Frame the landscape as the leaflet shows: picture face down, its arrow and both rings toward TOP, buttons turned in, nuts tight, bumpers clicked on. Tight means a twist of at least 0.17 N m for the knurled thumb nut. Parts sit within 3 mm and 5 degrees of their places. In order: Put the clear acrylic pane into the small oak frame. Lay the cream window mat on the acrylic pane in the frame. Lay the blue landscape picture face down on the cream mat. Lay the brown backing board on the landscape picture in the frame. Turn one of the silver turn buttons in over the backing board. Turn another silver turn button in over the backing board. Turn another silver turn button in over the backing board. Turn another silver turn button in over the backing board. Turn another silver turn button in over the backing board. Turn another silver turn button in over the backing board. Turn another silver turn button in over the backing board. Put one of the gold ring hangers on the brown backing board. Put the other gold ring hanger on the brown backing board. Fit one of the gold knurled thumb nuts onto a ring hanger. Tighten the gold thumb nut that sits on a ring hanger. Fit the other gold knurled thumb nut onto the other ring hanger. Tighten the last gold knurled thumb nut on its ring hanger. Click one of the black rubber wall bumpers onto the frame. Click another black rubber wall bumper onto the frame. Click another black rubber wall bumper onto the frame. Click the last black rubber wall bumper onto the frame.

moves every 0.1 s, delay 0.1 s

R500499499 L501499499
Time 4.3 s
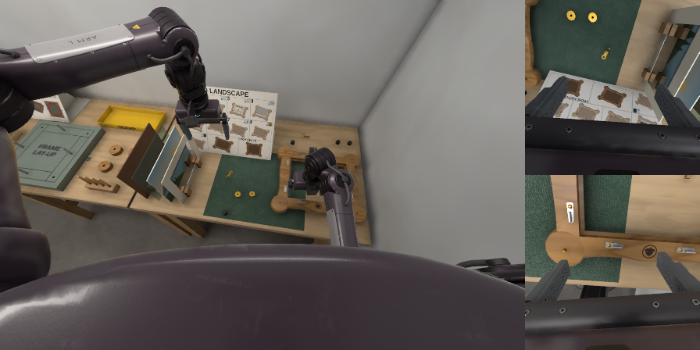C561 R544668322500600500600500501110e552624234 L460622351500600500400500499110e410541299 E499561

B502503499
L500499498 B506510497
B512520495
B518530492
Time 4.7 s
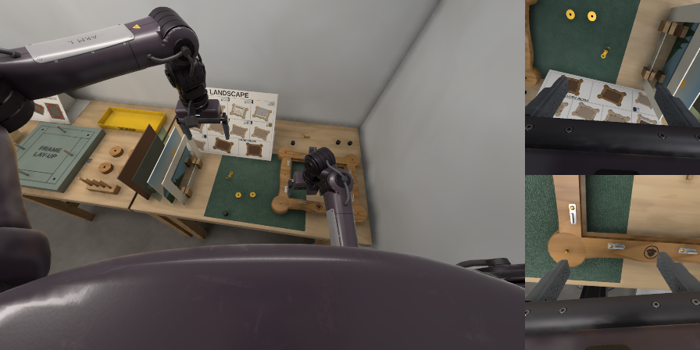C561 R543668322500600500600500501110e551624234 L460621351500600500400500499110e409541300 E499561

B523539490
R496500501 B527545488
B531550486
L501499498 B533553485
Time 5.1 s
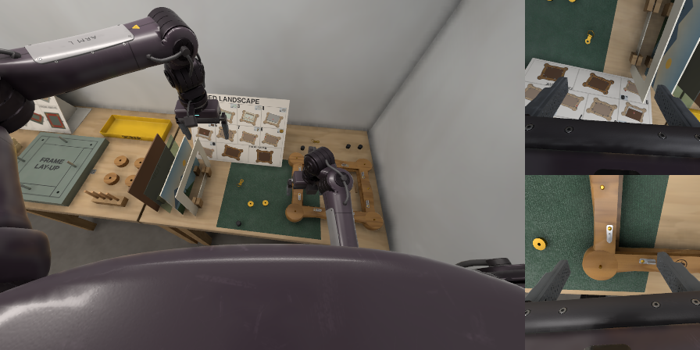C561 R543668322500600500600500501110e555624233 L460622351500600500400500499110e412541298 E499561

B533554485
B532553486
B530550486
B528546487
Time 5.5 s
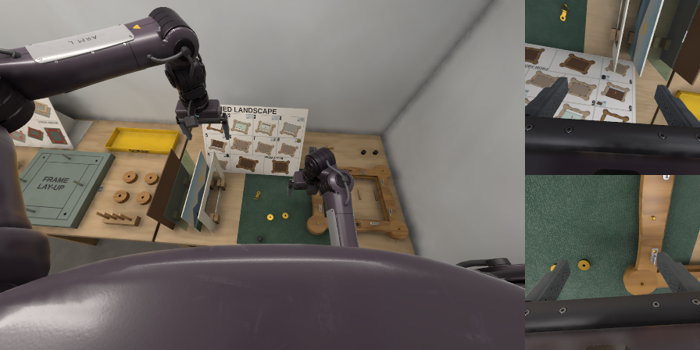C561 R544668322500600500600500501110e555624232 L461622351500600500400500499110e413541297 E499561

B524540489
B520533492
B514524494
B508514496
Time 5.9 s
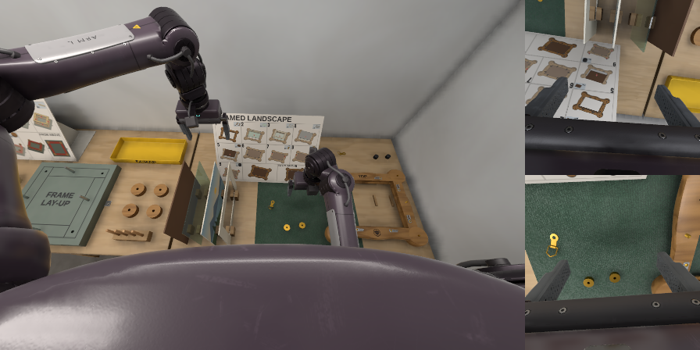C561 R545668321500600500600500501110e555624232 L461622350501600500400501499110e412541298 E499561

hold
hold
hold
hold
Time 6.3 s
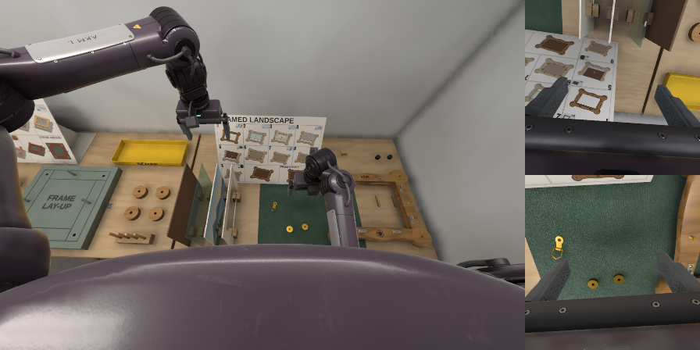C561 R544668321500600500600500501110e552624233 L461622350500600500400500499110e410541300 E499561

hold
hold
hold
hold
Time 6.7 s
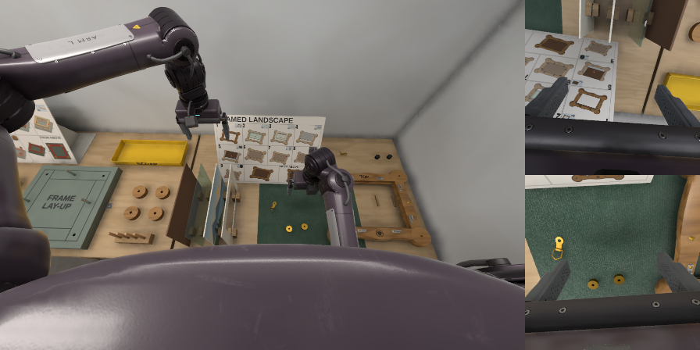C561 R544668322500600500600500501110e552624234 L460622351500600500400500499110e410541299 E499561

hold
hold
R505496499506498499500 L500500496500505500500e503495501
R510492500512496498460 L499501495500511501460e503489500
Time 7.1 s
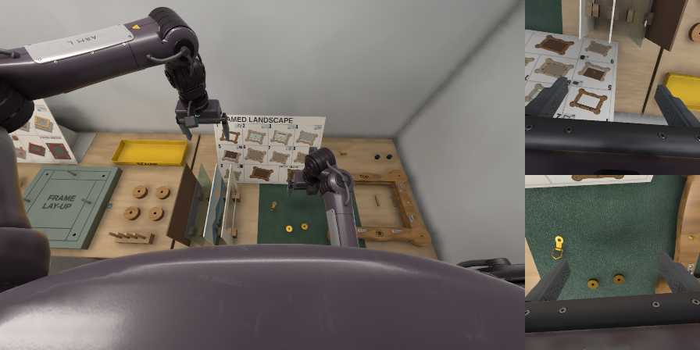C561 R544668322500600501600500502110e552624234 L460622351500600500400500500110e409541299 E499561

R513488499517495497460 L498501492501516501460e501485498
R515486498520494497460 L498502489500519501460e501482497
R516485498521493497500 L498502488500520501500e503481497
R515486499520492497460 L498502490500520501500e503483497
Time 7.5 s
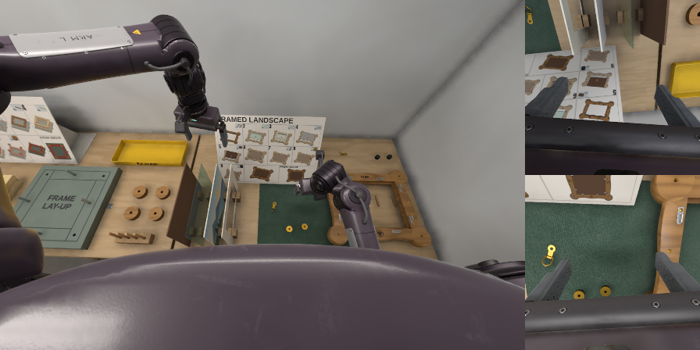C561 R550663322504596528599493509099e567623223 L459623347499600500403499526106e409534298 E499561

R512487499517493497460e579468493 L498502492500517501460e502488497
R511488499516494497460e576459502 L498502493500516501460e500493498
R510488499516494498460e571452511 L498502493500516501465
R509487498516493497500e560449519 L497502492500515501500
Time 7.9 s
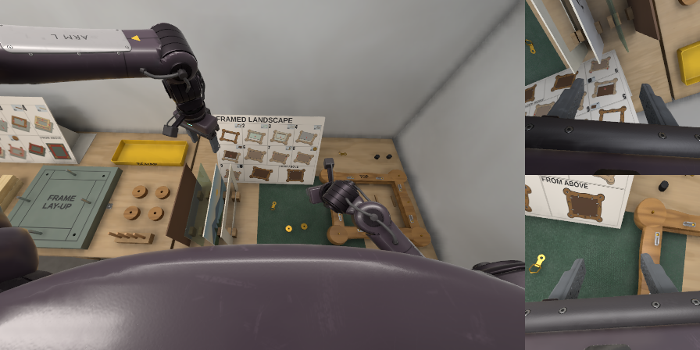C561 R555657322504585553597485516062e602609219 L458624344497600501414497551070e409528297 E499561

R511486497517491496500e545451519 L496502490500518501500
R514484497520488494500e527463505 L496502488500522501500
R514483497521487492500e514476495 L496502488501524501500e493502496
R515480497524484489500e513475497 L495503486500529501500e491502496
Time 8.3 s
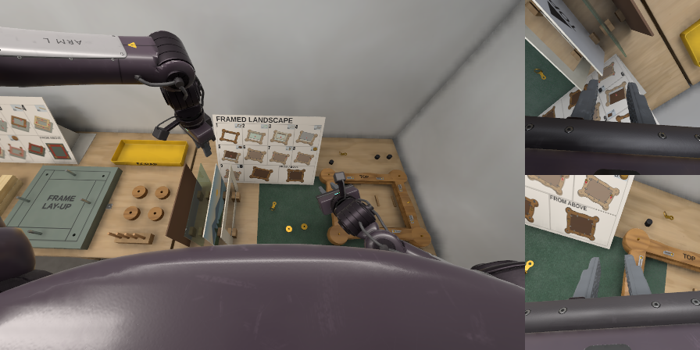C561 R560651321499567574592472526030e623588225 L457625340496600502434496575035e407527295 E499561

R516476496529479486500e515468503 L494505483499535501500e493498495
R517475495531477484500 L494506482499539501500e494496494
R516475495530477484500 L494506482499539501500e495496494
R514476493529475485500 L494505482498539501500
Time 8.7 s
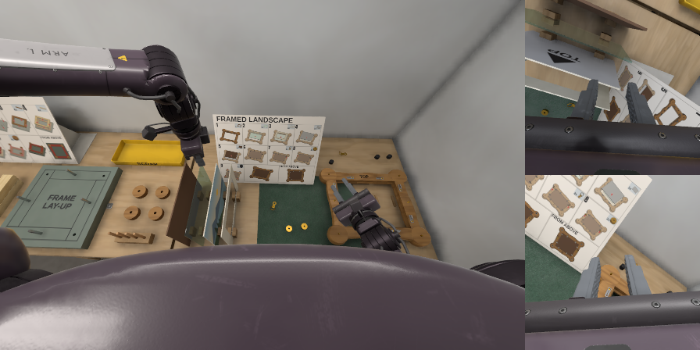C561 R567641319482533593572441535030e630574226 L454628333496600503483496598035e404527292 E499561

R513477492528472486500 L495505481498539501500
R512479491526469487500 L494505481498539501500e490506494
R510481489523467487500 L493505481499540501500e489507493
R510481488522467487500 L493506481499540500500e489506492
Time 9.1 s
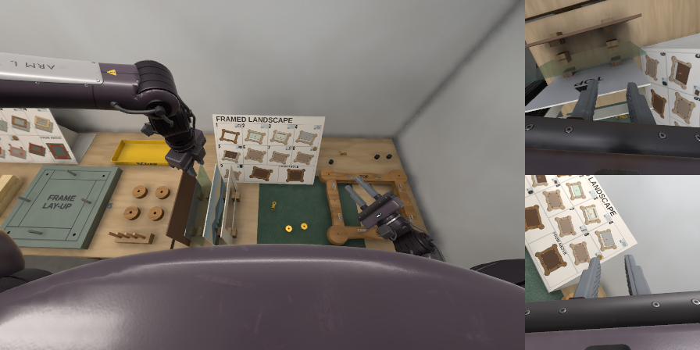C561 R572631315444503583541414531030e633562233 L452630325496600503542499591035e400526289 E499561

R510482487522466487500 L494506481498539500500e487510492
R510483486521467488500 L494506480498539500500e489508492
R511485486520468488500 L494506481498539499500e489506491
R510488488516474490500 L494505482498538499500e489506491
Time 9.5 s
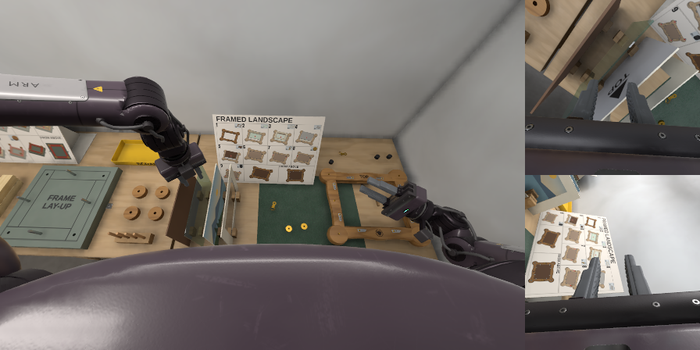C561 R577624309411497545510401514030e634556238 L450633317498600502587501550035e394530285 E499561

R507491492511483494500 L494505481498537499500e489513491
R503494495507490497500 L495504484499530499500e491511492
L496503490499520499500e496504496
L498501495500511500500e500500500
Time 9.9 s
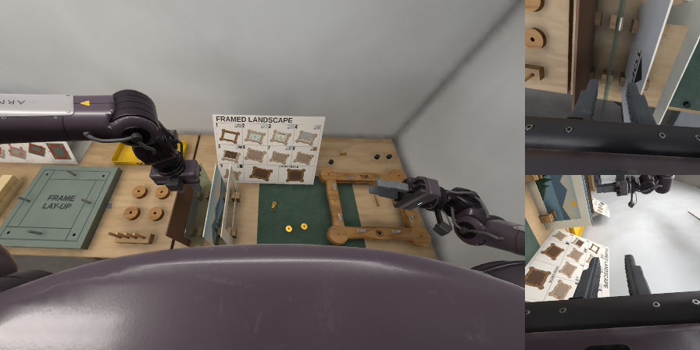C561 R580621307402500522500400500030e634555240 L448635310500600500600500502035e389534280 E499561

L499500497e501500501
L499499499500500500500e501501501
hold
L499500499
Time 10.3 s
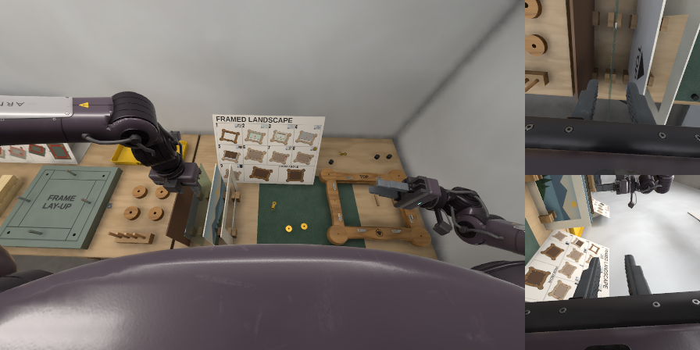C561 R580621307402499522501400500030e634555240 L448635310500600500600500496035e388534280 E499561

hold
R498499498
R497498497 L498499497
hold
hold
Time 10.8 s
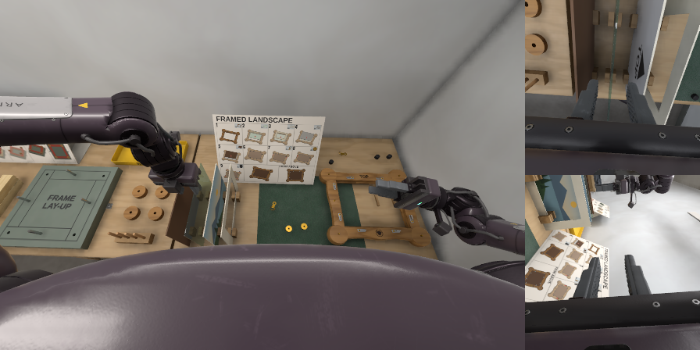C561 R580621306402499522501400500030e634555240 L448635309500600500600500496035e388534280 E499561

hold
L499505499
L499510499e501510504
L498517500e501516505
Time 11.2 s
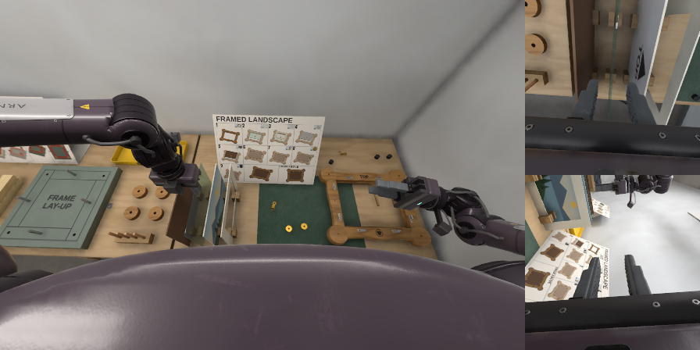C561 R580621307402499522501400500030e634555240 L448637309500600500600500496035e388534280 E499561

L498523500e500517505
L499523500e502518506
L499519499e501515504
L499513498e500510502
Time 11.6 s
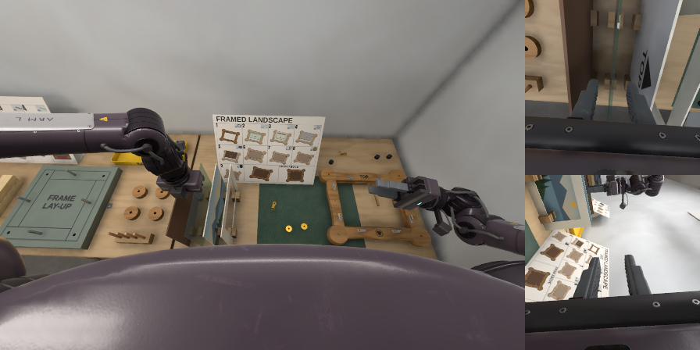C561 R580621306402499522500400500030e634554240 L447647310500600500600500496035e388542282 E499561

L499507499500500500465e501506502
hold
hold
hold
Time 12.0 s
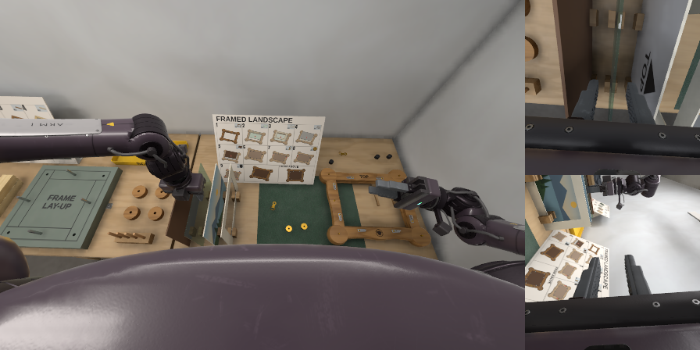C561 R580621306402499522501400500030e634554240 L447649310500600500600500496027e389545283 E499561

hold
hold
hold
L499494498
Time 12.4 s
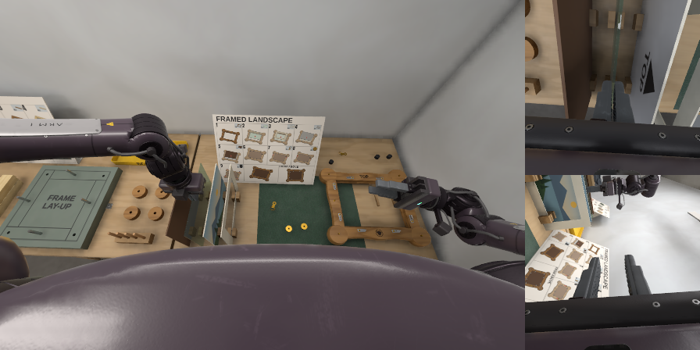C561 R580621306402499522501400500030e634554240 L447649310500600500600500496002e388545282 E499561

L499486498
L499470499
L499455499500500500500
L499443499e496473488
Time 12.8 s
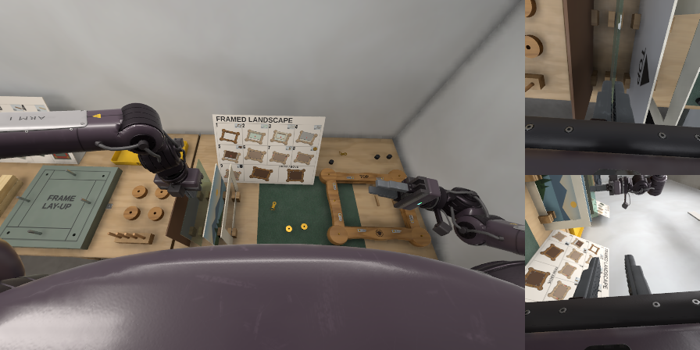C561 R580621306402499522501400500030e634554240 L447643309500600500600500496002e387542280 E499561

L499436499e500460487
L499433499e502459485
L500433499e501467484
L501434499499498500500e505465484
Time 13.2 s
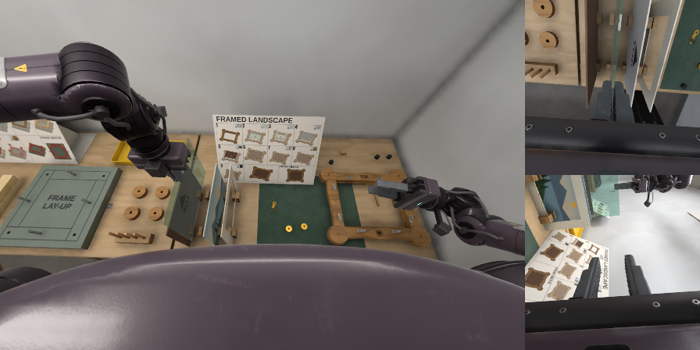C561 R580621306402499522501400500030e634555240 L447612310500600500600500496002e386528274 E499561

L503437499498496499500e513456483
L512452499495489498500e520457490
L521470499491481497500e525467502
L529485500487474496500e523482514
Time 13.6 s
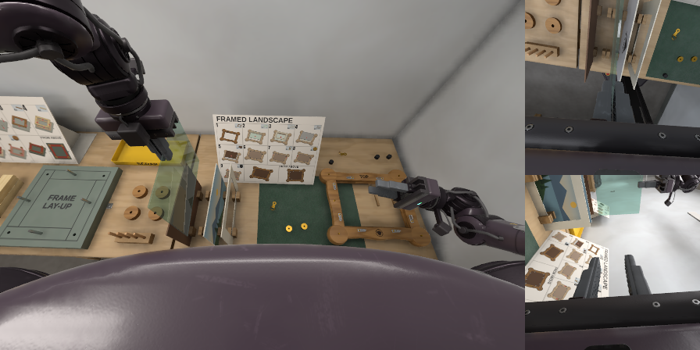C561 R580621307402499522501400500030e634555240 L452588310503600494600498509002e391511267 E499561

L535494501485469495500e518496522
L537497500484468495500e512506524
L536496499485468494500e506512520
L536496499485468494500
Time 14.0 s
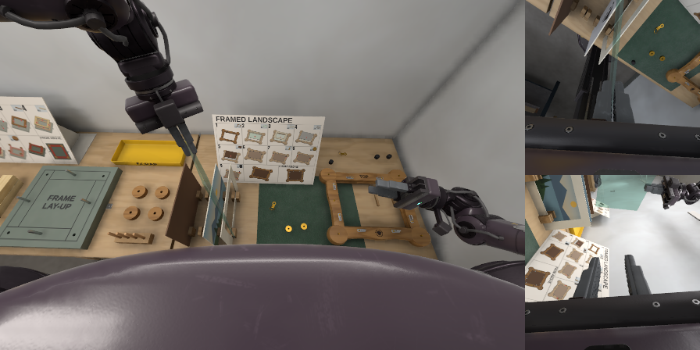C561 R579621307402499522501400500030e634555239 L467585310517595475584499554002e398507275 E499561

L537498499484467494500
L538500500484467494500
L538502502484468494500
L536508502481470494500
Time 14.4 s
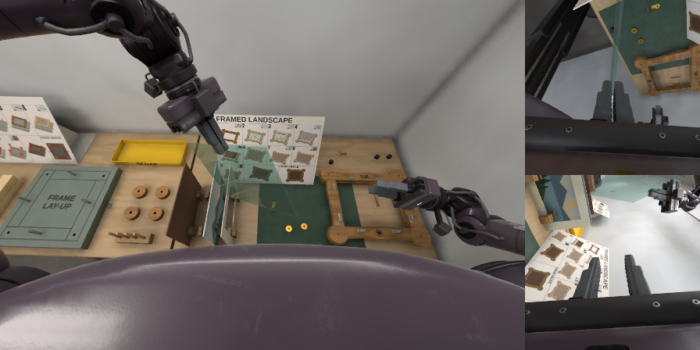C561 R579621306402500522500400500030e634554240 L485585310540585467548511587002e398517282 E499561

L533514502478472494500
L529522503475476494500
L525529502472479493500
L523531502470481492500
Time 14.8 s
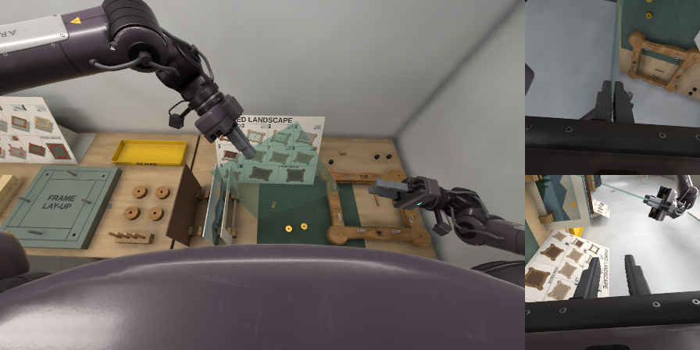C561 R579621306402499522501400500030e634554240 L499593312561568459514542590002e396533289 E499561

L523530503470481492500
L524528504470481492500
L524525504469481492500
L523523505470481492500
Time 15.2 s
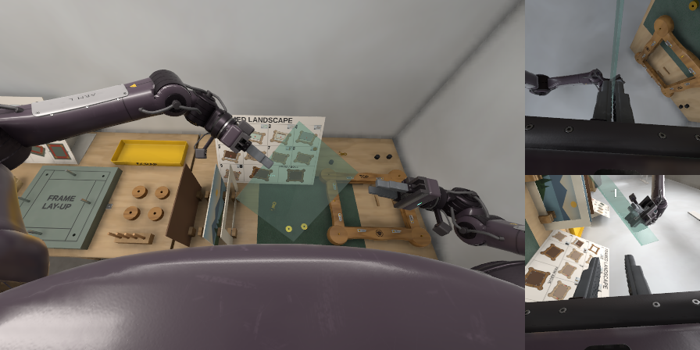C561 R579621306402500522500400500030e634554239 L511606314580538454498579562002e398555292 E499561

L523523506470481492500
L522523507470482492500e509548487
L520522507472483493500
L516517506478486495500
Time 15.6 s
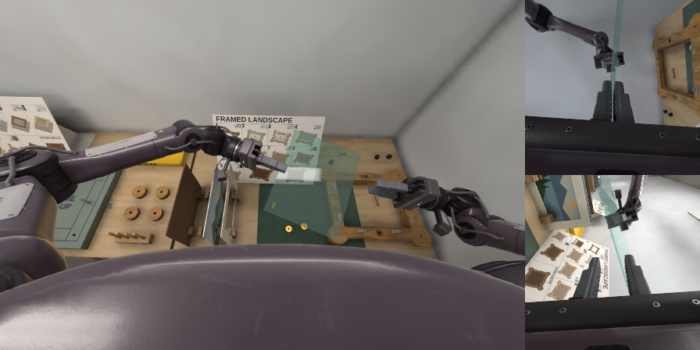C561 R579621306402500522500400500030e634554240 L521616317594510467496598519002e400577287 E499561

L509511504486491496500
L504505501493495497500
hold
hold
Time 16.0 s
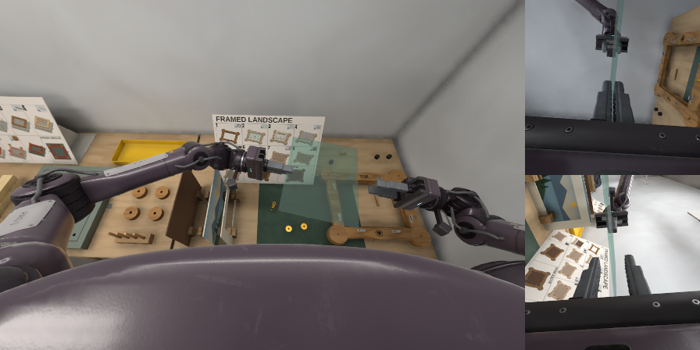C561 R579621306402499522501400500030e634554240 L525621319597500478500600500002e403589282 E499561

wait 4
L499498499
hold
hold
R494499499
R489500500
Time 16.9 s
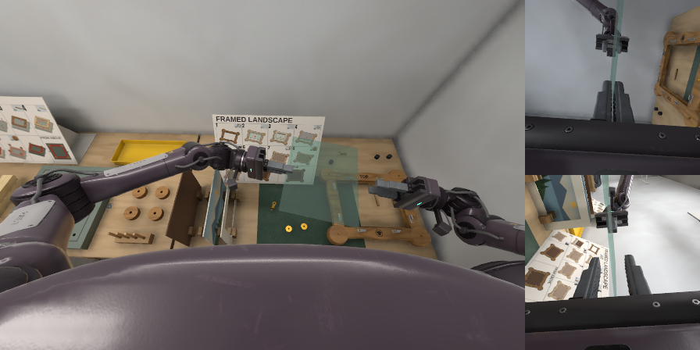C561 R579621306402499522501400500030e634554240 L525621319598500478500600500002e403589282 E499561

R483500503
R477500504500500500500
R477500503
R480499502
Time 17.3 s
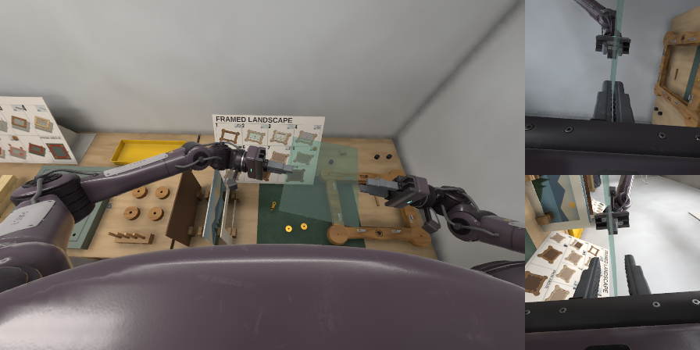C561 R572621308402499522501400500030e634554240 L525621319598500478500600500002e403589282 E499561

R486499502
R492499501499500500470
R496499499
hold
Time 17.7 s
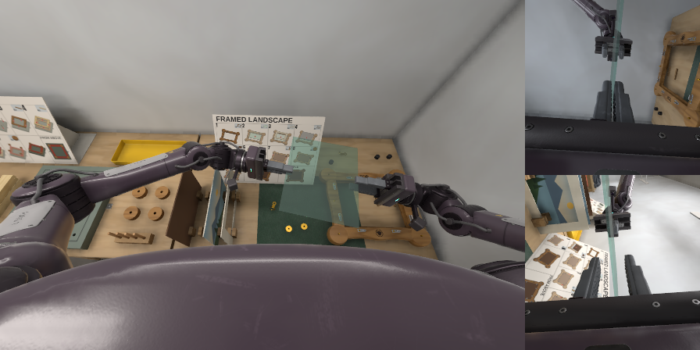C561 R566621310402499522501400501030e634555240 L525621319598500478500600500002e403589282 E499561

hold
R499498498
hold
L498499499500500499528
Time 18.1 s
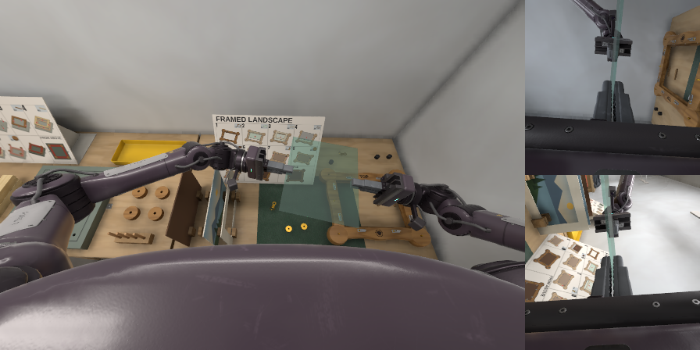C561 R566621310402499522501400501002e634555240 L525621319598500478500600500002e403589282 E499561

hold
hold
hold
hold
R499498498501500500500
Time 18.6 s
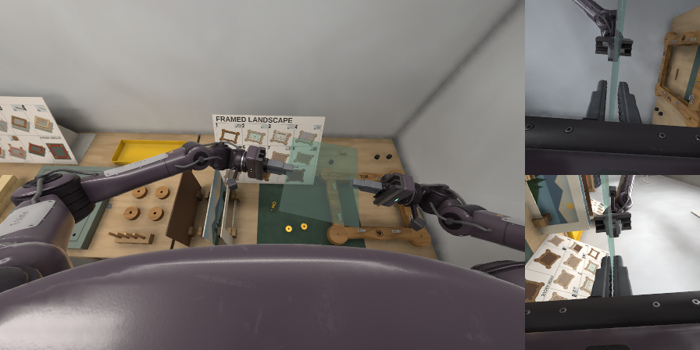C561 R566621309402500522501400501002e634555240 L525621319598500478500600500021e403589282 E499561

L498499498
R504499497 L493498499
R510500496 L486498501501501500500
R519502494500503500500 L478497502505503501500
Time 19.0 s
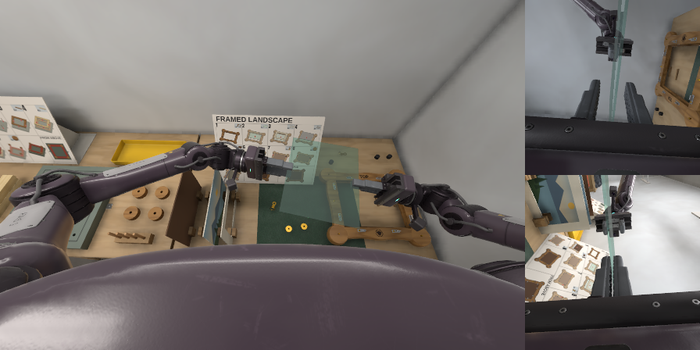C561 R567622309402500522500400501002e634554240 L524620319598500478500600500030e402588282 E499561

R526506493499507500500 L473496500511506503500
R527514493498513499500 L476496495520511505500
R525520494498519498500 L482497491527516506500
R524523495498523497500 L486497490531519508500
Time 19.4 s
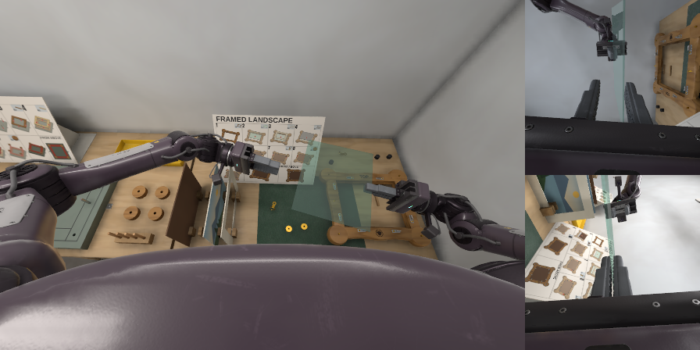C561 R578626307406502533499400503002e634554240 L514619319595509469497598518030e398580284 E499561

R524525495497525497500 L487498489533521508500e508450525
R524525494497526497500 L486499489534521508500
R523525494498526497500 L485499491533520509500
R523525493498525497500 L485498492532520509500
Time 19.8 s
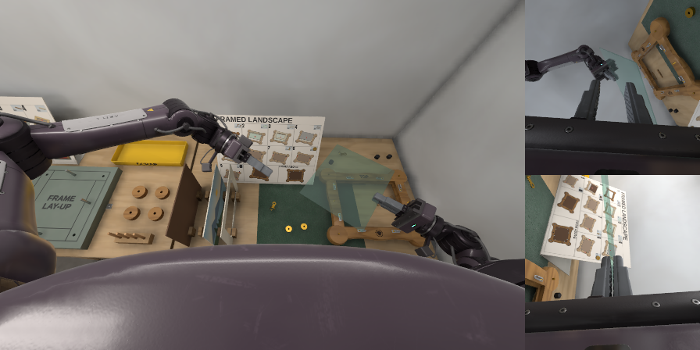C561 R589637305425509566495400509002e634557237 L508619315580538455499577563030e400560293 E499561

R524525493497525497500 L485498493532520508500
R525525494497525496500 L485499494532521507500
R525526493497526496500 L484501494530522507500
R525526492497526496500 L482505494526526506500e511467503
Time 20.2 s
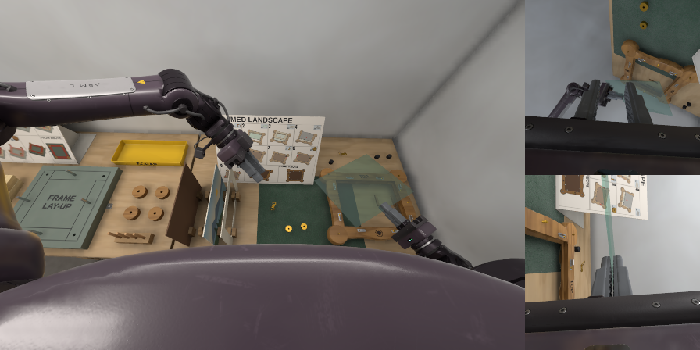C561 R601649303457516589494401515002e633563230 L502618313560569460516538591030e402543295 E499561

R525526491497525496500 L480510494522529506500
R521527492498521497500 L478513495519532506500
R516527494499516498500 L477515495518534505500
R509525497499510499500 L476515495518535505500
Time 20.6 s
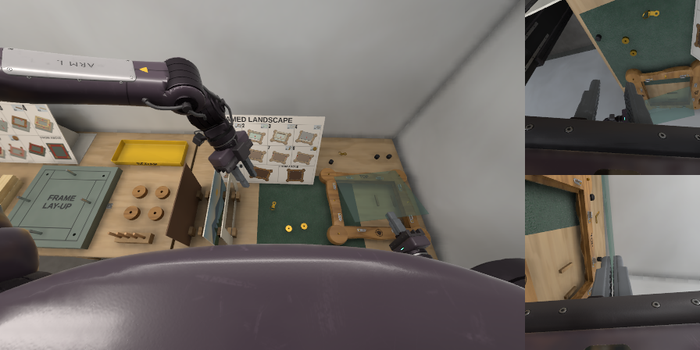C561 R612661300494522597496403522002e628574221 L494622311537587467554509584030e408530297 E499561

R503523498500504499500 L475515495517535506500e519479503
R500517498 L476515496517534506500
R499510499 L477515496517533506500e509493502
R498503500 L478514497517532505500e505498501
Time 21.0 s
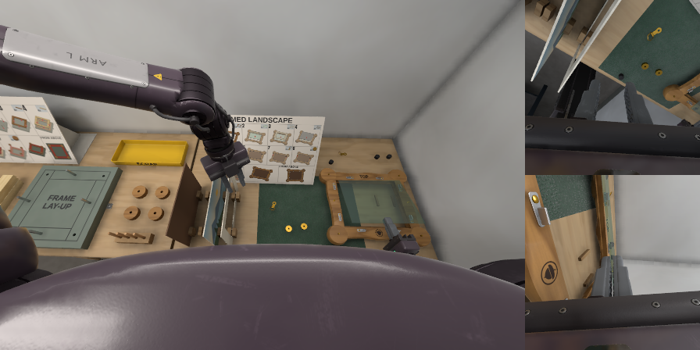C561 R615672299503523597497403523002e622584216 L483630310514597478589497545030e415522298 E499561

L481512498515530505500e505496501
L486508498511522504500e502500501
L491505498507514502500e497507501
L495502498e496506501
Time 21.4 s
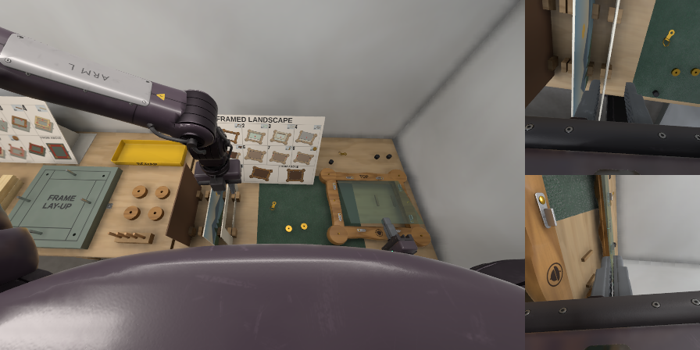C561 R615673299503524597497403524002e622585216 L476635309501600497600499502030e416521298 E499561

L498500499501501500500e499503501
hold
L499500499500500500500
hold
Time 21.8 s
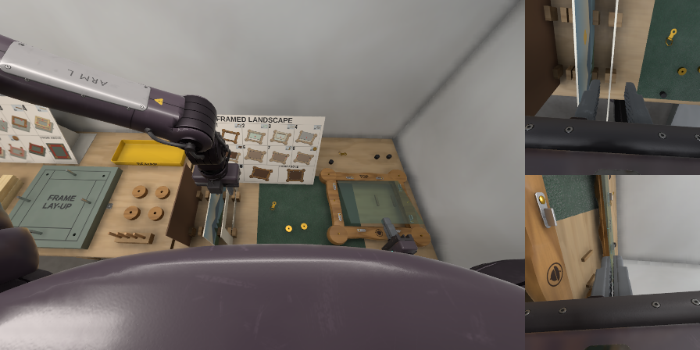C561 R615673299503524597497403524002e622585216 L475636309500600500600500496030e415523298 E499561

hold
L499499498
R499498499
R500498499
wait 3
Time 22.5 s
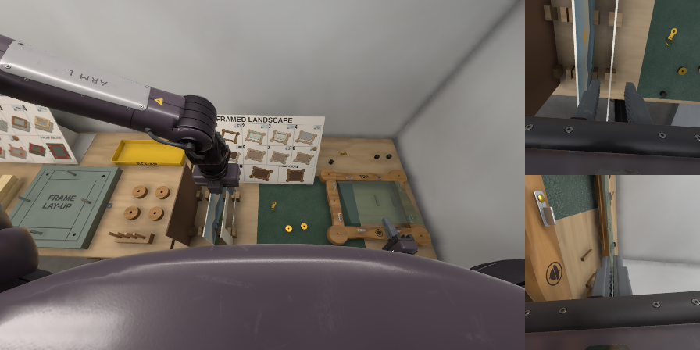C561 R615673299503524597497403524002e622585216 L475636309500600500600500496030e415523298 E499561

R499502500 L499504499
R499506501 L498510499
R498507501 L498518499
R497505501502501500500 L498523499e503520508
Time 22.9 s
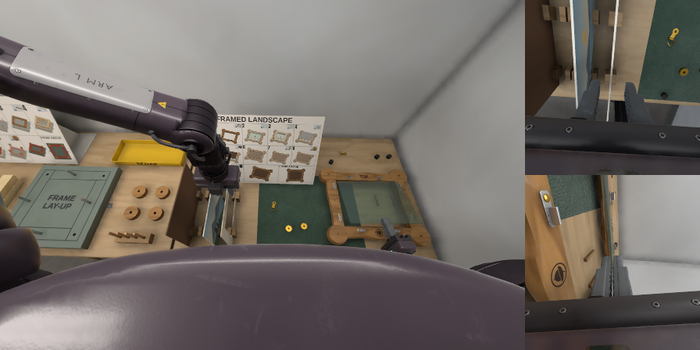C561 R615675300503523597497403524002e621586216 L474639309500600500600500496030e415524299 E499561

R496503501 L498523499e498525507
R495500500501500500500 L498518499e496525505
R497501499501500501500 L498512499e497520503
R499503499501500502500 L499507499e499513502
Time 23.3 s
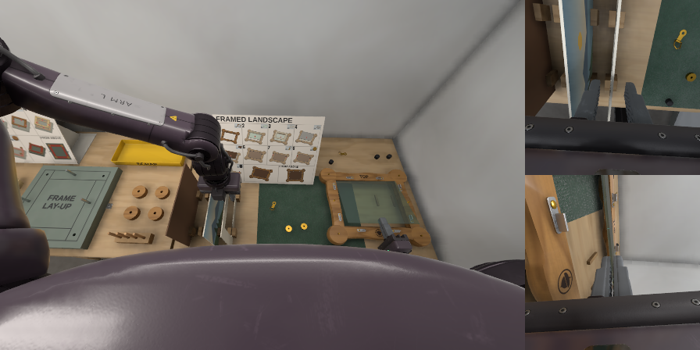C561 R614677300503523597497403523002e619589215 L474648309500600499600500496030e415534302 E499561

R501503500501500502500 L499503498e500507501
R501503500500500502500 Le500502500
R500503500
R501502500501500500524 L499499499500500500470
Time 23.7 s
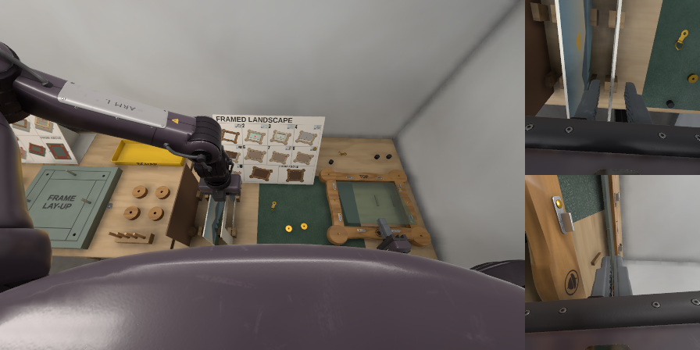C561 R614679300503523597500403523002e618591215 L474649309500600500600500496030e414537302 E499561

hold
hold
hold
hold
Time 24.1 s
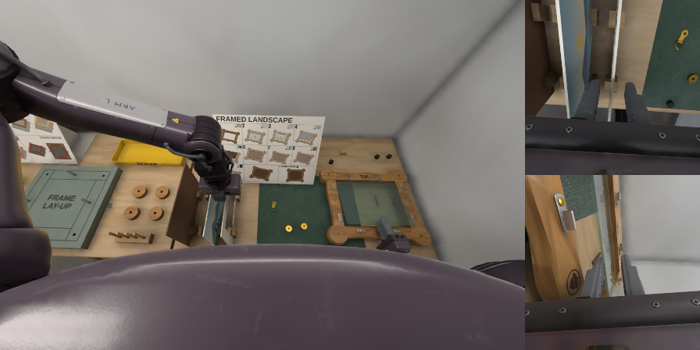C561 R615679301502522597500402522026e617592215 L474649309500600500600500496028e414537302 E499561

hold
hold
hold
R499499499499500500500 L498499499
R499500499493500500500 L498494499
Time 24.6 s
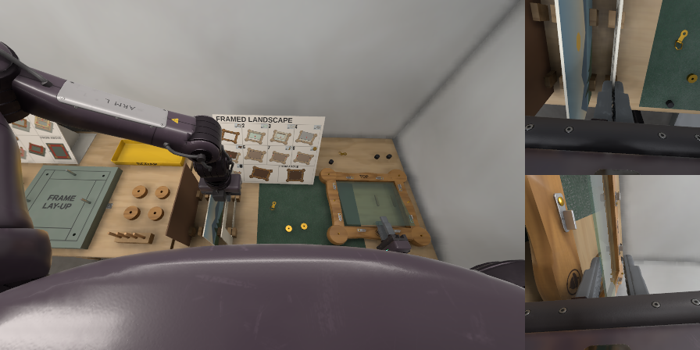C561 R615679301503522597500402522026e617592215 L474649309500600500600500496001e414537302 E499561

R499502499486500500500 L499487499
R499503499481500501500 L499473499
R499503498478500501500 L501461498
R499503498476499501500 L511454496
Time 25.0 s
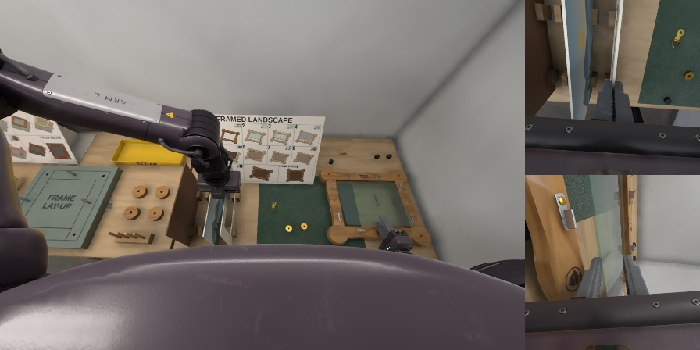C561 R615681301503540592501408540026e625581219 L474643309500600500600499496001e412533300 E499561

R498503498477499501500 L522453494
R499502497479500500500 L533458492499498500500e524477503
R500502495481500500500 L539467491497493499500e529484507
R500502495484500500500 L534479493492484498500e520497508
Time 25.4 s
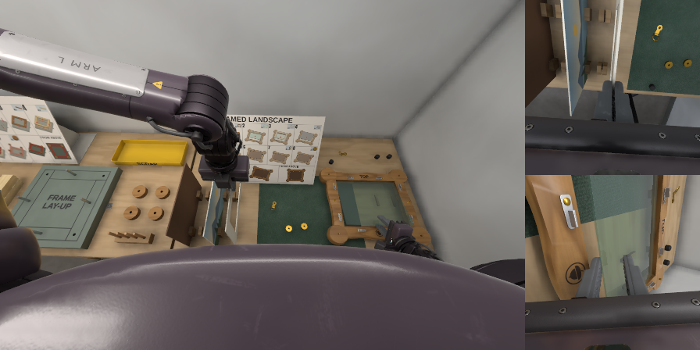C561 R615682300502569572502428569026e633564231 L484623307500600499600500498001e417523299 E499561

R499502495486500500500 L526489496488476496500e509509507
R498500495490500500500 L520496499486471494500e500517506
R497498494495500500500 L518499501484469494500
R498499494498500500500 L517500501484468494500
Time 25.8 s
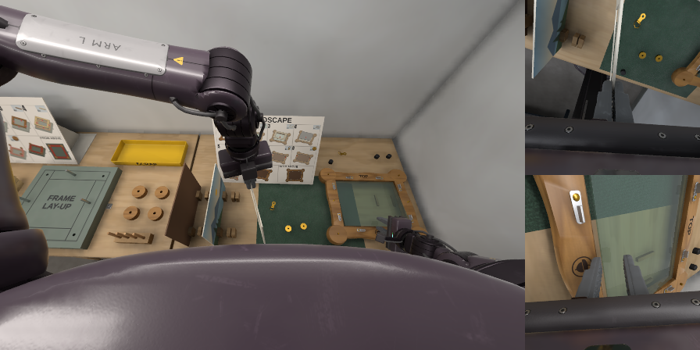C561 R614684298502583556502444583026e633556238 L497617305508598484595497531001e421525302 E499561

R499499493 L519499501485469495500
R500492493 L520499501485469495500
R499485494501499501504 L520499502484468494500
R494473497503495503500 L519499503484468494500
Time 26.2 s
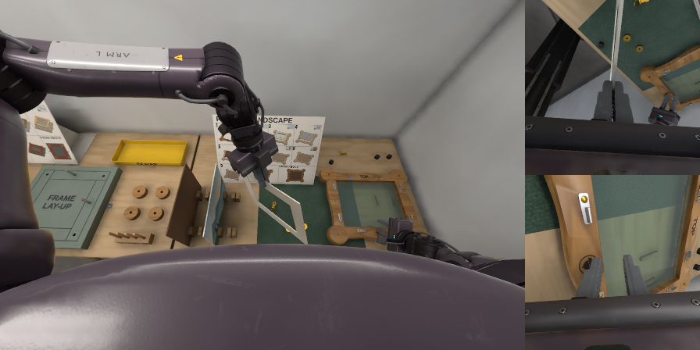C561 R614683296502584555502445584026e634553240 L505617306525592471573502568001e417536303 E499561

R488463498506490505500 L517499504484469495500e487524497
R482461504511484508500 L515499504481472495500
R477463509515479511500 L513500504478475494500
R476464510516477512500 L511502503474478494500
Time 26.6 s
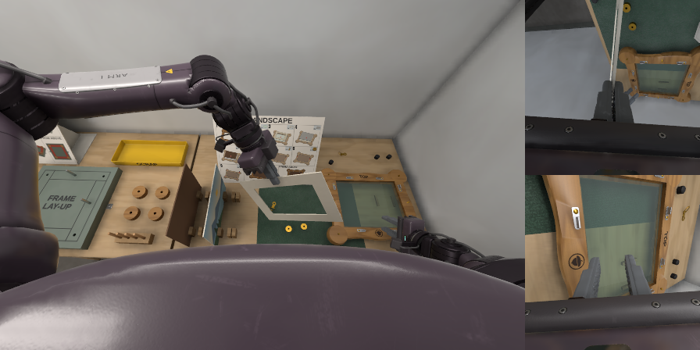C561 R611670295490580560496440580030e633540249 L514617308548581466534519592001e411548302 E499561

R475464510517476513500 L509502503471480493500
R473462510518475514500 L508502504470481492500
R473462509518474513500 L506503506470482492500
R473462509518474513500 L506502506470482492500
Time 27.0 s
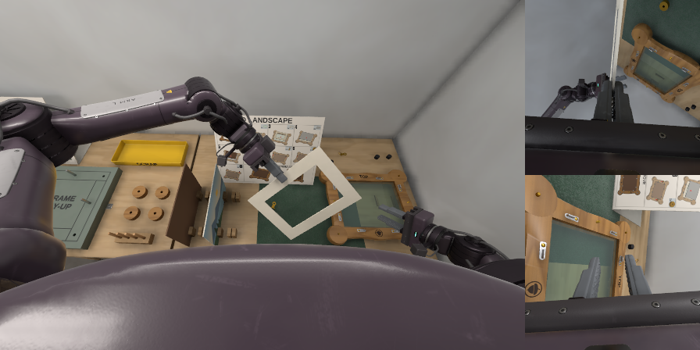C561 R599652300450555566484419556030e632539250 L519618311570555455505560580001e408563298 E499561

R474462508517475514500 L506502506470482492500
R476462506517476513500 L506502507470482492500
R477463505517476513500 L506502508470482493500e497534479
R478464505516476513500 L505502508471483493500e497533477
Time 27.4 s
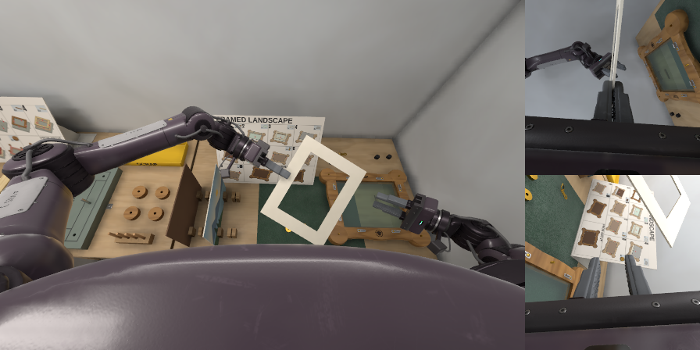C561 R588636304418526551486405526030e633543246 L522620314588524458496590543001e406580291 E499561

R480467503515478511500 L504502508474484493500e499532476
R486475502511484508500 L503502506481488495500
R491484500506491505500 L501501504488492497500
R495492499503496503500 L500499501494496498500
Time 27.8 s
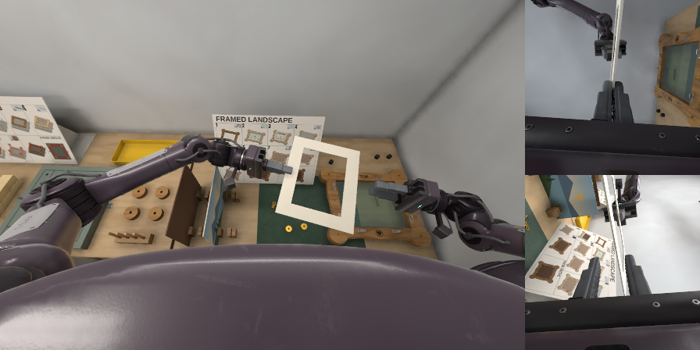C561 R581623307404504528497400504030e634552241 L524620318596504473498600508001e405592281 E499561

L500499499
hold
hold
hold
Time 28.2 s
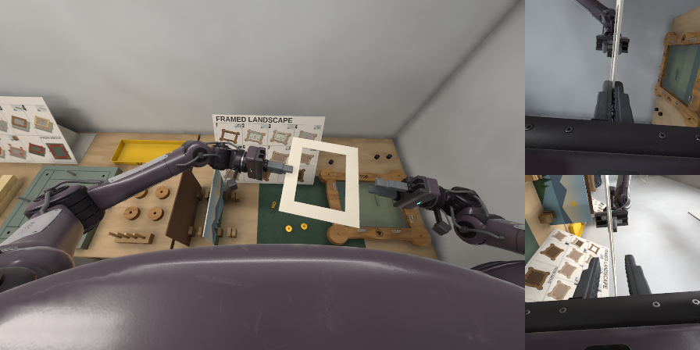C561 R579621307403500522500400500030e634554240 L525621319598500478500600500001e405595279 E499561

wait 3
R499499498
hold
hold
R494499499
R489499500
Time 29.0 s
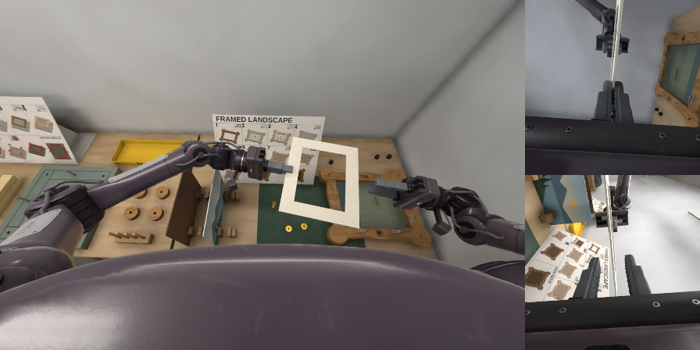C561 R579621307403500523500400500030e634554240 L525621319598500478500600500001e405594279 E499561

R482499502
R477499503
R478499502
R481499502500500499500
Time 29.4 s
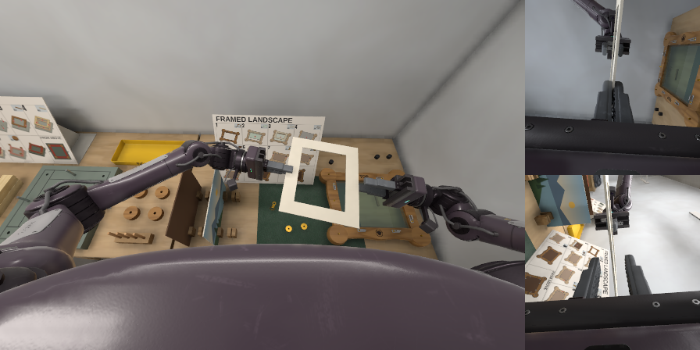C561 R571621308403499522501400500030e634554240 L525621319598500478500600500001e405594279 E499561

R486499501
R492499500500500500470
R496499499
hold
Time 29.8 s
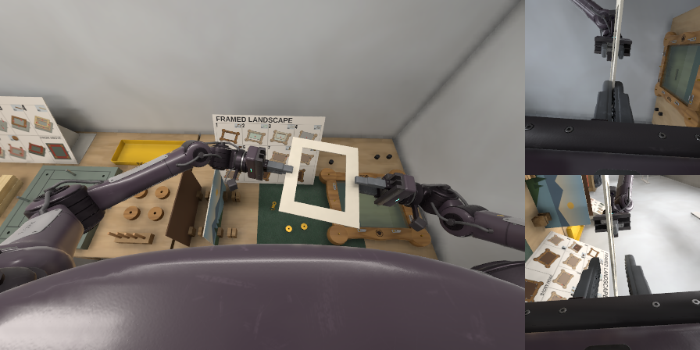C561 R566621309403500522500400500030e634554240 L525621319598500478500600500001e405594279 E499561

hold
hold
hold
L498499499500500500529
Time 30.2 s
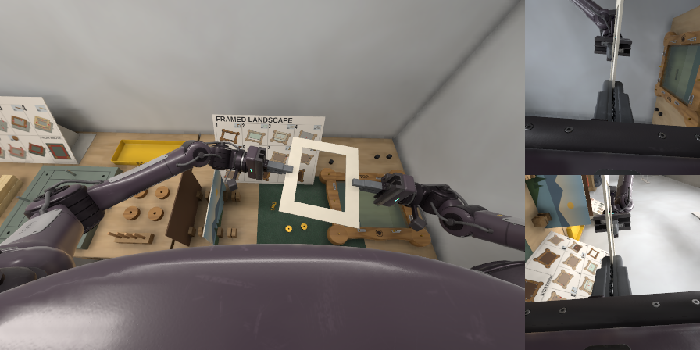C561 R566621309403500522500400500001e634554240 L525621319598500478500600500001e405595279 E499561

hold
hold
hold
hold
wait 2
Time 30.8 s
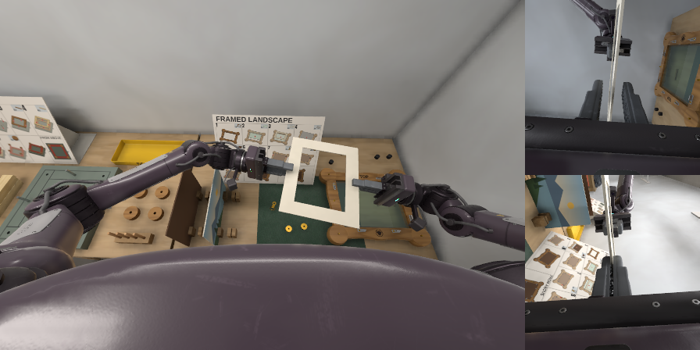C561 R566621309403500522500400500001e634554240 L525621319598500478500600500030e405594279 E499561

hold
R500498499
R506499497 L493499500
R513500496 L486498501501500500500
R521504494499504499500 L477496501506503501500
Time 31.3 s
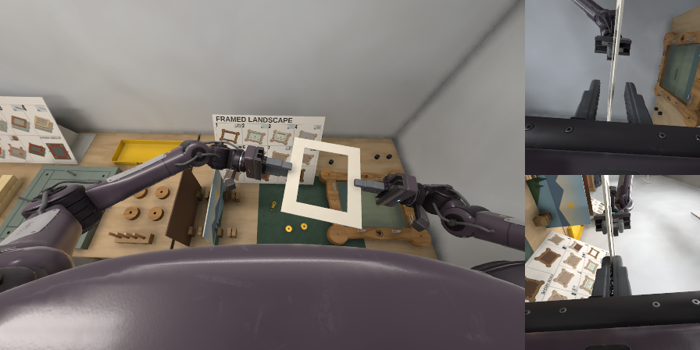C561 R568621309403500522500400500001e634554240 L523621320598500478500600500030e404594279 E499561

R527509492499509499500 L471495500511507502500
R529518493499516498500 L473496496519512504500
R528525494498523497500 L477497492527516506500
R527528494497528497500 L480497490532519508500
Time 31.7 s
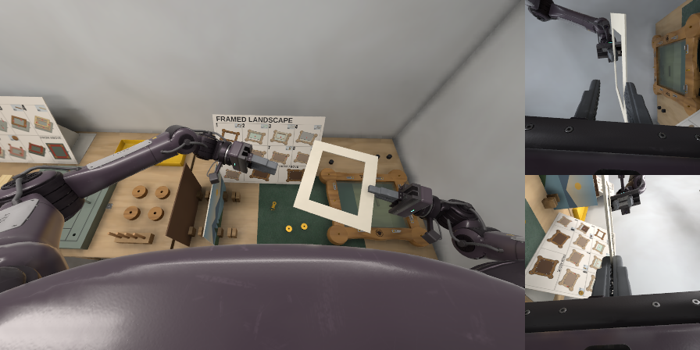C561 R581628307409504540497400502001e634554240 L512619319594511466497597523030e400585282 E499561

R527530494497529497500 L480498489533520509500
R527531494497529497500 L480499489533520508500e500454518
R527531493497530496500 L480499491533521508500e502456514
R527530493497529496500 L480498492533520509500
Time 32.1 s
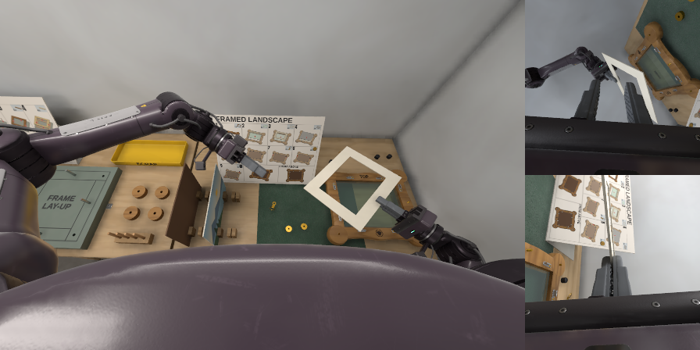C561 R593641304435511575495401509001e634559235 L504619315578543454500573568030e398566290 E499561

R528529493497529496500 L480498493533520508500
R529530492497529496500e491523473 L479499494532521508500
R528531491497529497500e488526472 L478501495530522507500
R525531491497526497500e485529473 L476505495526526506500
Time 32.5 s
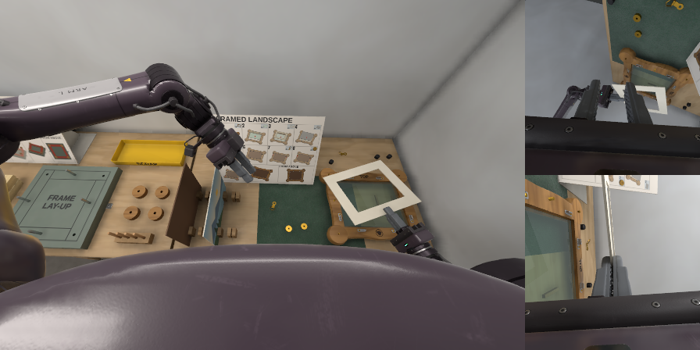C561 R606655301475518595495402517001e631568225 L495618313557573462520533592030e397551292 E499561

R521530493497522497500 L474510494522529506500
R514530495498514498500 L473513495519532506500
R505527498499506499500 L471515495517534506500
R501520499 L470515495517535506500
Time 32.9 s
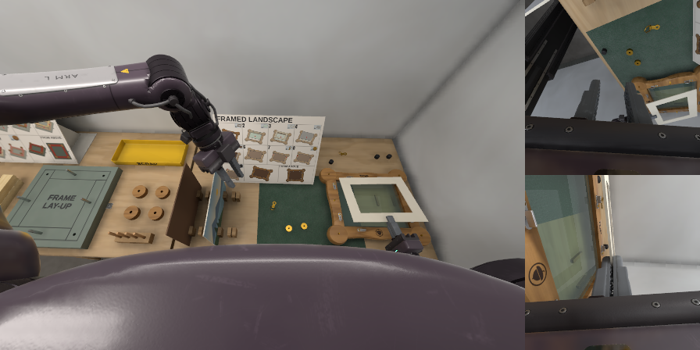C561 R615669299502521598497402521001e624581215 L484623311534589468559506580030e399542293 E499561

R499512499 L470515496517535506500e506484502
R498505498 L470515496517535506500e504485500
L471515496517534505500e500491497
R499499499 L473514497516532505500e496494495
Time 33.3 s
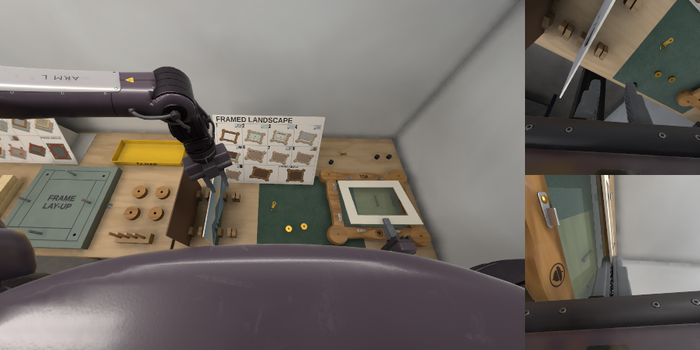C561 R615674299503522598497402522001e620587213 L471631310511598481592497538030e401536293 E499561

L475512498515530505500e494494494
L482508499512522504500
L489504499507513502500
L495502499503506501500
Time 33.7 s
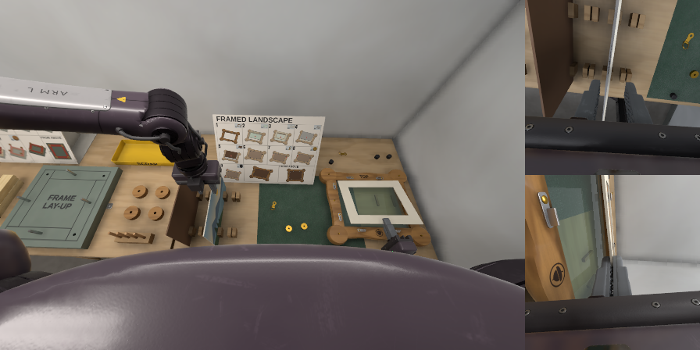C561 R615674299503522598497402522001e620587214 L462635310501600499600499500030e398533291 E499561

hold
L499500499
L499500498500500500500
hold
hold
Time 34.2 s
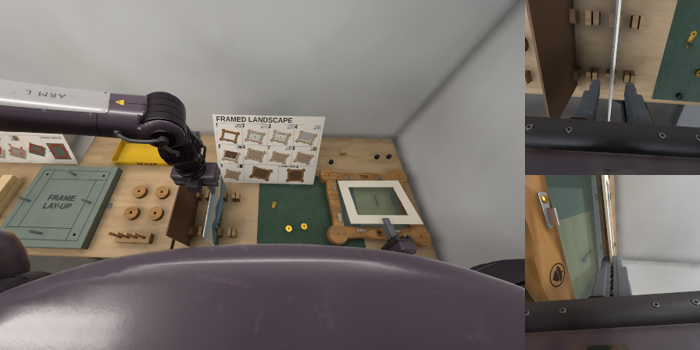C561 R615674299503522598497402522001e620587214 L461636310500600500600500496030e398533290 E499561

hold
L499500499
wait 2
R499503500 L499504499
R499507501 L499510499
R498507501501501500500 L499517499
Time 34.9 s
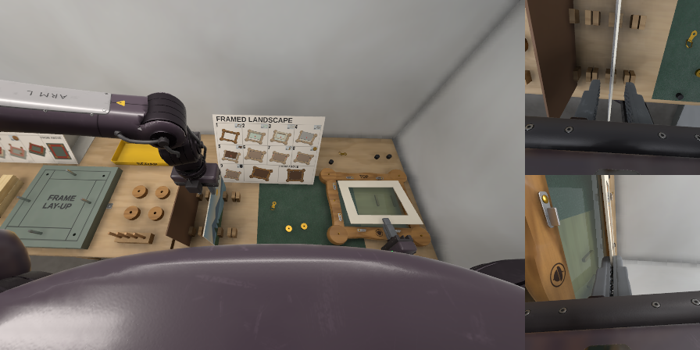C561 R615674299503522598497402522001e620587214 L461637310500600500600500496030e398534291 E499561

R498506501 L499522499
R497504501 L499523498
R496501500 L499519499
R497501500500500501500 L499512499
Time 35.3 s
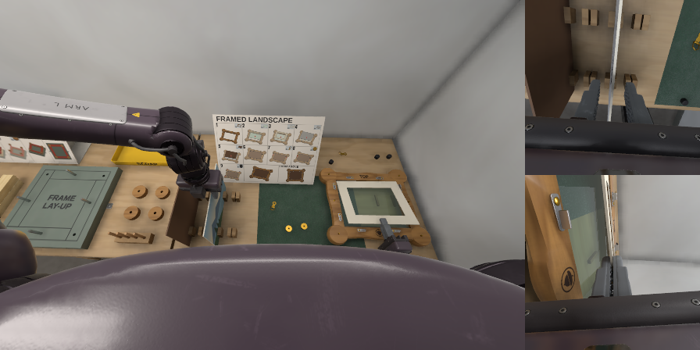C561 R614678300503521598497402521001e617591213 L461646309500600500600500496030e400539293 E499561

R499503499500500503500 L499506499
R500503500 L499503499
R500502500501500501500
R501502500
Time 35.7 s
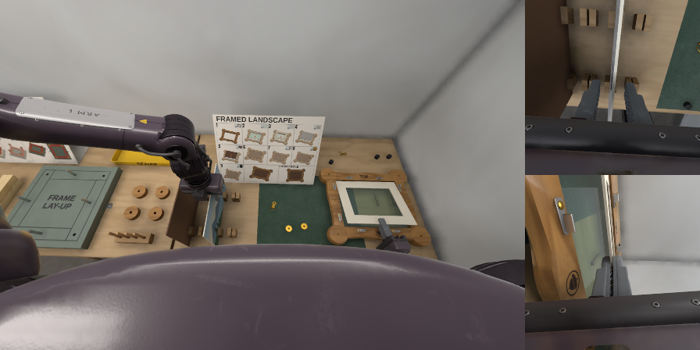C561 R614679300503521598500402521001e616592213 L461650310500600500600500496030e400541294 E499561

R501501500500500501525 L499499499500500500470
hold
hold
hold
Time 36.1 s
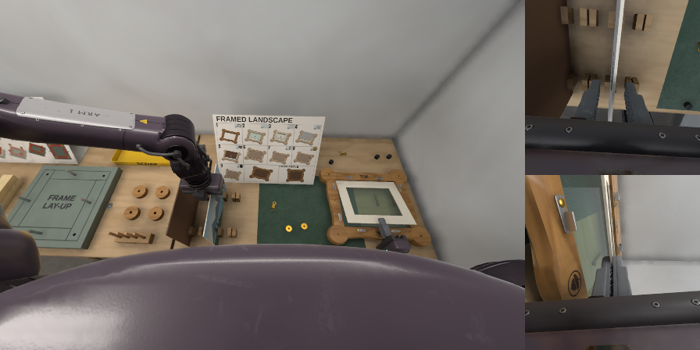C561 R615680301503521598501402521004e616593213 L461650310500600500600500496030e400541294 E499561

hold
hold
R500499499499500499500 L499499498
R500500499493500500500 L499494498
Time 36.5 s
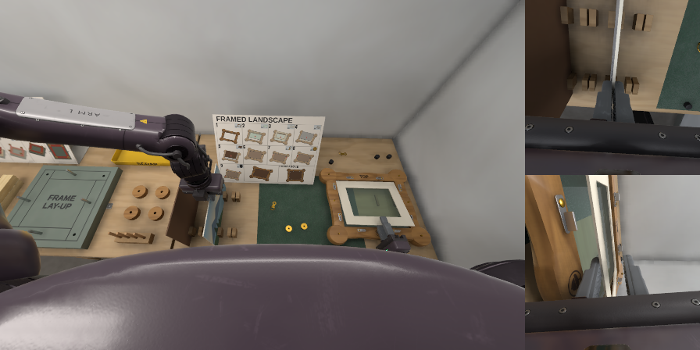C561 R615680301503521598501402521026e616593213 L461650310500600500600500496002e400541294 E499561

R500502499486500500500 L499487499
R499503499481500500500 L500473499
R499503499478500501500 L502461499e497478493
R499503498476499501500 L511454496e505474497
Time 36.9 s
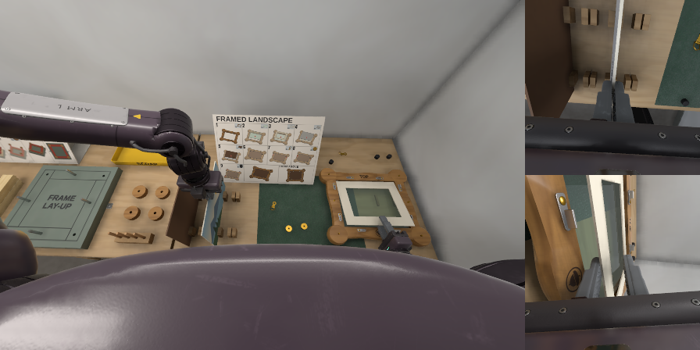C561 R615681301503539592501408539026e624582217 L461643309500600500600500496002e399538292 E499561

R499503497476499500500 L522453493e512475502
R500503496478500500500 L533458492499498499500e521477508
R500502497481500500500 L540466492497493499500
R499502496483500500500 L537478493492484497500
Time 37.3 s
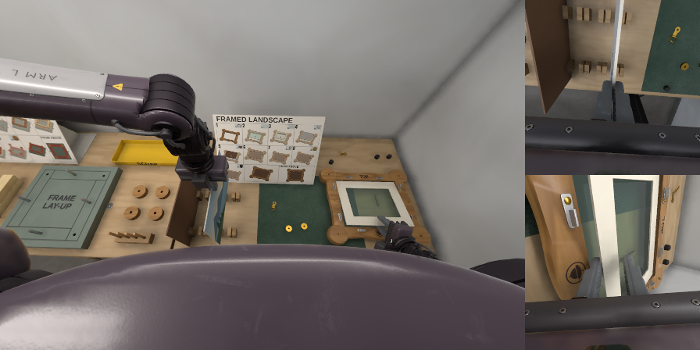C561 R615683300502569573502427569026e633565230 L471623307500600500600500498002e404527293 E499561

R499502495486500501500 L531489496488476495500
R498500494490500500500 L526496499485471494500
R498499494494500500500 L523499500484469495500
R498499494 L522500500485469495500
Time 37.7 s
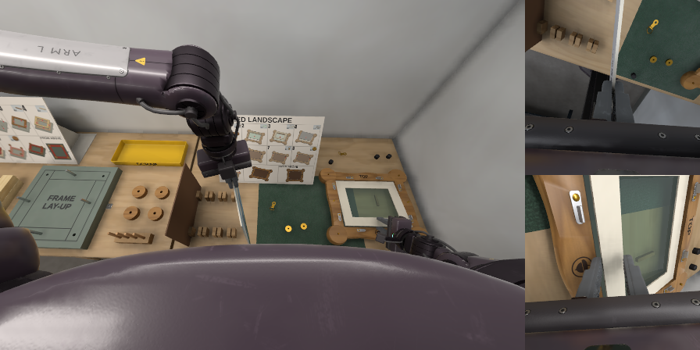C561 R614684298502583556502444583026e633556238 L485617306509598484595497532002e410528298 E499561

R499498494 L524499501485469494500
R499493494 L525499502485468494500e497521502
R498485494501499500504 L525499502485468495500e494522501
R495473496503495502500 L524499503484469495500e493522500
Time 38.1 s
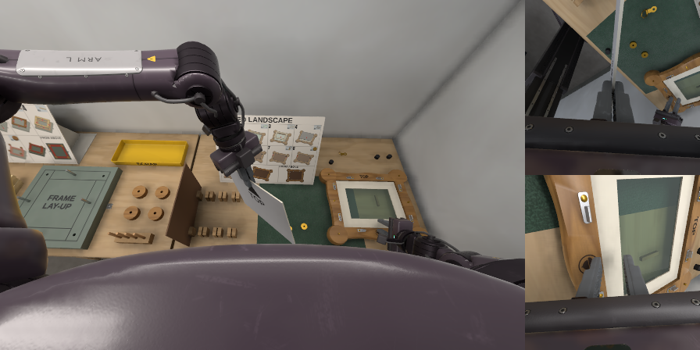C561 R614683296501584555502445584026e634553240 L497617307528591469568503573002e409538300 E499561

R489463498506491505500 L523499504483469494500
R482461504511484508500 L520499504481472495500
R477463509515479511500 L518500503478475495500
R475464510516477513500 L516501503475478494500
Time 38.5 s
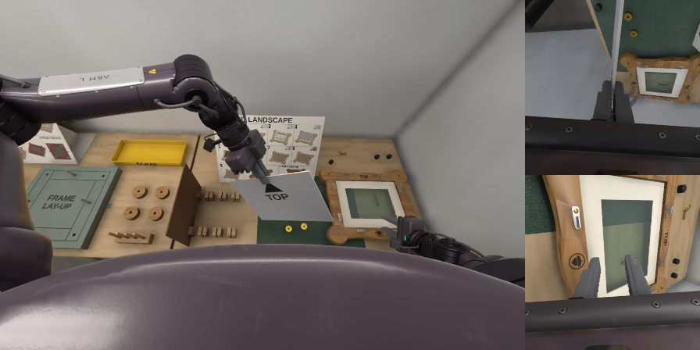C561 R610668296487578561494438578030e632540250 L508617309550579464530523593002e406548299 E499561

R475463510517475513500 L514502503472480493500
R474462510518475513500 L512502504470481492500
R472462510518474514500 L511503505469481492500
R472462509518474514500 L511503506469482492500
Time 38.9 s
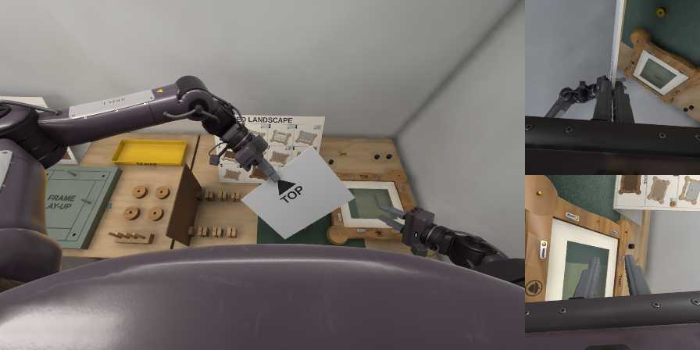C561 R599652300450556566484419556030e632538252 L515618311570555455505560580002e405563297 E499561

R474462507517475513500 L511502507470482492500
R476462506517476513500 L511502507471482493500
R477463506517476513500 L511502507471482493500e500535481
R478465504516476512500 L510502508471483492500e501534478
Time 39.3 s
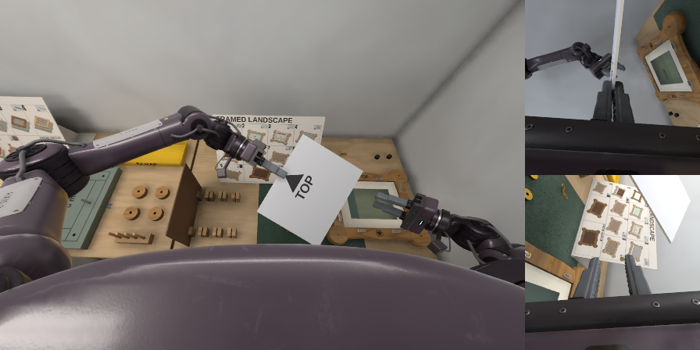C561 R589638304421530554485406530030e633543247 L520619314586528457496587549002e405579290 E499561

R480467503515478511500 L509502508473484493500
R486474502511484509500 L506501506480488495500
R491484500506490506500 L503500503489493497500
R495492499 L501500500495497498500
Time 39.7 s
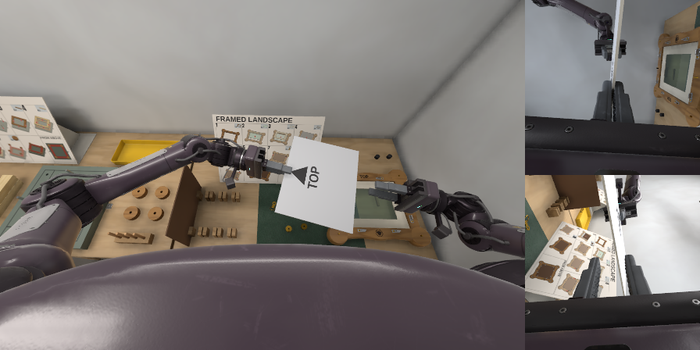C561 R580622307403503526498400502030e634552241 L524621319597503475499600505002e405593280 E499561

R498497499501499500500 L500499499
hold
hold
R494499499
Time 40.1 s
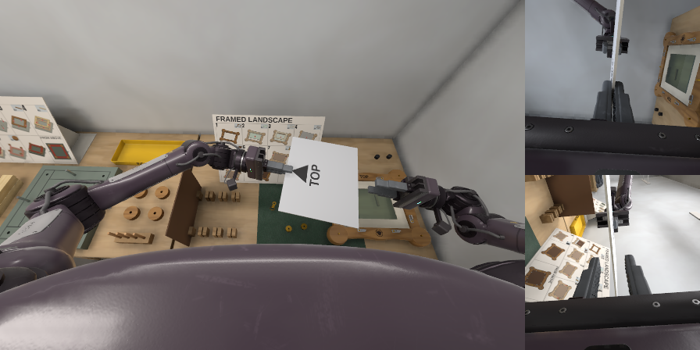C561 R579621307402500522500400500030e634554240 L525621319597500477500600500002e405595279 E499561

R489499500
R482499501500501501500
R477499502
R477499502
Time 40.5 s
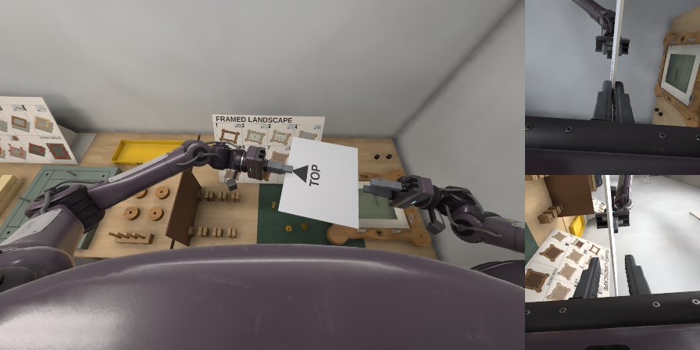C561 R575621308403499523500400500030e634554240 L525621319597500477500600500002e405595279 E499561

R480499503
R486499502
R491499500499500499470
hold
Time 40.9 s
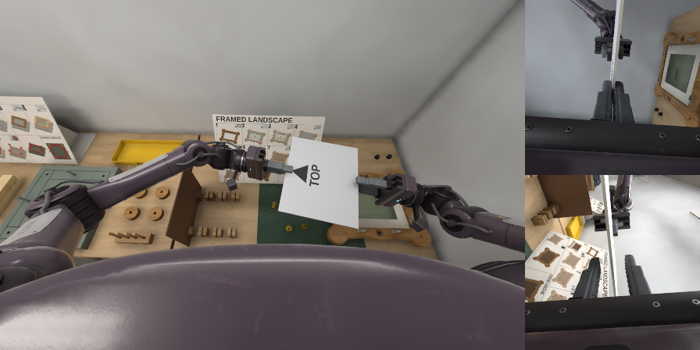C561 R567621309403499523501400500030e634555240 L525621319597500477500600500002e405594279 E499561

R498499498500500500500
R499499498
hold
hold
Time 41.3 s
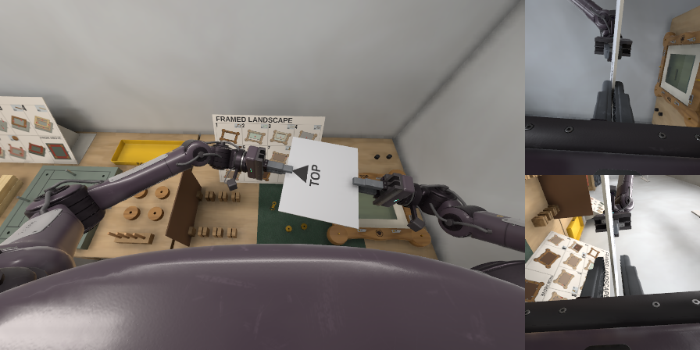C561 R565621309403500523501400501012e634555240 L525621319597500477500600500002e405595279 E499561

L499499499500499499528
hold
hold
L498499499500500500500
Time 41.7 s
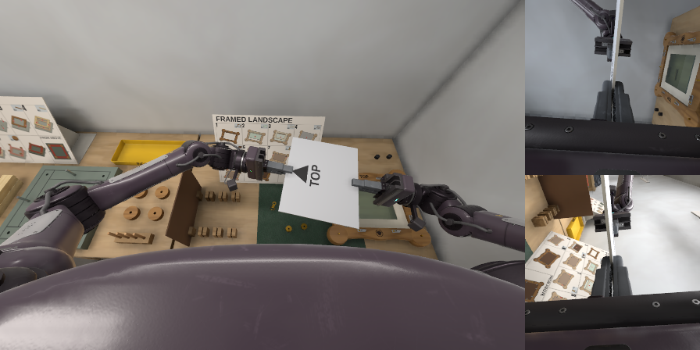C561 R566621309403500523501400500002e634555240 L525621319597500478500600500002e405595279 E499561

hold
hold
hold
hold
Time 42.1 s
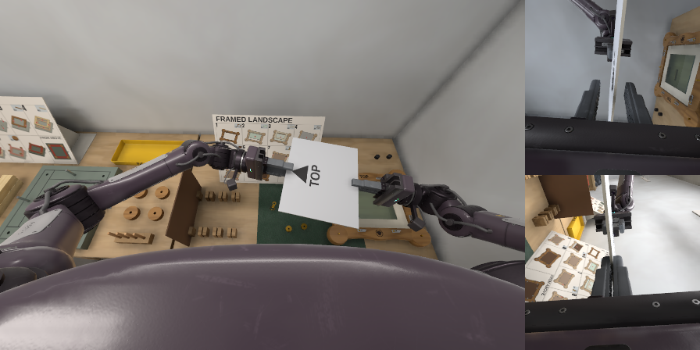C561 R566621309403500523500400501002e634554240 L525621319597500477500600500030e405595279 E499561

R500498498 L498499499
R505498497 L493498500
R512500496 L486497501501500500500
R521505494500504500500 L475497502505503501500
R528510492499509499500 L467496500511507502500
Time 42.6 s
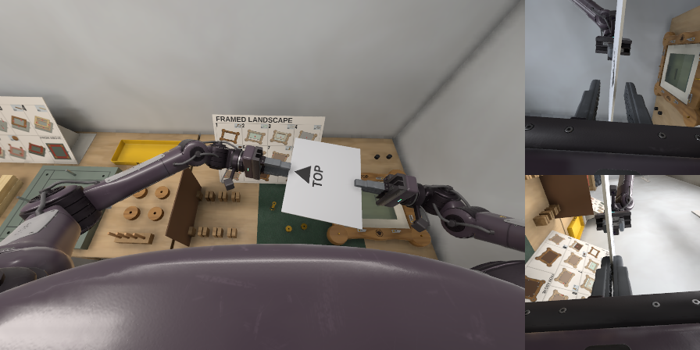C561 R569622309403500523500400500002e634554240 L522620320597500478500600500030e403594278 E499561

R529518492498516498500 L466496496519511504500
R528524493498523498500 L468497492527516506500
R527528494498527498500 L469498490532519508500
R527530494497529497500 L469498490534521509500e496449520
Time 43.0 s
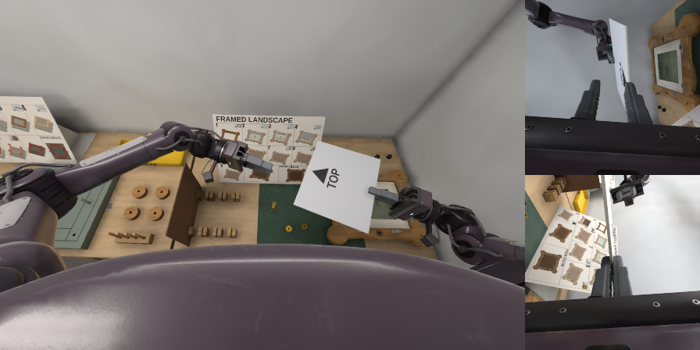C561 R582630306411504546497400504002e634555238 L508619319592514464496596529030e398581283 E499561

R528531494497530496500 L468498490534521509500e496451516
R528530493497529496500 L468499491533520508500e495456509
R527530492497529497500e494521473 L468499492532520508500e495462503
R527530492497529497500e491524469 L468499493532521508500
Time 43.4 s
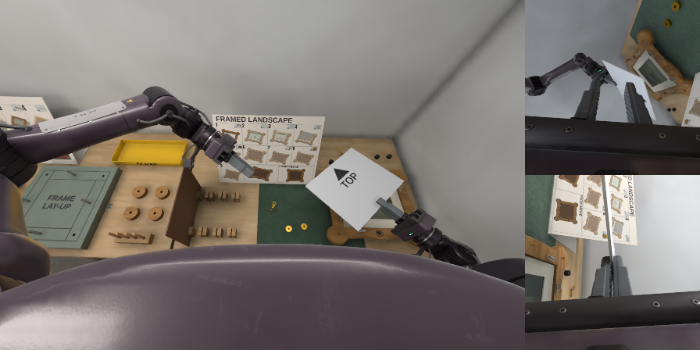C561 R593642304436510576495401509002e633561231 L496619315578543455499573568030e394560288 E499561

R529530492497529496500 L467500494532521508500
R529530492497528496500 L467501495531522508500
R526531492497525496500 L465505495527526507500
R521531493498521497500 L462510495522530506500
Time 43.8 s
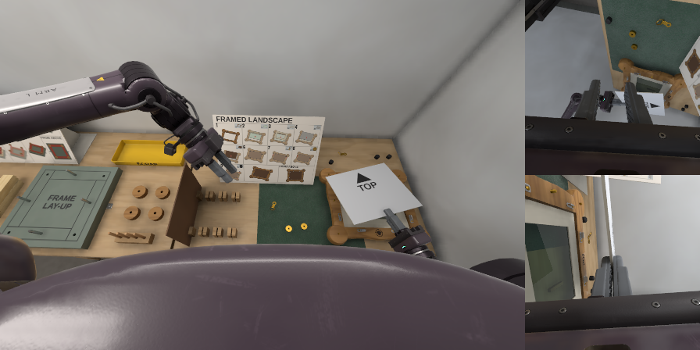C561 R608657301480517596496402517002e628573219 L481619313555575464523528593030e390547285 E499561

R513530495499514498500 L460513496519532505500
R505527498499507499500 L459515496517534506500
R501520499 L458516495517535507500
R499512499 L458516496518535506500e495488491
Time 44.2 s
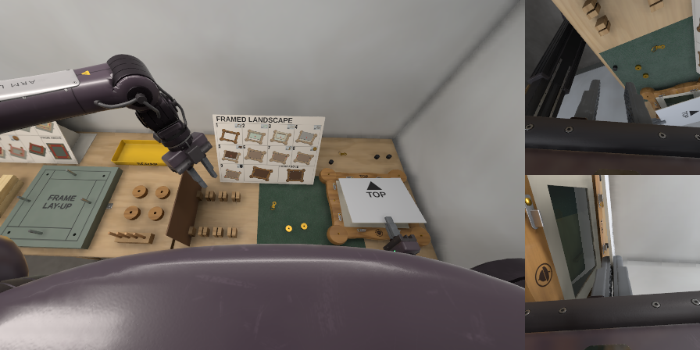C561 R615671299503520598497402520002e620585211 L463624312531590469564504577030e390541284 E499561

R499505498 L459515496517535506500e492491488
L460514497517534506500
R499499499 L461514497516533506500
L465512498515530505500
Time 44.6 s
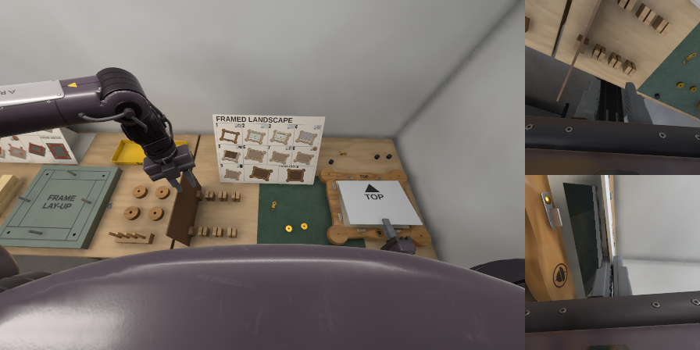C561 R615674299503520598497402521002e618588211 L445631311509598484594496533030e385538277 E499561

L475509499511522504500
L485505499507514502500
L493502499504507501500
hold
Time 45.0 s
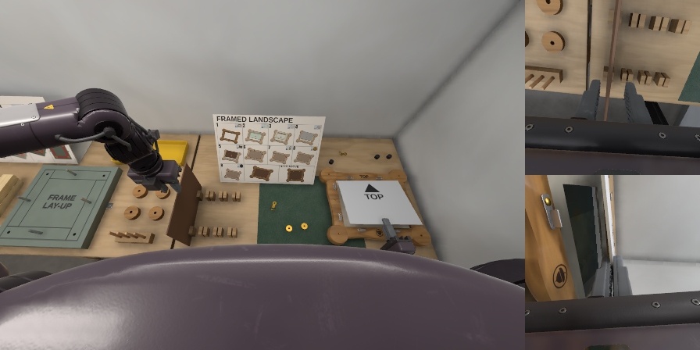C561 R615674299503521598497402521002e619588211 L434636311501600499600499498030e380541269 E499561

hold
hold
hold
R500499499 L500499499
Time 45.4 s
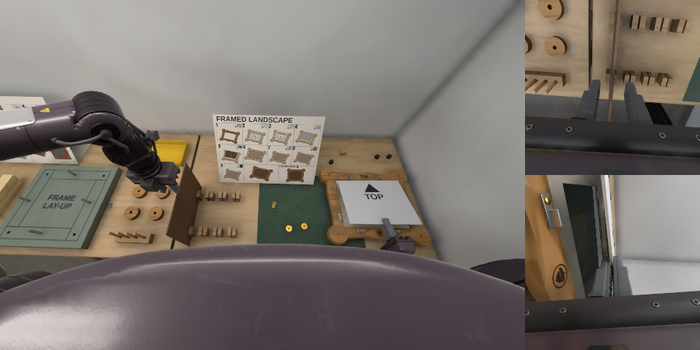C561 R615674299503521598497402521002e618588211 L433636311500600500600500496030e379541268 E499561

R501499499
hold
hold
hold
R500502500 L500504499
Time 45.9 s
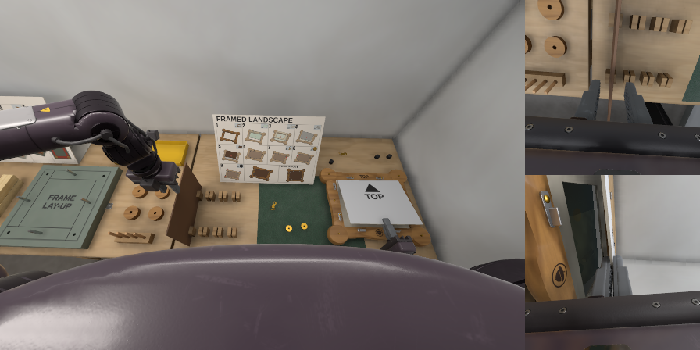C561 R615674299503521598497402521002e618588211 L434636311500600500600500496030e380541268 E499561

R500506501501500500500 L500510499
R499507501 L499517499
R497506501 L499523499
R496503500 L500523499500500500500
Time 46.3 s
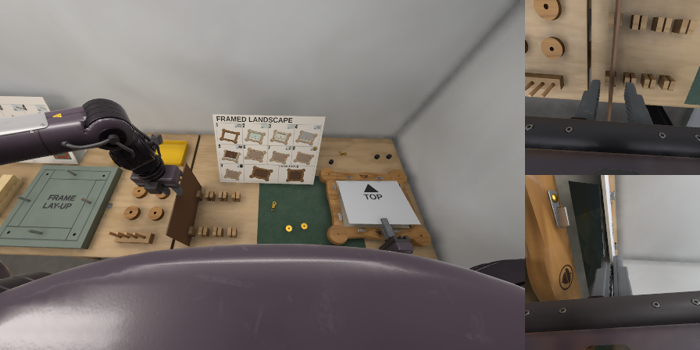C561 R615677300503520598497402520002e617591211 L434641311500600500600500496030e380542269 E499561

R496501500501500500500 L500519499
R498502500501500501500 L500512499500500500500
R499503500501500503500 L500507499e500506502
R501502500
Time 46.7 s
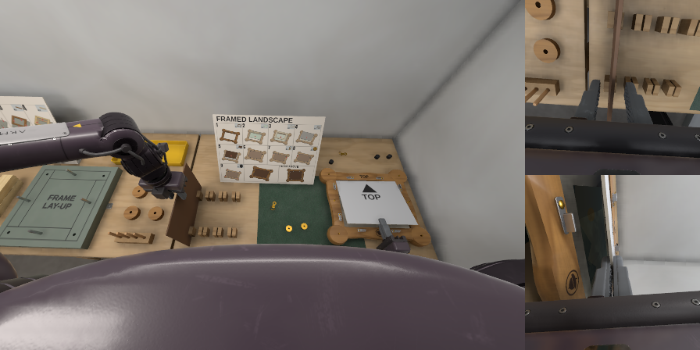C561 R614679300503519598498402520002e615593211 L434649311500600500600500496030e381545272 E499561

R501501500500500502500
R501501500500500501500
R501499500501500500524 L499499498500500500470
hold
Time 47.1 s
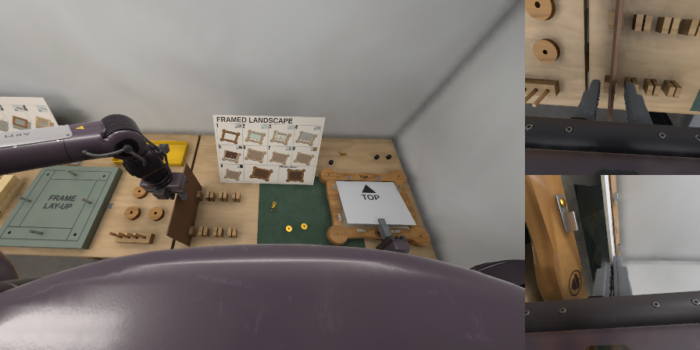C561 R615680301503520598501402520002e614594211 L434650311500600500600500496030e381547272 E499561

R500499499500500500500 L500500499
R500499499
hold
hold
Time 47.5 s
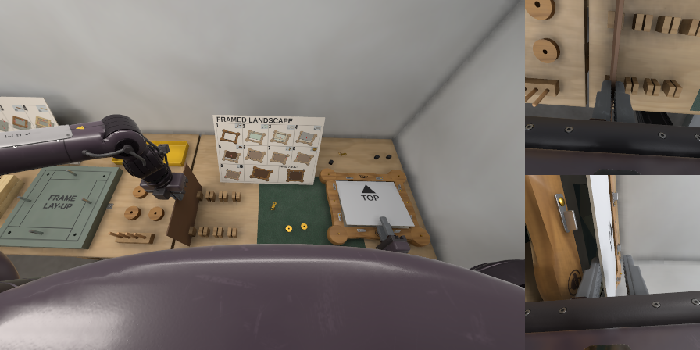C561 R615680301503520598501402519026e614594212 L434650311500600500600500496004e381547272 E499561

R500499499499500500500 L499498499
R500501499493500500500 L499494499
R500502500486500500500 L500487499
R500503499480500501500 L500474499
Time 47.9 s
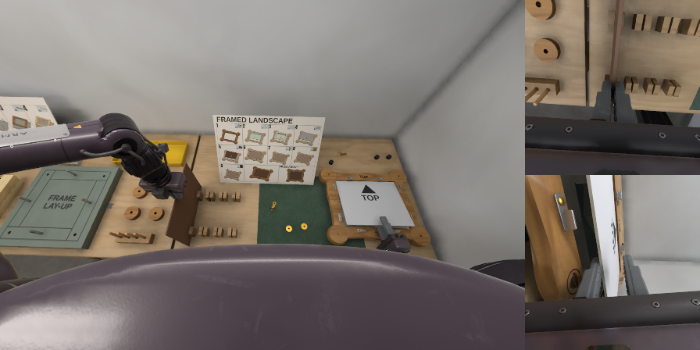C561 R615681301503527596501404527026e616592212 L434649311500600500600500496003e381547272 E499561

R500504498477500501500 L501461499
R499504498476499501500 L505451498
R499503498476499501500 L509448497499499500500e502478498
R499503497478500500500 L518455497497494499500e508470507
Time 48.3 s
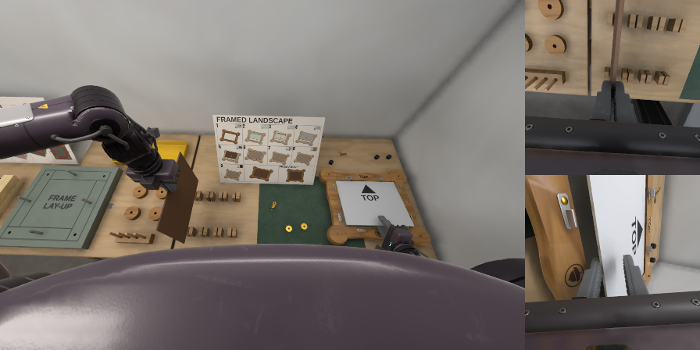C561 R615682301502559581502419558026e629574221 L435630310500600500600500497003e380542268 E499561

R499503496481500500500 L526465497494487498500e517465516
R500502496483500501500 L533479497489479497500e522470524
R500502495485500500500 L537492498486472496500e521485527
R500501495490500500500 L538498499485470495500e519498526
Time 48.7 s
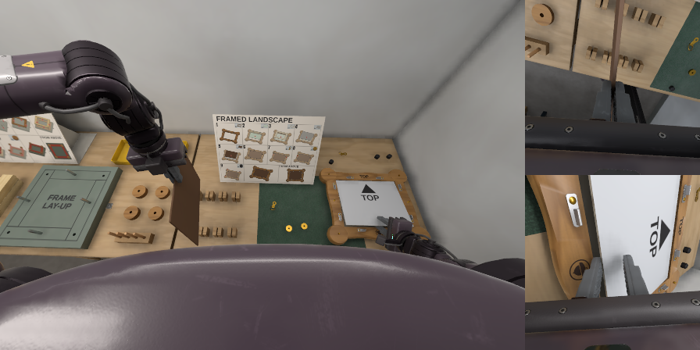C561 R615683299501579561502439579026e634559235 L448617310506599487598497522003e386528274 E499561

R499500494495500500500 L538500499486470495500e515506522
R499499493498500500500 L538500499486470495500e512511519
R499497493 L538499499485470494500e509513515
R499492494 L539498500485469494500e506517512
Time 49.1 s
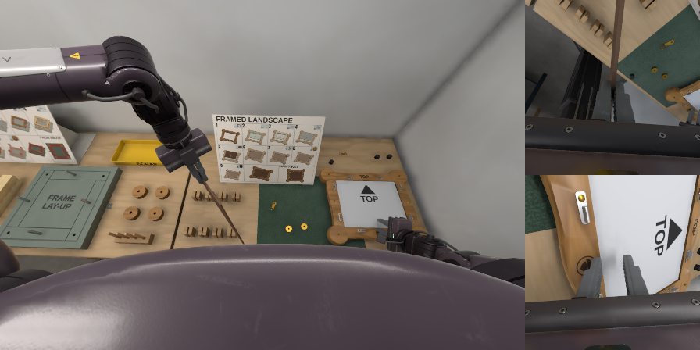C561 R615684296502584555502445584026e634555238 L465617309523593471577501564003e393530283 E499561

R498485494500499501504 L540499501485469495500e502522510
R494473496503495502500 L540499502484469495500
R489463499507490505500 L539499503483469494500
R482461503511484508500 L535500503480473494500
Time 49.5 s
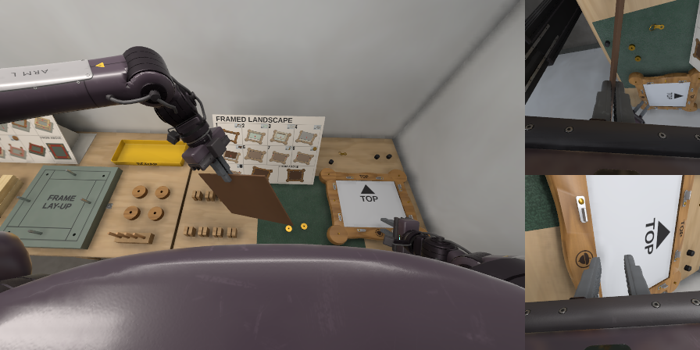C561 R613675295496582557499443582030e634546247 L484617310545583466539516591003e394539288 E499561

R477463508514479511500 L530501502477477494500
R475464511516477512500 L528502502474480494500
R475463511518476513500 L527502502472482493500
R474462510518475514500 L527503503471482493500
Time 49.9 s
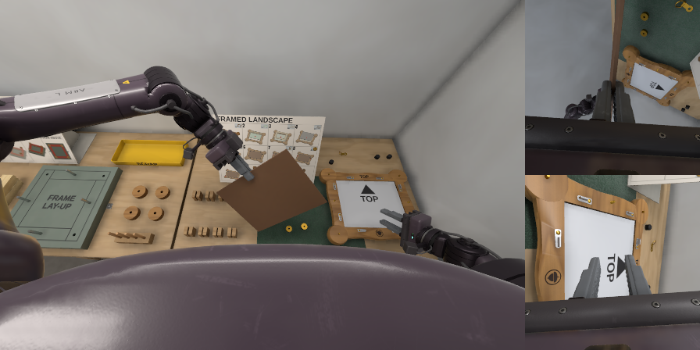C561 R604658299464565567487426566030e632538254 L498618312564563457510549587003e397550291 E499561

R473462509518474514500 L526503504471482493500
R473462509518474513500 L526502504471482492500
R474462508518475513500 L526502505471482492500e506538493
R475462506517476513500 L525502505471482492500
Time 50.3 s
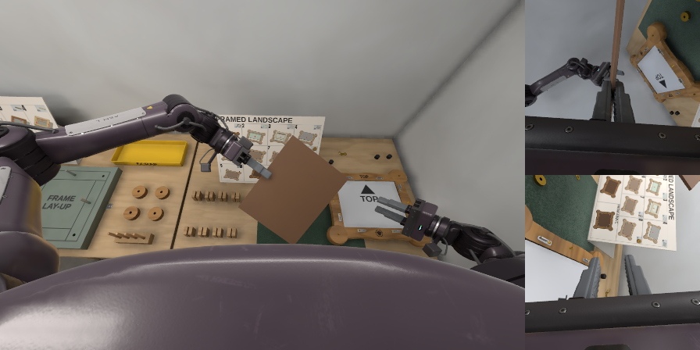C561 R592642303428537559483409537030e632540252 L510619314582534455497582557003e400566291 E499561

R476463504516476513500 L524501506471483493500
R478464504516476513500 L523502507473483493500
R481467503515478511500 L521502507476484493500
R486474502511484508500 L516501504481489495500
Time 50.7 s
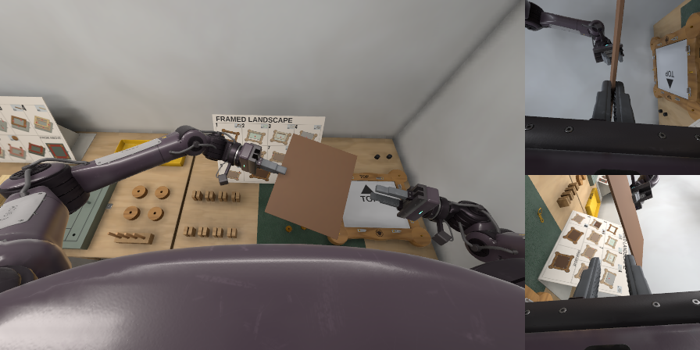C561 R582626306406509534494401509030e634548244 L521620318595508469497599516003e402584285 E499561

R491483500507491505500 L509500502488493497500
R495492499503496503500 L504500501495496498500
hold
hold
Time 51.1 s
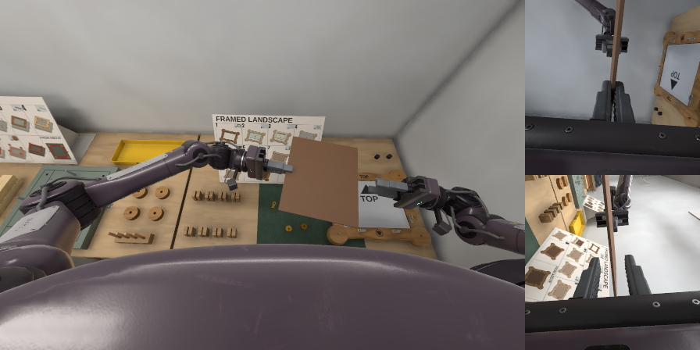C561 R579621307403500522500400500030e634554240 L525621319598500478500600500003e404592280 E499561

L498499498500500499500
hold
hold
hold
R498498498 L499498499
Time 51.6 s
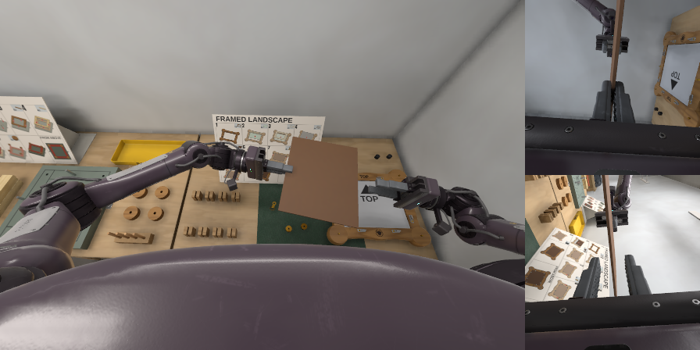C561 R579621307403500523500400500030e634554240 L525621319598500478500600500003e404593280 E499561

hold
R498499498
hold
hold
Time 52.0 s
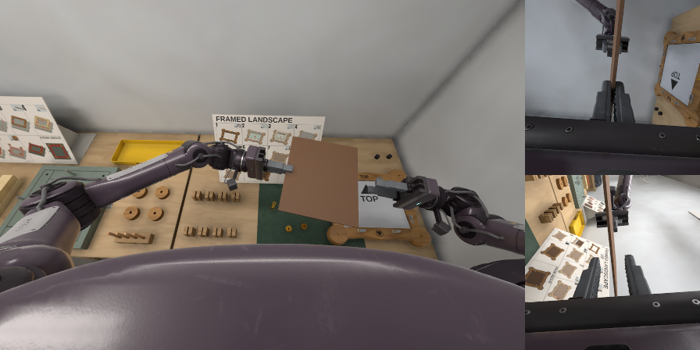C561 R579621307403500523500400500030e634554240 L525621319598500478500600500003e404593280 E499561

hold
R495499499
R489499500
R482499503
R477499504500500500500
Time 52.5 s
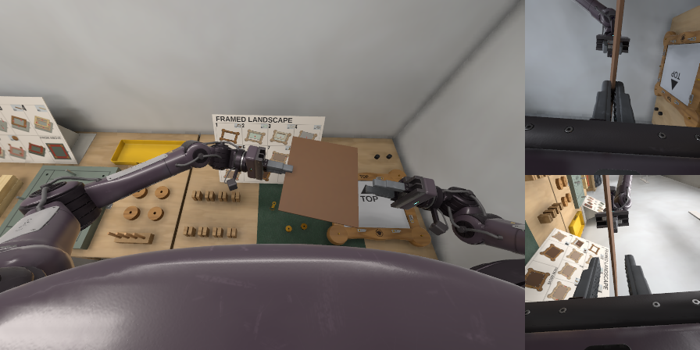C561 R577621307403500523501400500030e634554240 L525621319598500478500600500003e404593280 E499561

R477499503
R480499502
R486499501
R492499500500500500470
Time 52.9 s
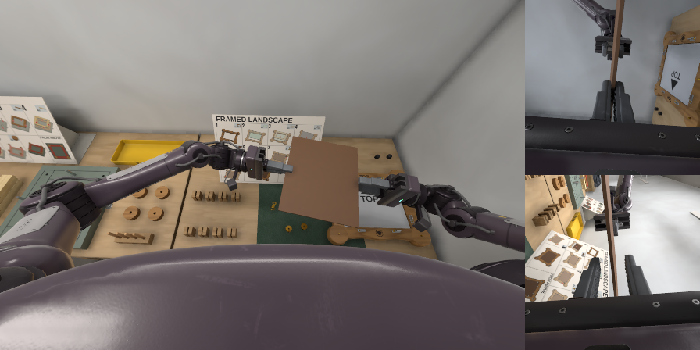C561 R568621309403499522501400500030e634555240 L525621319598500478500600500003e404593280 E499561

hold
R499498499
hold
hold
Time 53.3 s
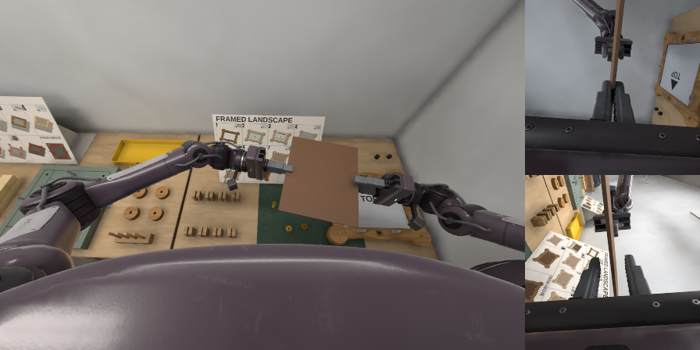C561 R566621310403499522501400500030e634555239 L525621319598500478500600500003e404593280 E499561

hold
hold
R499499498
L499499498500500500527
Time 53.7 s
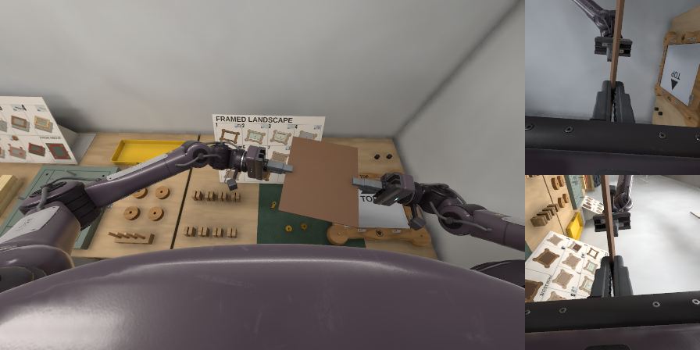C561 R566621310403499522501400500003e634555239 L525621319598500478500600500003e404593280 E499561

hold
hold
hold
hold
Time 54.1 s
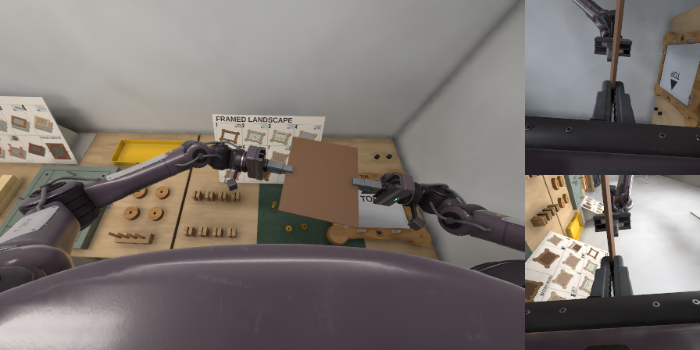C561 R566621310403499522501400500003e634555239 L525621319598501478499600500005e404593280 E499561

hold
hold
hold
R500498498 L497499499
R505498497 L492498500
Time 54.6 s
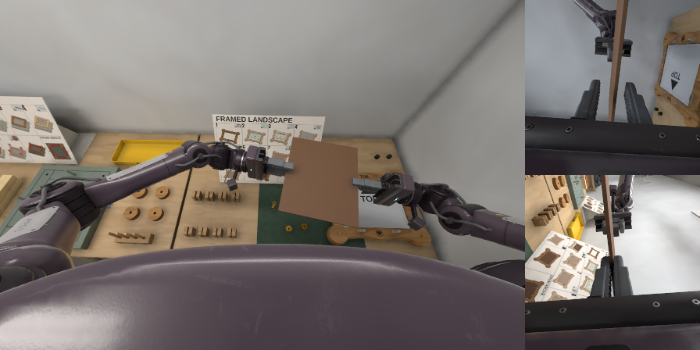C561 R566621310403500522500400500003e634555239 L525621319598500478500600500030e404593280 E499561

R512500495500501500500 L485497502501500500500
R521504493500504500500 L475497503506502501500
R528509492500508500500 L465497504512503503500
R529518492499516499500 L463496503520505506500e481467506
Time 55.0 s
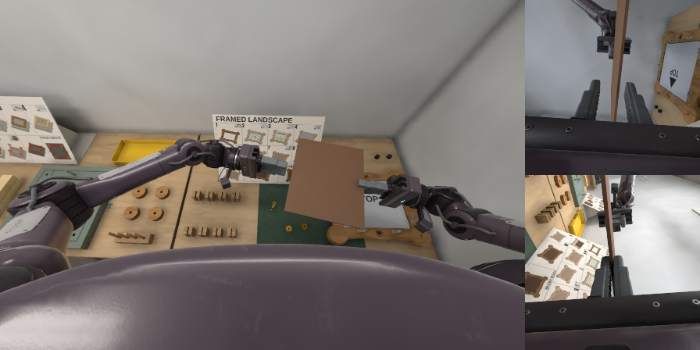C561 R572622309403500525500400501003e634554240 L519620320597502477499600504030e401590279 E499561

R527524493498523498500 L464497501528508508500
R527528493497527497500 L465498501533509509500
R527530493497529497500 L465499502535509510500
R527530493498529497500 L464499503536510511500
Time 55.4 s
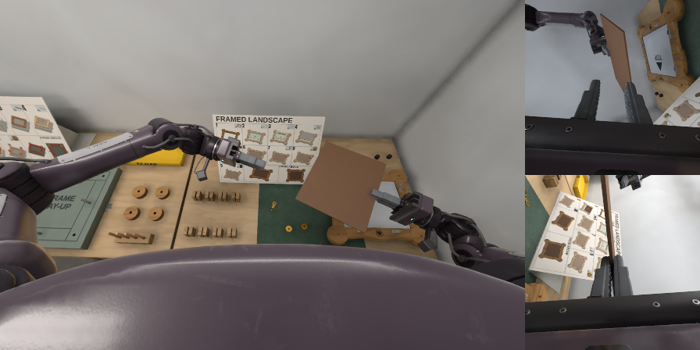C561 R585633306416505555497400505003e634557236 L503619322593523472490590543030e392574280 E499561

R528530493498529497500 L463499503536510511500
R528531492497529497500 L463498504536510511500
R527530492498528497500 L463498505535510511500
R528530491498528497500 L463497506535510510500
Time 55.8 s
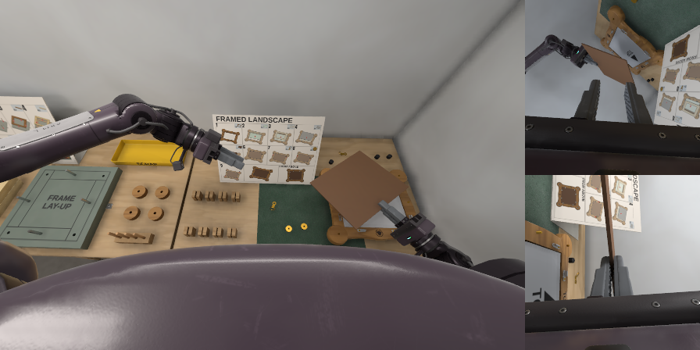C561 R598647304449512585495401511003e632565226 L487619324583552481488551585030e385561276 E499561

R529531491497529497500 L464496506535510510500
R526531491497526497500 L464496505534511511500e485484475
R521530492498521497500 L464497505531512512500
R513530495499513498500 L464496505527516516500
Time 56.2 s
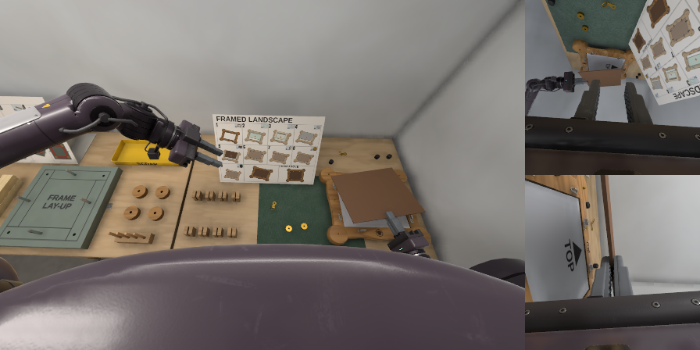C561 R610660300485517597496401516003e625577213 L473617327573568499497505600030e378553265 E499561

R505527498500506499500 L464496504523521520500
R502520500e484520494 L463496505521523522500
R500512500 L463496504519523523500
R499505499 L462495503519524524500
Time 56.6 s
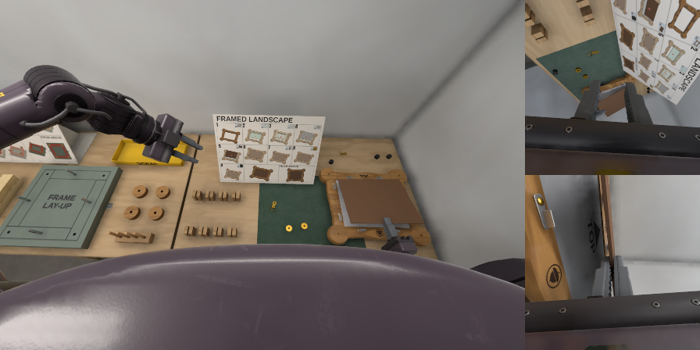C561 R615673299503518598497402519003e617589209 L455616330552584513533466588030e376549260 E499561

L461494503519524524500
L461493504519523524500
L462493505519523524500
R500499499 L464493506518523524500
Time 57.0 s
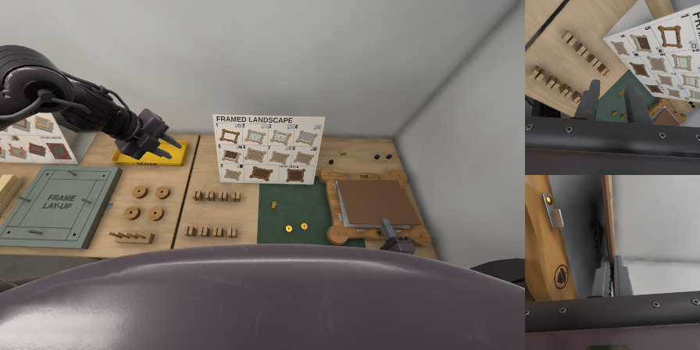C561 R615675299503519598497402519003e616590208 L438613332526593525574464557030e375547256 E499561

L465493506518523523500
L466492506518522522500
L468492504517520521500
L476493503513515516500
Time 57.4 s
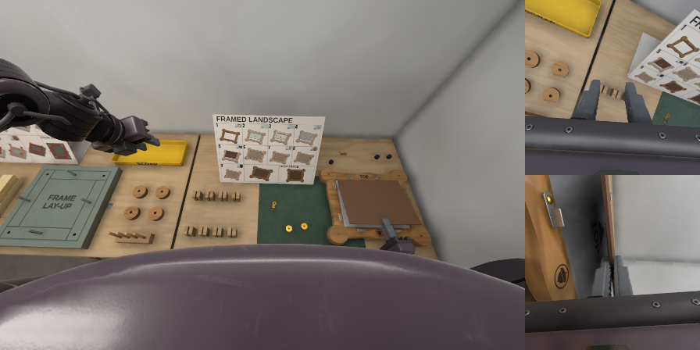C561 R615675299503519598497402519003e616590208 L422610335506589546597484519030e372548245 E499561

L486496501508510510500
L494498501
L498499500501501501500
hold
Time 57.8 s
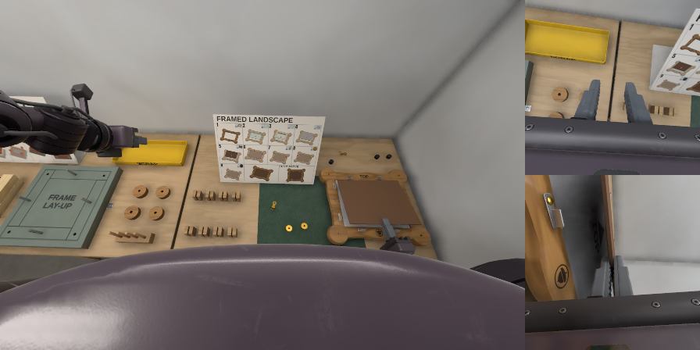C561 R615675299503519598497402519003e616590209 L415608337500582557600500501030e372550237 E499561

hold
hold
hold
L501500499
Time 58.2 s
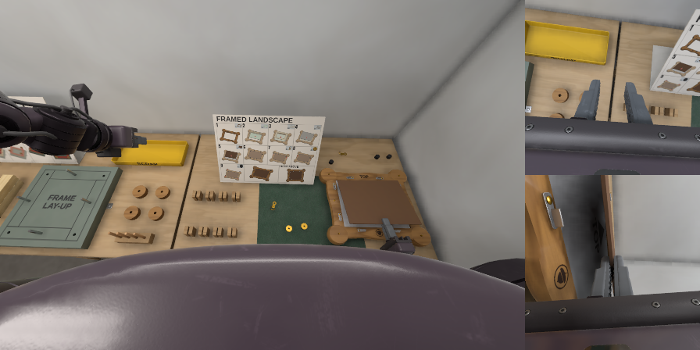C561 R615675299503519598497402519003e616590208 L415608337500582557600500501030e372550236 E499561

R501499499 L501500499
hold
hold
hold
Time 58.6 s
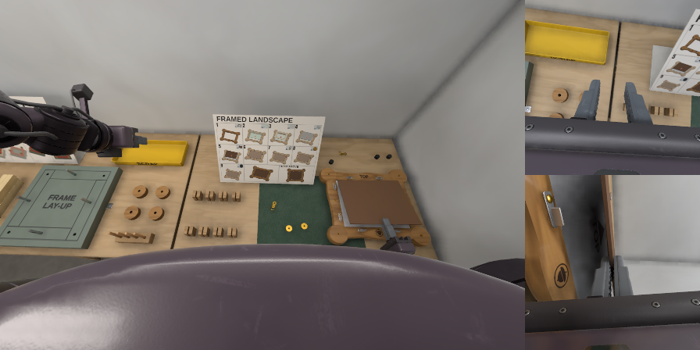C561 R615675299503519598497402519003e616590208 L415609337500582557600500501030e372550237 E499561

R501502500
R501506501
R500507501
R499506501501501500500
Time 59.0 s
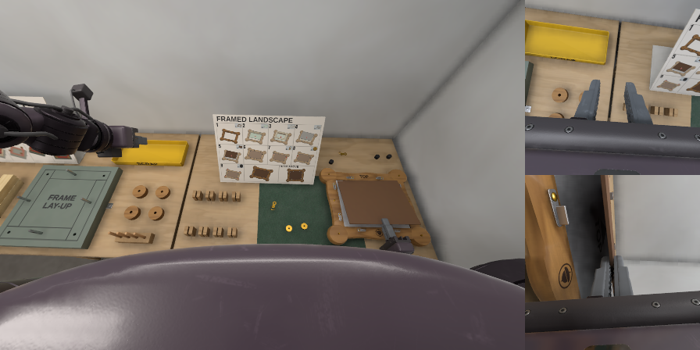C561 R616677300502519598497402519003e615592209 L415609337500582557600500501030e372550237 E499561

R497504501
R496501500501500501500
R498501499
R500503499501500502500
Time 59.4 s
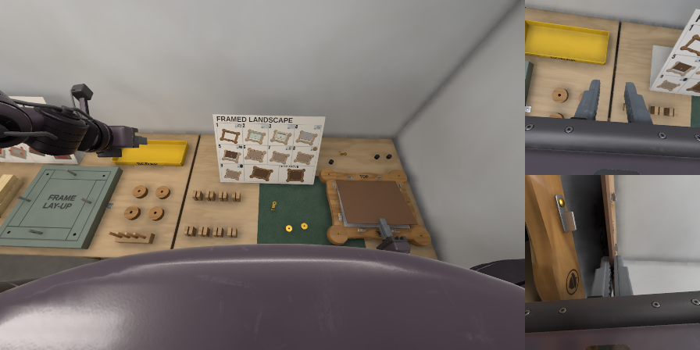C561 R615679300503518598498402518003e613594209 L415609337500582557600500501030e372550237 E499561

R501502500500500503500
R502500500
R502499500
R502499500501500500523
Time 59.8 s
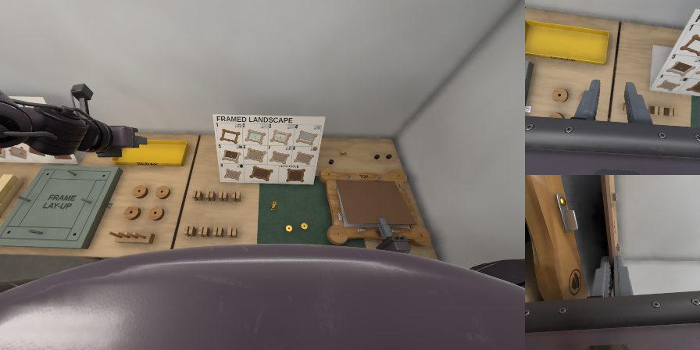C561 R615679301502518598500402518003e613595209 L415609337500582557600500501030e372550237 E499561

hold
R500498500
hold
hold
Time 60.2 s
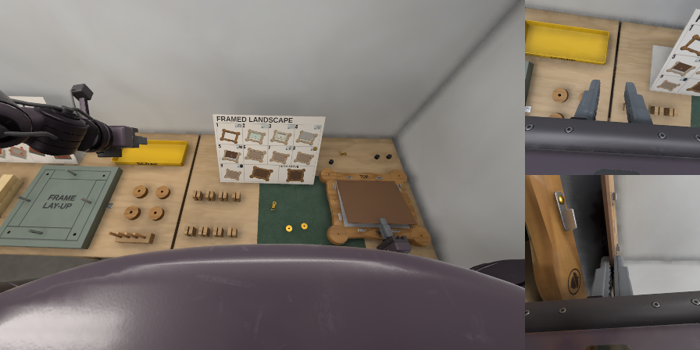C561 R615679301502518598500402518009e613595209 L415609337500582557600500501030e372550237 E499561

hold
R500500499499500500500
R501501499493500501500
R500502499486500501500
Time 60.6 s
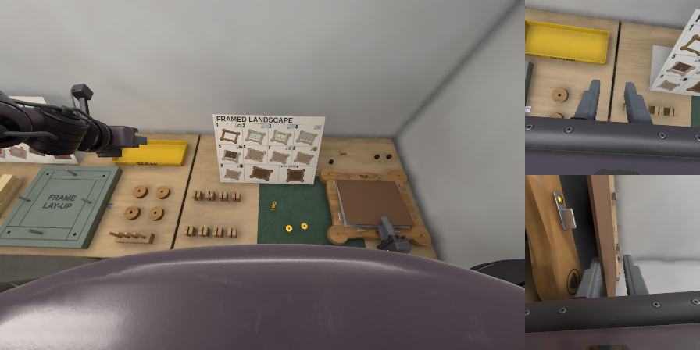C561 R616679301502520598501402520026e613595209 L415609337500582557600500501030e372550237 E499561

R500503499480500500500
R499504499477500500500
R499504499476500501500
R499504498476500501500
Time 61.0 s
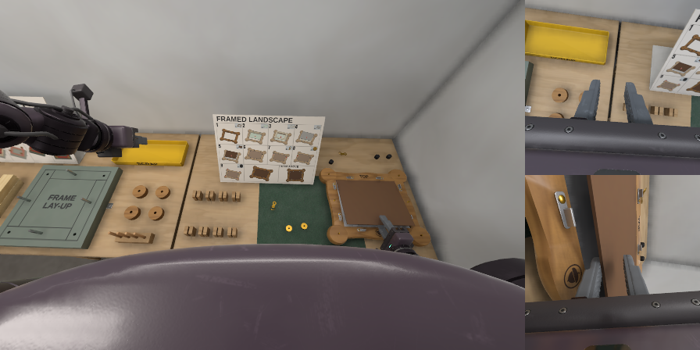C561 R615681301502549587502413549026e625580215 L415609337500582557600500501030e372550237 E499561

R499503497477499500500
R499502496479499500500
R499503495482500501500
R499502495486500501500
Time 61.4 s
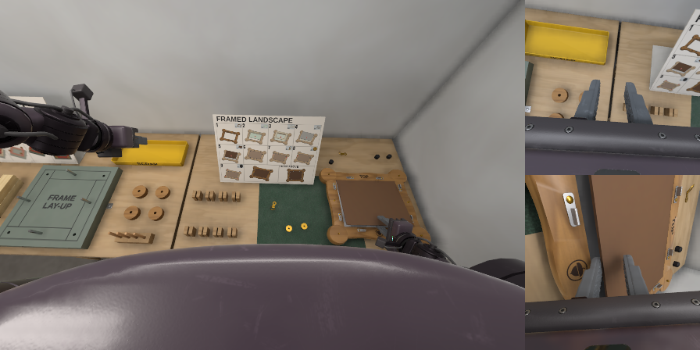C561 R615683300501575566502434575026e633562230 L415609337500582557600500501030e372550237 E499561

R500501494490500500500
R500500494494500500500
R500499494
R500498493
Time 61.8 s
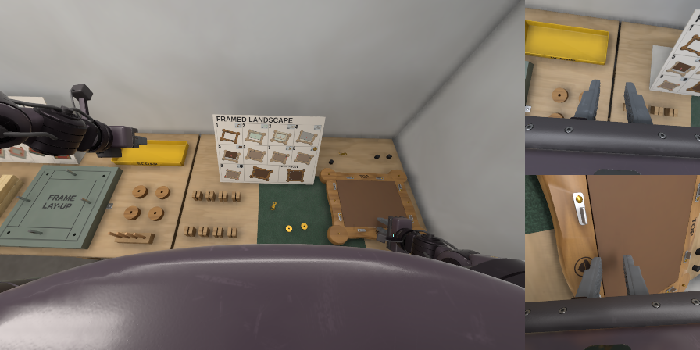C561 R615684297501584555502445583026e635556238 L415609336500582557600500501030e372550236 E499561

R500488493500500500500
R499478492e497471530
R499480494e497477521
R500484498499498498474e497482513
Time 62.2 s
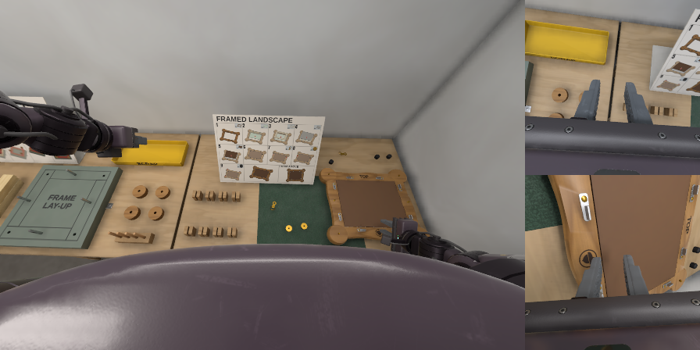C561 R615677294501584555502445584026e634548246 L415608337499582557600500501030e372550236 E499561

R497483497496491496500
R494479496494483493500
R491479496491475489500
R490480495488470486500
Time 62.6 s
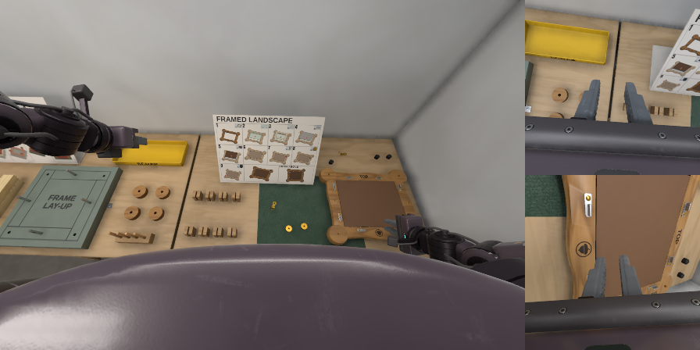C561 R613670293499588548481452586009e631537256 L415609337499582557600500501030e372550236 E499561

R490481495488469486500e474465536
R490481494488468487500
R489481494488467489500e476471519
R490481494488467491500e487474498
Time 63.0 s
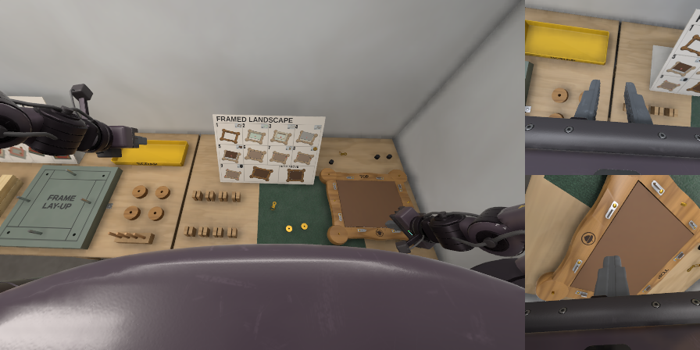C561 R609661291499595530434477571000e620521271 L415609336500582557600500501030e372550236 E499561

R491481493488466493500e495478486
R491481493488466495500e498482484
R491481493488467496500e499487486
R492483495489470496500e500493488
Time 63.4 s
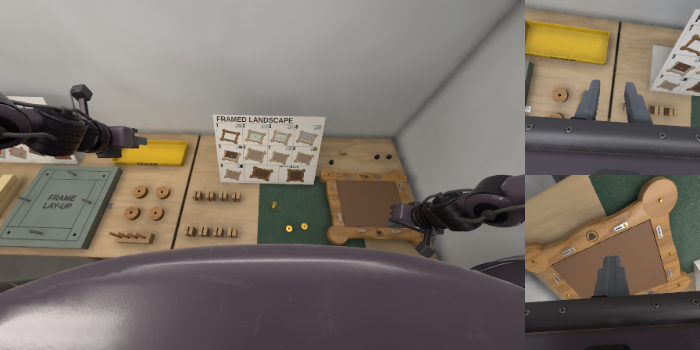C561 R604653289498599511405495530000e617511267 L415609336500582557600500501030e372550236 E499561

R495488497492479497500e502498492
R497493498495489498500e501500498
R499497498498495499500e499500502
hold
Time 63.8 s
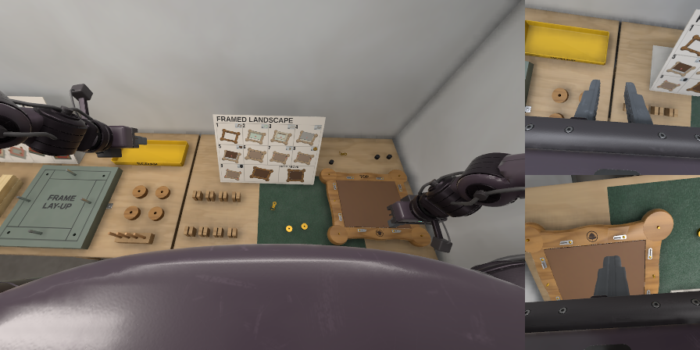C561 R602648288500600500400500503000e617508263 L415609336500582557600500501030e372550236 E499561

R501500498
hold
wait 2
R500500500
hold
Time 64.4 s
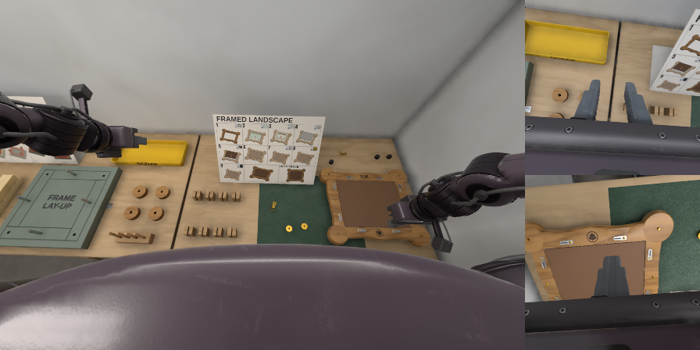C561 R602648288500600500400500502000e617508263 L415608336500582557600500501030e372550236 E499561

hold
R501500499
hold
hold
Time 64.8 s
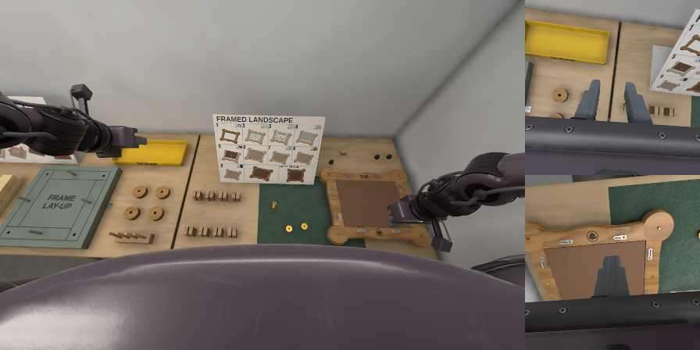C561 R603648288500600500400500502000e617508263 L415609336500582557600500501030e372550236 E499561

R500502499 L500501499
R500507499e500508501 L500507499e500508503
R500514499e499515500 L500515499e500516503
R500520499e500521501 L500520499e500521502
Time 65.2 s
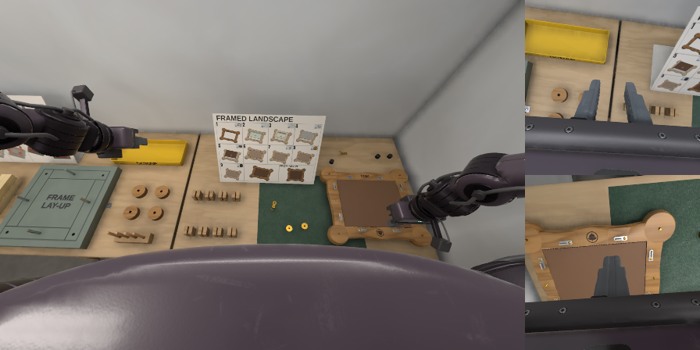C561 R603649288500600500400500502000e617508264 L415609336500582557600500501030e372549236 E499561

R500525499e502526503 L500525499e500521502
R500525499e502525502 L500523499e500521502
R500521499e501522500 L500522498e500521502
R500520498e500521500 L500520498e500521502
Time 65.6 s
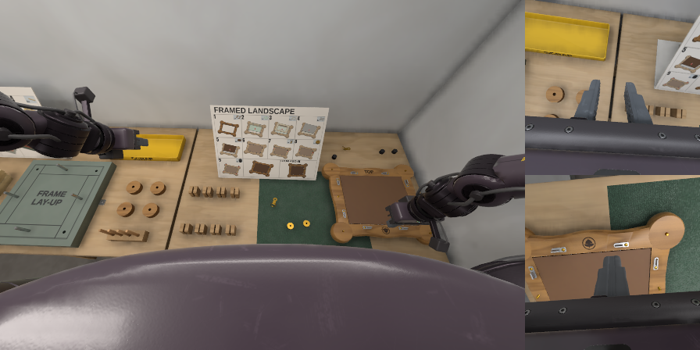C561 R603650288500600500400500502000e617509264 L415610336500582557600500501030e372549236 E499561

R500521498e500522501 L500520498e500521502
R500521499e500522501 L500521498e500521502
R500519499e500521500 L500520499e500521503
R500515499e498516499 L500515499e500520503
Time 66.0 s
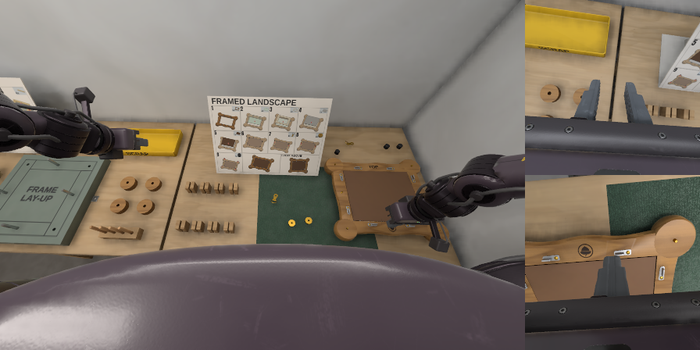C561 R603650288500600500400500502000e618509264 L415610336500582557600500501030e372549236 E499561

R500508499e497509499 L500507499e500514503
Re498503500
hold
hold
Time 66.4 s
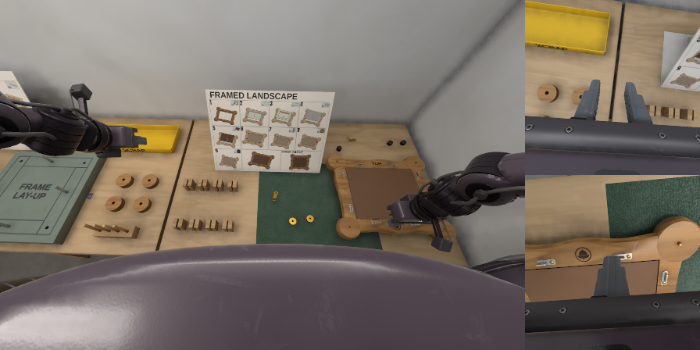C561 R602648288500600500400500502000e617508263 L415608336500582557600500501030e372550236 E499561

hold
hold
R500505499
R500511499 L500499499
R501514499
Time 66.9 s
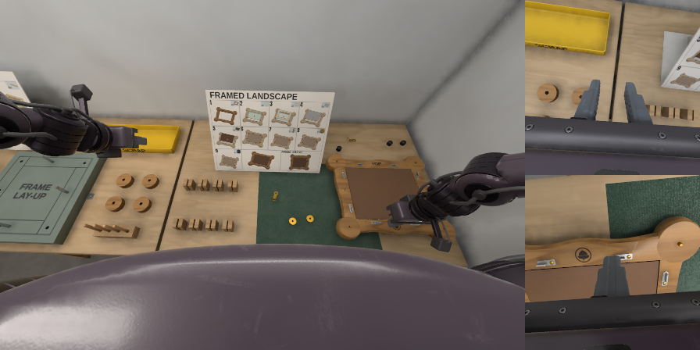C561 R602649288500600500400500502000e617509264 L415609336500582557600500501030e372550236 E499561

R501513499500500501500
R500507499
hold
R500500499
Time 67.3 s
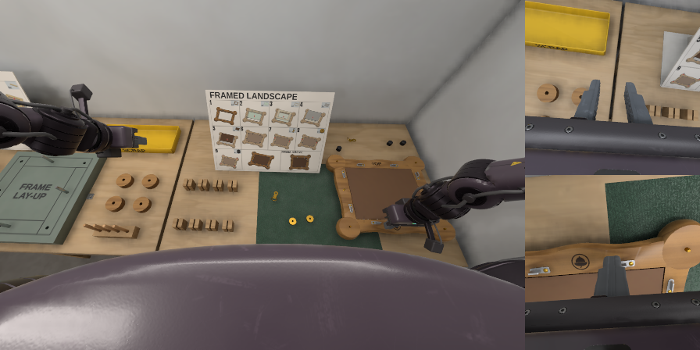C561 R602654288499600500400499502000e619514266 L415608336500582557600500501030e372550236 E499561

hold
hold
Re508506491
Re516514479
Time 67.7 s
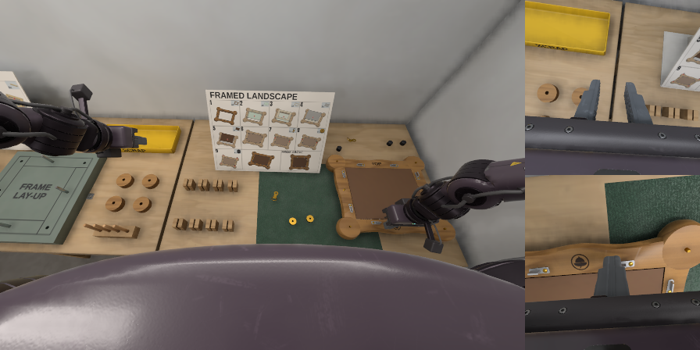C561 R603654288500600500400500502000e620514266 L415608336500582557600500501030e372550236 E499561

Re518518475
Re517520475
Re515521477
Re513521478
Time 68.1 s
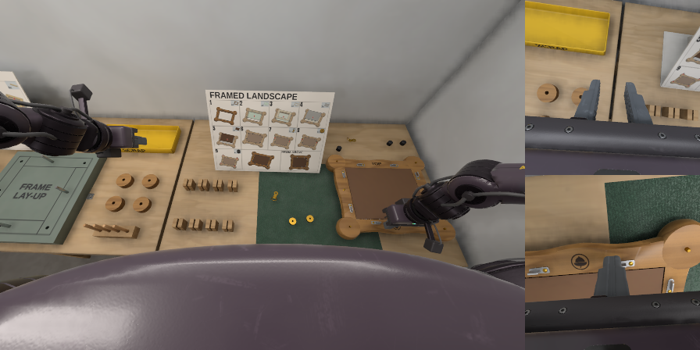C561 R603654288499600500400499502000e627521255 L415608336500582557600500501030e372550236 E499561

Re511521480
Re509520482
Re507519484
Re505517487
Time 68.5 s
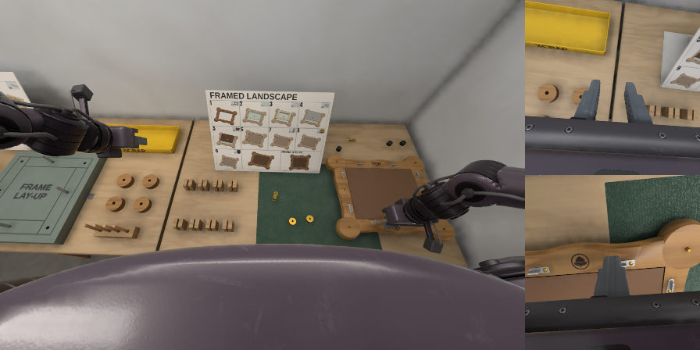C561 R603655288499600500400499502000e632530246 L415609336500582557600500501030e372550236 E499561

Re504516489
Re504514489
Re503514491
Re502511494
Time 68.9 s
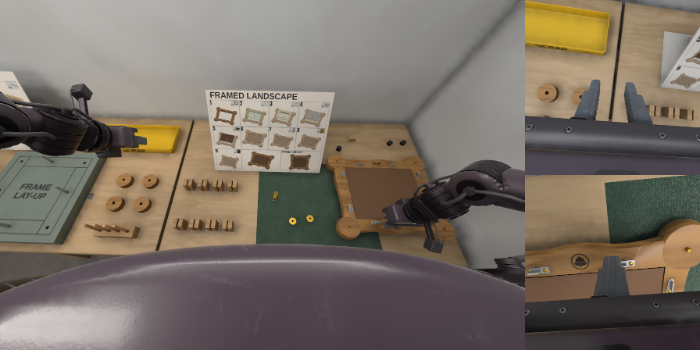C561 R603654288499600500400499502000e633536241 L415608336500582557600500501030e372550236 E499561

Re502510493
hold
Re501510496
hold
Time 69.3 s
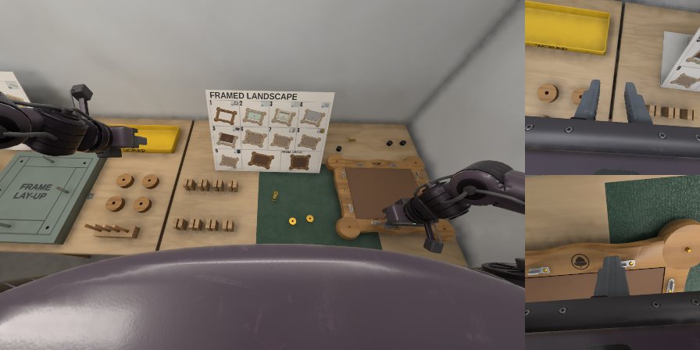C561 R603654288499600500400499502000e634539238 L415609336500582557600500501030e372550236 E499561

Re501509496
hold
Re501508496
hold
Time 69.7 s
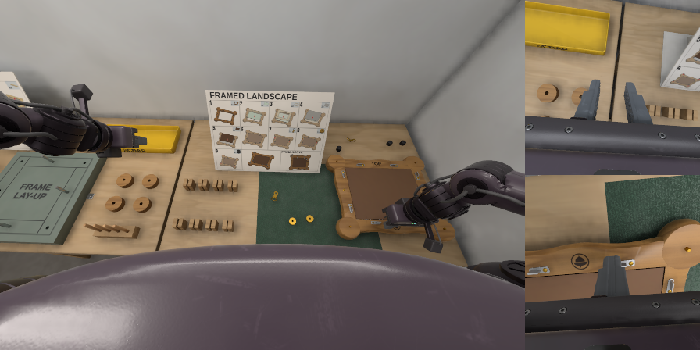C561 R603654288499600500400499502000e634542236 L415609336500582557600500501030e372550236 E499561

R499499500e501508498
Re501508497
hold
Re501505499
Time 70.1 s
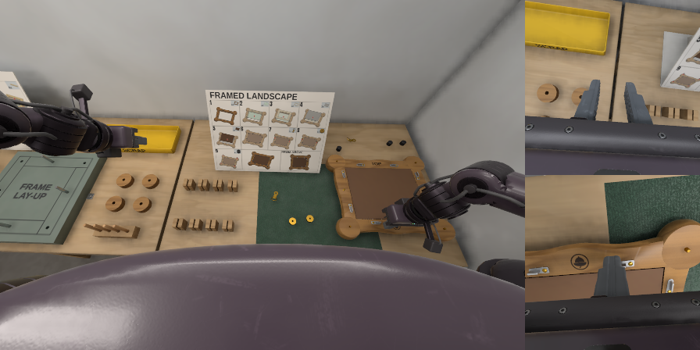C561 R602654288500600500400500502000e635545234 L415609336500582557600500501030e372550236 E499561

hold
Re500507497 Le500499502
hold
R500504500
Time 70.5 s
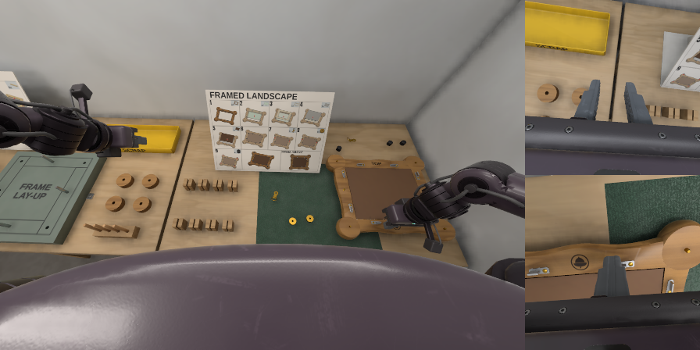C561 R602654288499600500400499502000e635547232 L415608337500582557600500501030e372550236 E499561

R500511499
R499513504
R498511509
R497506513
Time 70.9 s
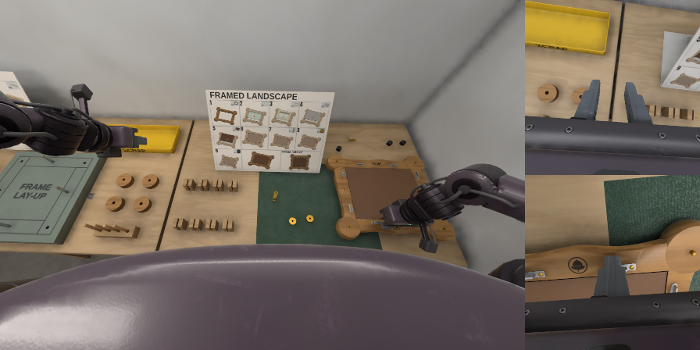C561 R602658289500600500400500502000e635549235 L415608337500582557600500501030e372550236 E499561

R495501516
R494499516
R493499513
R494499508
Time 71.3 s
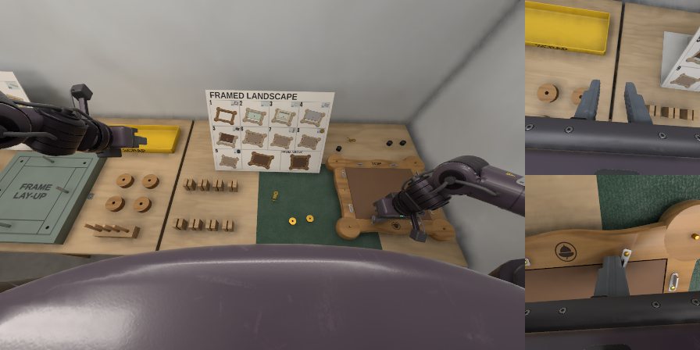C561 R600660296499600500400499502000e635552242 L415609336500582557600500501030e372550236 E499561

R496499503
R501492499
R506484498
R522486493
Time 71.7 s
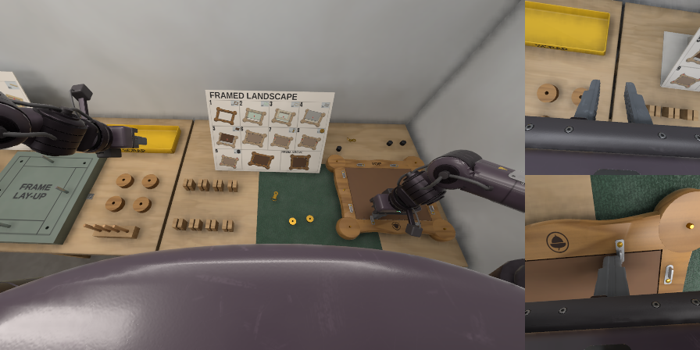C561 R599659298500600500400500502000e634553243 L415608336500582557600500501030e372550236 E499561

R539493487
R549497484e500491471
R553498483e499493473
R552500484e498494478
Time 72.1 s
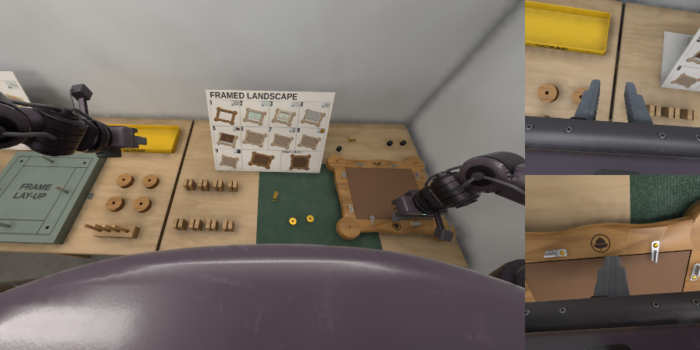C561 R614654293500600500400500502000e635548233 L415608336500582557600500501030e372550236 E499561

R547501485
R532508489
R513515497
R502513506
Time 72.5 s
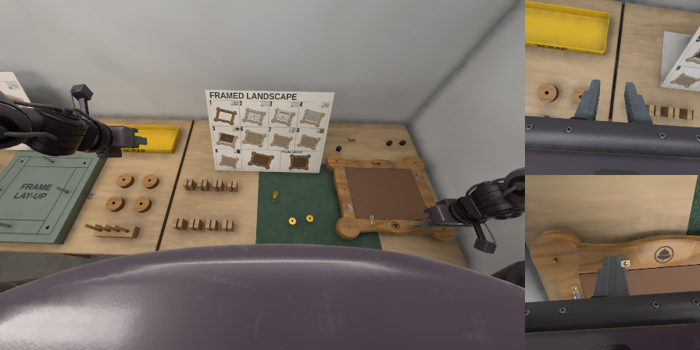C561 R634656288499600500400499502000e634546226 L415609337500582557600500501030e372550237 E499561

R498505513
R495501516
R493500517
R493499513
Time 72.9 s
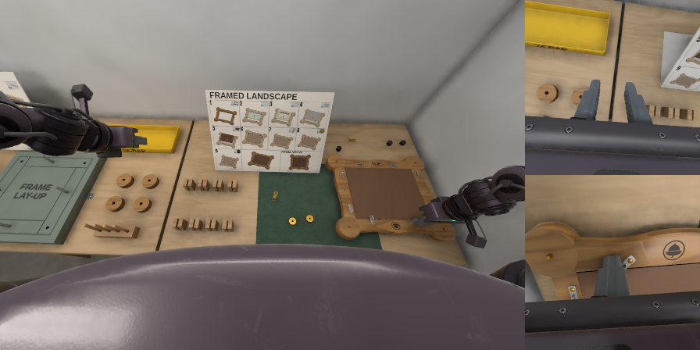C561 R634660292499600500400499502000e634548232 L415609337500582557600500501030e372550236 E499561

R493499509
R495497504
R499494501
R507489502
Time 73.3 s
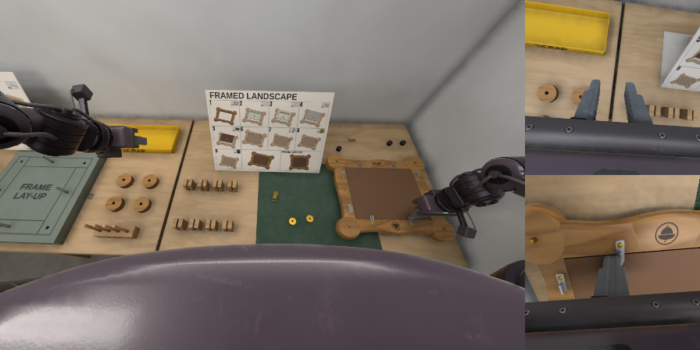C561 R631660297500600500400500502000e635549235 L415609336500582557600500501030e372550236 E499561

R518485506
R532488512
R542495518
R540502518
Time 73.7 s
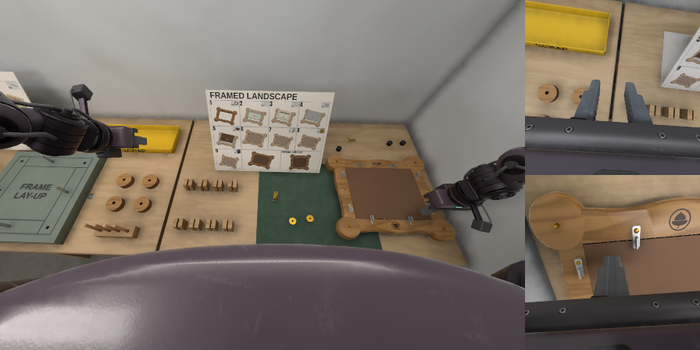C561 R640655301500600500400500502000e635549236 L415609336500582557600500501030e372550236 E499561

R532507514
R516510507
R500512501
R488508496
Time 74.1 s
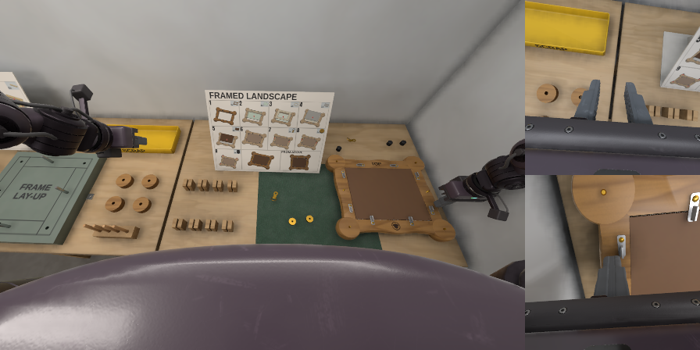C561 R653658307499600500400499502000e634553244 L415609336499582557600500501030e371550236 E499561

R482502495
R482500493
R484499493
R488499493
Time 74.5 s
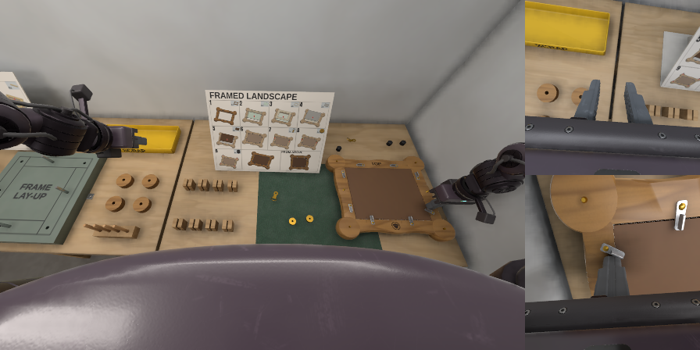C561 R647660305500600500400500502000e634552243 L415608336499582557600500501030e372550236 E499561

R493499494
R498494497
R499487501
R504485516
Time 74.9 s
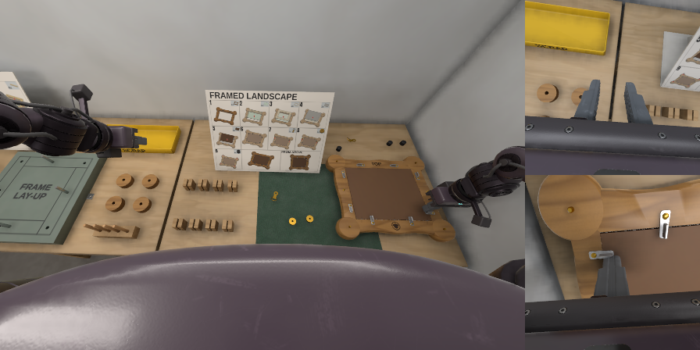C561 R644659304500600500400500502000e634551240 L415609336499582557600500501030e372550236 E499561

R509489533
R512495545e494511545
R514498551e488511554
R515497550e483510555
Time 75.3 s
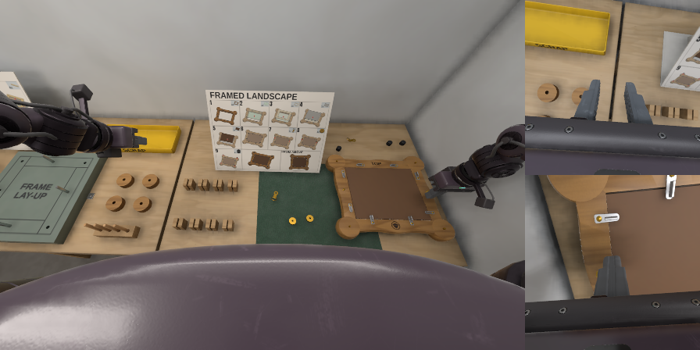C561 R648655317499600500400499502000e633554252 L415608337500582557600500501030e372550237 E499561

R513499544e477509556
R510501536
R506508524
R501513512
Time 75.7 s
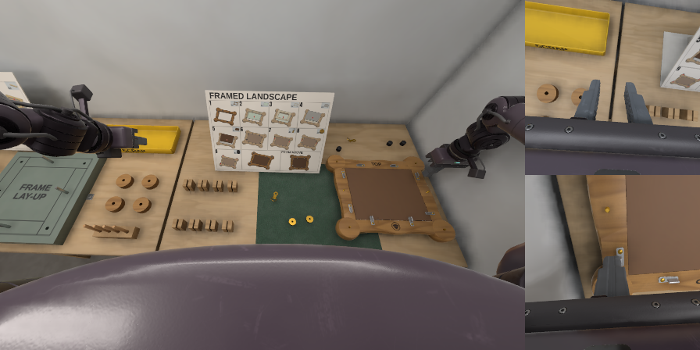C561 R654655337499600500400499502000e624558275 L415609336499582557600500501030e372550235 E499561

R494511503
R487506498
R483502494
R482500492
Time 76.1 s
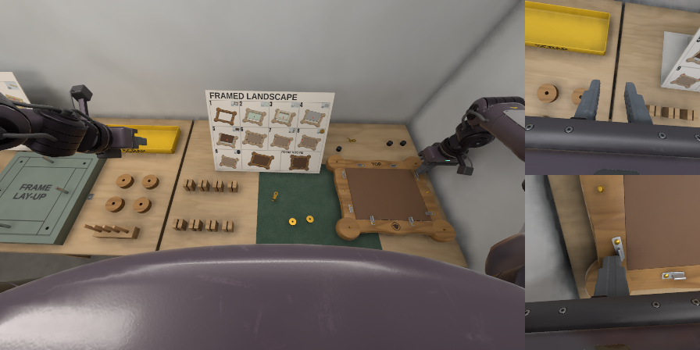C561 R653660340499600500400499502000e620561279 L415609336500582557600500501030e372550235 E499561

R484499491
R489499492
R494498495
R497494499
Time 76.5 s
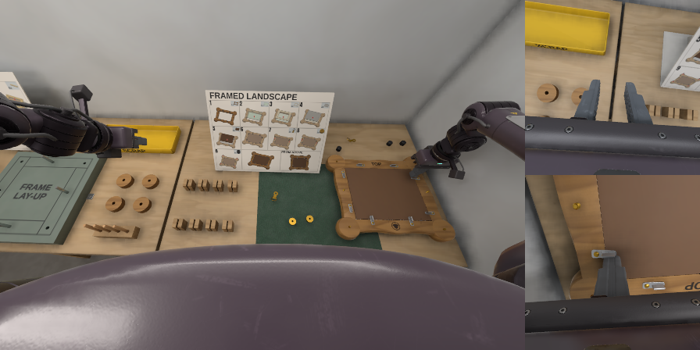C561 R645660337500600500400500502000e625560273 L415609336500582557600500501030e372550236 E499561

R496486503
R488483512
R473489524
R464495531
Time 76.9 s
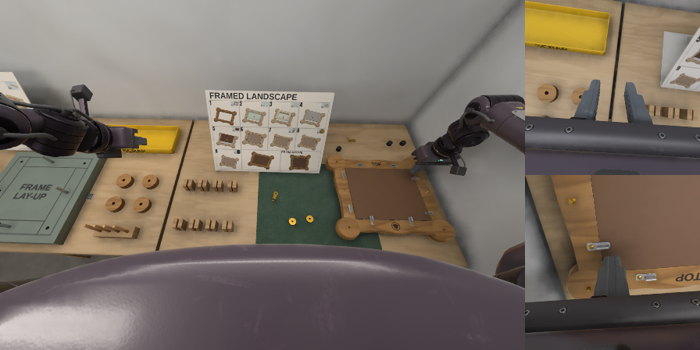C561 R643656340499600500400499502000e624558274 L415609336499582557600500501030e372550236 E499561

R466498529
R476498520
R489498508
hold
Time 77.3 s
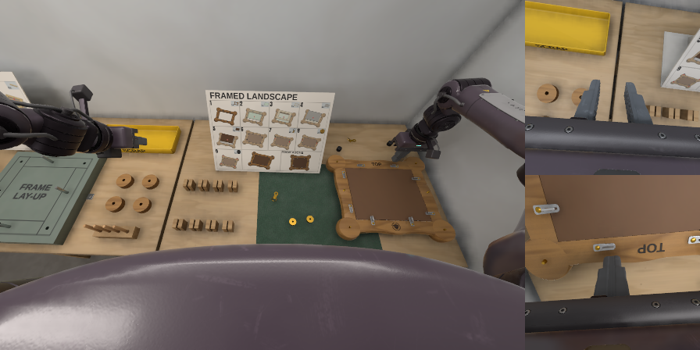C561 R630655352499600500400499502000e618560283 L415609336500582557600500501030e372550235 E499561

hold
hold
R500506499
R500512497
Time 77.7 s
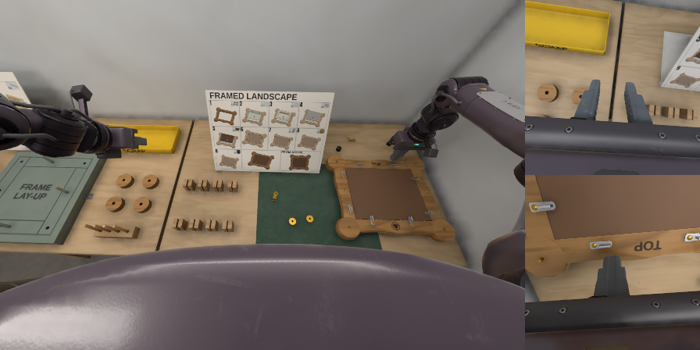C561 R629654352499600500400499502000e617560284 L415609336499582557600500501030e372550236 E499561

R500513493
R501510489
R503504484
R505501480
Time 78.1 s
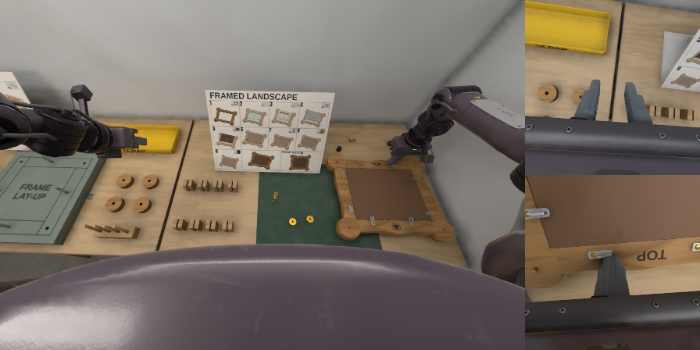C561 R629660350499600500400499502000e618562282 L415609336500582557600500501030e372550235 E499561

R506500481
R506499486
R505499491
R503498496
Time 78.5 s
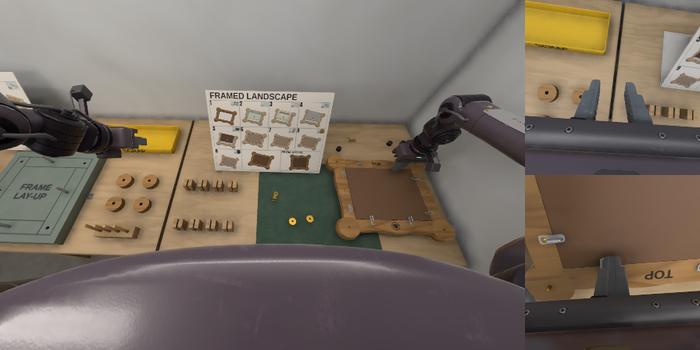C561 R632660343500600500400500502000e623561276 L415609336500582557600500501030e372550236 E499561

R501492497
R496485498
R480485504
R463490509
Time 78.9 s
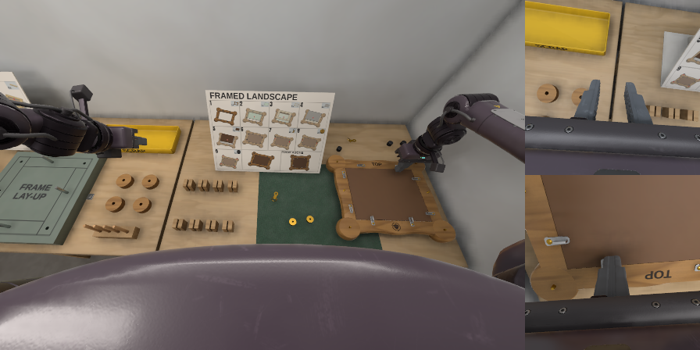C561 R632658342499600500400499502000e624559274 L415609336500582557600500501030e372550235 E499561

R452495513
R447498516
R447499516e483502524
R451500514
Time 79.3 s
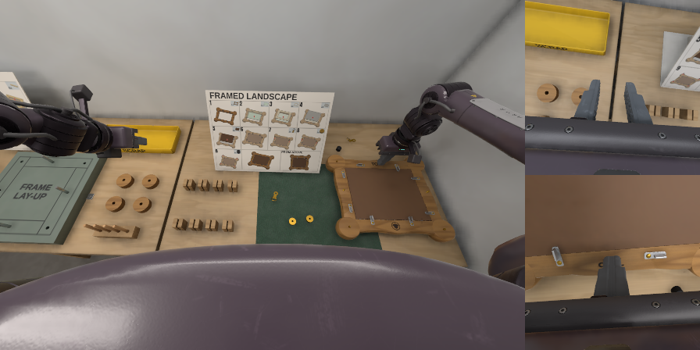C561 R615655347500600500400500502000e621560279 L415609336499582557600500501030e372550236 E499561

R466506509
R483513501
R496513493
R501508488
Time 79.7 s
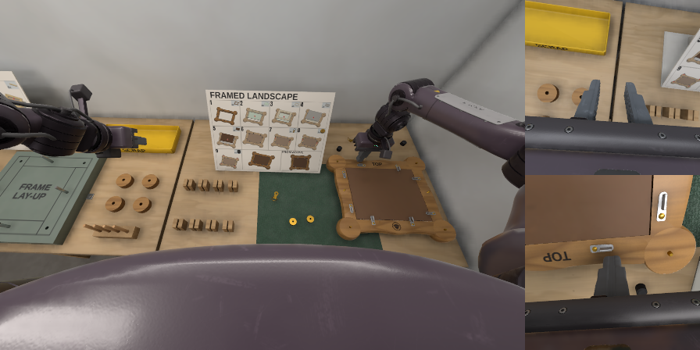C561 R597658352500600500400500502000e616561286 L415609336500582557600500501030e372550235 E499561

R504503483
R506501481
R507500484
R506499488
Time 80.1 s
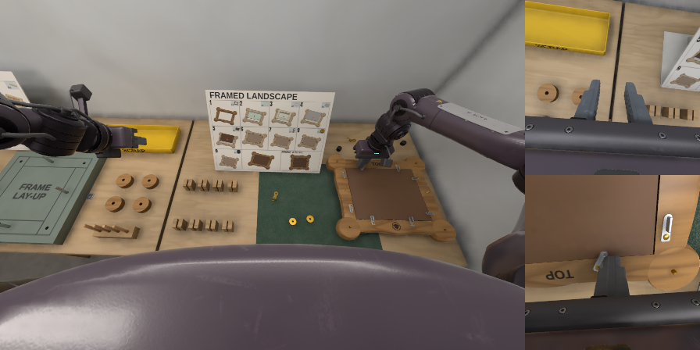C561 R598660346500600500400500502000e619562281 L415608336500582557600500501030e372550235 E499561

R505499493
R503498496
R499491497
R492483496
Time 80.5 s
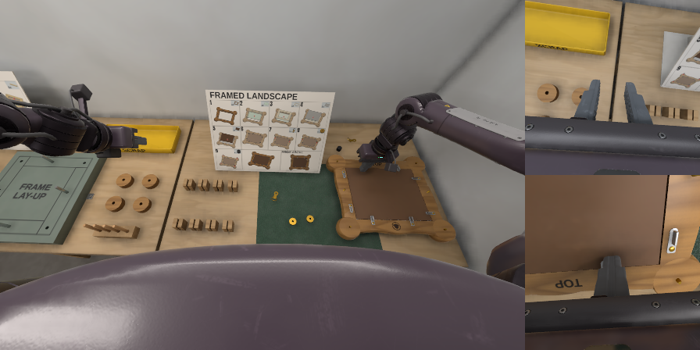C561 R600660343499600500400499502000e621561278 L415608336500582557600500501030e372550235 E499561

R475485490
R460493484
R454498481
R457502483
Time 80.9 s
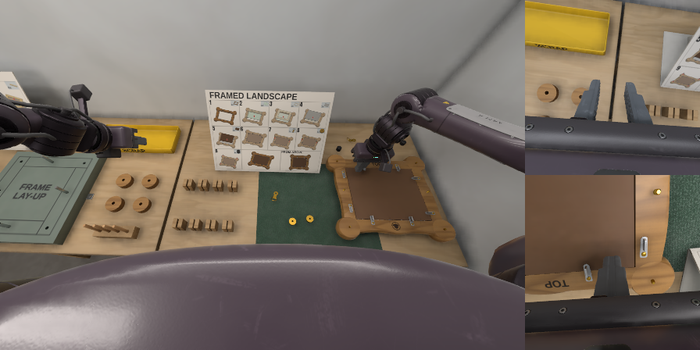C561 R589655339499600500400499502000e622560278 L415608336500582557600500501030e372550236 E499561

R474510489
R493515495
R508512500
R515505501
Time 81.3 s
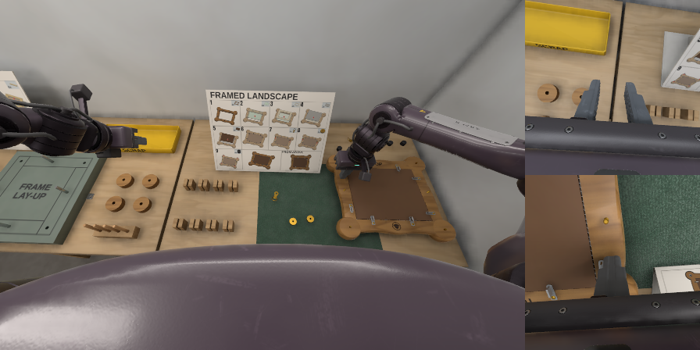C561 R578658335500600500400500502000e620563280 L415609336500582557600500501030e373550236 E499561

R518501503e502494499
R518500504e501495500
R514499506
R510499505
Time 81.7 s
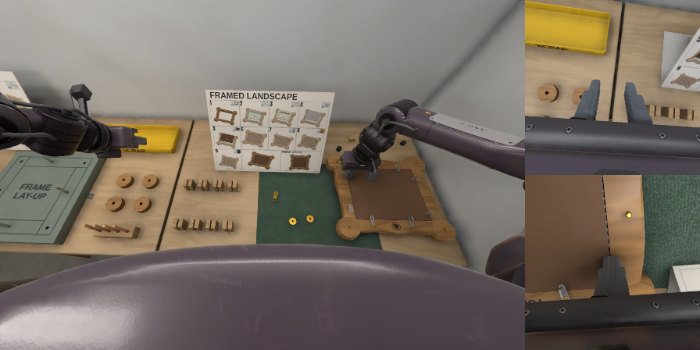C561 R585660336499600500400499502000e621562279 L415609336500582557600500501030e372550236 E499561

R505497503
R501495500
R498489493
R496483483
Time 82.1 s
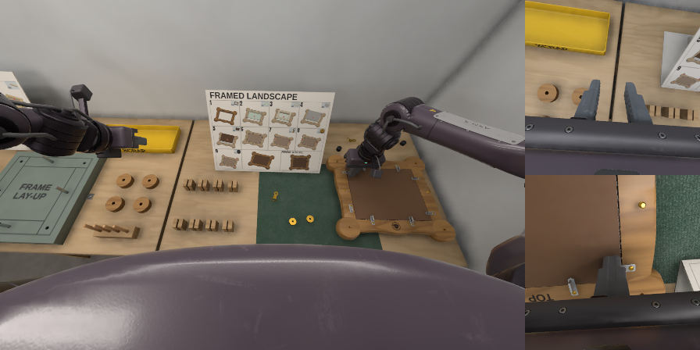C561 R587659338500600500400500502000e621562278 L415609336500582557600500501030e372550235 E499561

R492488466
R487495452
R485499446
R484500447
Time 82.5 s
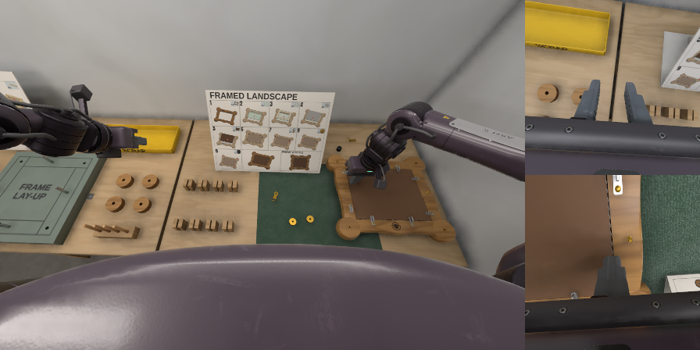C561 R583655324500600500400500502000e627559270 L415609336500582557600500501030e372550235 E499561

R485501451
R488503458
R494511474
R501516491
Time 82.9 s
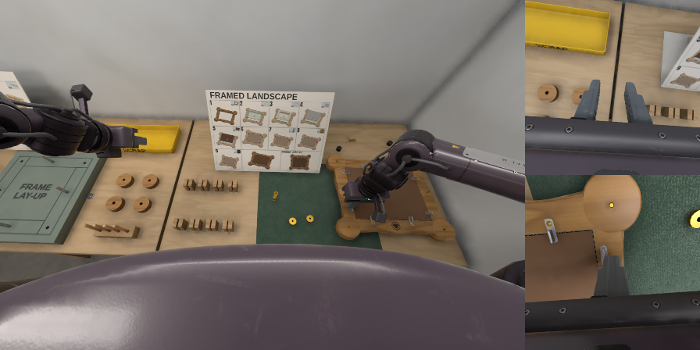C561 R577655303500600500400500502000e631559260 L415609336500582557600500501030e372550236 E499561

R509512500
R516504502
R518500504
R517500505
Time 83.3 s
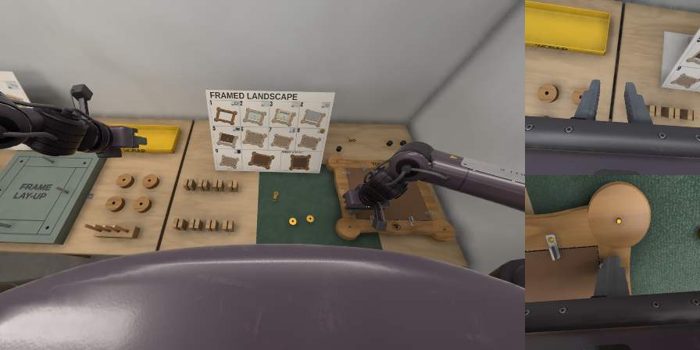C561 R580660302500600500400500502000e631559258 L415609336500582557600500501030e372550236 E499561

R513499505
R509499505
R505498503
R501495500
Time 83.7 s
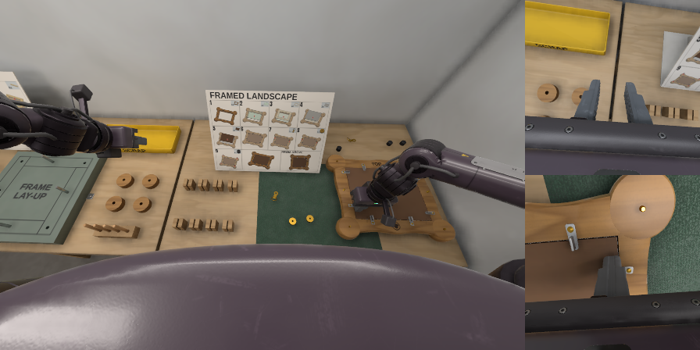C561 R585660304499600500400499502000e632558256 L415609336500582557600500501030e372550236 E499561

R500488498
R500484496
R500489496
hold
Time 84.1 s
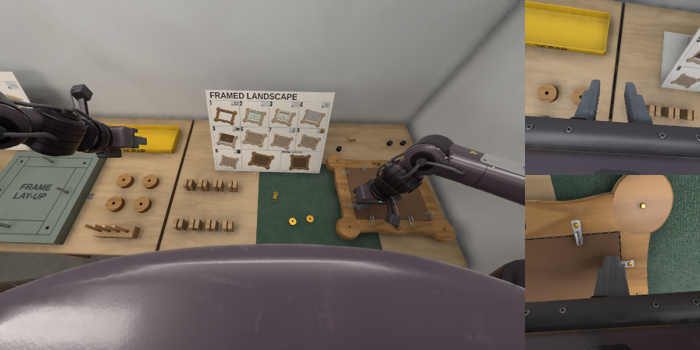C561 R586657304499600500400499502000e633557254 L415609336500582557600500501030e372550236 E499561

R500500499
hold
R500499499
R498494499
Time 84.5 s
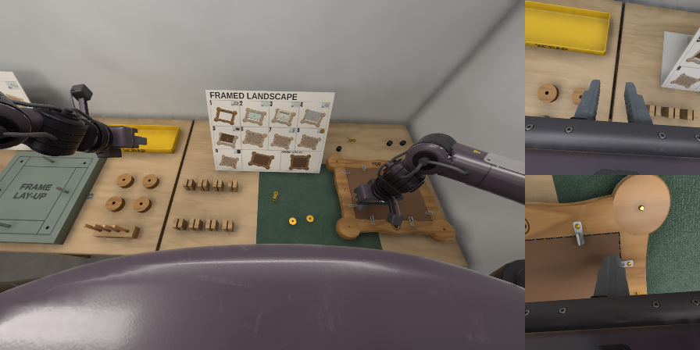C561 R586655304499600500400499502000e633556254 L415609336500582557600500501030e372550236 E499561

R494489500500501500540
R482486502500503500500
R469484505500504500500e491504527
R455486508500506500500e485505541
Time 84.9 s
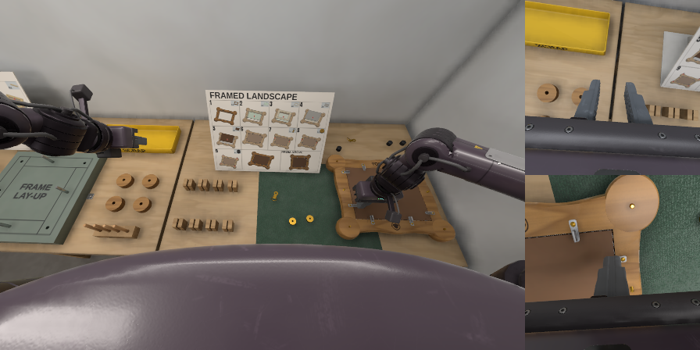C561 R582651304499600500400499504000e632557256 L415609336500582557600500501030e372550236 E499561

R445489509500508500500e476504553
R441492510500508500500e468494560
R442494510500508500500e460484561
R444499509500508500500e453480557
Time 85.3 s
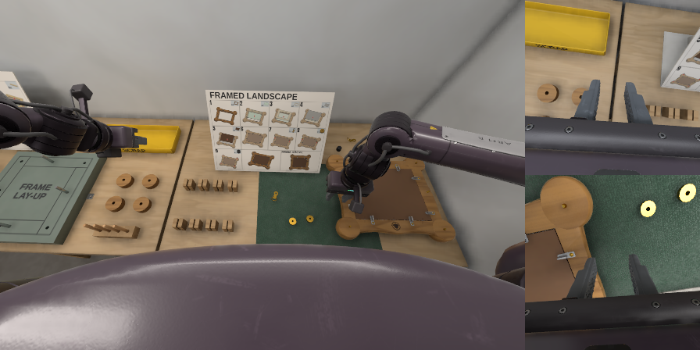C561 R559646308499600500401499515040e623556277 L415609336499582557600500501030e372550236 E499561

R446504508500508500500e451490548
R446508509500508500500e450503540
R446512509500508500500e449512533
R450514508500507500500e450513526
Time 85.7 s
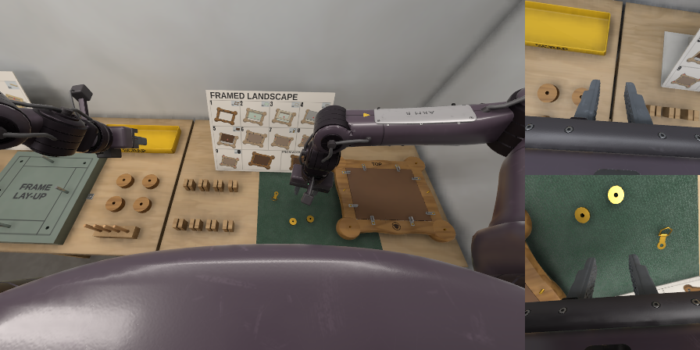C561 R535648313501600500404501527040e602552299 L415609336500582557600500501030e372550236 E499561

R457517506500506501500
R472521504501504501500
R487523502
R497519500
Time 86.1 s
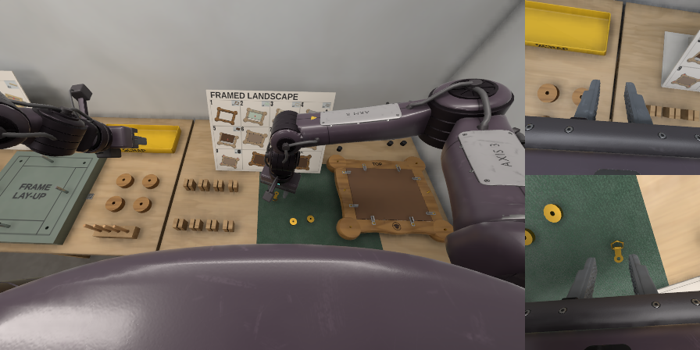C561 R517654316500600499407501535040e584558307 L415609336500582557600500501030e373550235 E499561

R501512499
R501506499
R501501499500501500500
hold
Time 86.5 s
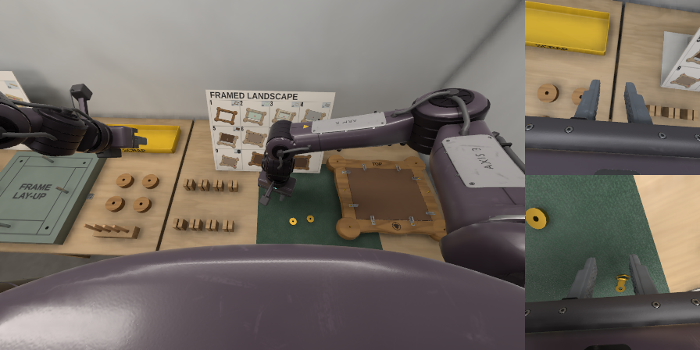C561 R515662317500600500407500536040e581562308 L415608336500582557600500501030e372550236 E499561

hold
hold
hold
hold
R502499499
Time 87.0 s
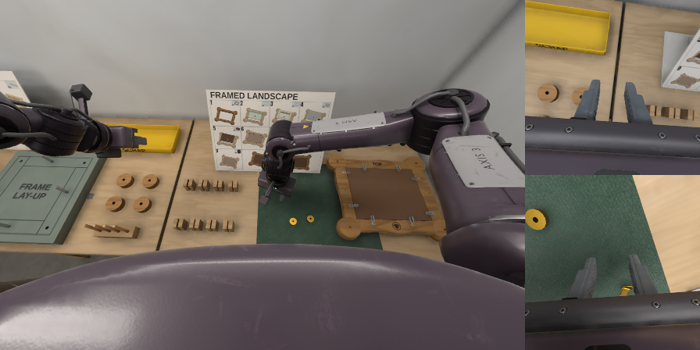C561 R515662317500600500407500537040e581562308 L415608336500582557600500501030e373550236 E499561

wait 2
R501500499
hold
R501496499
R501488499
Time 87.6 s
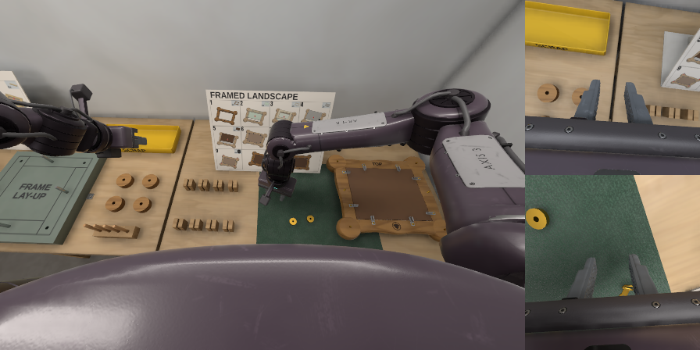C561 R515662317500600500407500537040e582562308 L415608336500582557600500501030e373550236 E499561

R501477499
R500465499e503475502
R501464499e499468503
R501473499e499473502
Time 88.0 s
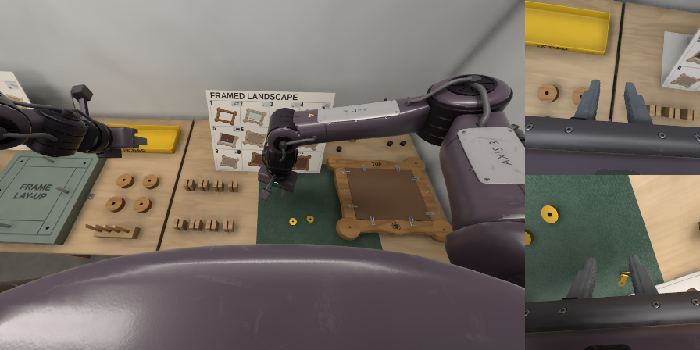C561 R515650317500600500407500537040e583557308 L415609336500582557600500501030e373550235 E499561

R501485498e499483501
hold
R501499499
hold
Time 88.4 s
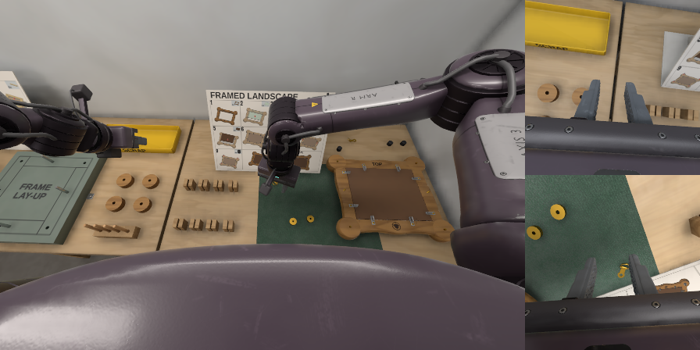C561 R515645317500600500407500537040e583548308 L415609336500582557600500501030e373550236 E499561

R501499499
R504498499
R509496499
R519493498
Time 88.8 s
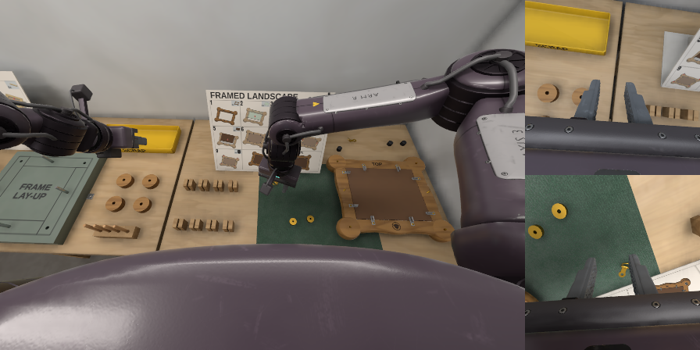C561 R516644317500600500407500537040e583548308 L415609336500582557600500501030e373550236 E499561

R531490498
R537488498
R538488498e531483483
R532489498e522480485
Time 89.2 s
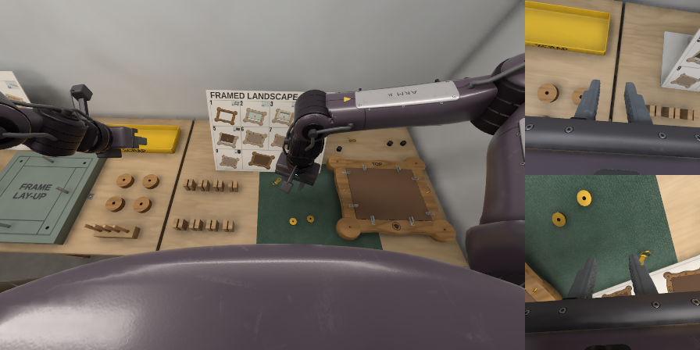C561 R529640316500600500407500537040e595545303 L415609336500582557600500501030e372550235 E499561

R521492498e515488489
R512496499
hold
hold
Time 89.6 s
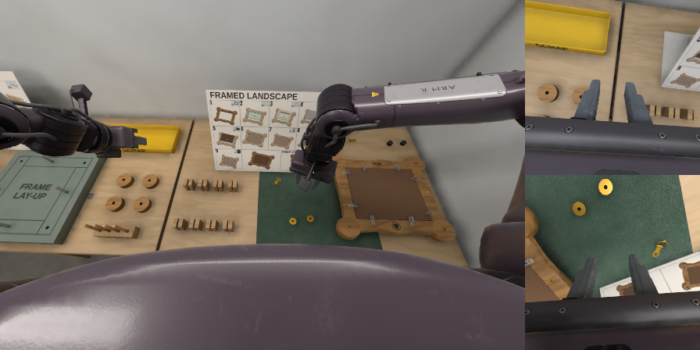C561 R537637316500600500407500537040e603539298 L415609336500582557600500501030e372550236 E499561

hold
hold
R497504502500502500500
R491509506500505500500
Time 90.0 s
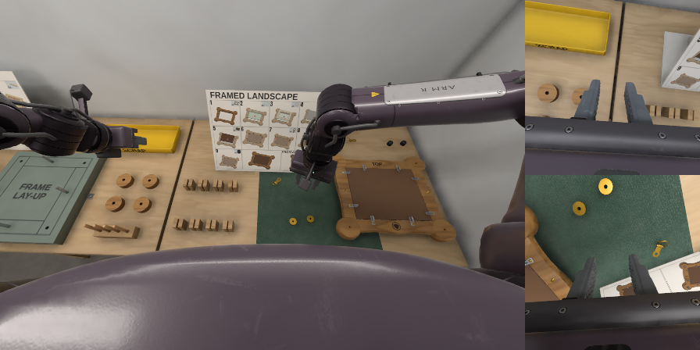C561 R537637316500600500407500537040e603539298 L415609336500582557600500501030e372550236 E499561

R482518513500509500500
R475525520500512500500
R470530524501515500500
R468532524501516501500
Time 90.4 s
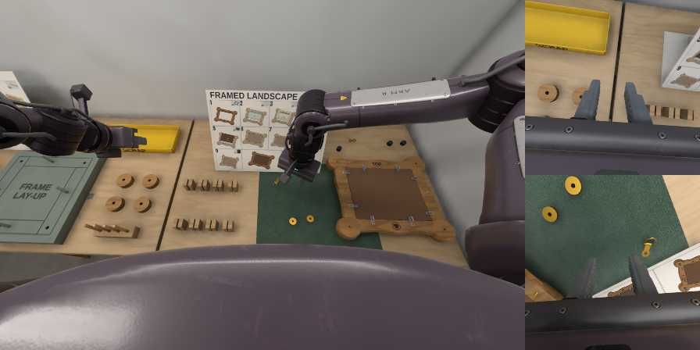C561 R528646324501600499414501551040e593544304 L415609336500582557600500501030e372550236 E499561

R473531520501514501500
R480527516501511500500
R488519509501507500500
R495511503
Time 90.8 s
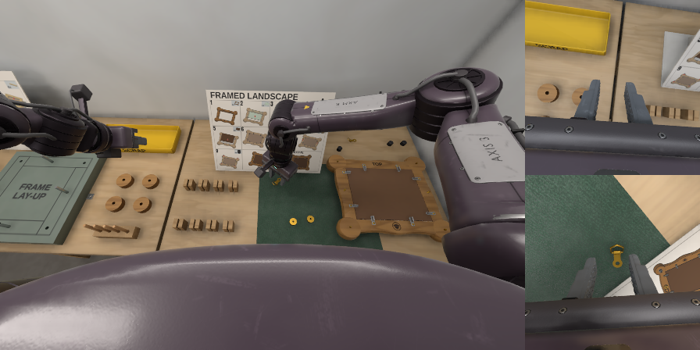C561 R517660332501600500426501567040e579555309 L415609336500582557600500501030e373550235 E499561

R500505501500501501500
R501501500500501501500
hold
R501499499
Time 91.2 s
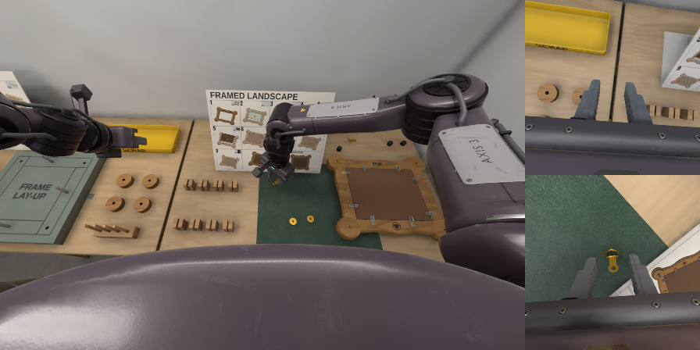C561 R516662333500600500427500568040e577557309 L415608336500582557600500501030e373550235 E499561

R501500499
R501507499
R501515498
R501516498e492507501
R501513499
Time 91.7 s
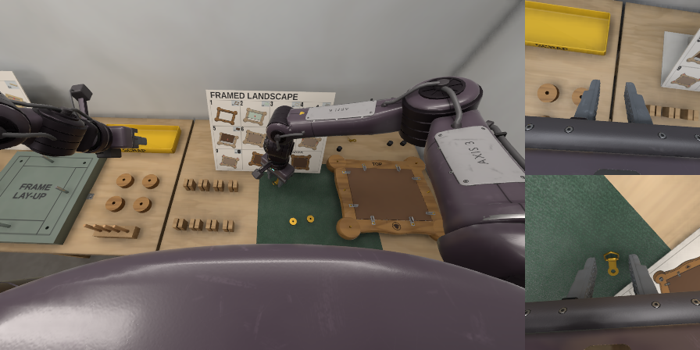C561 R516665333500600500427500569040e576559309 L415609336500582557600500501030e373550235 E499561

R501507499
hold
hold
R501499499500501500460
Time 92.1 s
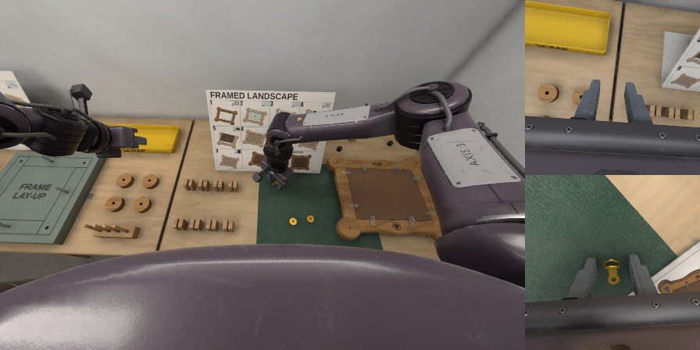C561 R516669333500600500427500568040e575560309 L415608336500582557600500501030e373550235 E499561

hold
hold
R501500499
hold
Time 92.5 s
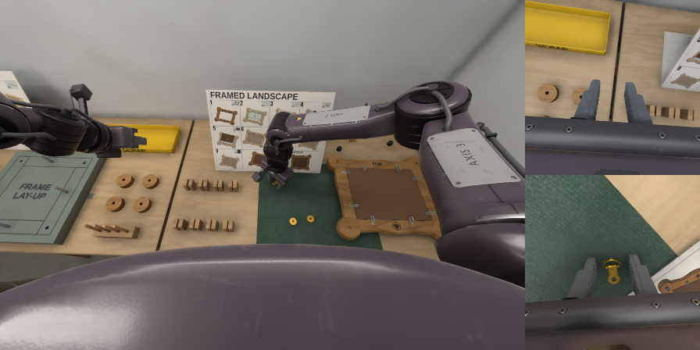C561 R516669333500600500428500569033e575560309 L415608336500582557600500501030e373550235 E499561

hold
hold
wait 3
R501493499
R501484499
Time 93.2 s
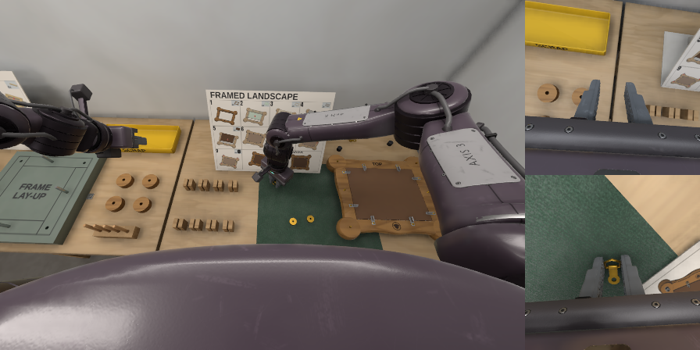C561 R516669333500600500428500569021e575560309 L415608336500582557600500501030e373550235 E499561

R502472499
R506463498500502500500
R518466498500508500500
R532474498500515499500
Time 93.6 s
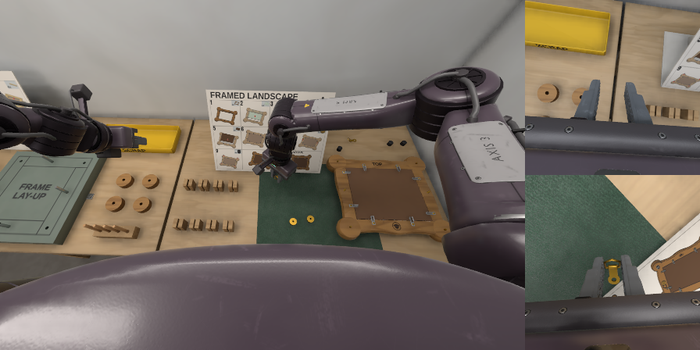C561 R518656333500600500430500571021e579554309 L415609336500582557600500501030e373550235 E499561

R546483499500522500500e537491487
R556489499500527500500e544493481
R560492498500530500500e545496475
R560493497500530500500e543497472
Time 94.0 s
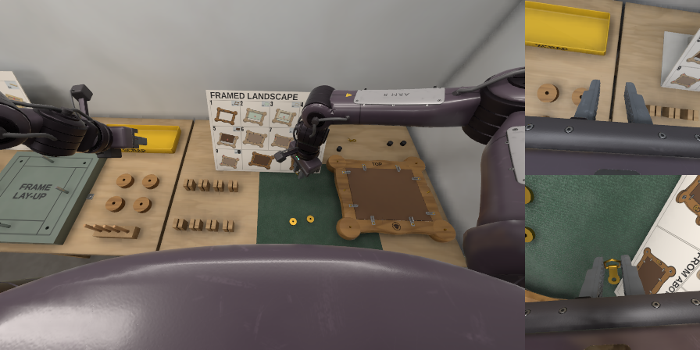C561 R539649332500600500460500591021e596550303 L415609336500582557600500501030e372549235 E499561

R559493498500529500500
R559493498500529500500
R560492498500530500500
R559493498500529500500
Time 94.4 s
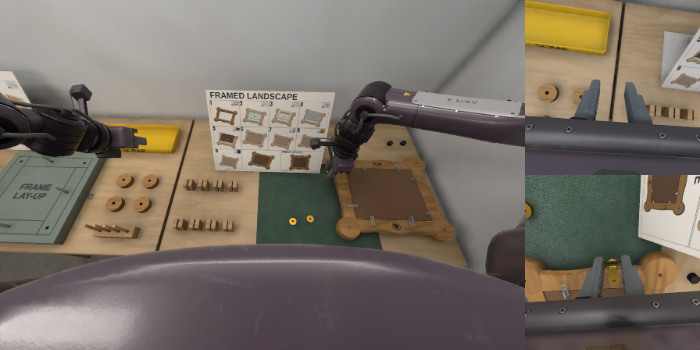C561 R565646332500600501505499600021e615549288 L415609336500582557600500501030e372550235 E499561

R558495498500529500500
R558498498500529500500e518499473
R558502498500528500500e513499477 Le500500504
R558505498500529500500
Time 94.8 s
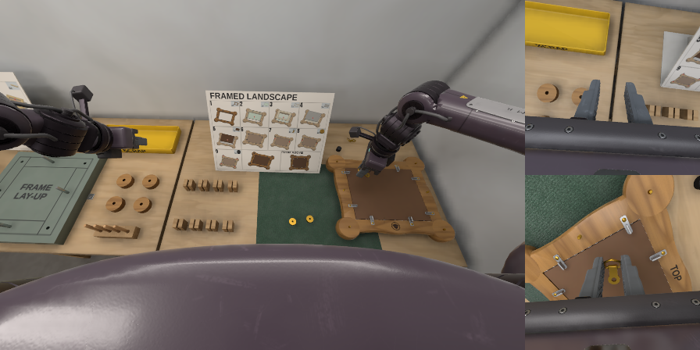C561 R591645332500600500549500587021e625550273 L415609336500582557600500501030e372550236 E499561

R558506498500529499500
R559506498500529499500
R559507498500530500500
R559506498500530500500
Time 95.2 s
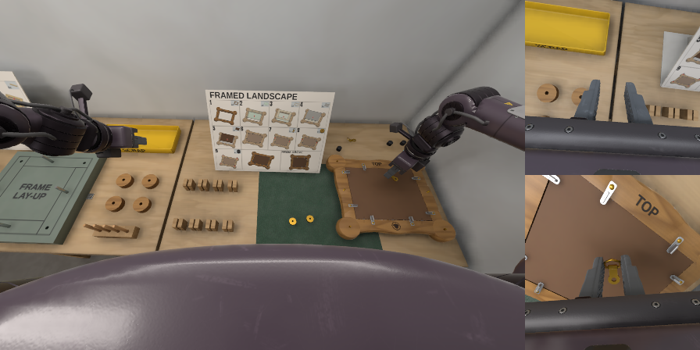C561 R618647331500600500582500557021e630550264 L415608336500582557600500501030e372550236 E499561

R559506498500529500500
R557506499500528499500e496500507
R551508499501526499500
R542509499501521499500
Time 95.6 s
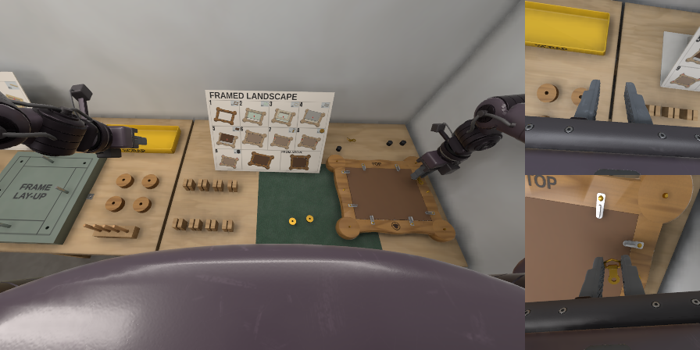C561 R644651331500600500599500515021e629552264 L415608336500582557600500501030e372550236 E499561

R526509498500513499500
R511506499500506499500
R502503499500502500500
R499500499
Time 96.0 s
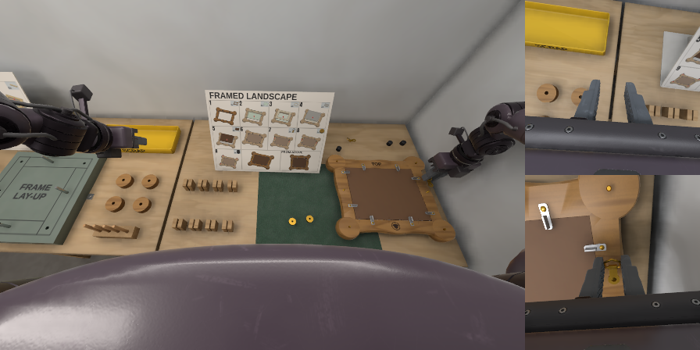C561 R654655331500600500600500498021e628554268 L415609336499582557600500501030e372550236 E499561

hold
hold
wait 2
R498499499
R497499499
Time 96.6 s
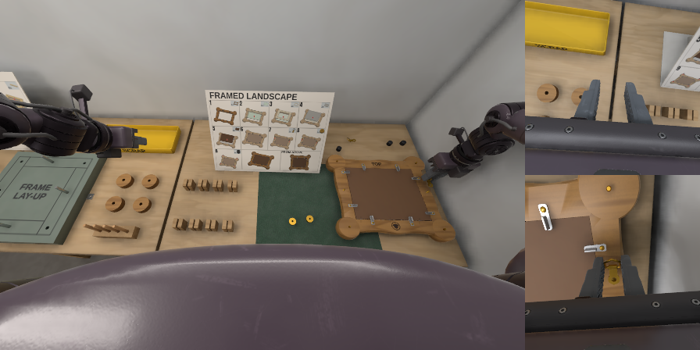C561 R654655331500600500600500498021e628554268 L415609336499582557600500501030e372550236 E499561

hold
hold
R499502490
R499505483
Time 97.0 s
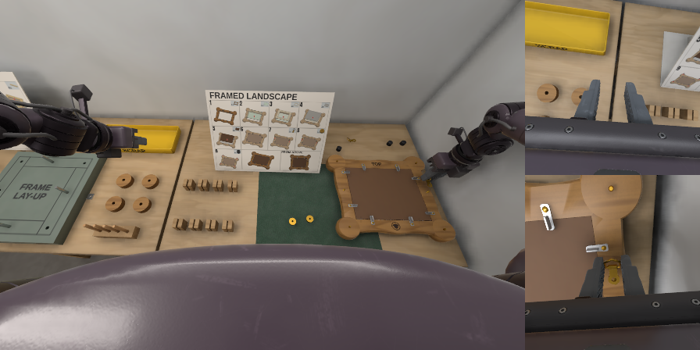C561 R653655330500600500600500498021e628554268 L415609336500582557600500501030e372550236 E499561

R499506487
R500505496
R500503499
R500502499
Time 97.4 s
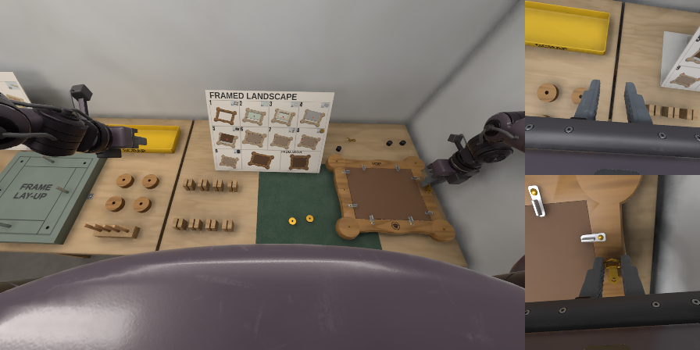C561 R653658327500600500600500498021e629555265 L415608336499582557600500501030e372550236 E499561

R499500498
R498499497
R498499498
hold
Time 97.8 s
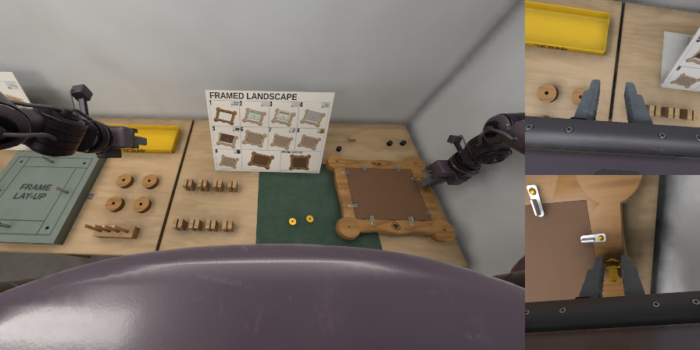C561 R653659326500600500600500498021e629555264 L415609336500582557600500501030e372550236 E499561

R499500500
hold
R499501499
R499502499
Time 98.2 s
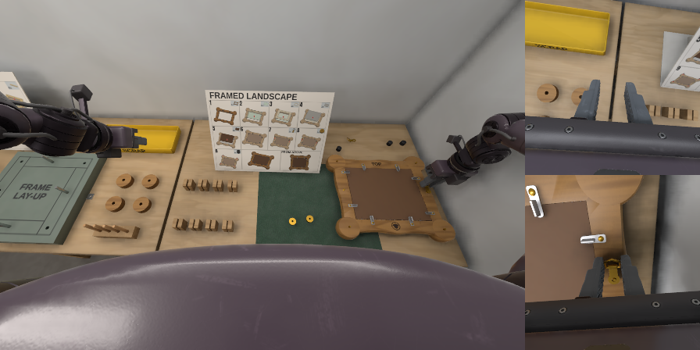C561 R653659326500600500600500498021e629555265 L415609336500582557600500501030e372550236 E499561

R499503499
R499503499
R499502499
hold
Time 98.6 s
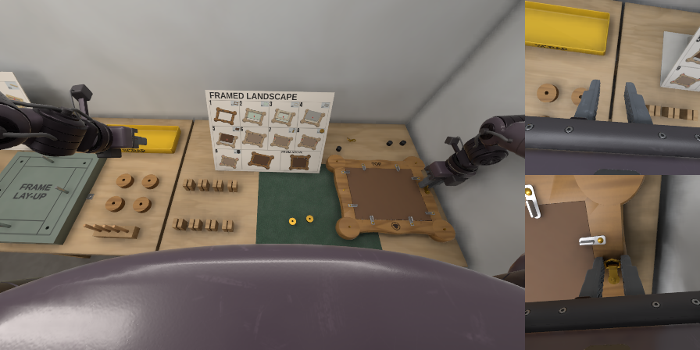C561 R653661326500600500600500498021e629555265 L415609336500582557600500501030e372550236 E499561

hold
R499499499500500500515
R499499499500500500512
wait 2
R500498498
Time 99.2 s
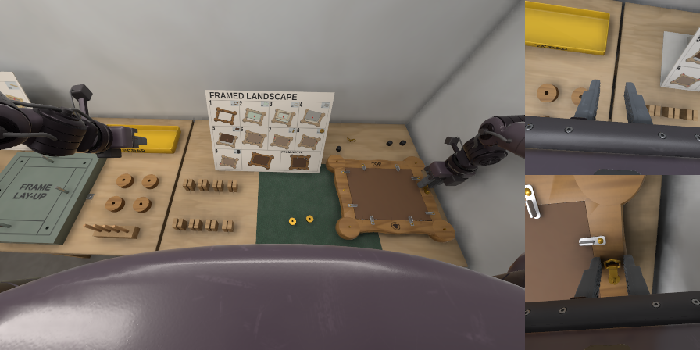C561 R653661326500600500600500498035e629556265 L415609336500582557600500501030e372550236 E499561

R500493498
R498486500500498500507
R491478504500492500500
R484474508500484499500
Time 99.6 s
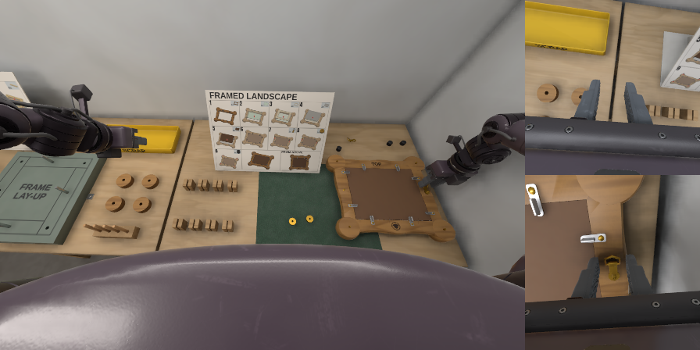C561 R653658326500600500600500499033e629555264 L415609336499582557600500501030e372550236 E499561

R474477513500473500500
R465484518500464500500
R461489521500460500500e493493517
R460492522500459500500e491493521
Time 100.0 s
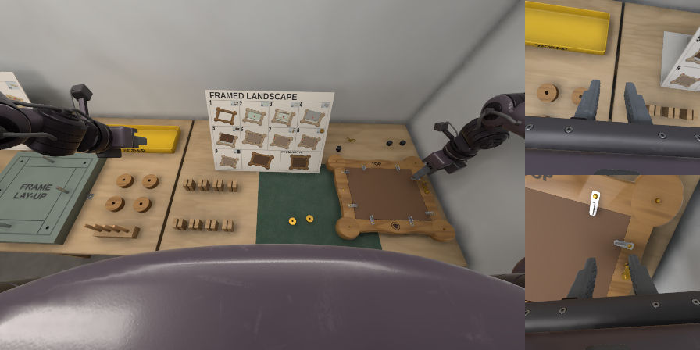C561 R642649333500600500593500538040e629552265 L415609336499582557600500501030e372550236 E499561

R461495522500459500500e488495523
R462499520500459500500
R463502519500460500500
R465503517500464500500
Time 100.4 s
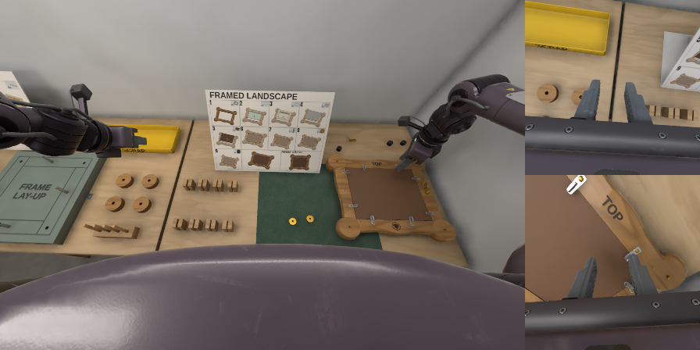C561 R625647342500600500552500586040e625549274 L415608336500582557600500501030e372550236 E499561

R475502513500474500500
R486501507500485500500
R494500502501493500500
hold
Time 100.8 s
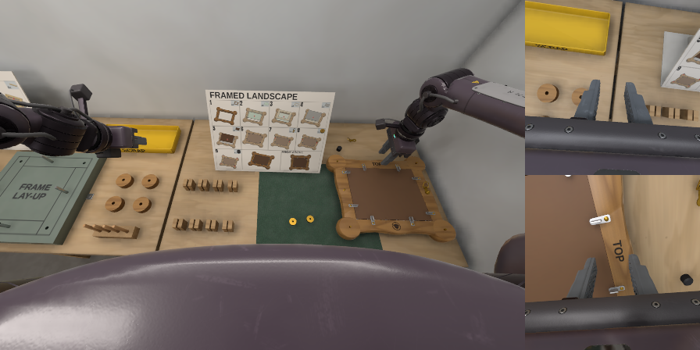C561 R614648349501600500513500599040e621549281 L415608336500582557600500501030e372550235 E499561

hold
R500499499
hold
hold
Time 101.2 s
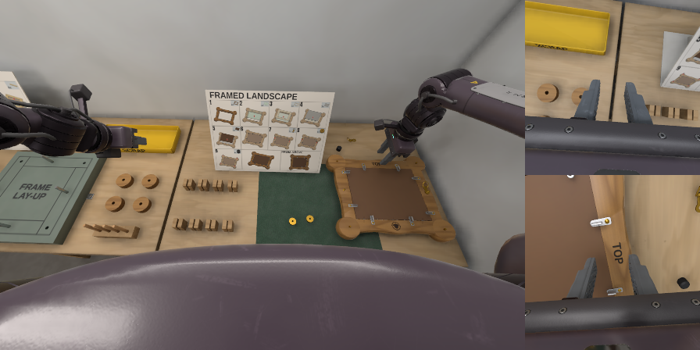C561 R613648349501600501511499599040e620549281 L415608336500582557600500501030e372550236 E499561

B502497505
B509489519
B517478536
B523469549
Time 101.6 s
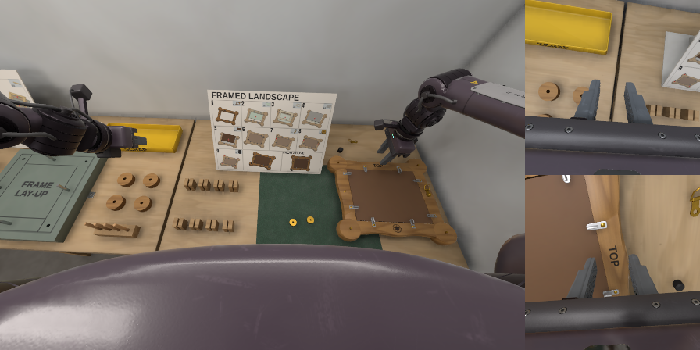C561 R614647349501600501511499599040e622549282 L415608336500582558600499501030e373550237 E499561

R504503502499500501500 B526467554
B525469550
B519476539
B509488521
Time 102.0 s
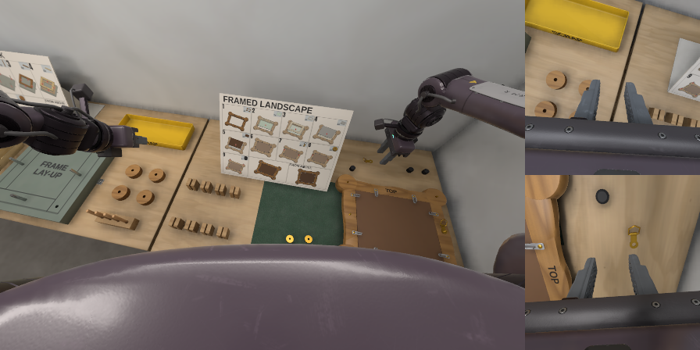C561 R613649349500600500511500599040e619549281 L415608336499582557600500501030e371550235 E499561

hold
hold
hold
hold
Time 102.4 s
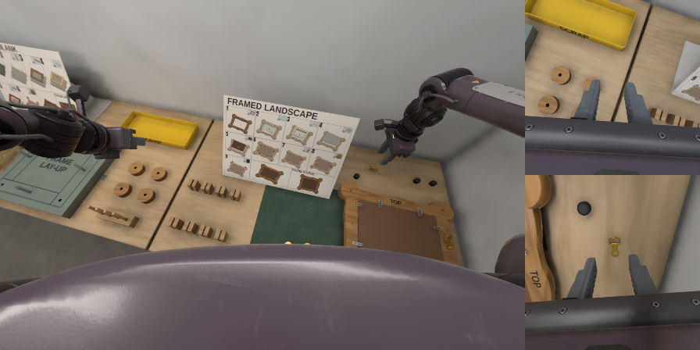C561 R613647348500600500511500599040e621548280 L414608335500582558600500501030e372550234 E499561

hold
hold
hold
hold
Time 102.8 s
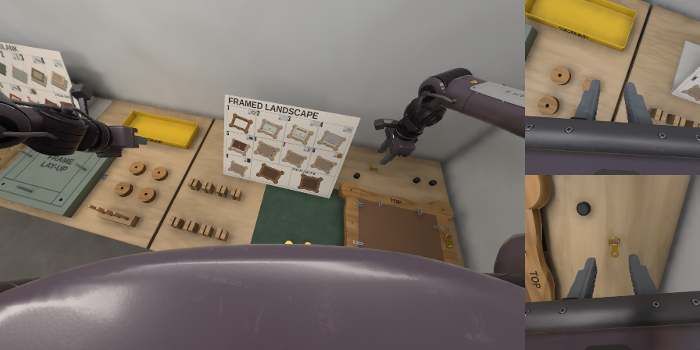C561 R613648349500600500511500599040e620549281 L415609336500582557600500501030e372550235 E499561

hold
hold
E491490
E469467
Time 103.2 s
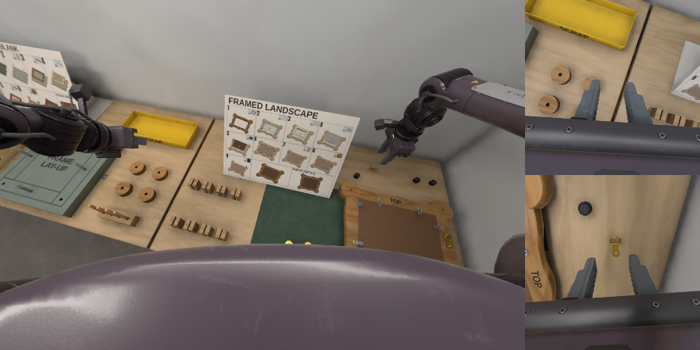C561 R613648349500600500511500599040e621549281 L415608336500582557600500501030e372550236 E499561

E446442
E436432
E449445
hold
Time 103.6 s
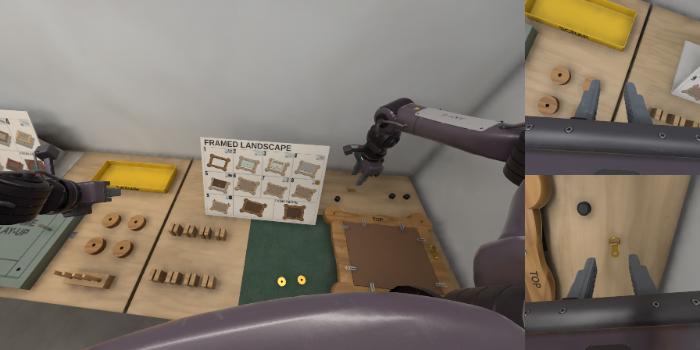C552 R595651361500600500496500600040e612552295 L401611320491582557599500516030e373553214 E491552

hold
hold
hold
hold
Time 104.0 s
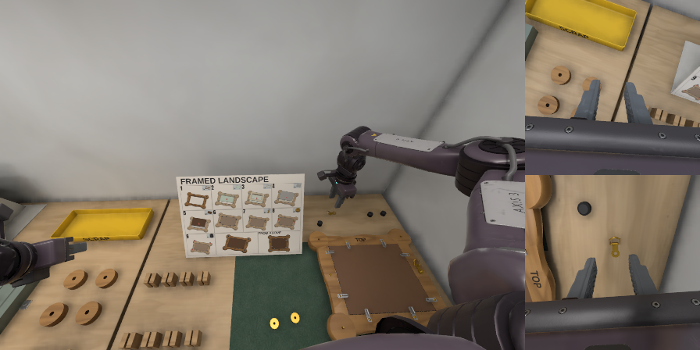C543 R576654371500600500482500598040e602555308 L389614303483582555596500529030e376556194 E483543

hold
R500500499
R500505499
R500512499
R500521499
R500527500
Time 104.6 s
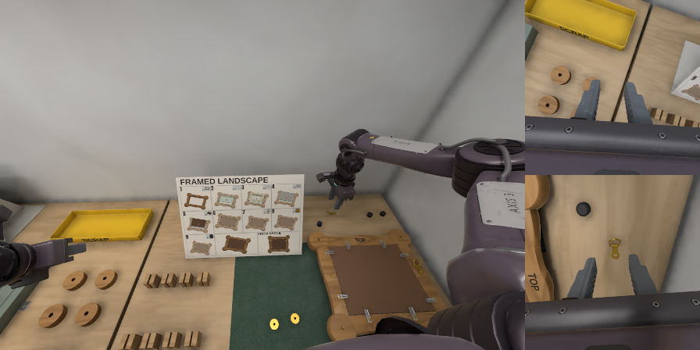C543 R576657371500600500482500598040e601556309 L389614303483582555596500529030e376556194 E483543

R501524499
R500515499
R500506499
hold
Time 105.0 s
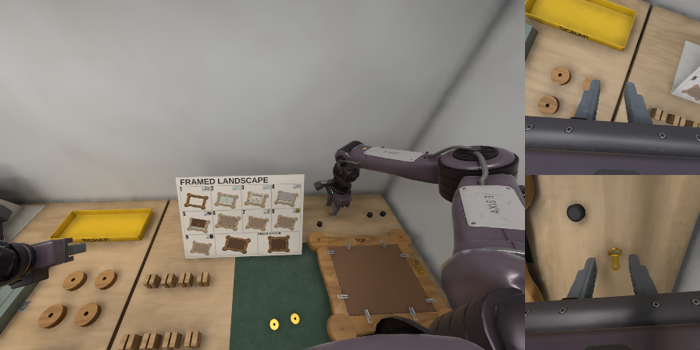C543 R576667371500600500482500598040e598560310 L389614303483582555596500529030e376556194 E483543

hold
hold
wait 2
R501500499
hold
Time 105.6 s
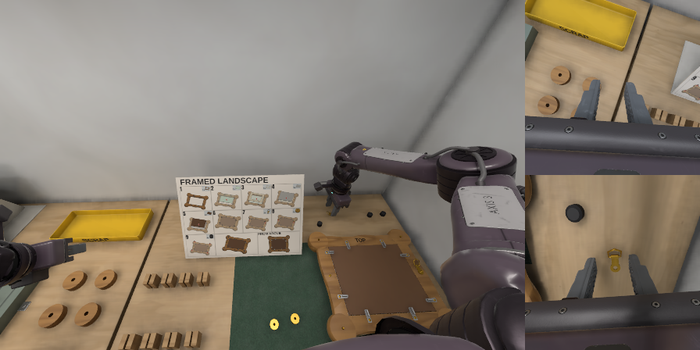C543 R576667371500600500482500598040e598561310 L389614303483582555596500529030e376556194 E483543

R501499499
hold
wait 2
R499508500500502500500
R499516502500503500500
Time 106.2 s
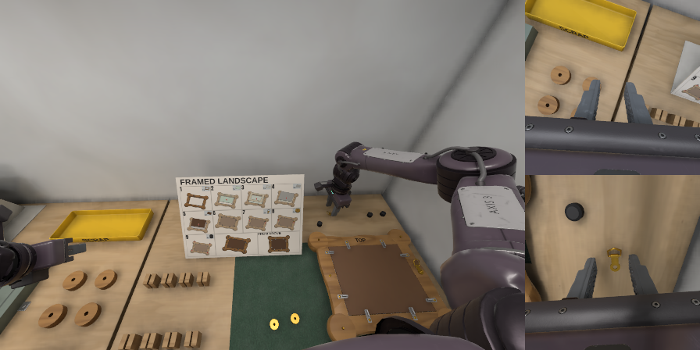C543 R576668372500600500482500598040e598561310 L389614303483582555596500529030e376556194 E483543

R499517501500502500500
R500513500
R500507499
hold
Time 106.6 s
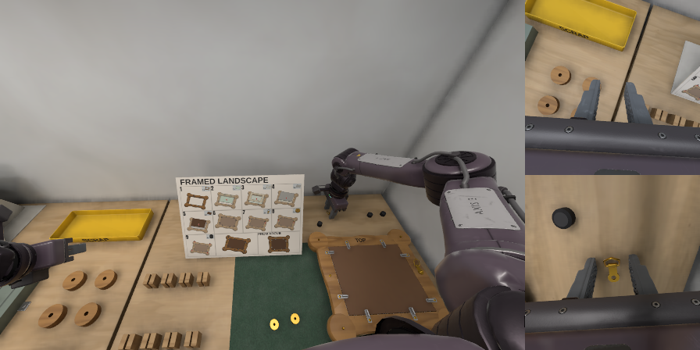C543 R576675372500600500485500599040e595565312 L389615303483582555596500529030e377556194 E483543

hold
R500499499500500500460
R500499499
hold
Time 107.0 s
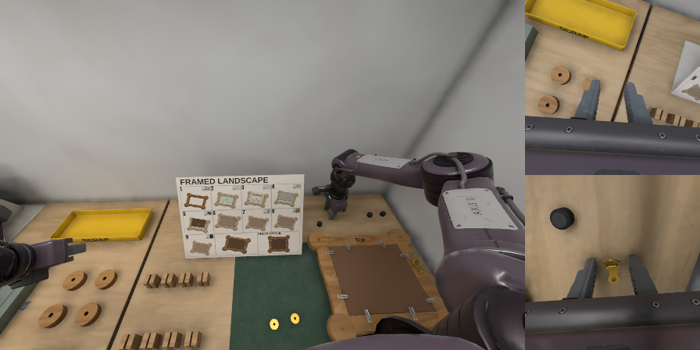C543 R576675373500600500485500599040e595565312 L389614303483582555596500529030e376556194 E483543

hold
hold
hold
hold
hold
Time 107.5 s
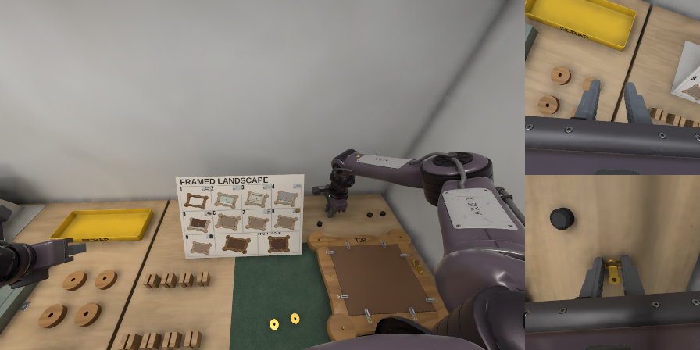C543 R576675372500600500485500599021e595565312 L389614303483582555596500529030e376556194 E483543

R501493499
R500484499
R500472498500501500500
R499465495500503500500
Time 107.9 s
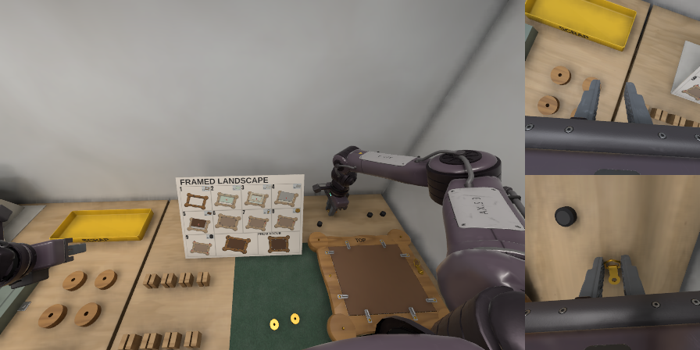C543 R576670372500600500485500599021e596563311 L389614303483582555596500529030e376556194 E483543

R497465486500511500500e515483491
R493470476500520500500
R489479465500529500500
R486486456500536500500
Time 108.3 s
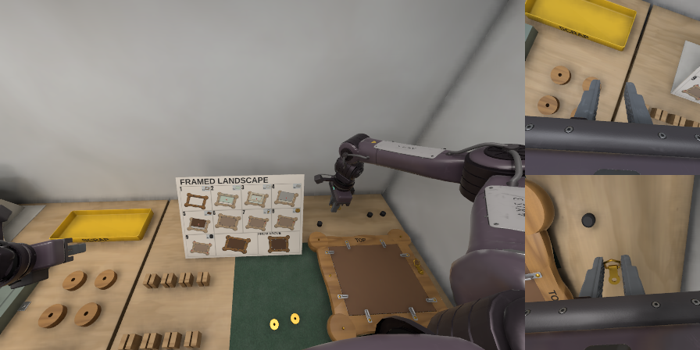C543 R573656365500600501509499600021e604556306 L389614303483582555596500529030e377556194 E483543

R486490453499539500500
R486492454499539501500
R485498454499539501500
R485504453499541500500e511501487
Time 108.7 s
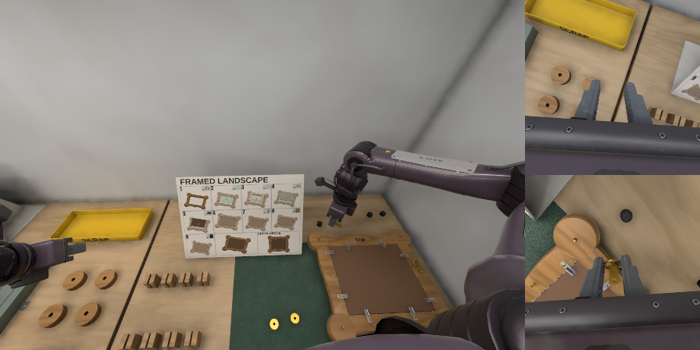C543 R567652345500600501563499578021e614557296 L389614303483582555596500529030e376556195 E483543

R485508452500541500500e508502489
R485510453500540500500e506503492
R487512459500535501500
R490513468500528501500
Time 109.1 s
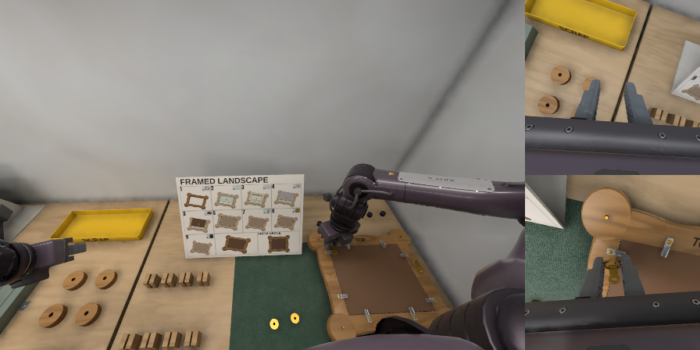C543 R560656324501600501596499527021e618558291 L389614303483582555596500529030e376556195 E483543

R494512479499518500500
R498509490499508500500
R499504496500503501500
hold
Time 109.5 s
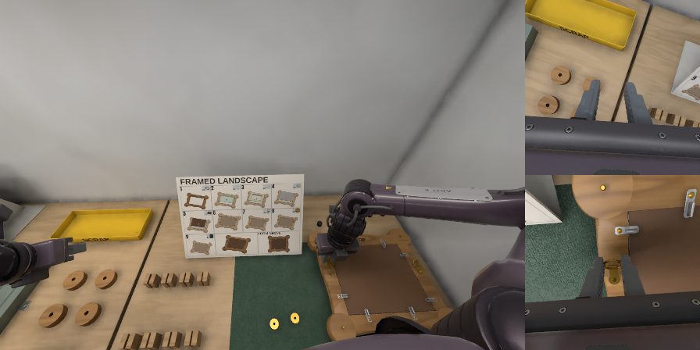C543 R558661317500600500600500505021e619560290 L389614303483582555596500529030e376556195 E483543

hold
hold
R501503492
R502506486500501499500
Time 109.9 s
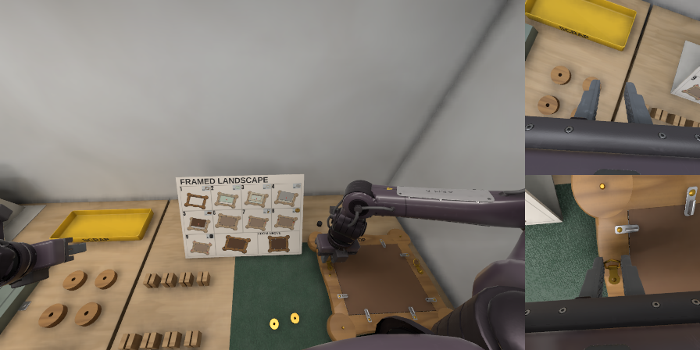C543 R558661317500600500600500504021e619560290 L389614303483582555596500529030e376556195 E483543

R501506490
R500505497
R501504499
R502502498
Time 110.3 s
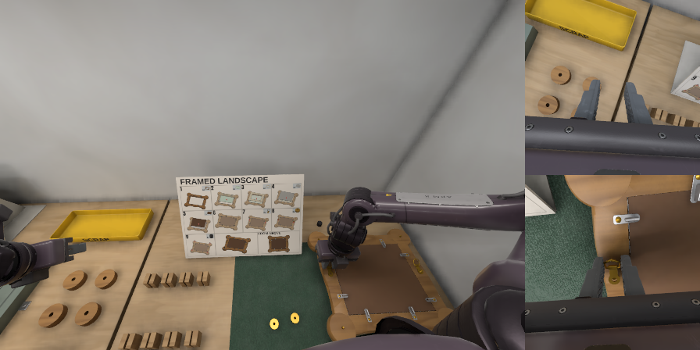C543 R558664313501600500600499503021e619561290 L389614303483582555596500529030e376556195 E483543

R501501498
R500500498
R500500499
hold
R500500500
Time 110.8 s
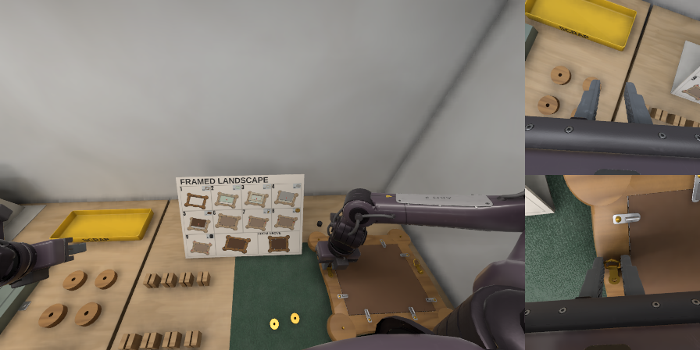C543 R558664313501600500600499503021e619561289 L389614303483582555596500529030e376556195 E483543

R500501500
R500502500
R501503499
R501504499
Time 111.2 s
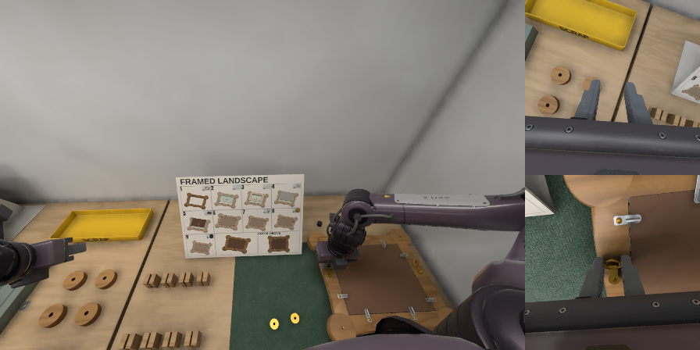C543 R558665313500600500600500503021e619561290 L389614303483582555596500529030e376556195 E483543

R501504499
hold
hold
R500500499500500500514
R500500499500500500512
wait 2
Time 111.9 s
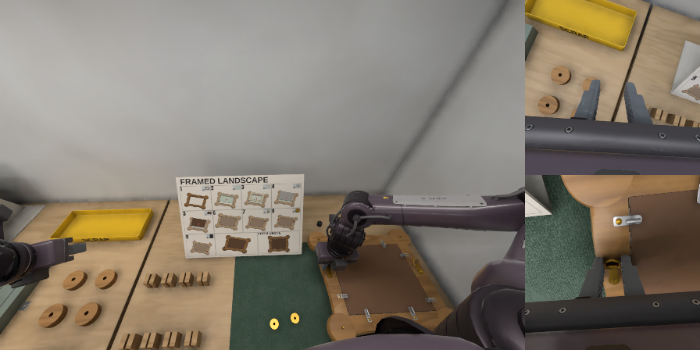C543 R558667313501600500600499503021e618562290 L389614303483582555596500529030e376556195 E483543

hold
hold
R501498499
R501493499
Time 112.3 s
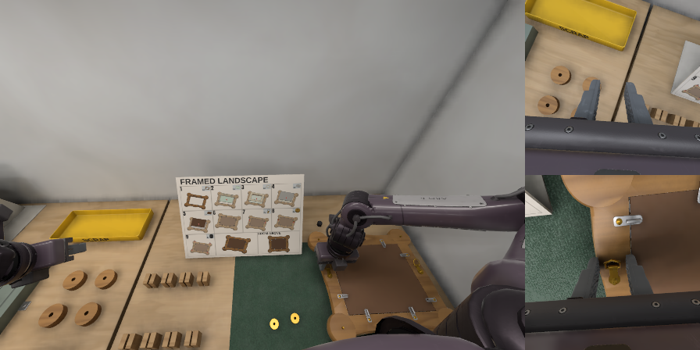C543 R558667313501600500600499503033e618562290 L389614303483582555596500529030e376556195 E483543

R499487498500499500500
R495481494500493500500
R488477490500486500511
R479480482500476500500
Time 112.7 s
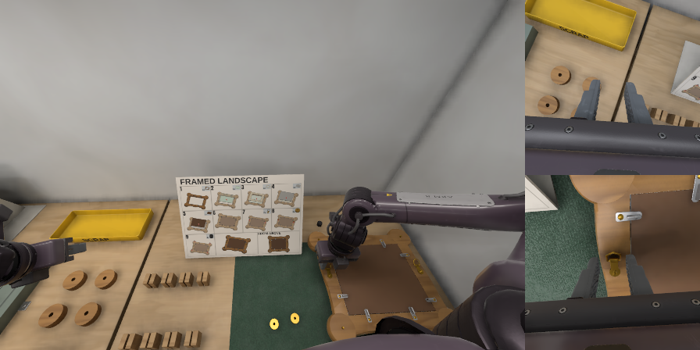C543 R557661312500600500600500508033e619560289 L389614303483582555596500529030e376556195 E483543

R472485477500467500500e486498521
R468488474500463500500e478499528
R467490473500462500500e473502531
R468493472500462500500e467502533
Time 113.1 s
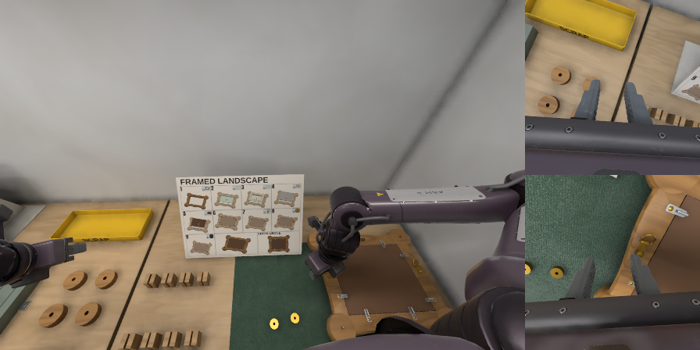C543 R545654303500600500586500552044e614560297 L389615303483582555596500529030e376556195 E483543

R467497472500462500500e458499537
R467502472500462500500e451499537
R468506473499462500500e446503531
R468509473499462500500e444506527
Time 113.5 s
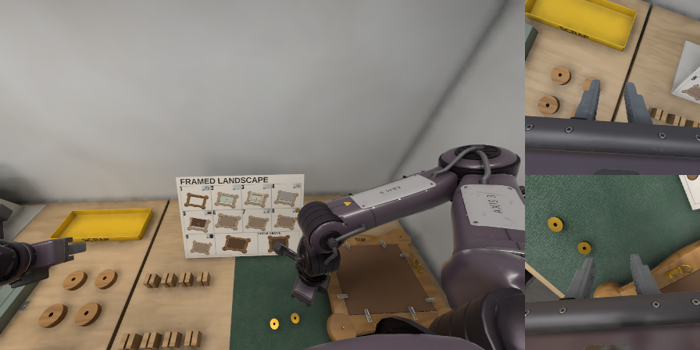C543 R530653291500600501541499591044e595560313 L389614303483582555596500529030e376556195 E483543

R468510473500463500500e436501523
R472513476500468500500e441503515
R478517481500474501500e458509507
R488521487500484501500
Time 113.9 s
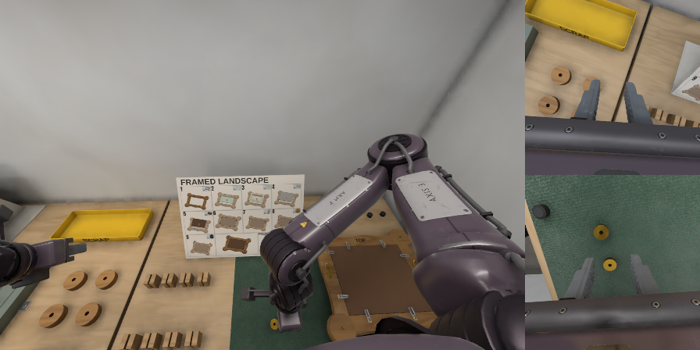C543 R516658280501600500487500599044e569562323 L389615303483582555596500529030e377556195 E483543

R496523494500493500500
R501519498500497500500
R501512500e506513498
R501505499
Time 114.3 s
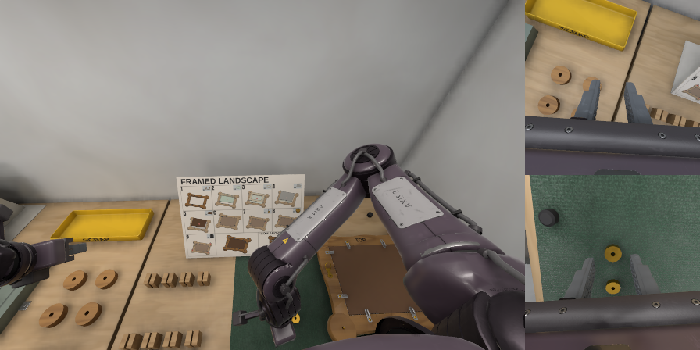C543 R513667276501600500471500596044e561568323 L390615303483582555596500529030e377556195 E483543

R501501499
hold
hold
hold
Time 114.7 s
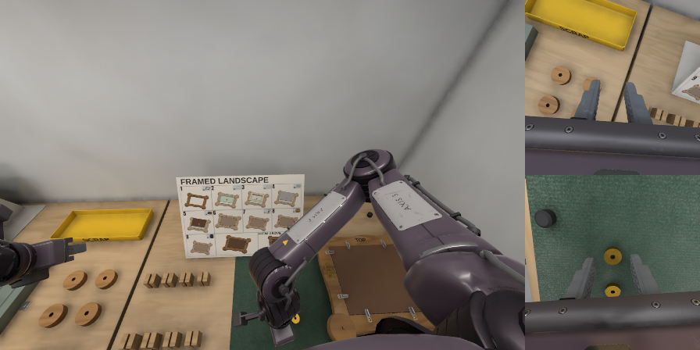C543 R513669276501600501471500596044e562571322 L389615303483582555596500529030e377556195 E483543

hold
hold
R502500500
hold
hold
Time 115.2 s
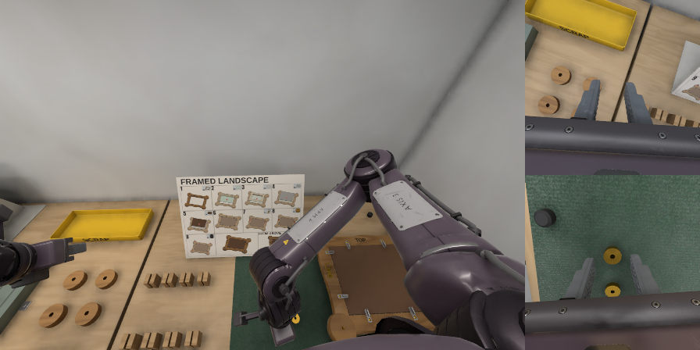C543 R513669277501600500471500596044e563571322 L389615303483582555596500529030e377556195 E483543

hold
R501506499
R501511499499500501500
R501513499
R501511500
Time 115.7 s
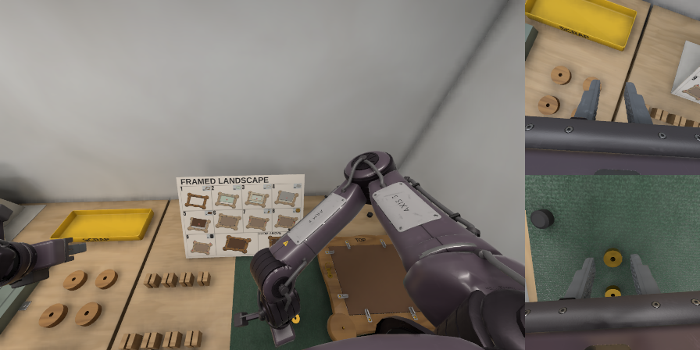C543 R513671276501600500471500596044e563572322 L389615303483582555596500529030e377556195 E483543

R501506499
hold
hold
R501500499500500500460
R501500500500500500460
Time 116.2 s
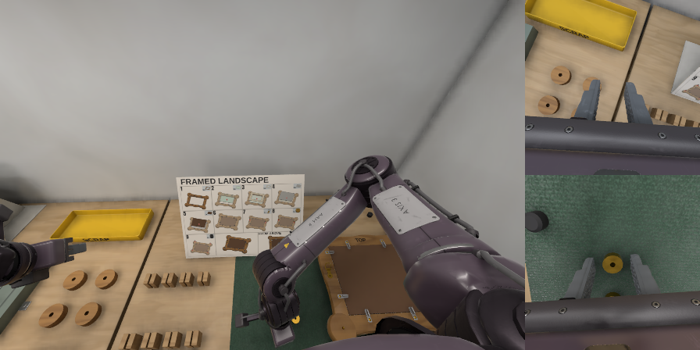C543 R513675276500600500471500596044e564574321 L389615303483582555596500529030e377556195 E483543

R501500500500500500460
hold
hold
R501499499501500500470
hold
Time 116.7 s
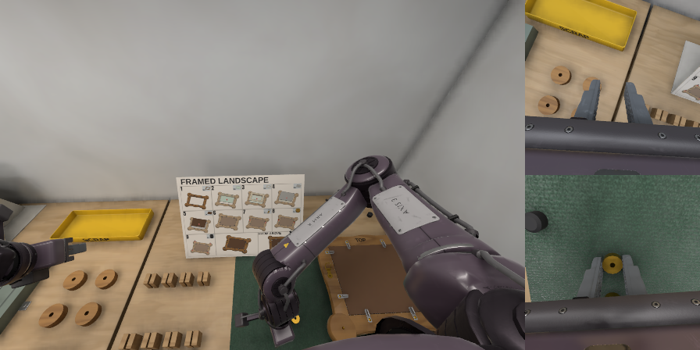C543 R513675277500600499471501596024e564574321 L389615303483582555596500529030e377556195 E483543

hold
hold
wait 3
R501493499
R501485499
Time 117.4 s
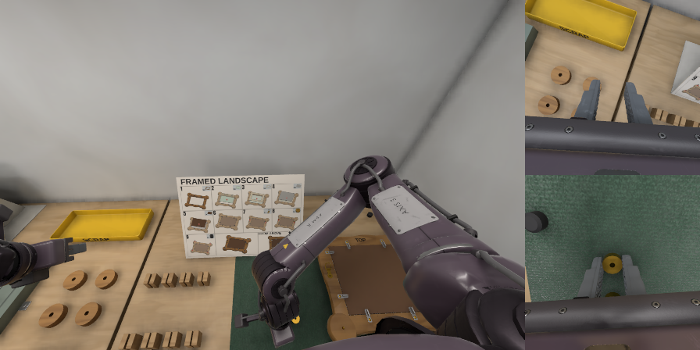C543 R513675277500600500471500596023e563574321 L389615303483582555596500529030e377556195 E483543

R501474500
R503466500499497500500
R507468503500488500500
R512475506500479500500e514474502
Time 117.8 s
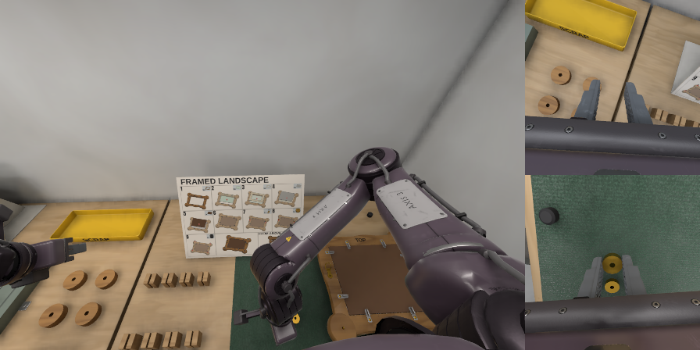C543 R513664277500600500469500595023e565568322 L389615303483582555596500529030e377556195 E483543

R516484509500471500500
R519492511500464500500
R520495512500461500500
R521494513500460500500
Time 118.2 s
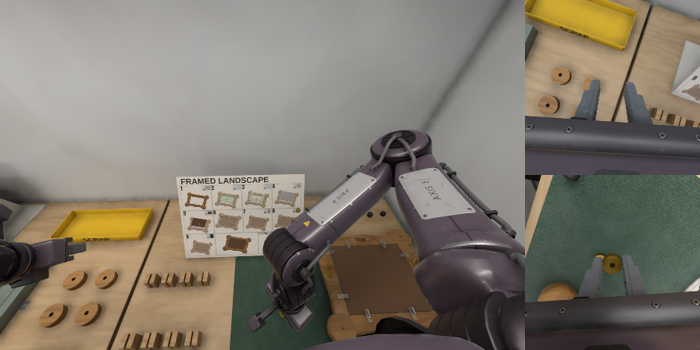C543 R519656281500600500432500573023e574559322 L389614303484582555596500529030e377556195 E483543

R521494513500459500500e530484490
R520494513500459500500
R520494512500460500500
R520495512500461500500e532496483
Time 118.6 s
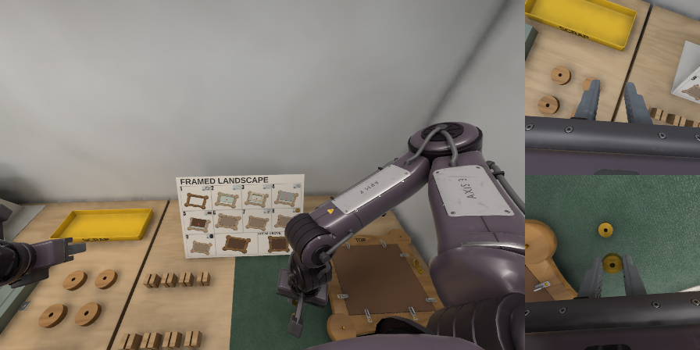C543 R528654287500600500402500519023e587553317 L389614303483582555596500529030e377556195 E483543

R520495513501460500500e534501480
R521496513500459500500e533500478
R521499512500459500500e528498479
R519501512500460500500e524504480
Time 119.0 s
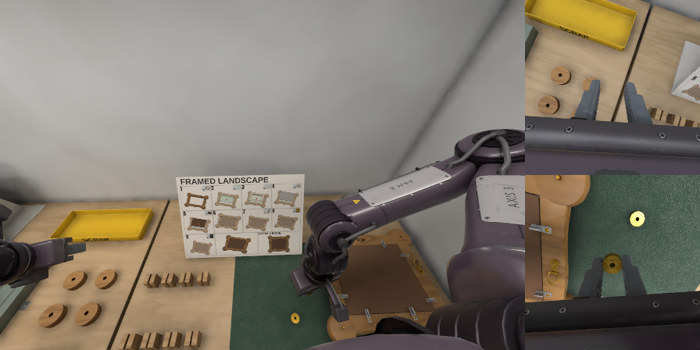C543 R537651293500600499409500459023e602551308 L389614303483582555596500529030e377556195 E483543

R520503513501460500500e524506478
R521504512500459500500
R520504512500459500500
R520505512500459500500
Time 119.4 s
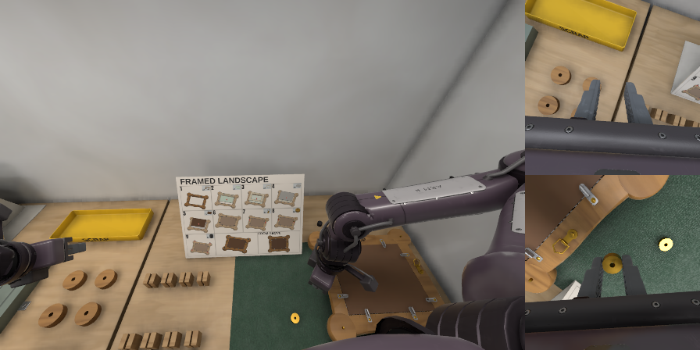C543 R545653299500600500450500413023e613553298 L389614303483582555596500529030e377556195 E483543

R520504513501460500500
R520504513500460500500
R520504513500460500500
R519504512500460500500
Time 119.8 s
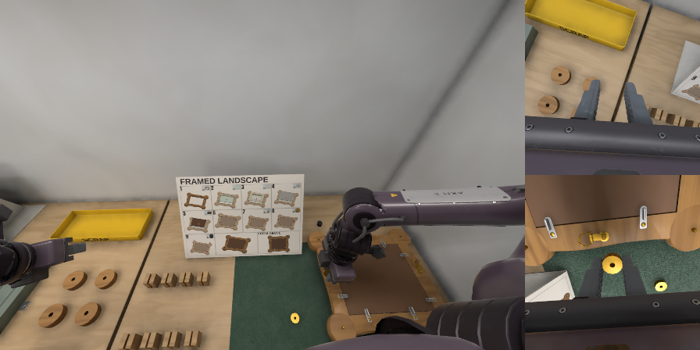C543 R554655305500600500510500401023e619555290 L389614303483582555596500529030e376556195 E483543

R517506510500465500500
R514508508500472500500
R509508505500482500500
R505507501500491500500
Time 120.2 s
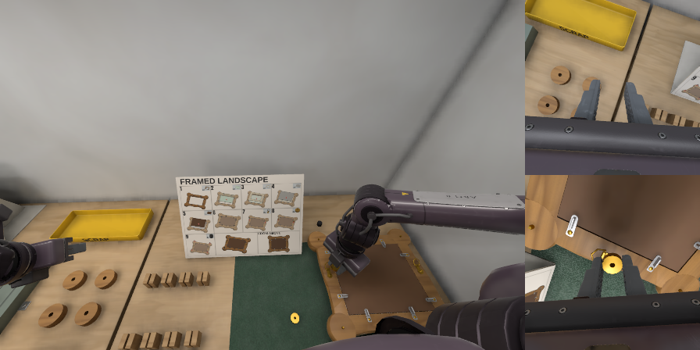C543 R561658310500600499559499419023e622556284 L389614303483582555596500529030e376556195 E483543

hold
R500500499501499500500
hold
hold
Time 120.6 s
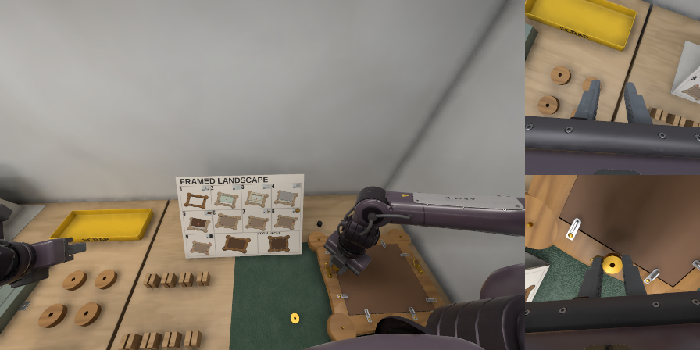C543 R563660310500600500565500424023e623557284 L389614303483582555596500529030e376556195 E483543

hold
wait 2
R499500499
hold
hold
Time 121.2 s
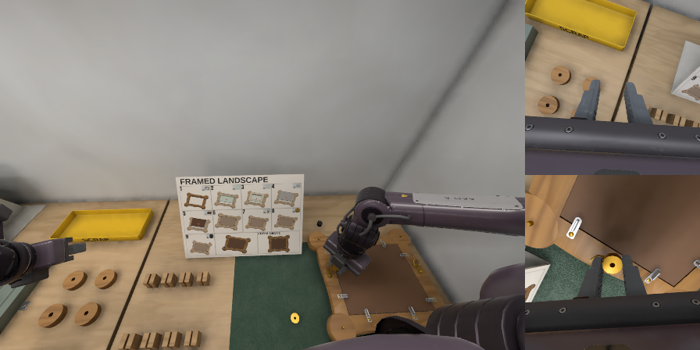C543 R562660310500600500565500424023e622557284 L389614303483582555596500529030e376556195 E483543

R501499499
hold
R496501495
R488504488
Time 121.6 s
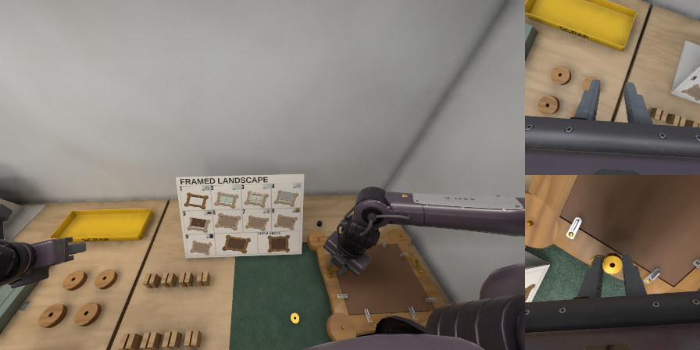C543 R562660310500600500565500424023e623557284 L389614303483582555596500529030e376556195 E483543

R487505487e494503511
R493506493
R499506497
R501505499500499501500
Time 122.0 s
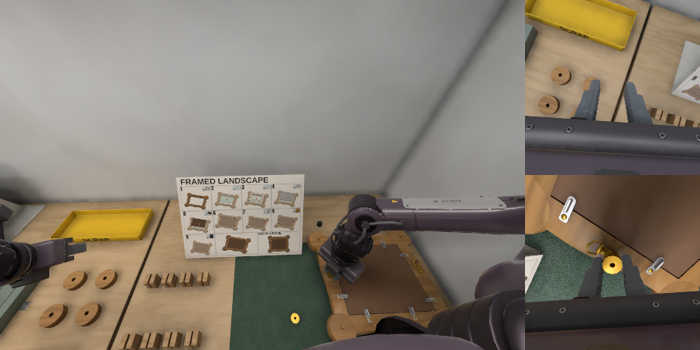C543 R558663306500600500565500424023e621558288 L389615303483582555596500529030e377556195 E483543

R501504499
R501504499
hold
hold
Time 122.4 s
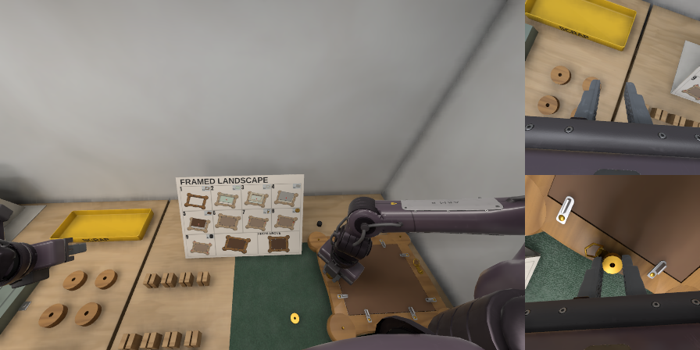C543 R558665306500600500566500425023e620558288 L389615303483582555596500529030e376556195 E483543

R500500499
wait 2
R500500499499525500500
R500500499499549500500
R500500499500556500500
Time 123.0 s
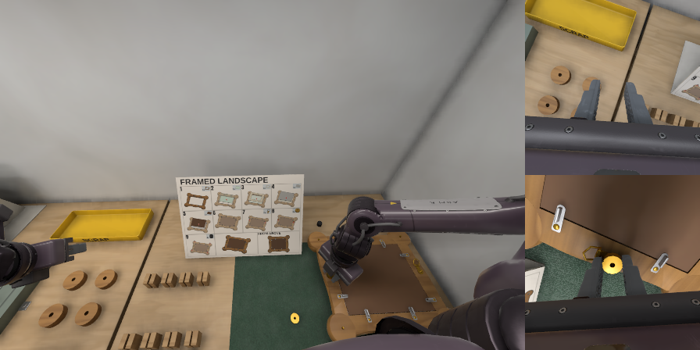C543 R558665306500600500544500410023e620559288 L389615303483582555596500529030e376556195 E483543

R500500499500557500500
R501500499500557500500
R501500499500557499500
R501500499499557499500e498499505
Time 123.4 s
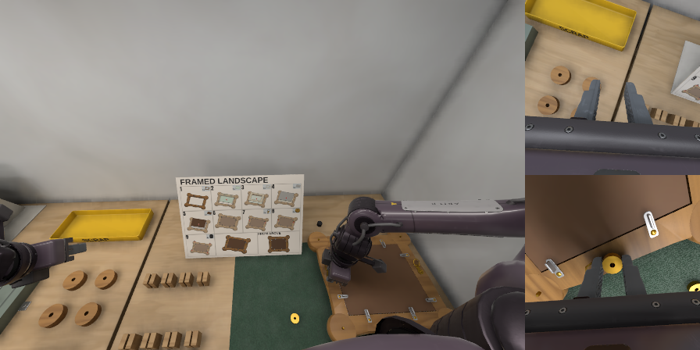C543 R558665307500600500459500409023e620560287 L389615303483582555596500529030e376556195 E483543

R501500499500557500500
R501500499500557500500
R501500499500557500500
R501500499500557500500
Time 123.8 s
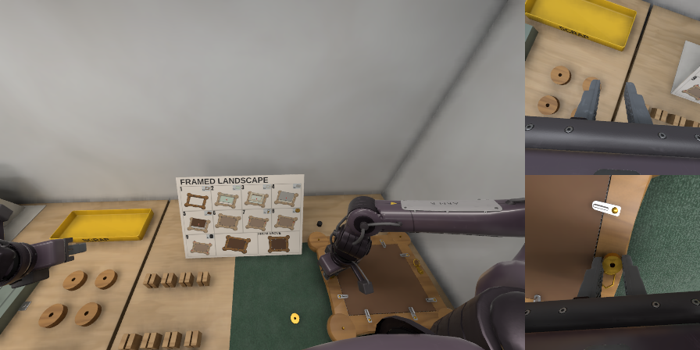C543 R558665307500600500404500474023e620560287 L389615303483582555596500529030e376556195 E483543

R501500499500557500500
R501500498500557500500e498499502
R500500498500557500500
R500500498499556500500
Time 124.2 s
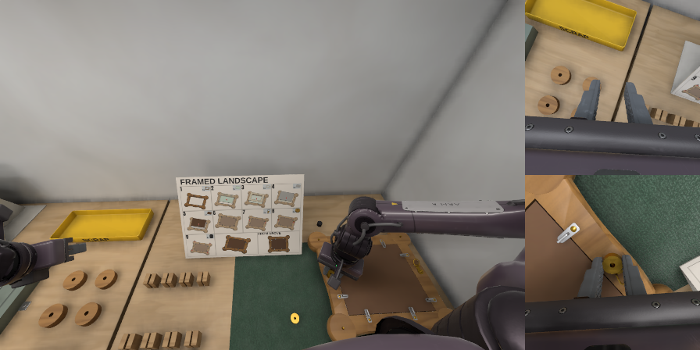C543 R558665307500600500418500558023e621560287 L389615303483582555596500529030e376556195 E483543

R500500498499557500500
R500500498500557500500
R500500498500557500500
R500500498499557500500
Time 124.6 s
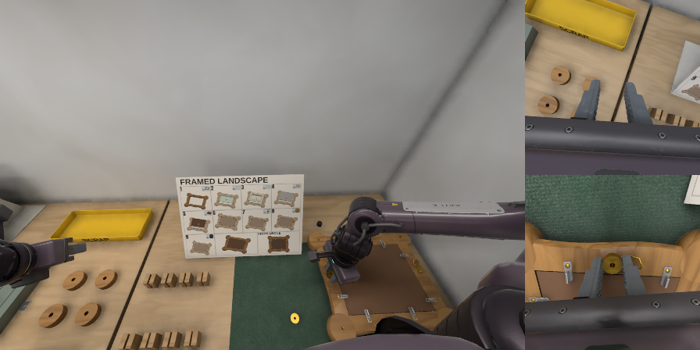C543 R558665307500600500492500600023e621561286 L389614303483582555596500529030e376556195 E483543

R500500498499557500500e498498504
R500499499500557500500
R500499499500557500500
R499499499499557500500
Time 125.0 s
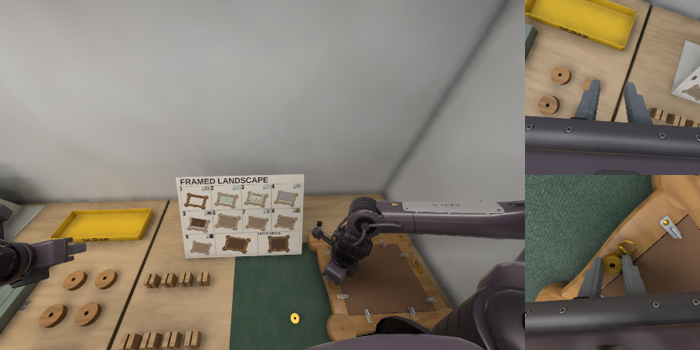C543 R558665306500600500572500569023e621560287 L389614303483582555596500529030e376556195 E483543

R499499499499553500514
R500499499500532500507
R500499499500511500500
hold
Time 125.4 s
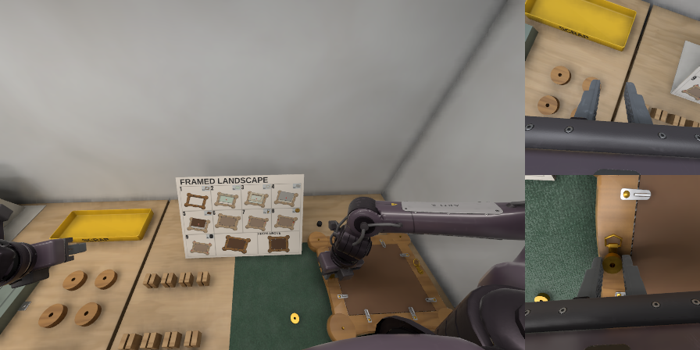C543 R558665306500600499599500515024e621561287 L389614303483582555596500529030e376556195 E483543

hold
hold
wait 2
R501499499501475500500
R500498499501451500500
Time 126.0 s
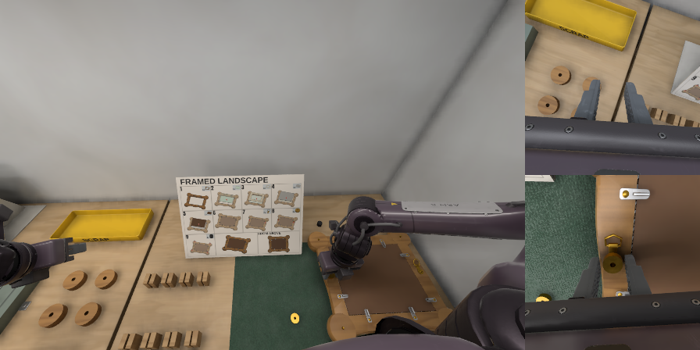C543 R558665306500600499599500514030e621561287 L389614303483582555596500529030e376556195 E483543

R500498499500444500500
R500499499500443500500e498497504
R501499500500443501500
R501499500500443501500
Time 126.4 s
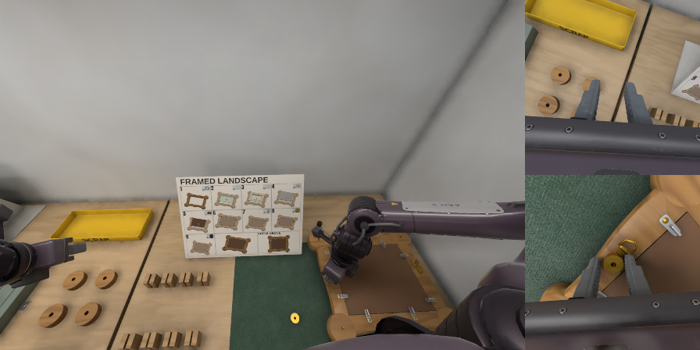C543 R558664306500600500558500582030e621561287 L389614303483582555596500529030e376556195 E483543

R501500499500443500500
R500499499501443500500
R500499499501444500500
R501499499500444500500e498498503
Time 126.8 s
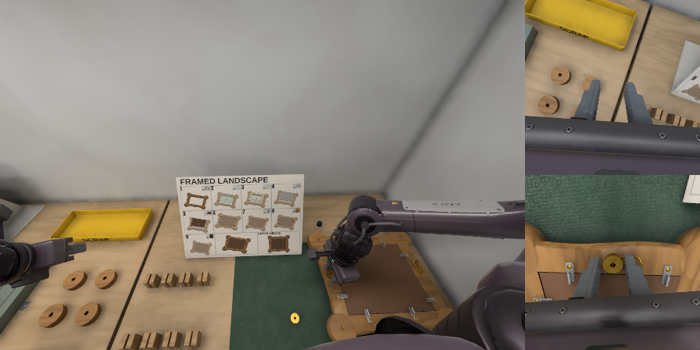C543 R558664306500600500473500596030e621560287 L389614303483582555596500529030e376556195 E483543

R501499500500443500500
R500499500500443500500
R500500499500443500500
R500499499500443501500
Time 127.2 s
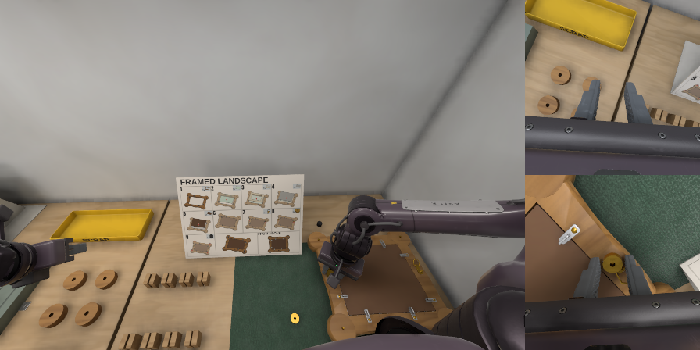C543 R558664307500600499409500541030e621560287 L389615303483582555596500529030e376556195 E483543

R501499499500443501500e500497501
R501499499501443501500
R500499500501443501500
R500499499500443500500
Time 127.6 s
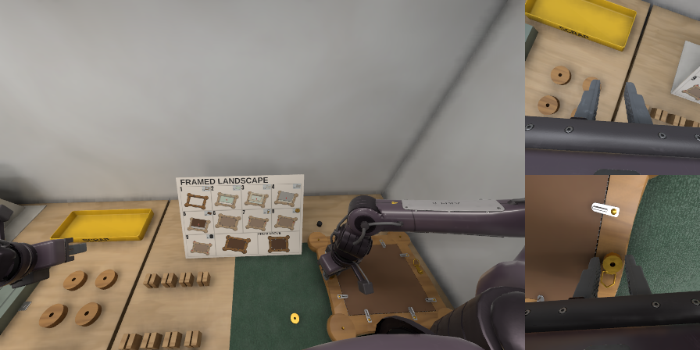C543 R558664307500600500410500456030e621560287 L389615303483582555596500529030e376556195 E483543

R500499499500444500500
R501500499500444500500
R501500499500443500500e499497504
R501500499500443501500
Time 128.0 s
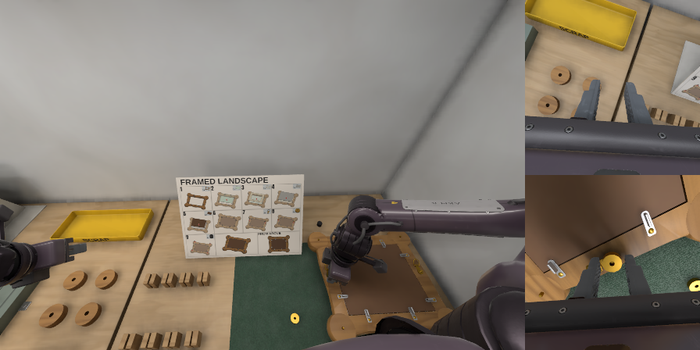C543 R558664306500600499477500403030e621560287 L389615303483582555596500529030e376556195 E483543

R500500500500443501500
R500500499500447500490
R500500499500468500500
R500500499500489500500
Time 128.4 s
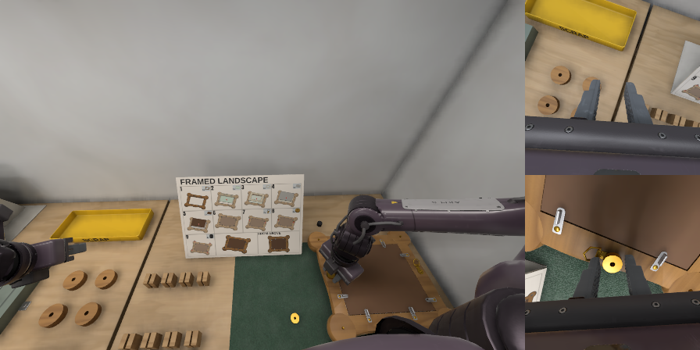C543 R558664307500600499558500419030e620559288 L389614303483582555596500529030e376556195 E483543

hold
R501500499500504500500
R501500499500525500500
R501500499500547500495
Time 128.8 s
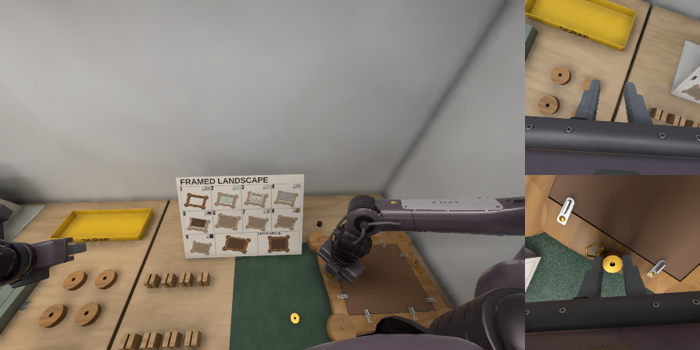C543 R558664307500600499564500423024e620559288 L389614303483582555596500529030e376556195 E483543

R501500499500555500500e499498502
R501500499500556500500
R501500499500557499500
R501500499500557499500
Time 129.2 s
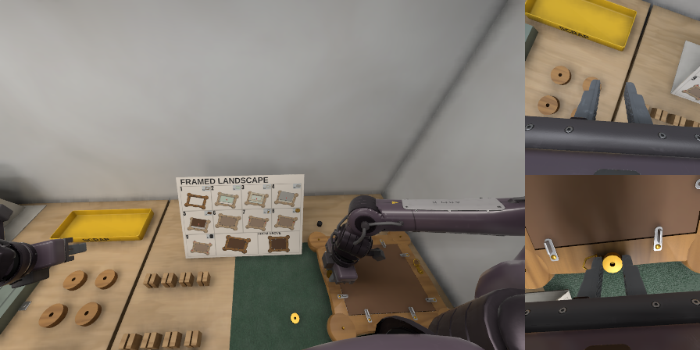C543 R558664307499600499491499400024e621559287 L389615303483582555596500529030e376556195 E483543

R501500499500557500500
R501500499500557500500
R501500499500557500500
R501500499500557500500e498499502
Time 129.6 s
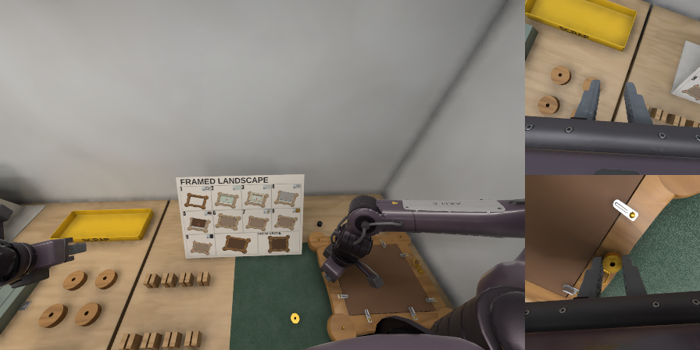C543 R558664307500600500417499444024e621560287 L389615303483582555596500529030e376556195 E483543

R501500499500557499500
R500500499500557499500
R500500499500557500500
R500500499500556500500
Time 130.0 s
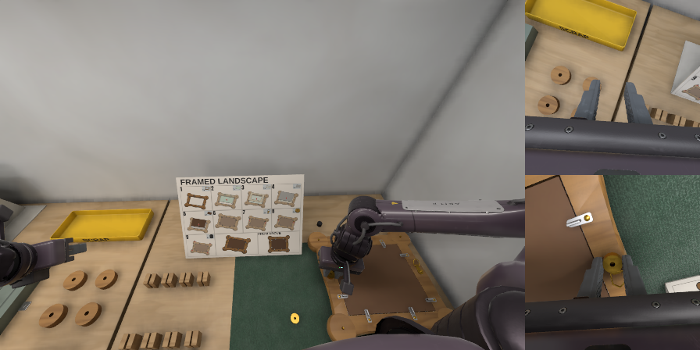C543 R558664307500600500404500528024e621560287 L389615303483582555596500529030e376556195 E483543

R500500499500557500500
R500500499500557500500
R500500499500557500500e499499503
R500500499500557500500
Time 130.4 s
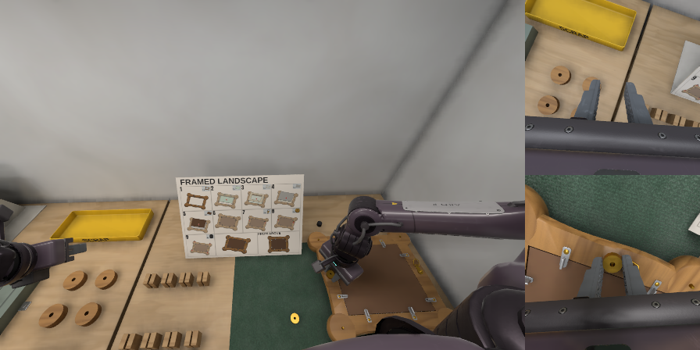C543 R558664307500600500460500592024e621561287 L389615303483582555596500529030e376556195 E483543

R500500499499556500500
R500500499500557500500
R500500499500557500500
R500500499500557500500
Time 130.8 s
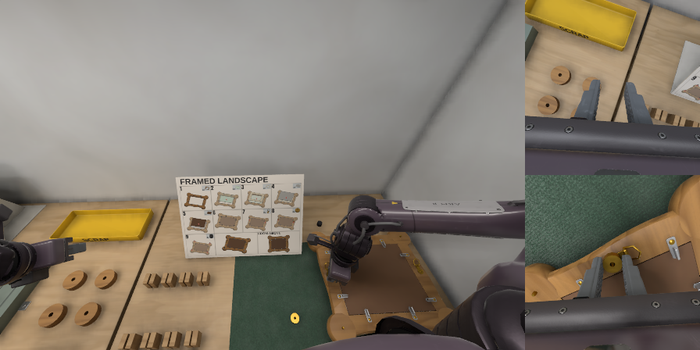C543 R558664307500600500545500589024e621561287 L389614303483582555596500529030e376556195 E483543

R500500499500557500500e499499502
R500500499500552500514
R500500499500532500506
R500500499500511500500
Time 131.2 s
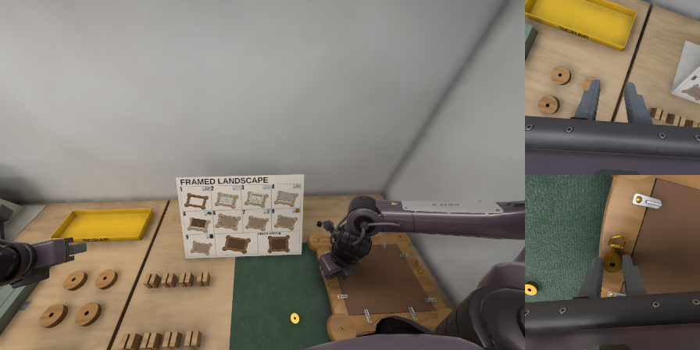C543 R558665307500600500597500525024e621561287 L389615303483582555596500529030e376556195 E483543

hold
hold
hold
R501499499
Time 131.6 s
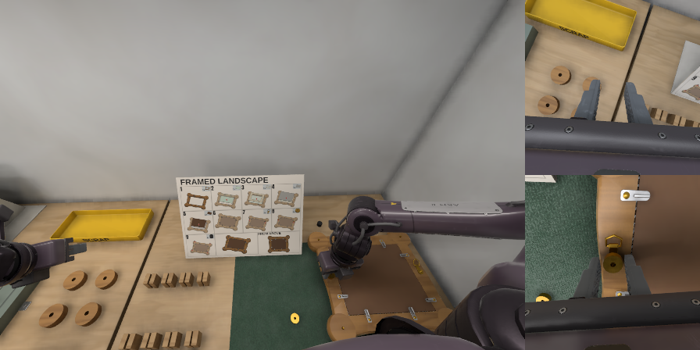C543 R558665307500600500599500515030e621561287 L389615303483582555596500529030e376556195 E483543

hold
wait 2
R500499500500476500500
R500499500500451501500
R501499499500444501500
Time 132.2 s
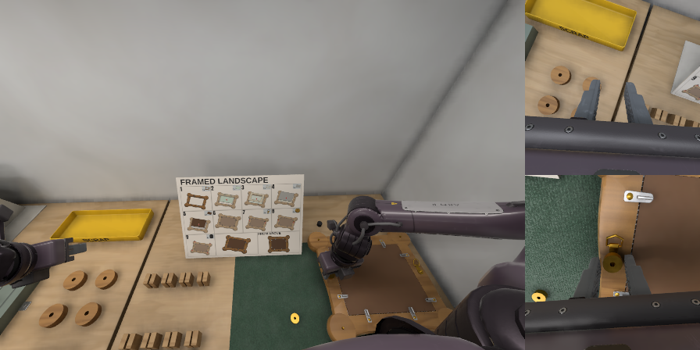C543 R558664307500600500595500530030e621561287 L389615303483582555596500529030e376556195 E483543

R501499499500444500500
R501499499500443500500e498498504
R500499499501443500500
R500499499501443500500
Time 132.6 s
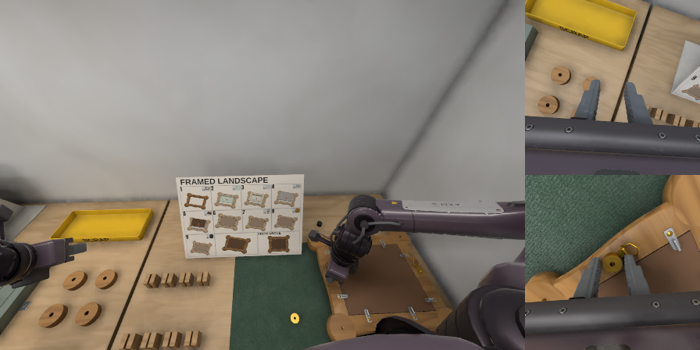C543 R558664307500600499538501593030e621561287 L389615303483582555596500529030e376556195 E483543

R501500498500443500500
R501500499500444500500
R501499500500443501500e498497502
R500499500500443501500
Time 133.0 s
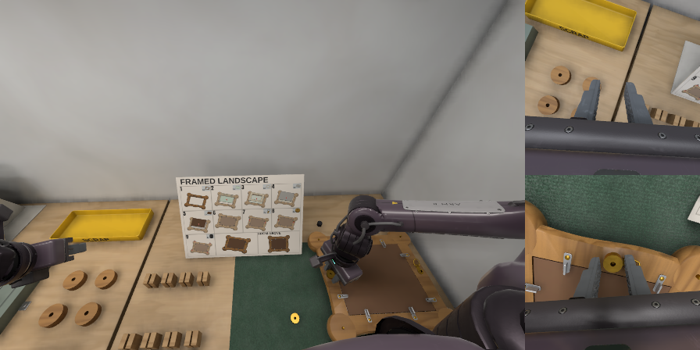C543 R558664306500600500453500588030e621561287 L389614303483582555596500529030e376556195 E483543

R500500499501444500500
R500500498501443500500
R500499499500443500500
R501499499500443500500
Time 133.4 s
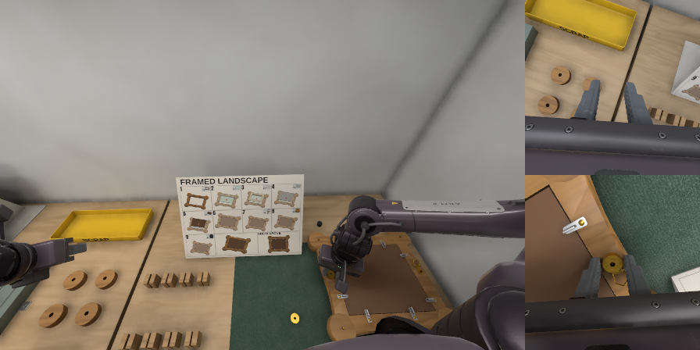C543 R558664306500600500402500520030e621560287 L389615303483582555596500529030e376556195 E483543

R501500499500443501500
R501500499500443501500e498497502
R501499500500444500500
R500499500500444500500
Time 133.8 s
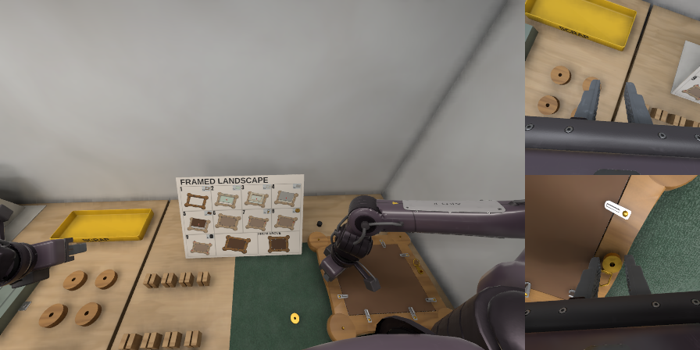C543 R558664306500600499422499437030e621560287 L389615303483582555596500529030e376556195 E483543

R500500499500443500500
R500500499500443501500
R500500499500443501500
R501501499500443501500e498497503
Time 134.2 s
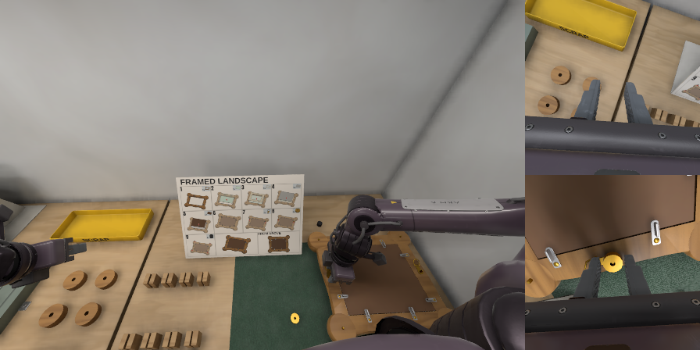C543 R558664307500600499499499400030e621559287 L389615303483582555596500529030e376556195 E483543

R501501499500447500490
R500500500501468500500
R500500498500489500500
hold
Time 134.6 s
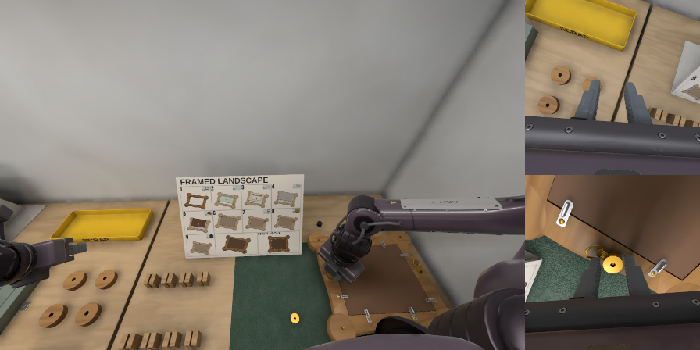C543 R558665307500600500563500422030e620559288 L389615303483582555596500529030e376556195 E483543

hold
hold
hold
hold
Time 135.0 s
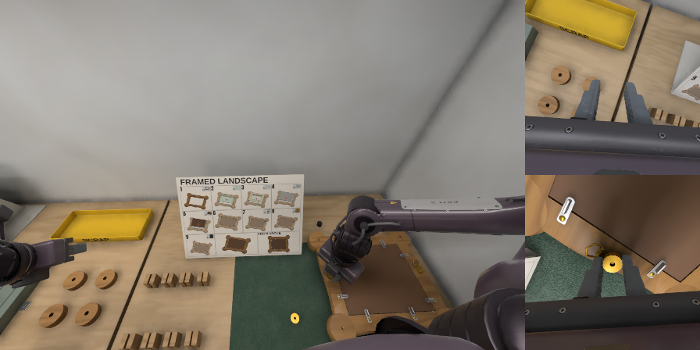C543 R558665307500600499566500425024e620559288 L389615303483582555596500529030e376556195 E483543

R501500499500504500500
R501500499500525500495
R501500499500547500500
R501500499500555500500
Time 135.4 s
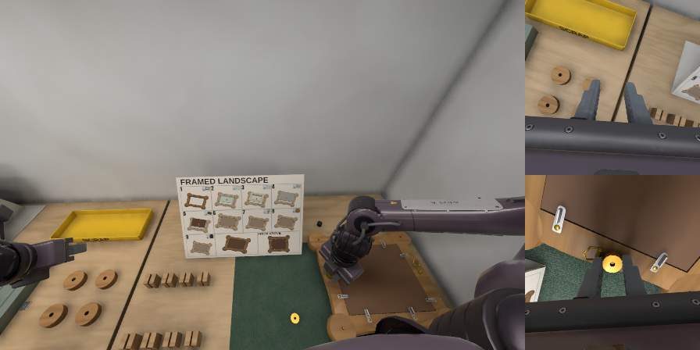C543 R558665307500600499543500410024e620559288 L389615303483582555596500529030e376556195 E483543

R501500499500556500500
R501500499500557500500
R501500499500557499500e498500504
R501500499500557499500
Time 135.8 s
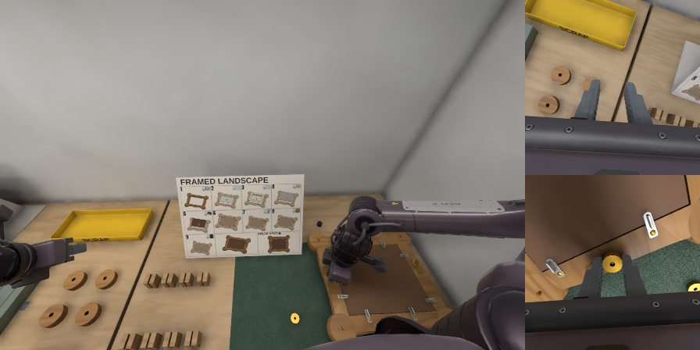C543 R558665307499600500459500409024e621560287 L389615303483582555596500529030e376556195 E483543

R501500499500557500500
R501500499500557500500
R501500499500556500500
R501500499500557500500e498498503
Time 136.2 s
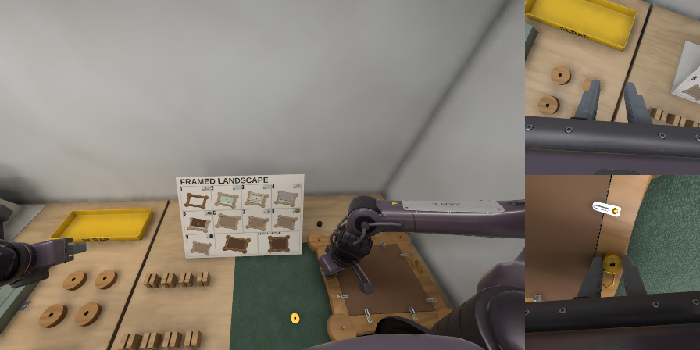C543 R558664307500600500404500474024e621560287 L389614303483582555596500529030e376556195 E483543

R501500499500557500500
R500500499499557500500
R500500499499557500500
R500500499500556499500
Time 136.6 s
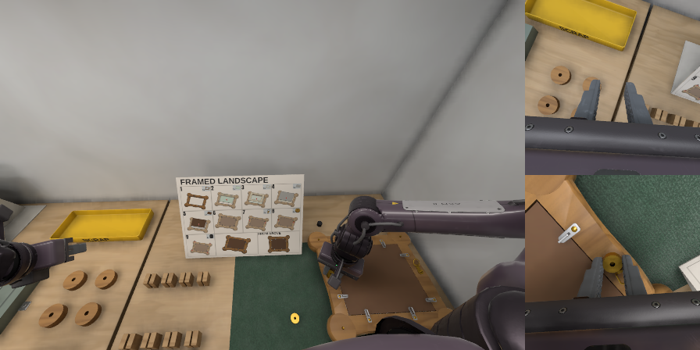C543 R558665307499600499418500558024e621560287 L389615303483582555596500529030e376556195 E483543

R500500499500557499500
R500500499500557500500
R500500499500557500500
R500500499500557500500e498499503
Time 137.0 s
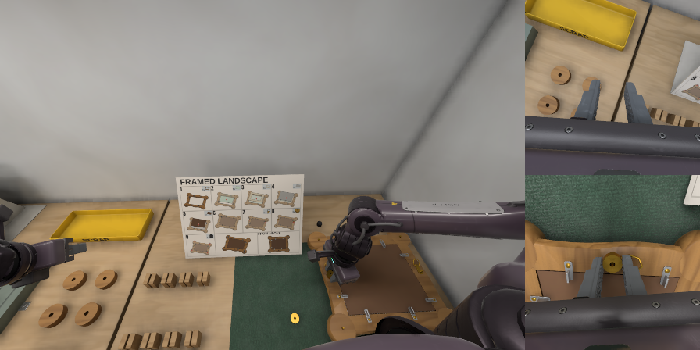C543 R558665307500600500492500600024e621561287 L389615303483582555596500529030e376556195 E483543

R500500499500557500500
R500500499500557500500
R500500499500557500500
R500500499500557500500
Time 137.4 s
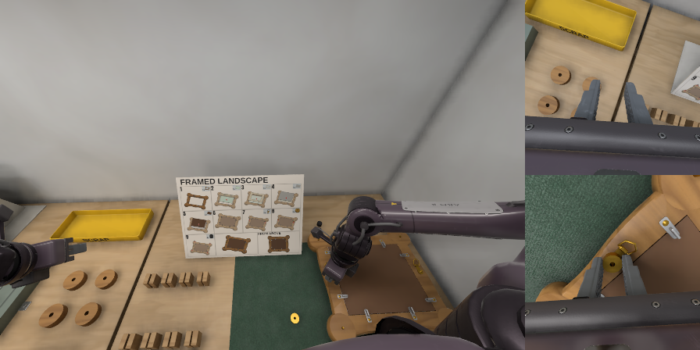C543 R558665307500600500572500569024e621561287 L389615303483582555596500529030e376556195 E483543

R500500499500553500514
R500500499500533500506
hold
hold
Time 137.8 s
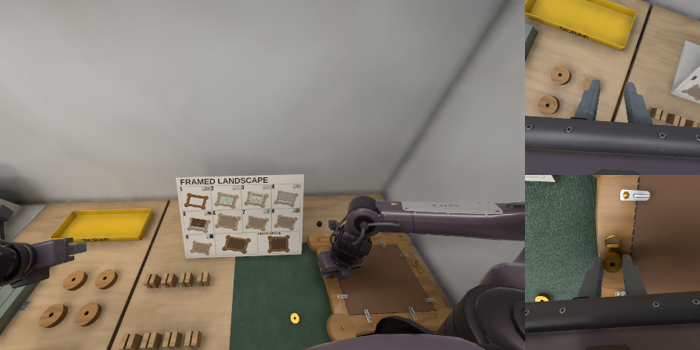C543 R558665307500600500599500515024e621562286 L389615303483582555596500529030e376556195 E483543

hold
R501500500500500500500
hold
hold
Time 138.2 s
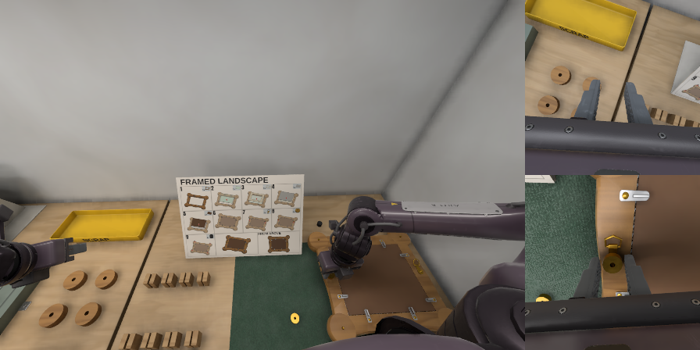C543 R558665307500600500599500515030e621562286 L389615303483582555596500529030e376556195 E483543

R500499499
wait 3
R501499499500476500500
R501498499500451501500e499497501
R500499499500444501500
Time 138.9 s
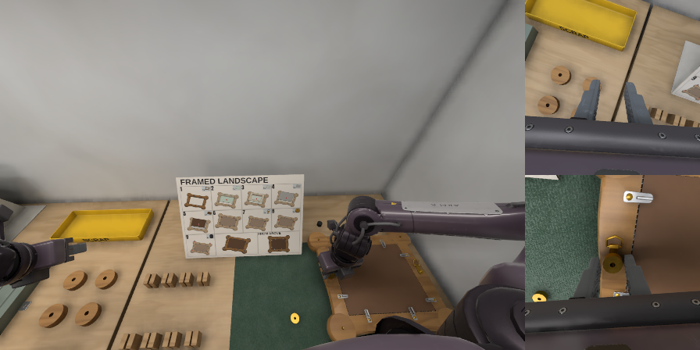C543 R558665307500600500596500529030e621562286 L389615303483582555596500529030e376556195 E483543

R500499499501443500500
R501499498500443500500
R501499499500443500500
R501500500501443500500
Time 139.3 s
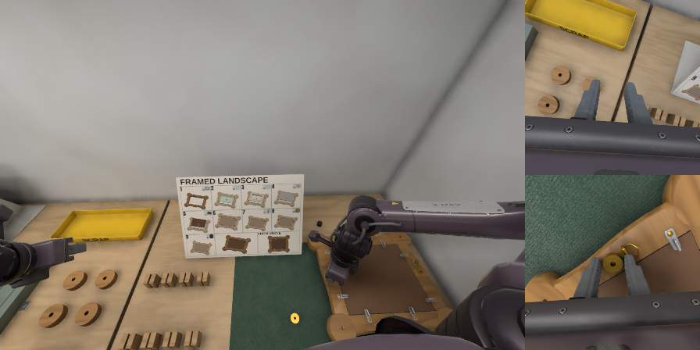C543 R558664306500600499538501592030e621561286 L389615303483582555596500529030e376556195 E483543

R500500499501443500500e498497504
R500499499500443500500
R500499500500443500500
R501500499500443500500
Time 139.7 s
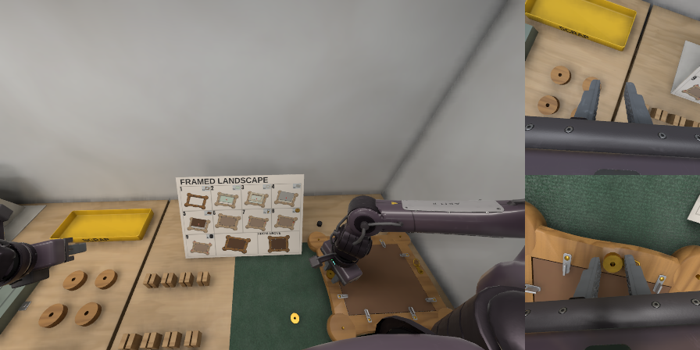C543 R558664307500600500453500588030e621560287 L389614303483582555596500529030e376556195 E483543

R501500499500443501500
R501499499500443501500
R501499499500444500500
R500500499500444500500e499497505
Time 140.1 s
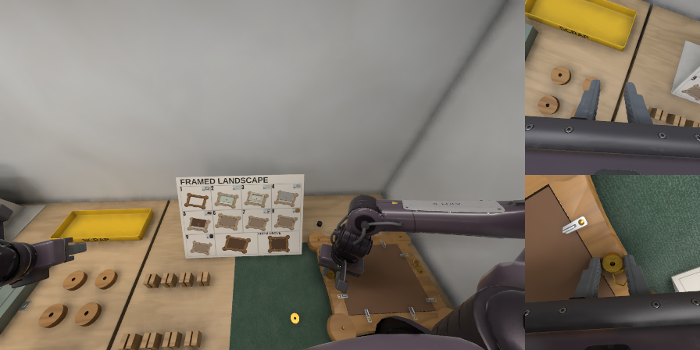C543 R558664307500600499402500520030e621560287 L389614303483582555596500529030e376556195 E483543

R500500499500443501500
R500499500501443501500
R500500499501443500500
R500500499500443500500
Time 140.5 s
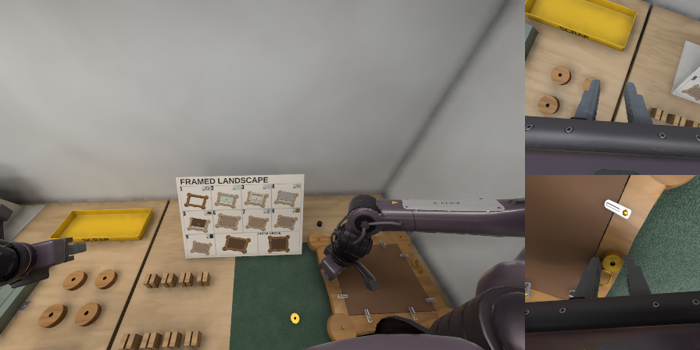C543 R558664307500600500422500437030e621559287 L389614303483582555596500529030e376556195 E483543

R501499499500443500500
R501500499500443501500e499496502
R500500499500443501500
R500500500500443500500
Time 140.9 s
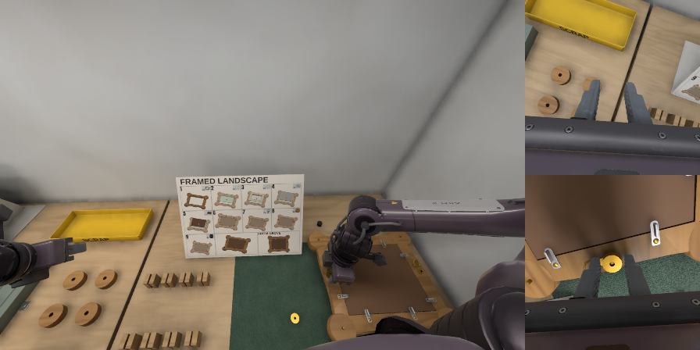C543 R558664306500600499499499400030e620559287 L389614303483582555596500529030e376556195 E483543

R501501498500447500490
R501501499500468500500
R501500499500490500500
hold
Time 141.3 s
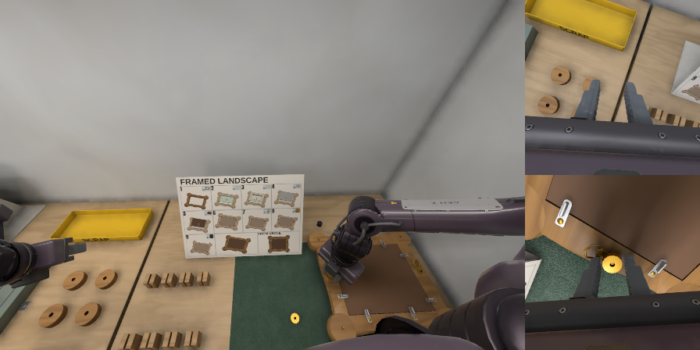C543 R558665307500600499565500424030e620559288 L389615303483582555596500529030e376556195 E483543

R500499499500504500500
R500499499500524500500
R500499499500546500495
R500499499500555500500
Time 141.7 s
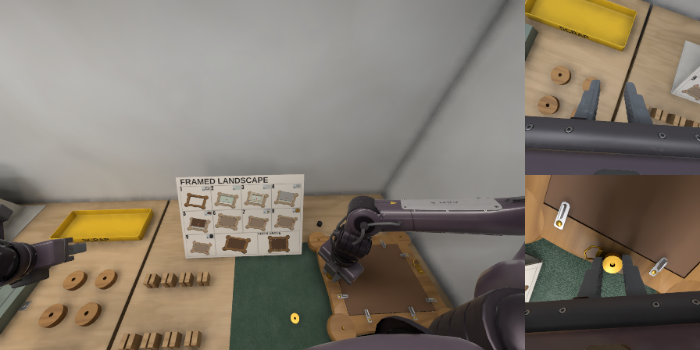C543 R558665307500600499553499415024e620559288 L389614303483582555596500529030e376556195 E483543

R500499499500557500500
R500499499500557500500e499498502
R500499499500556499500
R500499499500556499500
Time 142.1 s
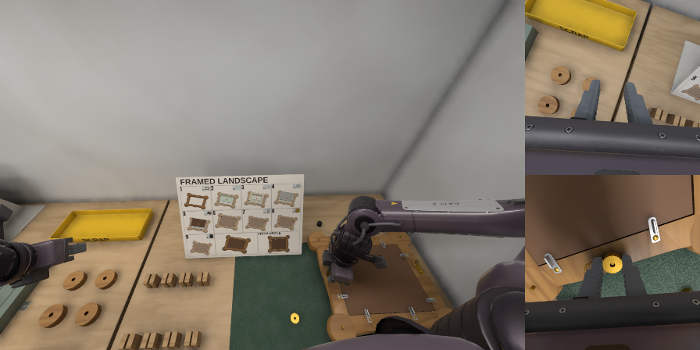C543 R558665307499600499469499405024e620559287 L389614303483582555596500529030e376556195 E483543

R500499499500557500500
R500499499500557500500
R500499499500557500500
R500499499500557500500
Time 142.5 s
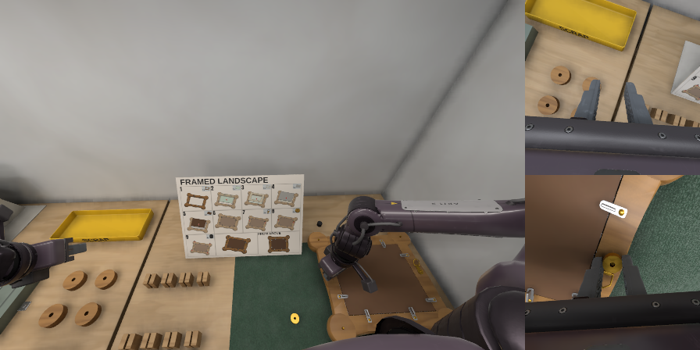C543 R558665306500600499407499462024e620560287 L389615303483582555596500529030e376556195 E483543

R500499499500557499500e499500503
R500499499500557499500
R500500499500557500500
R500500499500557500500
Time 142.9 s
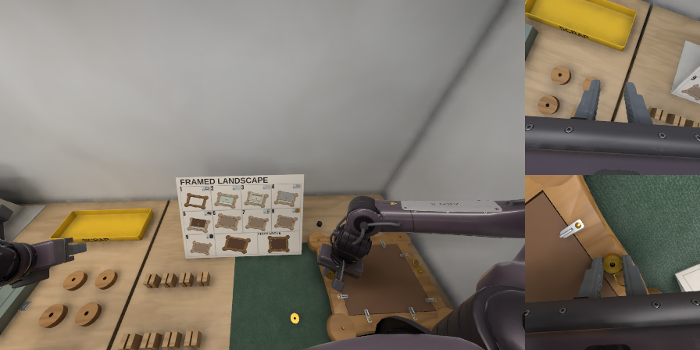C543 R558665307500600499412500548024e620560287 L389615303483582555596500529030e376556195 E483543

R500500499500557500500e499498503
R501500499500557500500
R500500499500557500500
R500500499500557499500
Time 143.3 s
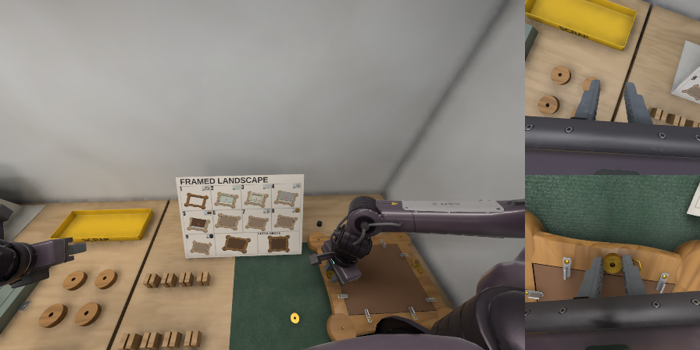C543 R558665307499600500481500598024e621560287 L389614303483582555596500529030e376556195 E483543

R500500499499557500500
R500500499500556500500
R500500499500557500500
R501500499500557500500
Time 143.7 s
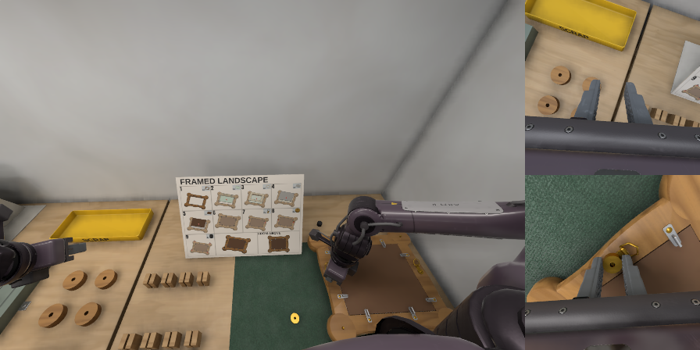C543 R558665307500600500563500578024e621561287 L389614303483582555596500529030e376556195 E483543

R500500499500553500514
R500500499500533500506e499498503
hold
hold
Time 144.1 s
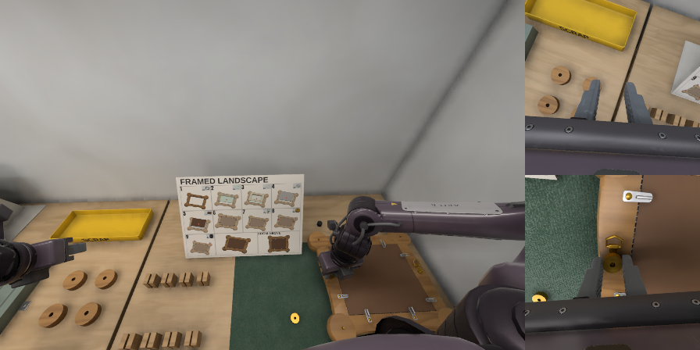C543 R558665307500600500598500519024e621561287 L389614303483582555596500529030e376556195 E483543

hold
hold
R501499499
hold
hold
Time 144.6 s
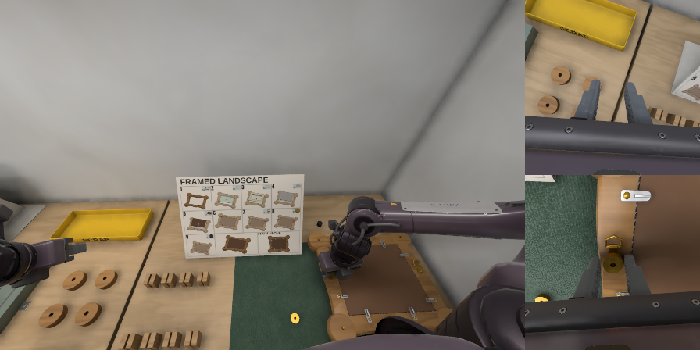C543 R558665306500600500599500516030e621561287 L389615303483582555596500529030e376556195 E483543

hold
R500499500500478500500
R500498500500455500500
R501499499500448500500
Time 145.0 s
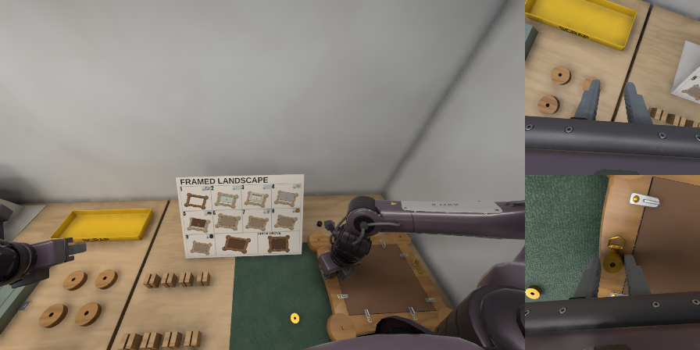C543 R558665307500600500592500539030e621561287 L389615303483582555596500529030e376556195 E483543

R501499498500448501500
R501499499500448501500
R501499499500448500500
R500499499501448500500e499496504
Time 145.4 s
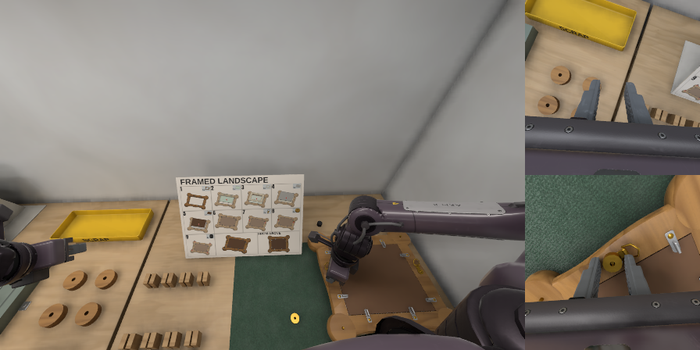C543 R558664307500600499536501593030e621561286 L389615303483582555596500529030e376556195 E483543

R500500499501447500500
R500499500500447500500
R501500499500448500500
R501500499500448500500
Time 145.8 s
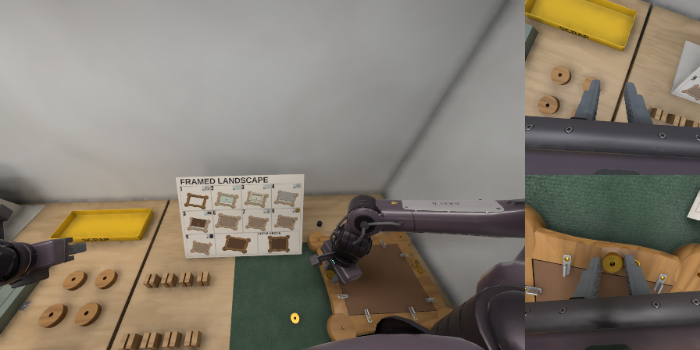C543 R558664307500600499457500590030e621560287 L389614303483582555596500529030e376556195 E483543

R500499499500447500500
R500499499500447501500
R500500499500448501500
R501500499501448500500
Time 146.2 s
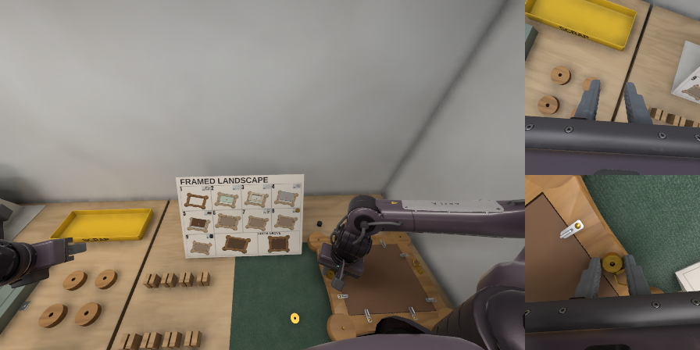C543 R558664307500600499405500530030e621560287 L389614303483582555596500529030e376556195 E483543

R501500499501447500500e497498503
R501500499500448500500
R500500500500452501490
R500501499500470501500
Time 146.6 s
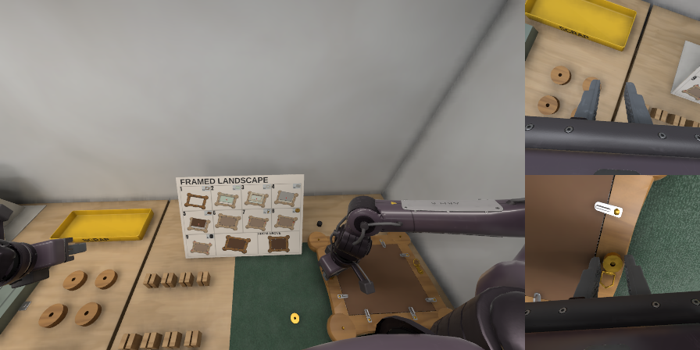C543 R558665307500600500412500453030e620560287 L389614303483582555596500529030e376556195 E483543

R500500499500490500500
hold
hold
hold
R500499499500504500495
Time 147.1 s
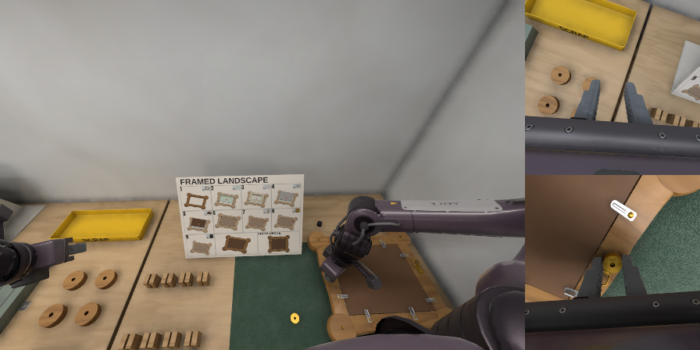C543 R558665306500600499422500438024e620560287 L389614303483582555596500529030e376556195 E483543

R500499499500523500500
R500499499500544500500
R500500499500553500500
R500500500500554500500e499499502
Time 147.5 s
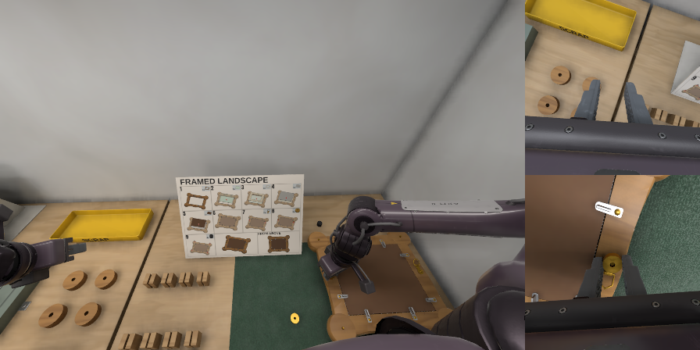C543 R558665306500600499405500469024e621560287 L389614303483582555596500529030e376556195 E483543

R501500500500554500500
R501500500500554499500
R501500500500554499500
R501500499500554500500
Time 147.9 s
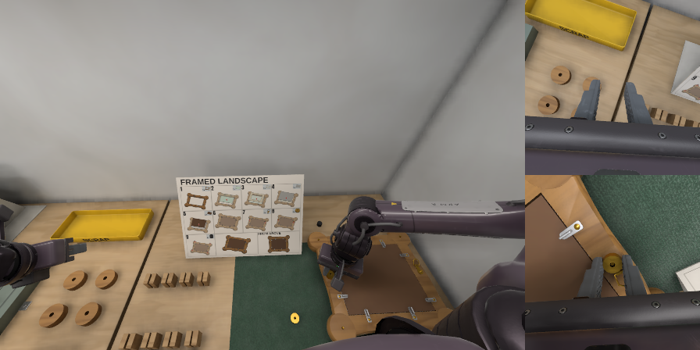C543 R558665307500600499413500550024e621561287 L389615303483582555596500529030e376556195 E483543

R501500499500554500500
R501500499500554499500e498499504
R501500499500554499500
R501500499500554500500
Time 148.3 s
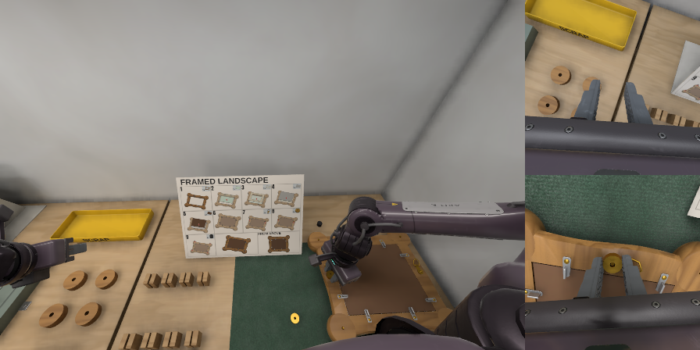C543 R558665307500600500479500598024e621561287 L389615303483582555596500529030e376556195 E483543

R501500499500554500500
R501500499500554500500
R501500499500554500500
R501500499500554500500
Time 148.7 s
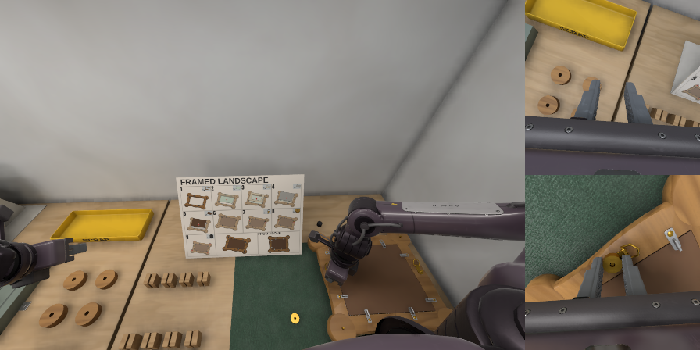C543 R558665307500600500558500581024e621561286 L389615303483582555596500529030e376556195 E483543

R501500499499554500500e498499503
R501500499499550500514
R500500499500531500506
hold
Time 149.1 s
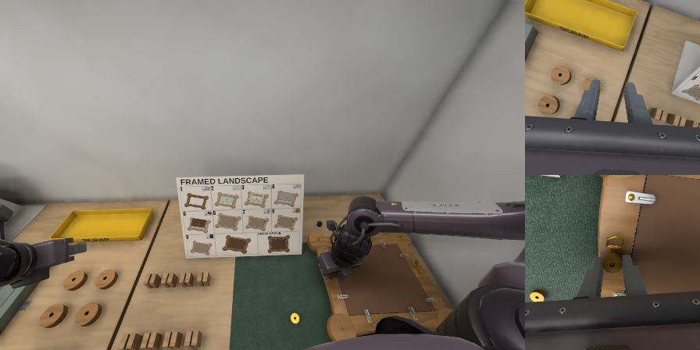C543 R558665307500600499599500514024e621561287 L389615303483582555596500529030e376556195 E483543

R501500499500501500500
hold
R500499499500500500500
hold
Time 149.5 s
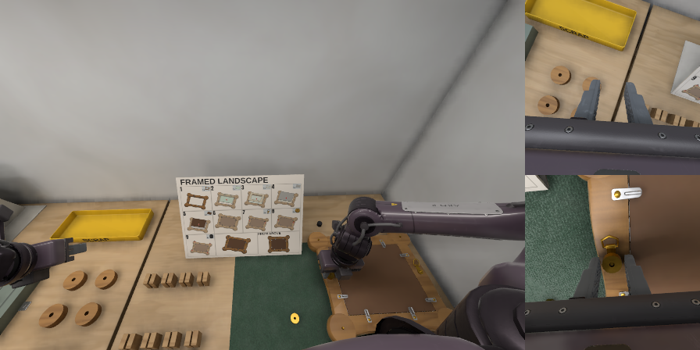C543 R558665306500600499600500505030e621561286 L389615303483582555596500529030e376556195 E483543

hold
hold
R500499500500477500500
R501498500500453500500
R501498499500447500500
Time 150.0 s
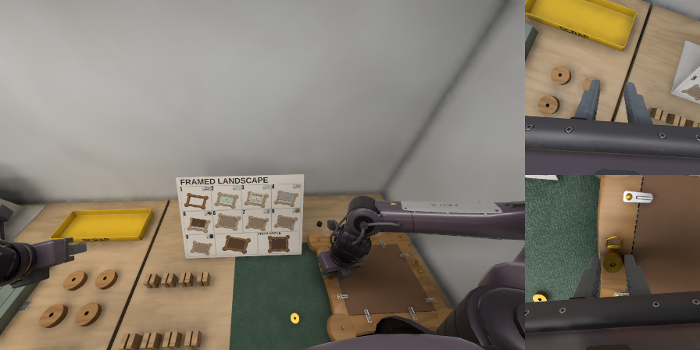C543 R558665307500600499596500529030e621561287 L389615303483582555596500529030e376556195 E483543

R500498498500446500500
R500499499500446501500
R500499499500446501500e500497502
R501500499501446500500
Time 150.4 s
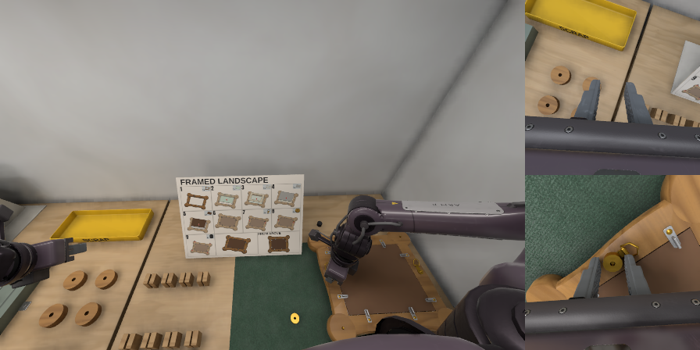C543 R558664307500600499543501590030e621561286 L389615303483582555596500529030e376556195 E483543

R501500500501446500500
R501500499500446500500
R501499499500446500500
R500499499500446500500
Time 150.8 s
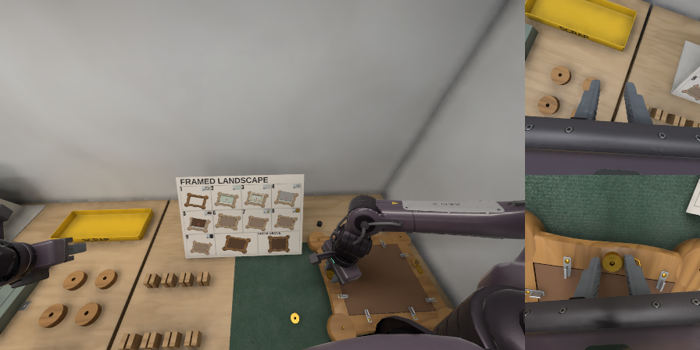C543 R558664307500600499461500592030e621561287 L389614303483582555596500529030e376556195 E483543

R500500499500446501500e498497503
R500500499500446501500
R500500500501446500500
R501500499501446500500
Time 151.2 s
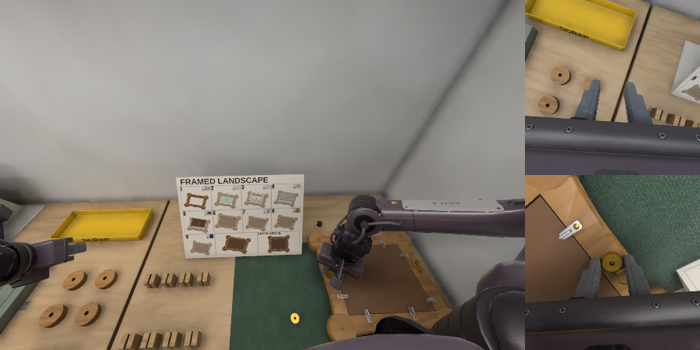C543 R558664307500600499406500533030e621560287 L389614303483582555596500529030e376556195 E483543

R501501499500446501500
R500502499500446500500
R500502499500450500500
R500501499500469500500
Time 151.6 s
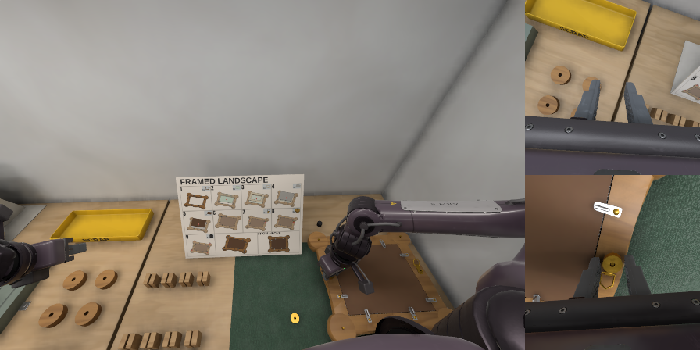C543 R558665307500600500412500453030e620560287 L389614303483582555596500529030e376556195 E483543

hold
hold
R501499499
R501499499500500501470
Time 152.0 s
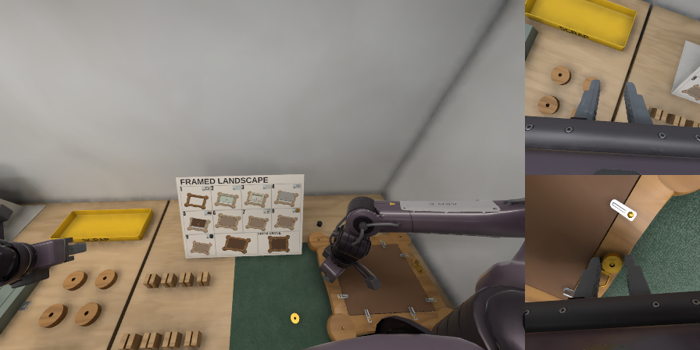C543 R558665307500600500422500438030e620560288 L389615303483582555596500529030e376556195 E483543

hold
hold
hold
hold
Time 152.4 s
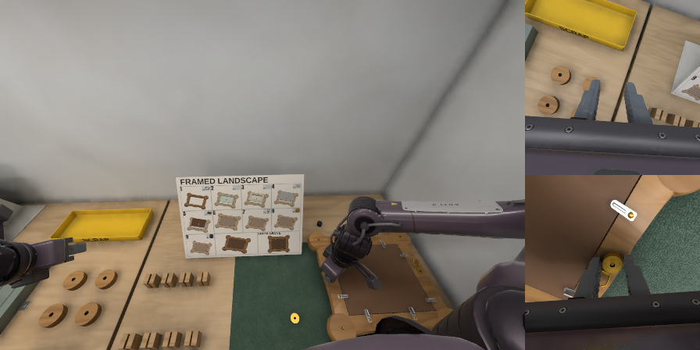C543 R558665307499600499422499438024e621560287 L389614303483582555596500529030e376556195 E483543

hold
R501500499500503500500
R501500499500517499500e498498505
R501500499500532499500
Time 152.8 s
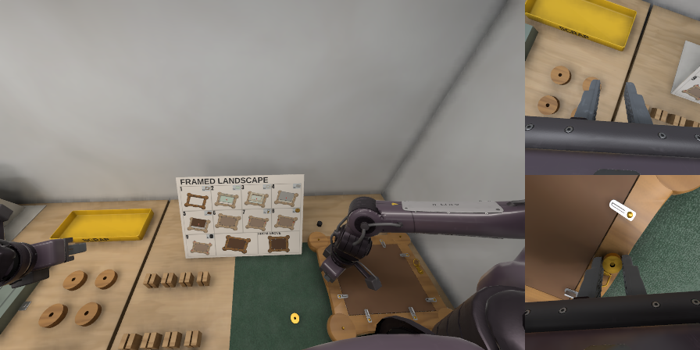C543 R558665307499600499418499442023e621560287 L389615303483582555596500529030e376556195 E483543

R501500499500538500500
R501500499500539500500
R500500500500540500500
R501500500500538500500
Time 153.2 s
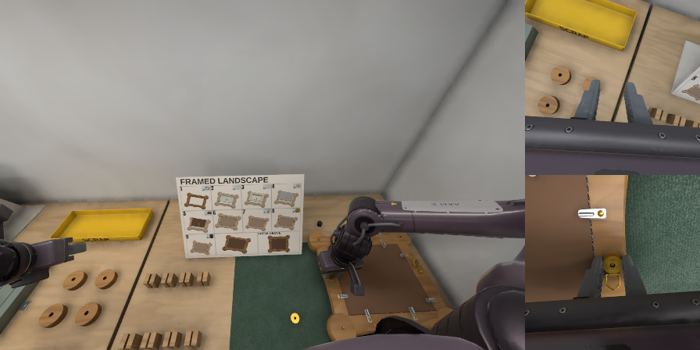C543 R558665306500600499401500489023e621560287 L389614303483582555596500529030e376556195 E483543

R501500500500523500500
R501500499500508500500
hold
hold
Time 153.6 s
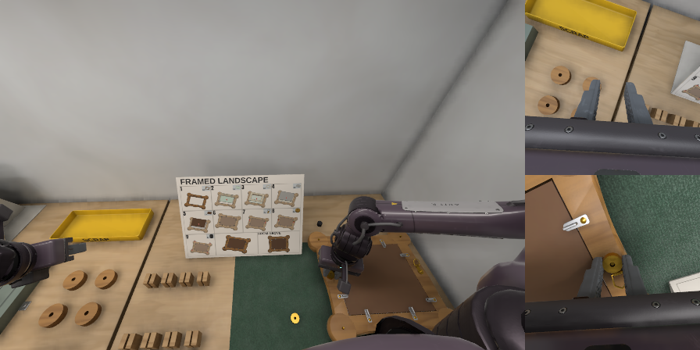C543 R558665307499600499403500524024e621560287 L389614303483582555596500529030e376556195 E483543

hold
R500500499500501500514
R500500499500501500506
hold
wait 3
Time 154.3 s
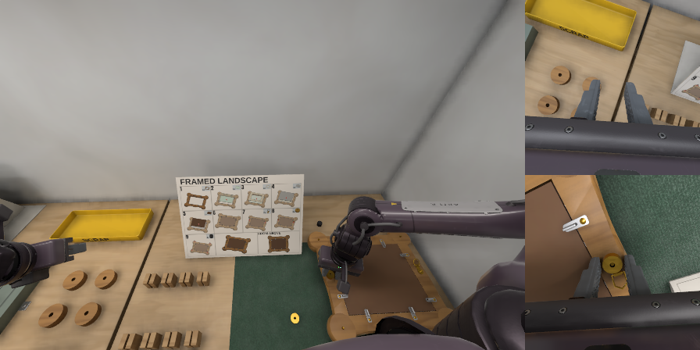C543 R558665307499600499403500525030e621561287 L389614303483582555596500529030e376556195 E483543

R501499499
hold
hold
R500494499
R498488498500501500514
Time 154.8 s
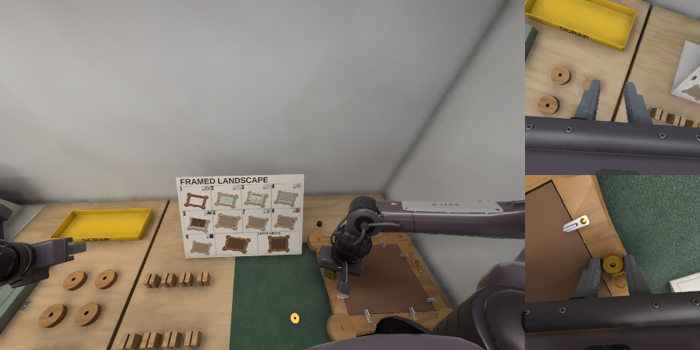C543 R558665306500600499403500525030e621560287 L389614303483582555596500529030e376556195 E483543

R491481491500507500500
R483477483500514500500
R472480474500521499500e485498525
R464487466500526499500e472501539
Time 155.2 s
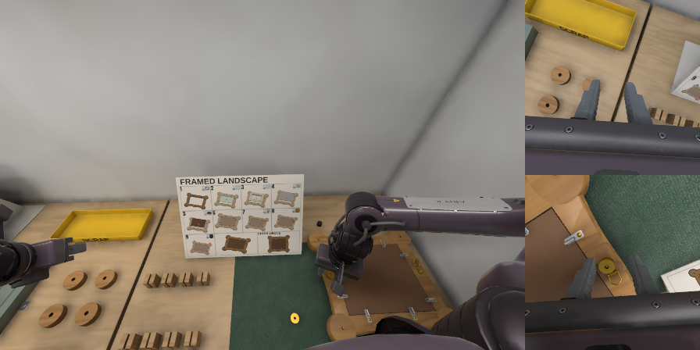C543 R552656302499600500408499540044e620560287 L389614303483582555596500529030e376556195 E483543

R460496464500530500500e460507545
R459504463500531500500
R464512467499527500500
R471518473499522500500
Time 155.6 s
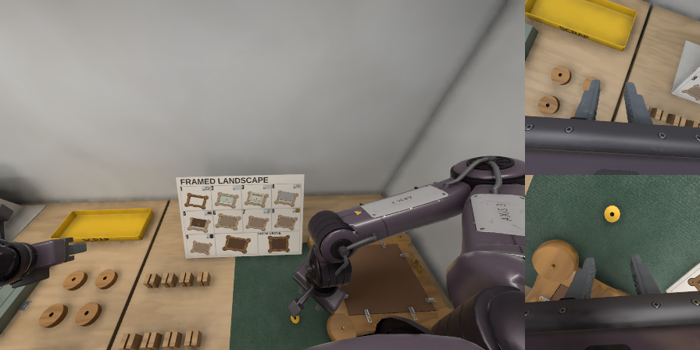C543 R535656286500600500433500575044e604563307 L389615303483582555596500529030e377556195 E483543

R483523482500515500500
R493525491500507501500
R499520496500502501500
R502512499
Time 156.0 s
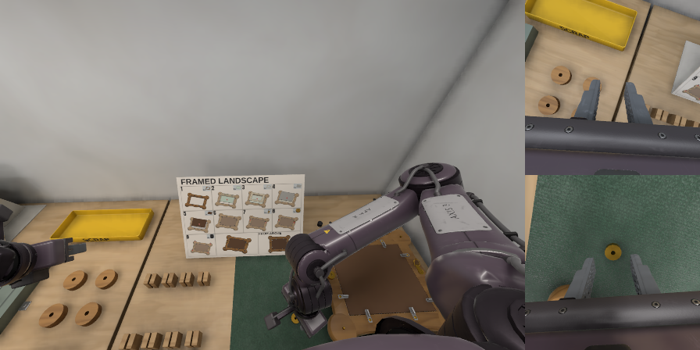C543 R528666279500600499449500586044e590573314 L389615303483582555596500529030e377556195 E483543

R501505500
hold
hold
hold
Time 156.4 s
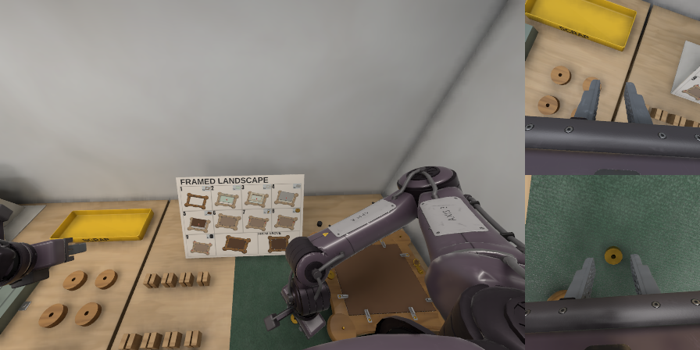C543 R528669280500600500448500586044e589575314 L389615303483582555596500529030e377556195 E483543

R501506499
R500513500
R500514500
R501511500e497502500
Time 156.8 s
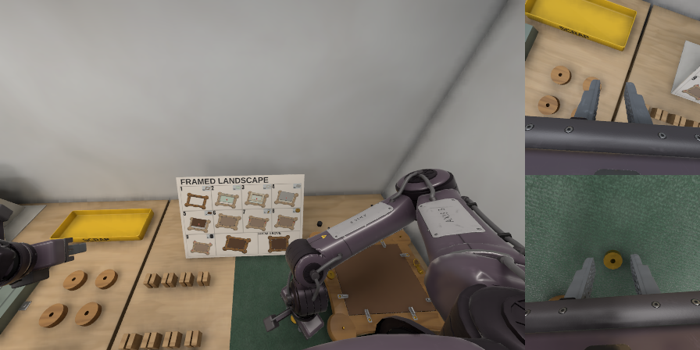C543 R528672280500600500448500586044e589576313 L389615303483582555596500529030e377556195 E483543

R501506499
hold
hold
R501499499500501500460
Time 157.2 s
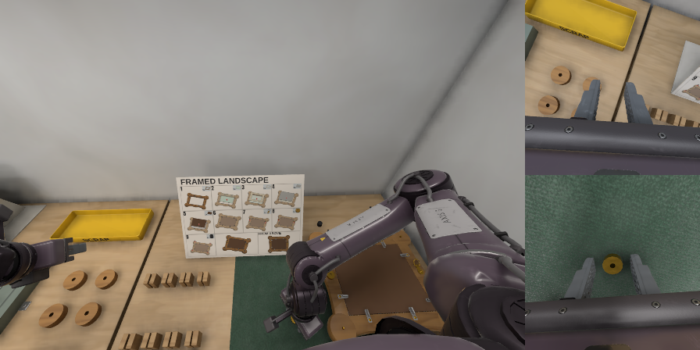C543 R528675280500600500448500586044e589577313 L389615303483582555596500529030e377556195 E483543

R501500500500501500460
R501500500500500500460
hold
hold
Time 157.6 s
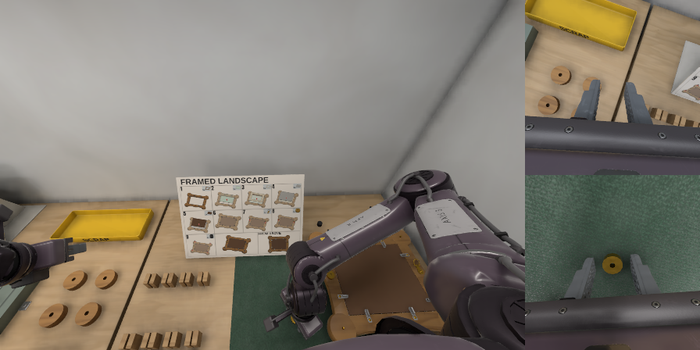C543 R528675280500600500449500586043e589577313 L389615303483582555596500529030e377556195 E483543

R501499499501500500463
hold
R501500499
hold
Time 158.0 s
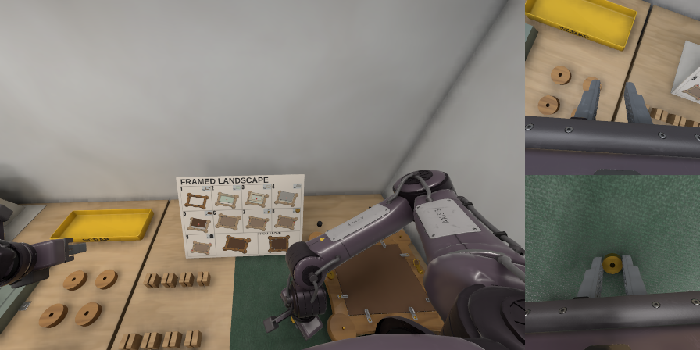C543 R528675280500600500449500586024e588577313 L389615303483582555596500529030e377556195 E483543

hold
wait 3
R500493499
R501485499
R502474500
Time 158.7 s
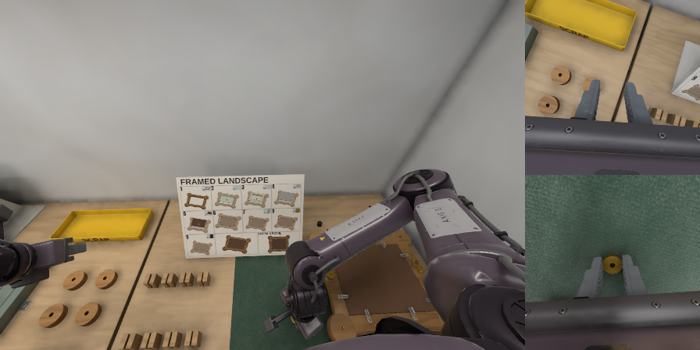C543 R527672280500600500449500586024e588577313 L389615303483582555596500529030e377556195 E483543

R505466501499502500500
R517467505499508500500
R527474508500512500500
R525485506500510500500e532481482
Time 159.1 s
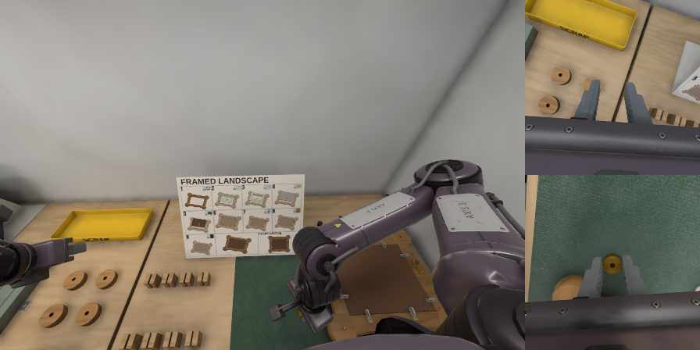C543 R533659281500600500456500590024e595569312 L389615303484582555596500529030e377556195 E483543

R517494504500507500500e519486488
R512498504500506499500e515495490
R511498504500506500500e517500484
R510498503500506500500e521510480
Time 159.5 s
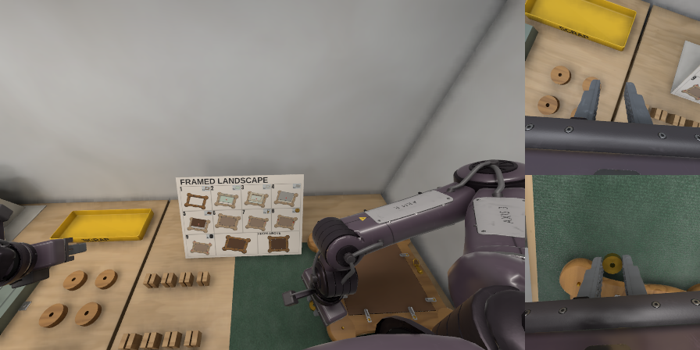C543 R539656284500600500467500594024e605564305 L389615303483582555596500529030e376556195 E483543

R511498502500505500500e522518475
R513499502500505500500e520519472
R514499503501506500500e518517471
R513498504501506500500e515513473
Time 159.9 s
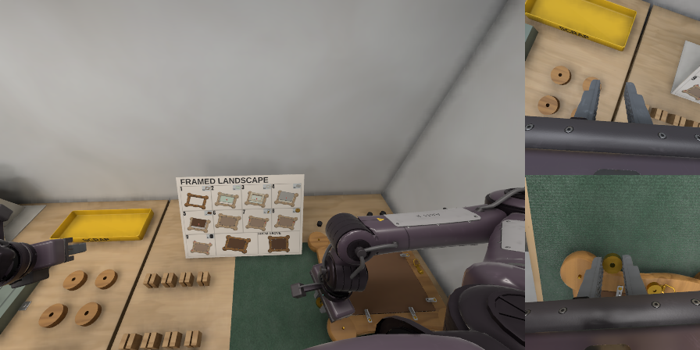C543 R544655285500600499475501597024e614570294 L389614303483582555596500529030e376556195 E483543

R514497504500506500500e514507474
R516497505500507500500e512501475
R517498505500508500500e513494477
R517498505500508500500e512486482
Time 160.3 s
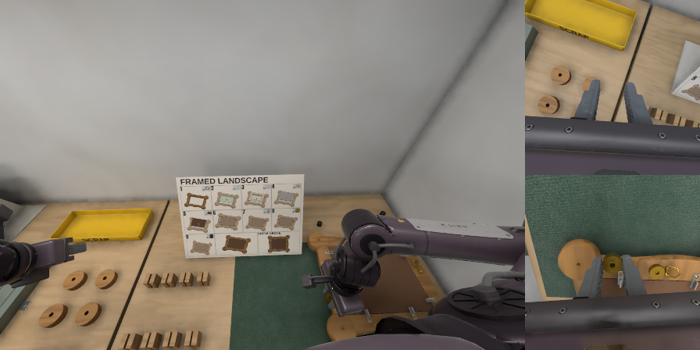C543 R551654288500600499485501599024e621573282 L389615303483582555596500529030e376556195 E483543

R518497506501508500500e509477487
R517496506501508500500
R519496505500509500500
R530495509500514500500
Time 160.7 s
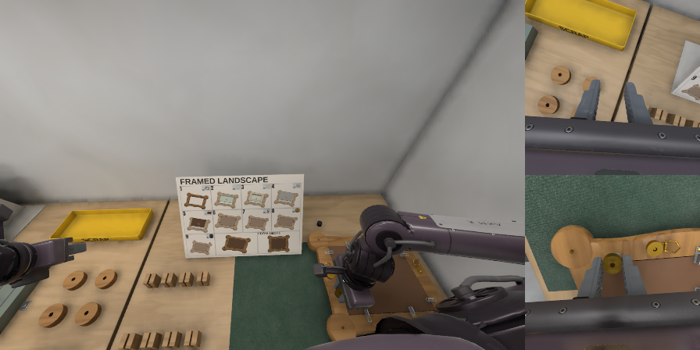C543 R558653291500600500498500600024e626563276 L389614303483582555596500529030e376556195 E483543

R541493512500519500500e498426485
R548493515500522501500e493434479
R553496518500525501500e491450479
R555500518500526500500
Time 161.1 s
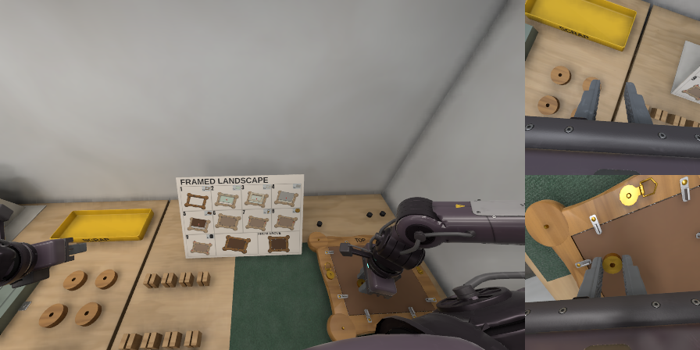C543 R577651297500600499528501596024e625534269 L389615303483582555596500529030e376556195 E483543

R555504517500526500500
R555506518501526500500
R556507518501526500500
R556507517500526499500
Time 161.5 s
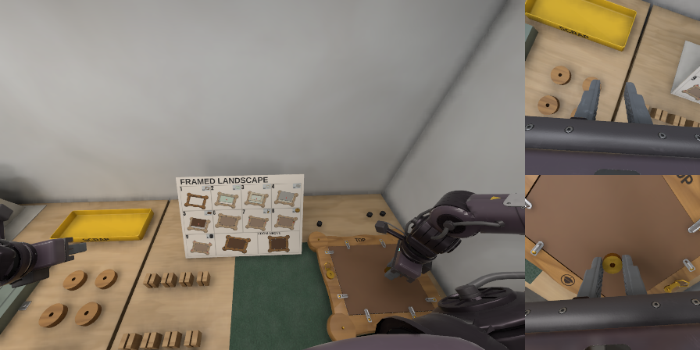C543 R602653305499600500564500577024e623524264 L389614303483582555596500529030e376556195 E483543

R555507517500526499500
R550508516500524500500
R543510513500520500500
R530510509500514499500
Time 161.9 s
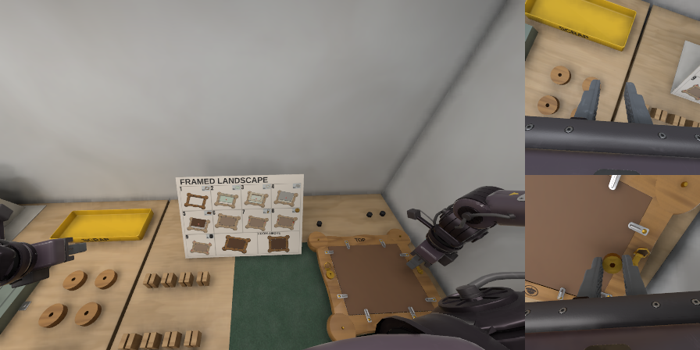C543 R625657313499600500588501547024e624528264 L389614303483582555596500529030e376556195 E483543

R515508504500507499500
R505505500
R500501499501501500500
hold
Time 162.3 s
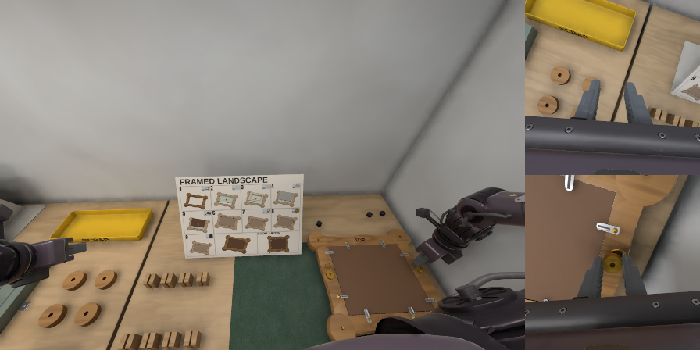C543 R631660315500600499592501538024e625533266 L389614303483582555596500529030e376556195 E483543

hold
R500499499
hold
R501500497
R504502488
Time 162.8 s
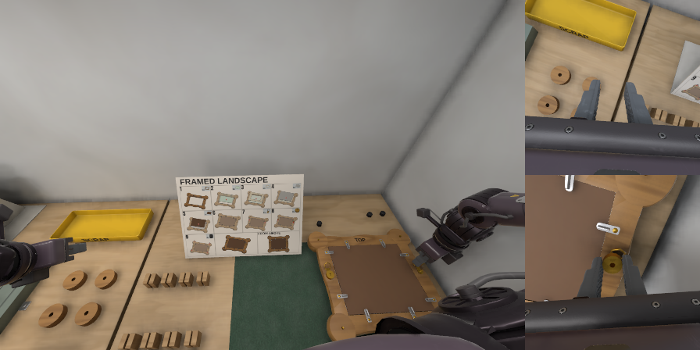C543 R631660315500600500593500538024e625533266 L389614303483582555596500529030e376556195 E483543

R506504481
R504505486
R501505495500500499500
R500506499
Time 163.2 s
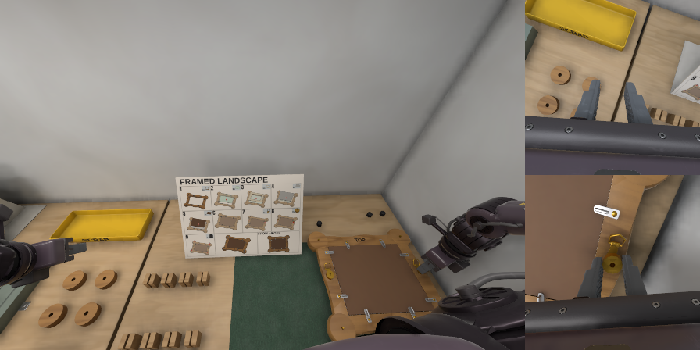C543 R633662310499600500593500538024e625531265 L389614303483582555596500529030e376556195 E483543

R500505500
R500504499
R500503499
hold
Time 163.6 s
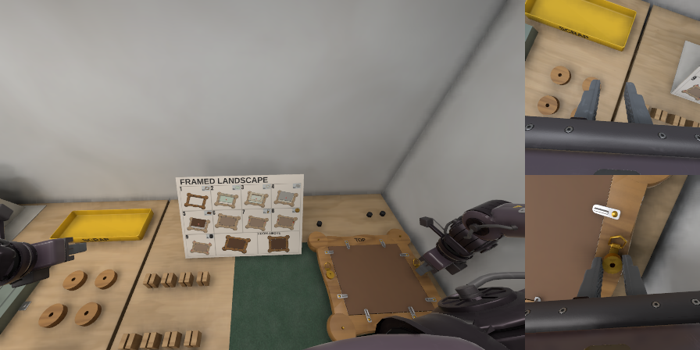C543 R633665310500600500593500538024e626533266 L389614303483582555596500529030e376556195 E483543

hold
R500501499500503500500
R500501499500523500500
R500501499500544500500
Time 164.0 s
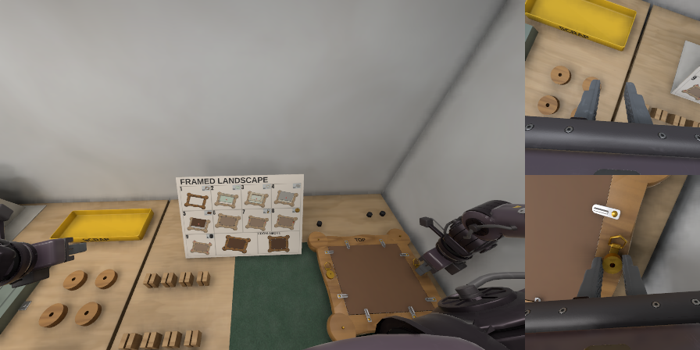C543 R633665310500600500593500536024e626534266 L389614303483582555596500529030e376556195 E483543

R500501499500552500500
R500501499500554500500
R500500499500554500500
R501500499500551499500
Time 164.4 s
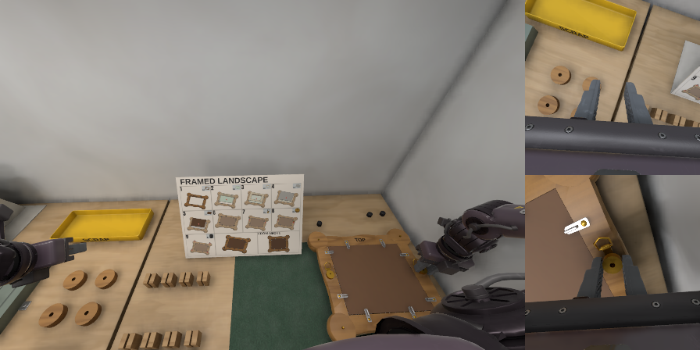C543 R633665310500600500593500464024e627535264 L389614303483582555596500529030e376556195 E483543

R501500499500535499500
R501500499500517500500
R501500499500510500500
R501500499500509499500
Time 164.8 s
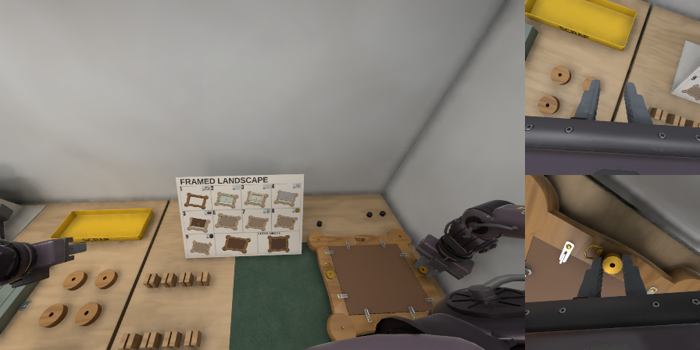C543 R633665310500600499562500421024e627537263 L389614303483582555596500529030e376556195 E483543

R501500499500508499500
R501500499500508500500
R501500499500509500500
R501500499500509499500
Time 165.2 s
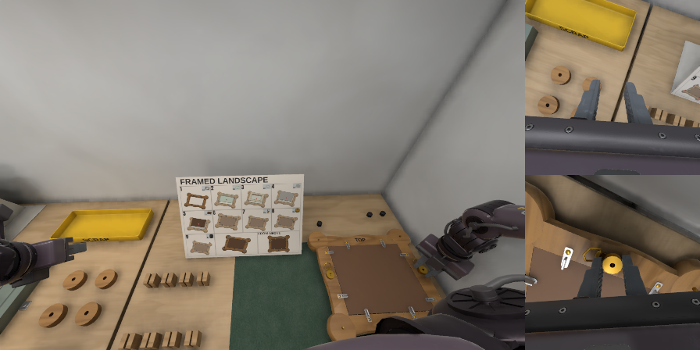C543 R633665310500600500550500414024e628537262 L389614303483582555596500529030e376556195 E483543

R501500499500508499500
R501500499500508500500
R502500499500509500500e503508493
R502500499500509499514e506516485
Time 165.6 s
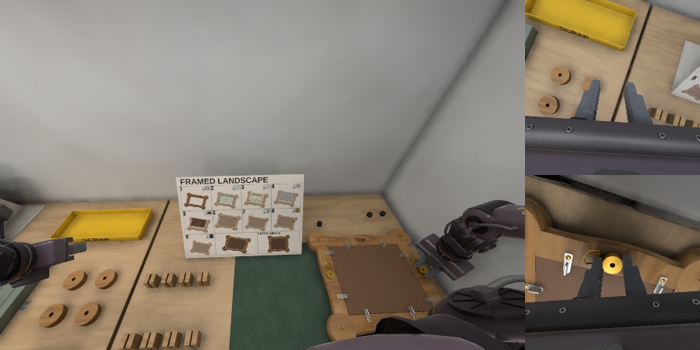C543 R633665310500600500538500408024e628537262 L389614303483582555596500529030e376556195 E483543

R501500499500506499506e505515487
R501500499500502500500
hold
R499500499
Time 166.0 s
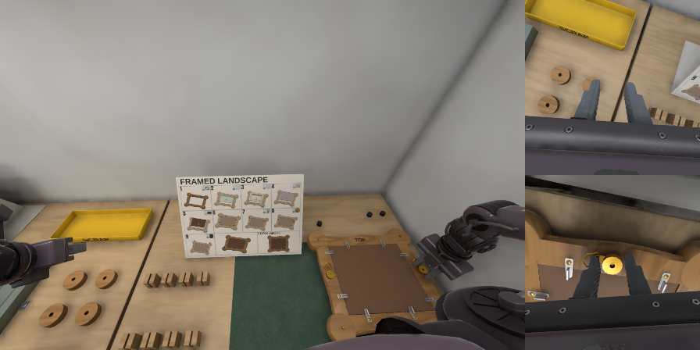C543 R634665310500600500530500405037e629542257 L389614303483582555596500529030e376556195 E483543

hold
hold
hold
hold
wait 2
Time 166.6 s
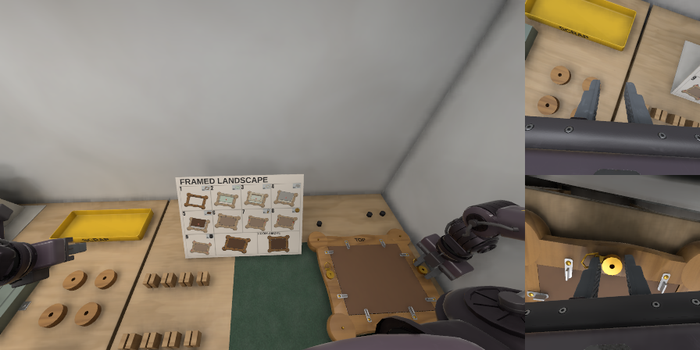C543 R633665310500600499530499405030e629542257 L389614303483582555596500529030e376556195 E483543

R499499499
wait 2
R500499499500496500500
R500498499500477500500
R499497499500457500500
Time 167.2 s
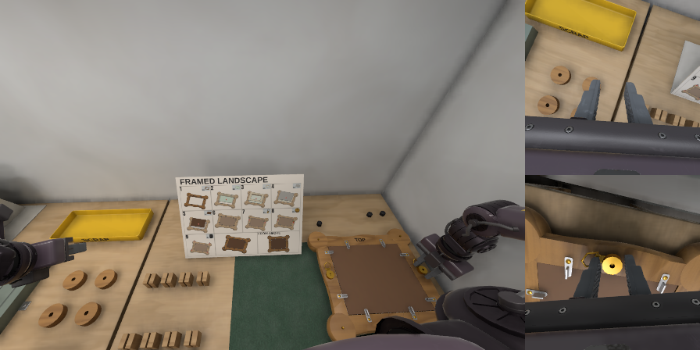C543 R633665310500600499537499407030e629542257 L389614303483582555596500529030e376556195 E483543

R499497499500448500500
R500498499500447500500
R500498499500447501500
R500499499500446501500
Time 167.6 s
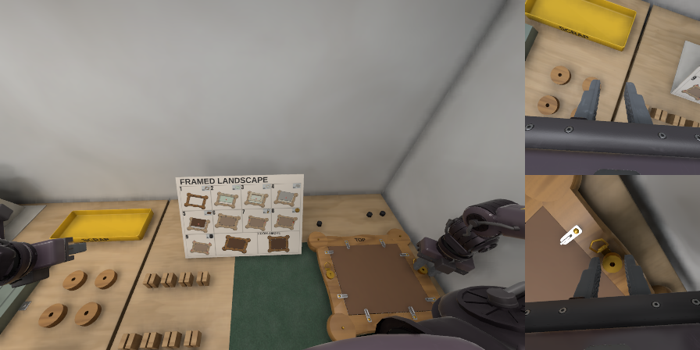C543 R633664310500600499592499461030e629540258 L389614303483582555596500529030e376556195 E483543

R500500499500446500500e500499501
R499500499500450500490
R499500499500469500500
hold
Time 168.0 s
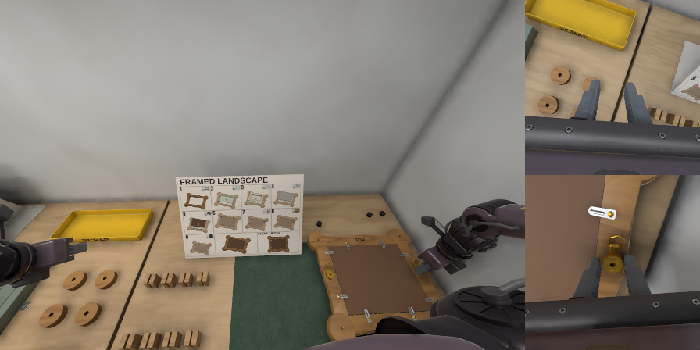C543 R633664310500600499594500535030e628539260 L389615303483582555596500529030e376556195 E483543

hold
hold
hold
R500499499501504500494
R500499499501523500500
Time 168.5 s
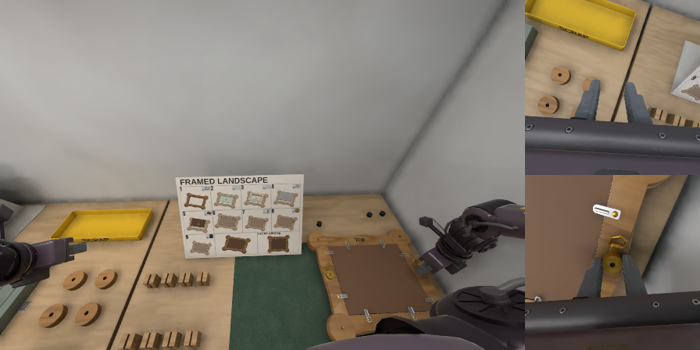C543 R633664310500600499592500538024e628539260 L389615303483582555596500529030e376556195 E483543

R500499499500543500500
R500499499500552500500
R500499499500553500500
R500499499500553500500
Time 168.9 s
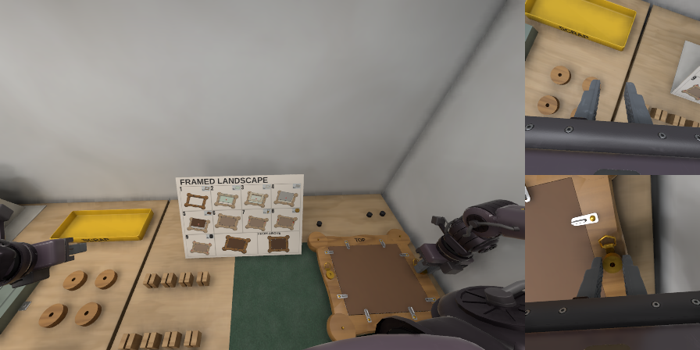C543 R633664310500600500599500484024e629540259 L389615303483582555596500529030e376556195 E483543

R500499499500554499500
R500499499500554499500
R500499499500550500515
R500499499500530500506
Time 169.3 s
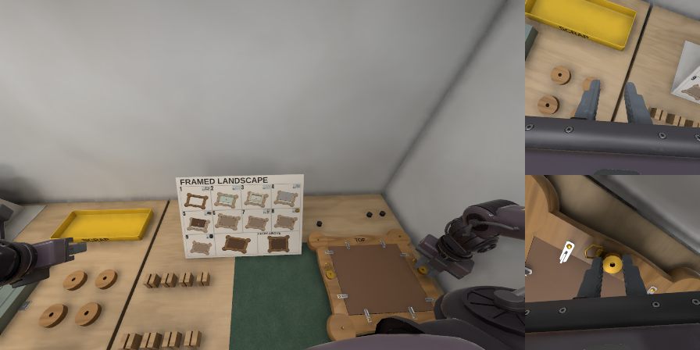C543 R633664310500600499554499416024e629541257 L389615303483582555596500529030e376556195 E483543

R500499499500510500500
hold
hold
hold
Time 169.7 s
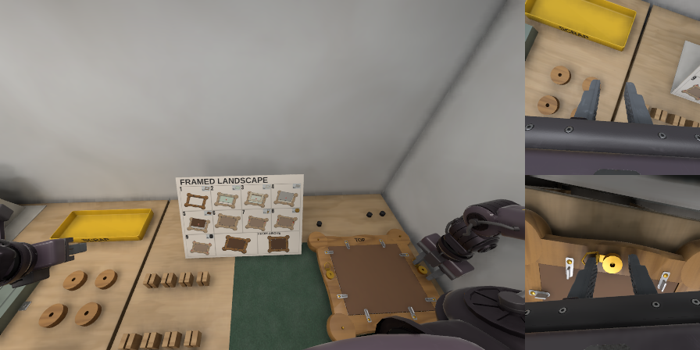C543 R633664310500600499529499404039e629542257 L389615303483582555596500529030e376556195 E483543

hold
hold
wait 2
R499499499501477500500
R499498499501454500500
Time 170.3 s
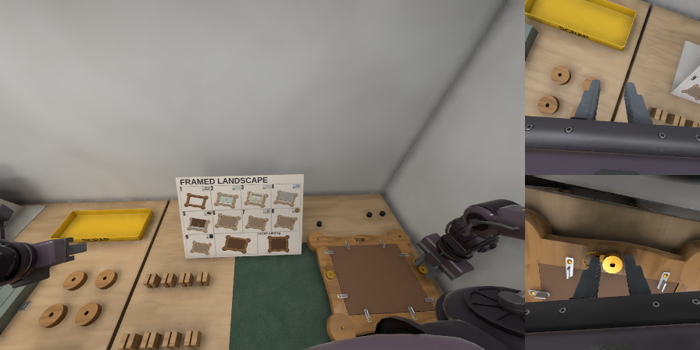C543 R633664310500600499535500406030e629542257 L389615303483582555596500529030e376556195 E483543

R500498498500447500500
R500498499500447500500e499497503
R500499499500447500500
R499500499500446500500
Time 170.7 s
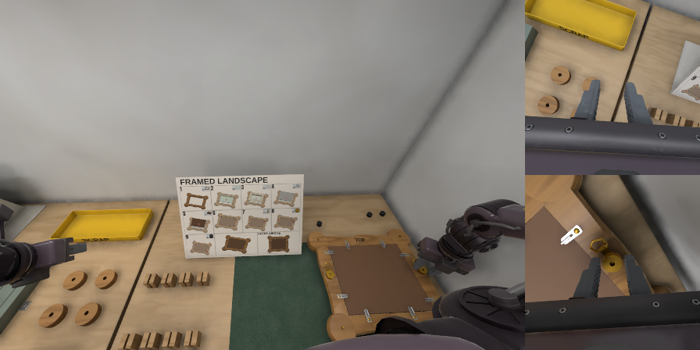C543 R633664310500600500592500461030e629540258 L389615303483582555596500529030e376556195 E483543

R499500499500446500500
R500500499500450500490
R500500499500470500500
R500500499500490500500
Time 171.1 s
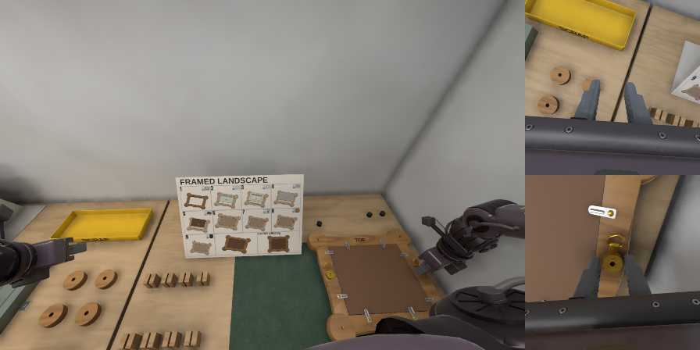C543 R633664310500600499594500535030e628538260 L389615303483582555596500529030e376556195 E483543

hold
hold
hold
R500499499500504500494
R500499499500523500500
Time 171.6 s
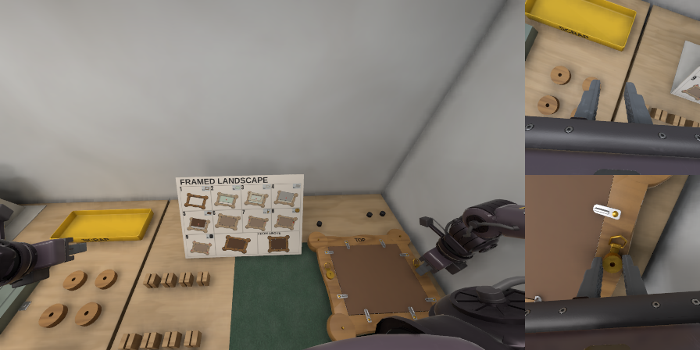C543 R633664310500600499593500538024e628538261 L389615303483582555596500529030e376556195 E483543

R500499499500544500500
R500499499500552499500e502506495
R500499499500553499500
R500500499501553500500
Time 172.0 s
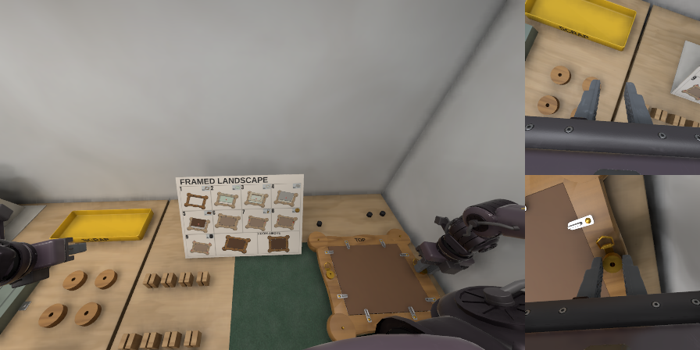C543 R633664310500600499596500474024e628539259 L389614303483582555596500529030e376556195 E483543

R500500499501554500500
R500500499500554499500
R500500499500550500515
R500500499500530500506
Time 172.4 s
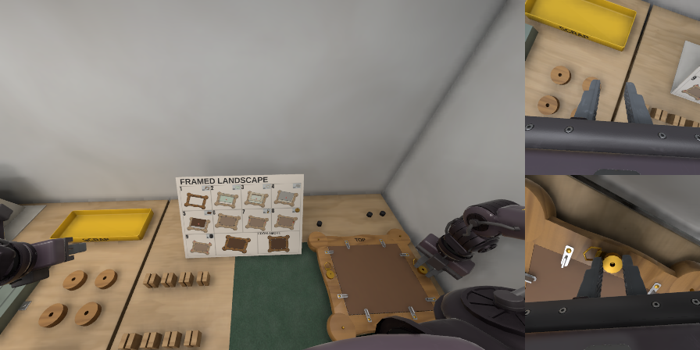C543 R633664310500600500546499411024e629541258 L389614303483582555596500529030e376556195 E483543

R500499499500510500500
hold
hold
hold
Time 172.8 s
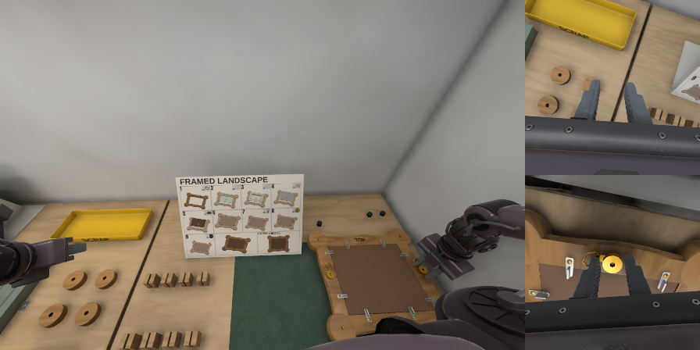C543 R633664310500600500530500405030e629541257 L389614303483582555596500529030e376556195 E483543

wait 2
R499499499500477500500
R499499499500454500500
R500498498500447500500e500499500
R500498499500447500500
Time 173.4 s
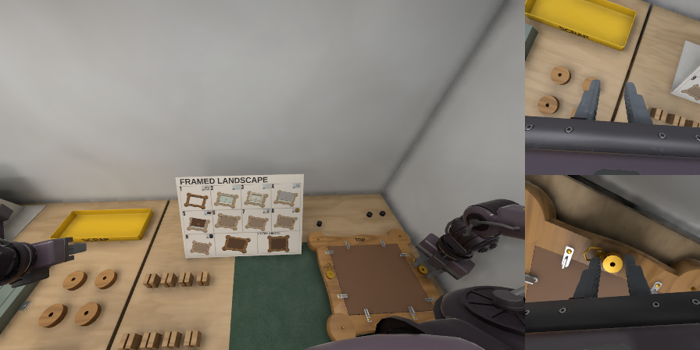C543 R633664310500600499561499421030e629541258 L389614303483582555596500529030e376556195 E483543

R500499499500446500500
R499500499500446500500
R499500499500447500500
R500501499500451500490
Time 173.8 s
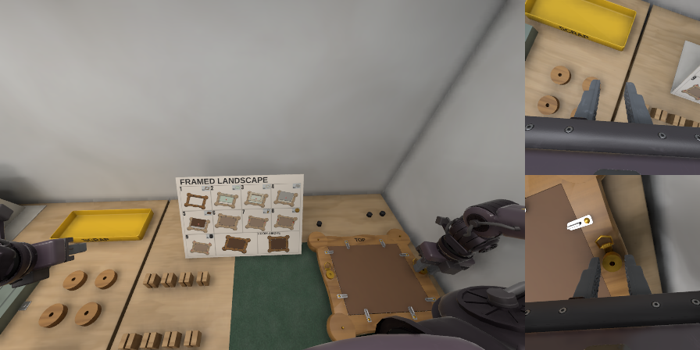C543 R633664310500600500600500492030e628539259 L389614303483582555596500529030e376556195 E483543

R500500499500470500500
R500499499500490500500
hold
hold
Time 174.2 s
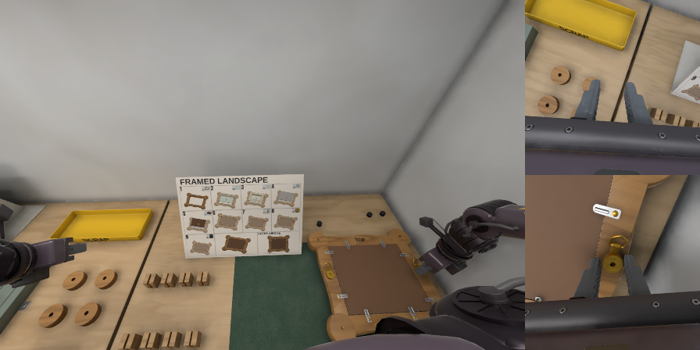C543 R633664310500600500592500538024e628538260 L389614303483582555596500529030e376556195 E483543

hold
R499499499500504500494
R499499499500523500500
R500499499500543500500
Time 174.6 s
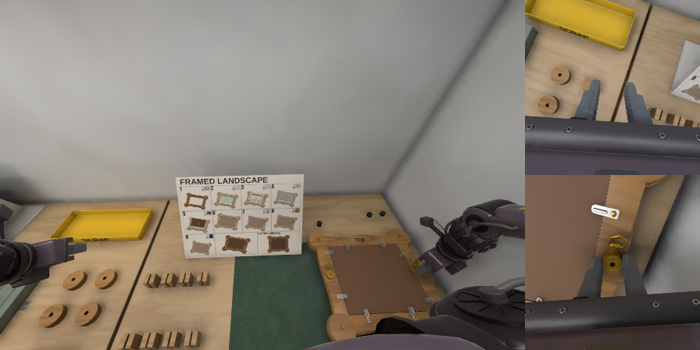C543 R633664310500600499595500531024e628538260 L389614303483582555596500529030e376556195 E483543

R500499499501552500500
R500500499501553500500
R500500499500553500500
R500500499500554500500
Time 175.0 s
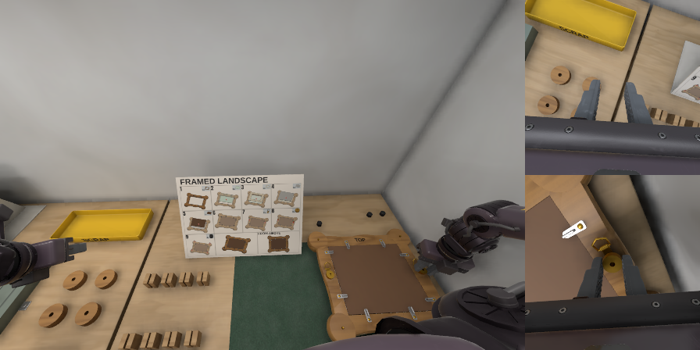C543 R633664310500600500593500464024e629540259 L389614303483582555596500529030e376556195 E483543

R500500499500554500500
R500500499500550500514
R500500499500530499506
R500500499500510499500
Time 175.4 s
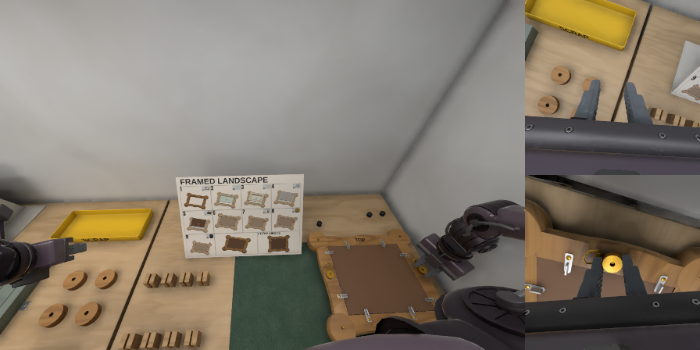C543 R633664310500600500533500406024e629541257 L389614303483582555596500529030e376556195 E483543

hold
hold
hold
hold
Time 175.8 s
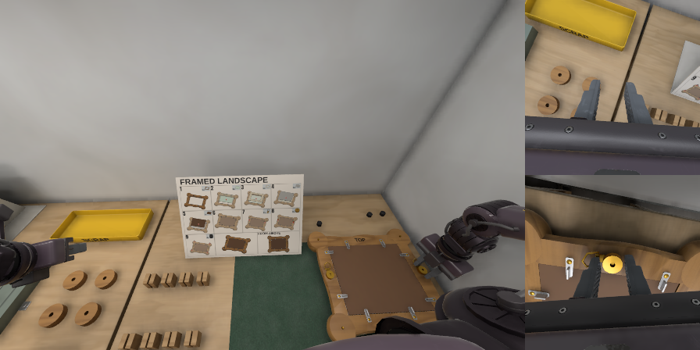C543 R633664310500600500530499405030e629542257 L389614303483582555596500529030e376556195 E483543

hold
R500498499500477501500
R500497499500454501500e500499500
R500498499500447500500
R499499499500447500500
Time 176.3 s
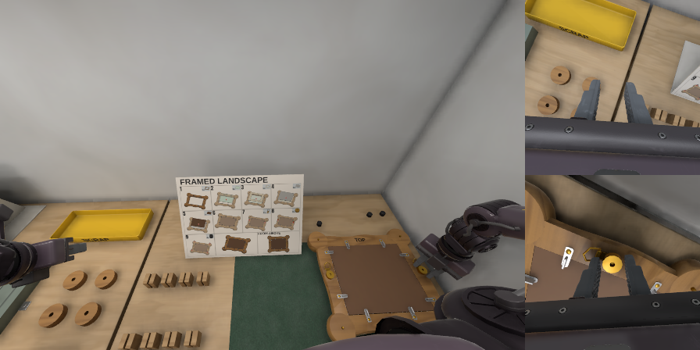C543 R633664310500600499561500421030e629541257 L389615303483582555596500529030e376556195 E483543

R499499499500446500500
R500499499500446500500
R500500498500447500500
R499500499500451500490
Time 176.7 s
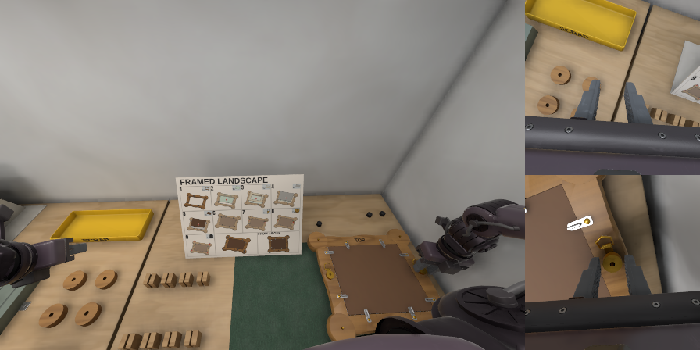C543 R633664310500600499600500492030e629540259 L389615303483582555596500529030e376556195 E483543

R500500499500469500500
R500500499
hold
hold
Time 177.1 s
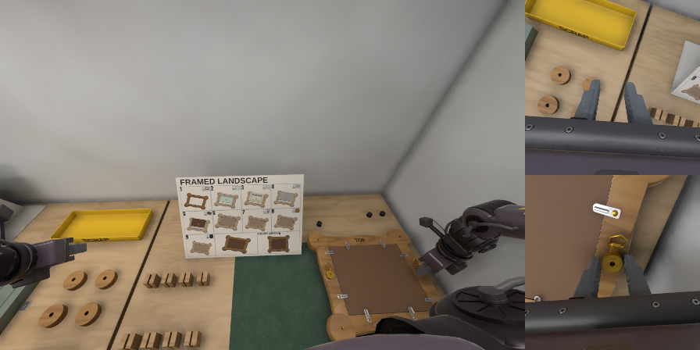C543 R633664310500600499592500538030e628539260 L389615303483582555596500529030e376556195 E483543

hold
R500499499501504500500
R500499499501523500495
R500499499500543500500
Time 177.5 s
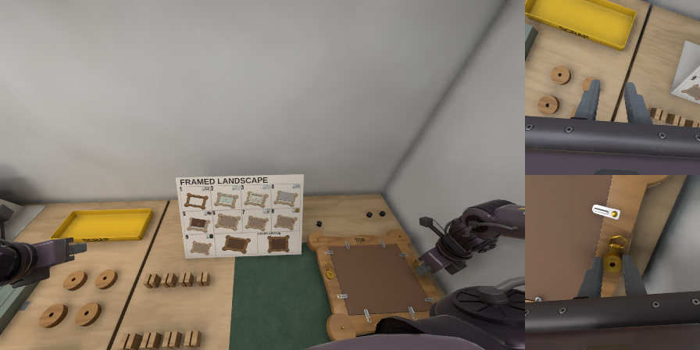C543 R633664310500600500593500536024e628538260 L389615303483582555596500529030e376556195 E483543

R500499499500552500500
R500499499500553500500
R500499499500553500500
R500499499500554500500
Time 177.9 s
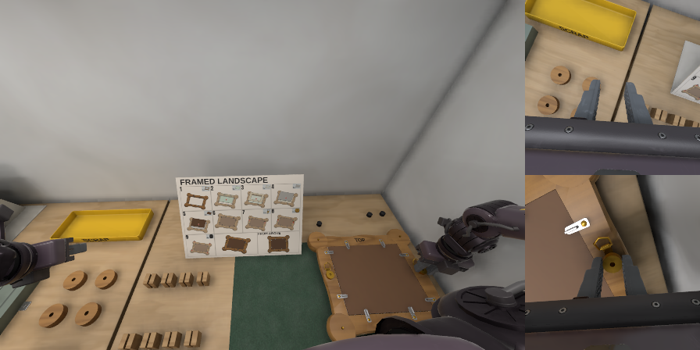C543 R633664310500600499593500464024e629540259 L389615303483582555596500529030e376556195 E483543

R500499499500554499500
R500499499500550499514e502507495
R500499499500530500506
R500499499500510500500
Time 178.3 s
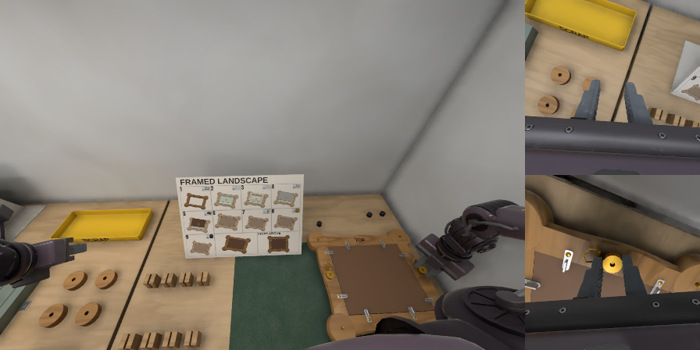C543 R633665310500600499538499408024e629542257 L389615303483582555596500529030e376556195 E483543

hold
hold
hold
hold
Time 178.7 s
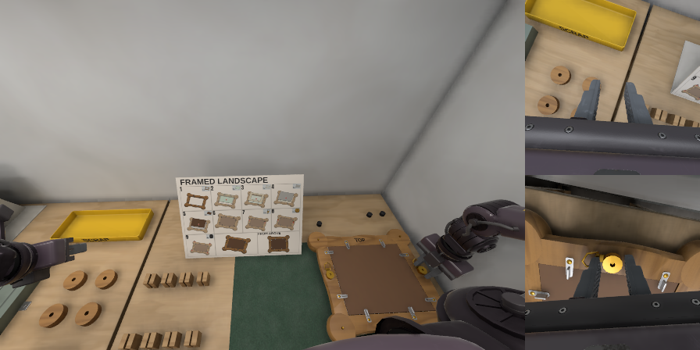C543 R633665310500600499530499404030e629543257 L389615303483582555596500529030e376556195 E483543

hold
R499499499501477500500
R499498499501454500500
R500498498500447500500
R500498499499446500500
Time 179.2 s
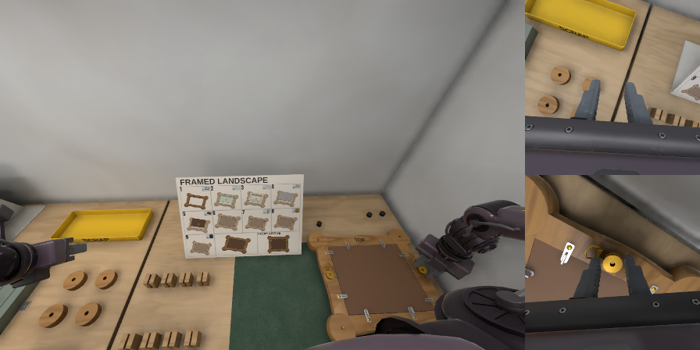C543 R633664310500600500568500427030e629541257 L389615303483582555596500529030e376556195 E483543

R499499499500446500500
R499500499500447500500
R500500499500447500500
R500501499500450500490
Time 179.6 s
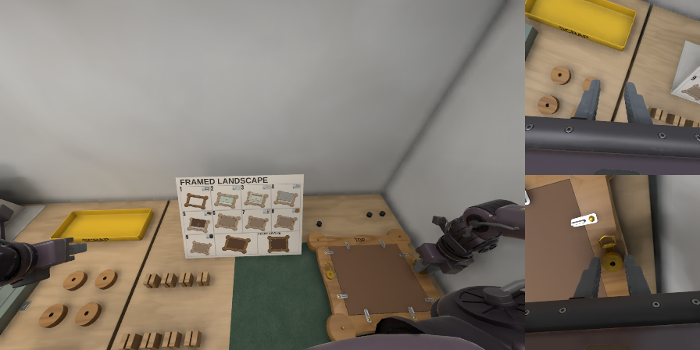C543 R633664310500600500600500501030e628539259 L389615303483582555596500529030e376556195 E483543

R500500499500469500500
hold
R500499498500499500500
hold
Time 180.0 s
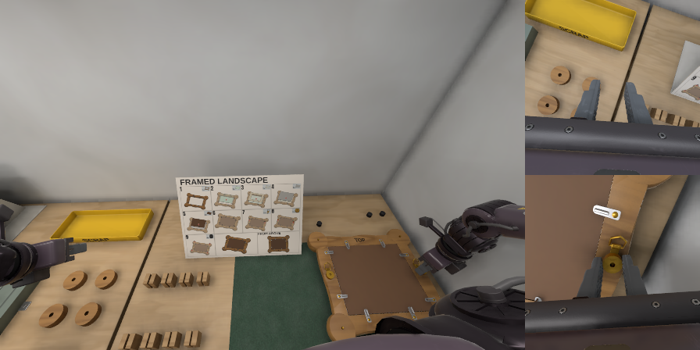C543 R633664310500600500592500538024e628538260 L389615303483582555596500529030e376556195 E483543

hold
R500499498500504500495
R500499498500523500500
R500499498500543500500
R500500498500552500500
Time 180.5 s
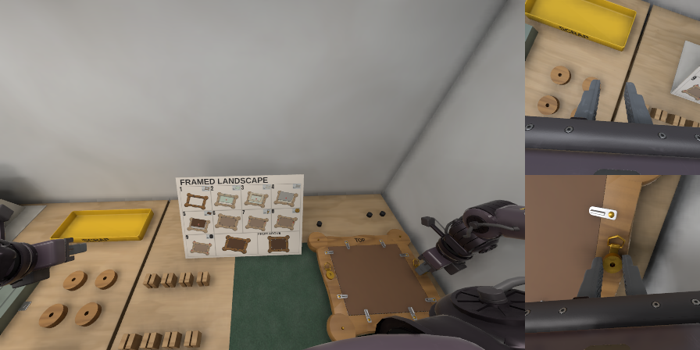C543 R633664310500600500597500524024e628538260 L389615303483582555596500529030e376556195 E483543

R500500498500554500500e502508495
R499500498500554500500
R499500498500553500500
R499500498500553500500
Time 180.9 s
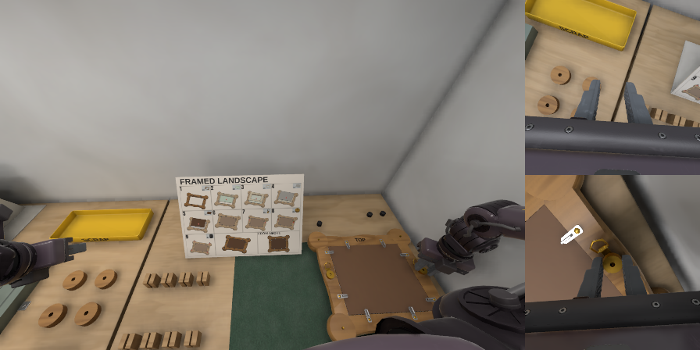C543 R633664310500600500584500445024e629540258 L389614303483582555596500529030e376556195 E483543

R499500499500550500514
R499500499500531500506
hold
hold
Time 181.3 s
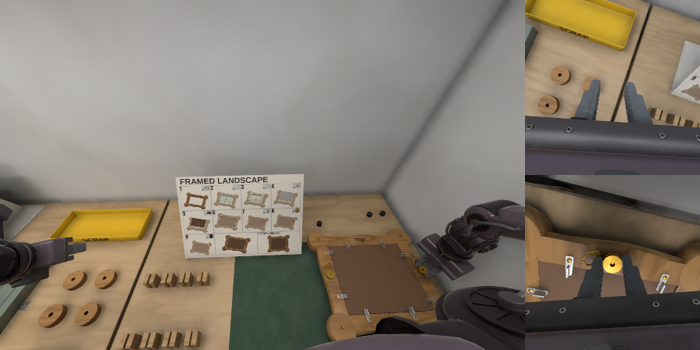C543 R633664310500600500531500405024e629542257 L389614303483582555596500529030e376556195 E483543

R500499499500500500500
hold
hold
hold
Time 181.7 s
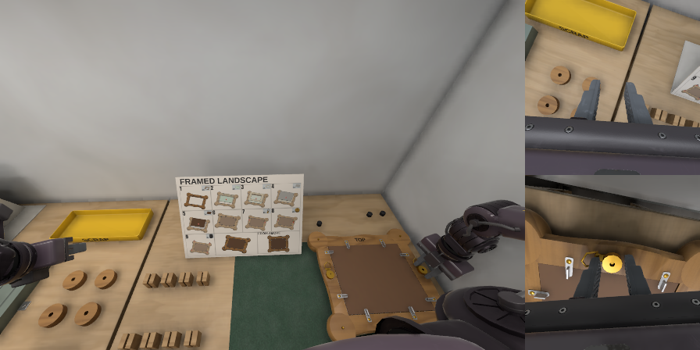C543 R633664310500600500530500405030e629542257 L389614303483582555596500529030e376556195 E483543

hold
R500498499500477500500
R500498499500454500500
R499498499500447500500
R499498499500446500500
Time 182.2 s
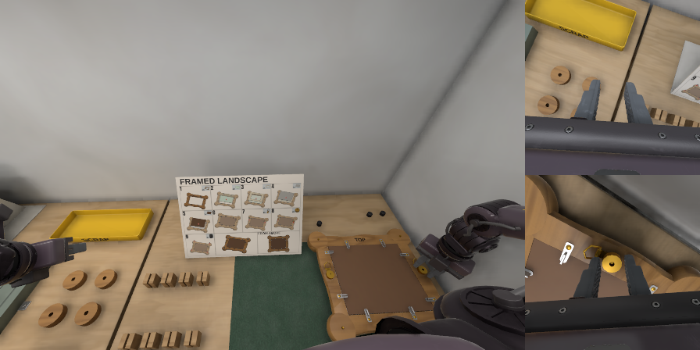C543 R633664310500600500568500427030e629541257 L389614303483582555596500529030e376556195 E483543

R500499499500446500500e500500502
R500500499500447500500
R500500500500447500500
R500500499500450500490
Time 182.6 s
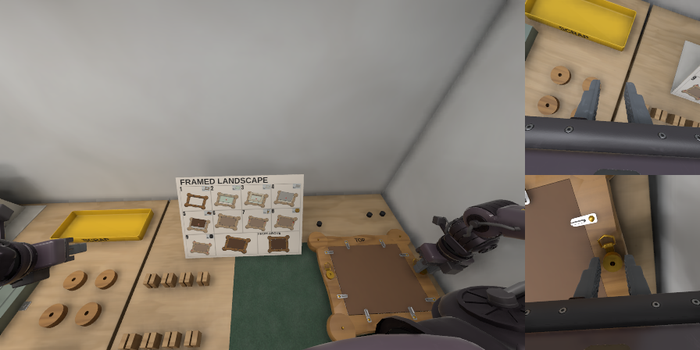C543 R633664310500600500600500501030e629540258 L389615303483582555596500529030e376556195 E483543

R500500499500469500500
R499499499500490500500
hold
hold
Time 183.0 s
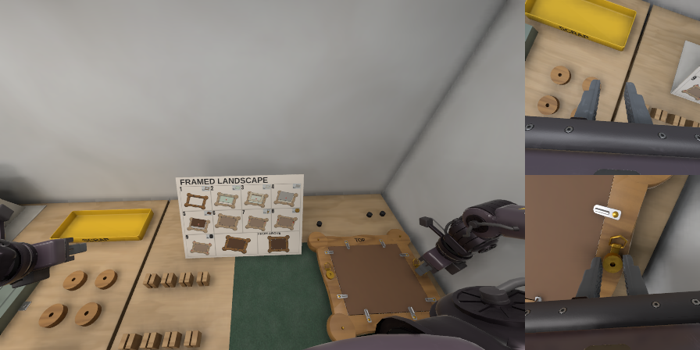C543 R633664310500600500592500538024e628539260 L389615303483582555596500529030e376556195 E483543

hold
R500499498500504500500
R500499498500523500495
R500500499500543500500
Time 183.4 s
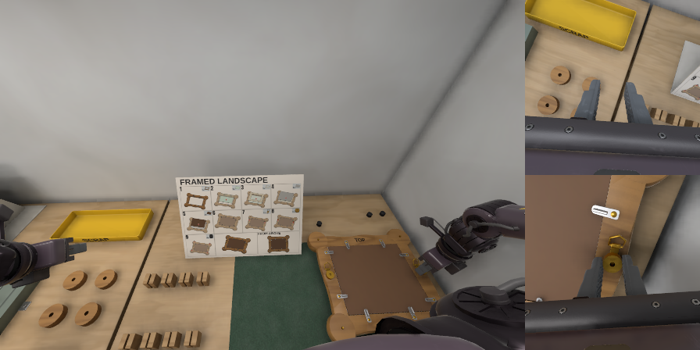C543 R633664310500600500595500531024e628539260 L389615303483582555596500529030e376556195 E483543

R500500499500552500500
R500500499500554500500
R500500499500554500500
R500500499500553499500
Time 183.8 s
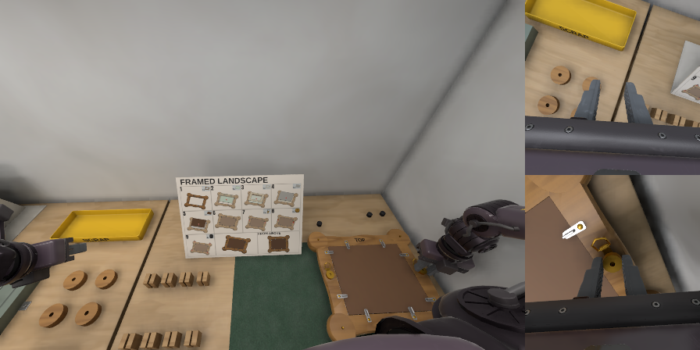C543 R633664310500600499593500463024e629540259 L389615303483582555596500529030e376556195 E483543

R500500499500553499500
R500500499501550500515
R500500499501531500506
R500499499500510500500
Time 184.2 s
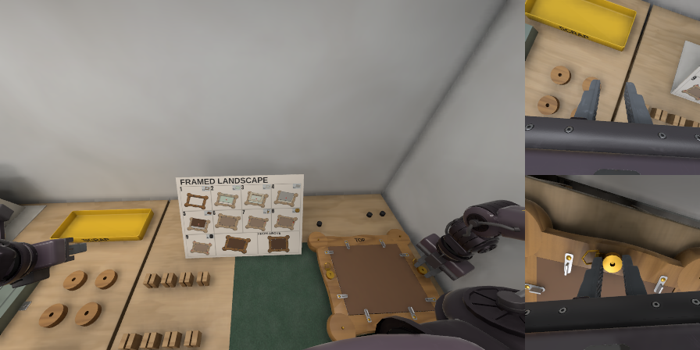C543 R633664310500600500533500406024e629542257 L389615303483582555596500529030e376556195 E483543

hold
hold
hold
hold
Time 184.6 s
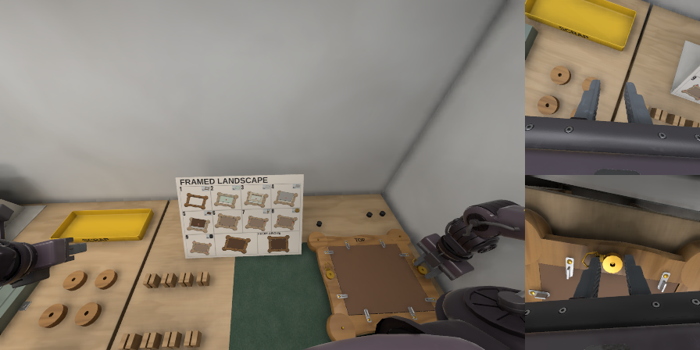C543 R633664310500600500530500405030e629542257 L389615303483582555596500529030e376556195 E483543

hold
R499499499500477500500
R500499499500454500500
R500498499500447500500e499497503
R499498499500447500500
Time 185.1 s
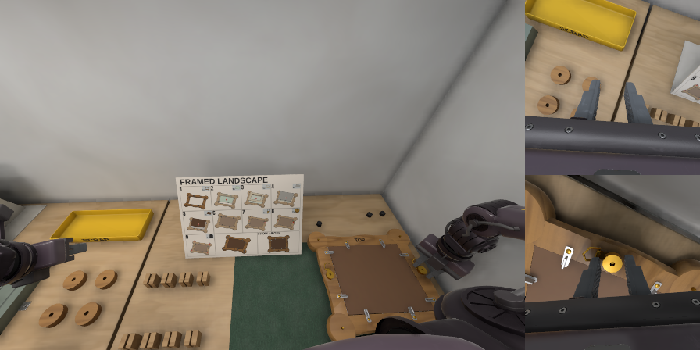C543 R633664310500600499561500421030e629541258 L389615303483582555596500529030e376556195 E483543

R499499499500447500500
R500500499500446500500
R500500499500446500500
R500500499500450500490
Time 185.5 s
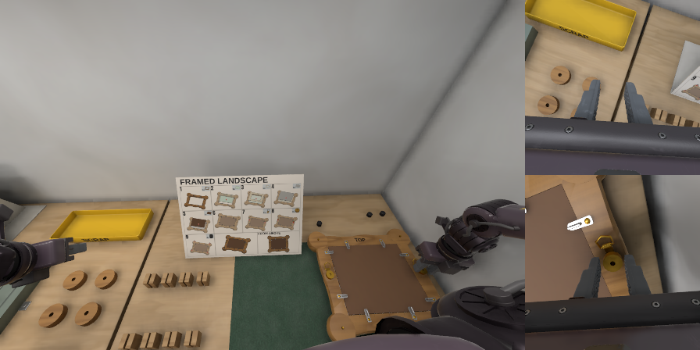C543 R633664310500600499600500491030e628539259 L389614303483582555596500529030e376556195 E483543

R500500499500470500500
R500500499500490500500
hold
R500500499500504500500
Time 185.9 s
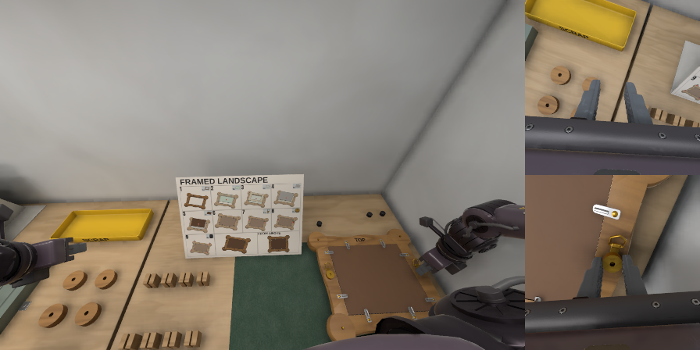C543 R633664310500600500592500538024e628538261 L389614303483582555596500529030e376556195 E483543

R500500499500524500500
R499500499500544500495e503507493
R500500499501552500500
R500499499501553500500
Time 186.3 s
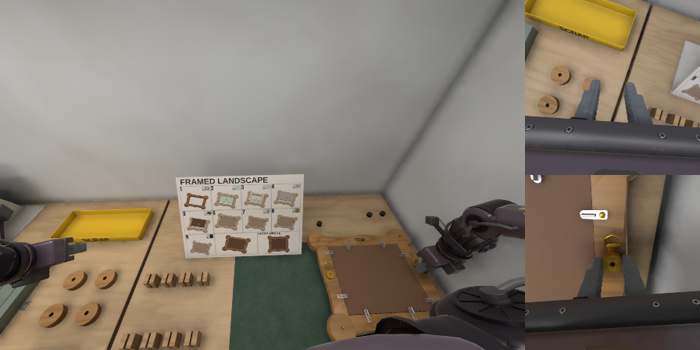C543 R633664310500600499600500504024e629539259 L389615303483582555596500529030e376556195 E483543

R500499499500553500500
R500499499500554500500
R500499499500554500500
R500499499500550500515
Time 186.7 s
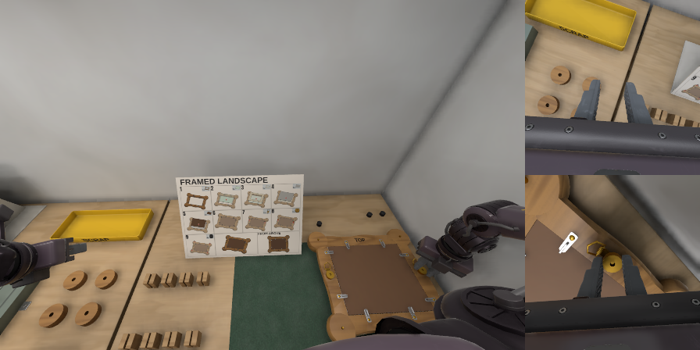C543 R633664310500600500571500429024e629541257 L389615303483582555596500529030e376556195 E483543

R500499499500531499506
hold
R500499499500501500500
hold
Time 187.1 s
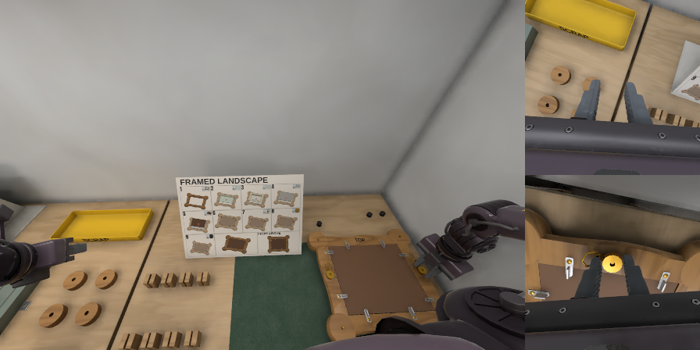C543 R633664310500600499530499405035e629542257 L389615303483582555596500529030e376556195 E483543

hold
hold
hold
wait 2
R499499499500477500500
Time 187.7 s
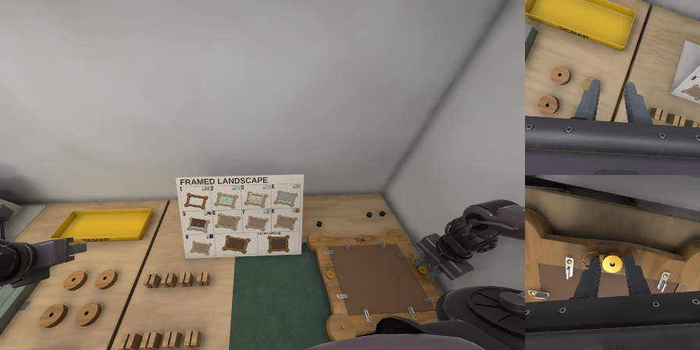C543 R633664310500600499530499405030e629542257 L389615303483582555596500529030e376556195 E483543

R500498499500454500500
R500498498500447500500
R500499499500447500500
R499499499500447501500
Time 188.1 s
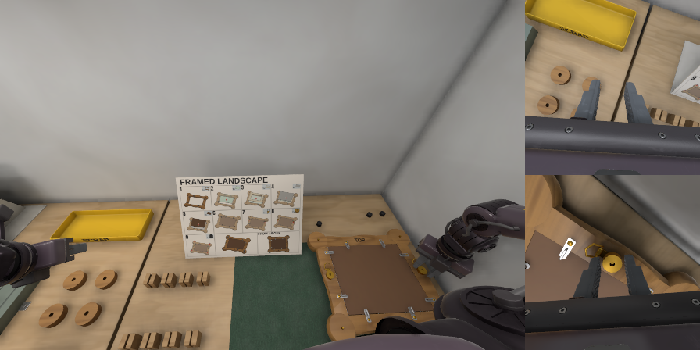C543 R633664310500600499576499435030e629541258 L389615303483582555596500529030e376556195 E483543

R500500499500446501500
R500500499501446500500e499499502
R499500499500450500490
R500500499500470500500
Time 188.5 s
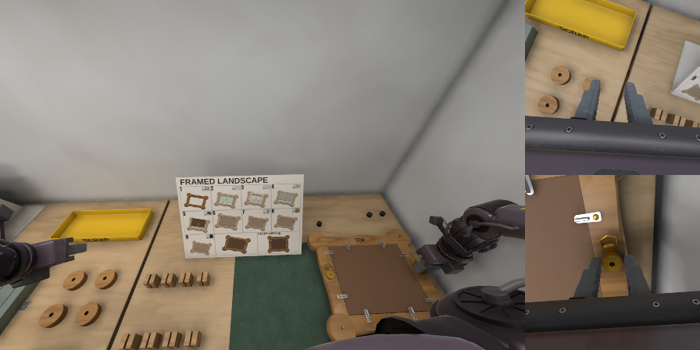C543 R633664310500600500599500512030e628539259 L389614303483582555596500529030e376556195 E483543

R500500499500490500500
hold
hold
hold
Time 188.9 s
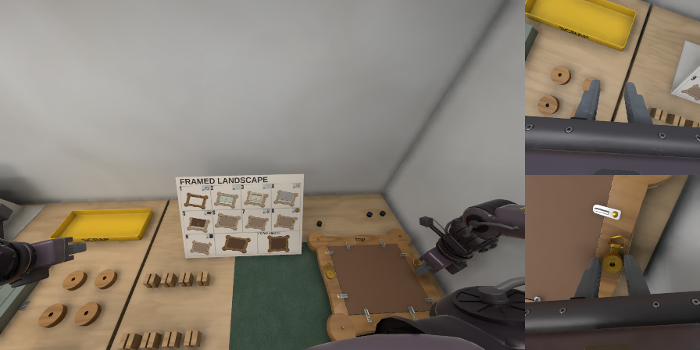C543 R633664310500600499592500538024e628538260 L389614303483582555596500529030e376556195 E483543

R500499499500503500500
R500499499500521500495
R500499499500539500500
R500499499501546499500
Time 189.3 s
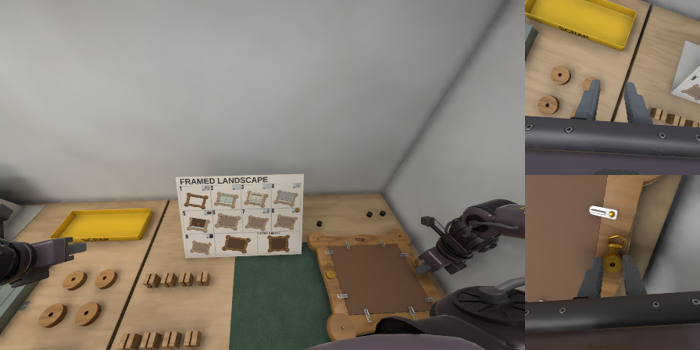C543 R633664310500600499597500525024e628539260 L389614303483582555596500529030e376556195 E483543

R500499499501548499500
R500499499500548500500
R500499499500548500500
R500499499500548500500
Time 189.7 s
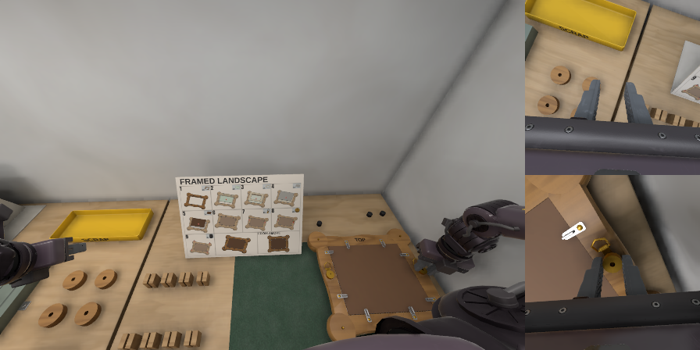C543 R633664310500600500589500454024e629540258 L389614303483582555596500529030e376556195 E483543

R500499499500545500514
R499499499501528500506
hold
R499499499500501500500
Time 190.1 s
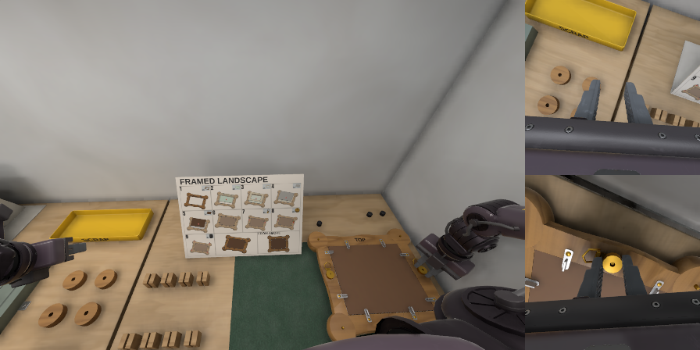C543 R633664310500600500546500411024e629541257 L389614303483582555596500529030e376556195 E483543

hold
hold
R500499498
hold
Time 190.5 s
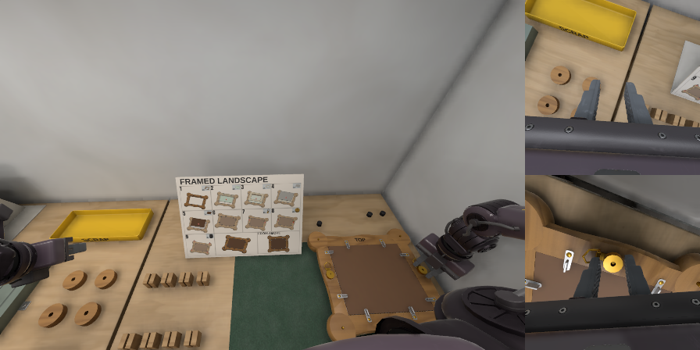C543 R633664310500600500545500411030e629541257 L389614303483582555596500529030e376556195 E483543

hold
hold
hold
R500499499500479500500
R500498499500459500500
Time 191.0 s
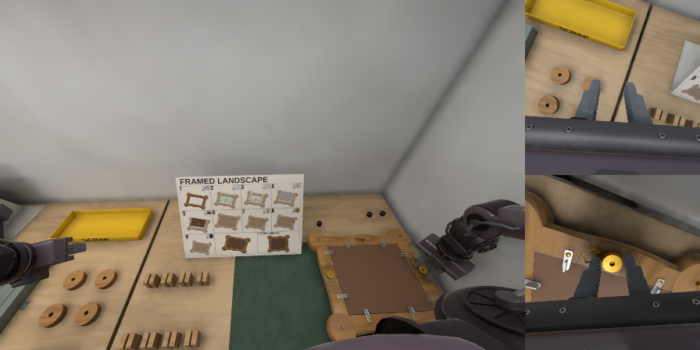C543 R633664310500600500546500411030e629541257 L389614303483582555596500529030e376556195 E483543

R500498499500452500500
R500499499500452500500e500499501
R499499499500452500500
R499500500500452500500
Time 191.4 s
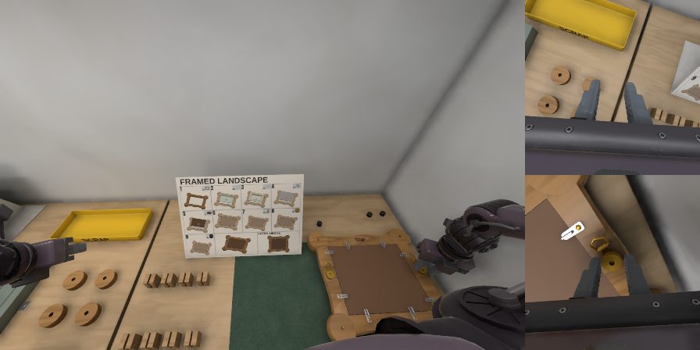C543 R633664310500600500595500468030e629540258 L389614303483582555596500529030e376556195 E483543

R500501499500452500500
R500501499500455500490
R500500499500473500500
R500499498500491500500
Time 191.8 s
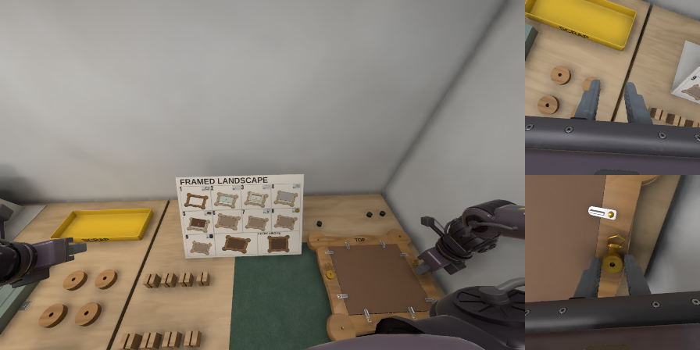C543 R633665310500600499594500535030e628539260 L389615303483582555596500529030e376556195 E483543

hold
hold
hold
R499499499500504500500
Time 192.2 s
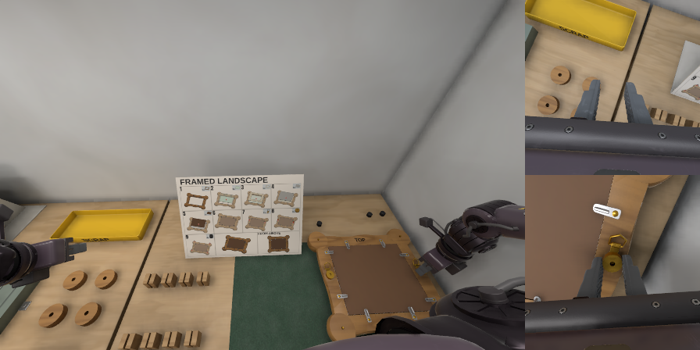C543 R633664310500600499592500539024e628538260 L389615303483582555596500529030e376556195 E483543

R499499499500521500495
R499499499501539500500
R499499499501547500500
R500499499500548500500
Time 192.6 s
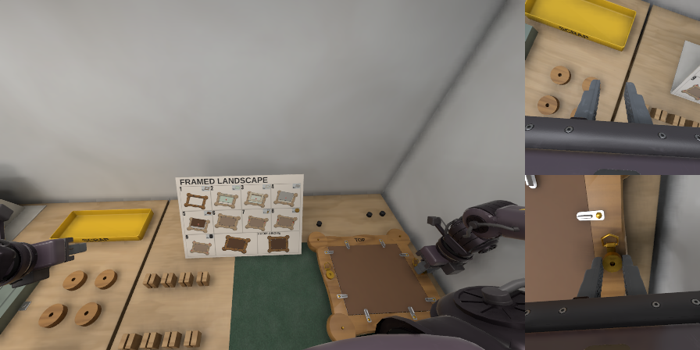C543 R633664310500600500600500498024e628539259 L389614303483582555596500529030e376556195 E483543

R500499499500548500500
R500499499500549500500
R500499499500548500500
R500499499500545499514
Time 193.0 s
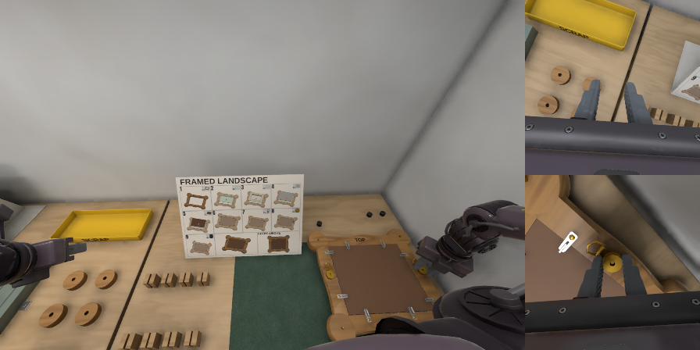C543 R633664310500600499572500431024e629541258 L389615303483582555596500529030e376556195 E483543

R500499499500528499506
hold
hold
hold
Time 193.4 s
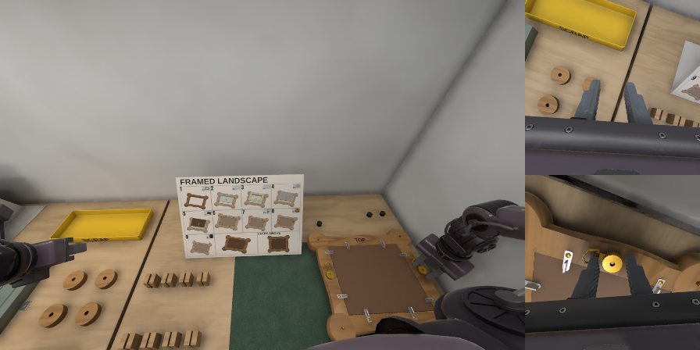C543 R633664310500600499545499411030e629541258 L389615303483582555596500529030e376556195 E483543

hold
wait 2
R500498499500480500500
R500498499500459501500
R499498499500452501500e500500500
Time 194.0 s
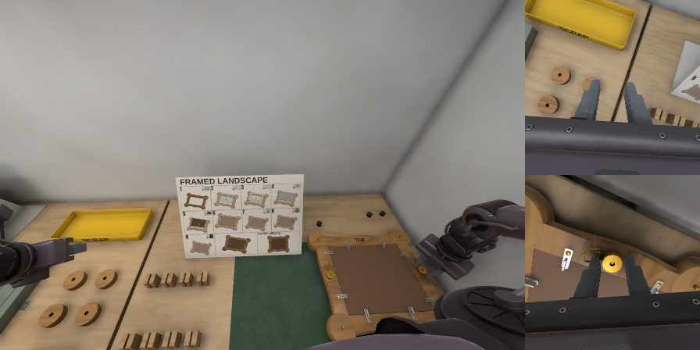C543 R633664310501600499556499417030e629541258 L389615303483582555596500529030e376556195 E483543

R500498499501452500500
R500499499501452500500
R500500499500451500500
R499501499500451500500
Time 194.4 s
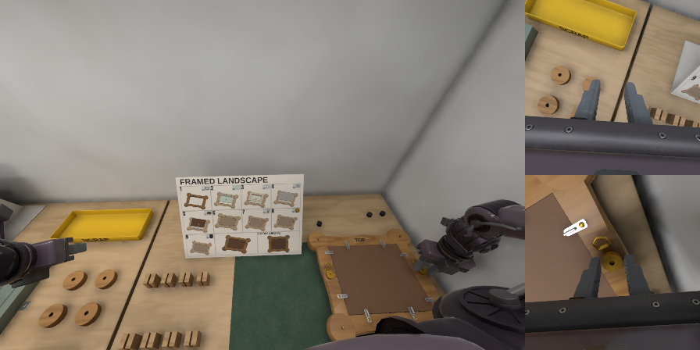C543 R633664310500600500597500477030e629540258 L389614303483582555596500529030e376556195 E483543

R499501499500455500490
R500500499500473500500
R500499499500491500500
hold
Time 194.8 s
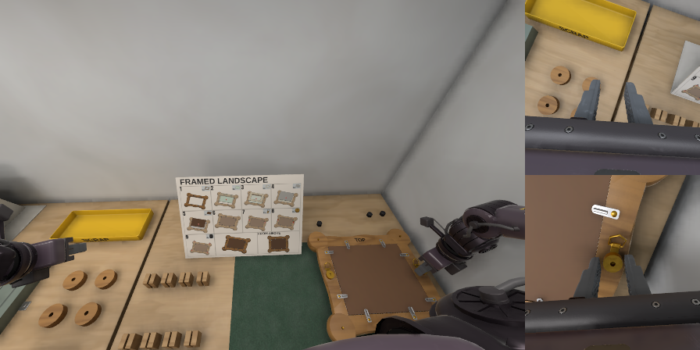C543 R633664310500600500593500537027e628538260 L389614303483582555596500529030e376556195 E483543

R499499499500504500500
R499499499500521500500
R499499499500539500495
R500499499500547499500
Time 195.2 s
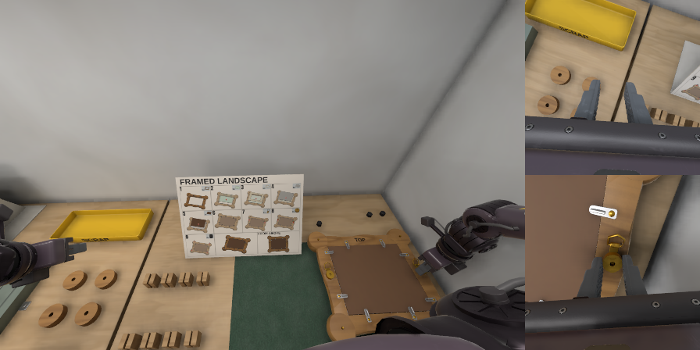C543 R633664310500600499597500525024e628539260 L389614303483582555596500529030e376556195 E483543

R500499499500548499500
R500499499501548500500
R500499499501548500500
R500499499500548500500
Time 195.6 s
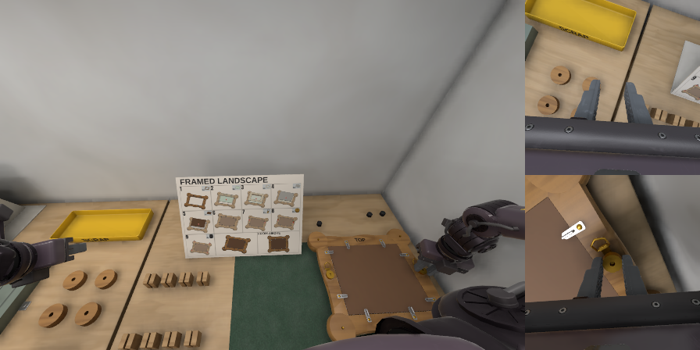C543 R633664310500600499593500462024e629540258 L389614303483582555596500529030e376556195 E483543

R500499499500545500514
R500498499500528500506
hold
R500498499500501499500
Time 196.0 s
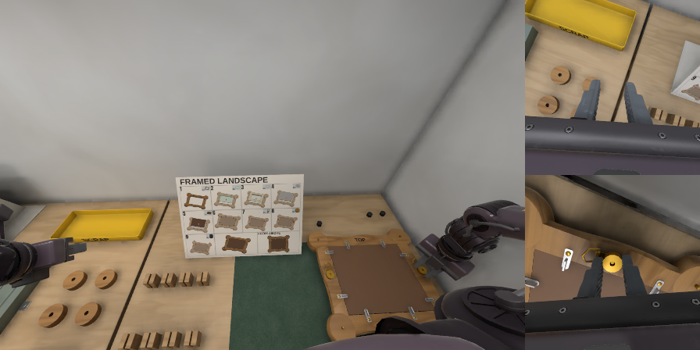C543 R633664310500600500546500411024e629541257 L389614303483582555596500529030e376556195 E483543

hold
hold
hold
hold
hold
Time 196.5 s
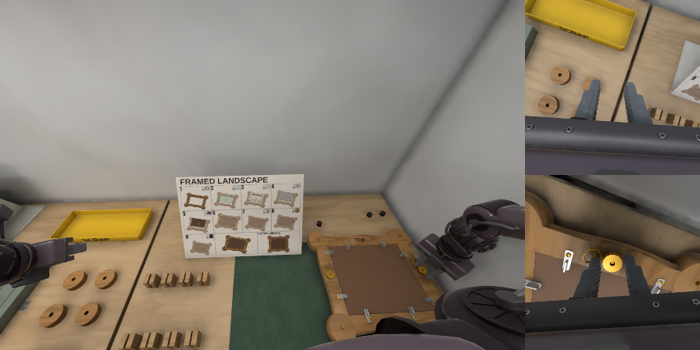C543 R633664310500600500545499411030e629541257 L389614303483582555596500529030e376556195 E483543

R500499499500479500500
R500499499500459501500
R499499499500453501500
R500498499500452500500e500499500
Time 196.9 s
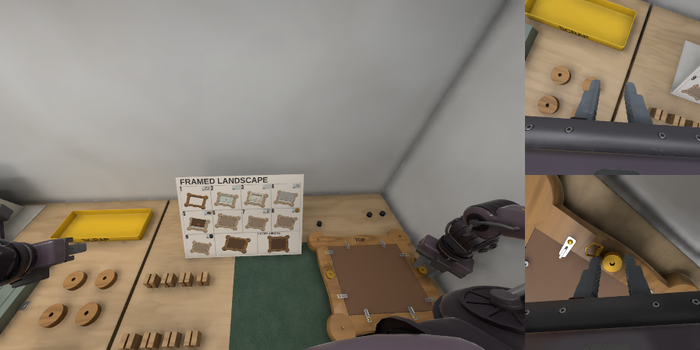C543 R633664310500600499577500436030e629540258 L389614303483582555596500529030e376556195 E483543

R500499499500451500500
R500500499500452500500
R500501498500452500500
R499501499500455500490
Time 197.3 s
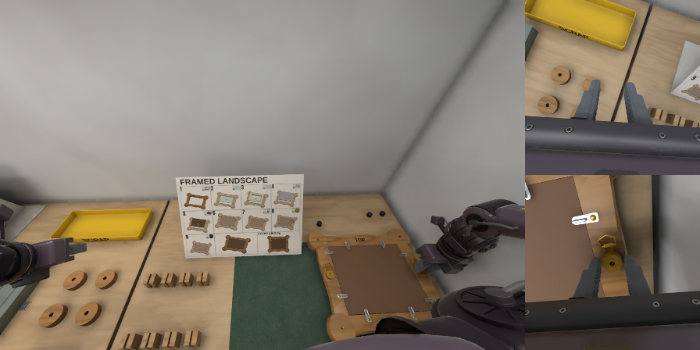C543 R633664310500600499600500496030e628540259 L389615303483582555596500529030e376556195 E483543

R499500499501473500500
R499500499500491500500
R500499499
hold
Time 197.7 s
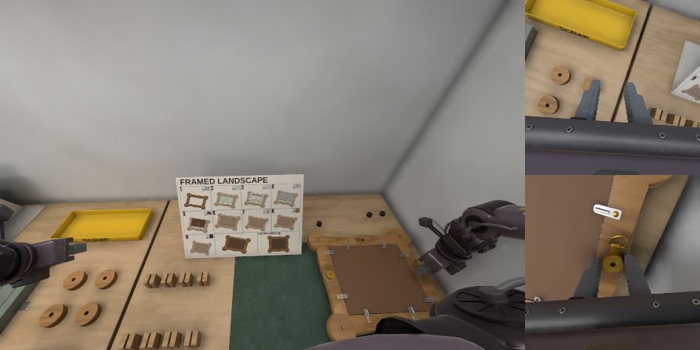C543 R633665310500600499592500539027e628539260 L389615303483582555596500529030e376556195 E483543

hold
R500499499501504500500
R500499499501521500494
R500499499500539500500
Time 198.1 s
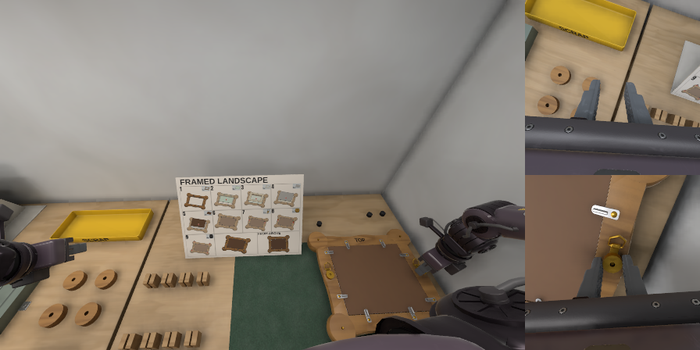C543 R633665310500600500595500532024e628539260 L389615303483582555596500529030e376556195 E483543

R500499499500547500500
R500499499500548500500
R500499499500548500500
R500498499500548500500
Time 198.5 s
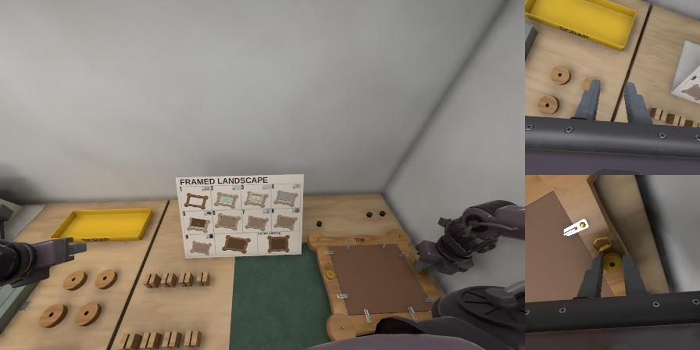C543 R633665310500600500596500471024e629540259 L389615303483582555596500529030e376556195 E483543

R500498499500548500500
R500498499500545499514
R500498499500527499506
R500498499501509500500
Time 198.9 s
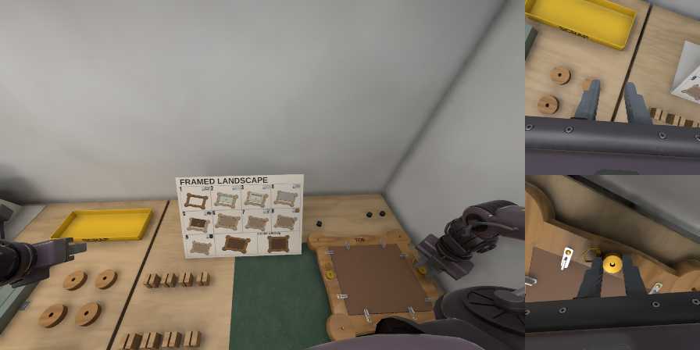C543 R633665310500600499552499415024e629541258 L389615303483582555596500529030e376556195 E483543

hold
hold
hold
hold
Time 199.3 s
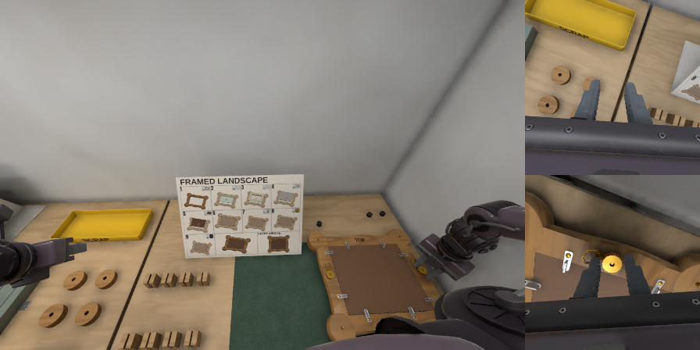C543 R633664310500600500545500411030e629541257 L389615303483582555596500529030e376556195 E483543

hold
R499499499500479500500
R499498499500458500500
R499498498500452500500e499499503
R500499499500453500500
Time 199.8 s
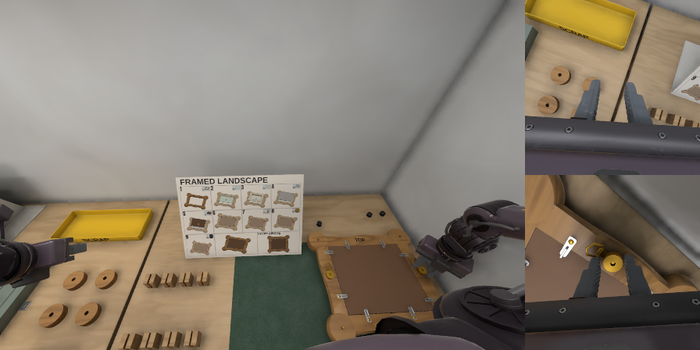C543 R633664310500600500577500436030e629540258 L389615303483582555596500529030e376556195 E483543

R500500499500452500500
R500500499500452500500
R499500499500452500500
R499501499500455500490
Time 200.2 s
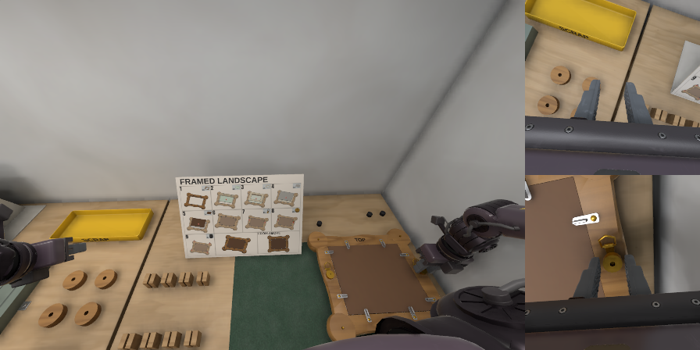C543 R633664310500600500600500505030e628539259 L389614303483582555596500529030e376556195 E483543

R500500498500473500500
R500499499500491500500
hold
hold
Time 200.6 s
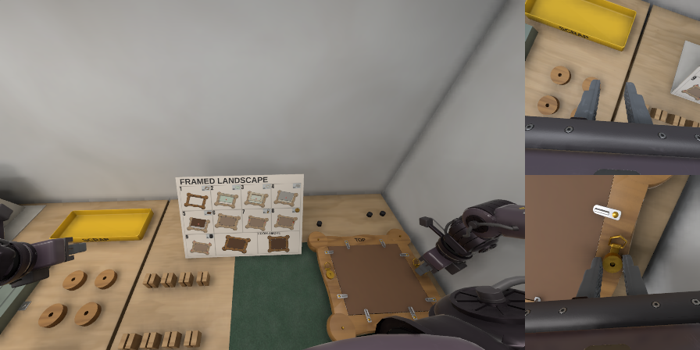C543 R633664310500600499592500539024e628538261 L389614303483582555596500529030e376556195 E483543

hold
R500500499500504500494
R500500499500521500500
R500500499500539500500
R500500499500546499500
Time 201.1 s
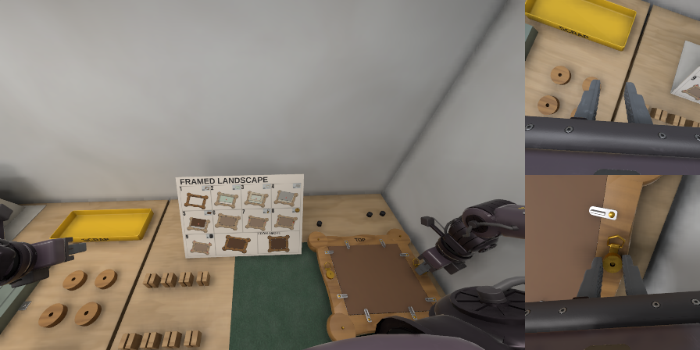C543 R633664310500600499597500525024e628538261 L389614303483582555596500529030e376556195 E483543

R499499499500548499500
R499499499501548500500e502506494
R499499499501548500500
R499499499500548500500
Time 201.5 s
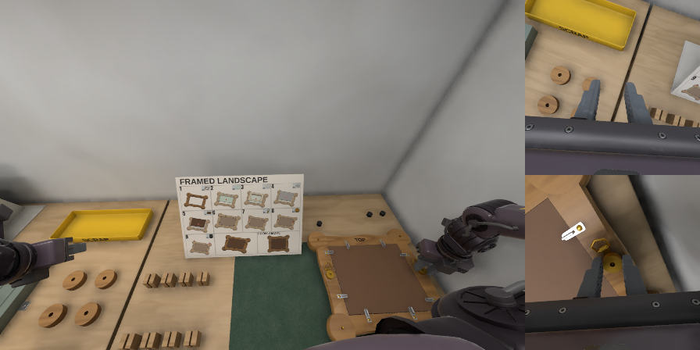C543 R633664310500600499589500454024e629540258 L389614303483582555596500529030e376556195 E483543

R499498499500545500515
R499498499500527500506
R499498499500509500500
hold
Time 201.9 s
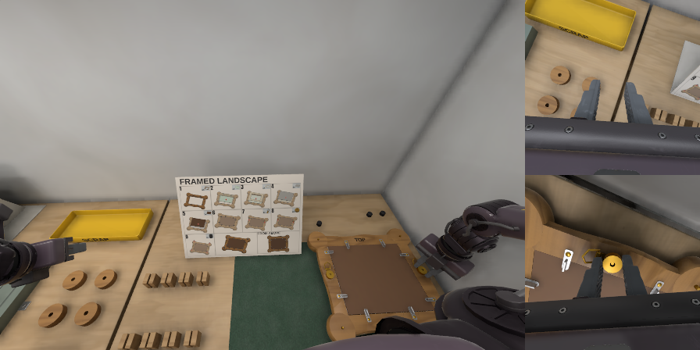C543 R633664310500600499547499412024e629542257 L389614303483582555596500529030e376556195 E483543

hold
hold
hold
hold
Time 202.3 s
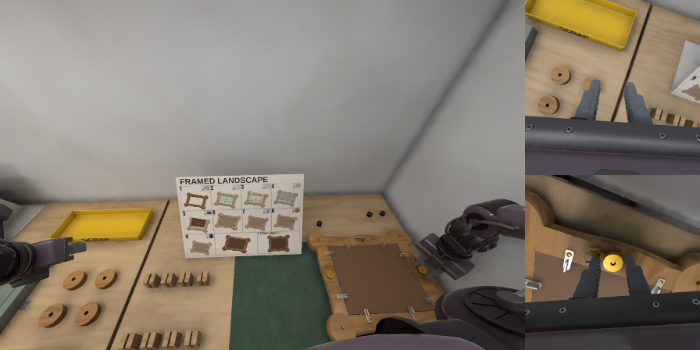C543 R633664310500600499545499411030e629541257 L389614303483582555596500529030e376556195 E483543

R500499498500479500500
R500499498500458500500
R500499498500453500500
R500499500501452500500
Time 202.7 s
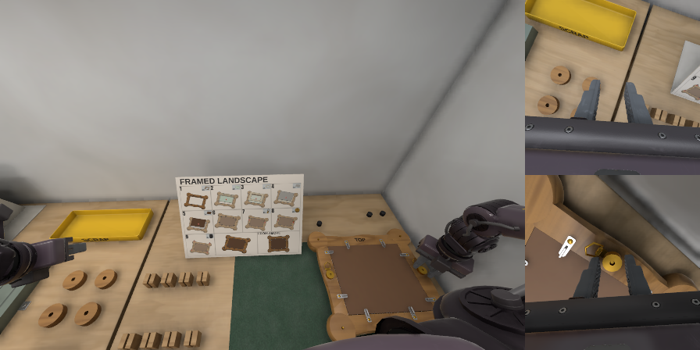C543 R633664310500600499577499437030e629541258 L389614303483582555596500529030e376556195 E483543

R500499499500452500500
R500500499500452500500
R500501499500452500500
R500501499500456500490e500500502
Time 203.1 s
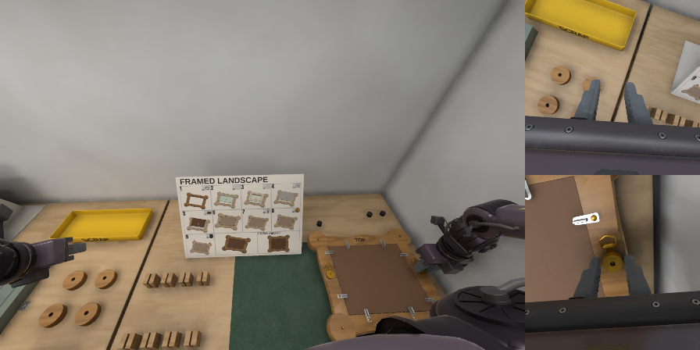C543 R633664310500600500600500506030e628539260 L389614303483582555596500529030e376556195 E483543

R499500499500473500500
R500499499500491500500
hold
hold
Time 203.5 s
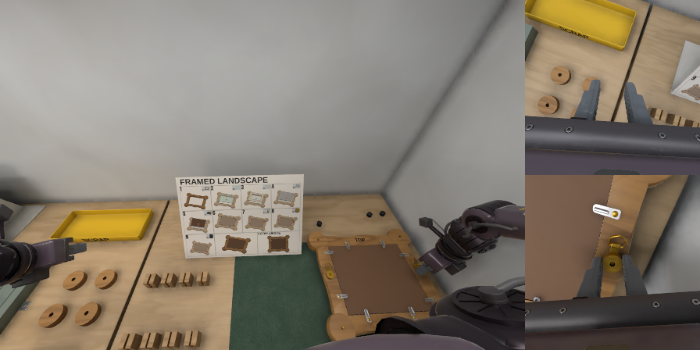C543 R633665310500600499592500538024e628539260 L389614303483582555596500529030e376556195 E483543

hold
R500499499500503500494
R500499499500521500500
R500499499500539500500
R500499499500546500500
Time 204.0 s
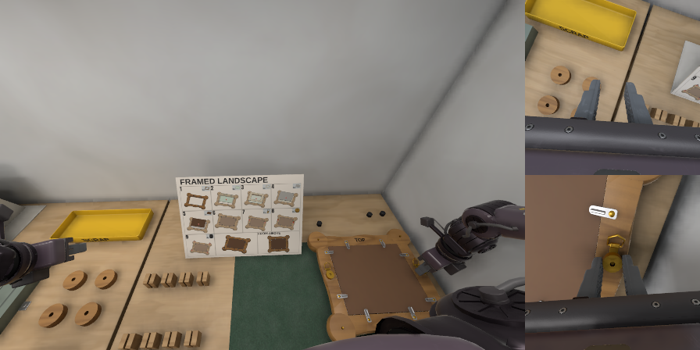C543 R633665310500600499597500525024e628539260 L389614303483582555596500529030e376556195 E483543

R500499499501548500500
R500499499501548500500
R500498499500547500500
R500498499500547500500
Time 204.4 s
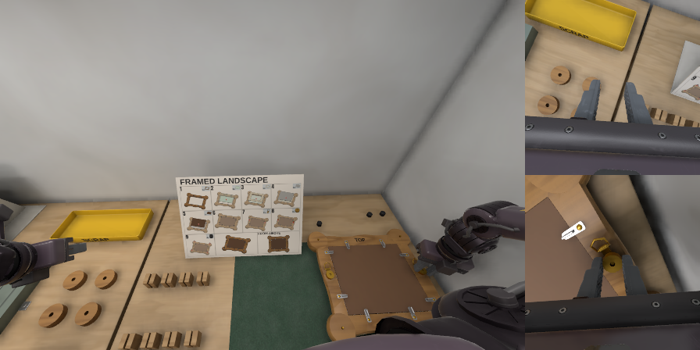C543 R633665310500600500589500454024e629540258 L389614303483582555596500529030e376556195 E483543

R500498499500545499514
R500498499500528499506
hold
R500498499500501500500
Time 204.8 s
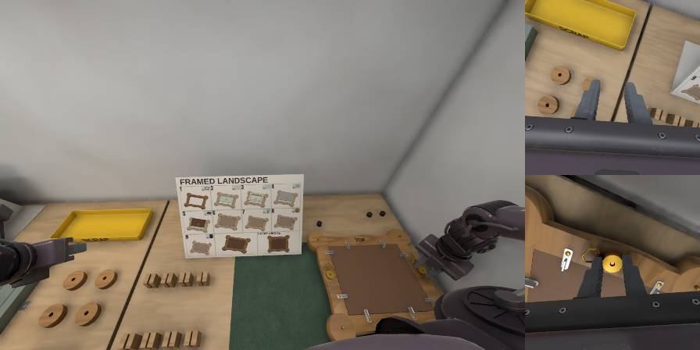C543 R633665310500600499547499412024e629541257 L389614303483582555596500529030e376556195 E483543

hold
hold
hold
hold
R499499499500479500500
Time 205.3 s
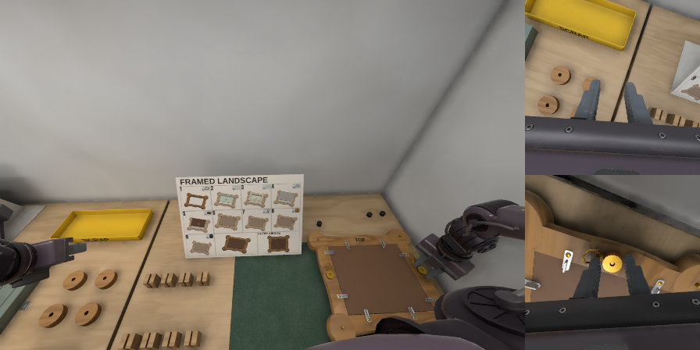C543 R633664310500600499546499411030e629541257 L389614303483582555596500529030e376556195 E483543

R499499499500459500500
R500498499500453500500
R500498499500452500500e500499500
R500500498500452500500
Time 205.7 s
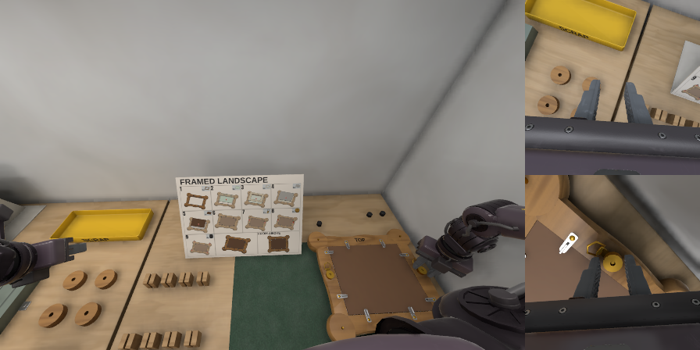C543 R633664310500600499583499444030e629540259 L389614303483582555596500529030e376556195 E483543

R500501499500453501500
R500501498500453501500
R499500499500455500490
R499500499500472500500
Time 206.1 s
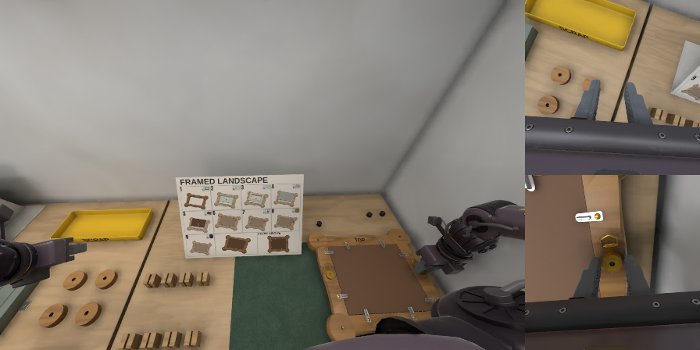C543 R633665310500600499600500505030e628539260 L389615303483582555596500529030e376556195 E483543

hold
hold
hold
hold
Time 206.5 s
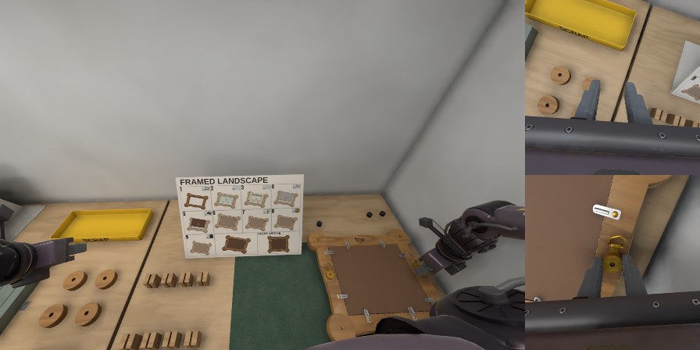C543 R633665310500600499592500538024e628539260 L389615303483582555596500529030e376556195 E483543

R500499499500503500495
R500499499500520500500
R500499499500539499500
R500499499500547499500
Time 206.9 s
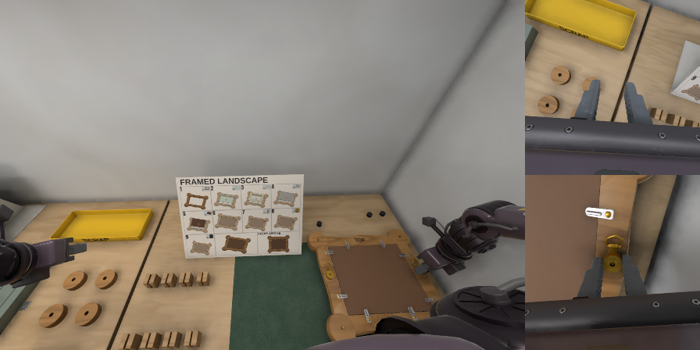C543 R633665310500600499599500517024e628539260 L389615303483582555596500529030e376556195 E483543

R500499499501548500500
R500499499501547500500
R500498499500547500500
R500498499500548500500
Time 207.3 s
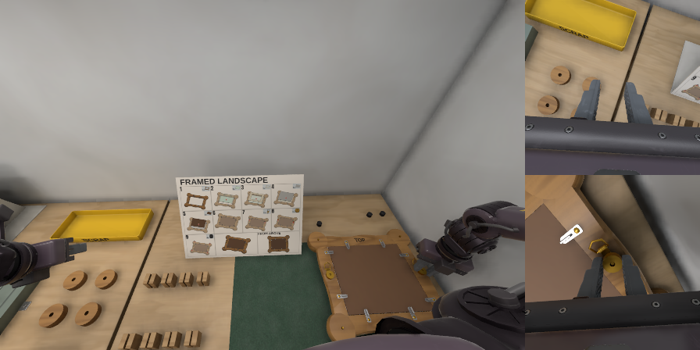C543 R633665310500600500585500447024e629540259 L389615303483582555596500529030e376556195 E483543

R500498499500545499515
R500498499500527499506
R500498499500509500500
hold
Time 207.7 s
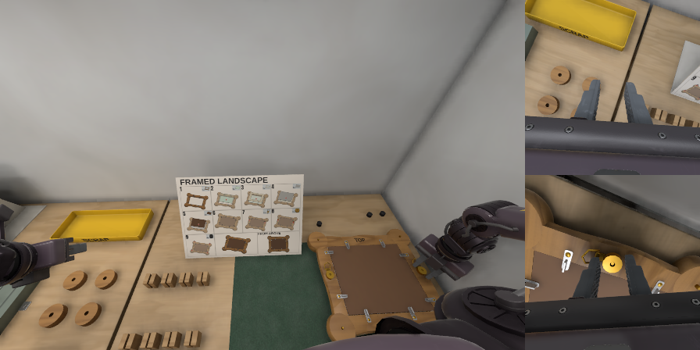C543 R633665310500600499547499412037e629542258 L389615303483582555596500529030e376556195 E483543

hold
hold
hold
hold
R499499498500479500500
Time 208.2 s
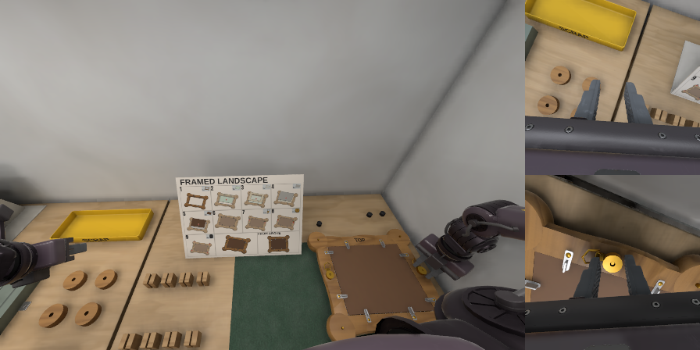C543 R633665310500600499546499411030e629542257 L389615303483582555596500529030e376556195 E483543

R500498498500459500500
R500498499500453500500
R500499499500452500500e500499500
R500500499500452500500
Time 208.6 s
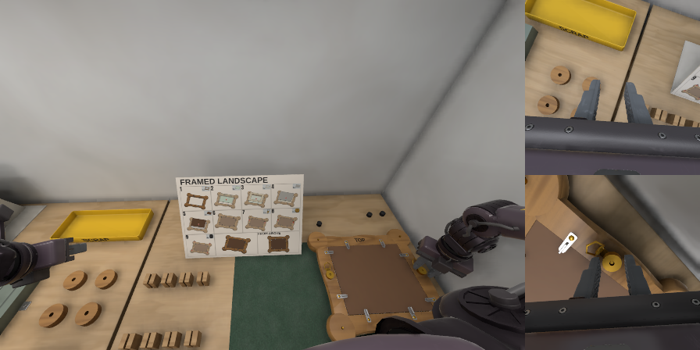C543 R633664310500600499583499444030e629540259 L389615303483582555596500529030e376556195 E483543

R500500499500453501500
R499500498500453500500
R499500500501455500490
R500500499500472500500
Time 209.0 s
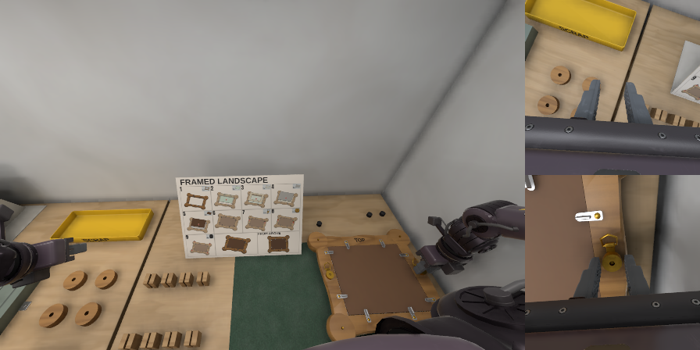C543 R633665310500600500599500515030e628539260 L389615303483582555596500529030e376556195 E483543

hold
hold
hold
hold
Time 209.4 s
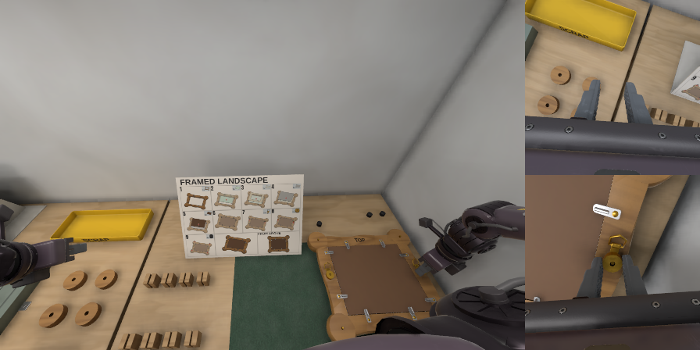C543 R633665310500600499592500538024e628539260 L389615303483582555596500529030e376556195 E483543

R500499499500504500500
R500499499500521500495
R500499499500540500500
R500499499501548500500
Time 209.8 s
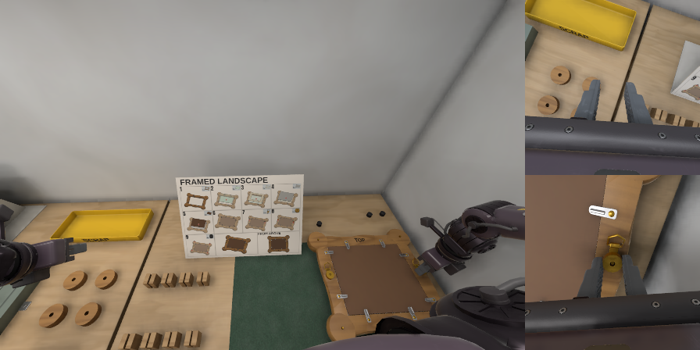C543 R633665310500600499597500525024e628539260 L389615303483582555596500529030e376556195 E483543

R500499499501549500500
R500499499500549500500
R500499499500549500500
R500498499500549499500
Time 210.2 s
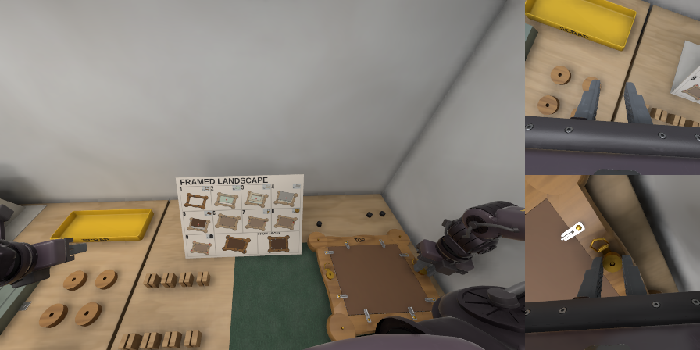C543 R633665310500600500588500452024e629540259 L389615303483582555596500529030e376556195 E483543

R500498499500546499515
R500498499500528500506
R500498499500509500500
hold
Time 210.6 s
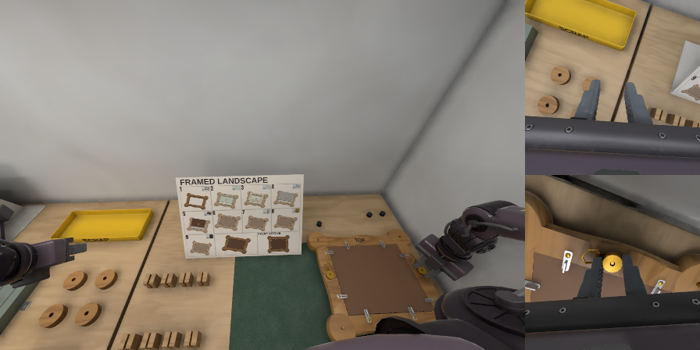C543 R633665310500600499543499410024e629542257 L389615303483582555596500529030e376556195 E483543

hold
hold
hold
hold
R499499499500479500500
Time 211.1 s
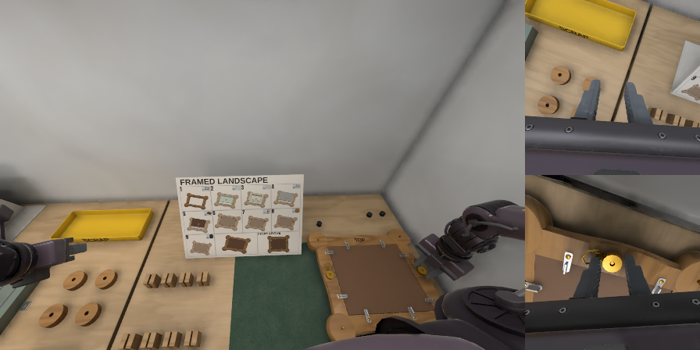C543 R633665310500600499542499409030e629542257 L389615303483582555596500529030e376556195 E483543

R499498499500458500500
R500498498500451501500e499497501
R500499499500451501500
R500500499500451500500
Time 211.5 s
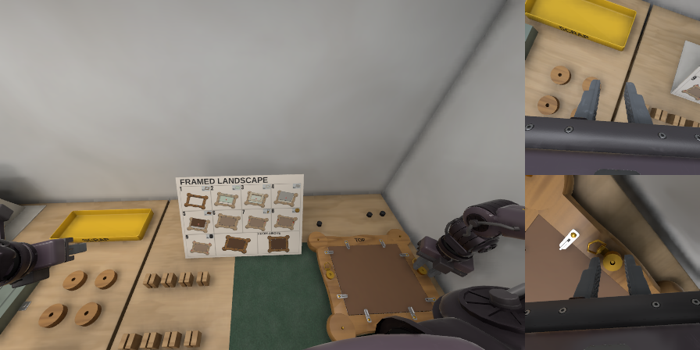C543 R633664310500600499586500450030e629540258 L389614303483582555596500529030e376556195 E483543

R500501499500451500500
R500502499500451500500
R500502499501454500500
R499501498500472500500
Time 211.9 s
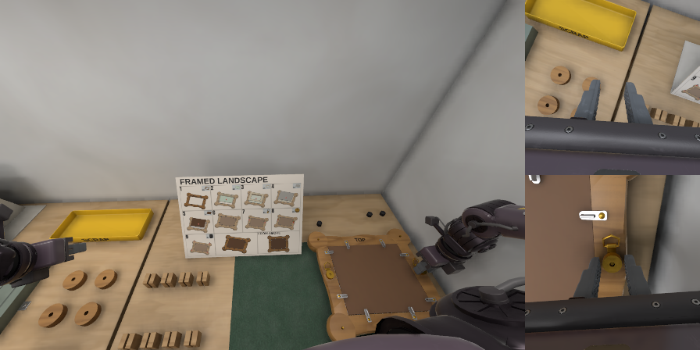C543 R633665310500600499597500523030e628539260 L389614303483582555596500529030e376556195 E483543

R500499499500491500500
R500499499
hold
hold
R500493500
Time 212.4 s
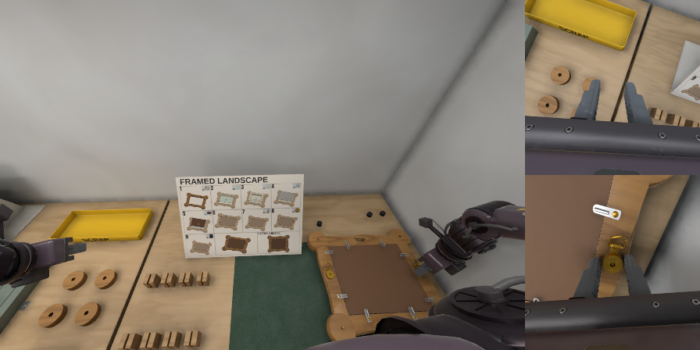C543 R633665310500600500592500538030e628538261 L389614303483582555596500529030e376556195 E483543

R500487502500502500510
R499487509500508500500
R499491516500514500500
R499496514500520500500
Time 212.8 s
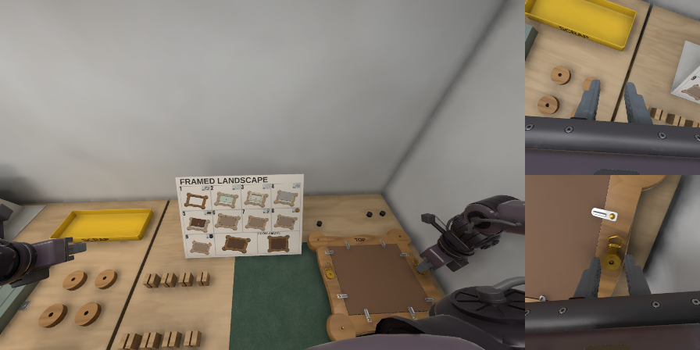C543 R633661312500600500594500533030e628537260 L389614303483582555596500529030e376556195 E483543

R499500509500522500500
R500506504500515500500
R500512499500506500500
R500513498
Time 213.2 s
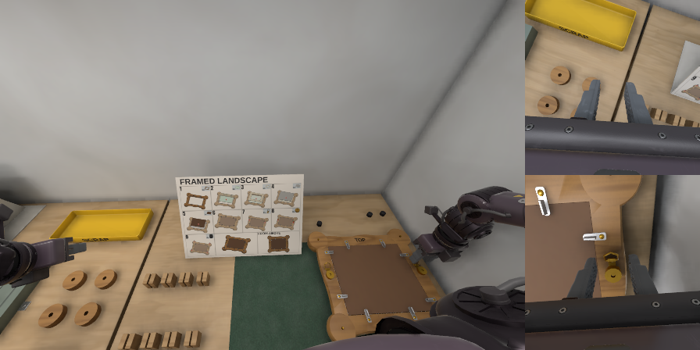C543 R633661317500600499600500506040e628541262 L389614303483582555596500529030e376556195 E483543

R500511499501500500478
hold
R500501499
R499499498
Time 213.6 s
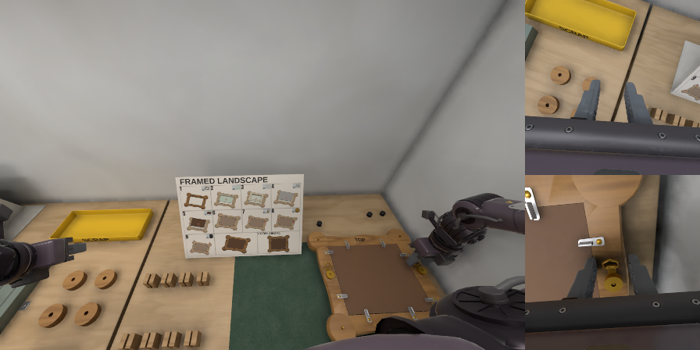C543 R633666316500600500600500504040e628543264 L389614303483582555596500529030e376556195 E483543

R499499498
hold
R501499498500500499511
hold
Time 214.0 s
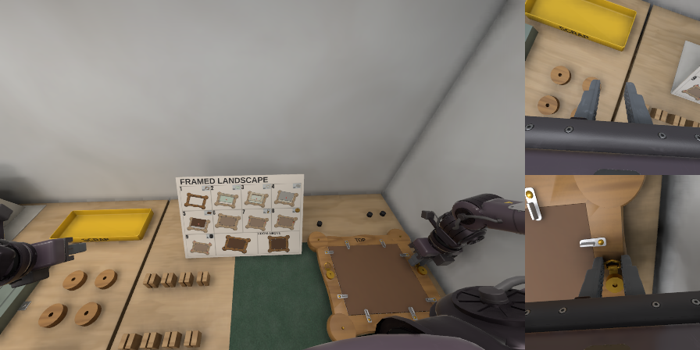C543 R633666316500600500600500504021e629543264 L389614303483582555596500529030e376556195 E483543

hold
hold
hold
hold
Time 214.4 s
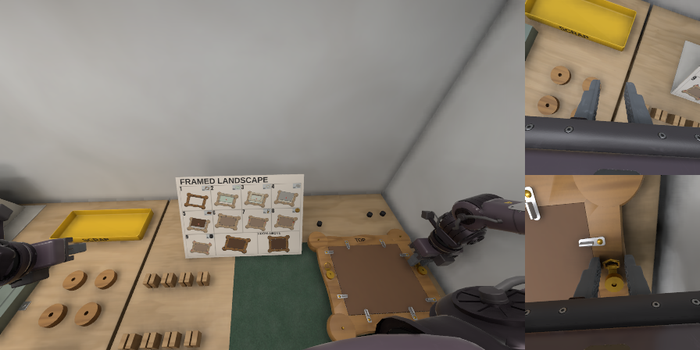C543 R633666316500600500600500504032e628543264 L389614303483582555596500529030e376556195 E483543

R499498500
R499493500
R499487499
R500484495500497501500
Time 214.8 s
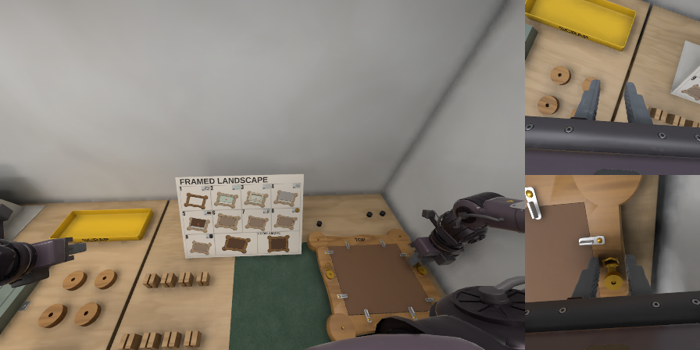C543 R633664316501600500600499504032e628542263 L389614303483582555596500529030e376556195 E483543

R500485489500492501500e500491489
R500491484500486500500
R500497483500482500500
R500500488500482500500
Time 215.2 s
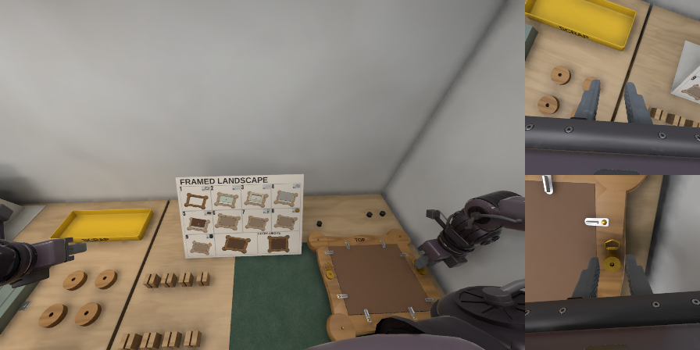C543 R633660312500600500598500520032e628538259 L389614303483582555596500529030e376556195 E483543

R500500496500484500500
R500500498500491500500
R500499499
R500499499500500500500
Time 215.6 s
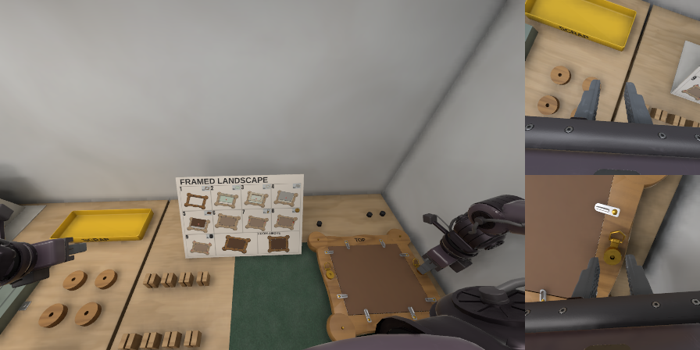C543 R633660310500600500592500538032e628536258 L389614303483582555596500529030e376556195 E483543

hold
R500500499500500500503
R500504499
R499509499
R499511499
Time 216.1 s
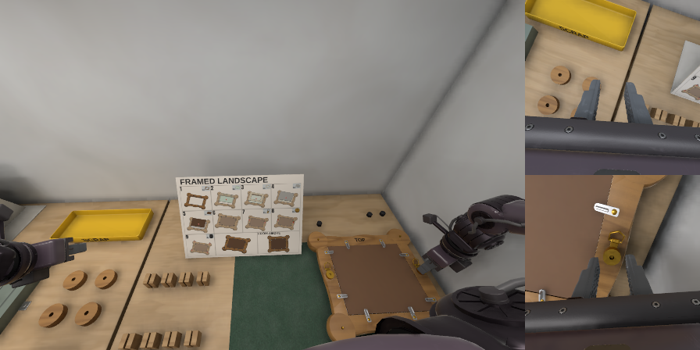C543 R633661310500600500592500538032e628536259 L389614303483582555596500529030e376556195 E483543

R500510499500500500495
R500506499
hold
R500499499500500499505
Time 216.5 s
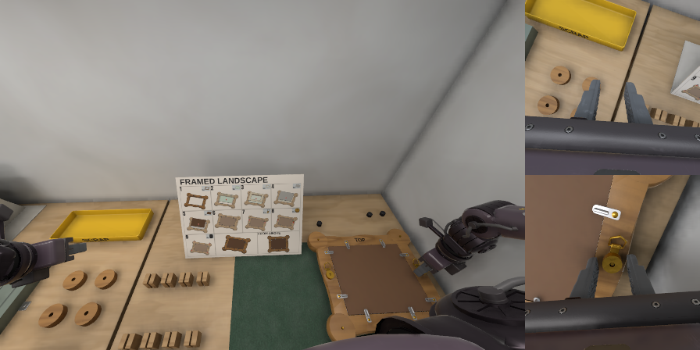C543 R633665310500600499592501538035e628539260 L389614303483582555596500529030e376556195 E483543

hold
hold
hold
R499499499501500500470
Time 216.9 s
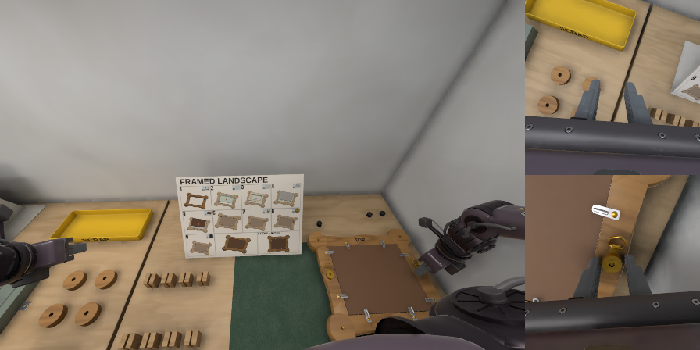C543 R633665310501600499592500538030e628539261 L389614303483582555596500529030e376556195 E483543

hold
hold
hold
R500499499500509500500
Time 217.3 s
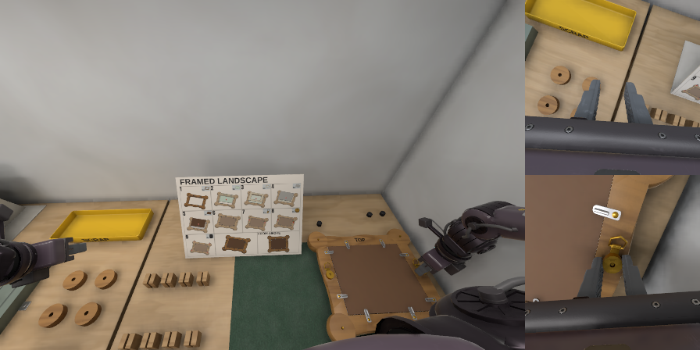C543 R633665310501600500592500538023e628539260 L389614303483582555596500529030e376556195 E483543

R500499499500525500500
R500499499500536500500
R500499499500539500500
R500499499500539500500
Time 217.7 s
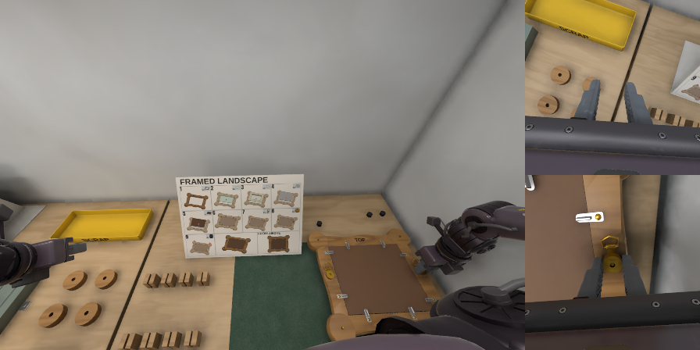C543 R633665310500600500600500499023e628539260 L389614303483582555596500529030e376556195 E483543

R500499499500539500500
R500499499500530500500
R500499499501514500500
R500499499501504500500
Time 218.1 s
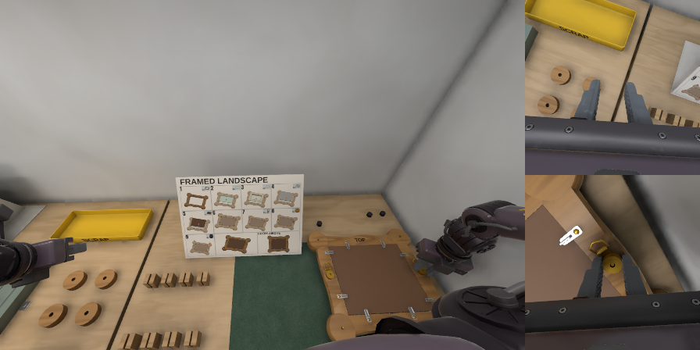C543 R633665310500600499588500452023e629541259 L389614303483582555596500529030e376556195 E483543

hold
hold
R500499498500500500514
R500499498500500500507
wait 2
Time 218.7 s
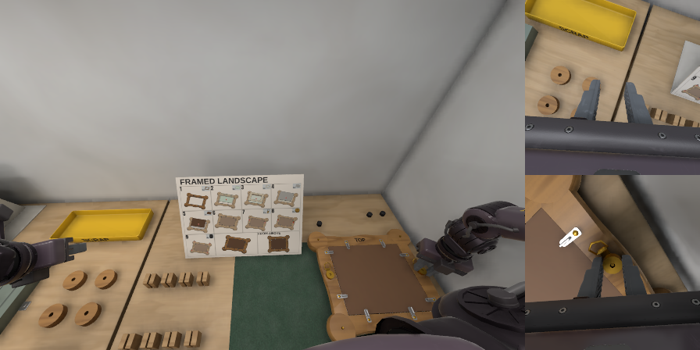C543 R633665310500600500587500451024e629540259 L389614303483582555596500529030e376556195 E483543

hold
hold
hold
hold
R499493500
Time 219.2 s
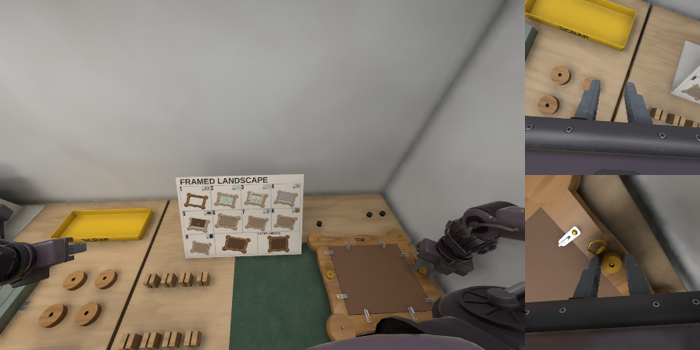C543 R633665310500600500587500451030e629540259 L389614303483582555596500529030e376556195 E483543

R499486503500501500510
R498480516501507499500
R496477530501513498500
R496479544501518498500
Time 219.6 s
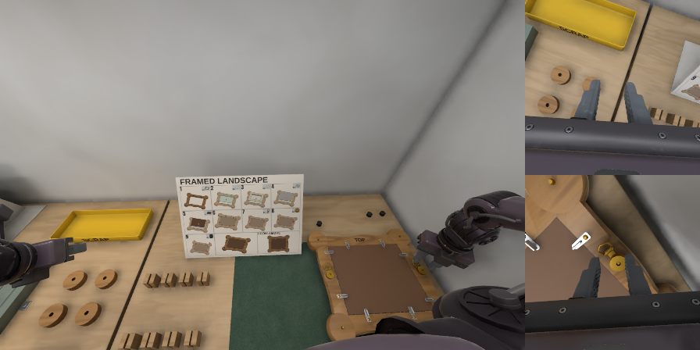C543 R633658315501600501583500445031e629539258 L389614304483582555596500529030e376556196 E483543

R498485554502522498500
R501491559503521498500
R502495560503518497500
R502502559502512497500
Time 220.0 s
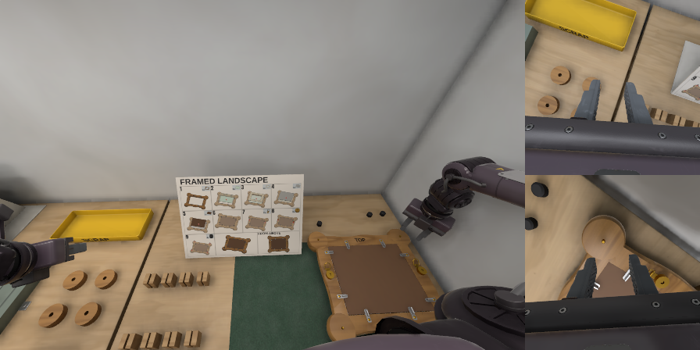C543 R633653340505600503562500422040e628550268 L389614303483582555596500529030e376556195 E483543

R502509557502507497500
R502514553502505497500e469533549
R501516546502503497500
R501519532502501497500
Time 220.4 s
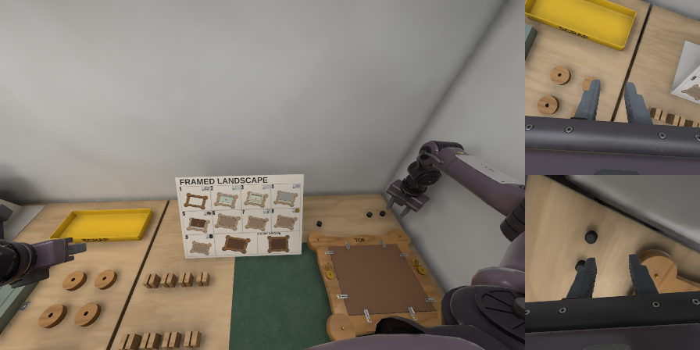C543 R633658364508600505552500415040e618567288 L389614303483582555596500529030e376556195 E483543

R501524516
R502519506501500498500
R501512500
R500505498
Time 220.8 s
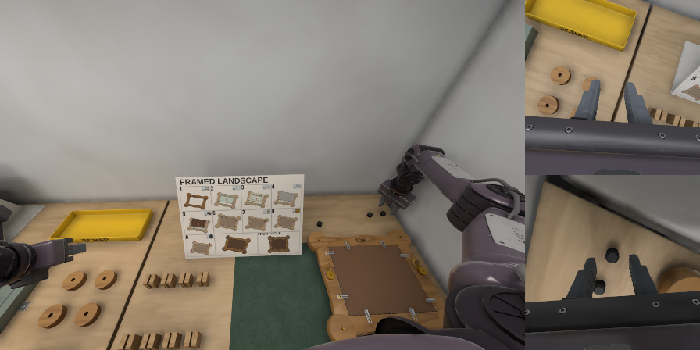C543 R634667371511599505551499414040e607574300 L389614303483582555596500529030e376556194 E483543

R500501499501500500500
hold
hold
R499505499
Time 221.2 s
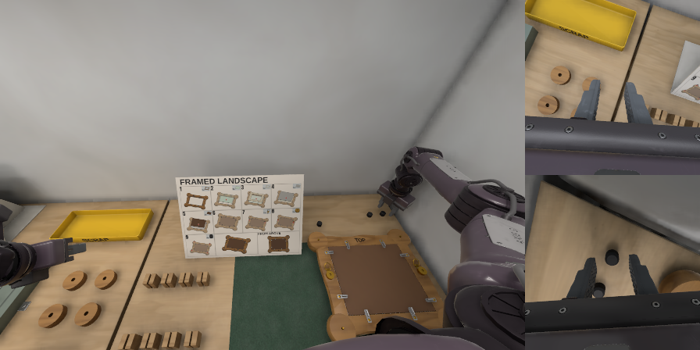C543 R634668371511599506551500414040e607575300 L389614303483582555596500529030e376556194 E483543

R499512499
R499515499
R500513498
R499507498
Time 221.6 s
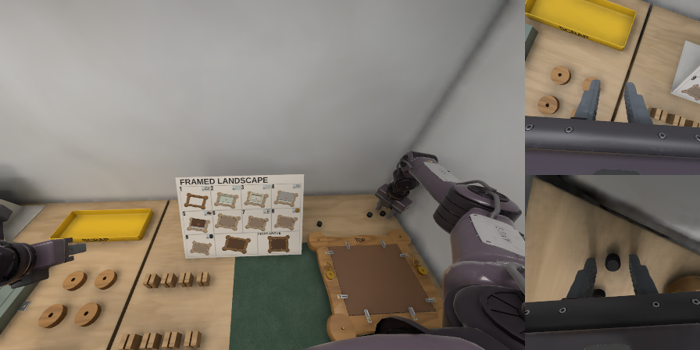C543 R634673372510599506551500414040e604577302 L389614303483582555596500529030e376556194 E483543

hold
hold
R499498498501500500460
hold
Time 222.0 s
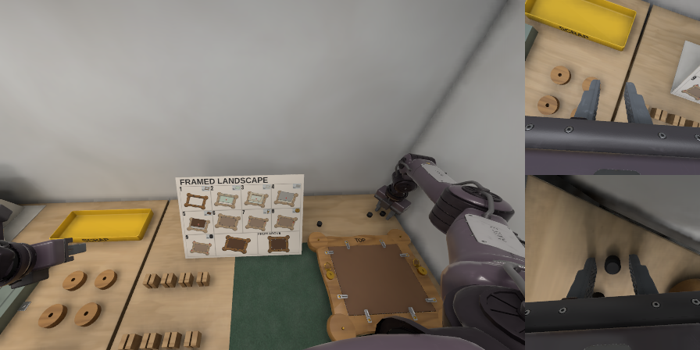C543 R634675372511599506552500414040e603578303 L389614303483582555596500529030e376556194 E483543

hold
hold
hold
hold
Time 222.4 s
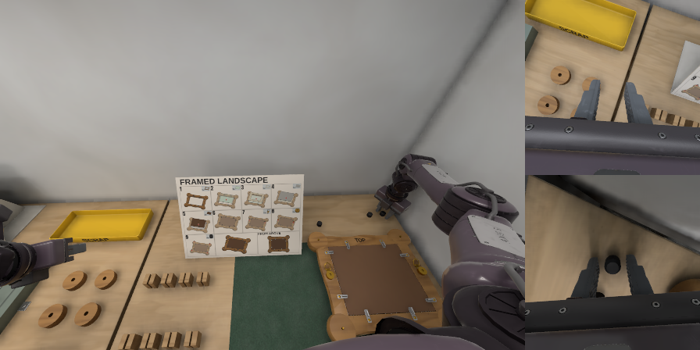C543 R634675372510599507551500414033e603578302 L389614303483582555596500529030e376556194 E483543

hold
hold
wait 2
R500491498
R499482498
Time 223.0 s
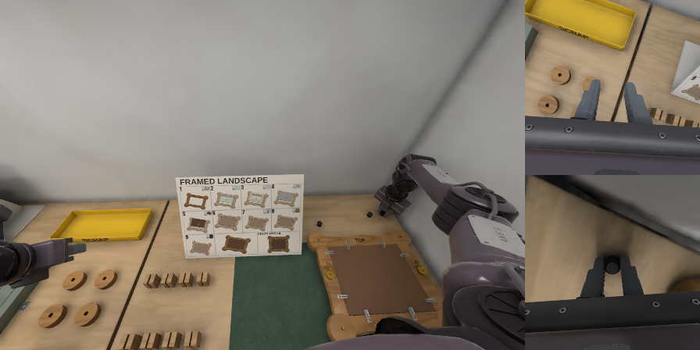C543 R634675372510599507552500414019e603578302 L389614303483582555596500529030e376556194 E483543

R498470497500499500500
R496462495499495500500
R494466490499485500500
R492475485499474499500
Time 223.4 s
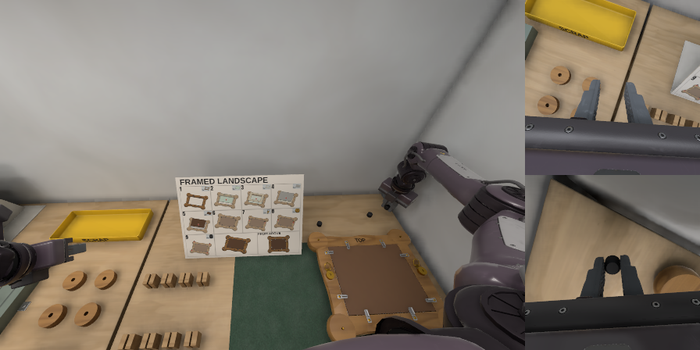C543 R633661371510599507557500418019e610573297 L389614303483582555596500529030e376556194 E483543

R494485480498465499500
R497491477497461500500
R498495473498460500500
R499499469500463501500
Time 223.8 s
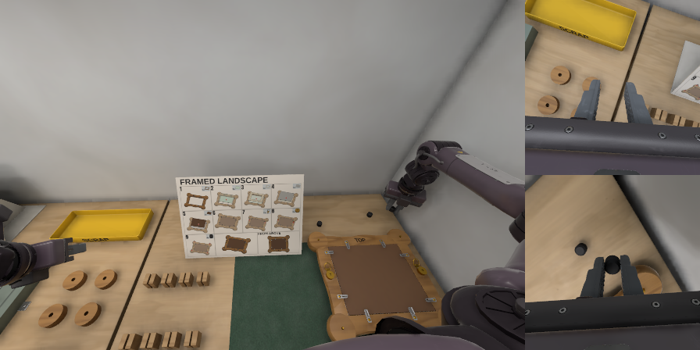C543 R631655362507599509592497460019e620566287 L389614303483582555596500529030e376556195 E483543

R501506464501471502500
R503512463501480502500
R504512474501489502500
R505510487501495501500
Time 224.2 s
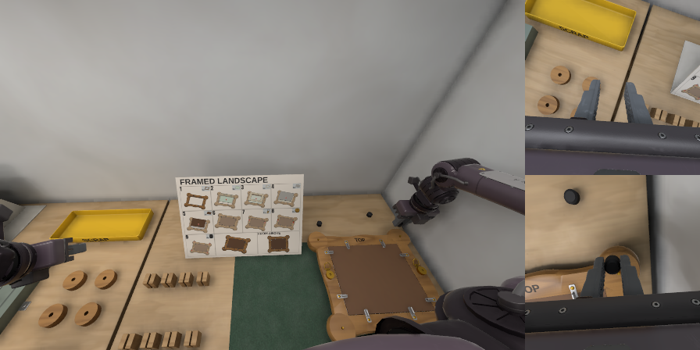C543 R631659347501599511600499499019e627556274 L389614303483582555596500529030e376556195 E483543

R503505495
hold
R500499498500500500500
R500499498
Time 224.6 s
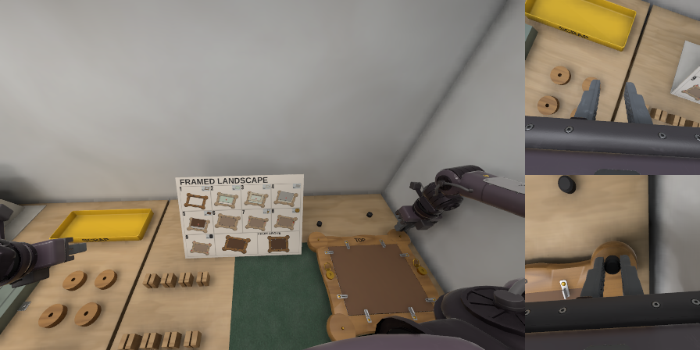C543 R633661346500599512600499501019e627555272 L389614303483582555596500529030e376556195 E483543

R499499497
R499502490
R500505484
R500506488500500501500
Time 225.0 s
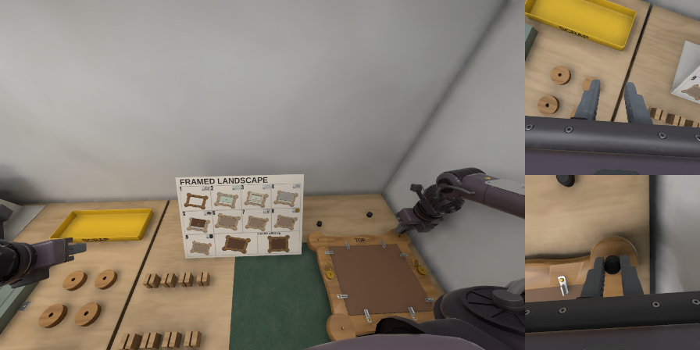C543 R633662343500599512600499501019e627554271 L389614303483582555596500529030e376556195 E483543

R500506495
R499506498
R499506500
R500506500
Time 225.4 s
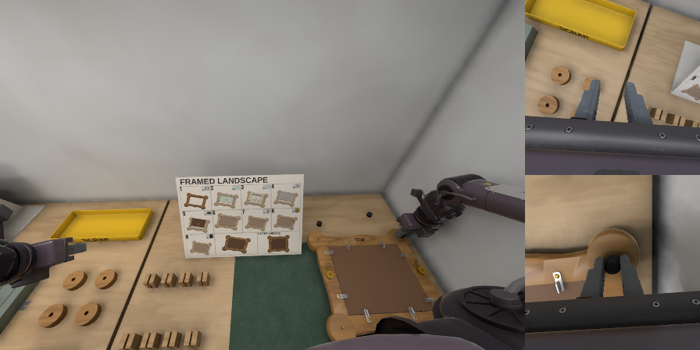C543 R633665341499599512600500501019e628553271 L389614303483582555596500529030e376556195 E483543

R500509500
hold
hold
R499500498
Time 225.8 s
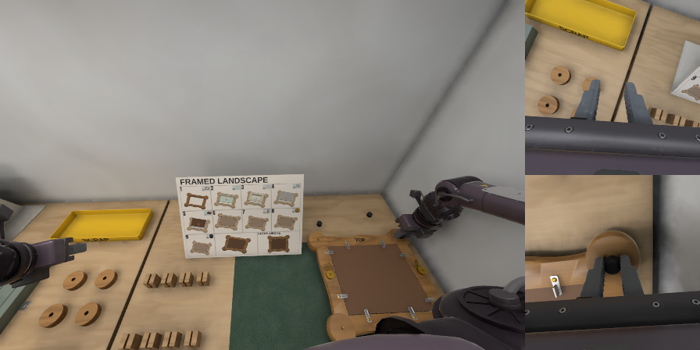C543 R633666341500599512600500501019e628554272 L389615303483582555596500529030e376556195 E483543

R499499498
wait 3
R499499498500500500514
R499499498500500500512
hold
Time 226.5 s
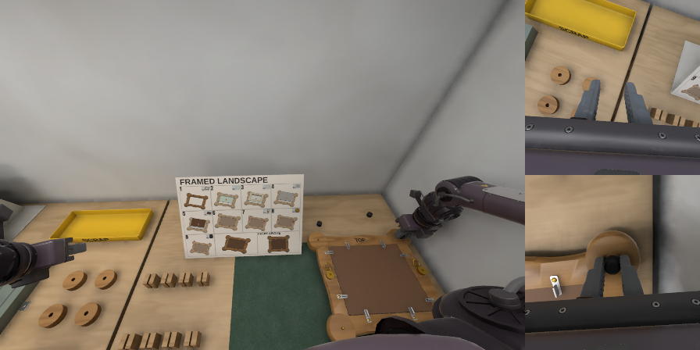C543 R633666341500599512600500501019e627554271 L389614303483582555596500529030e376556195 E483543

hold
hold
hold
hold
hold
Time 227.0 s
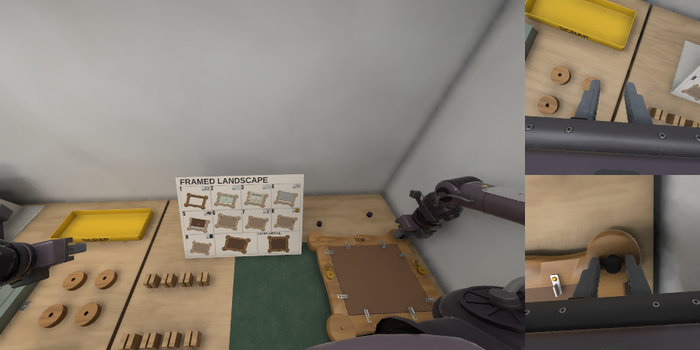C543 R633666341500599512600500501031e628554271 L389614303483582555596500529030e376556195 E483543

R500495500
R500488500
R497481505499500500509
R492475514498500500500
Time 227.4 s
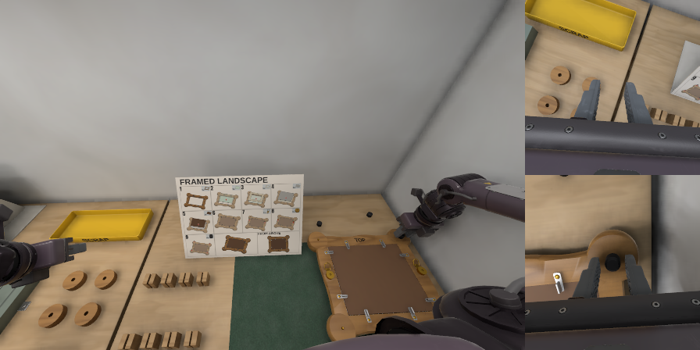C543 R633663341500599512600500501031e628553270 L389614303483582555596500529030e376556195 E483543

R486477528497500500500
R480485542495500500500
R476497548494500500500e472536552
R476509546494500500500
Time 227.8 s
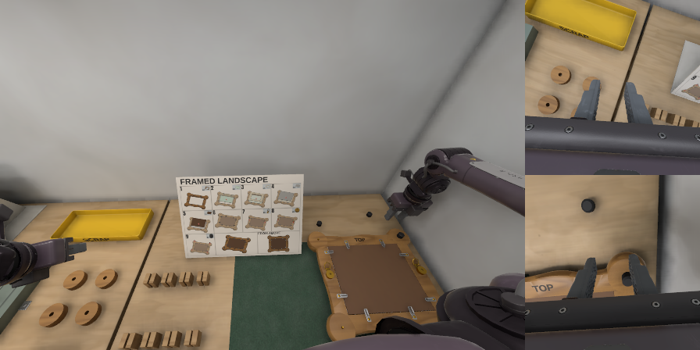C543 R627655354500600507600500501040e624561280 L389614304483582555596500529030e376556196 E483543

R481516536495499499500
R488524519
R495522507e479509520
R499516500
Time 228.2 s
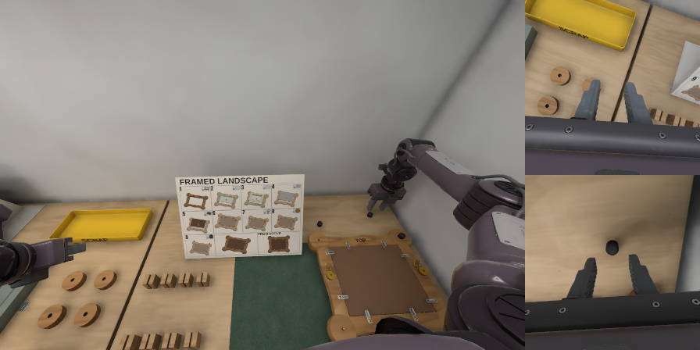C543 R619664369499600499600501502040e609571299 L389614303483582555596500529030e376556194 E483543

R500509499
hold
hold
hold
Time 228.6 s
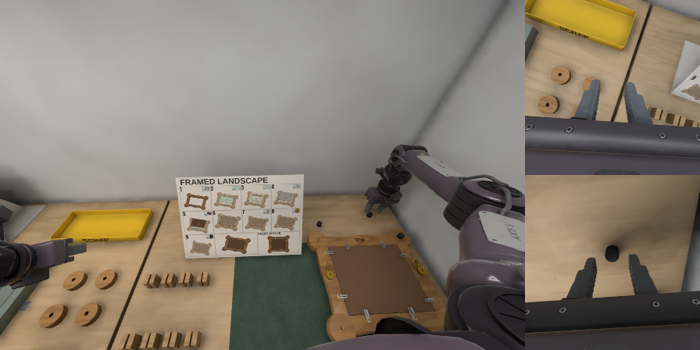C543 R619668370500600500600500502040e606573302 L389615303483582555596500529030e376556194 E483543

hold
R500506499
R500513500500501500500
R499515500
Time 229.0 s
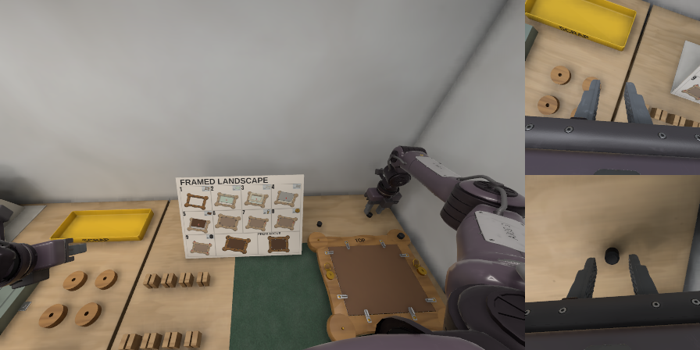C543 R619670370500600500600500502040e605574302 L389615303483582555596500529030e376556195 E483543

R499513499
R499507498
R500501498
hold
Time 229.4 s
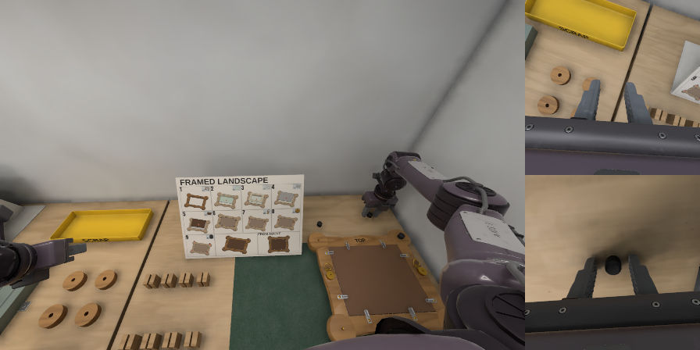C543 R619675370500600500600500501040e601577304 L389615303483582555596500529030e376556194 E483543

R499499498500500500460
hold
hold
hold
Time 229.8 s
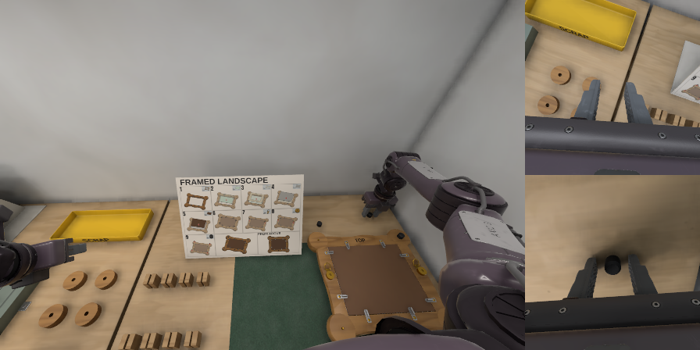C543 R619675370500600500600500501032e601577305 L389615303483582555596500529030e376556194 E483543

R500498498
hold
hold
hold
R499492498
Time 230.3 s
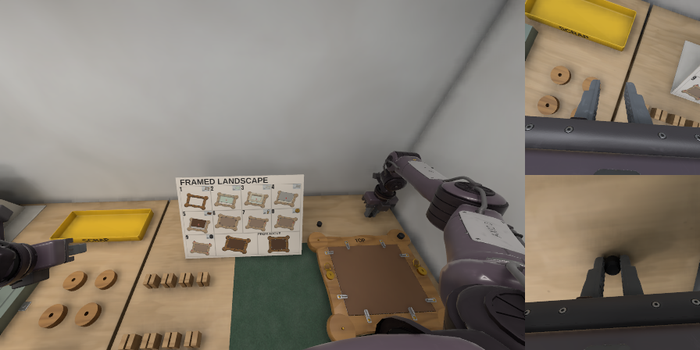C543 R619675370500600500600500501019e601577305 L389615303483582555596500529030e376556194 E483543

R499484498
R498471497500499500500
R494461496500497500500
R482463490500492500500
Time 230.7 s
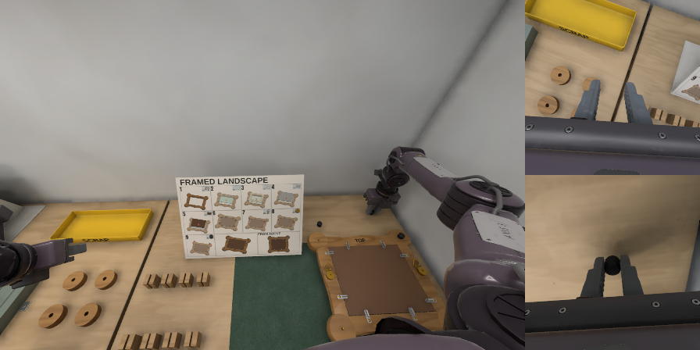C543 R619668370500600500600500502019e606574302 L389615303483582555596500529030e376556194 E483543

R468472484500487500500
R457480479499481500500
R449484476499477500500
R445488474500476500500
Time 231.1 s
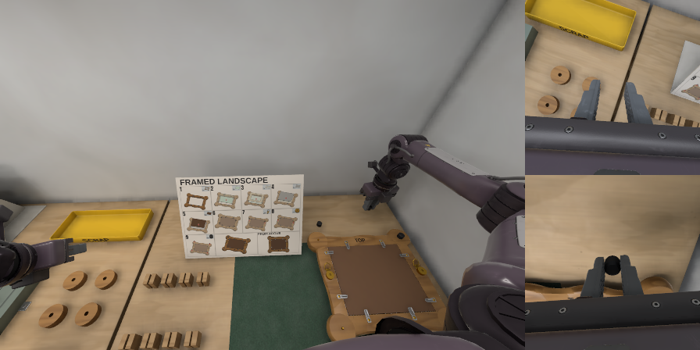C543 R606655365500600500598500521019e614568294 L389615303483582555596500529030e376556195 E483543

R443492473500475501500
R444498473499475501500
R445505474499475501500e493504509
R446510475499476501500e490506512
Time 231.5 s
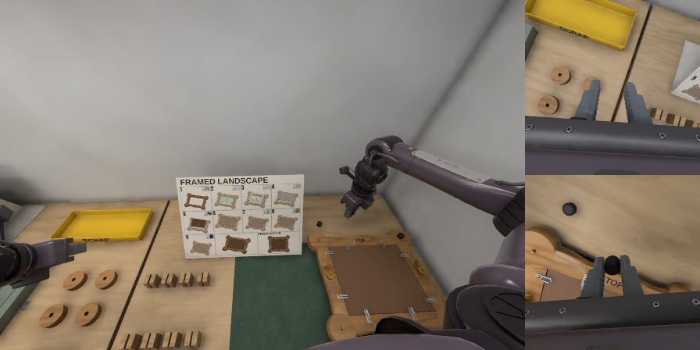C543 R582652353501600500583499556019e617567291 L389615303483582555596500529030e376556195 E483543

R447512476500477500500e487507515
R452515477500479500500e485505517
R460514481500482501500e485504516
R476512488500489501500e489503511
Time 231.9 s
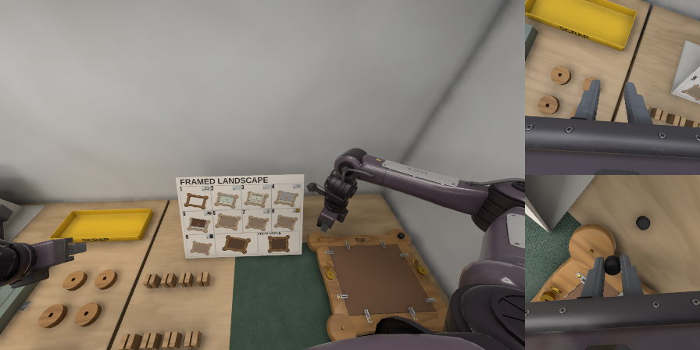C543 R559657343501600500558500582019e612569297 L389615303483582555596500529030e376556195 E483543

R490509494500495500500
R498504498
hold
R501500499
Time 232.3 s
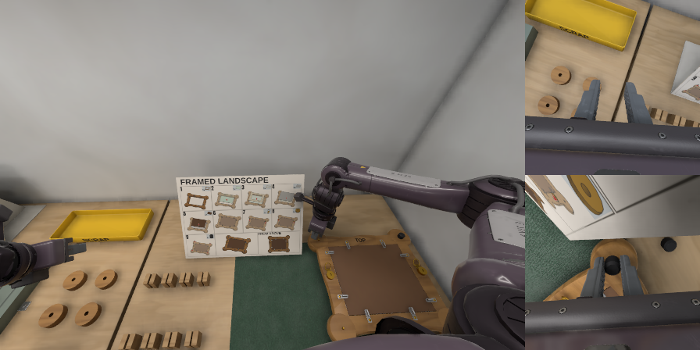C543 R552661340500600500548500587019e609570300 L389615303483582555596500529030e377556195 E483543

hold
hold
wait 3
R501499500
hold
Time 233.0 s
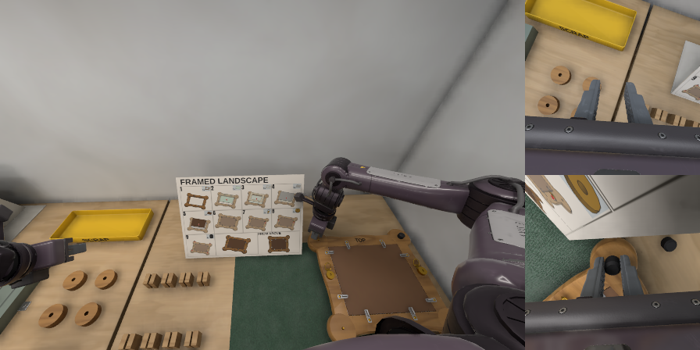C543 R552661340500600500549500587019e609570300 L389615303483582555596500529030e376556195 E483543

hold
hold
R508503494
R514506491
R511506493
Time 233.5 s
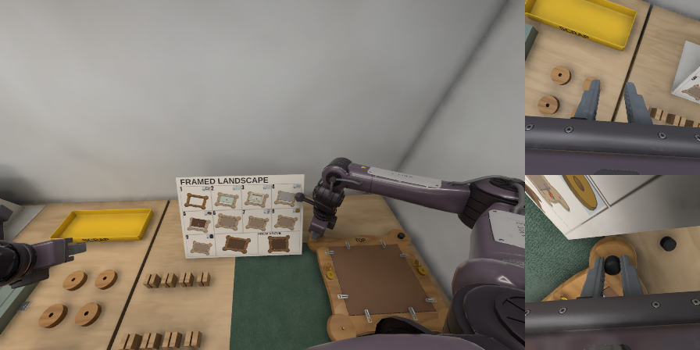C543 R553662339501600500549500587019e610570299 L389615303483582555596500529030e377556194 E483543

R504506497
R501506499
R500506500
R500506500
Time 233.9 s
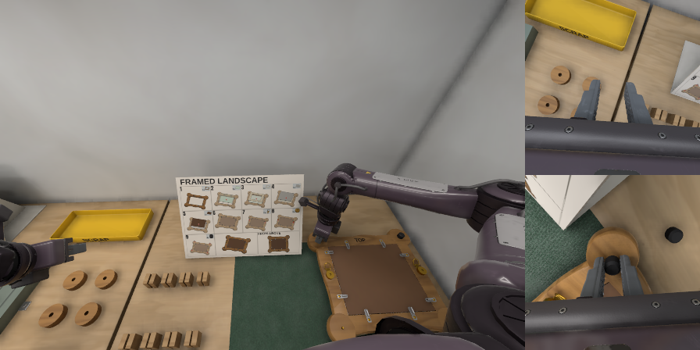C543 R556665338500600500549500587019e611570298 L389614303483582555596500529030e376556195 E483543

R500506499
hold
hold
R501501499
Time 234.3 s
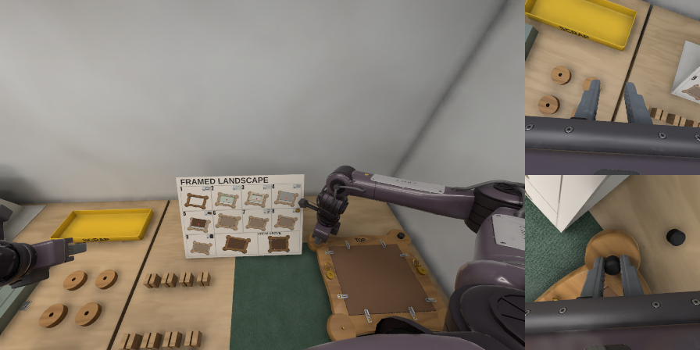C543 R556667338500600500549500587019e611571298 L389615303483582555596500529030e377556195 E483543

R501499499
hold
hold
hold
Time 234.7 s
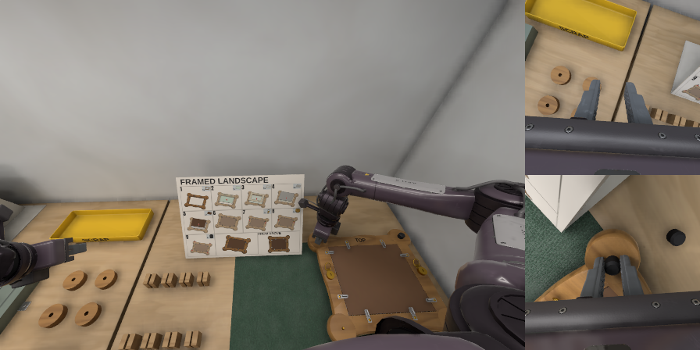C543 R556666338500600500549500587019e611571298 L389615303483582555596500529030e377556195 E483543

R501499499501500500514
R501499499501500500512
hold
hold
hold
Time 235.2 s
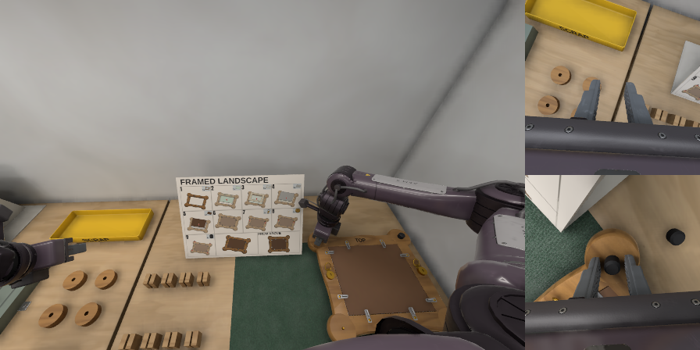C543 R556666338500600500549500587033e611570297 L389615303483582555596500529030e377556195 E483543

hold
R500497499
R500492499
R501485503
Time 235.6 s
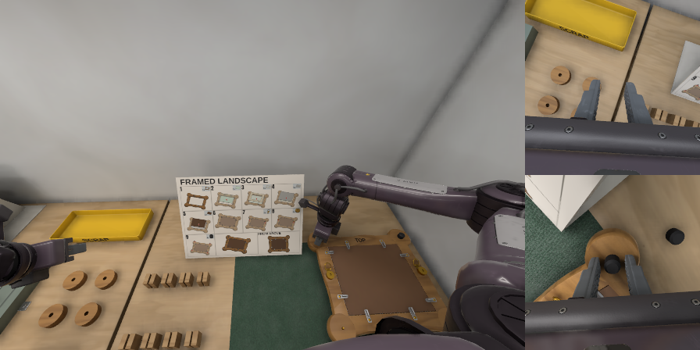C543 R556666338500600500549500587031e612570297 L389615303483582555596500529030e376556195 E483543

R504478510
R508478521500500500509
R512485532
R513497536
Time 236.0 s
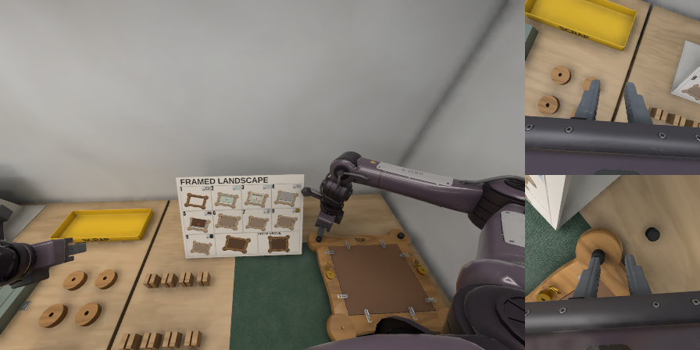C543 R558658343500600501549499587031e612568298 L389615303483582555596500529030e376556195 E483543

R512509534
R510518524
R506522512
R502520503
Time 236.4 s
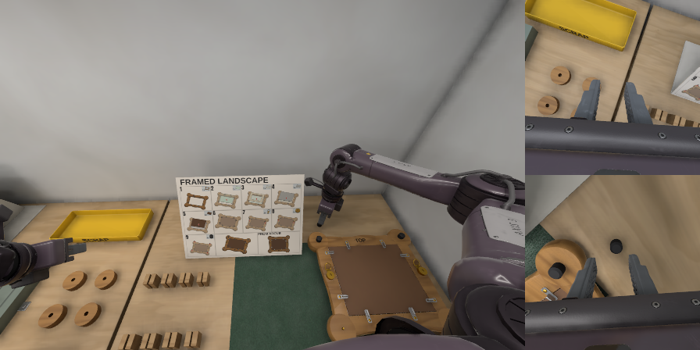C543 R563662358500600500549500587040e606570302 L389615303483582555596500529030e376556194 E483543

R500514499
R500507499
R500502500
hold
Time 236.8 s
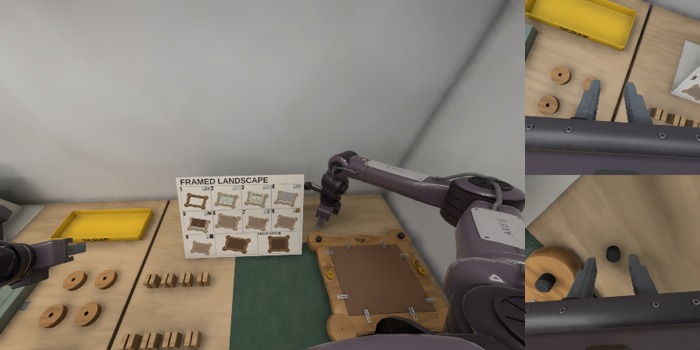C543 R563668359500600500549500587040e605572304 L389614303483582555596500529030e376556194 E483543

hold
hold
R501506499e496500504
R500514500
R500515501500499501500
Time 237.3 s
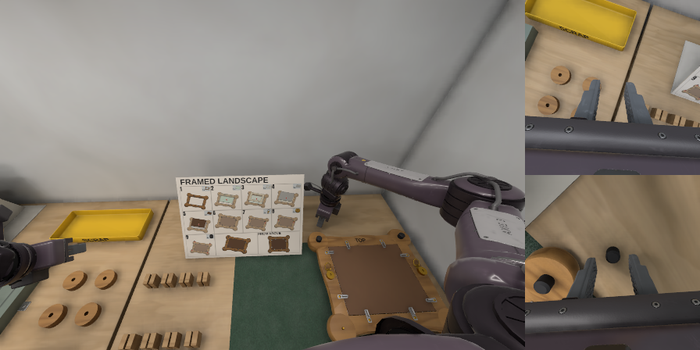C543 R563669359500600500549500587040e604572304 L389614303483582555596500529030e376556195 E483543

R500513499
R501507499500500500500
hold
R500499499
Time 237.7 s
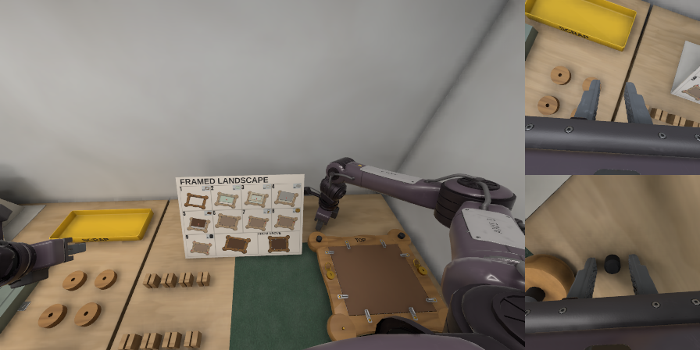C543 R563675359500600500548500588040e603574304 L389614303483582555596500529030e376556194 E483543

R500499499500500500460
hold
hold
hold
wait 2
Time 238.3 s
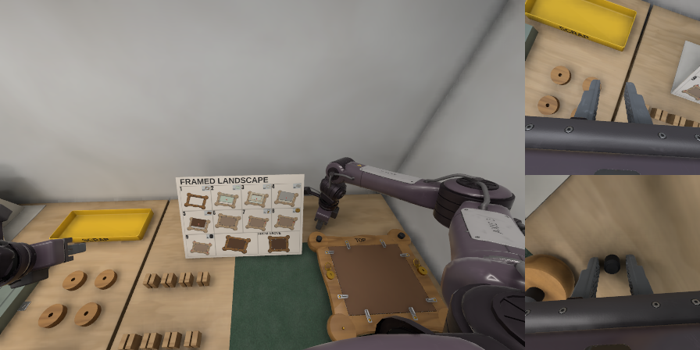C543 R563675359500600500548500588033e603574305 L389614303483582555596500529030e376556194 E483543

hold
hold
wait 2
R500494499
R500487498
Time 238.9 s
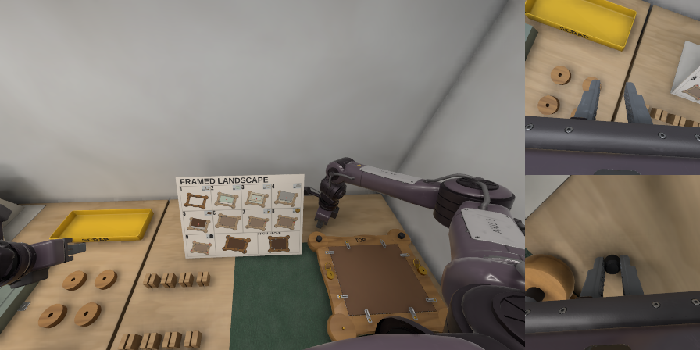C543 R563674359500600499548500588019e603574305 L389614303483582555596500529030e376556194 E483543

R500475498
R500466496
R498465488
R496470477
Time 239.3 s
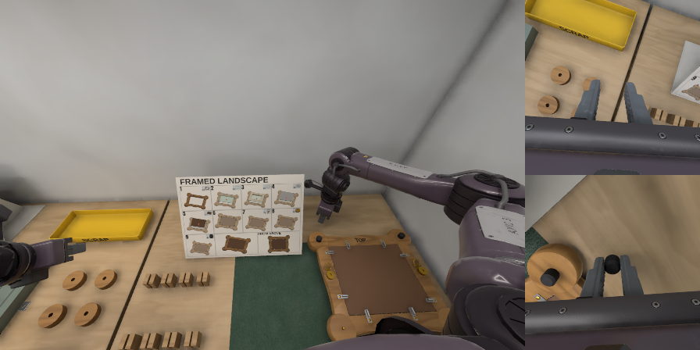C543 R563662358500600500548500588019e605571303 L389614303483582555596500529030e376556194 E483543

R493478464
R491486454
R491493451
R491498454
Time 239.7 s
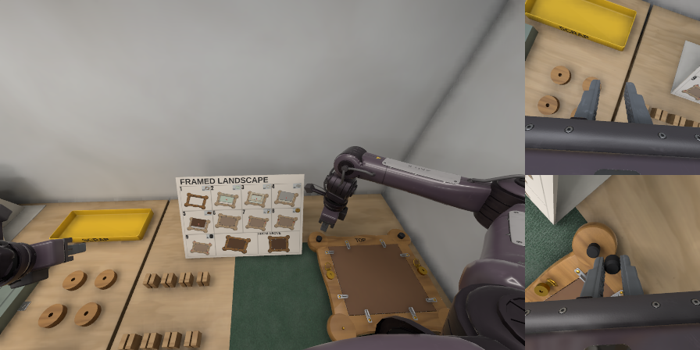C543 R560654344500600500548500588019e613567297 L389614303483582555596500529030e376556194 E483543

R493501467
R496501481
R498500491500501500500
hold
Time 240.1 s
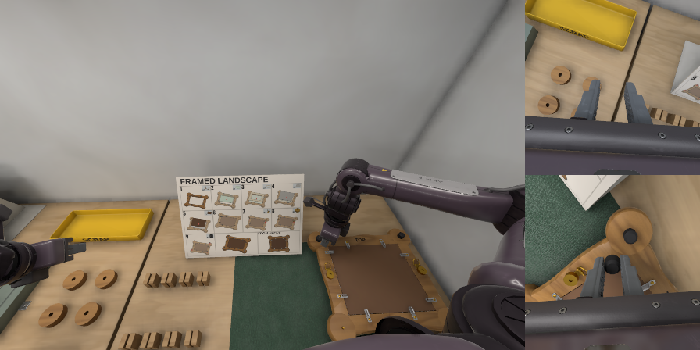C543 R557654329500600500548500588019e617566292 L389614303483582555596500529030e376556195 E483543

hold
hold
B498503497
B491510488
B481521477
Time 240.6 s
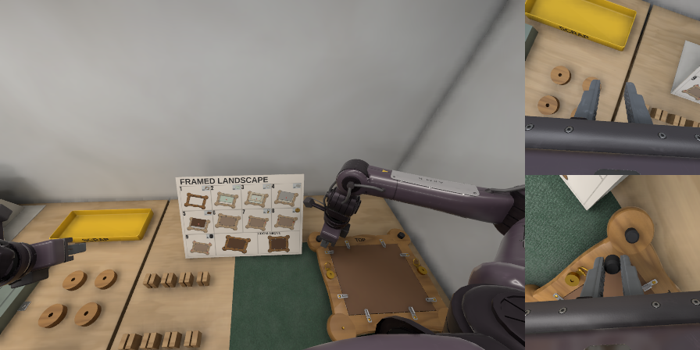C543 R556654329500600500549500587019e616566292 L389614303483582555596500529030e376556194 E483543

B472531467
B466539459
B463543455
B463543454
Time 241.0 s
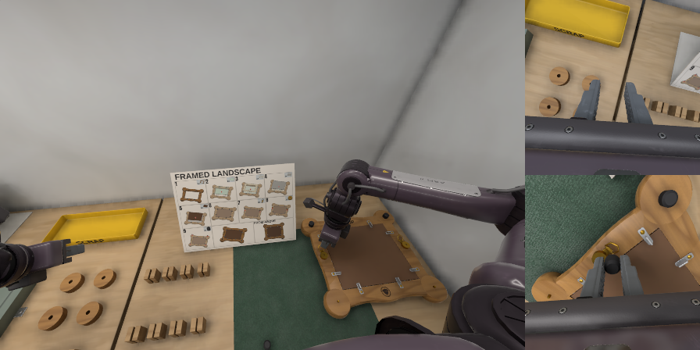C543 R556654327500600500549500587019e616565291 L389614302483582555596500529030e376556192 E483543

B466540456
B471535462
B478526472
B487515483
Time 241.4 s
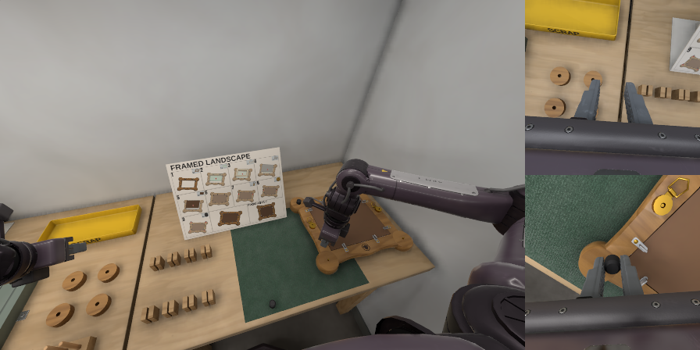C543 R556654330500600500549500587019e617566294 L389614304484582555596499529030e377556197 E483543

hold
hold
hold
R501500499
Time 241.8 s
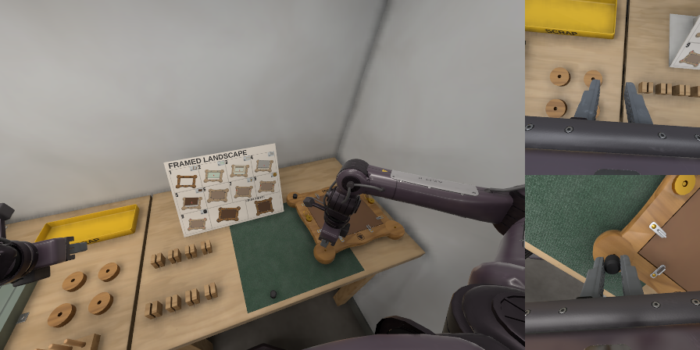C543 R557654330500600500549500587019e617566293 L389614304483582555596500529030e377556196 E483543

hold
hold
hold
hold
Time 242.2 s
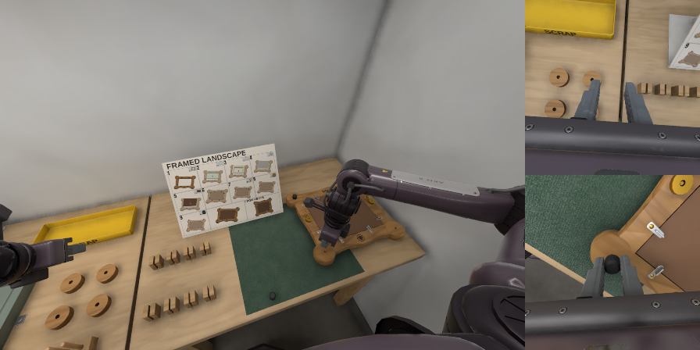C543 R556654329500600500549500587019e617566292 L389614303483582555596500529030e376556194 E483543

hold
hold
R500506499
R499513499
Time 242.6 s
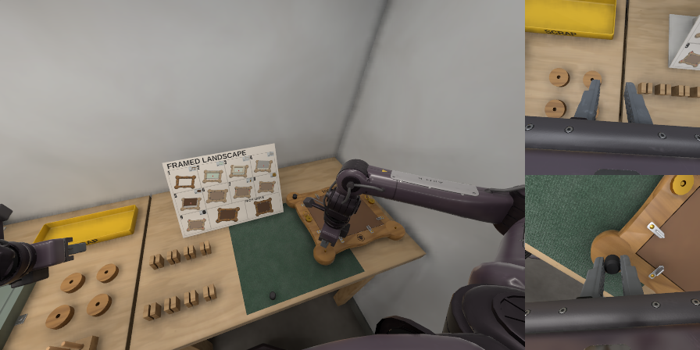C543 R556654329500600500549500587019e617566292 L389614303483582555596500529030e376556195 E483543

R498515500
R498513501
R499508499500499500500
hold
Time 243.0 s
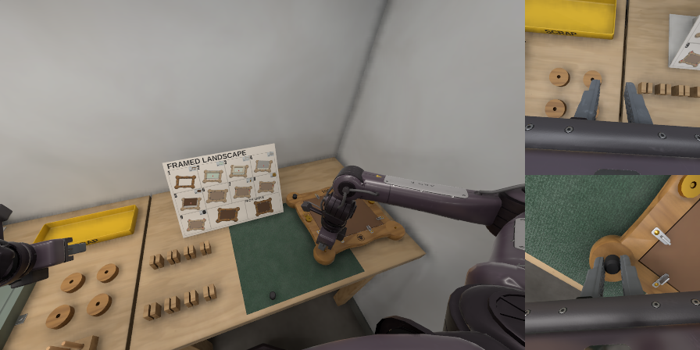C543 R556660329500600500549500587019e615568293 L389614303483582555596500529030e376556195 E483543

R501500499
hold
R502500498
R508502495
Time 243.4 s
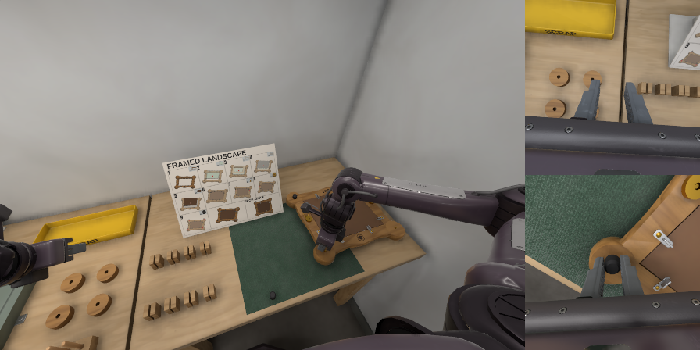C543 R556661329500600500548500588019e615568293 L389614303483582555596500529030e376556195 E483543

R514504491
R511506493
R504506497
R500506499
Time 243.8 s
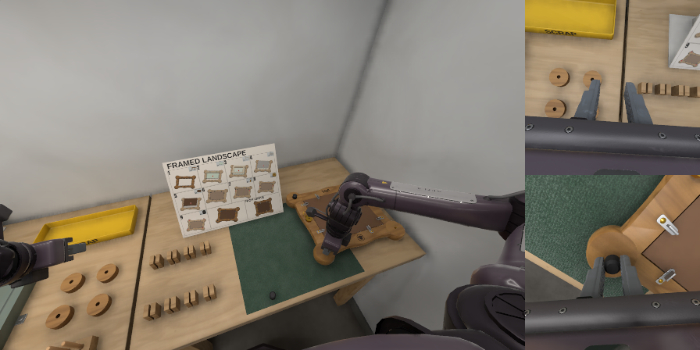C543 R560664327500600500548500588019e617567290 L389614303483582555596500529030e376556195 E483543

R499506500
R500506499
R501506499
hold
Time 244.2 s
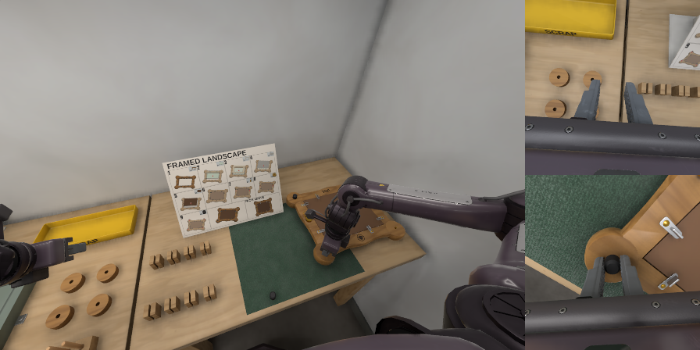C543 R560666327500600500548500588019e617568291 L389614303483582555596500529030e377556195 E483543

hold
R501501499
R501500499
R501499499
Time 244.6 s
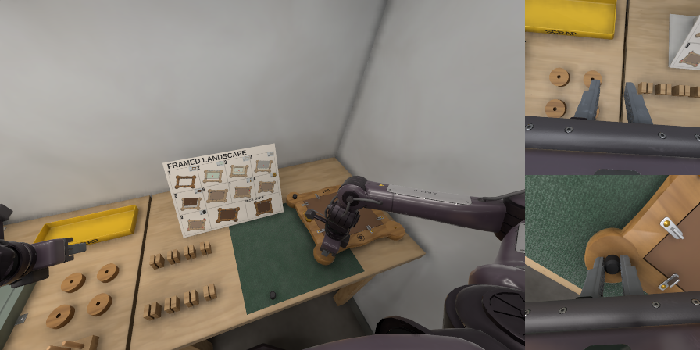C543 R560666327500600500548500588019e617568291 L389614303483582555596500529030e377556195 E483543

hold
hold
R501499499500500500515
R501499499500500500512
hold
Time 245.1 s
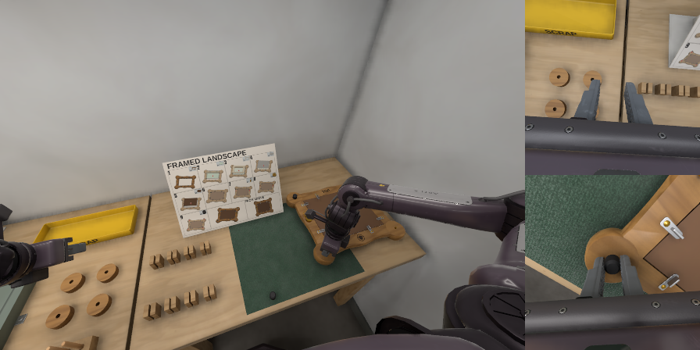C543 R560666327500600500548500588019e617568291 L389614303483582555596500529030e377556195 E483543

hold
hold
hold
R500496499
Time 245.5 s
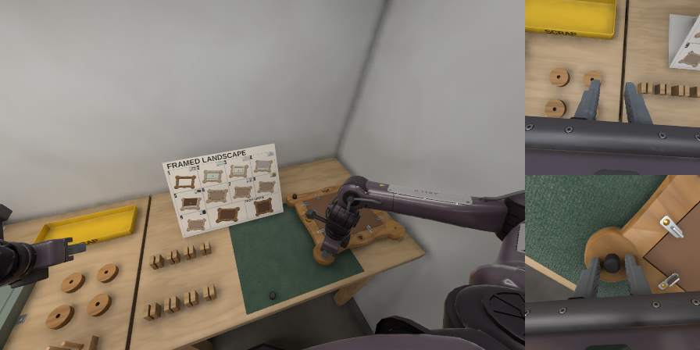C543 R560666327500600500548500588031e617568291 L389614303483582555596500529030e376556195 E483543

R500490499
R495483496500500500509
R486477489
R474476481
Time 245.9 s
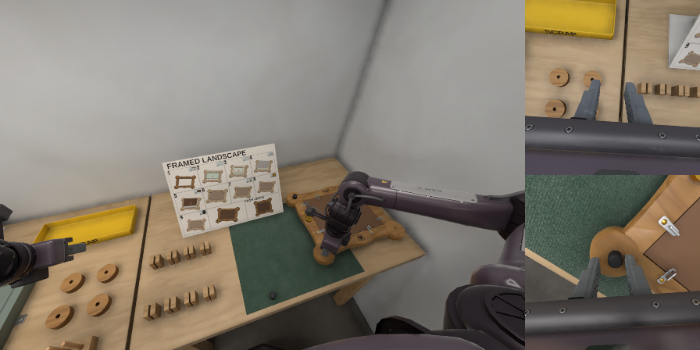C543 R558661325500600500548500588031e617567290 L389614303483582555596500529030e376556195 E483543

R462480473e486503519
R454487468e477499530
R452492467500500500500e469496536
R452498466e459493540
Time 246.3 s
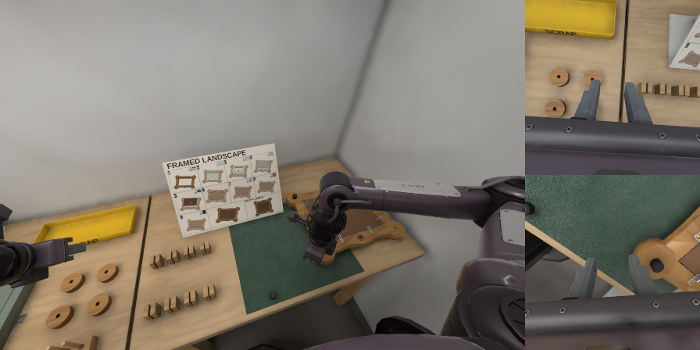C543 R540653314500600500548500588040e611567298 L389614303483582555596500529030e376556195 E483543

R453505466e448488542
R456511468e442488538
R459515470e441495530
R469519476e449500519
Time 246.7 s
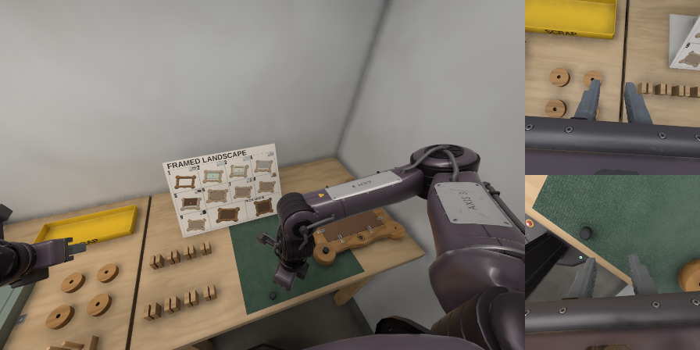C543 R520656299500600500548499588040e589563316 L389614303483582555596500529030e377556195 E483543

R482523486e468506509
R493522494e486509503
R500516497
R501509499
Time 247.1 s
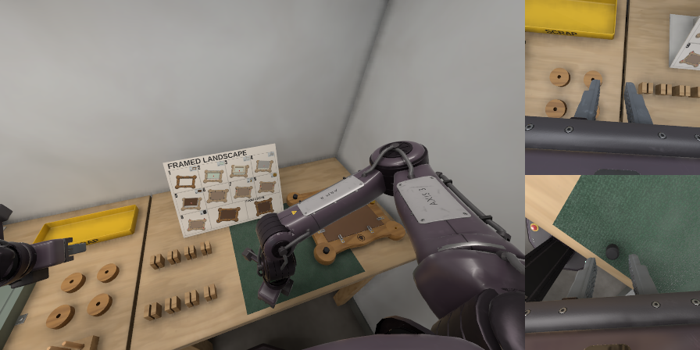C543 R513666294501600500548500588040e574565321 L390614303483582555596500529030e377556195 E483543

hold
R501500499
hold
hold
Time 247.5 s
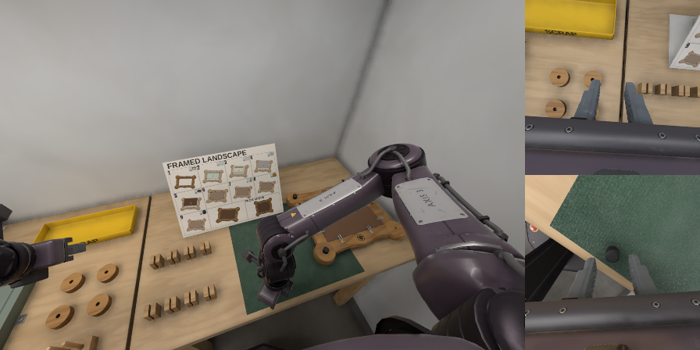C543 R512667294500600500548500588040e573567321 L389614303483582555596500529030e377556195 E483543

R500507500
R500514500
R501516500
R501514499
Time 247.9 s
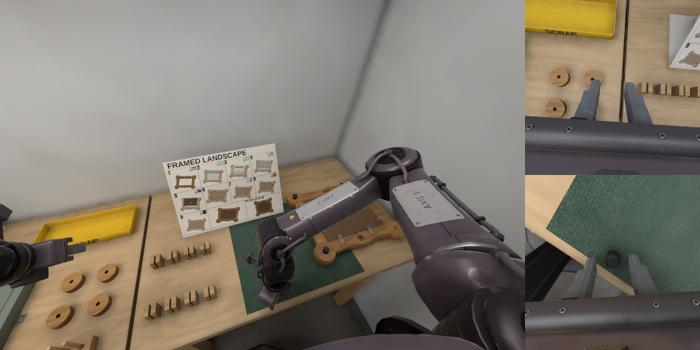C543 R512671294500600500548500588040e573568321 L389614303483582555596500529030e377556195 E483543

R501507499
R501502499
hold
R501499500500500501460
R501499500
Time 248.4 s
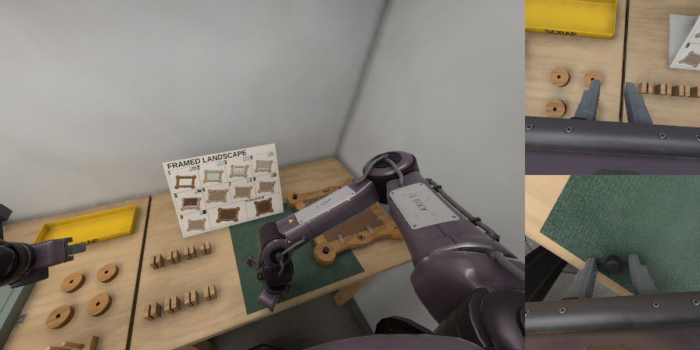C543 R512675294500600500548500588040e572571321 L389614303483582555596500529030e377556195 E483543

hold
hold
hold
hold
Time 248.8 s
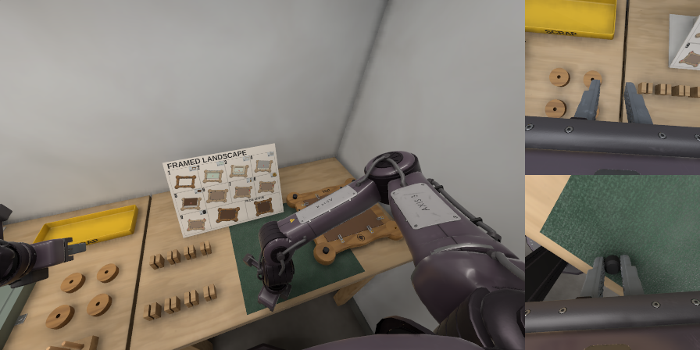C543 R512674294499600500548500588019e573571320 L389614303483582555596500529030e377556195 E483543

hold
hold
R501493499
R501485499
R502474500
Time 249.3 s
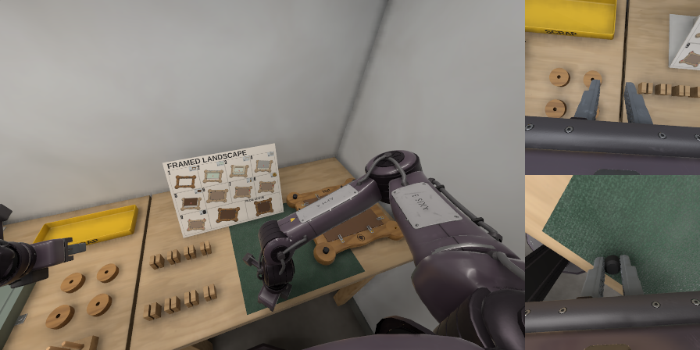C543 R512672294499600500548500588019e573570321 L389614303483582555596500529030e377556195 E483543

R506466501500501499500e506478502
R515467506500503499500
R527474512500505500500
R541483519500507500500
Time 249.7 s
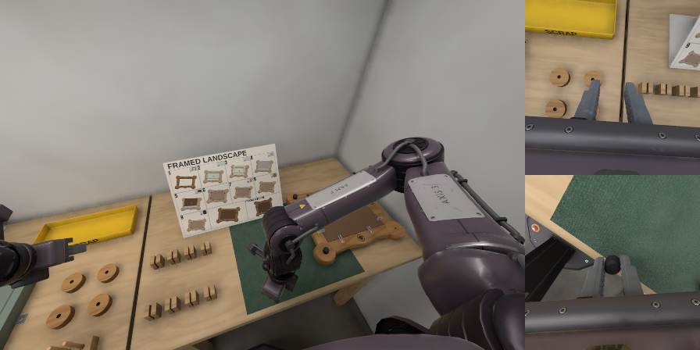C543 R517659296500600500551500586019e578562321 L389615303484582555596500529030e377556195 E483543

R550490524500509500500
R554493525500510500500
R554493525500510500500
R552493525500509500500
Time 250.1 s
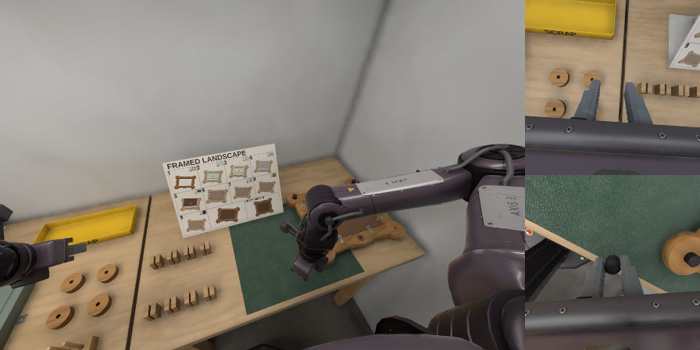C543 R538654307499600500562501578019e603557307 L389614303483582555596500529030e376556195 E483543

R551493525500509499500
R551493524500510499500
R551493525500510500500
R552496526500510500500
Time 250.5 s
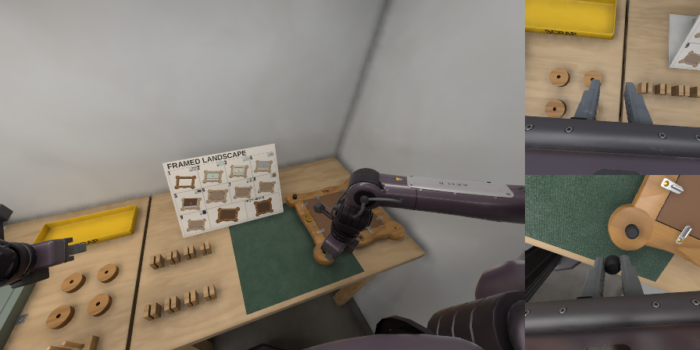C543 R561651319499600500573501568019e620557288 L389615303483582555596500529030e376556195 E483543

R553499526501510499500
R553502525501510499500
R553505525500510499500
R552506525500509500500
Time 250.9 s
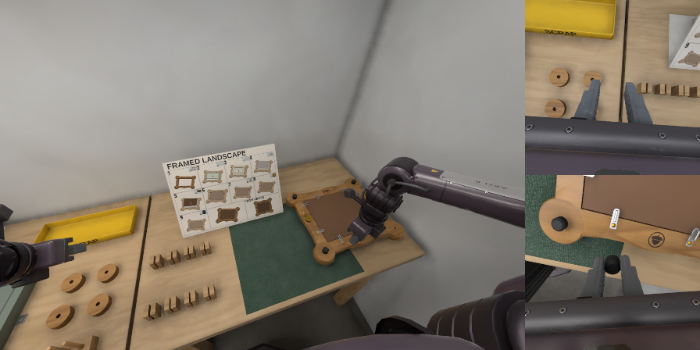C543 R584652330499600500583501556019e626557276 L389614303483582555596500529030e376556195 E483543

R550507525500509500500
R549507524501510499500
R548506524501510499500
R550506524500510499500
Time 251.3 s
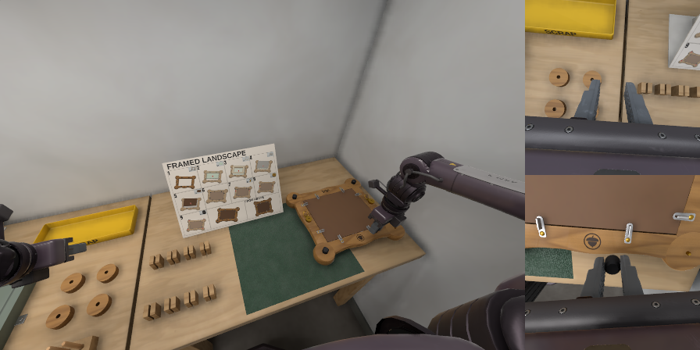C543 R607655342499600500590501543019e626557276 L389614303483582555596500529030e376556195 E483543

R549506524501509499500e490498521 Le499501502
R544508521501508499500
R536508519501507500500
R523510509
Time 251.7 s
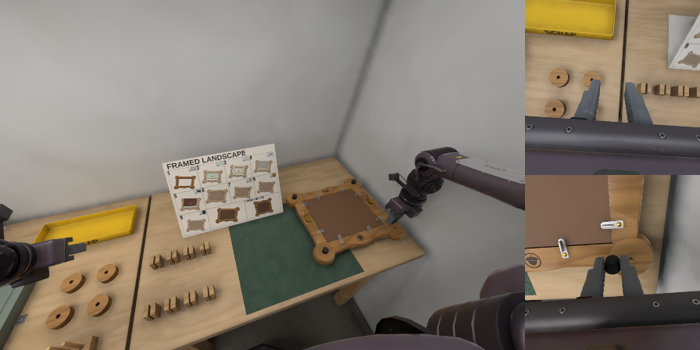C543 R627659352499600500595501531019e622557284 L389614303483582555596500529030e376556195 E483543

R510507504500502499500
R503503500
hold
hold
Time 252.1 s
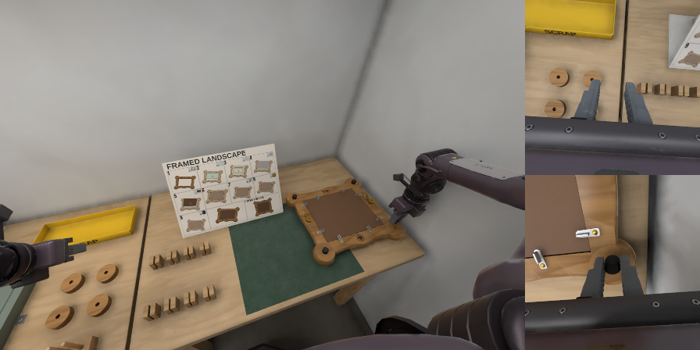C543 R632661354500600500596500528019e619558289 L389614303483582555596500529030e376556194 E483543

hold
hold
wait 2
R498499498
hold
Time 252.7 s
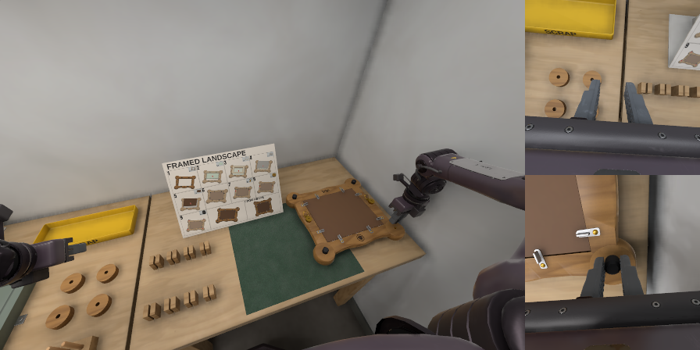C543 R632662354500600500596500528019e619558289 L389614303483582555596500529030e376556195 E483543

hold
hold
R501501491
R503503484
R503505487501500500500
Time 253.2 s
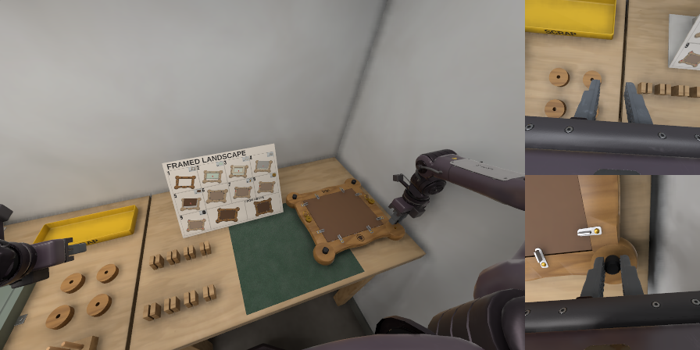C543 R632662353500600500596500528019e620558287 L389614303483582555596500529030e376556194 E483543

R501506495
R500506499
R499505500
R499505499
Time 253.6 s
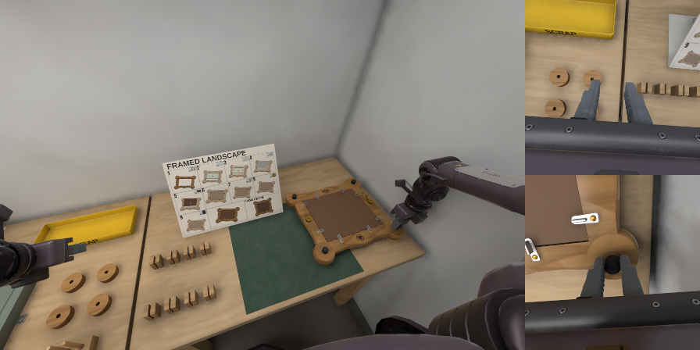C543 R633665350500600500596500528019e621558286 L389614303483582555596500529030e376556195 E483543

R499505498
R499504499
R499503499
R499501499
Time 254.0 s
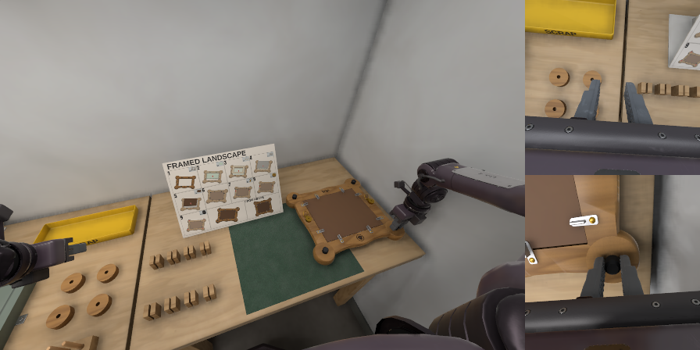C543 R633666351500600501596500528019e621559287 L389614303483582555596500529030e376556195 E483543

R499500499
hold
hold
R500499499
hold
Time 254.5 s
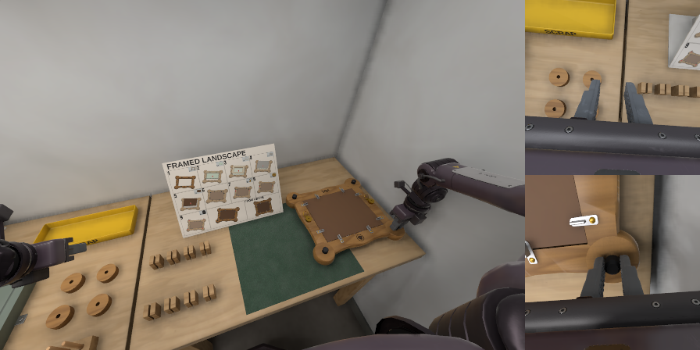C543 R633666350500600500596500528019e621559286 L389614303483582555596500529030e376556195 E483543

hold
hold
R499499499500500500515
R499499499500500500512
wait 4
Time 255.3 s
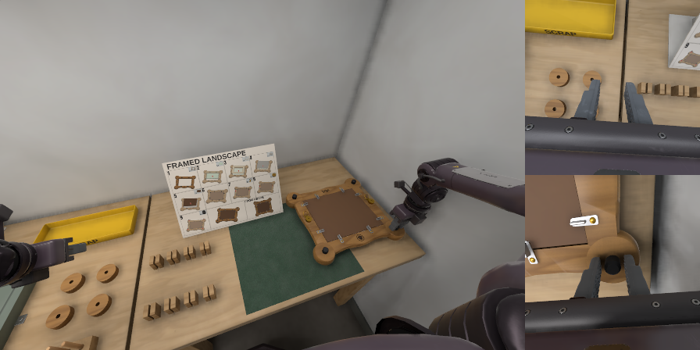C543 R633666350500600500596500528034e621559286 L389614303483582555596500529030e376556195 E483543

hold
R500495498
R499490498
R499480499
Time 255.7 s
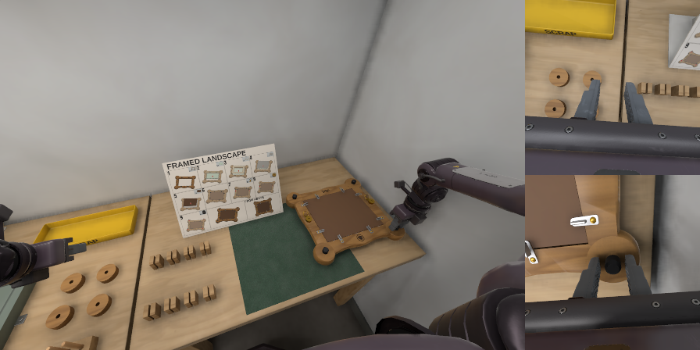C543 R633665350500600500596500528031e621559286 L389614303483582555596500529030e376556195 E483543

R499470499
R500466499
R499467498
R499475498
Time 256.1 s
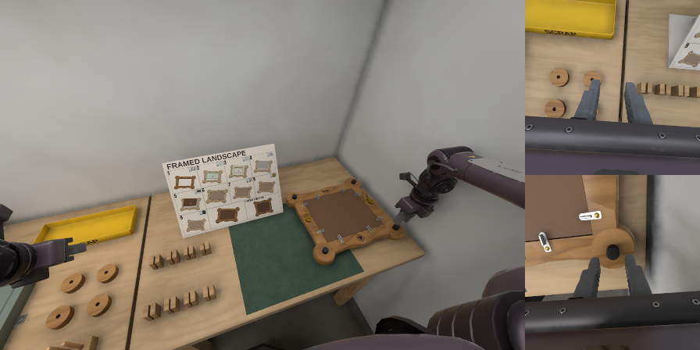C543 R633654350500600500596500528031e623557282 L389614303483582555596500529030e376556195 E483543

R499484499
R499491499
hold
hold
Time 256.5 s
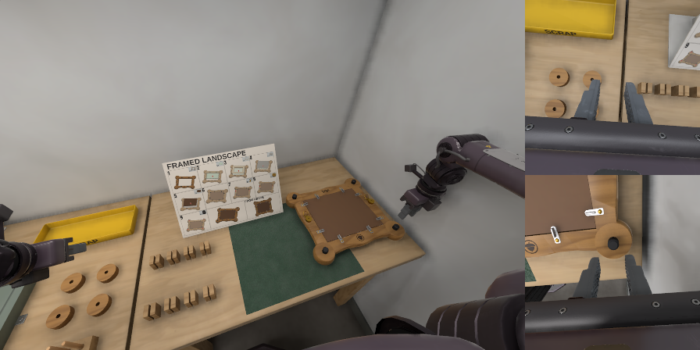C543 R632646350500600500596500528031e624556280 L389614303483582555596500529030e376556195 E483543

hold
hold
hold
hold
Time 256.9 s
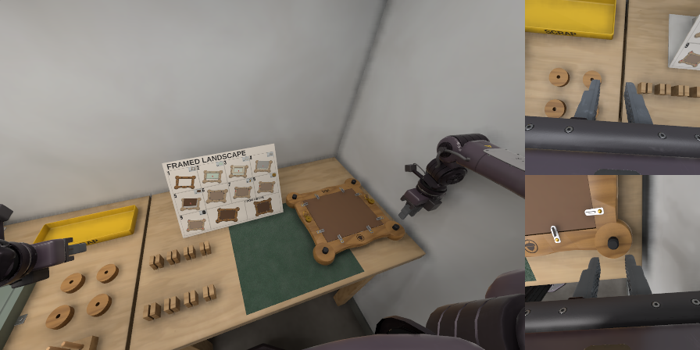C543 R632646350500600500596500528031e624556280 L389614303483582555596500529030e376556195 E483543

hold
R500499499
hold
hold
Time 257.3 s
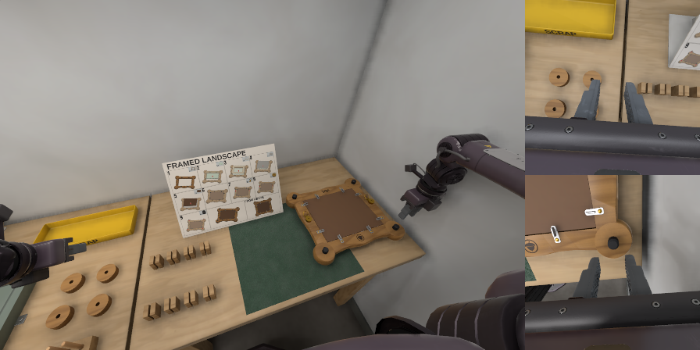C543 R632646350500600500596500528031e624556280 L389614303483582555596500529030e376556195 E483543

done
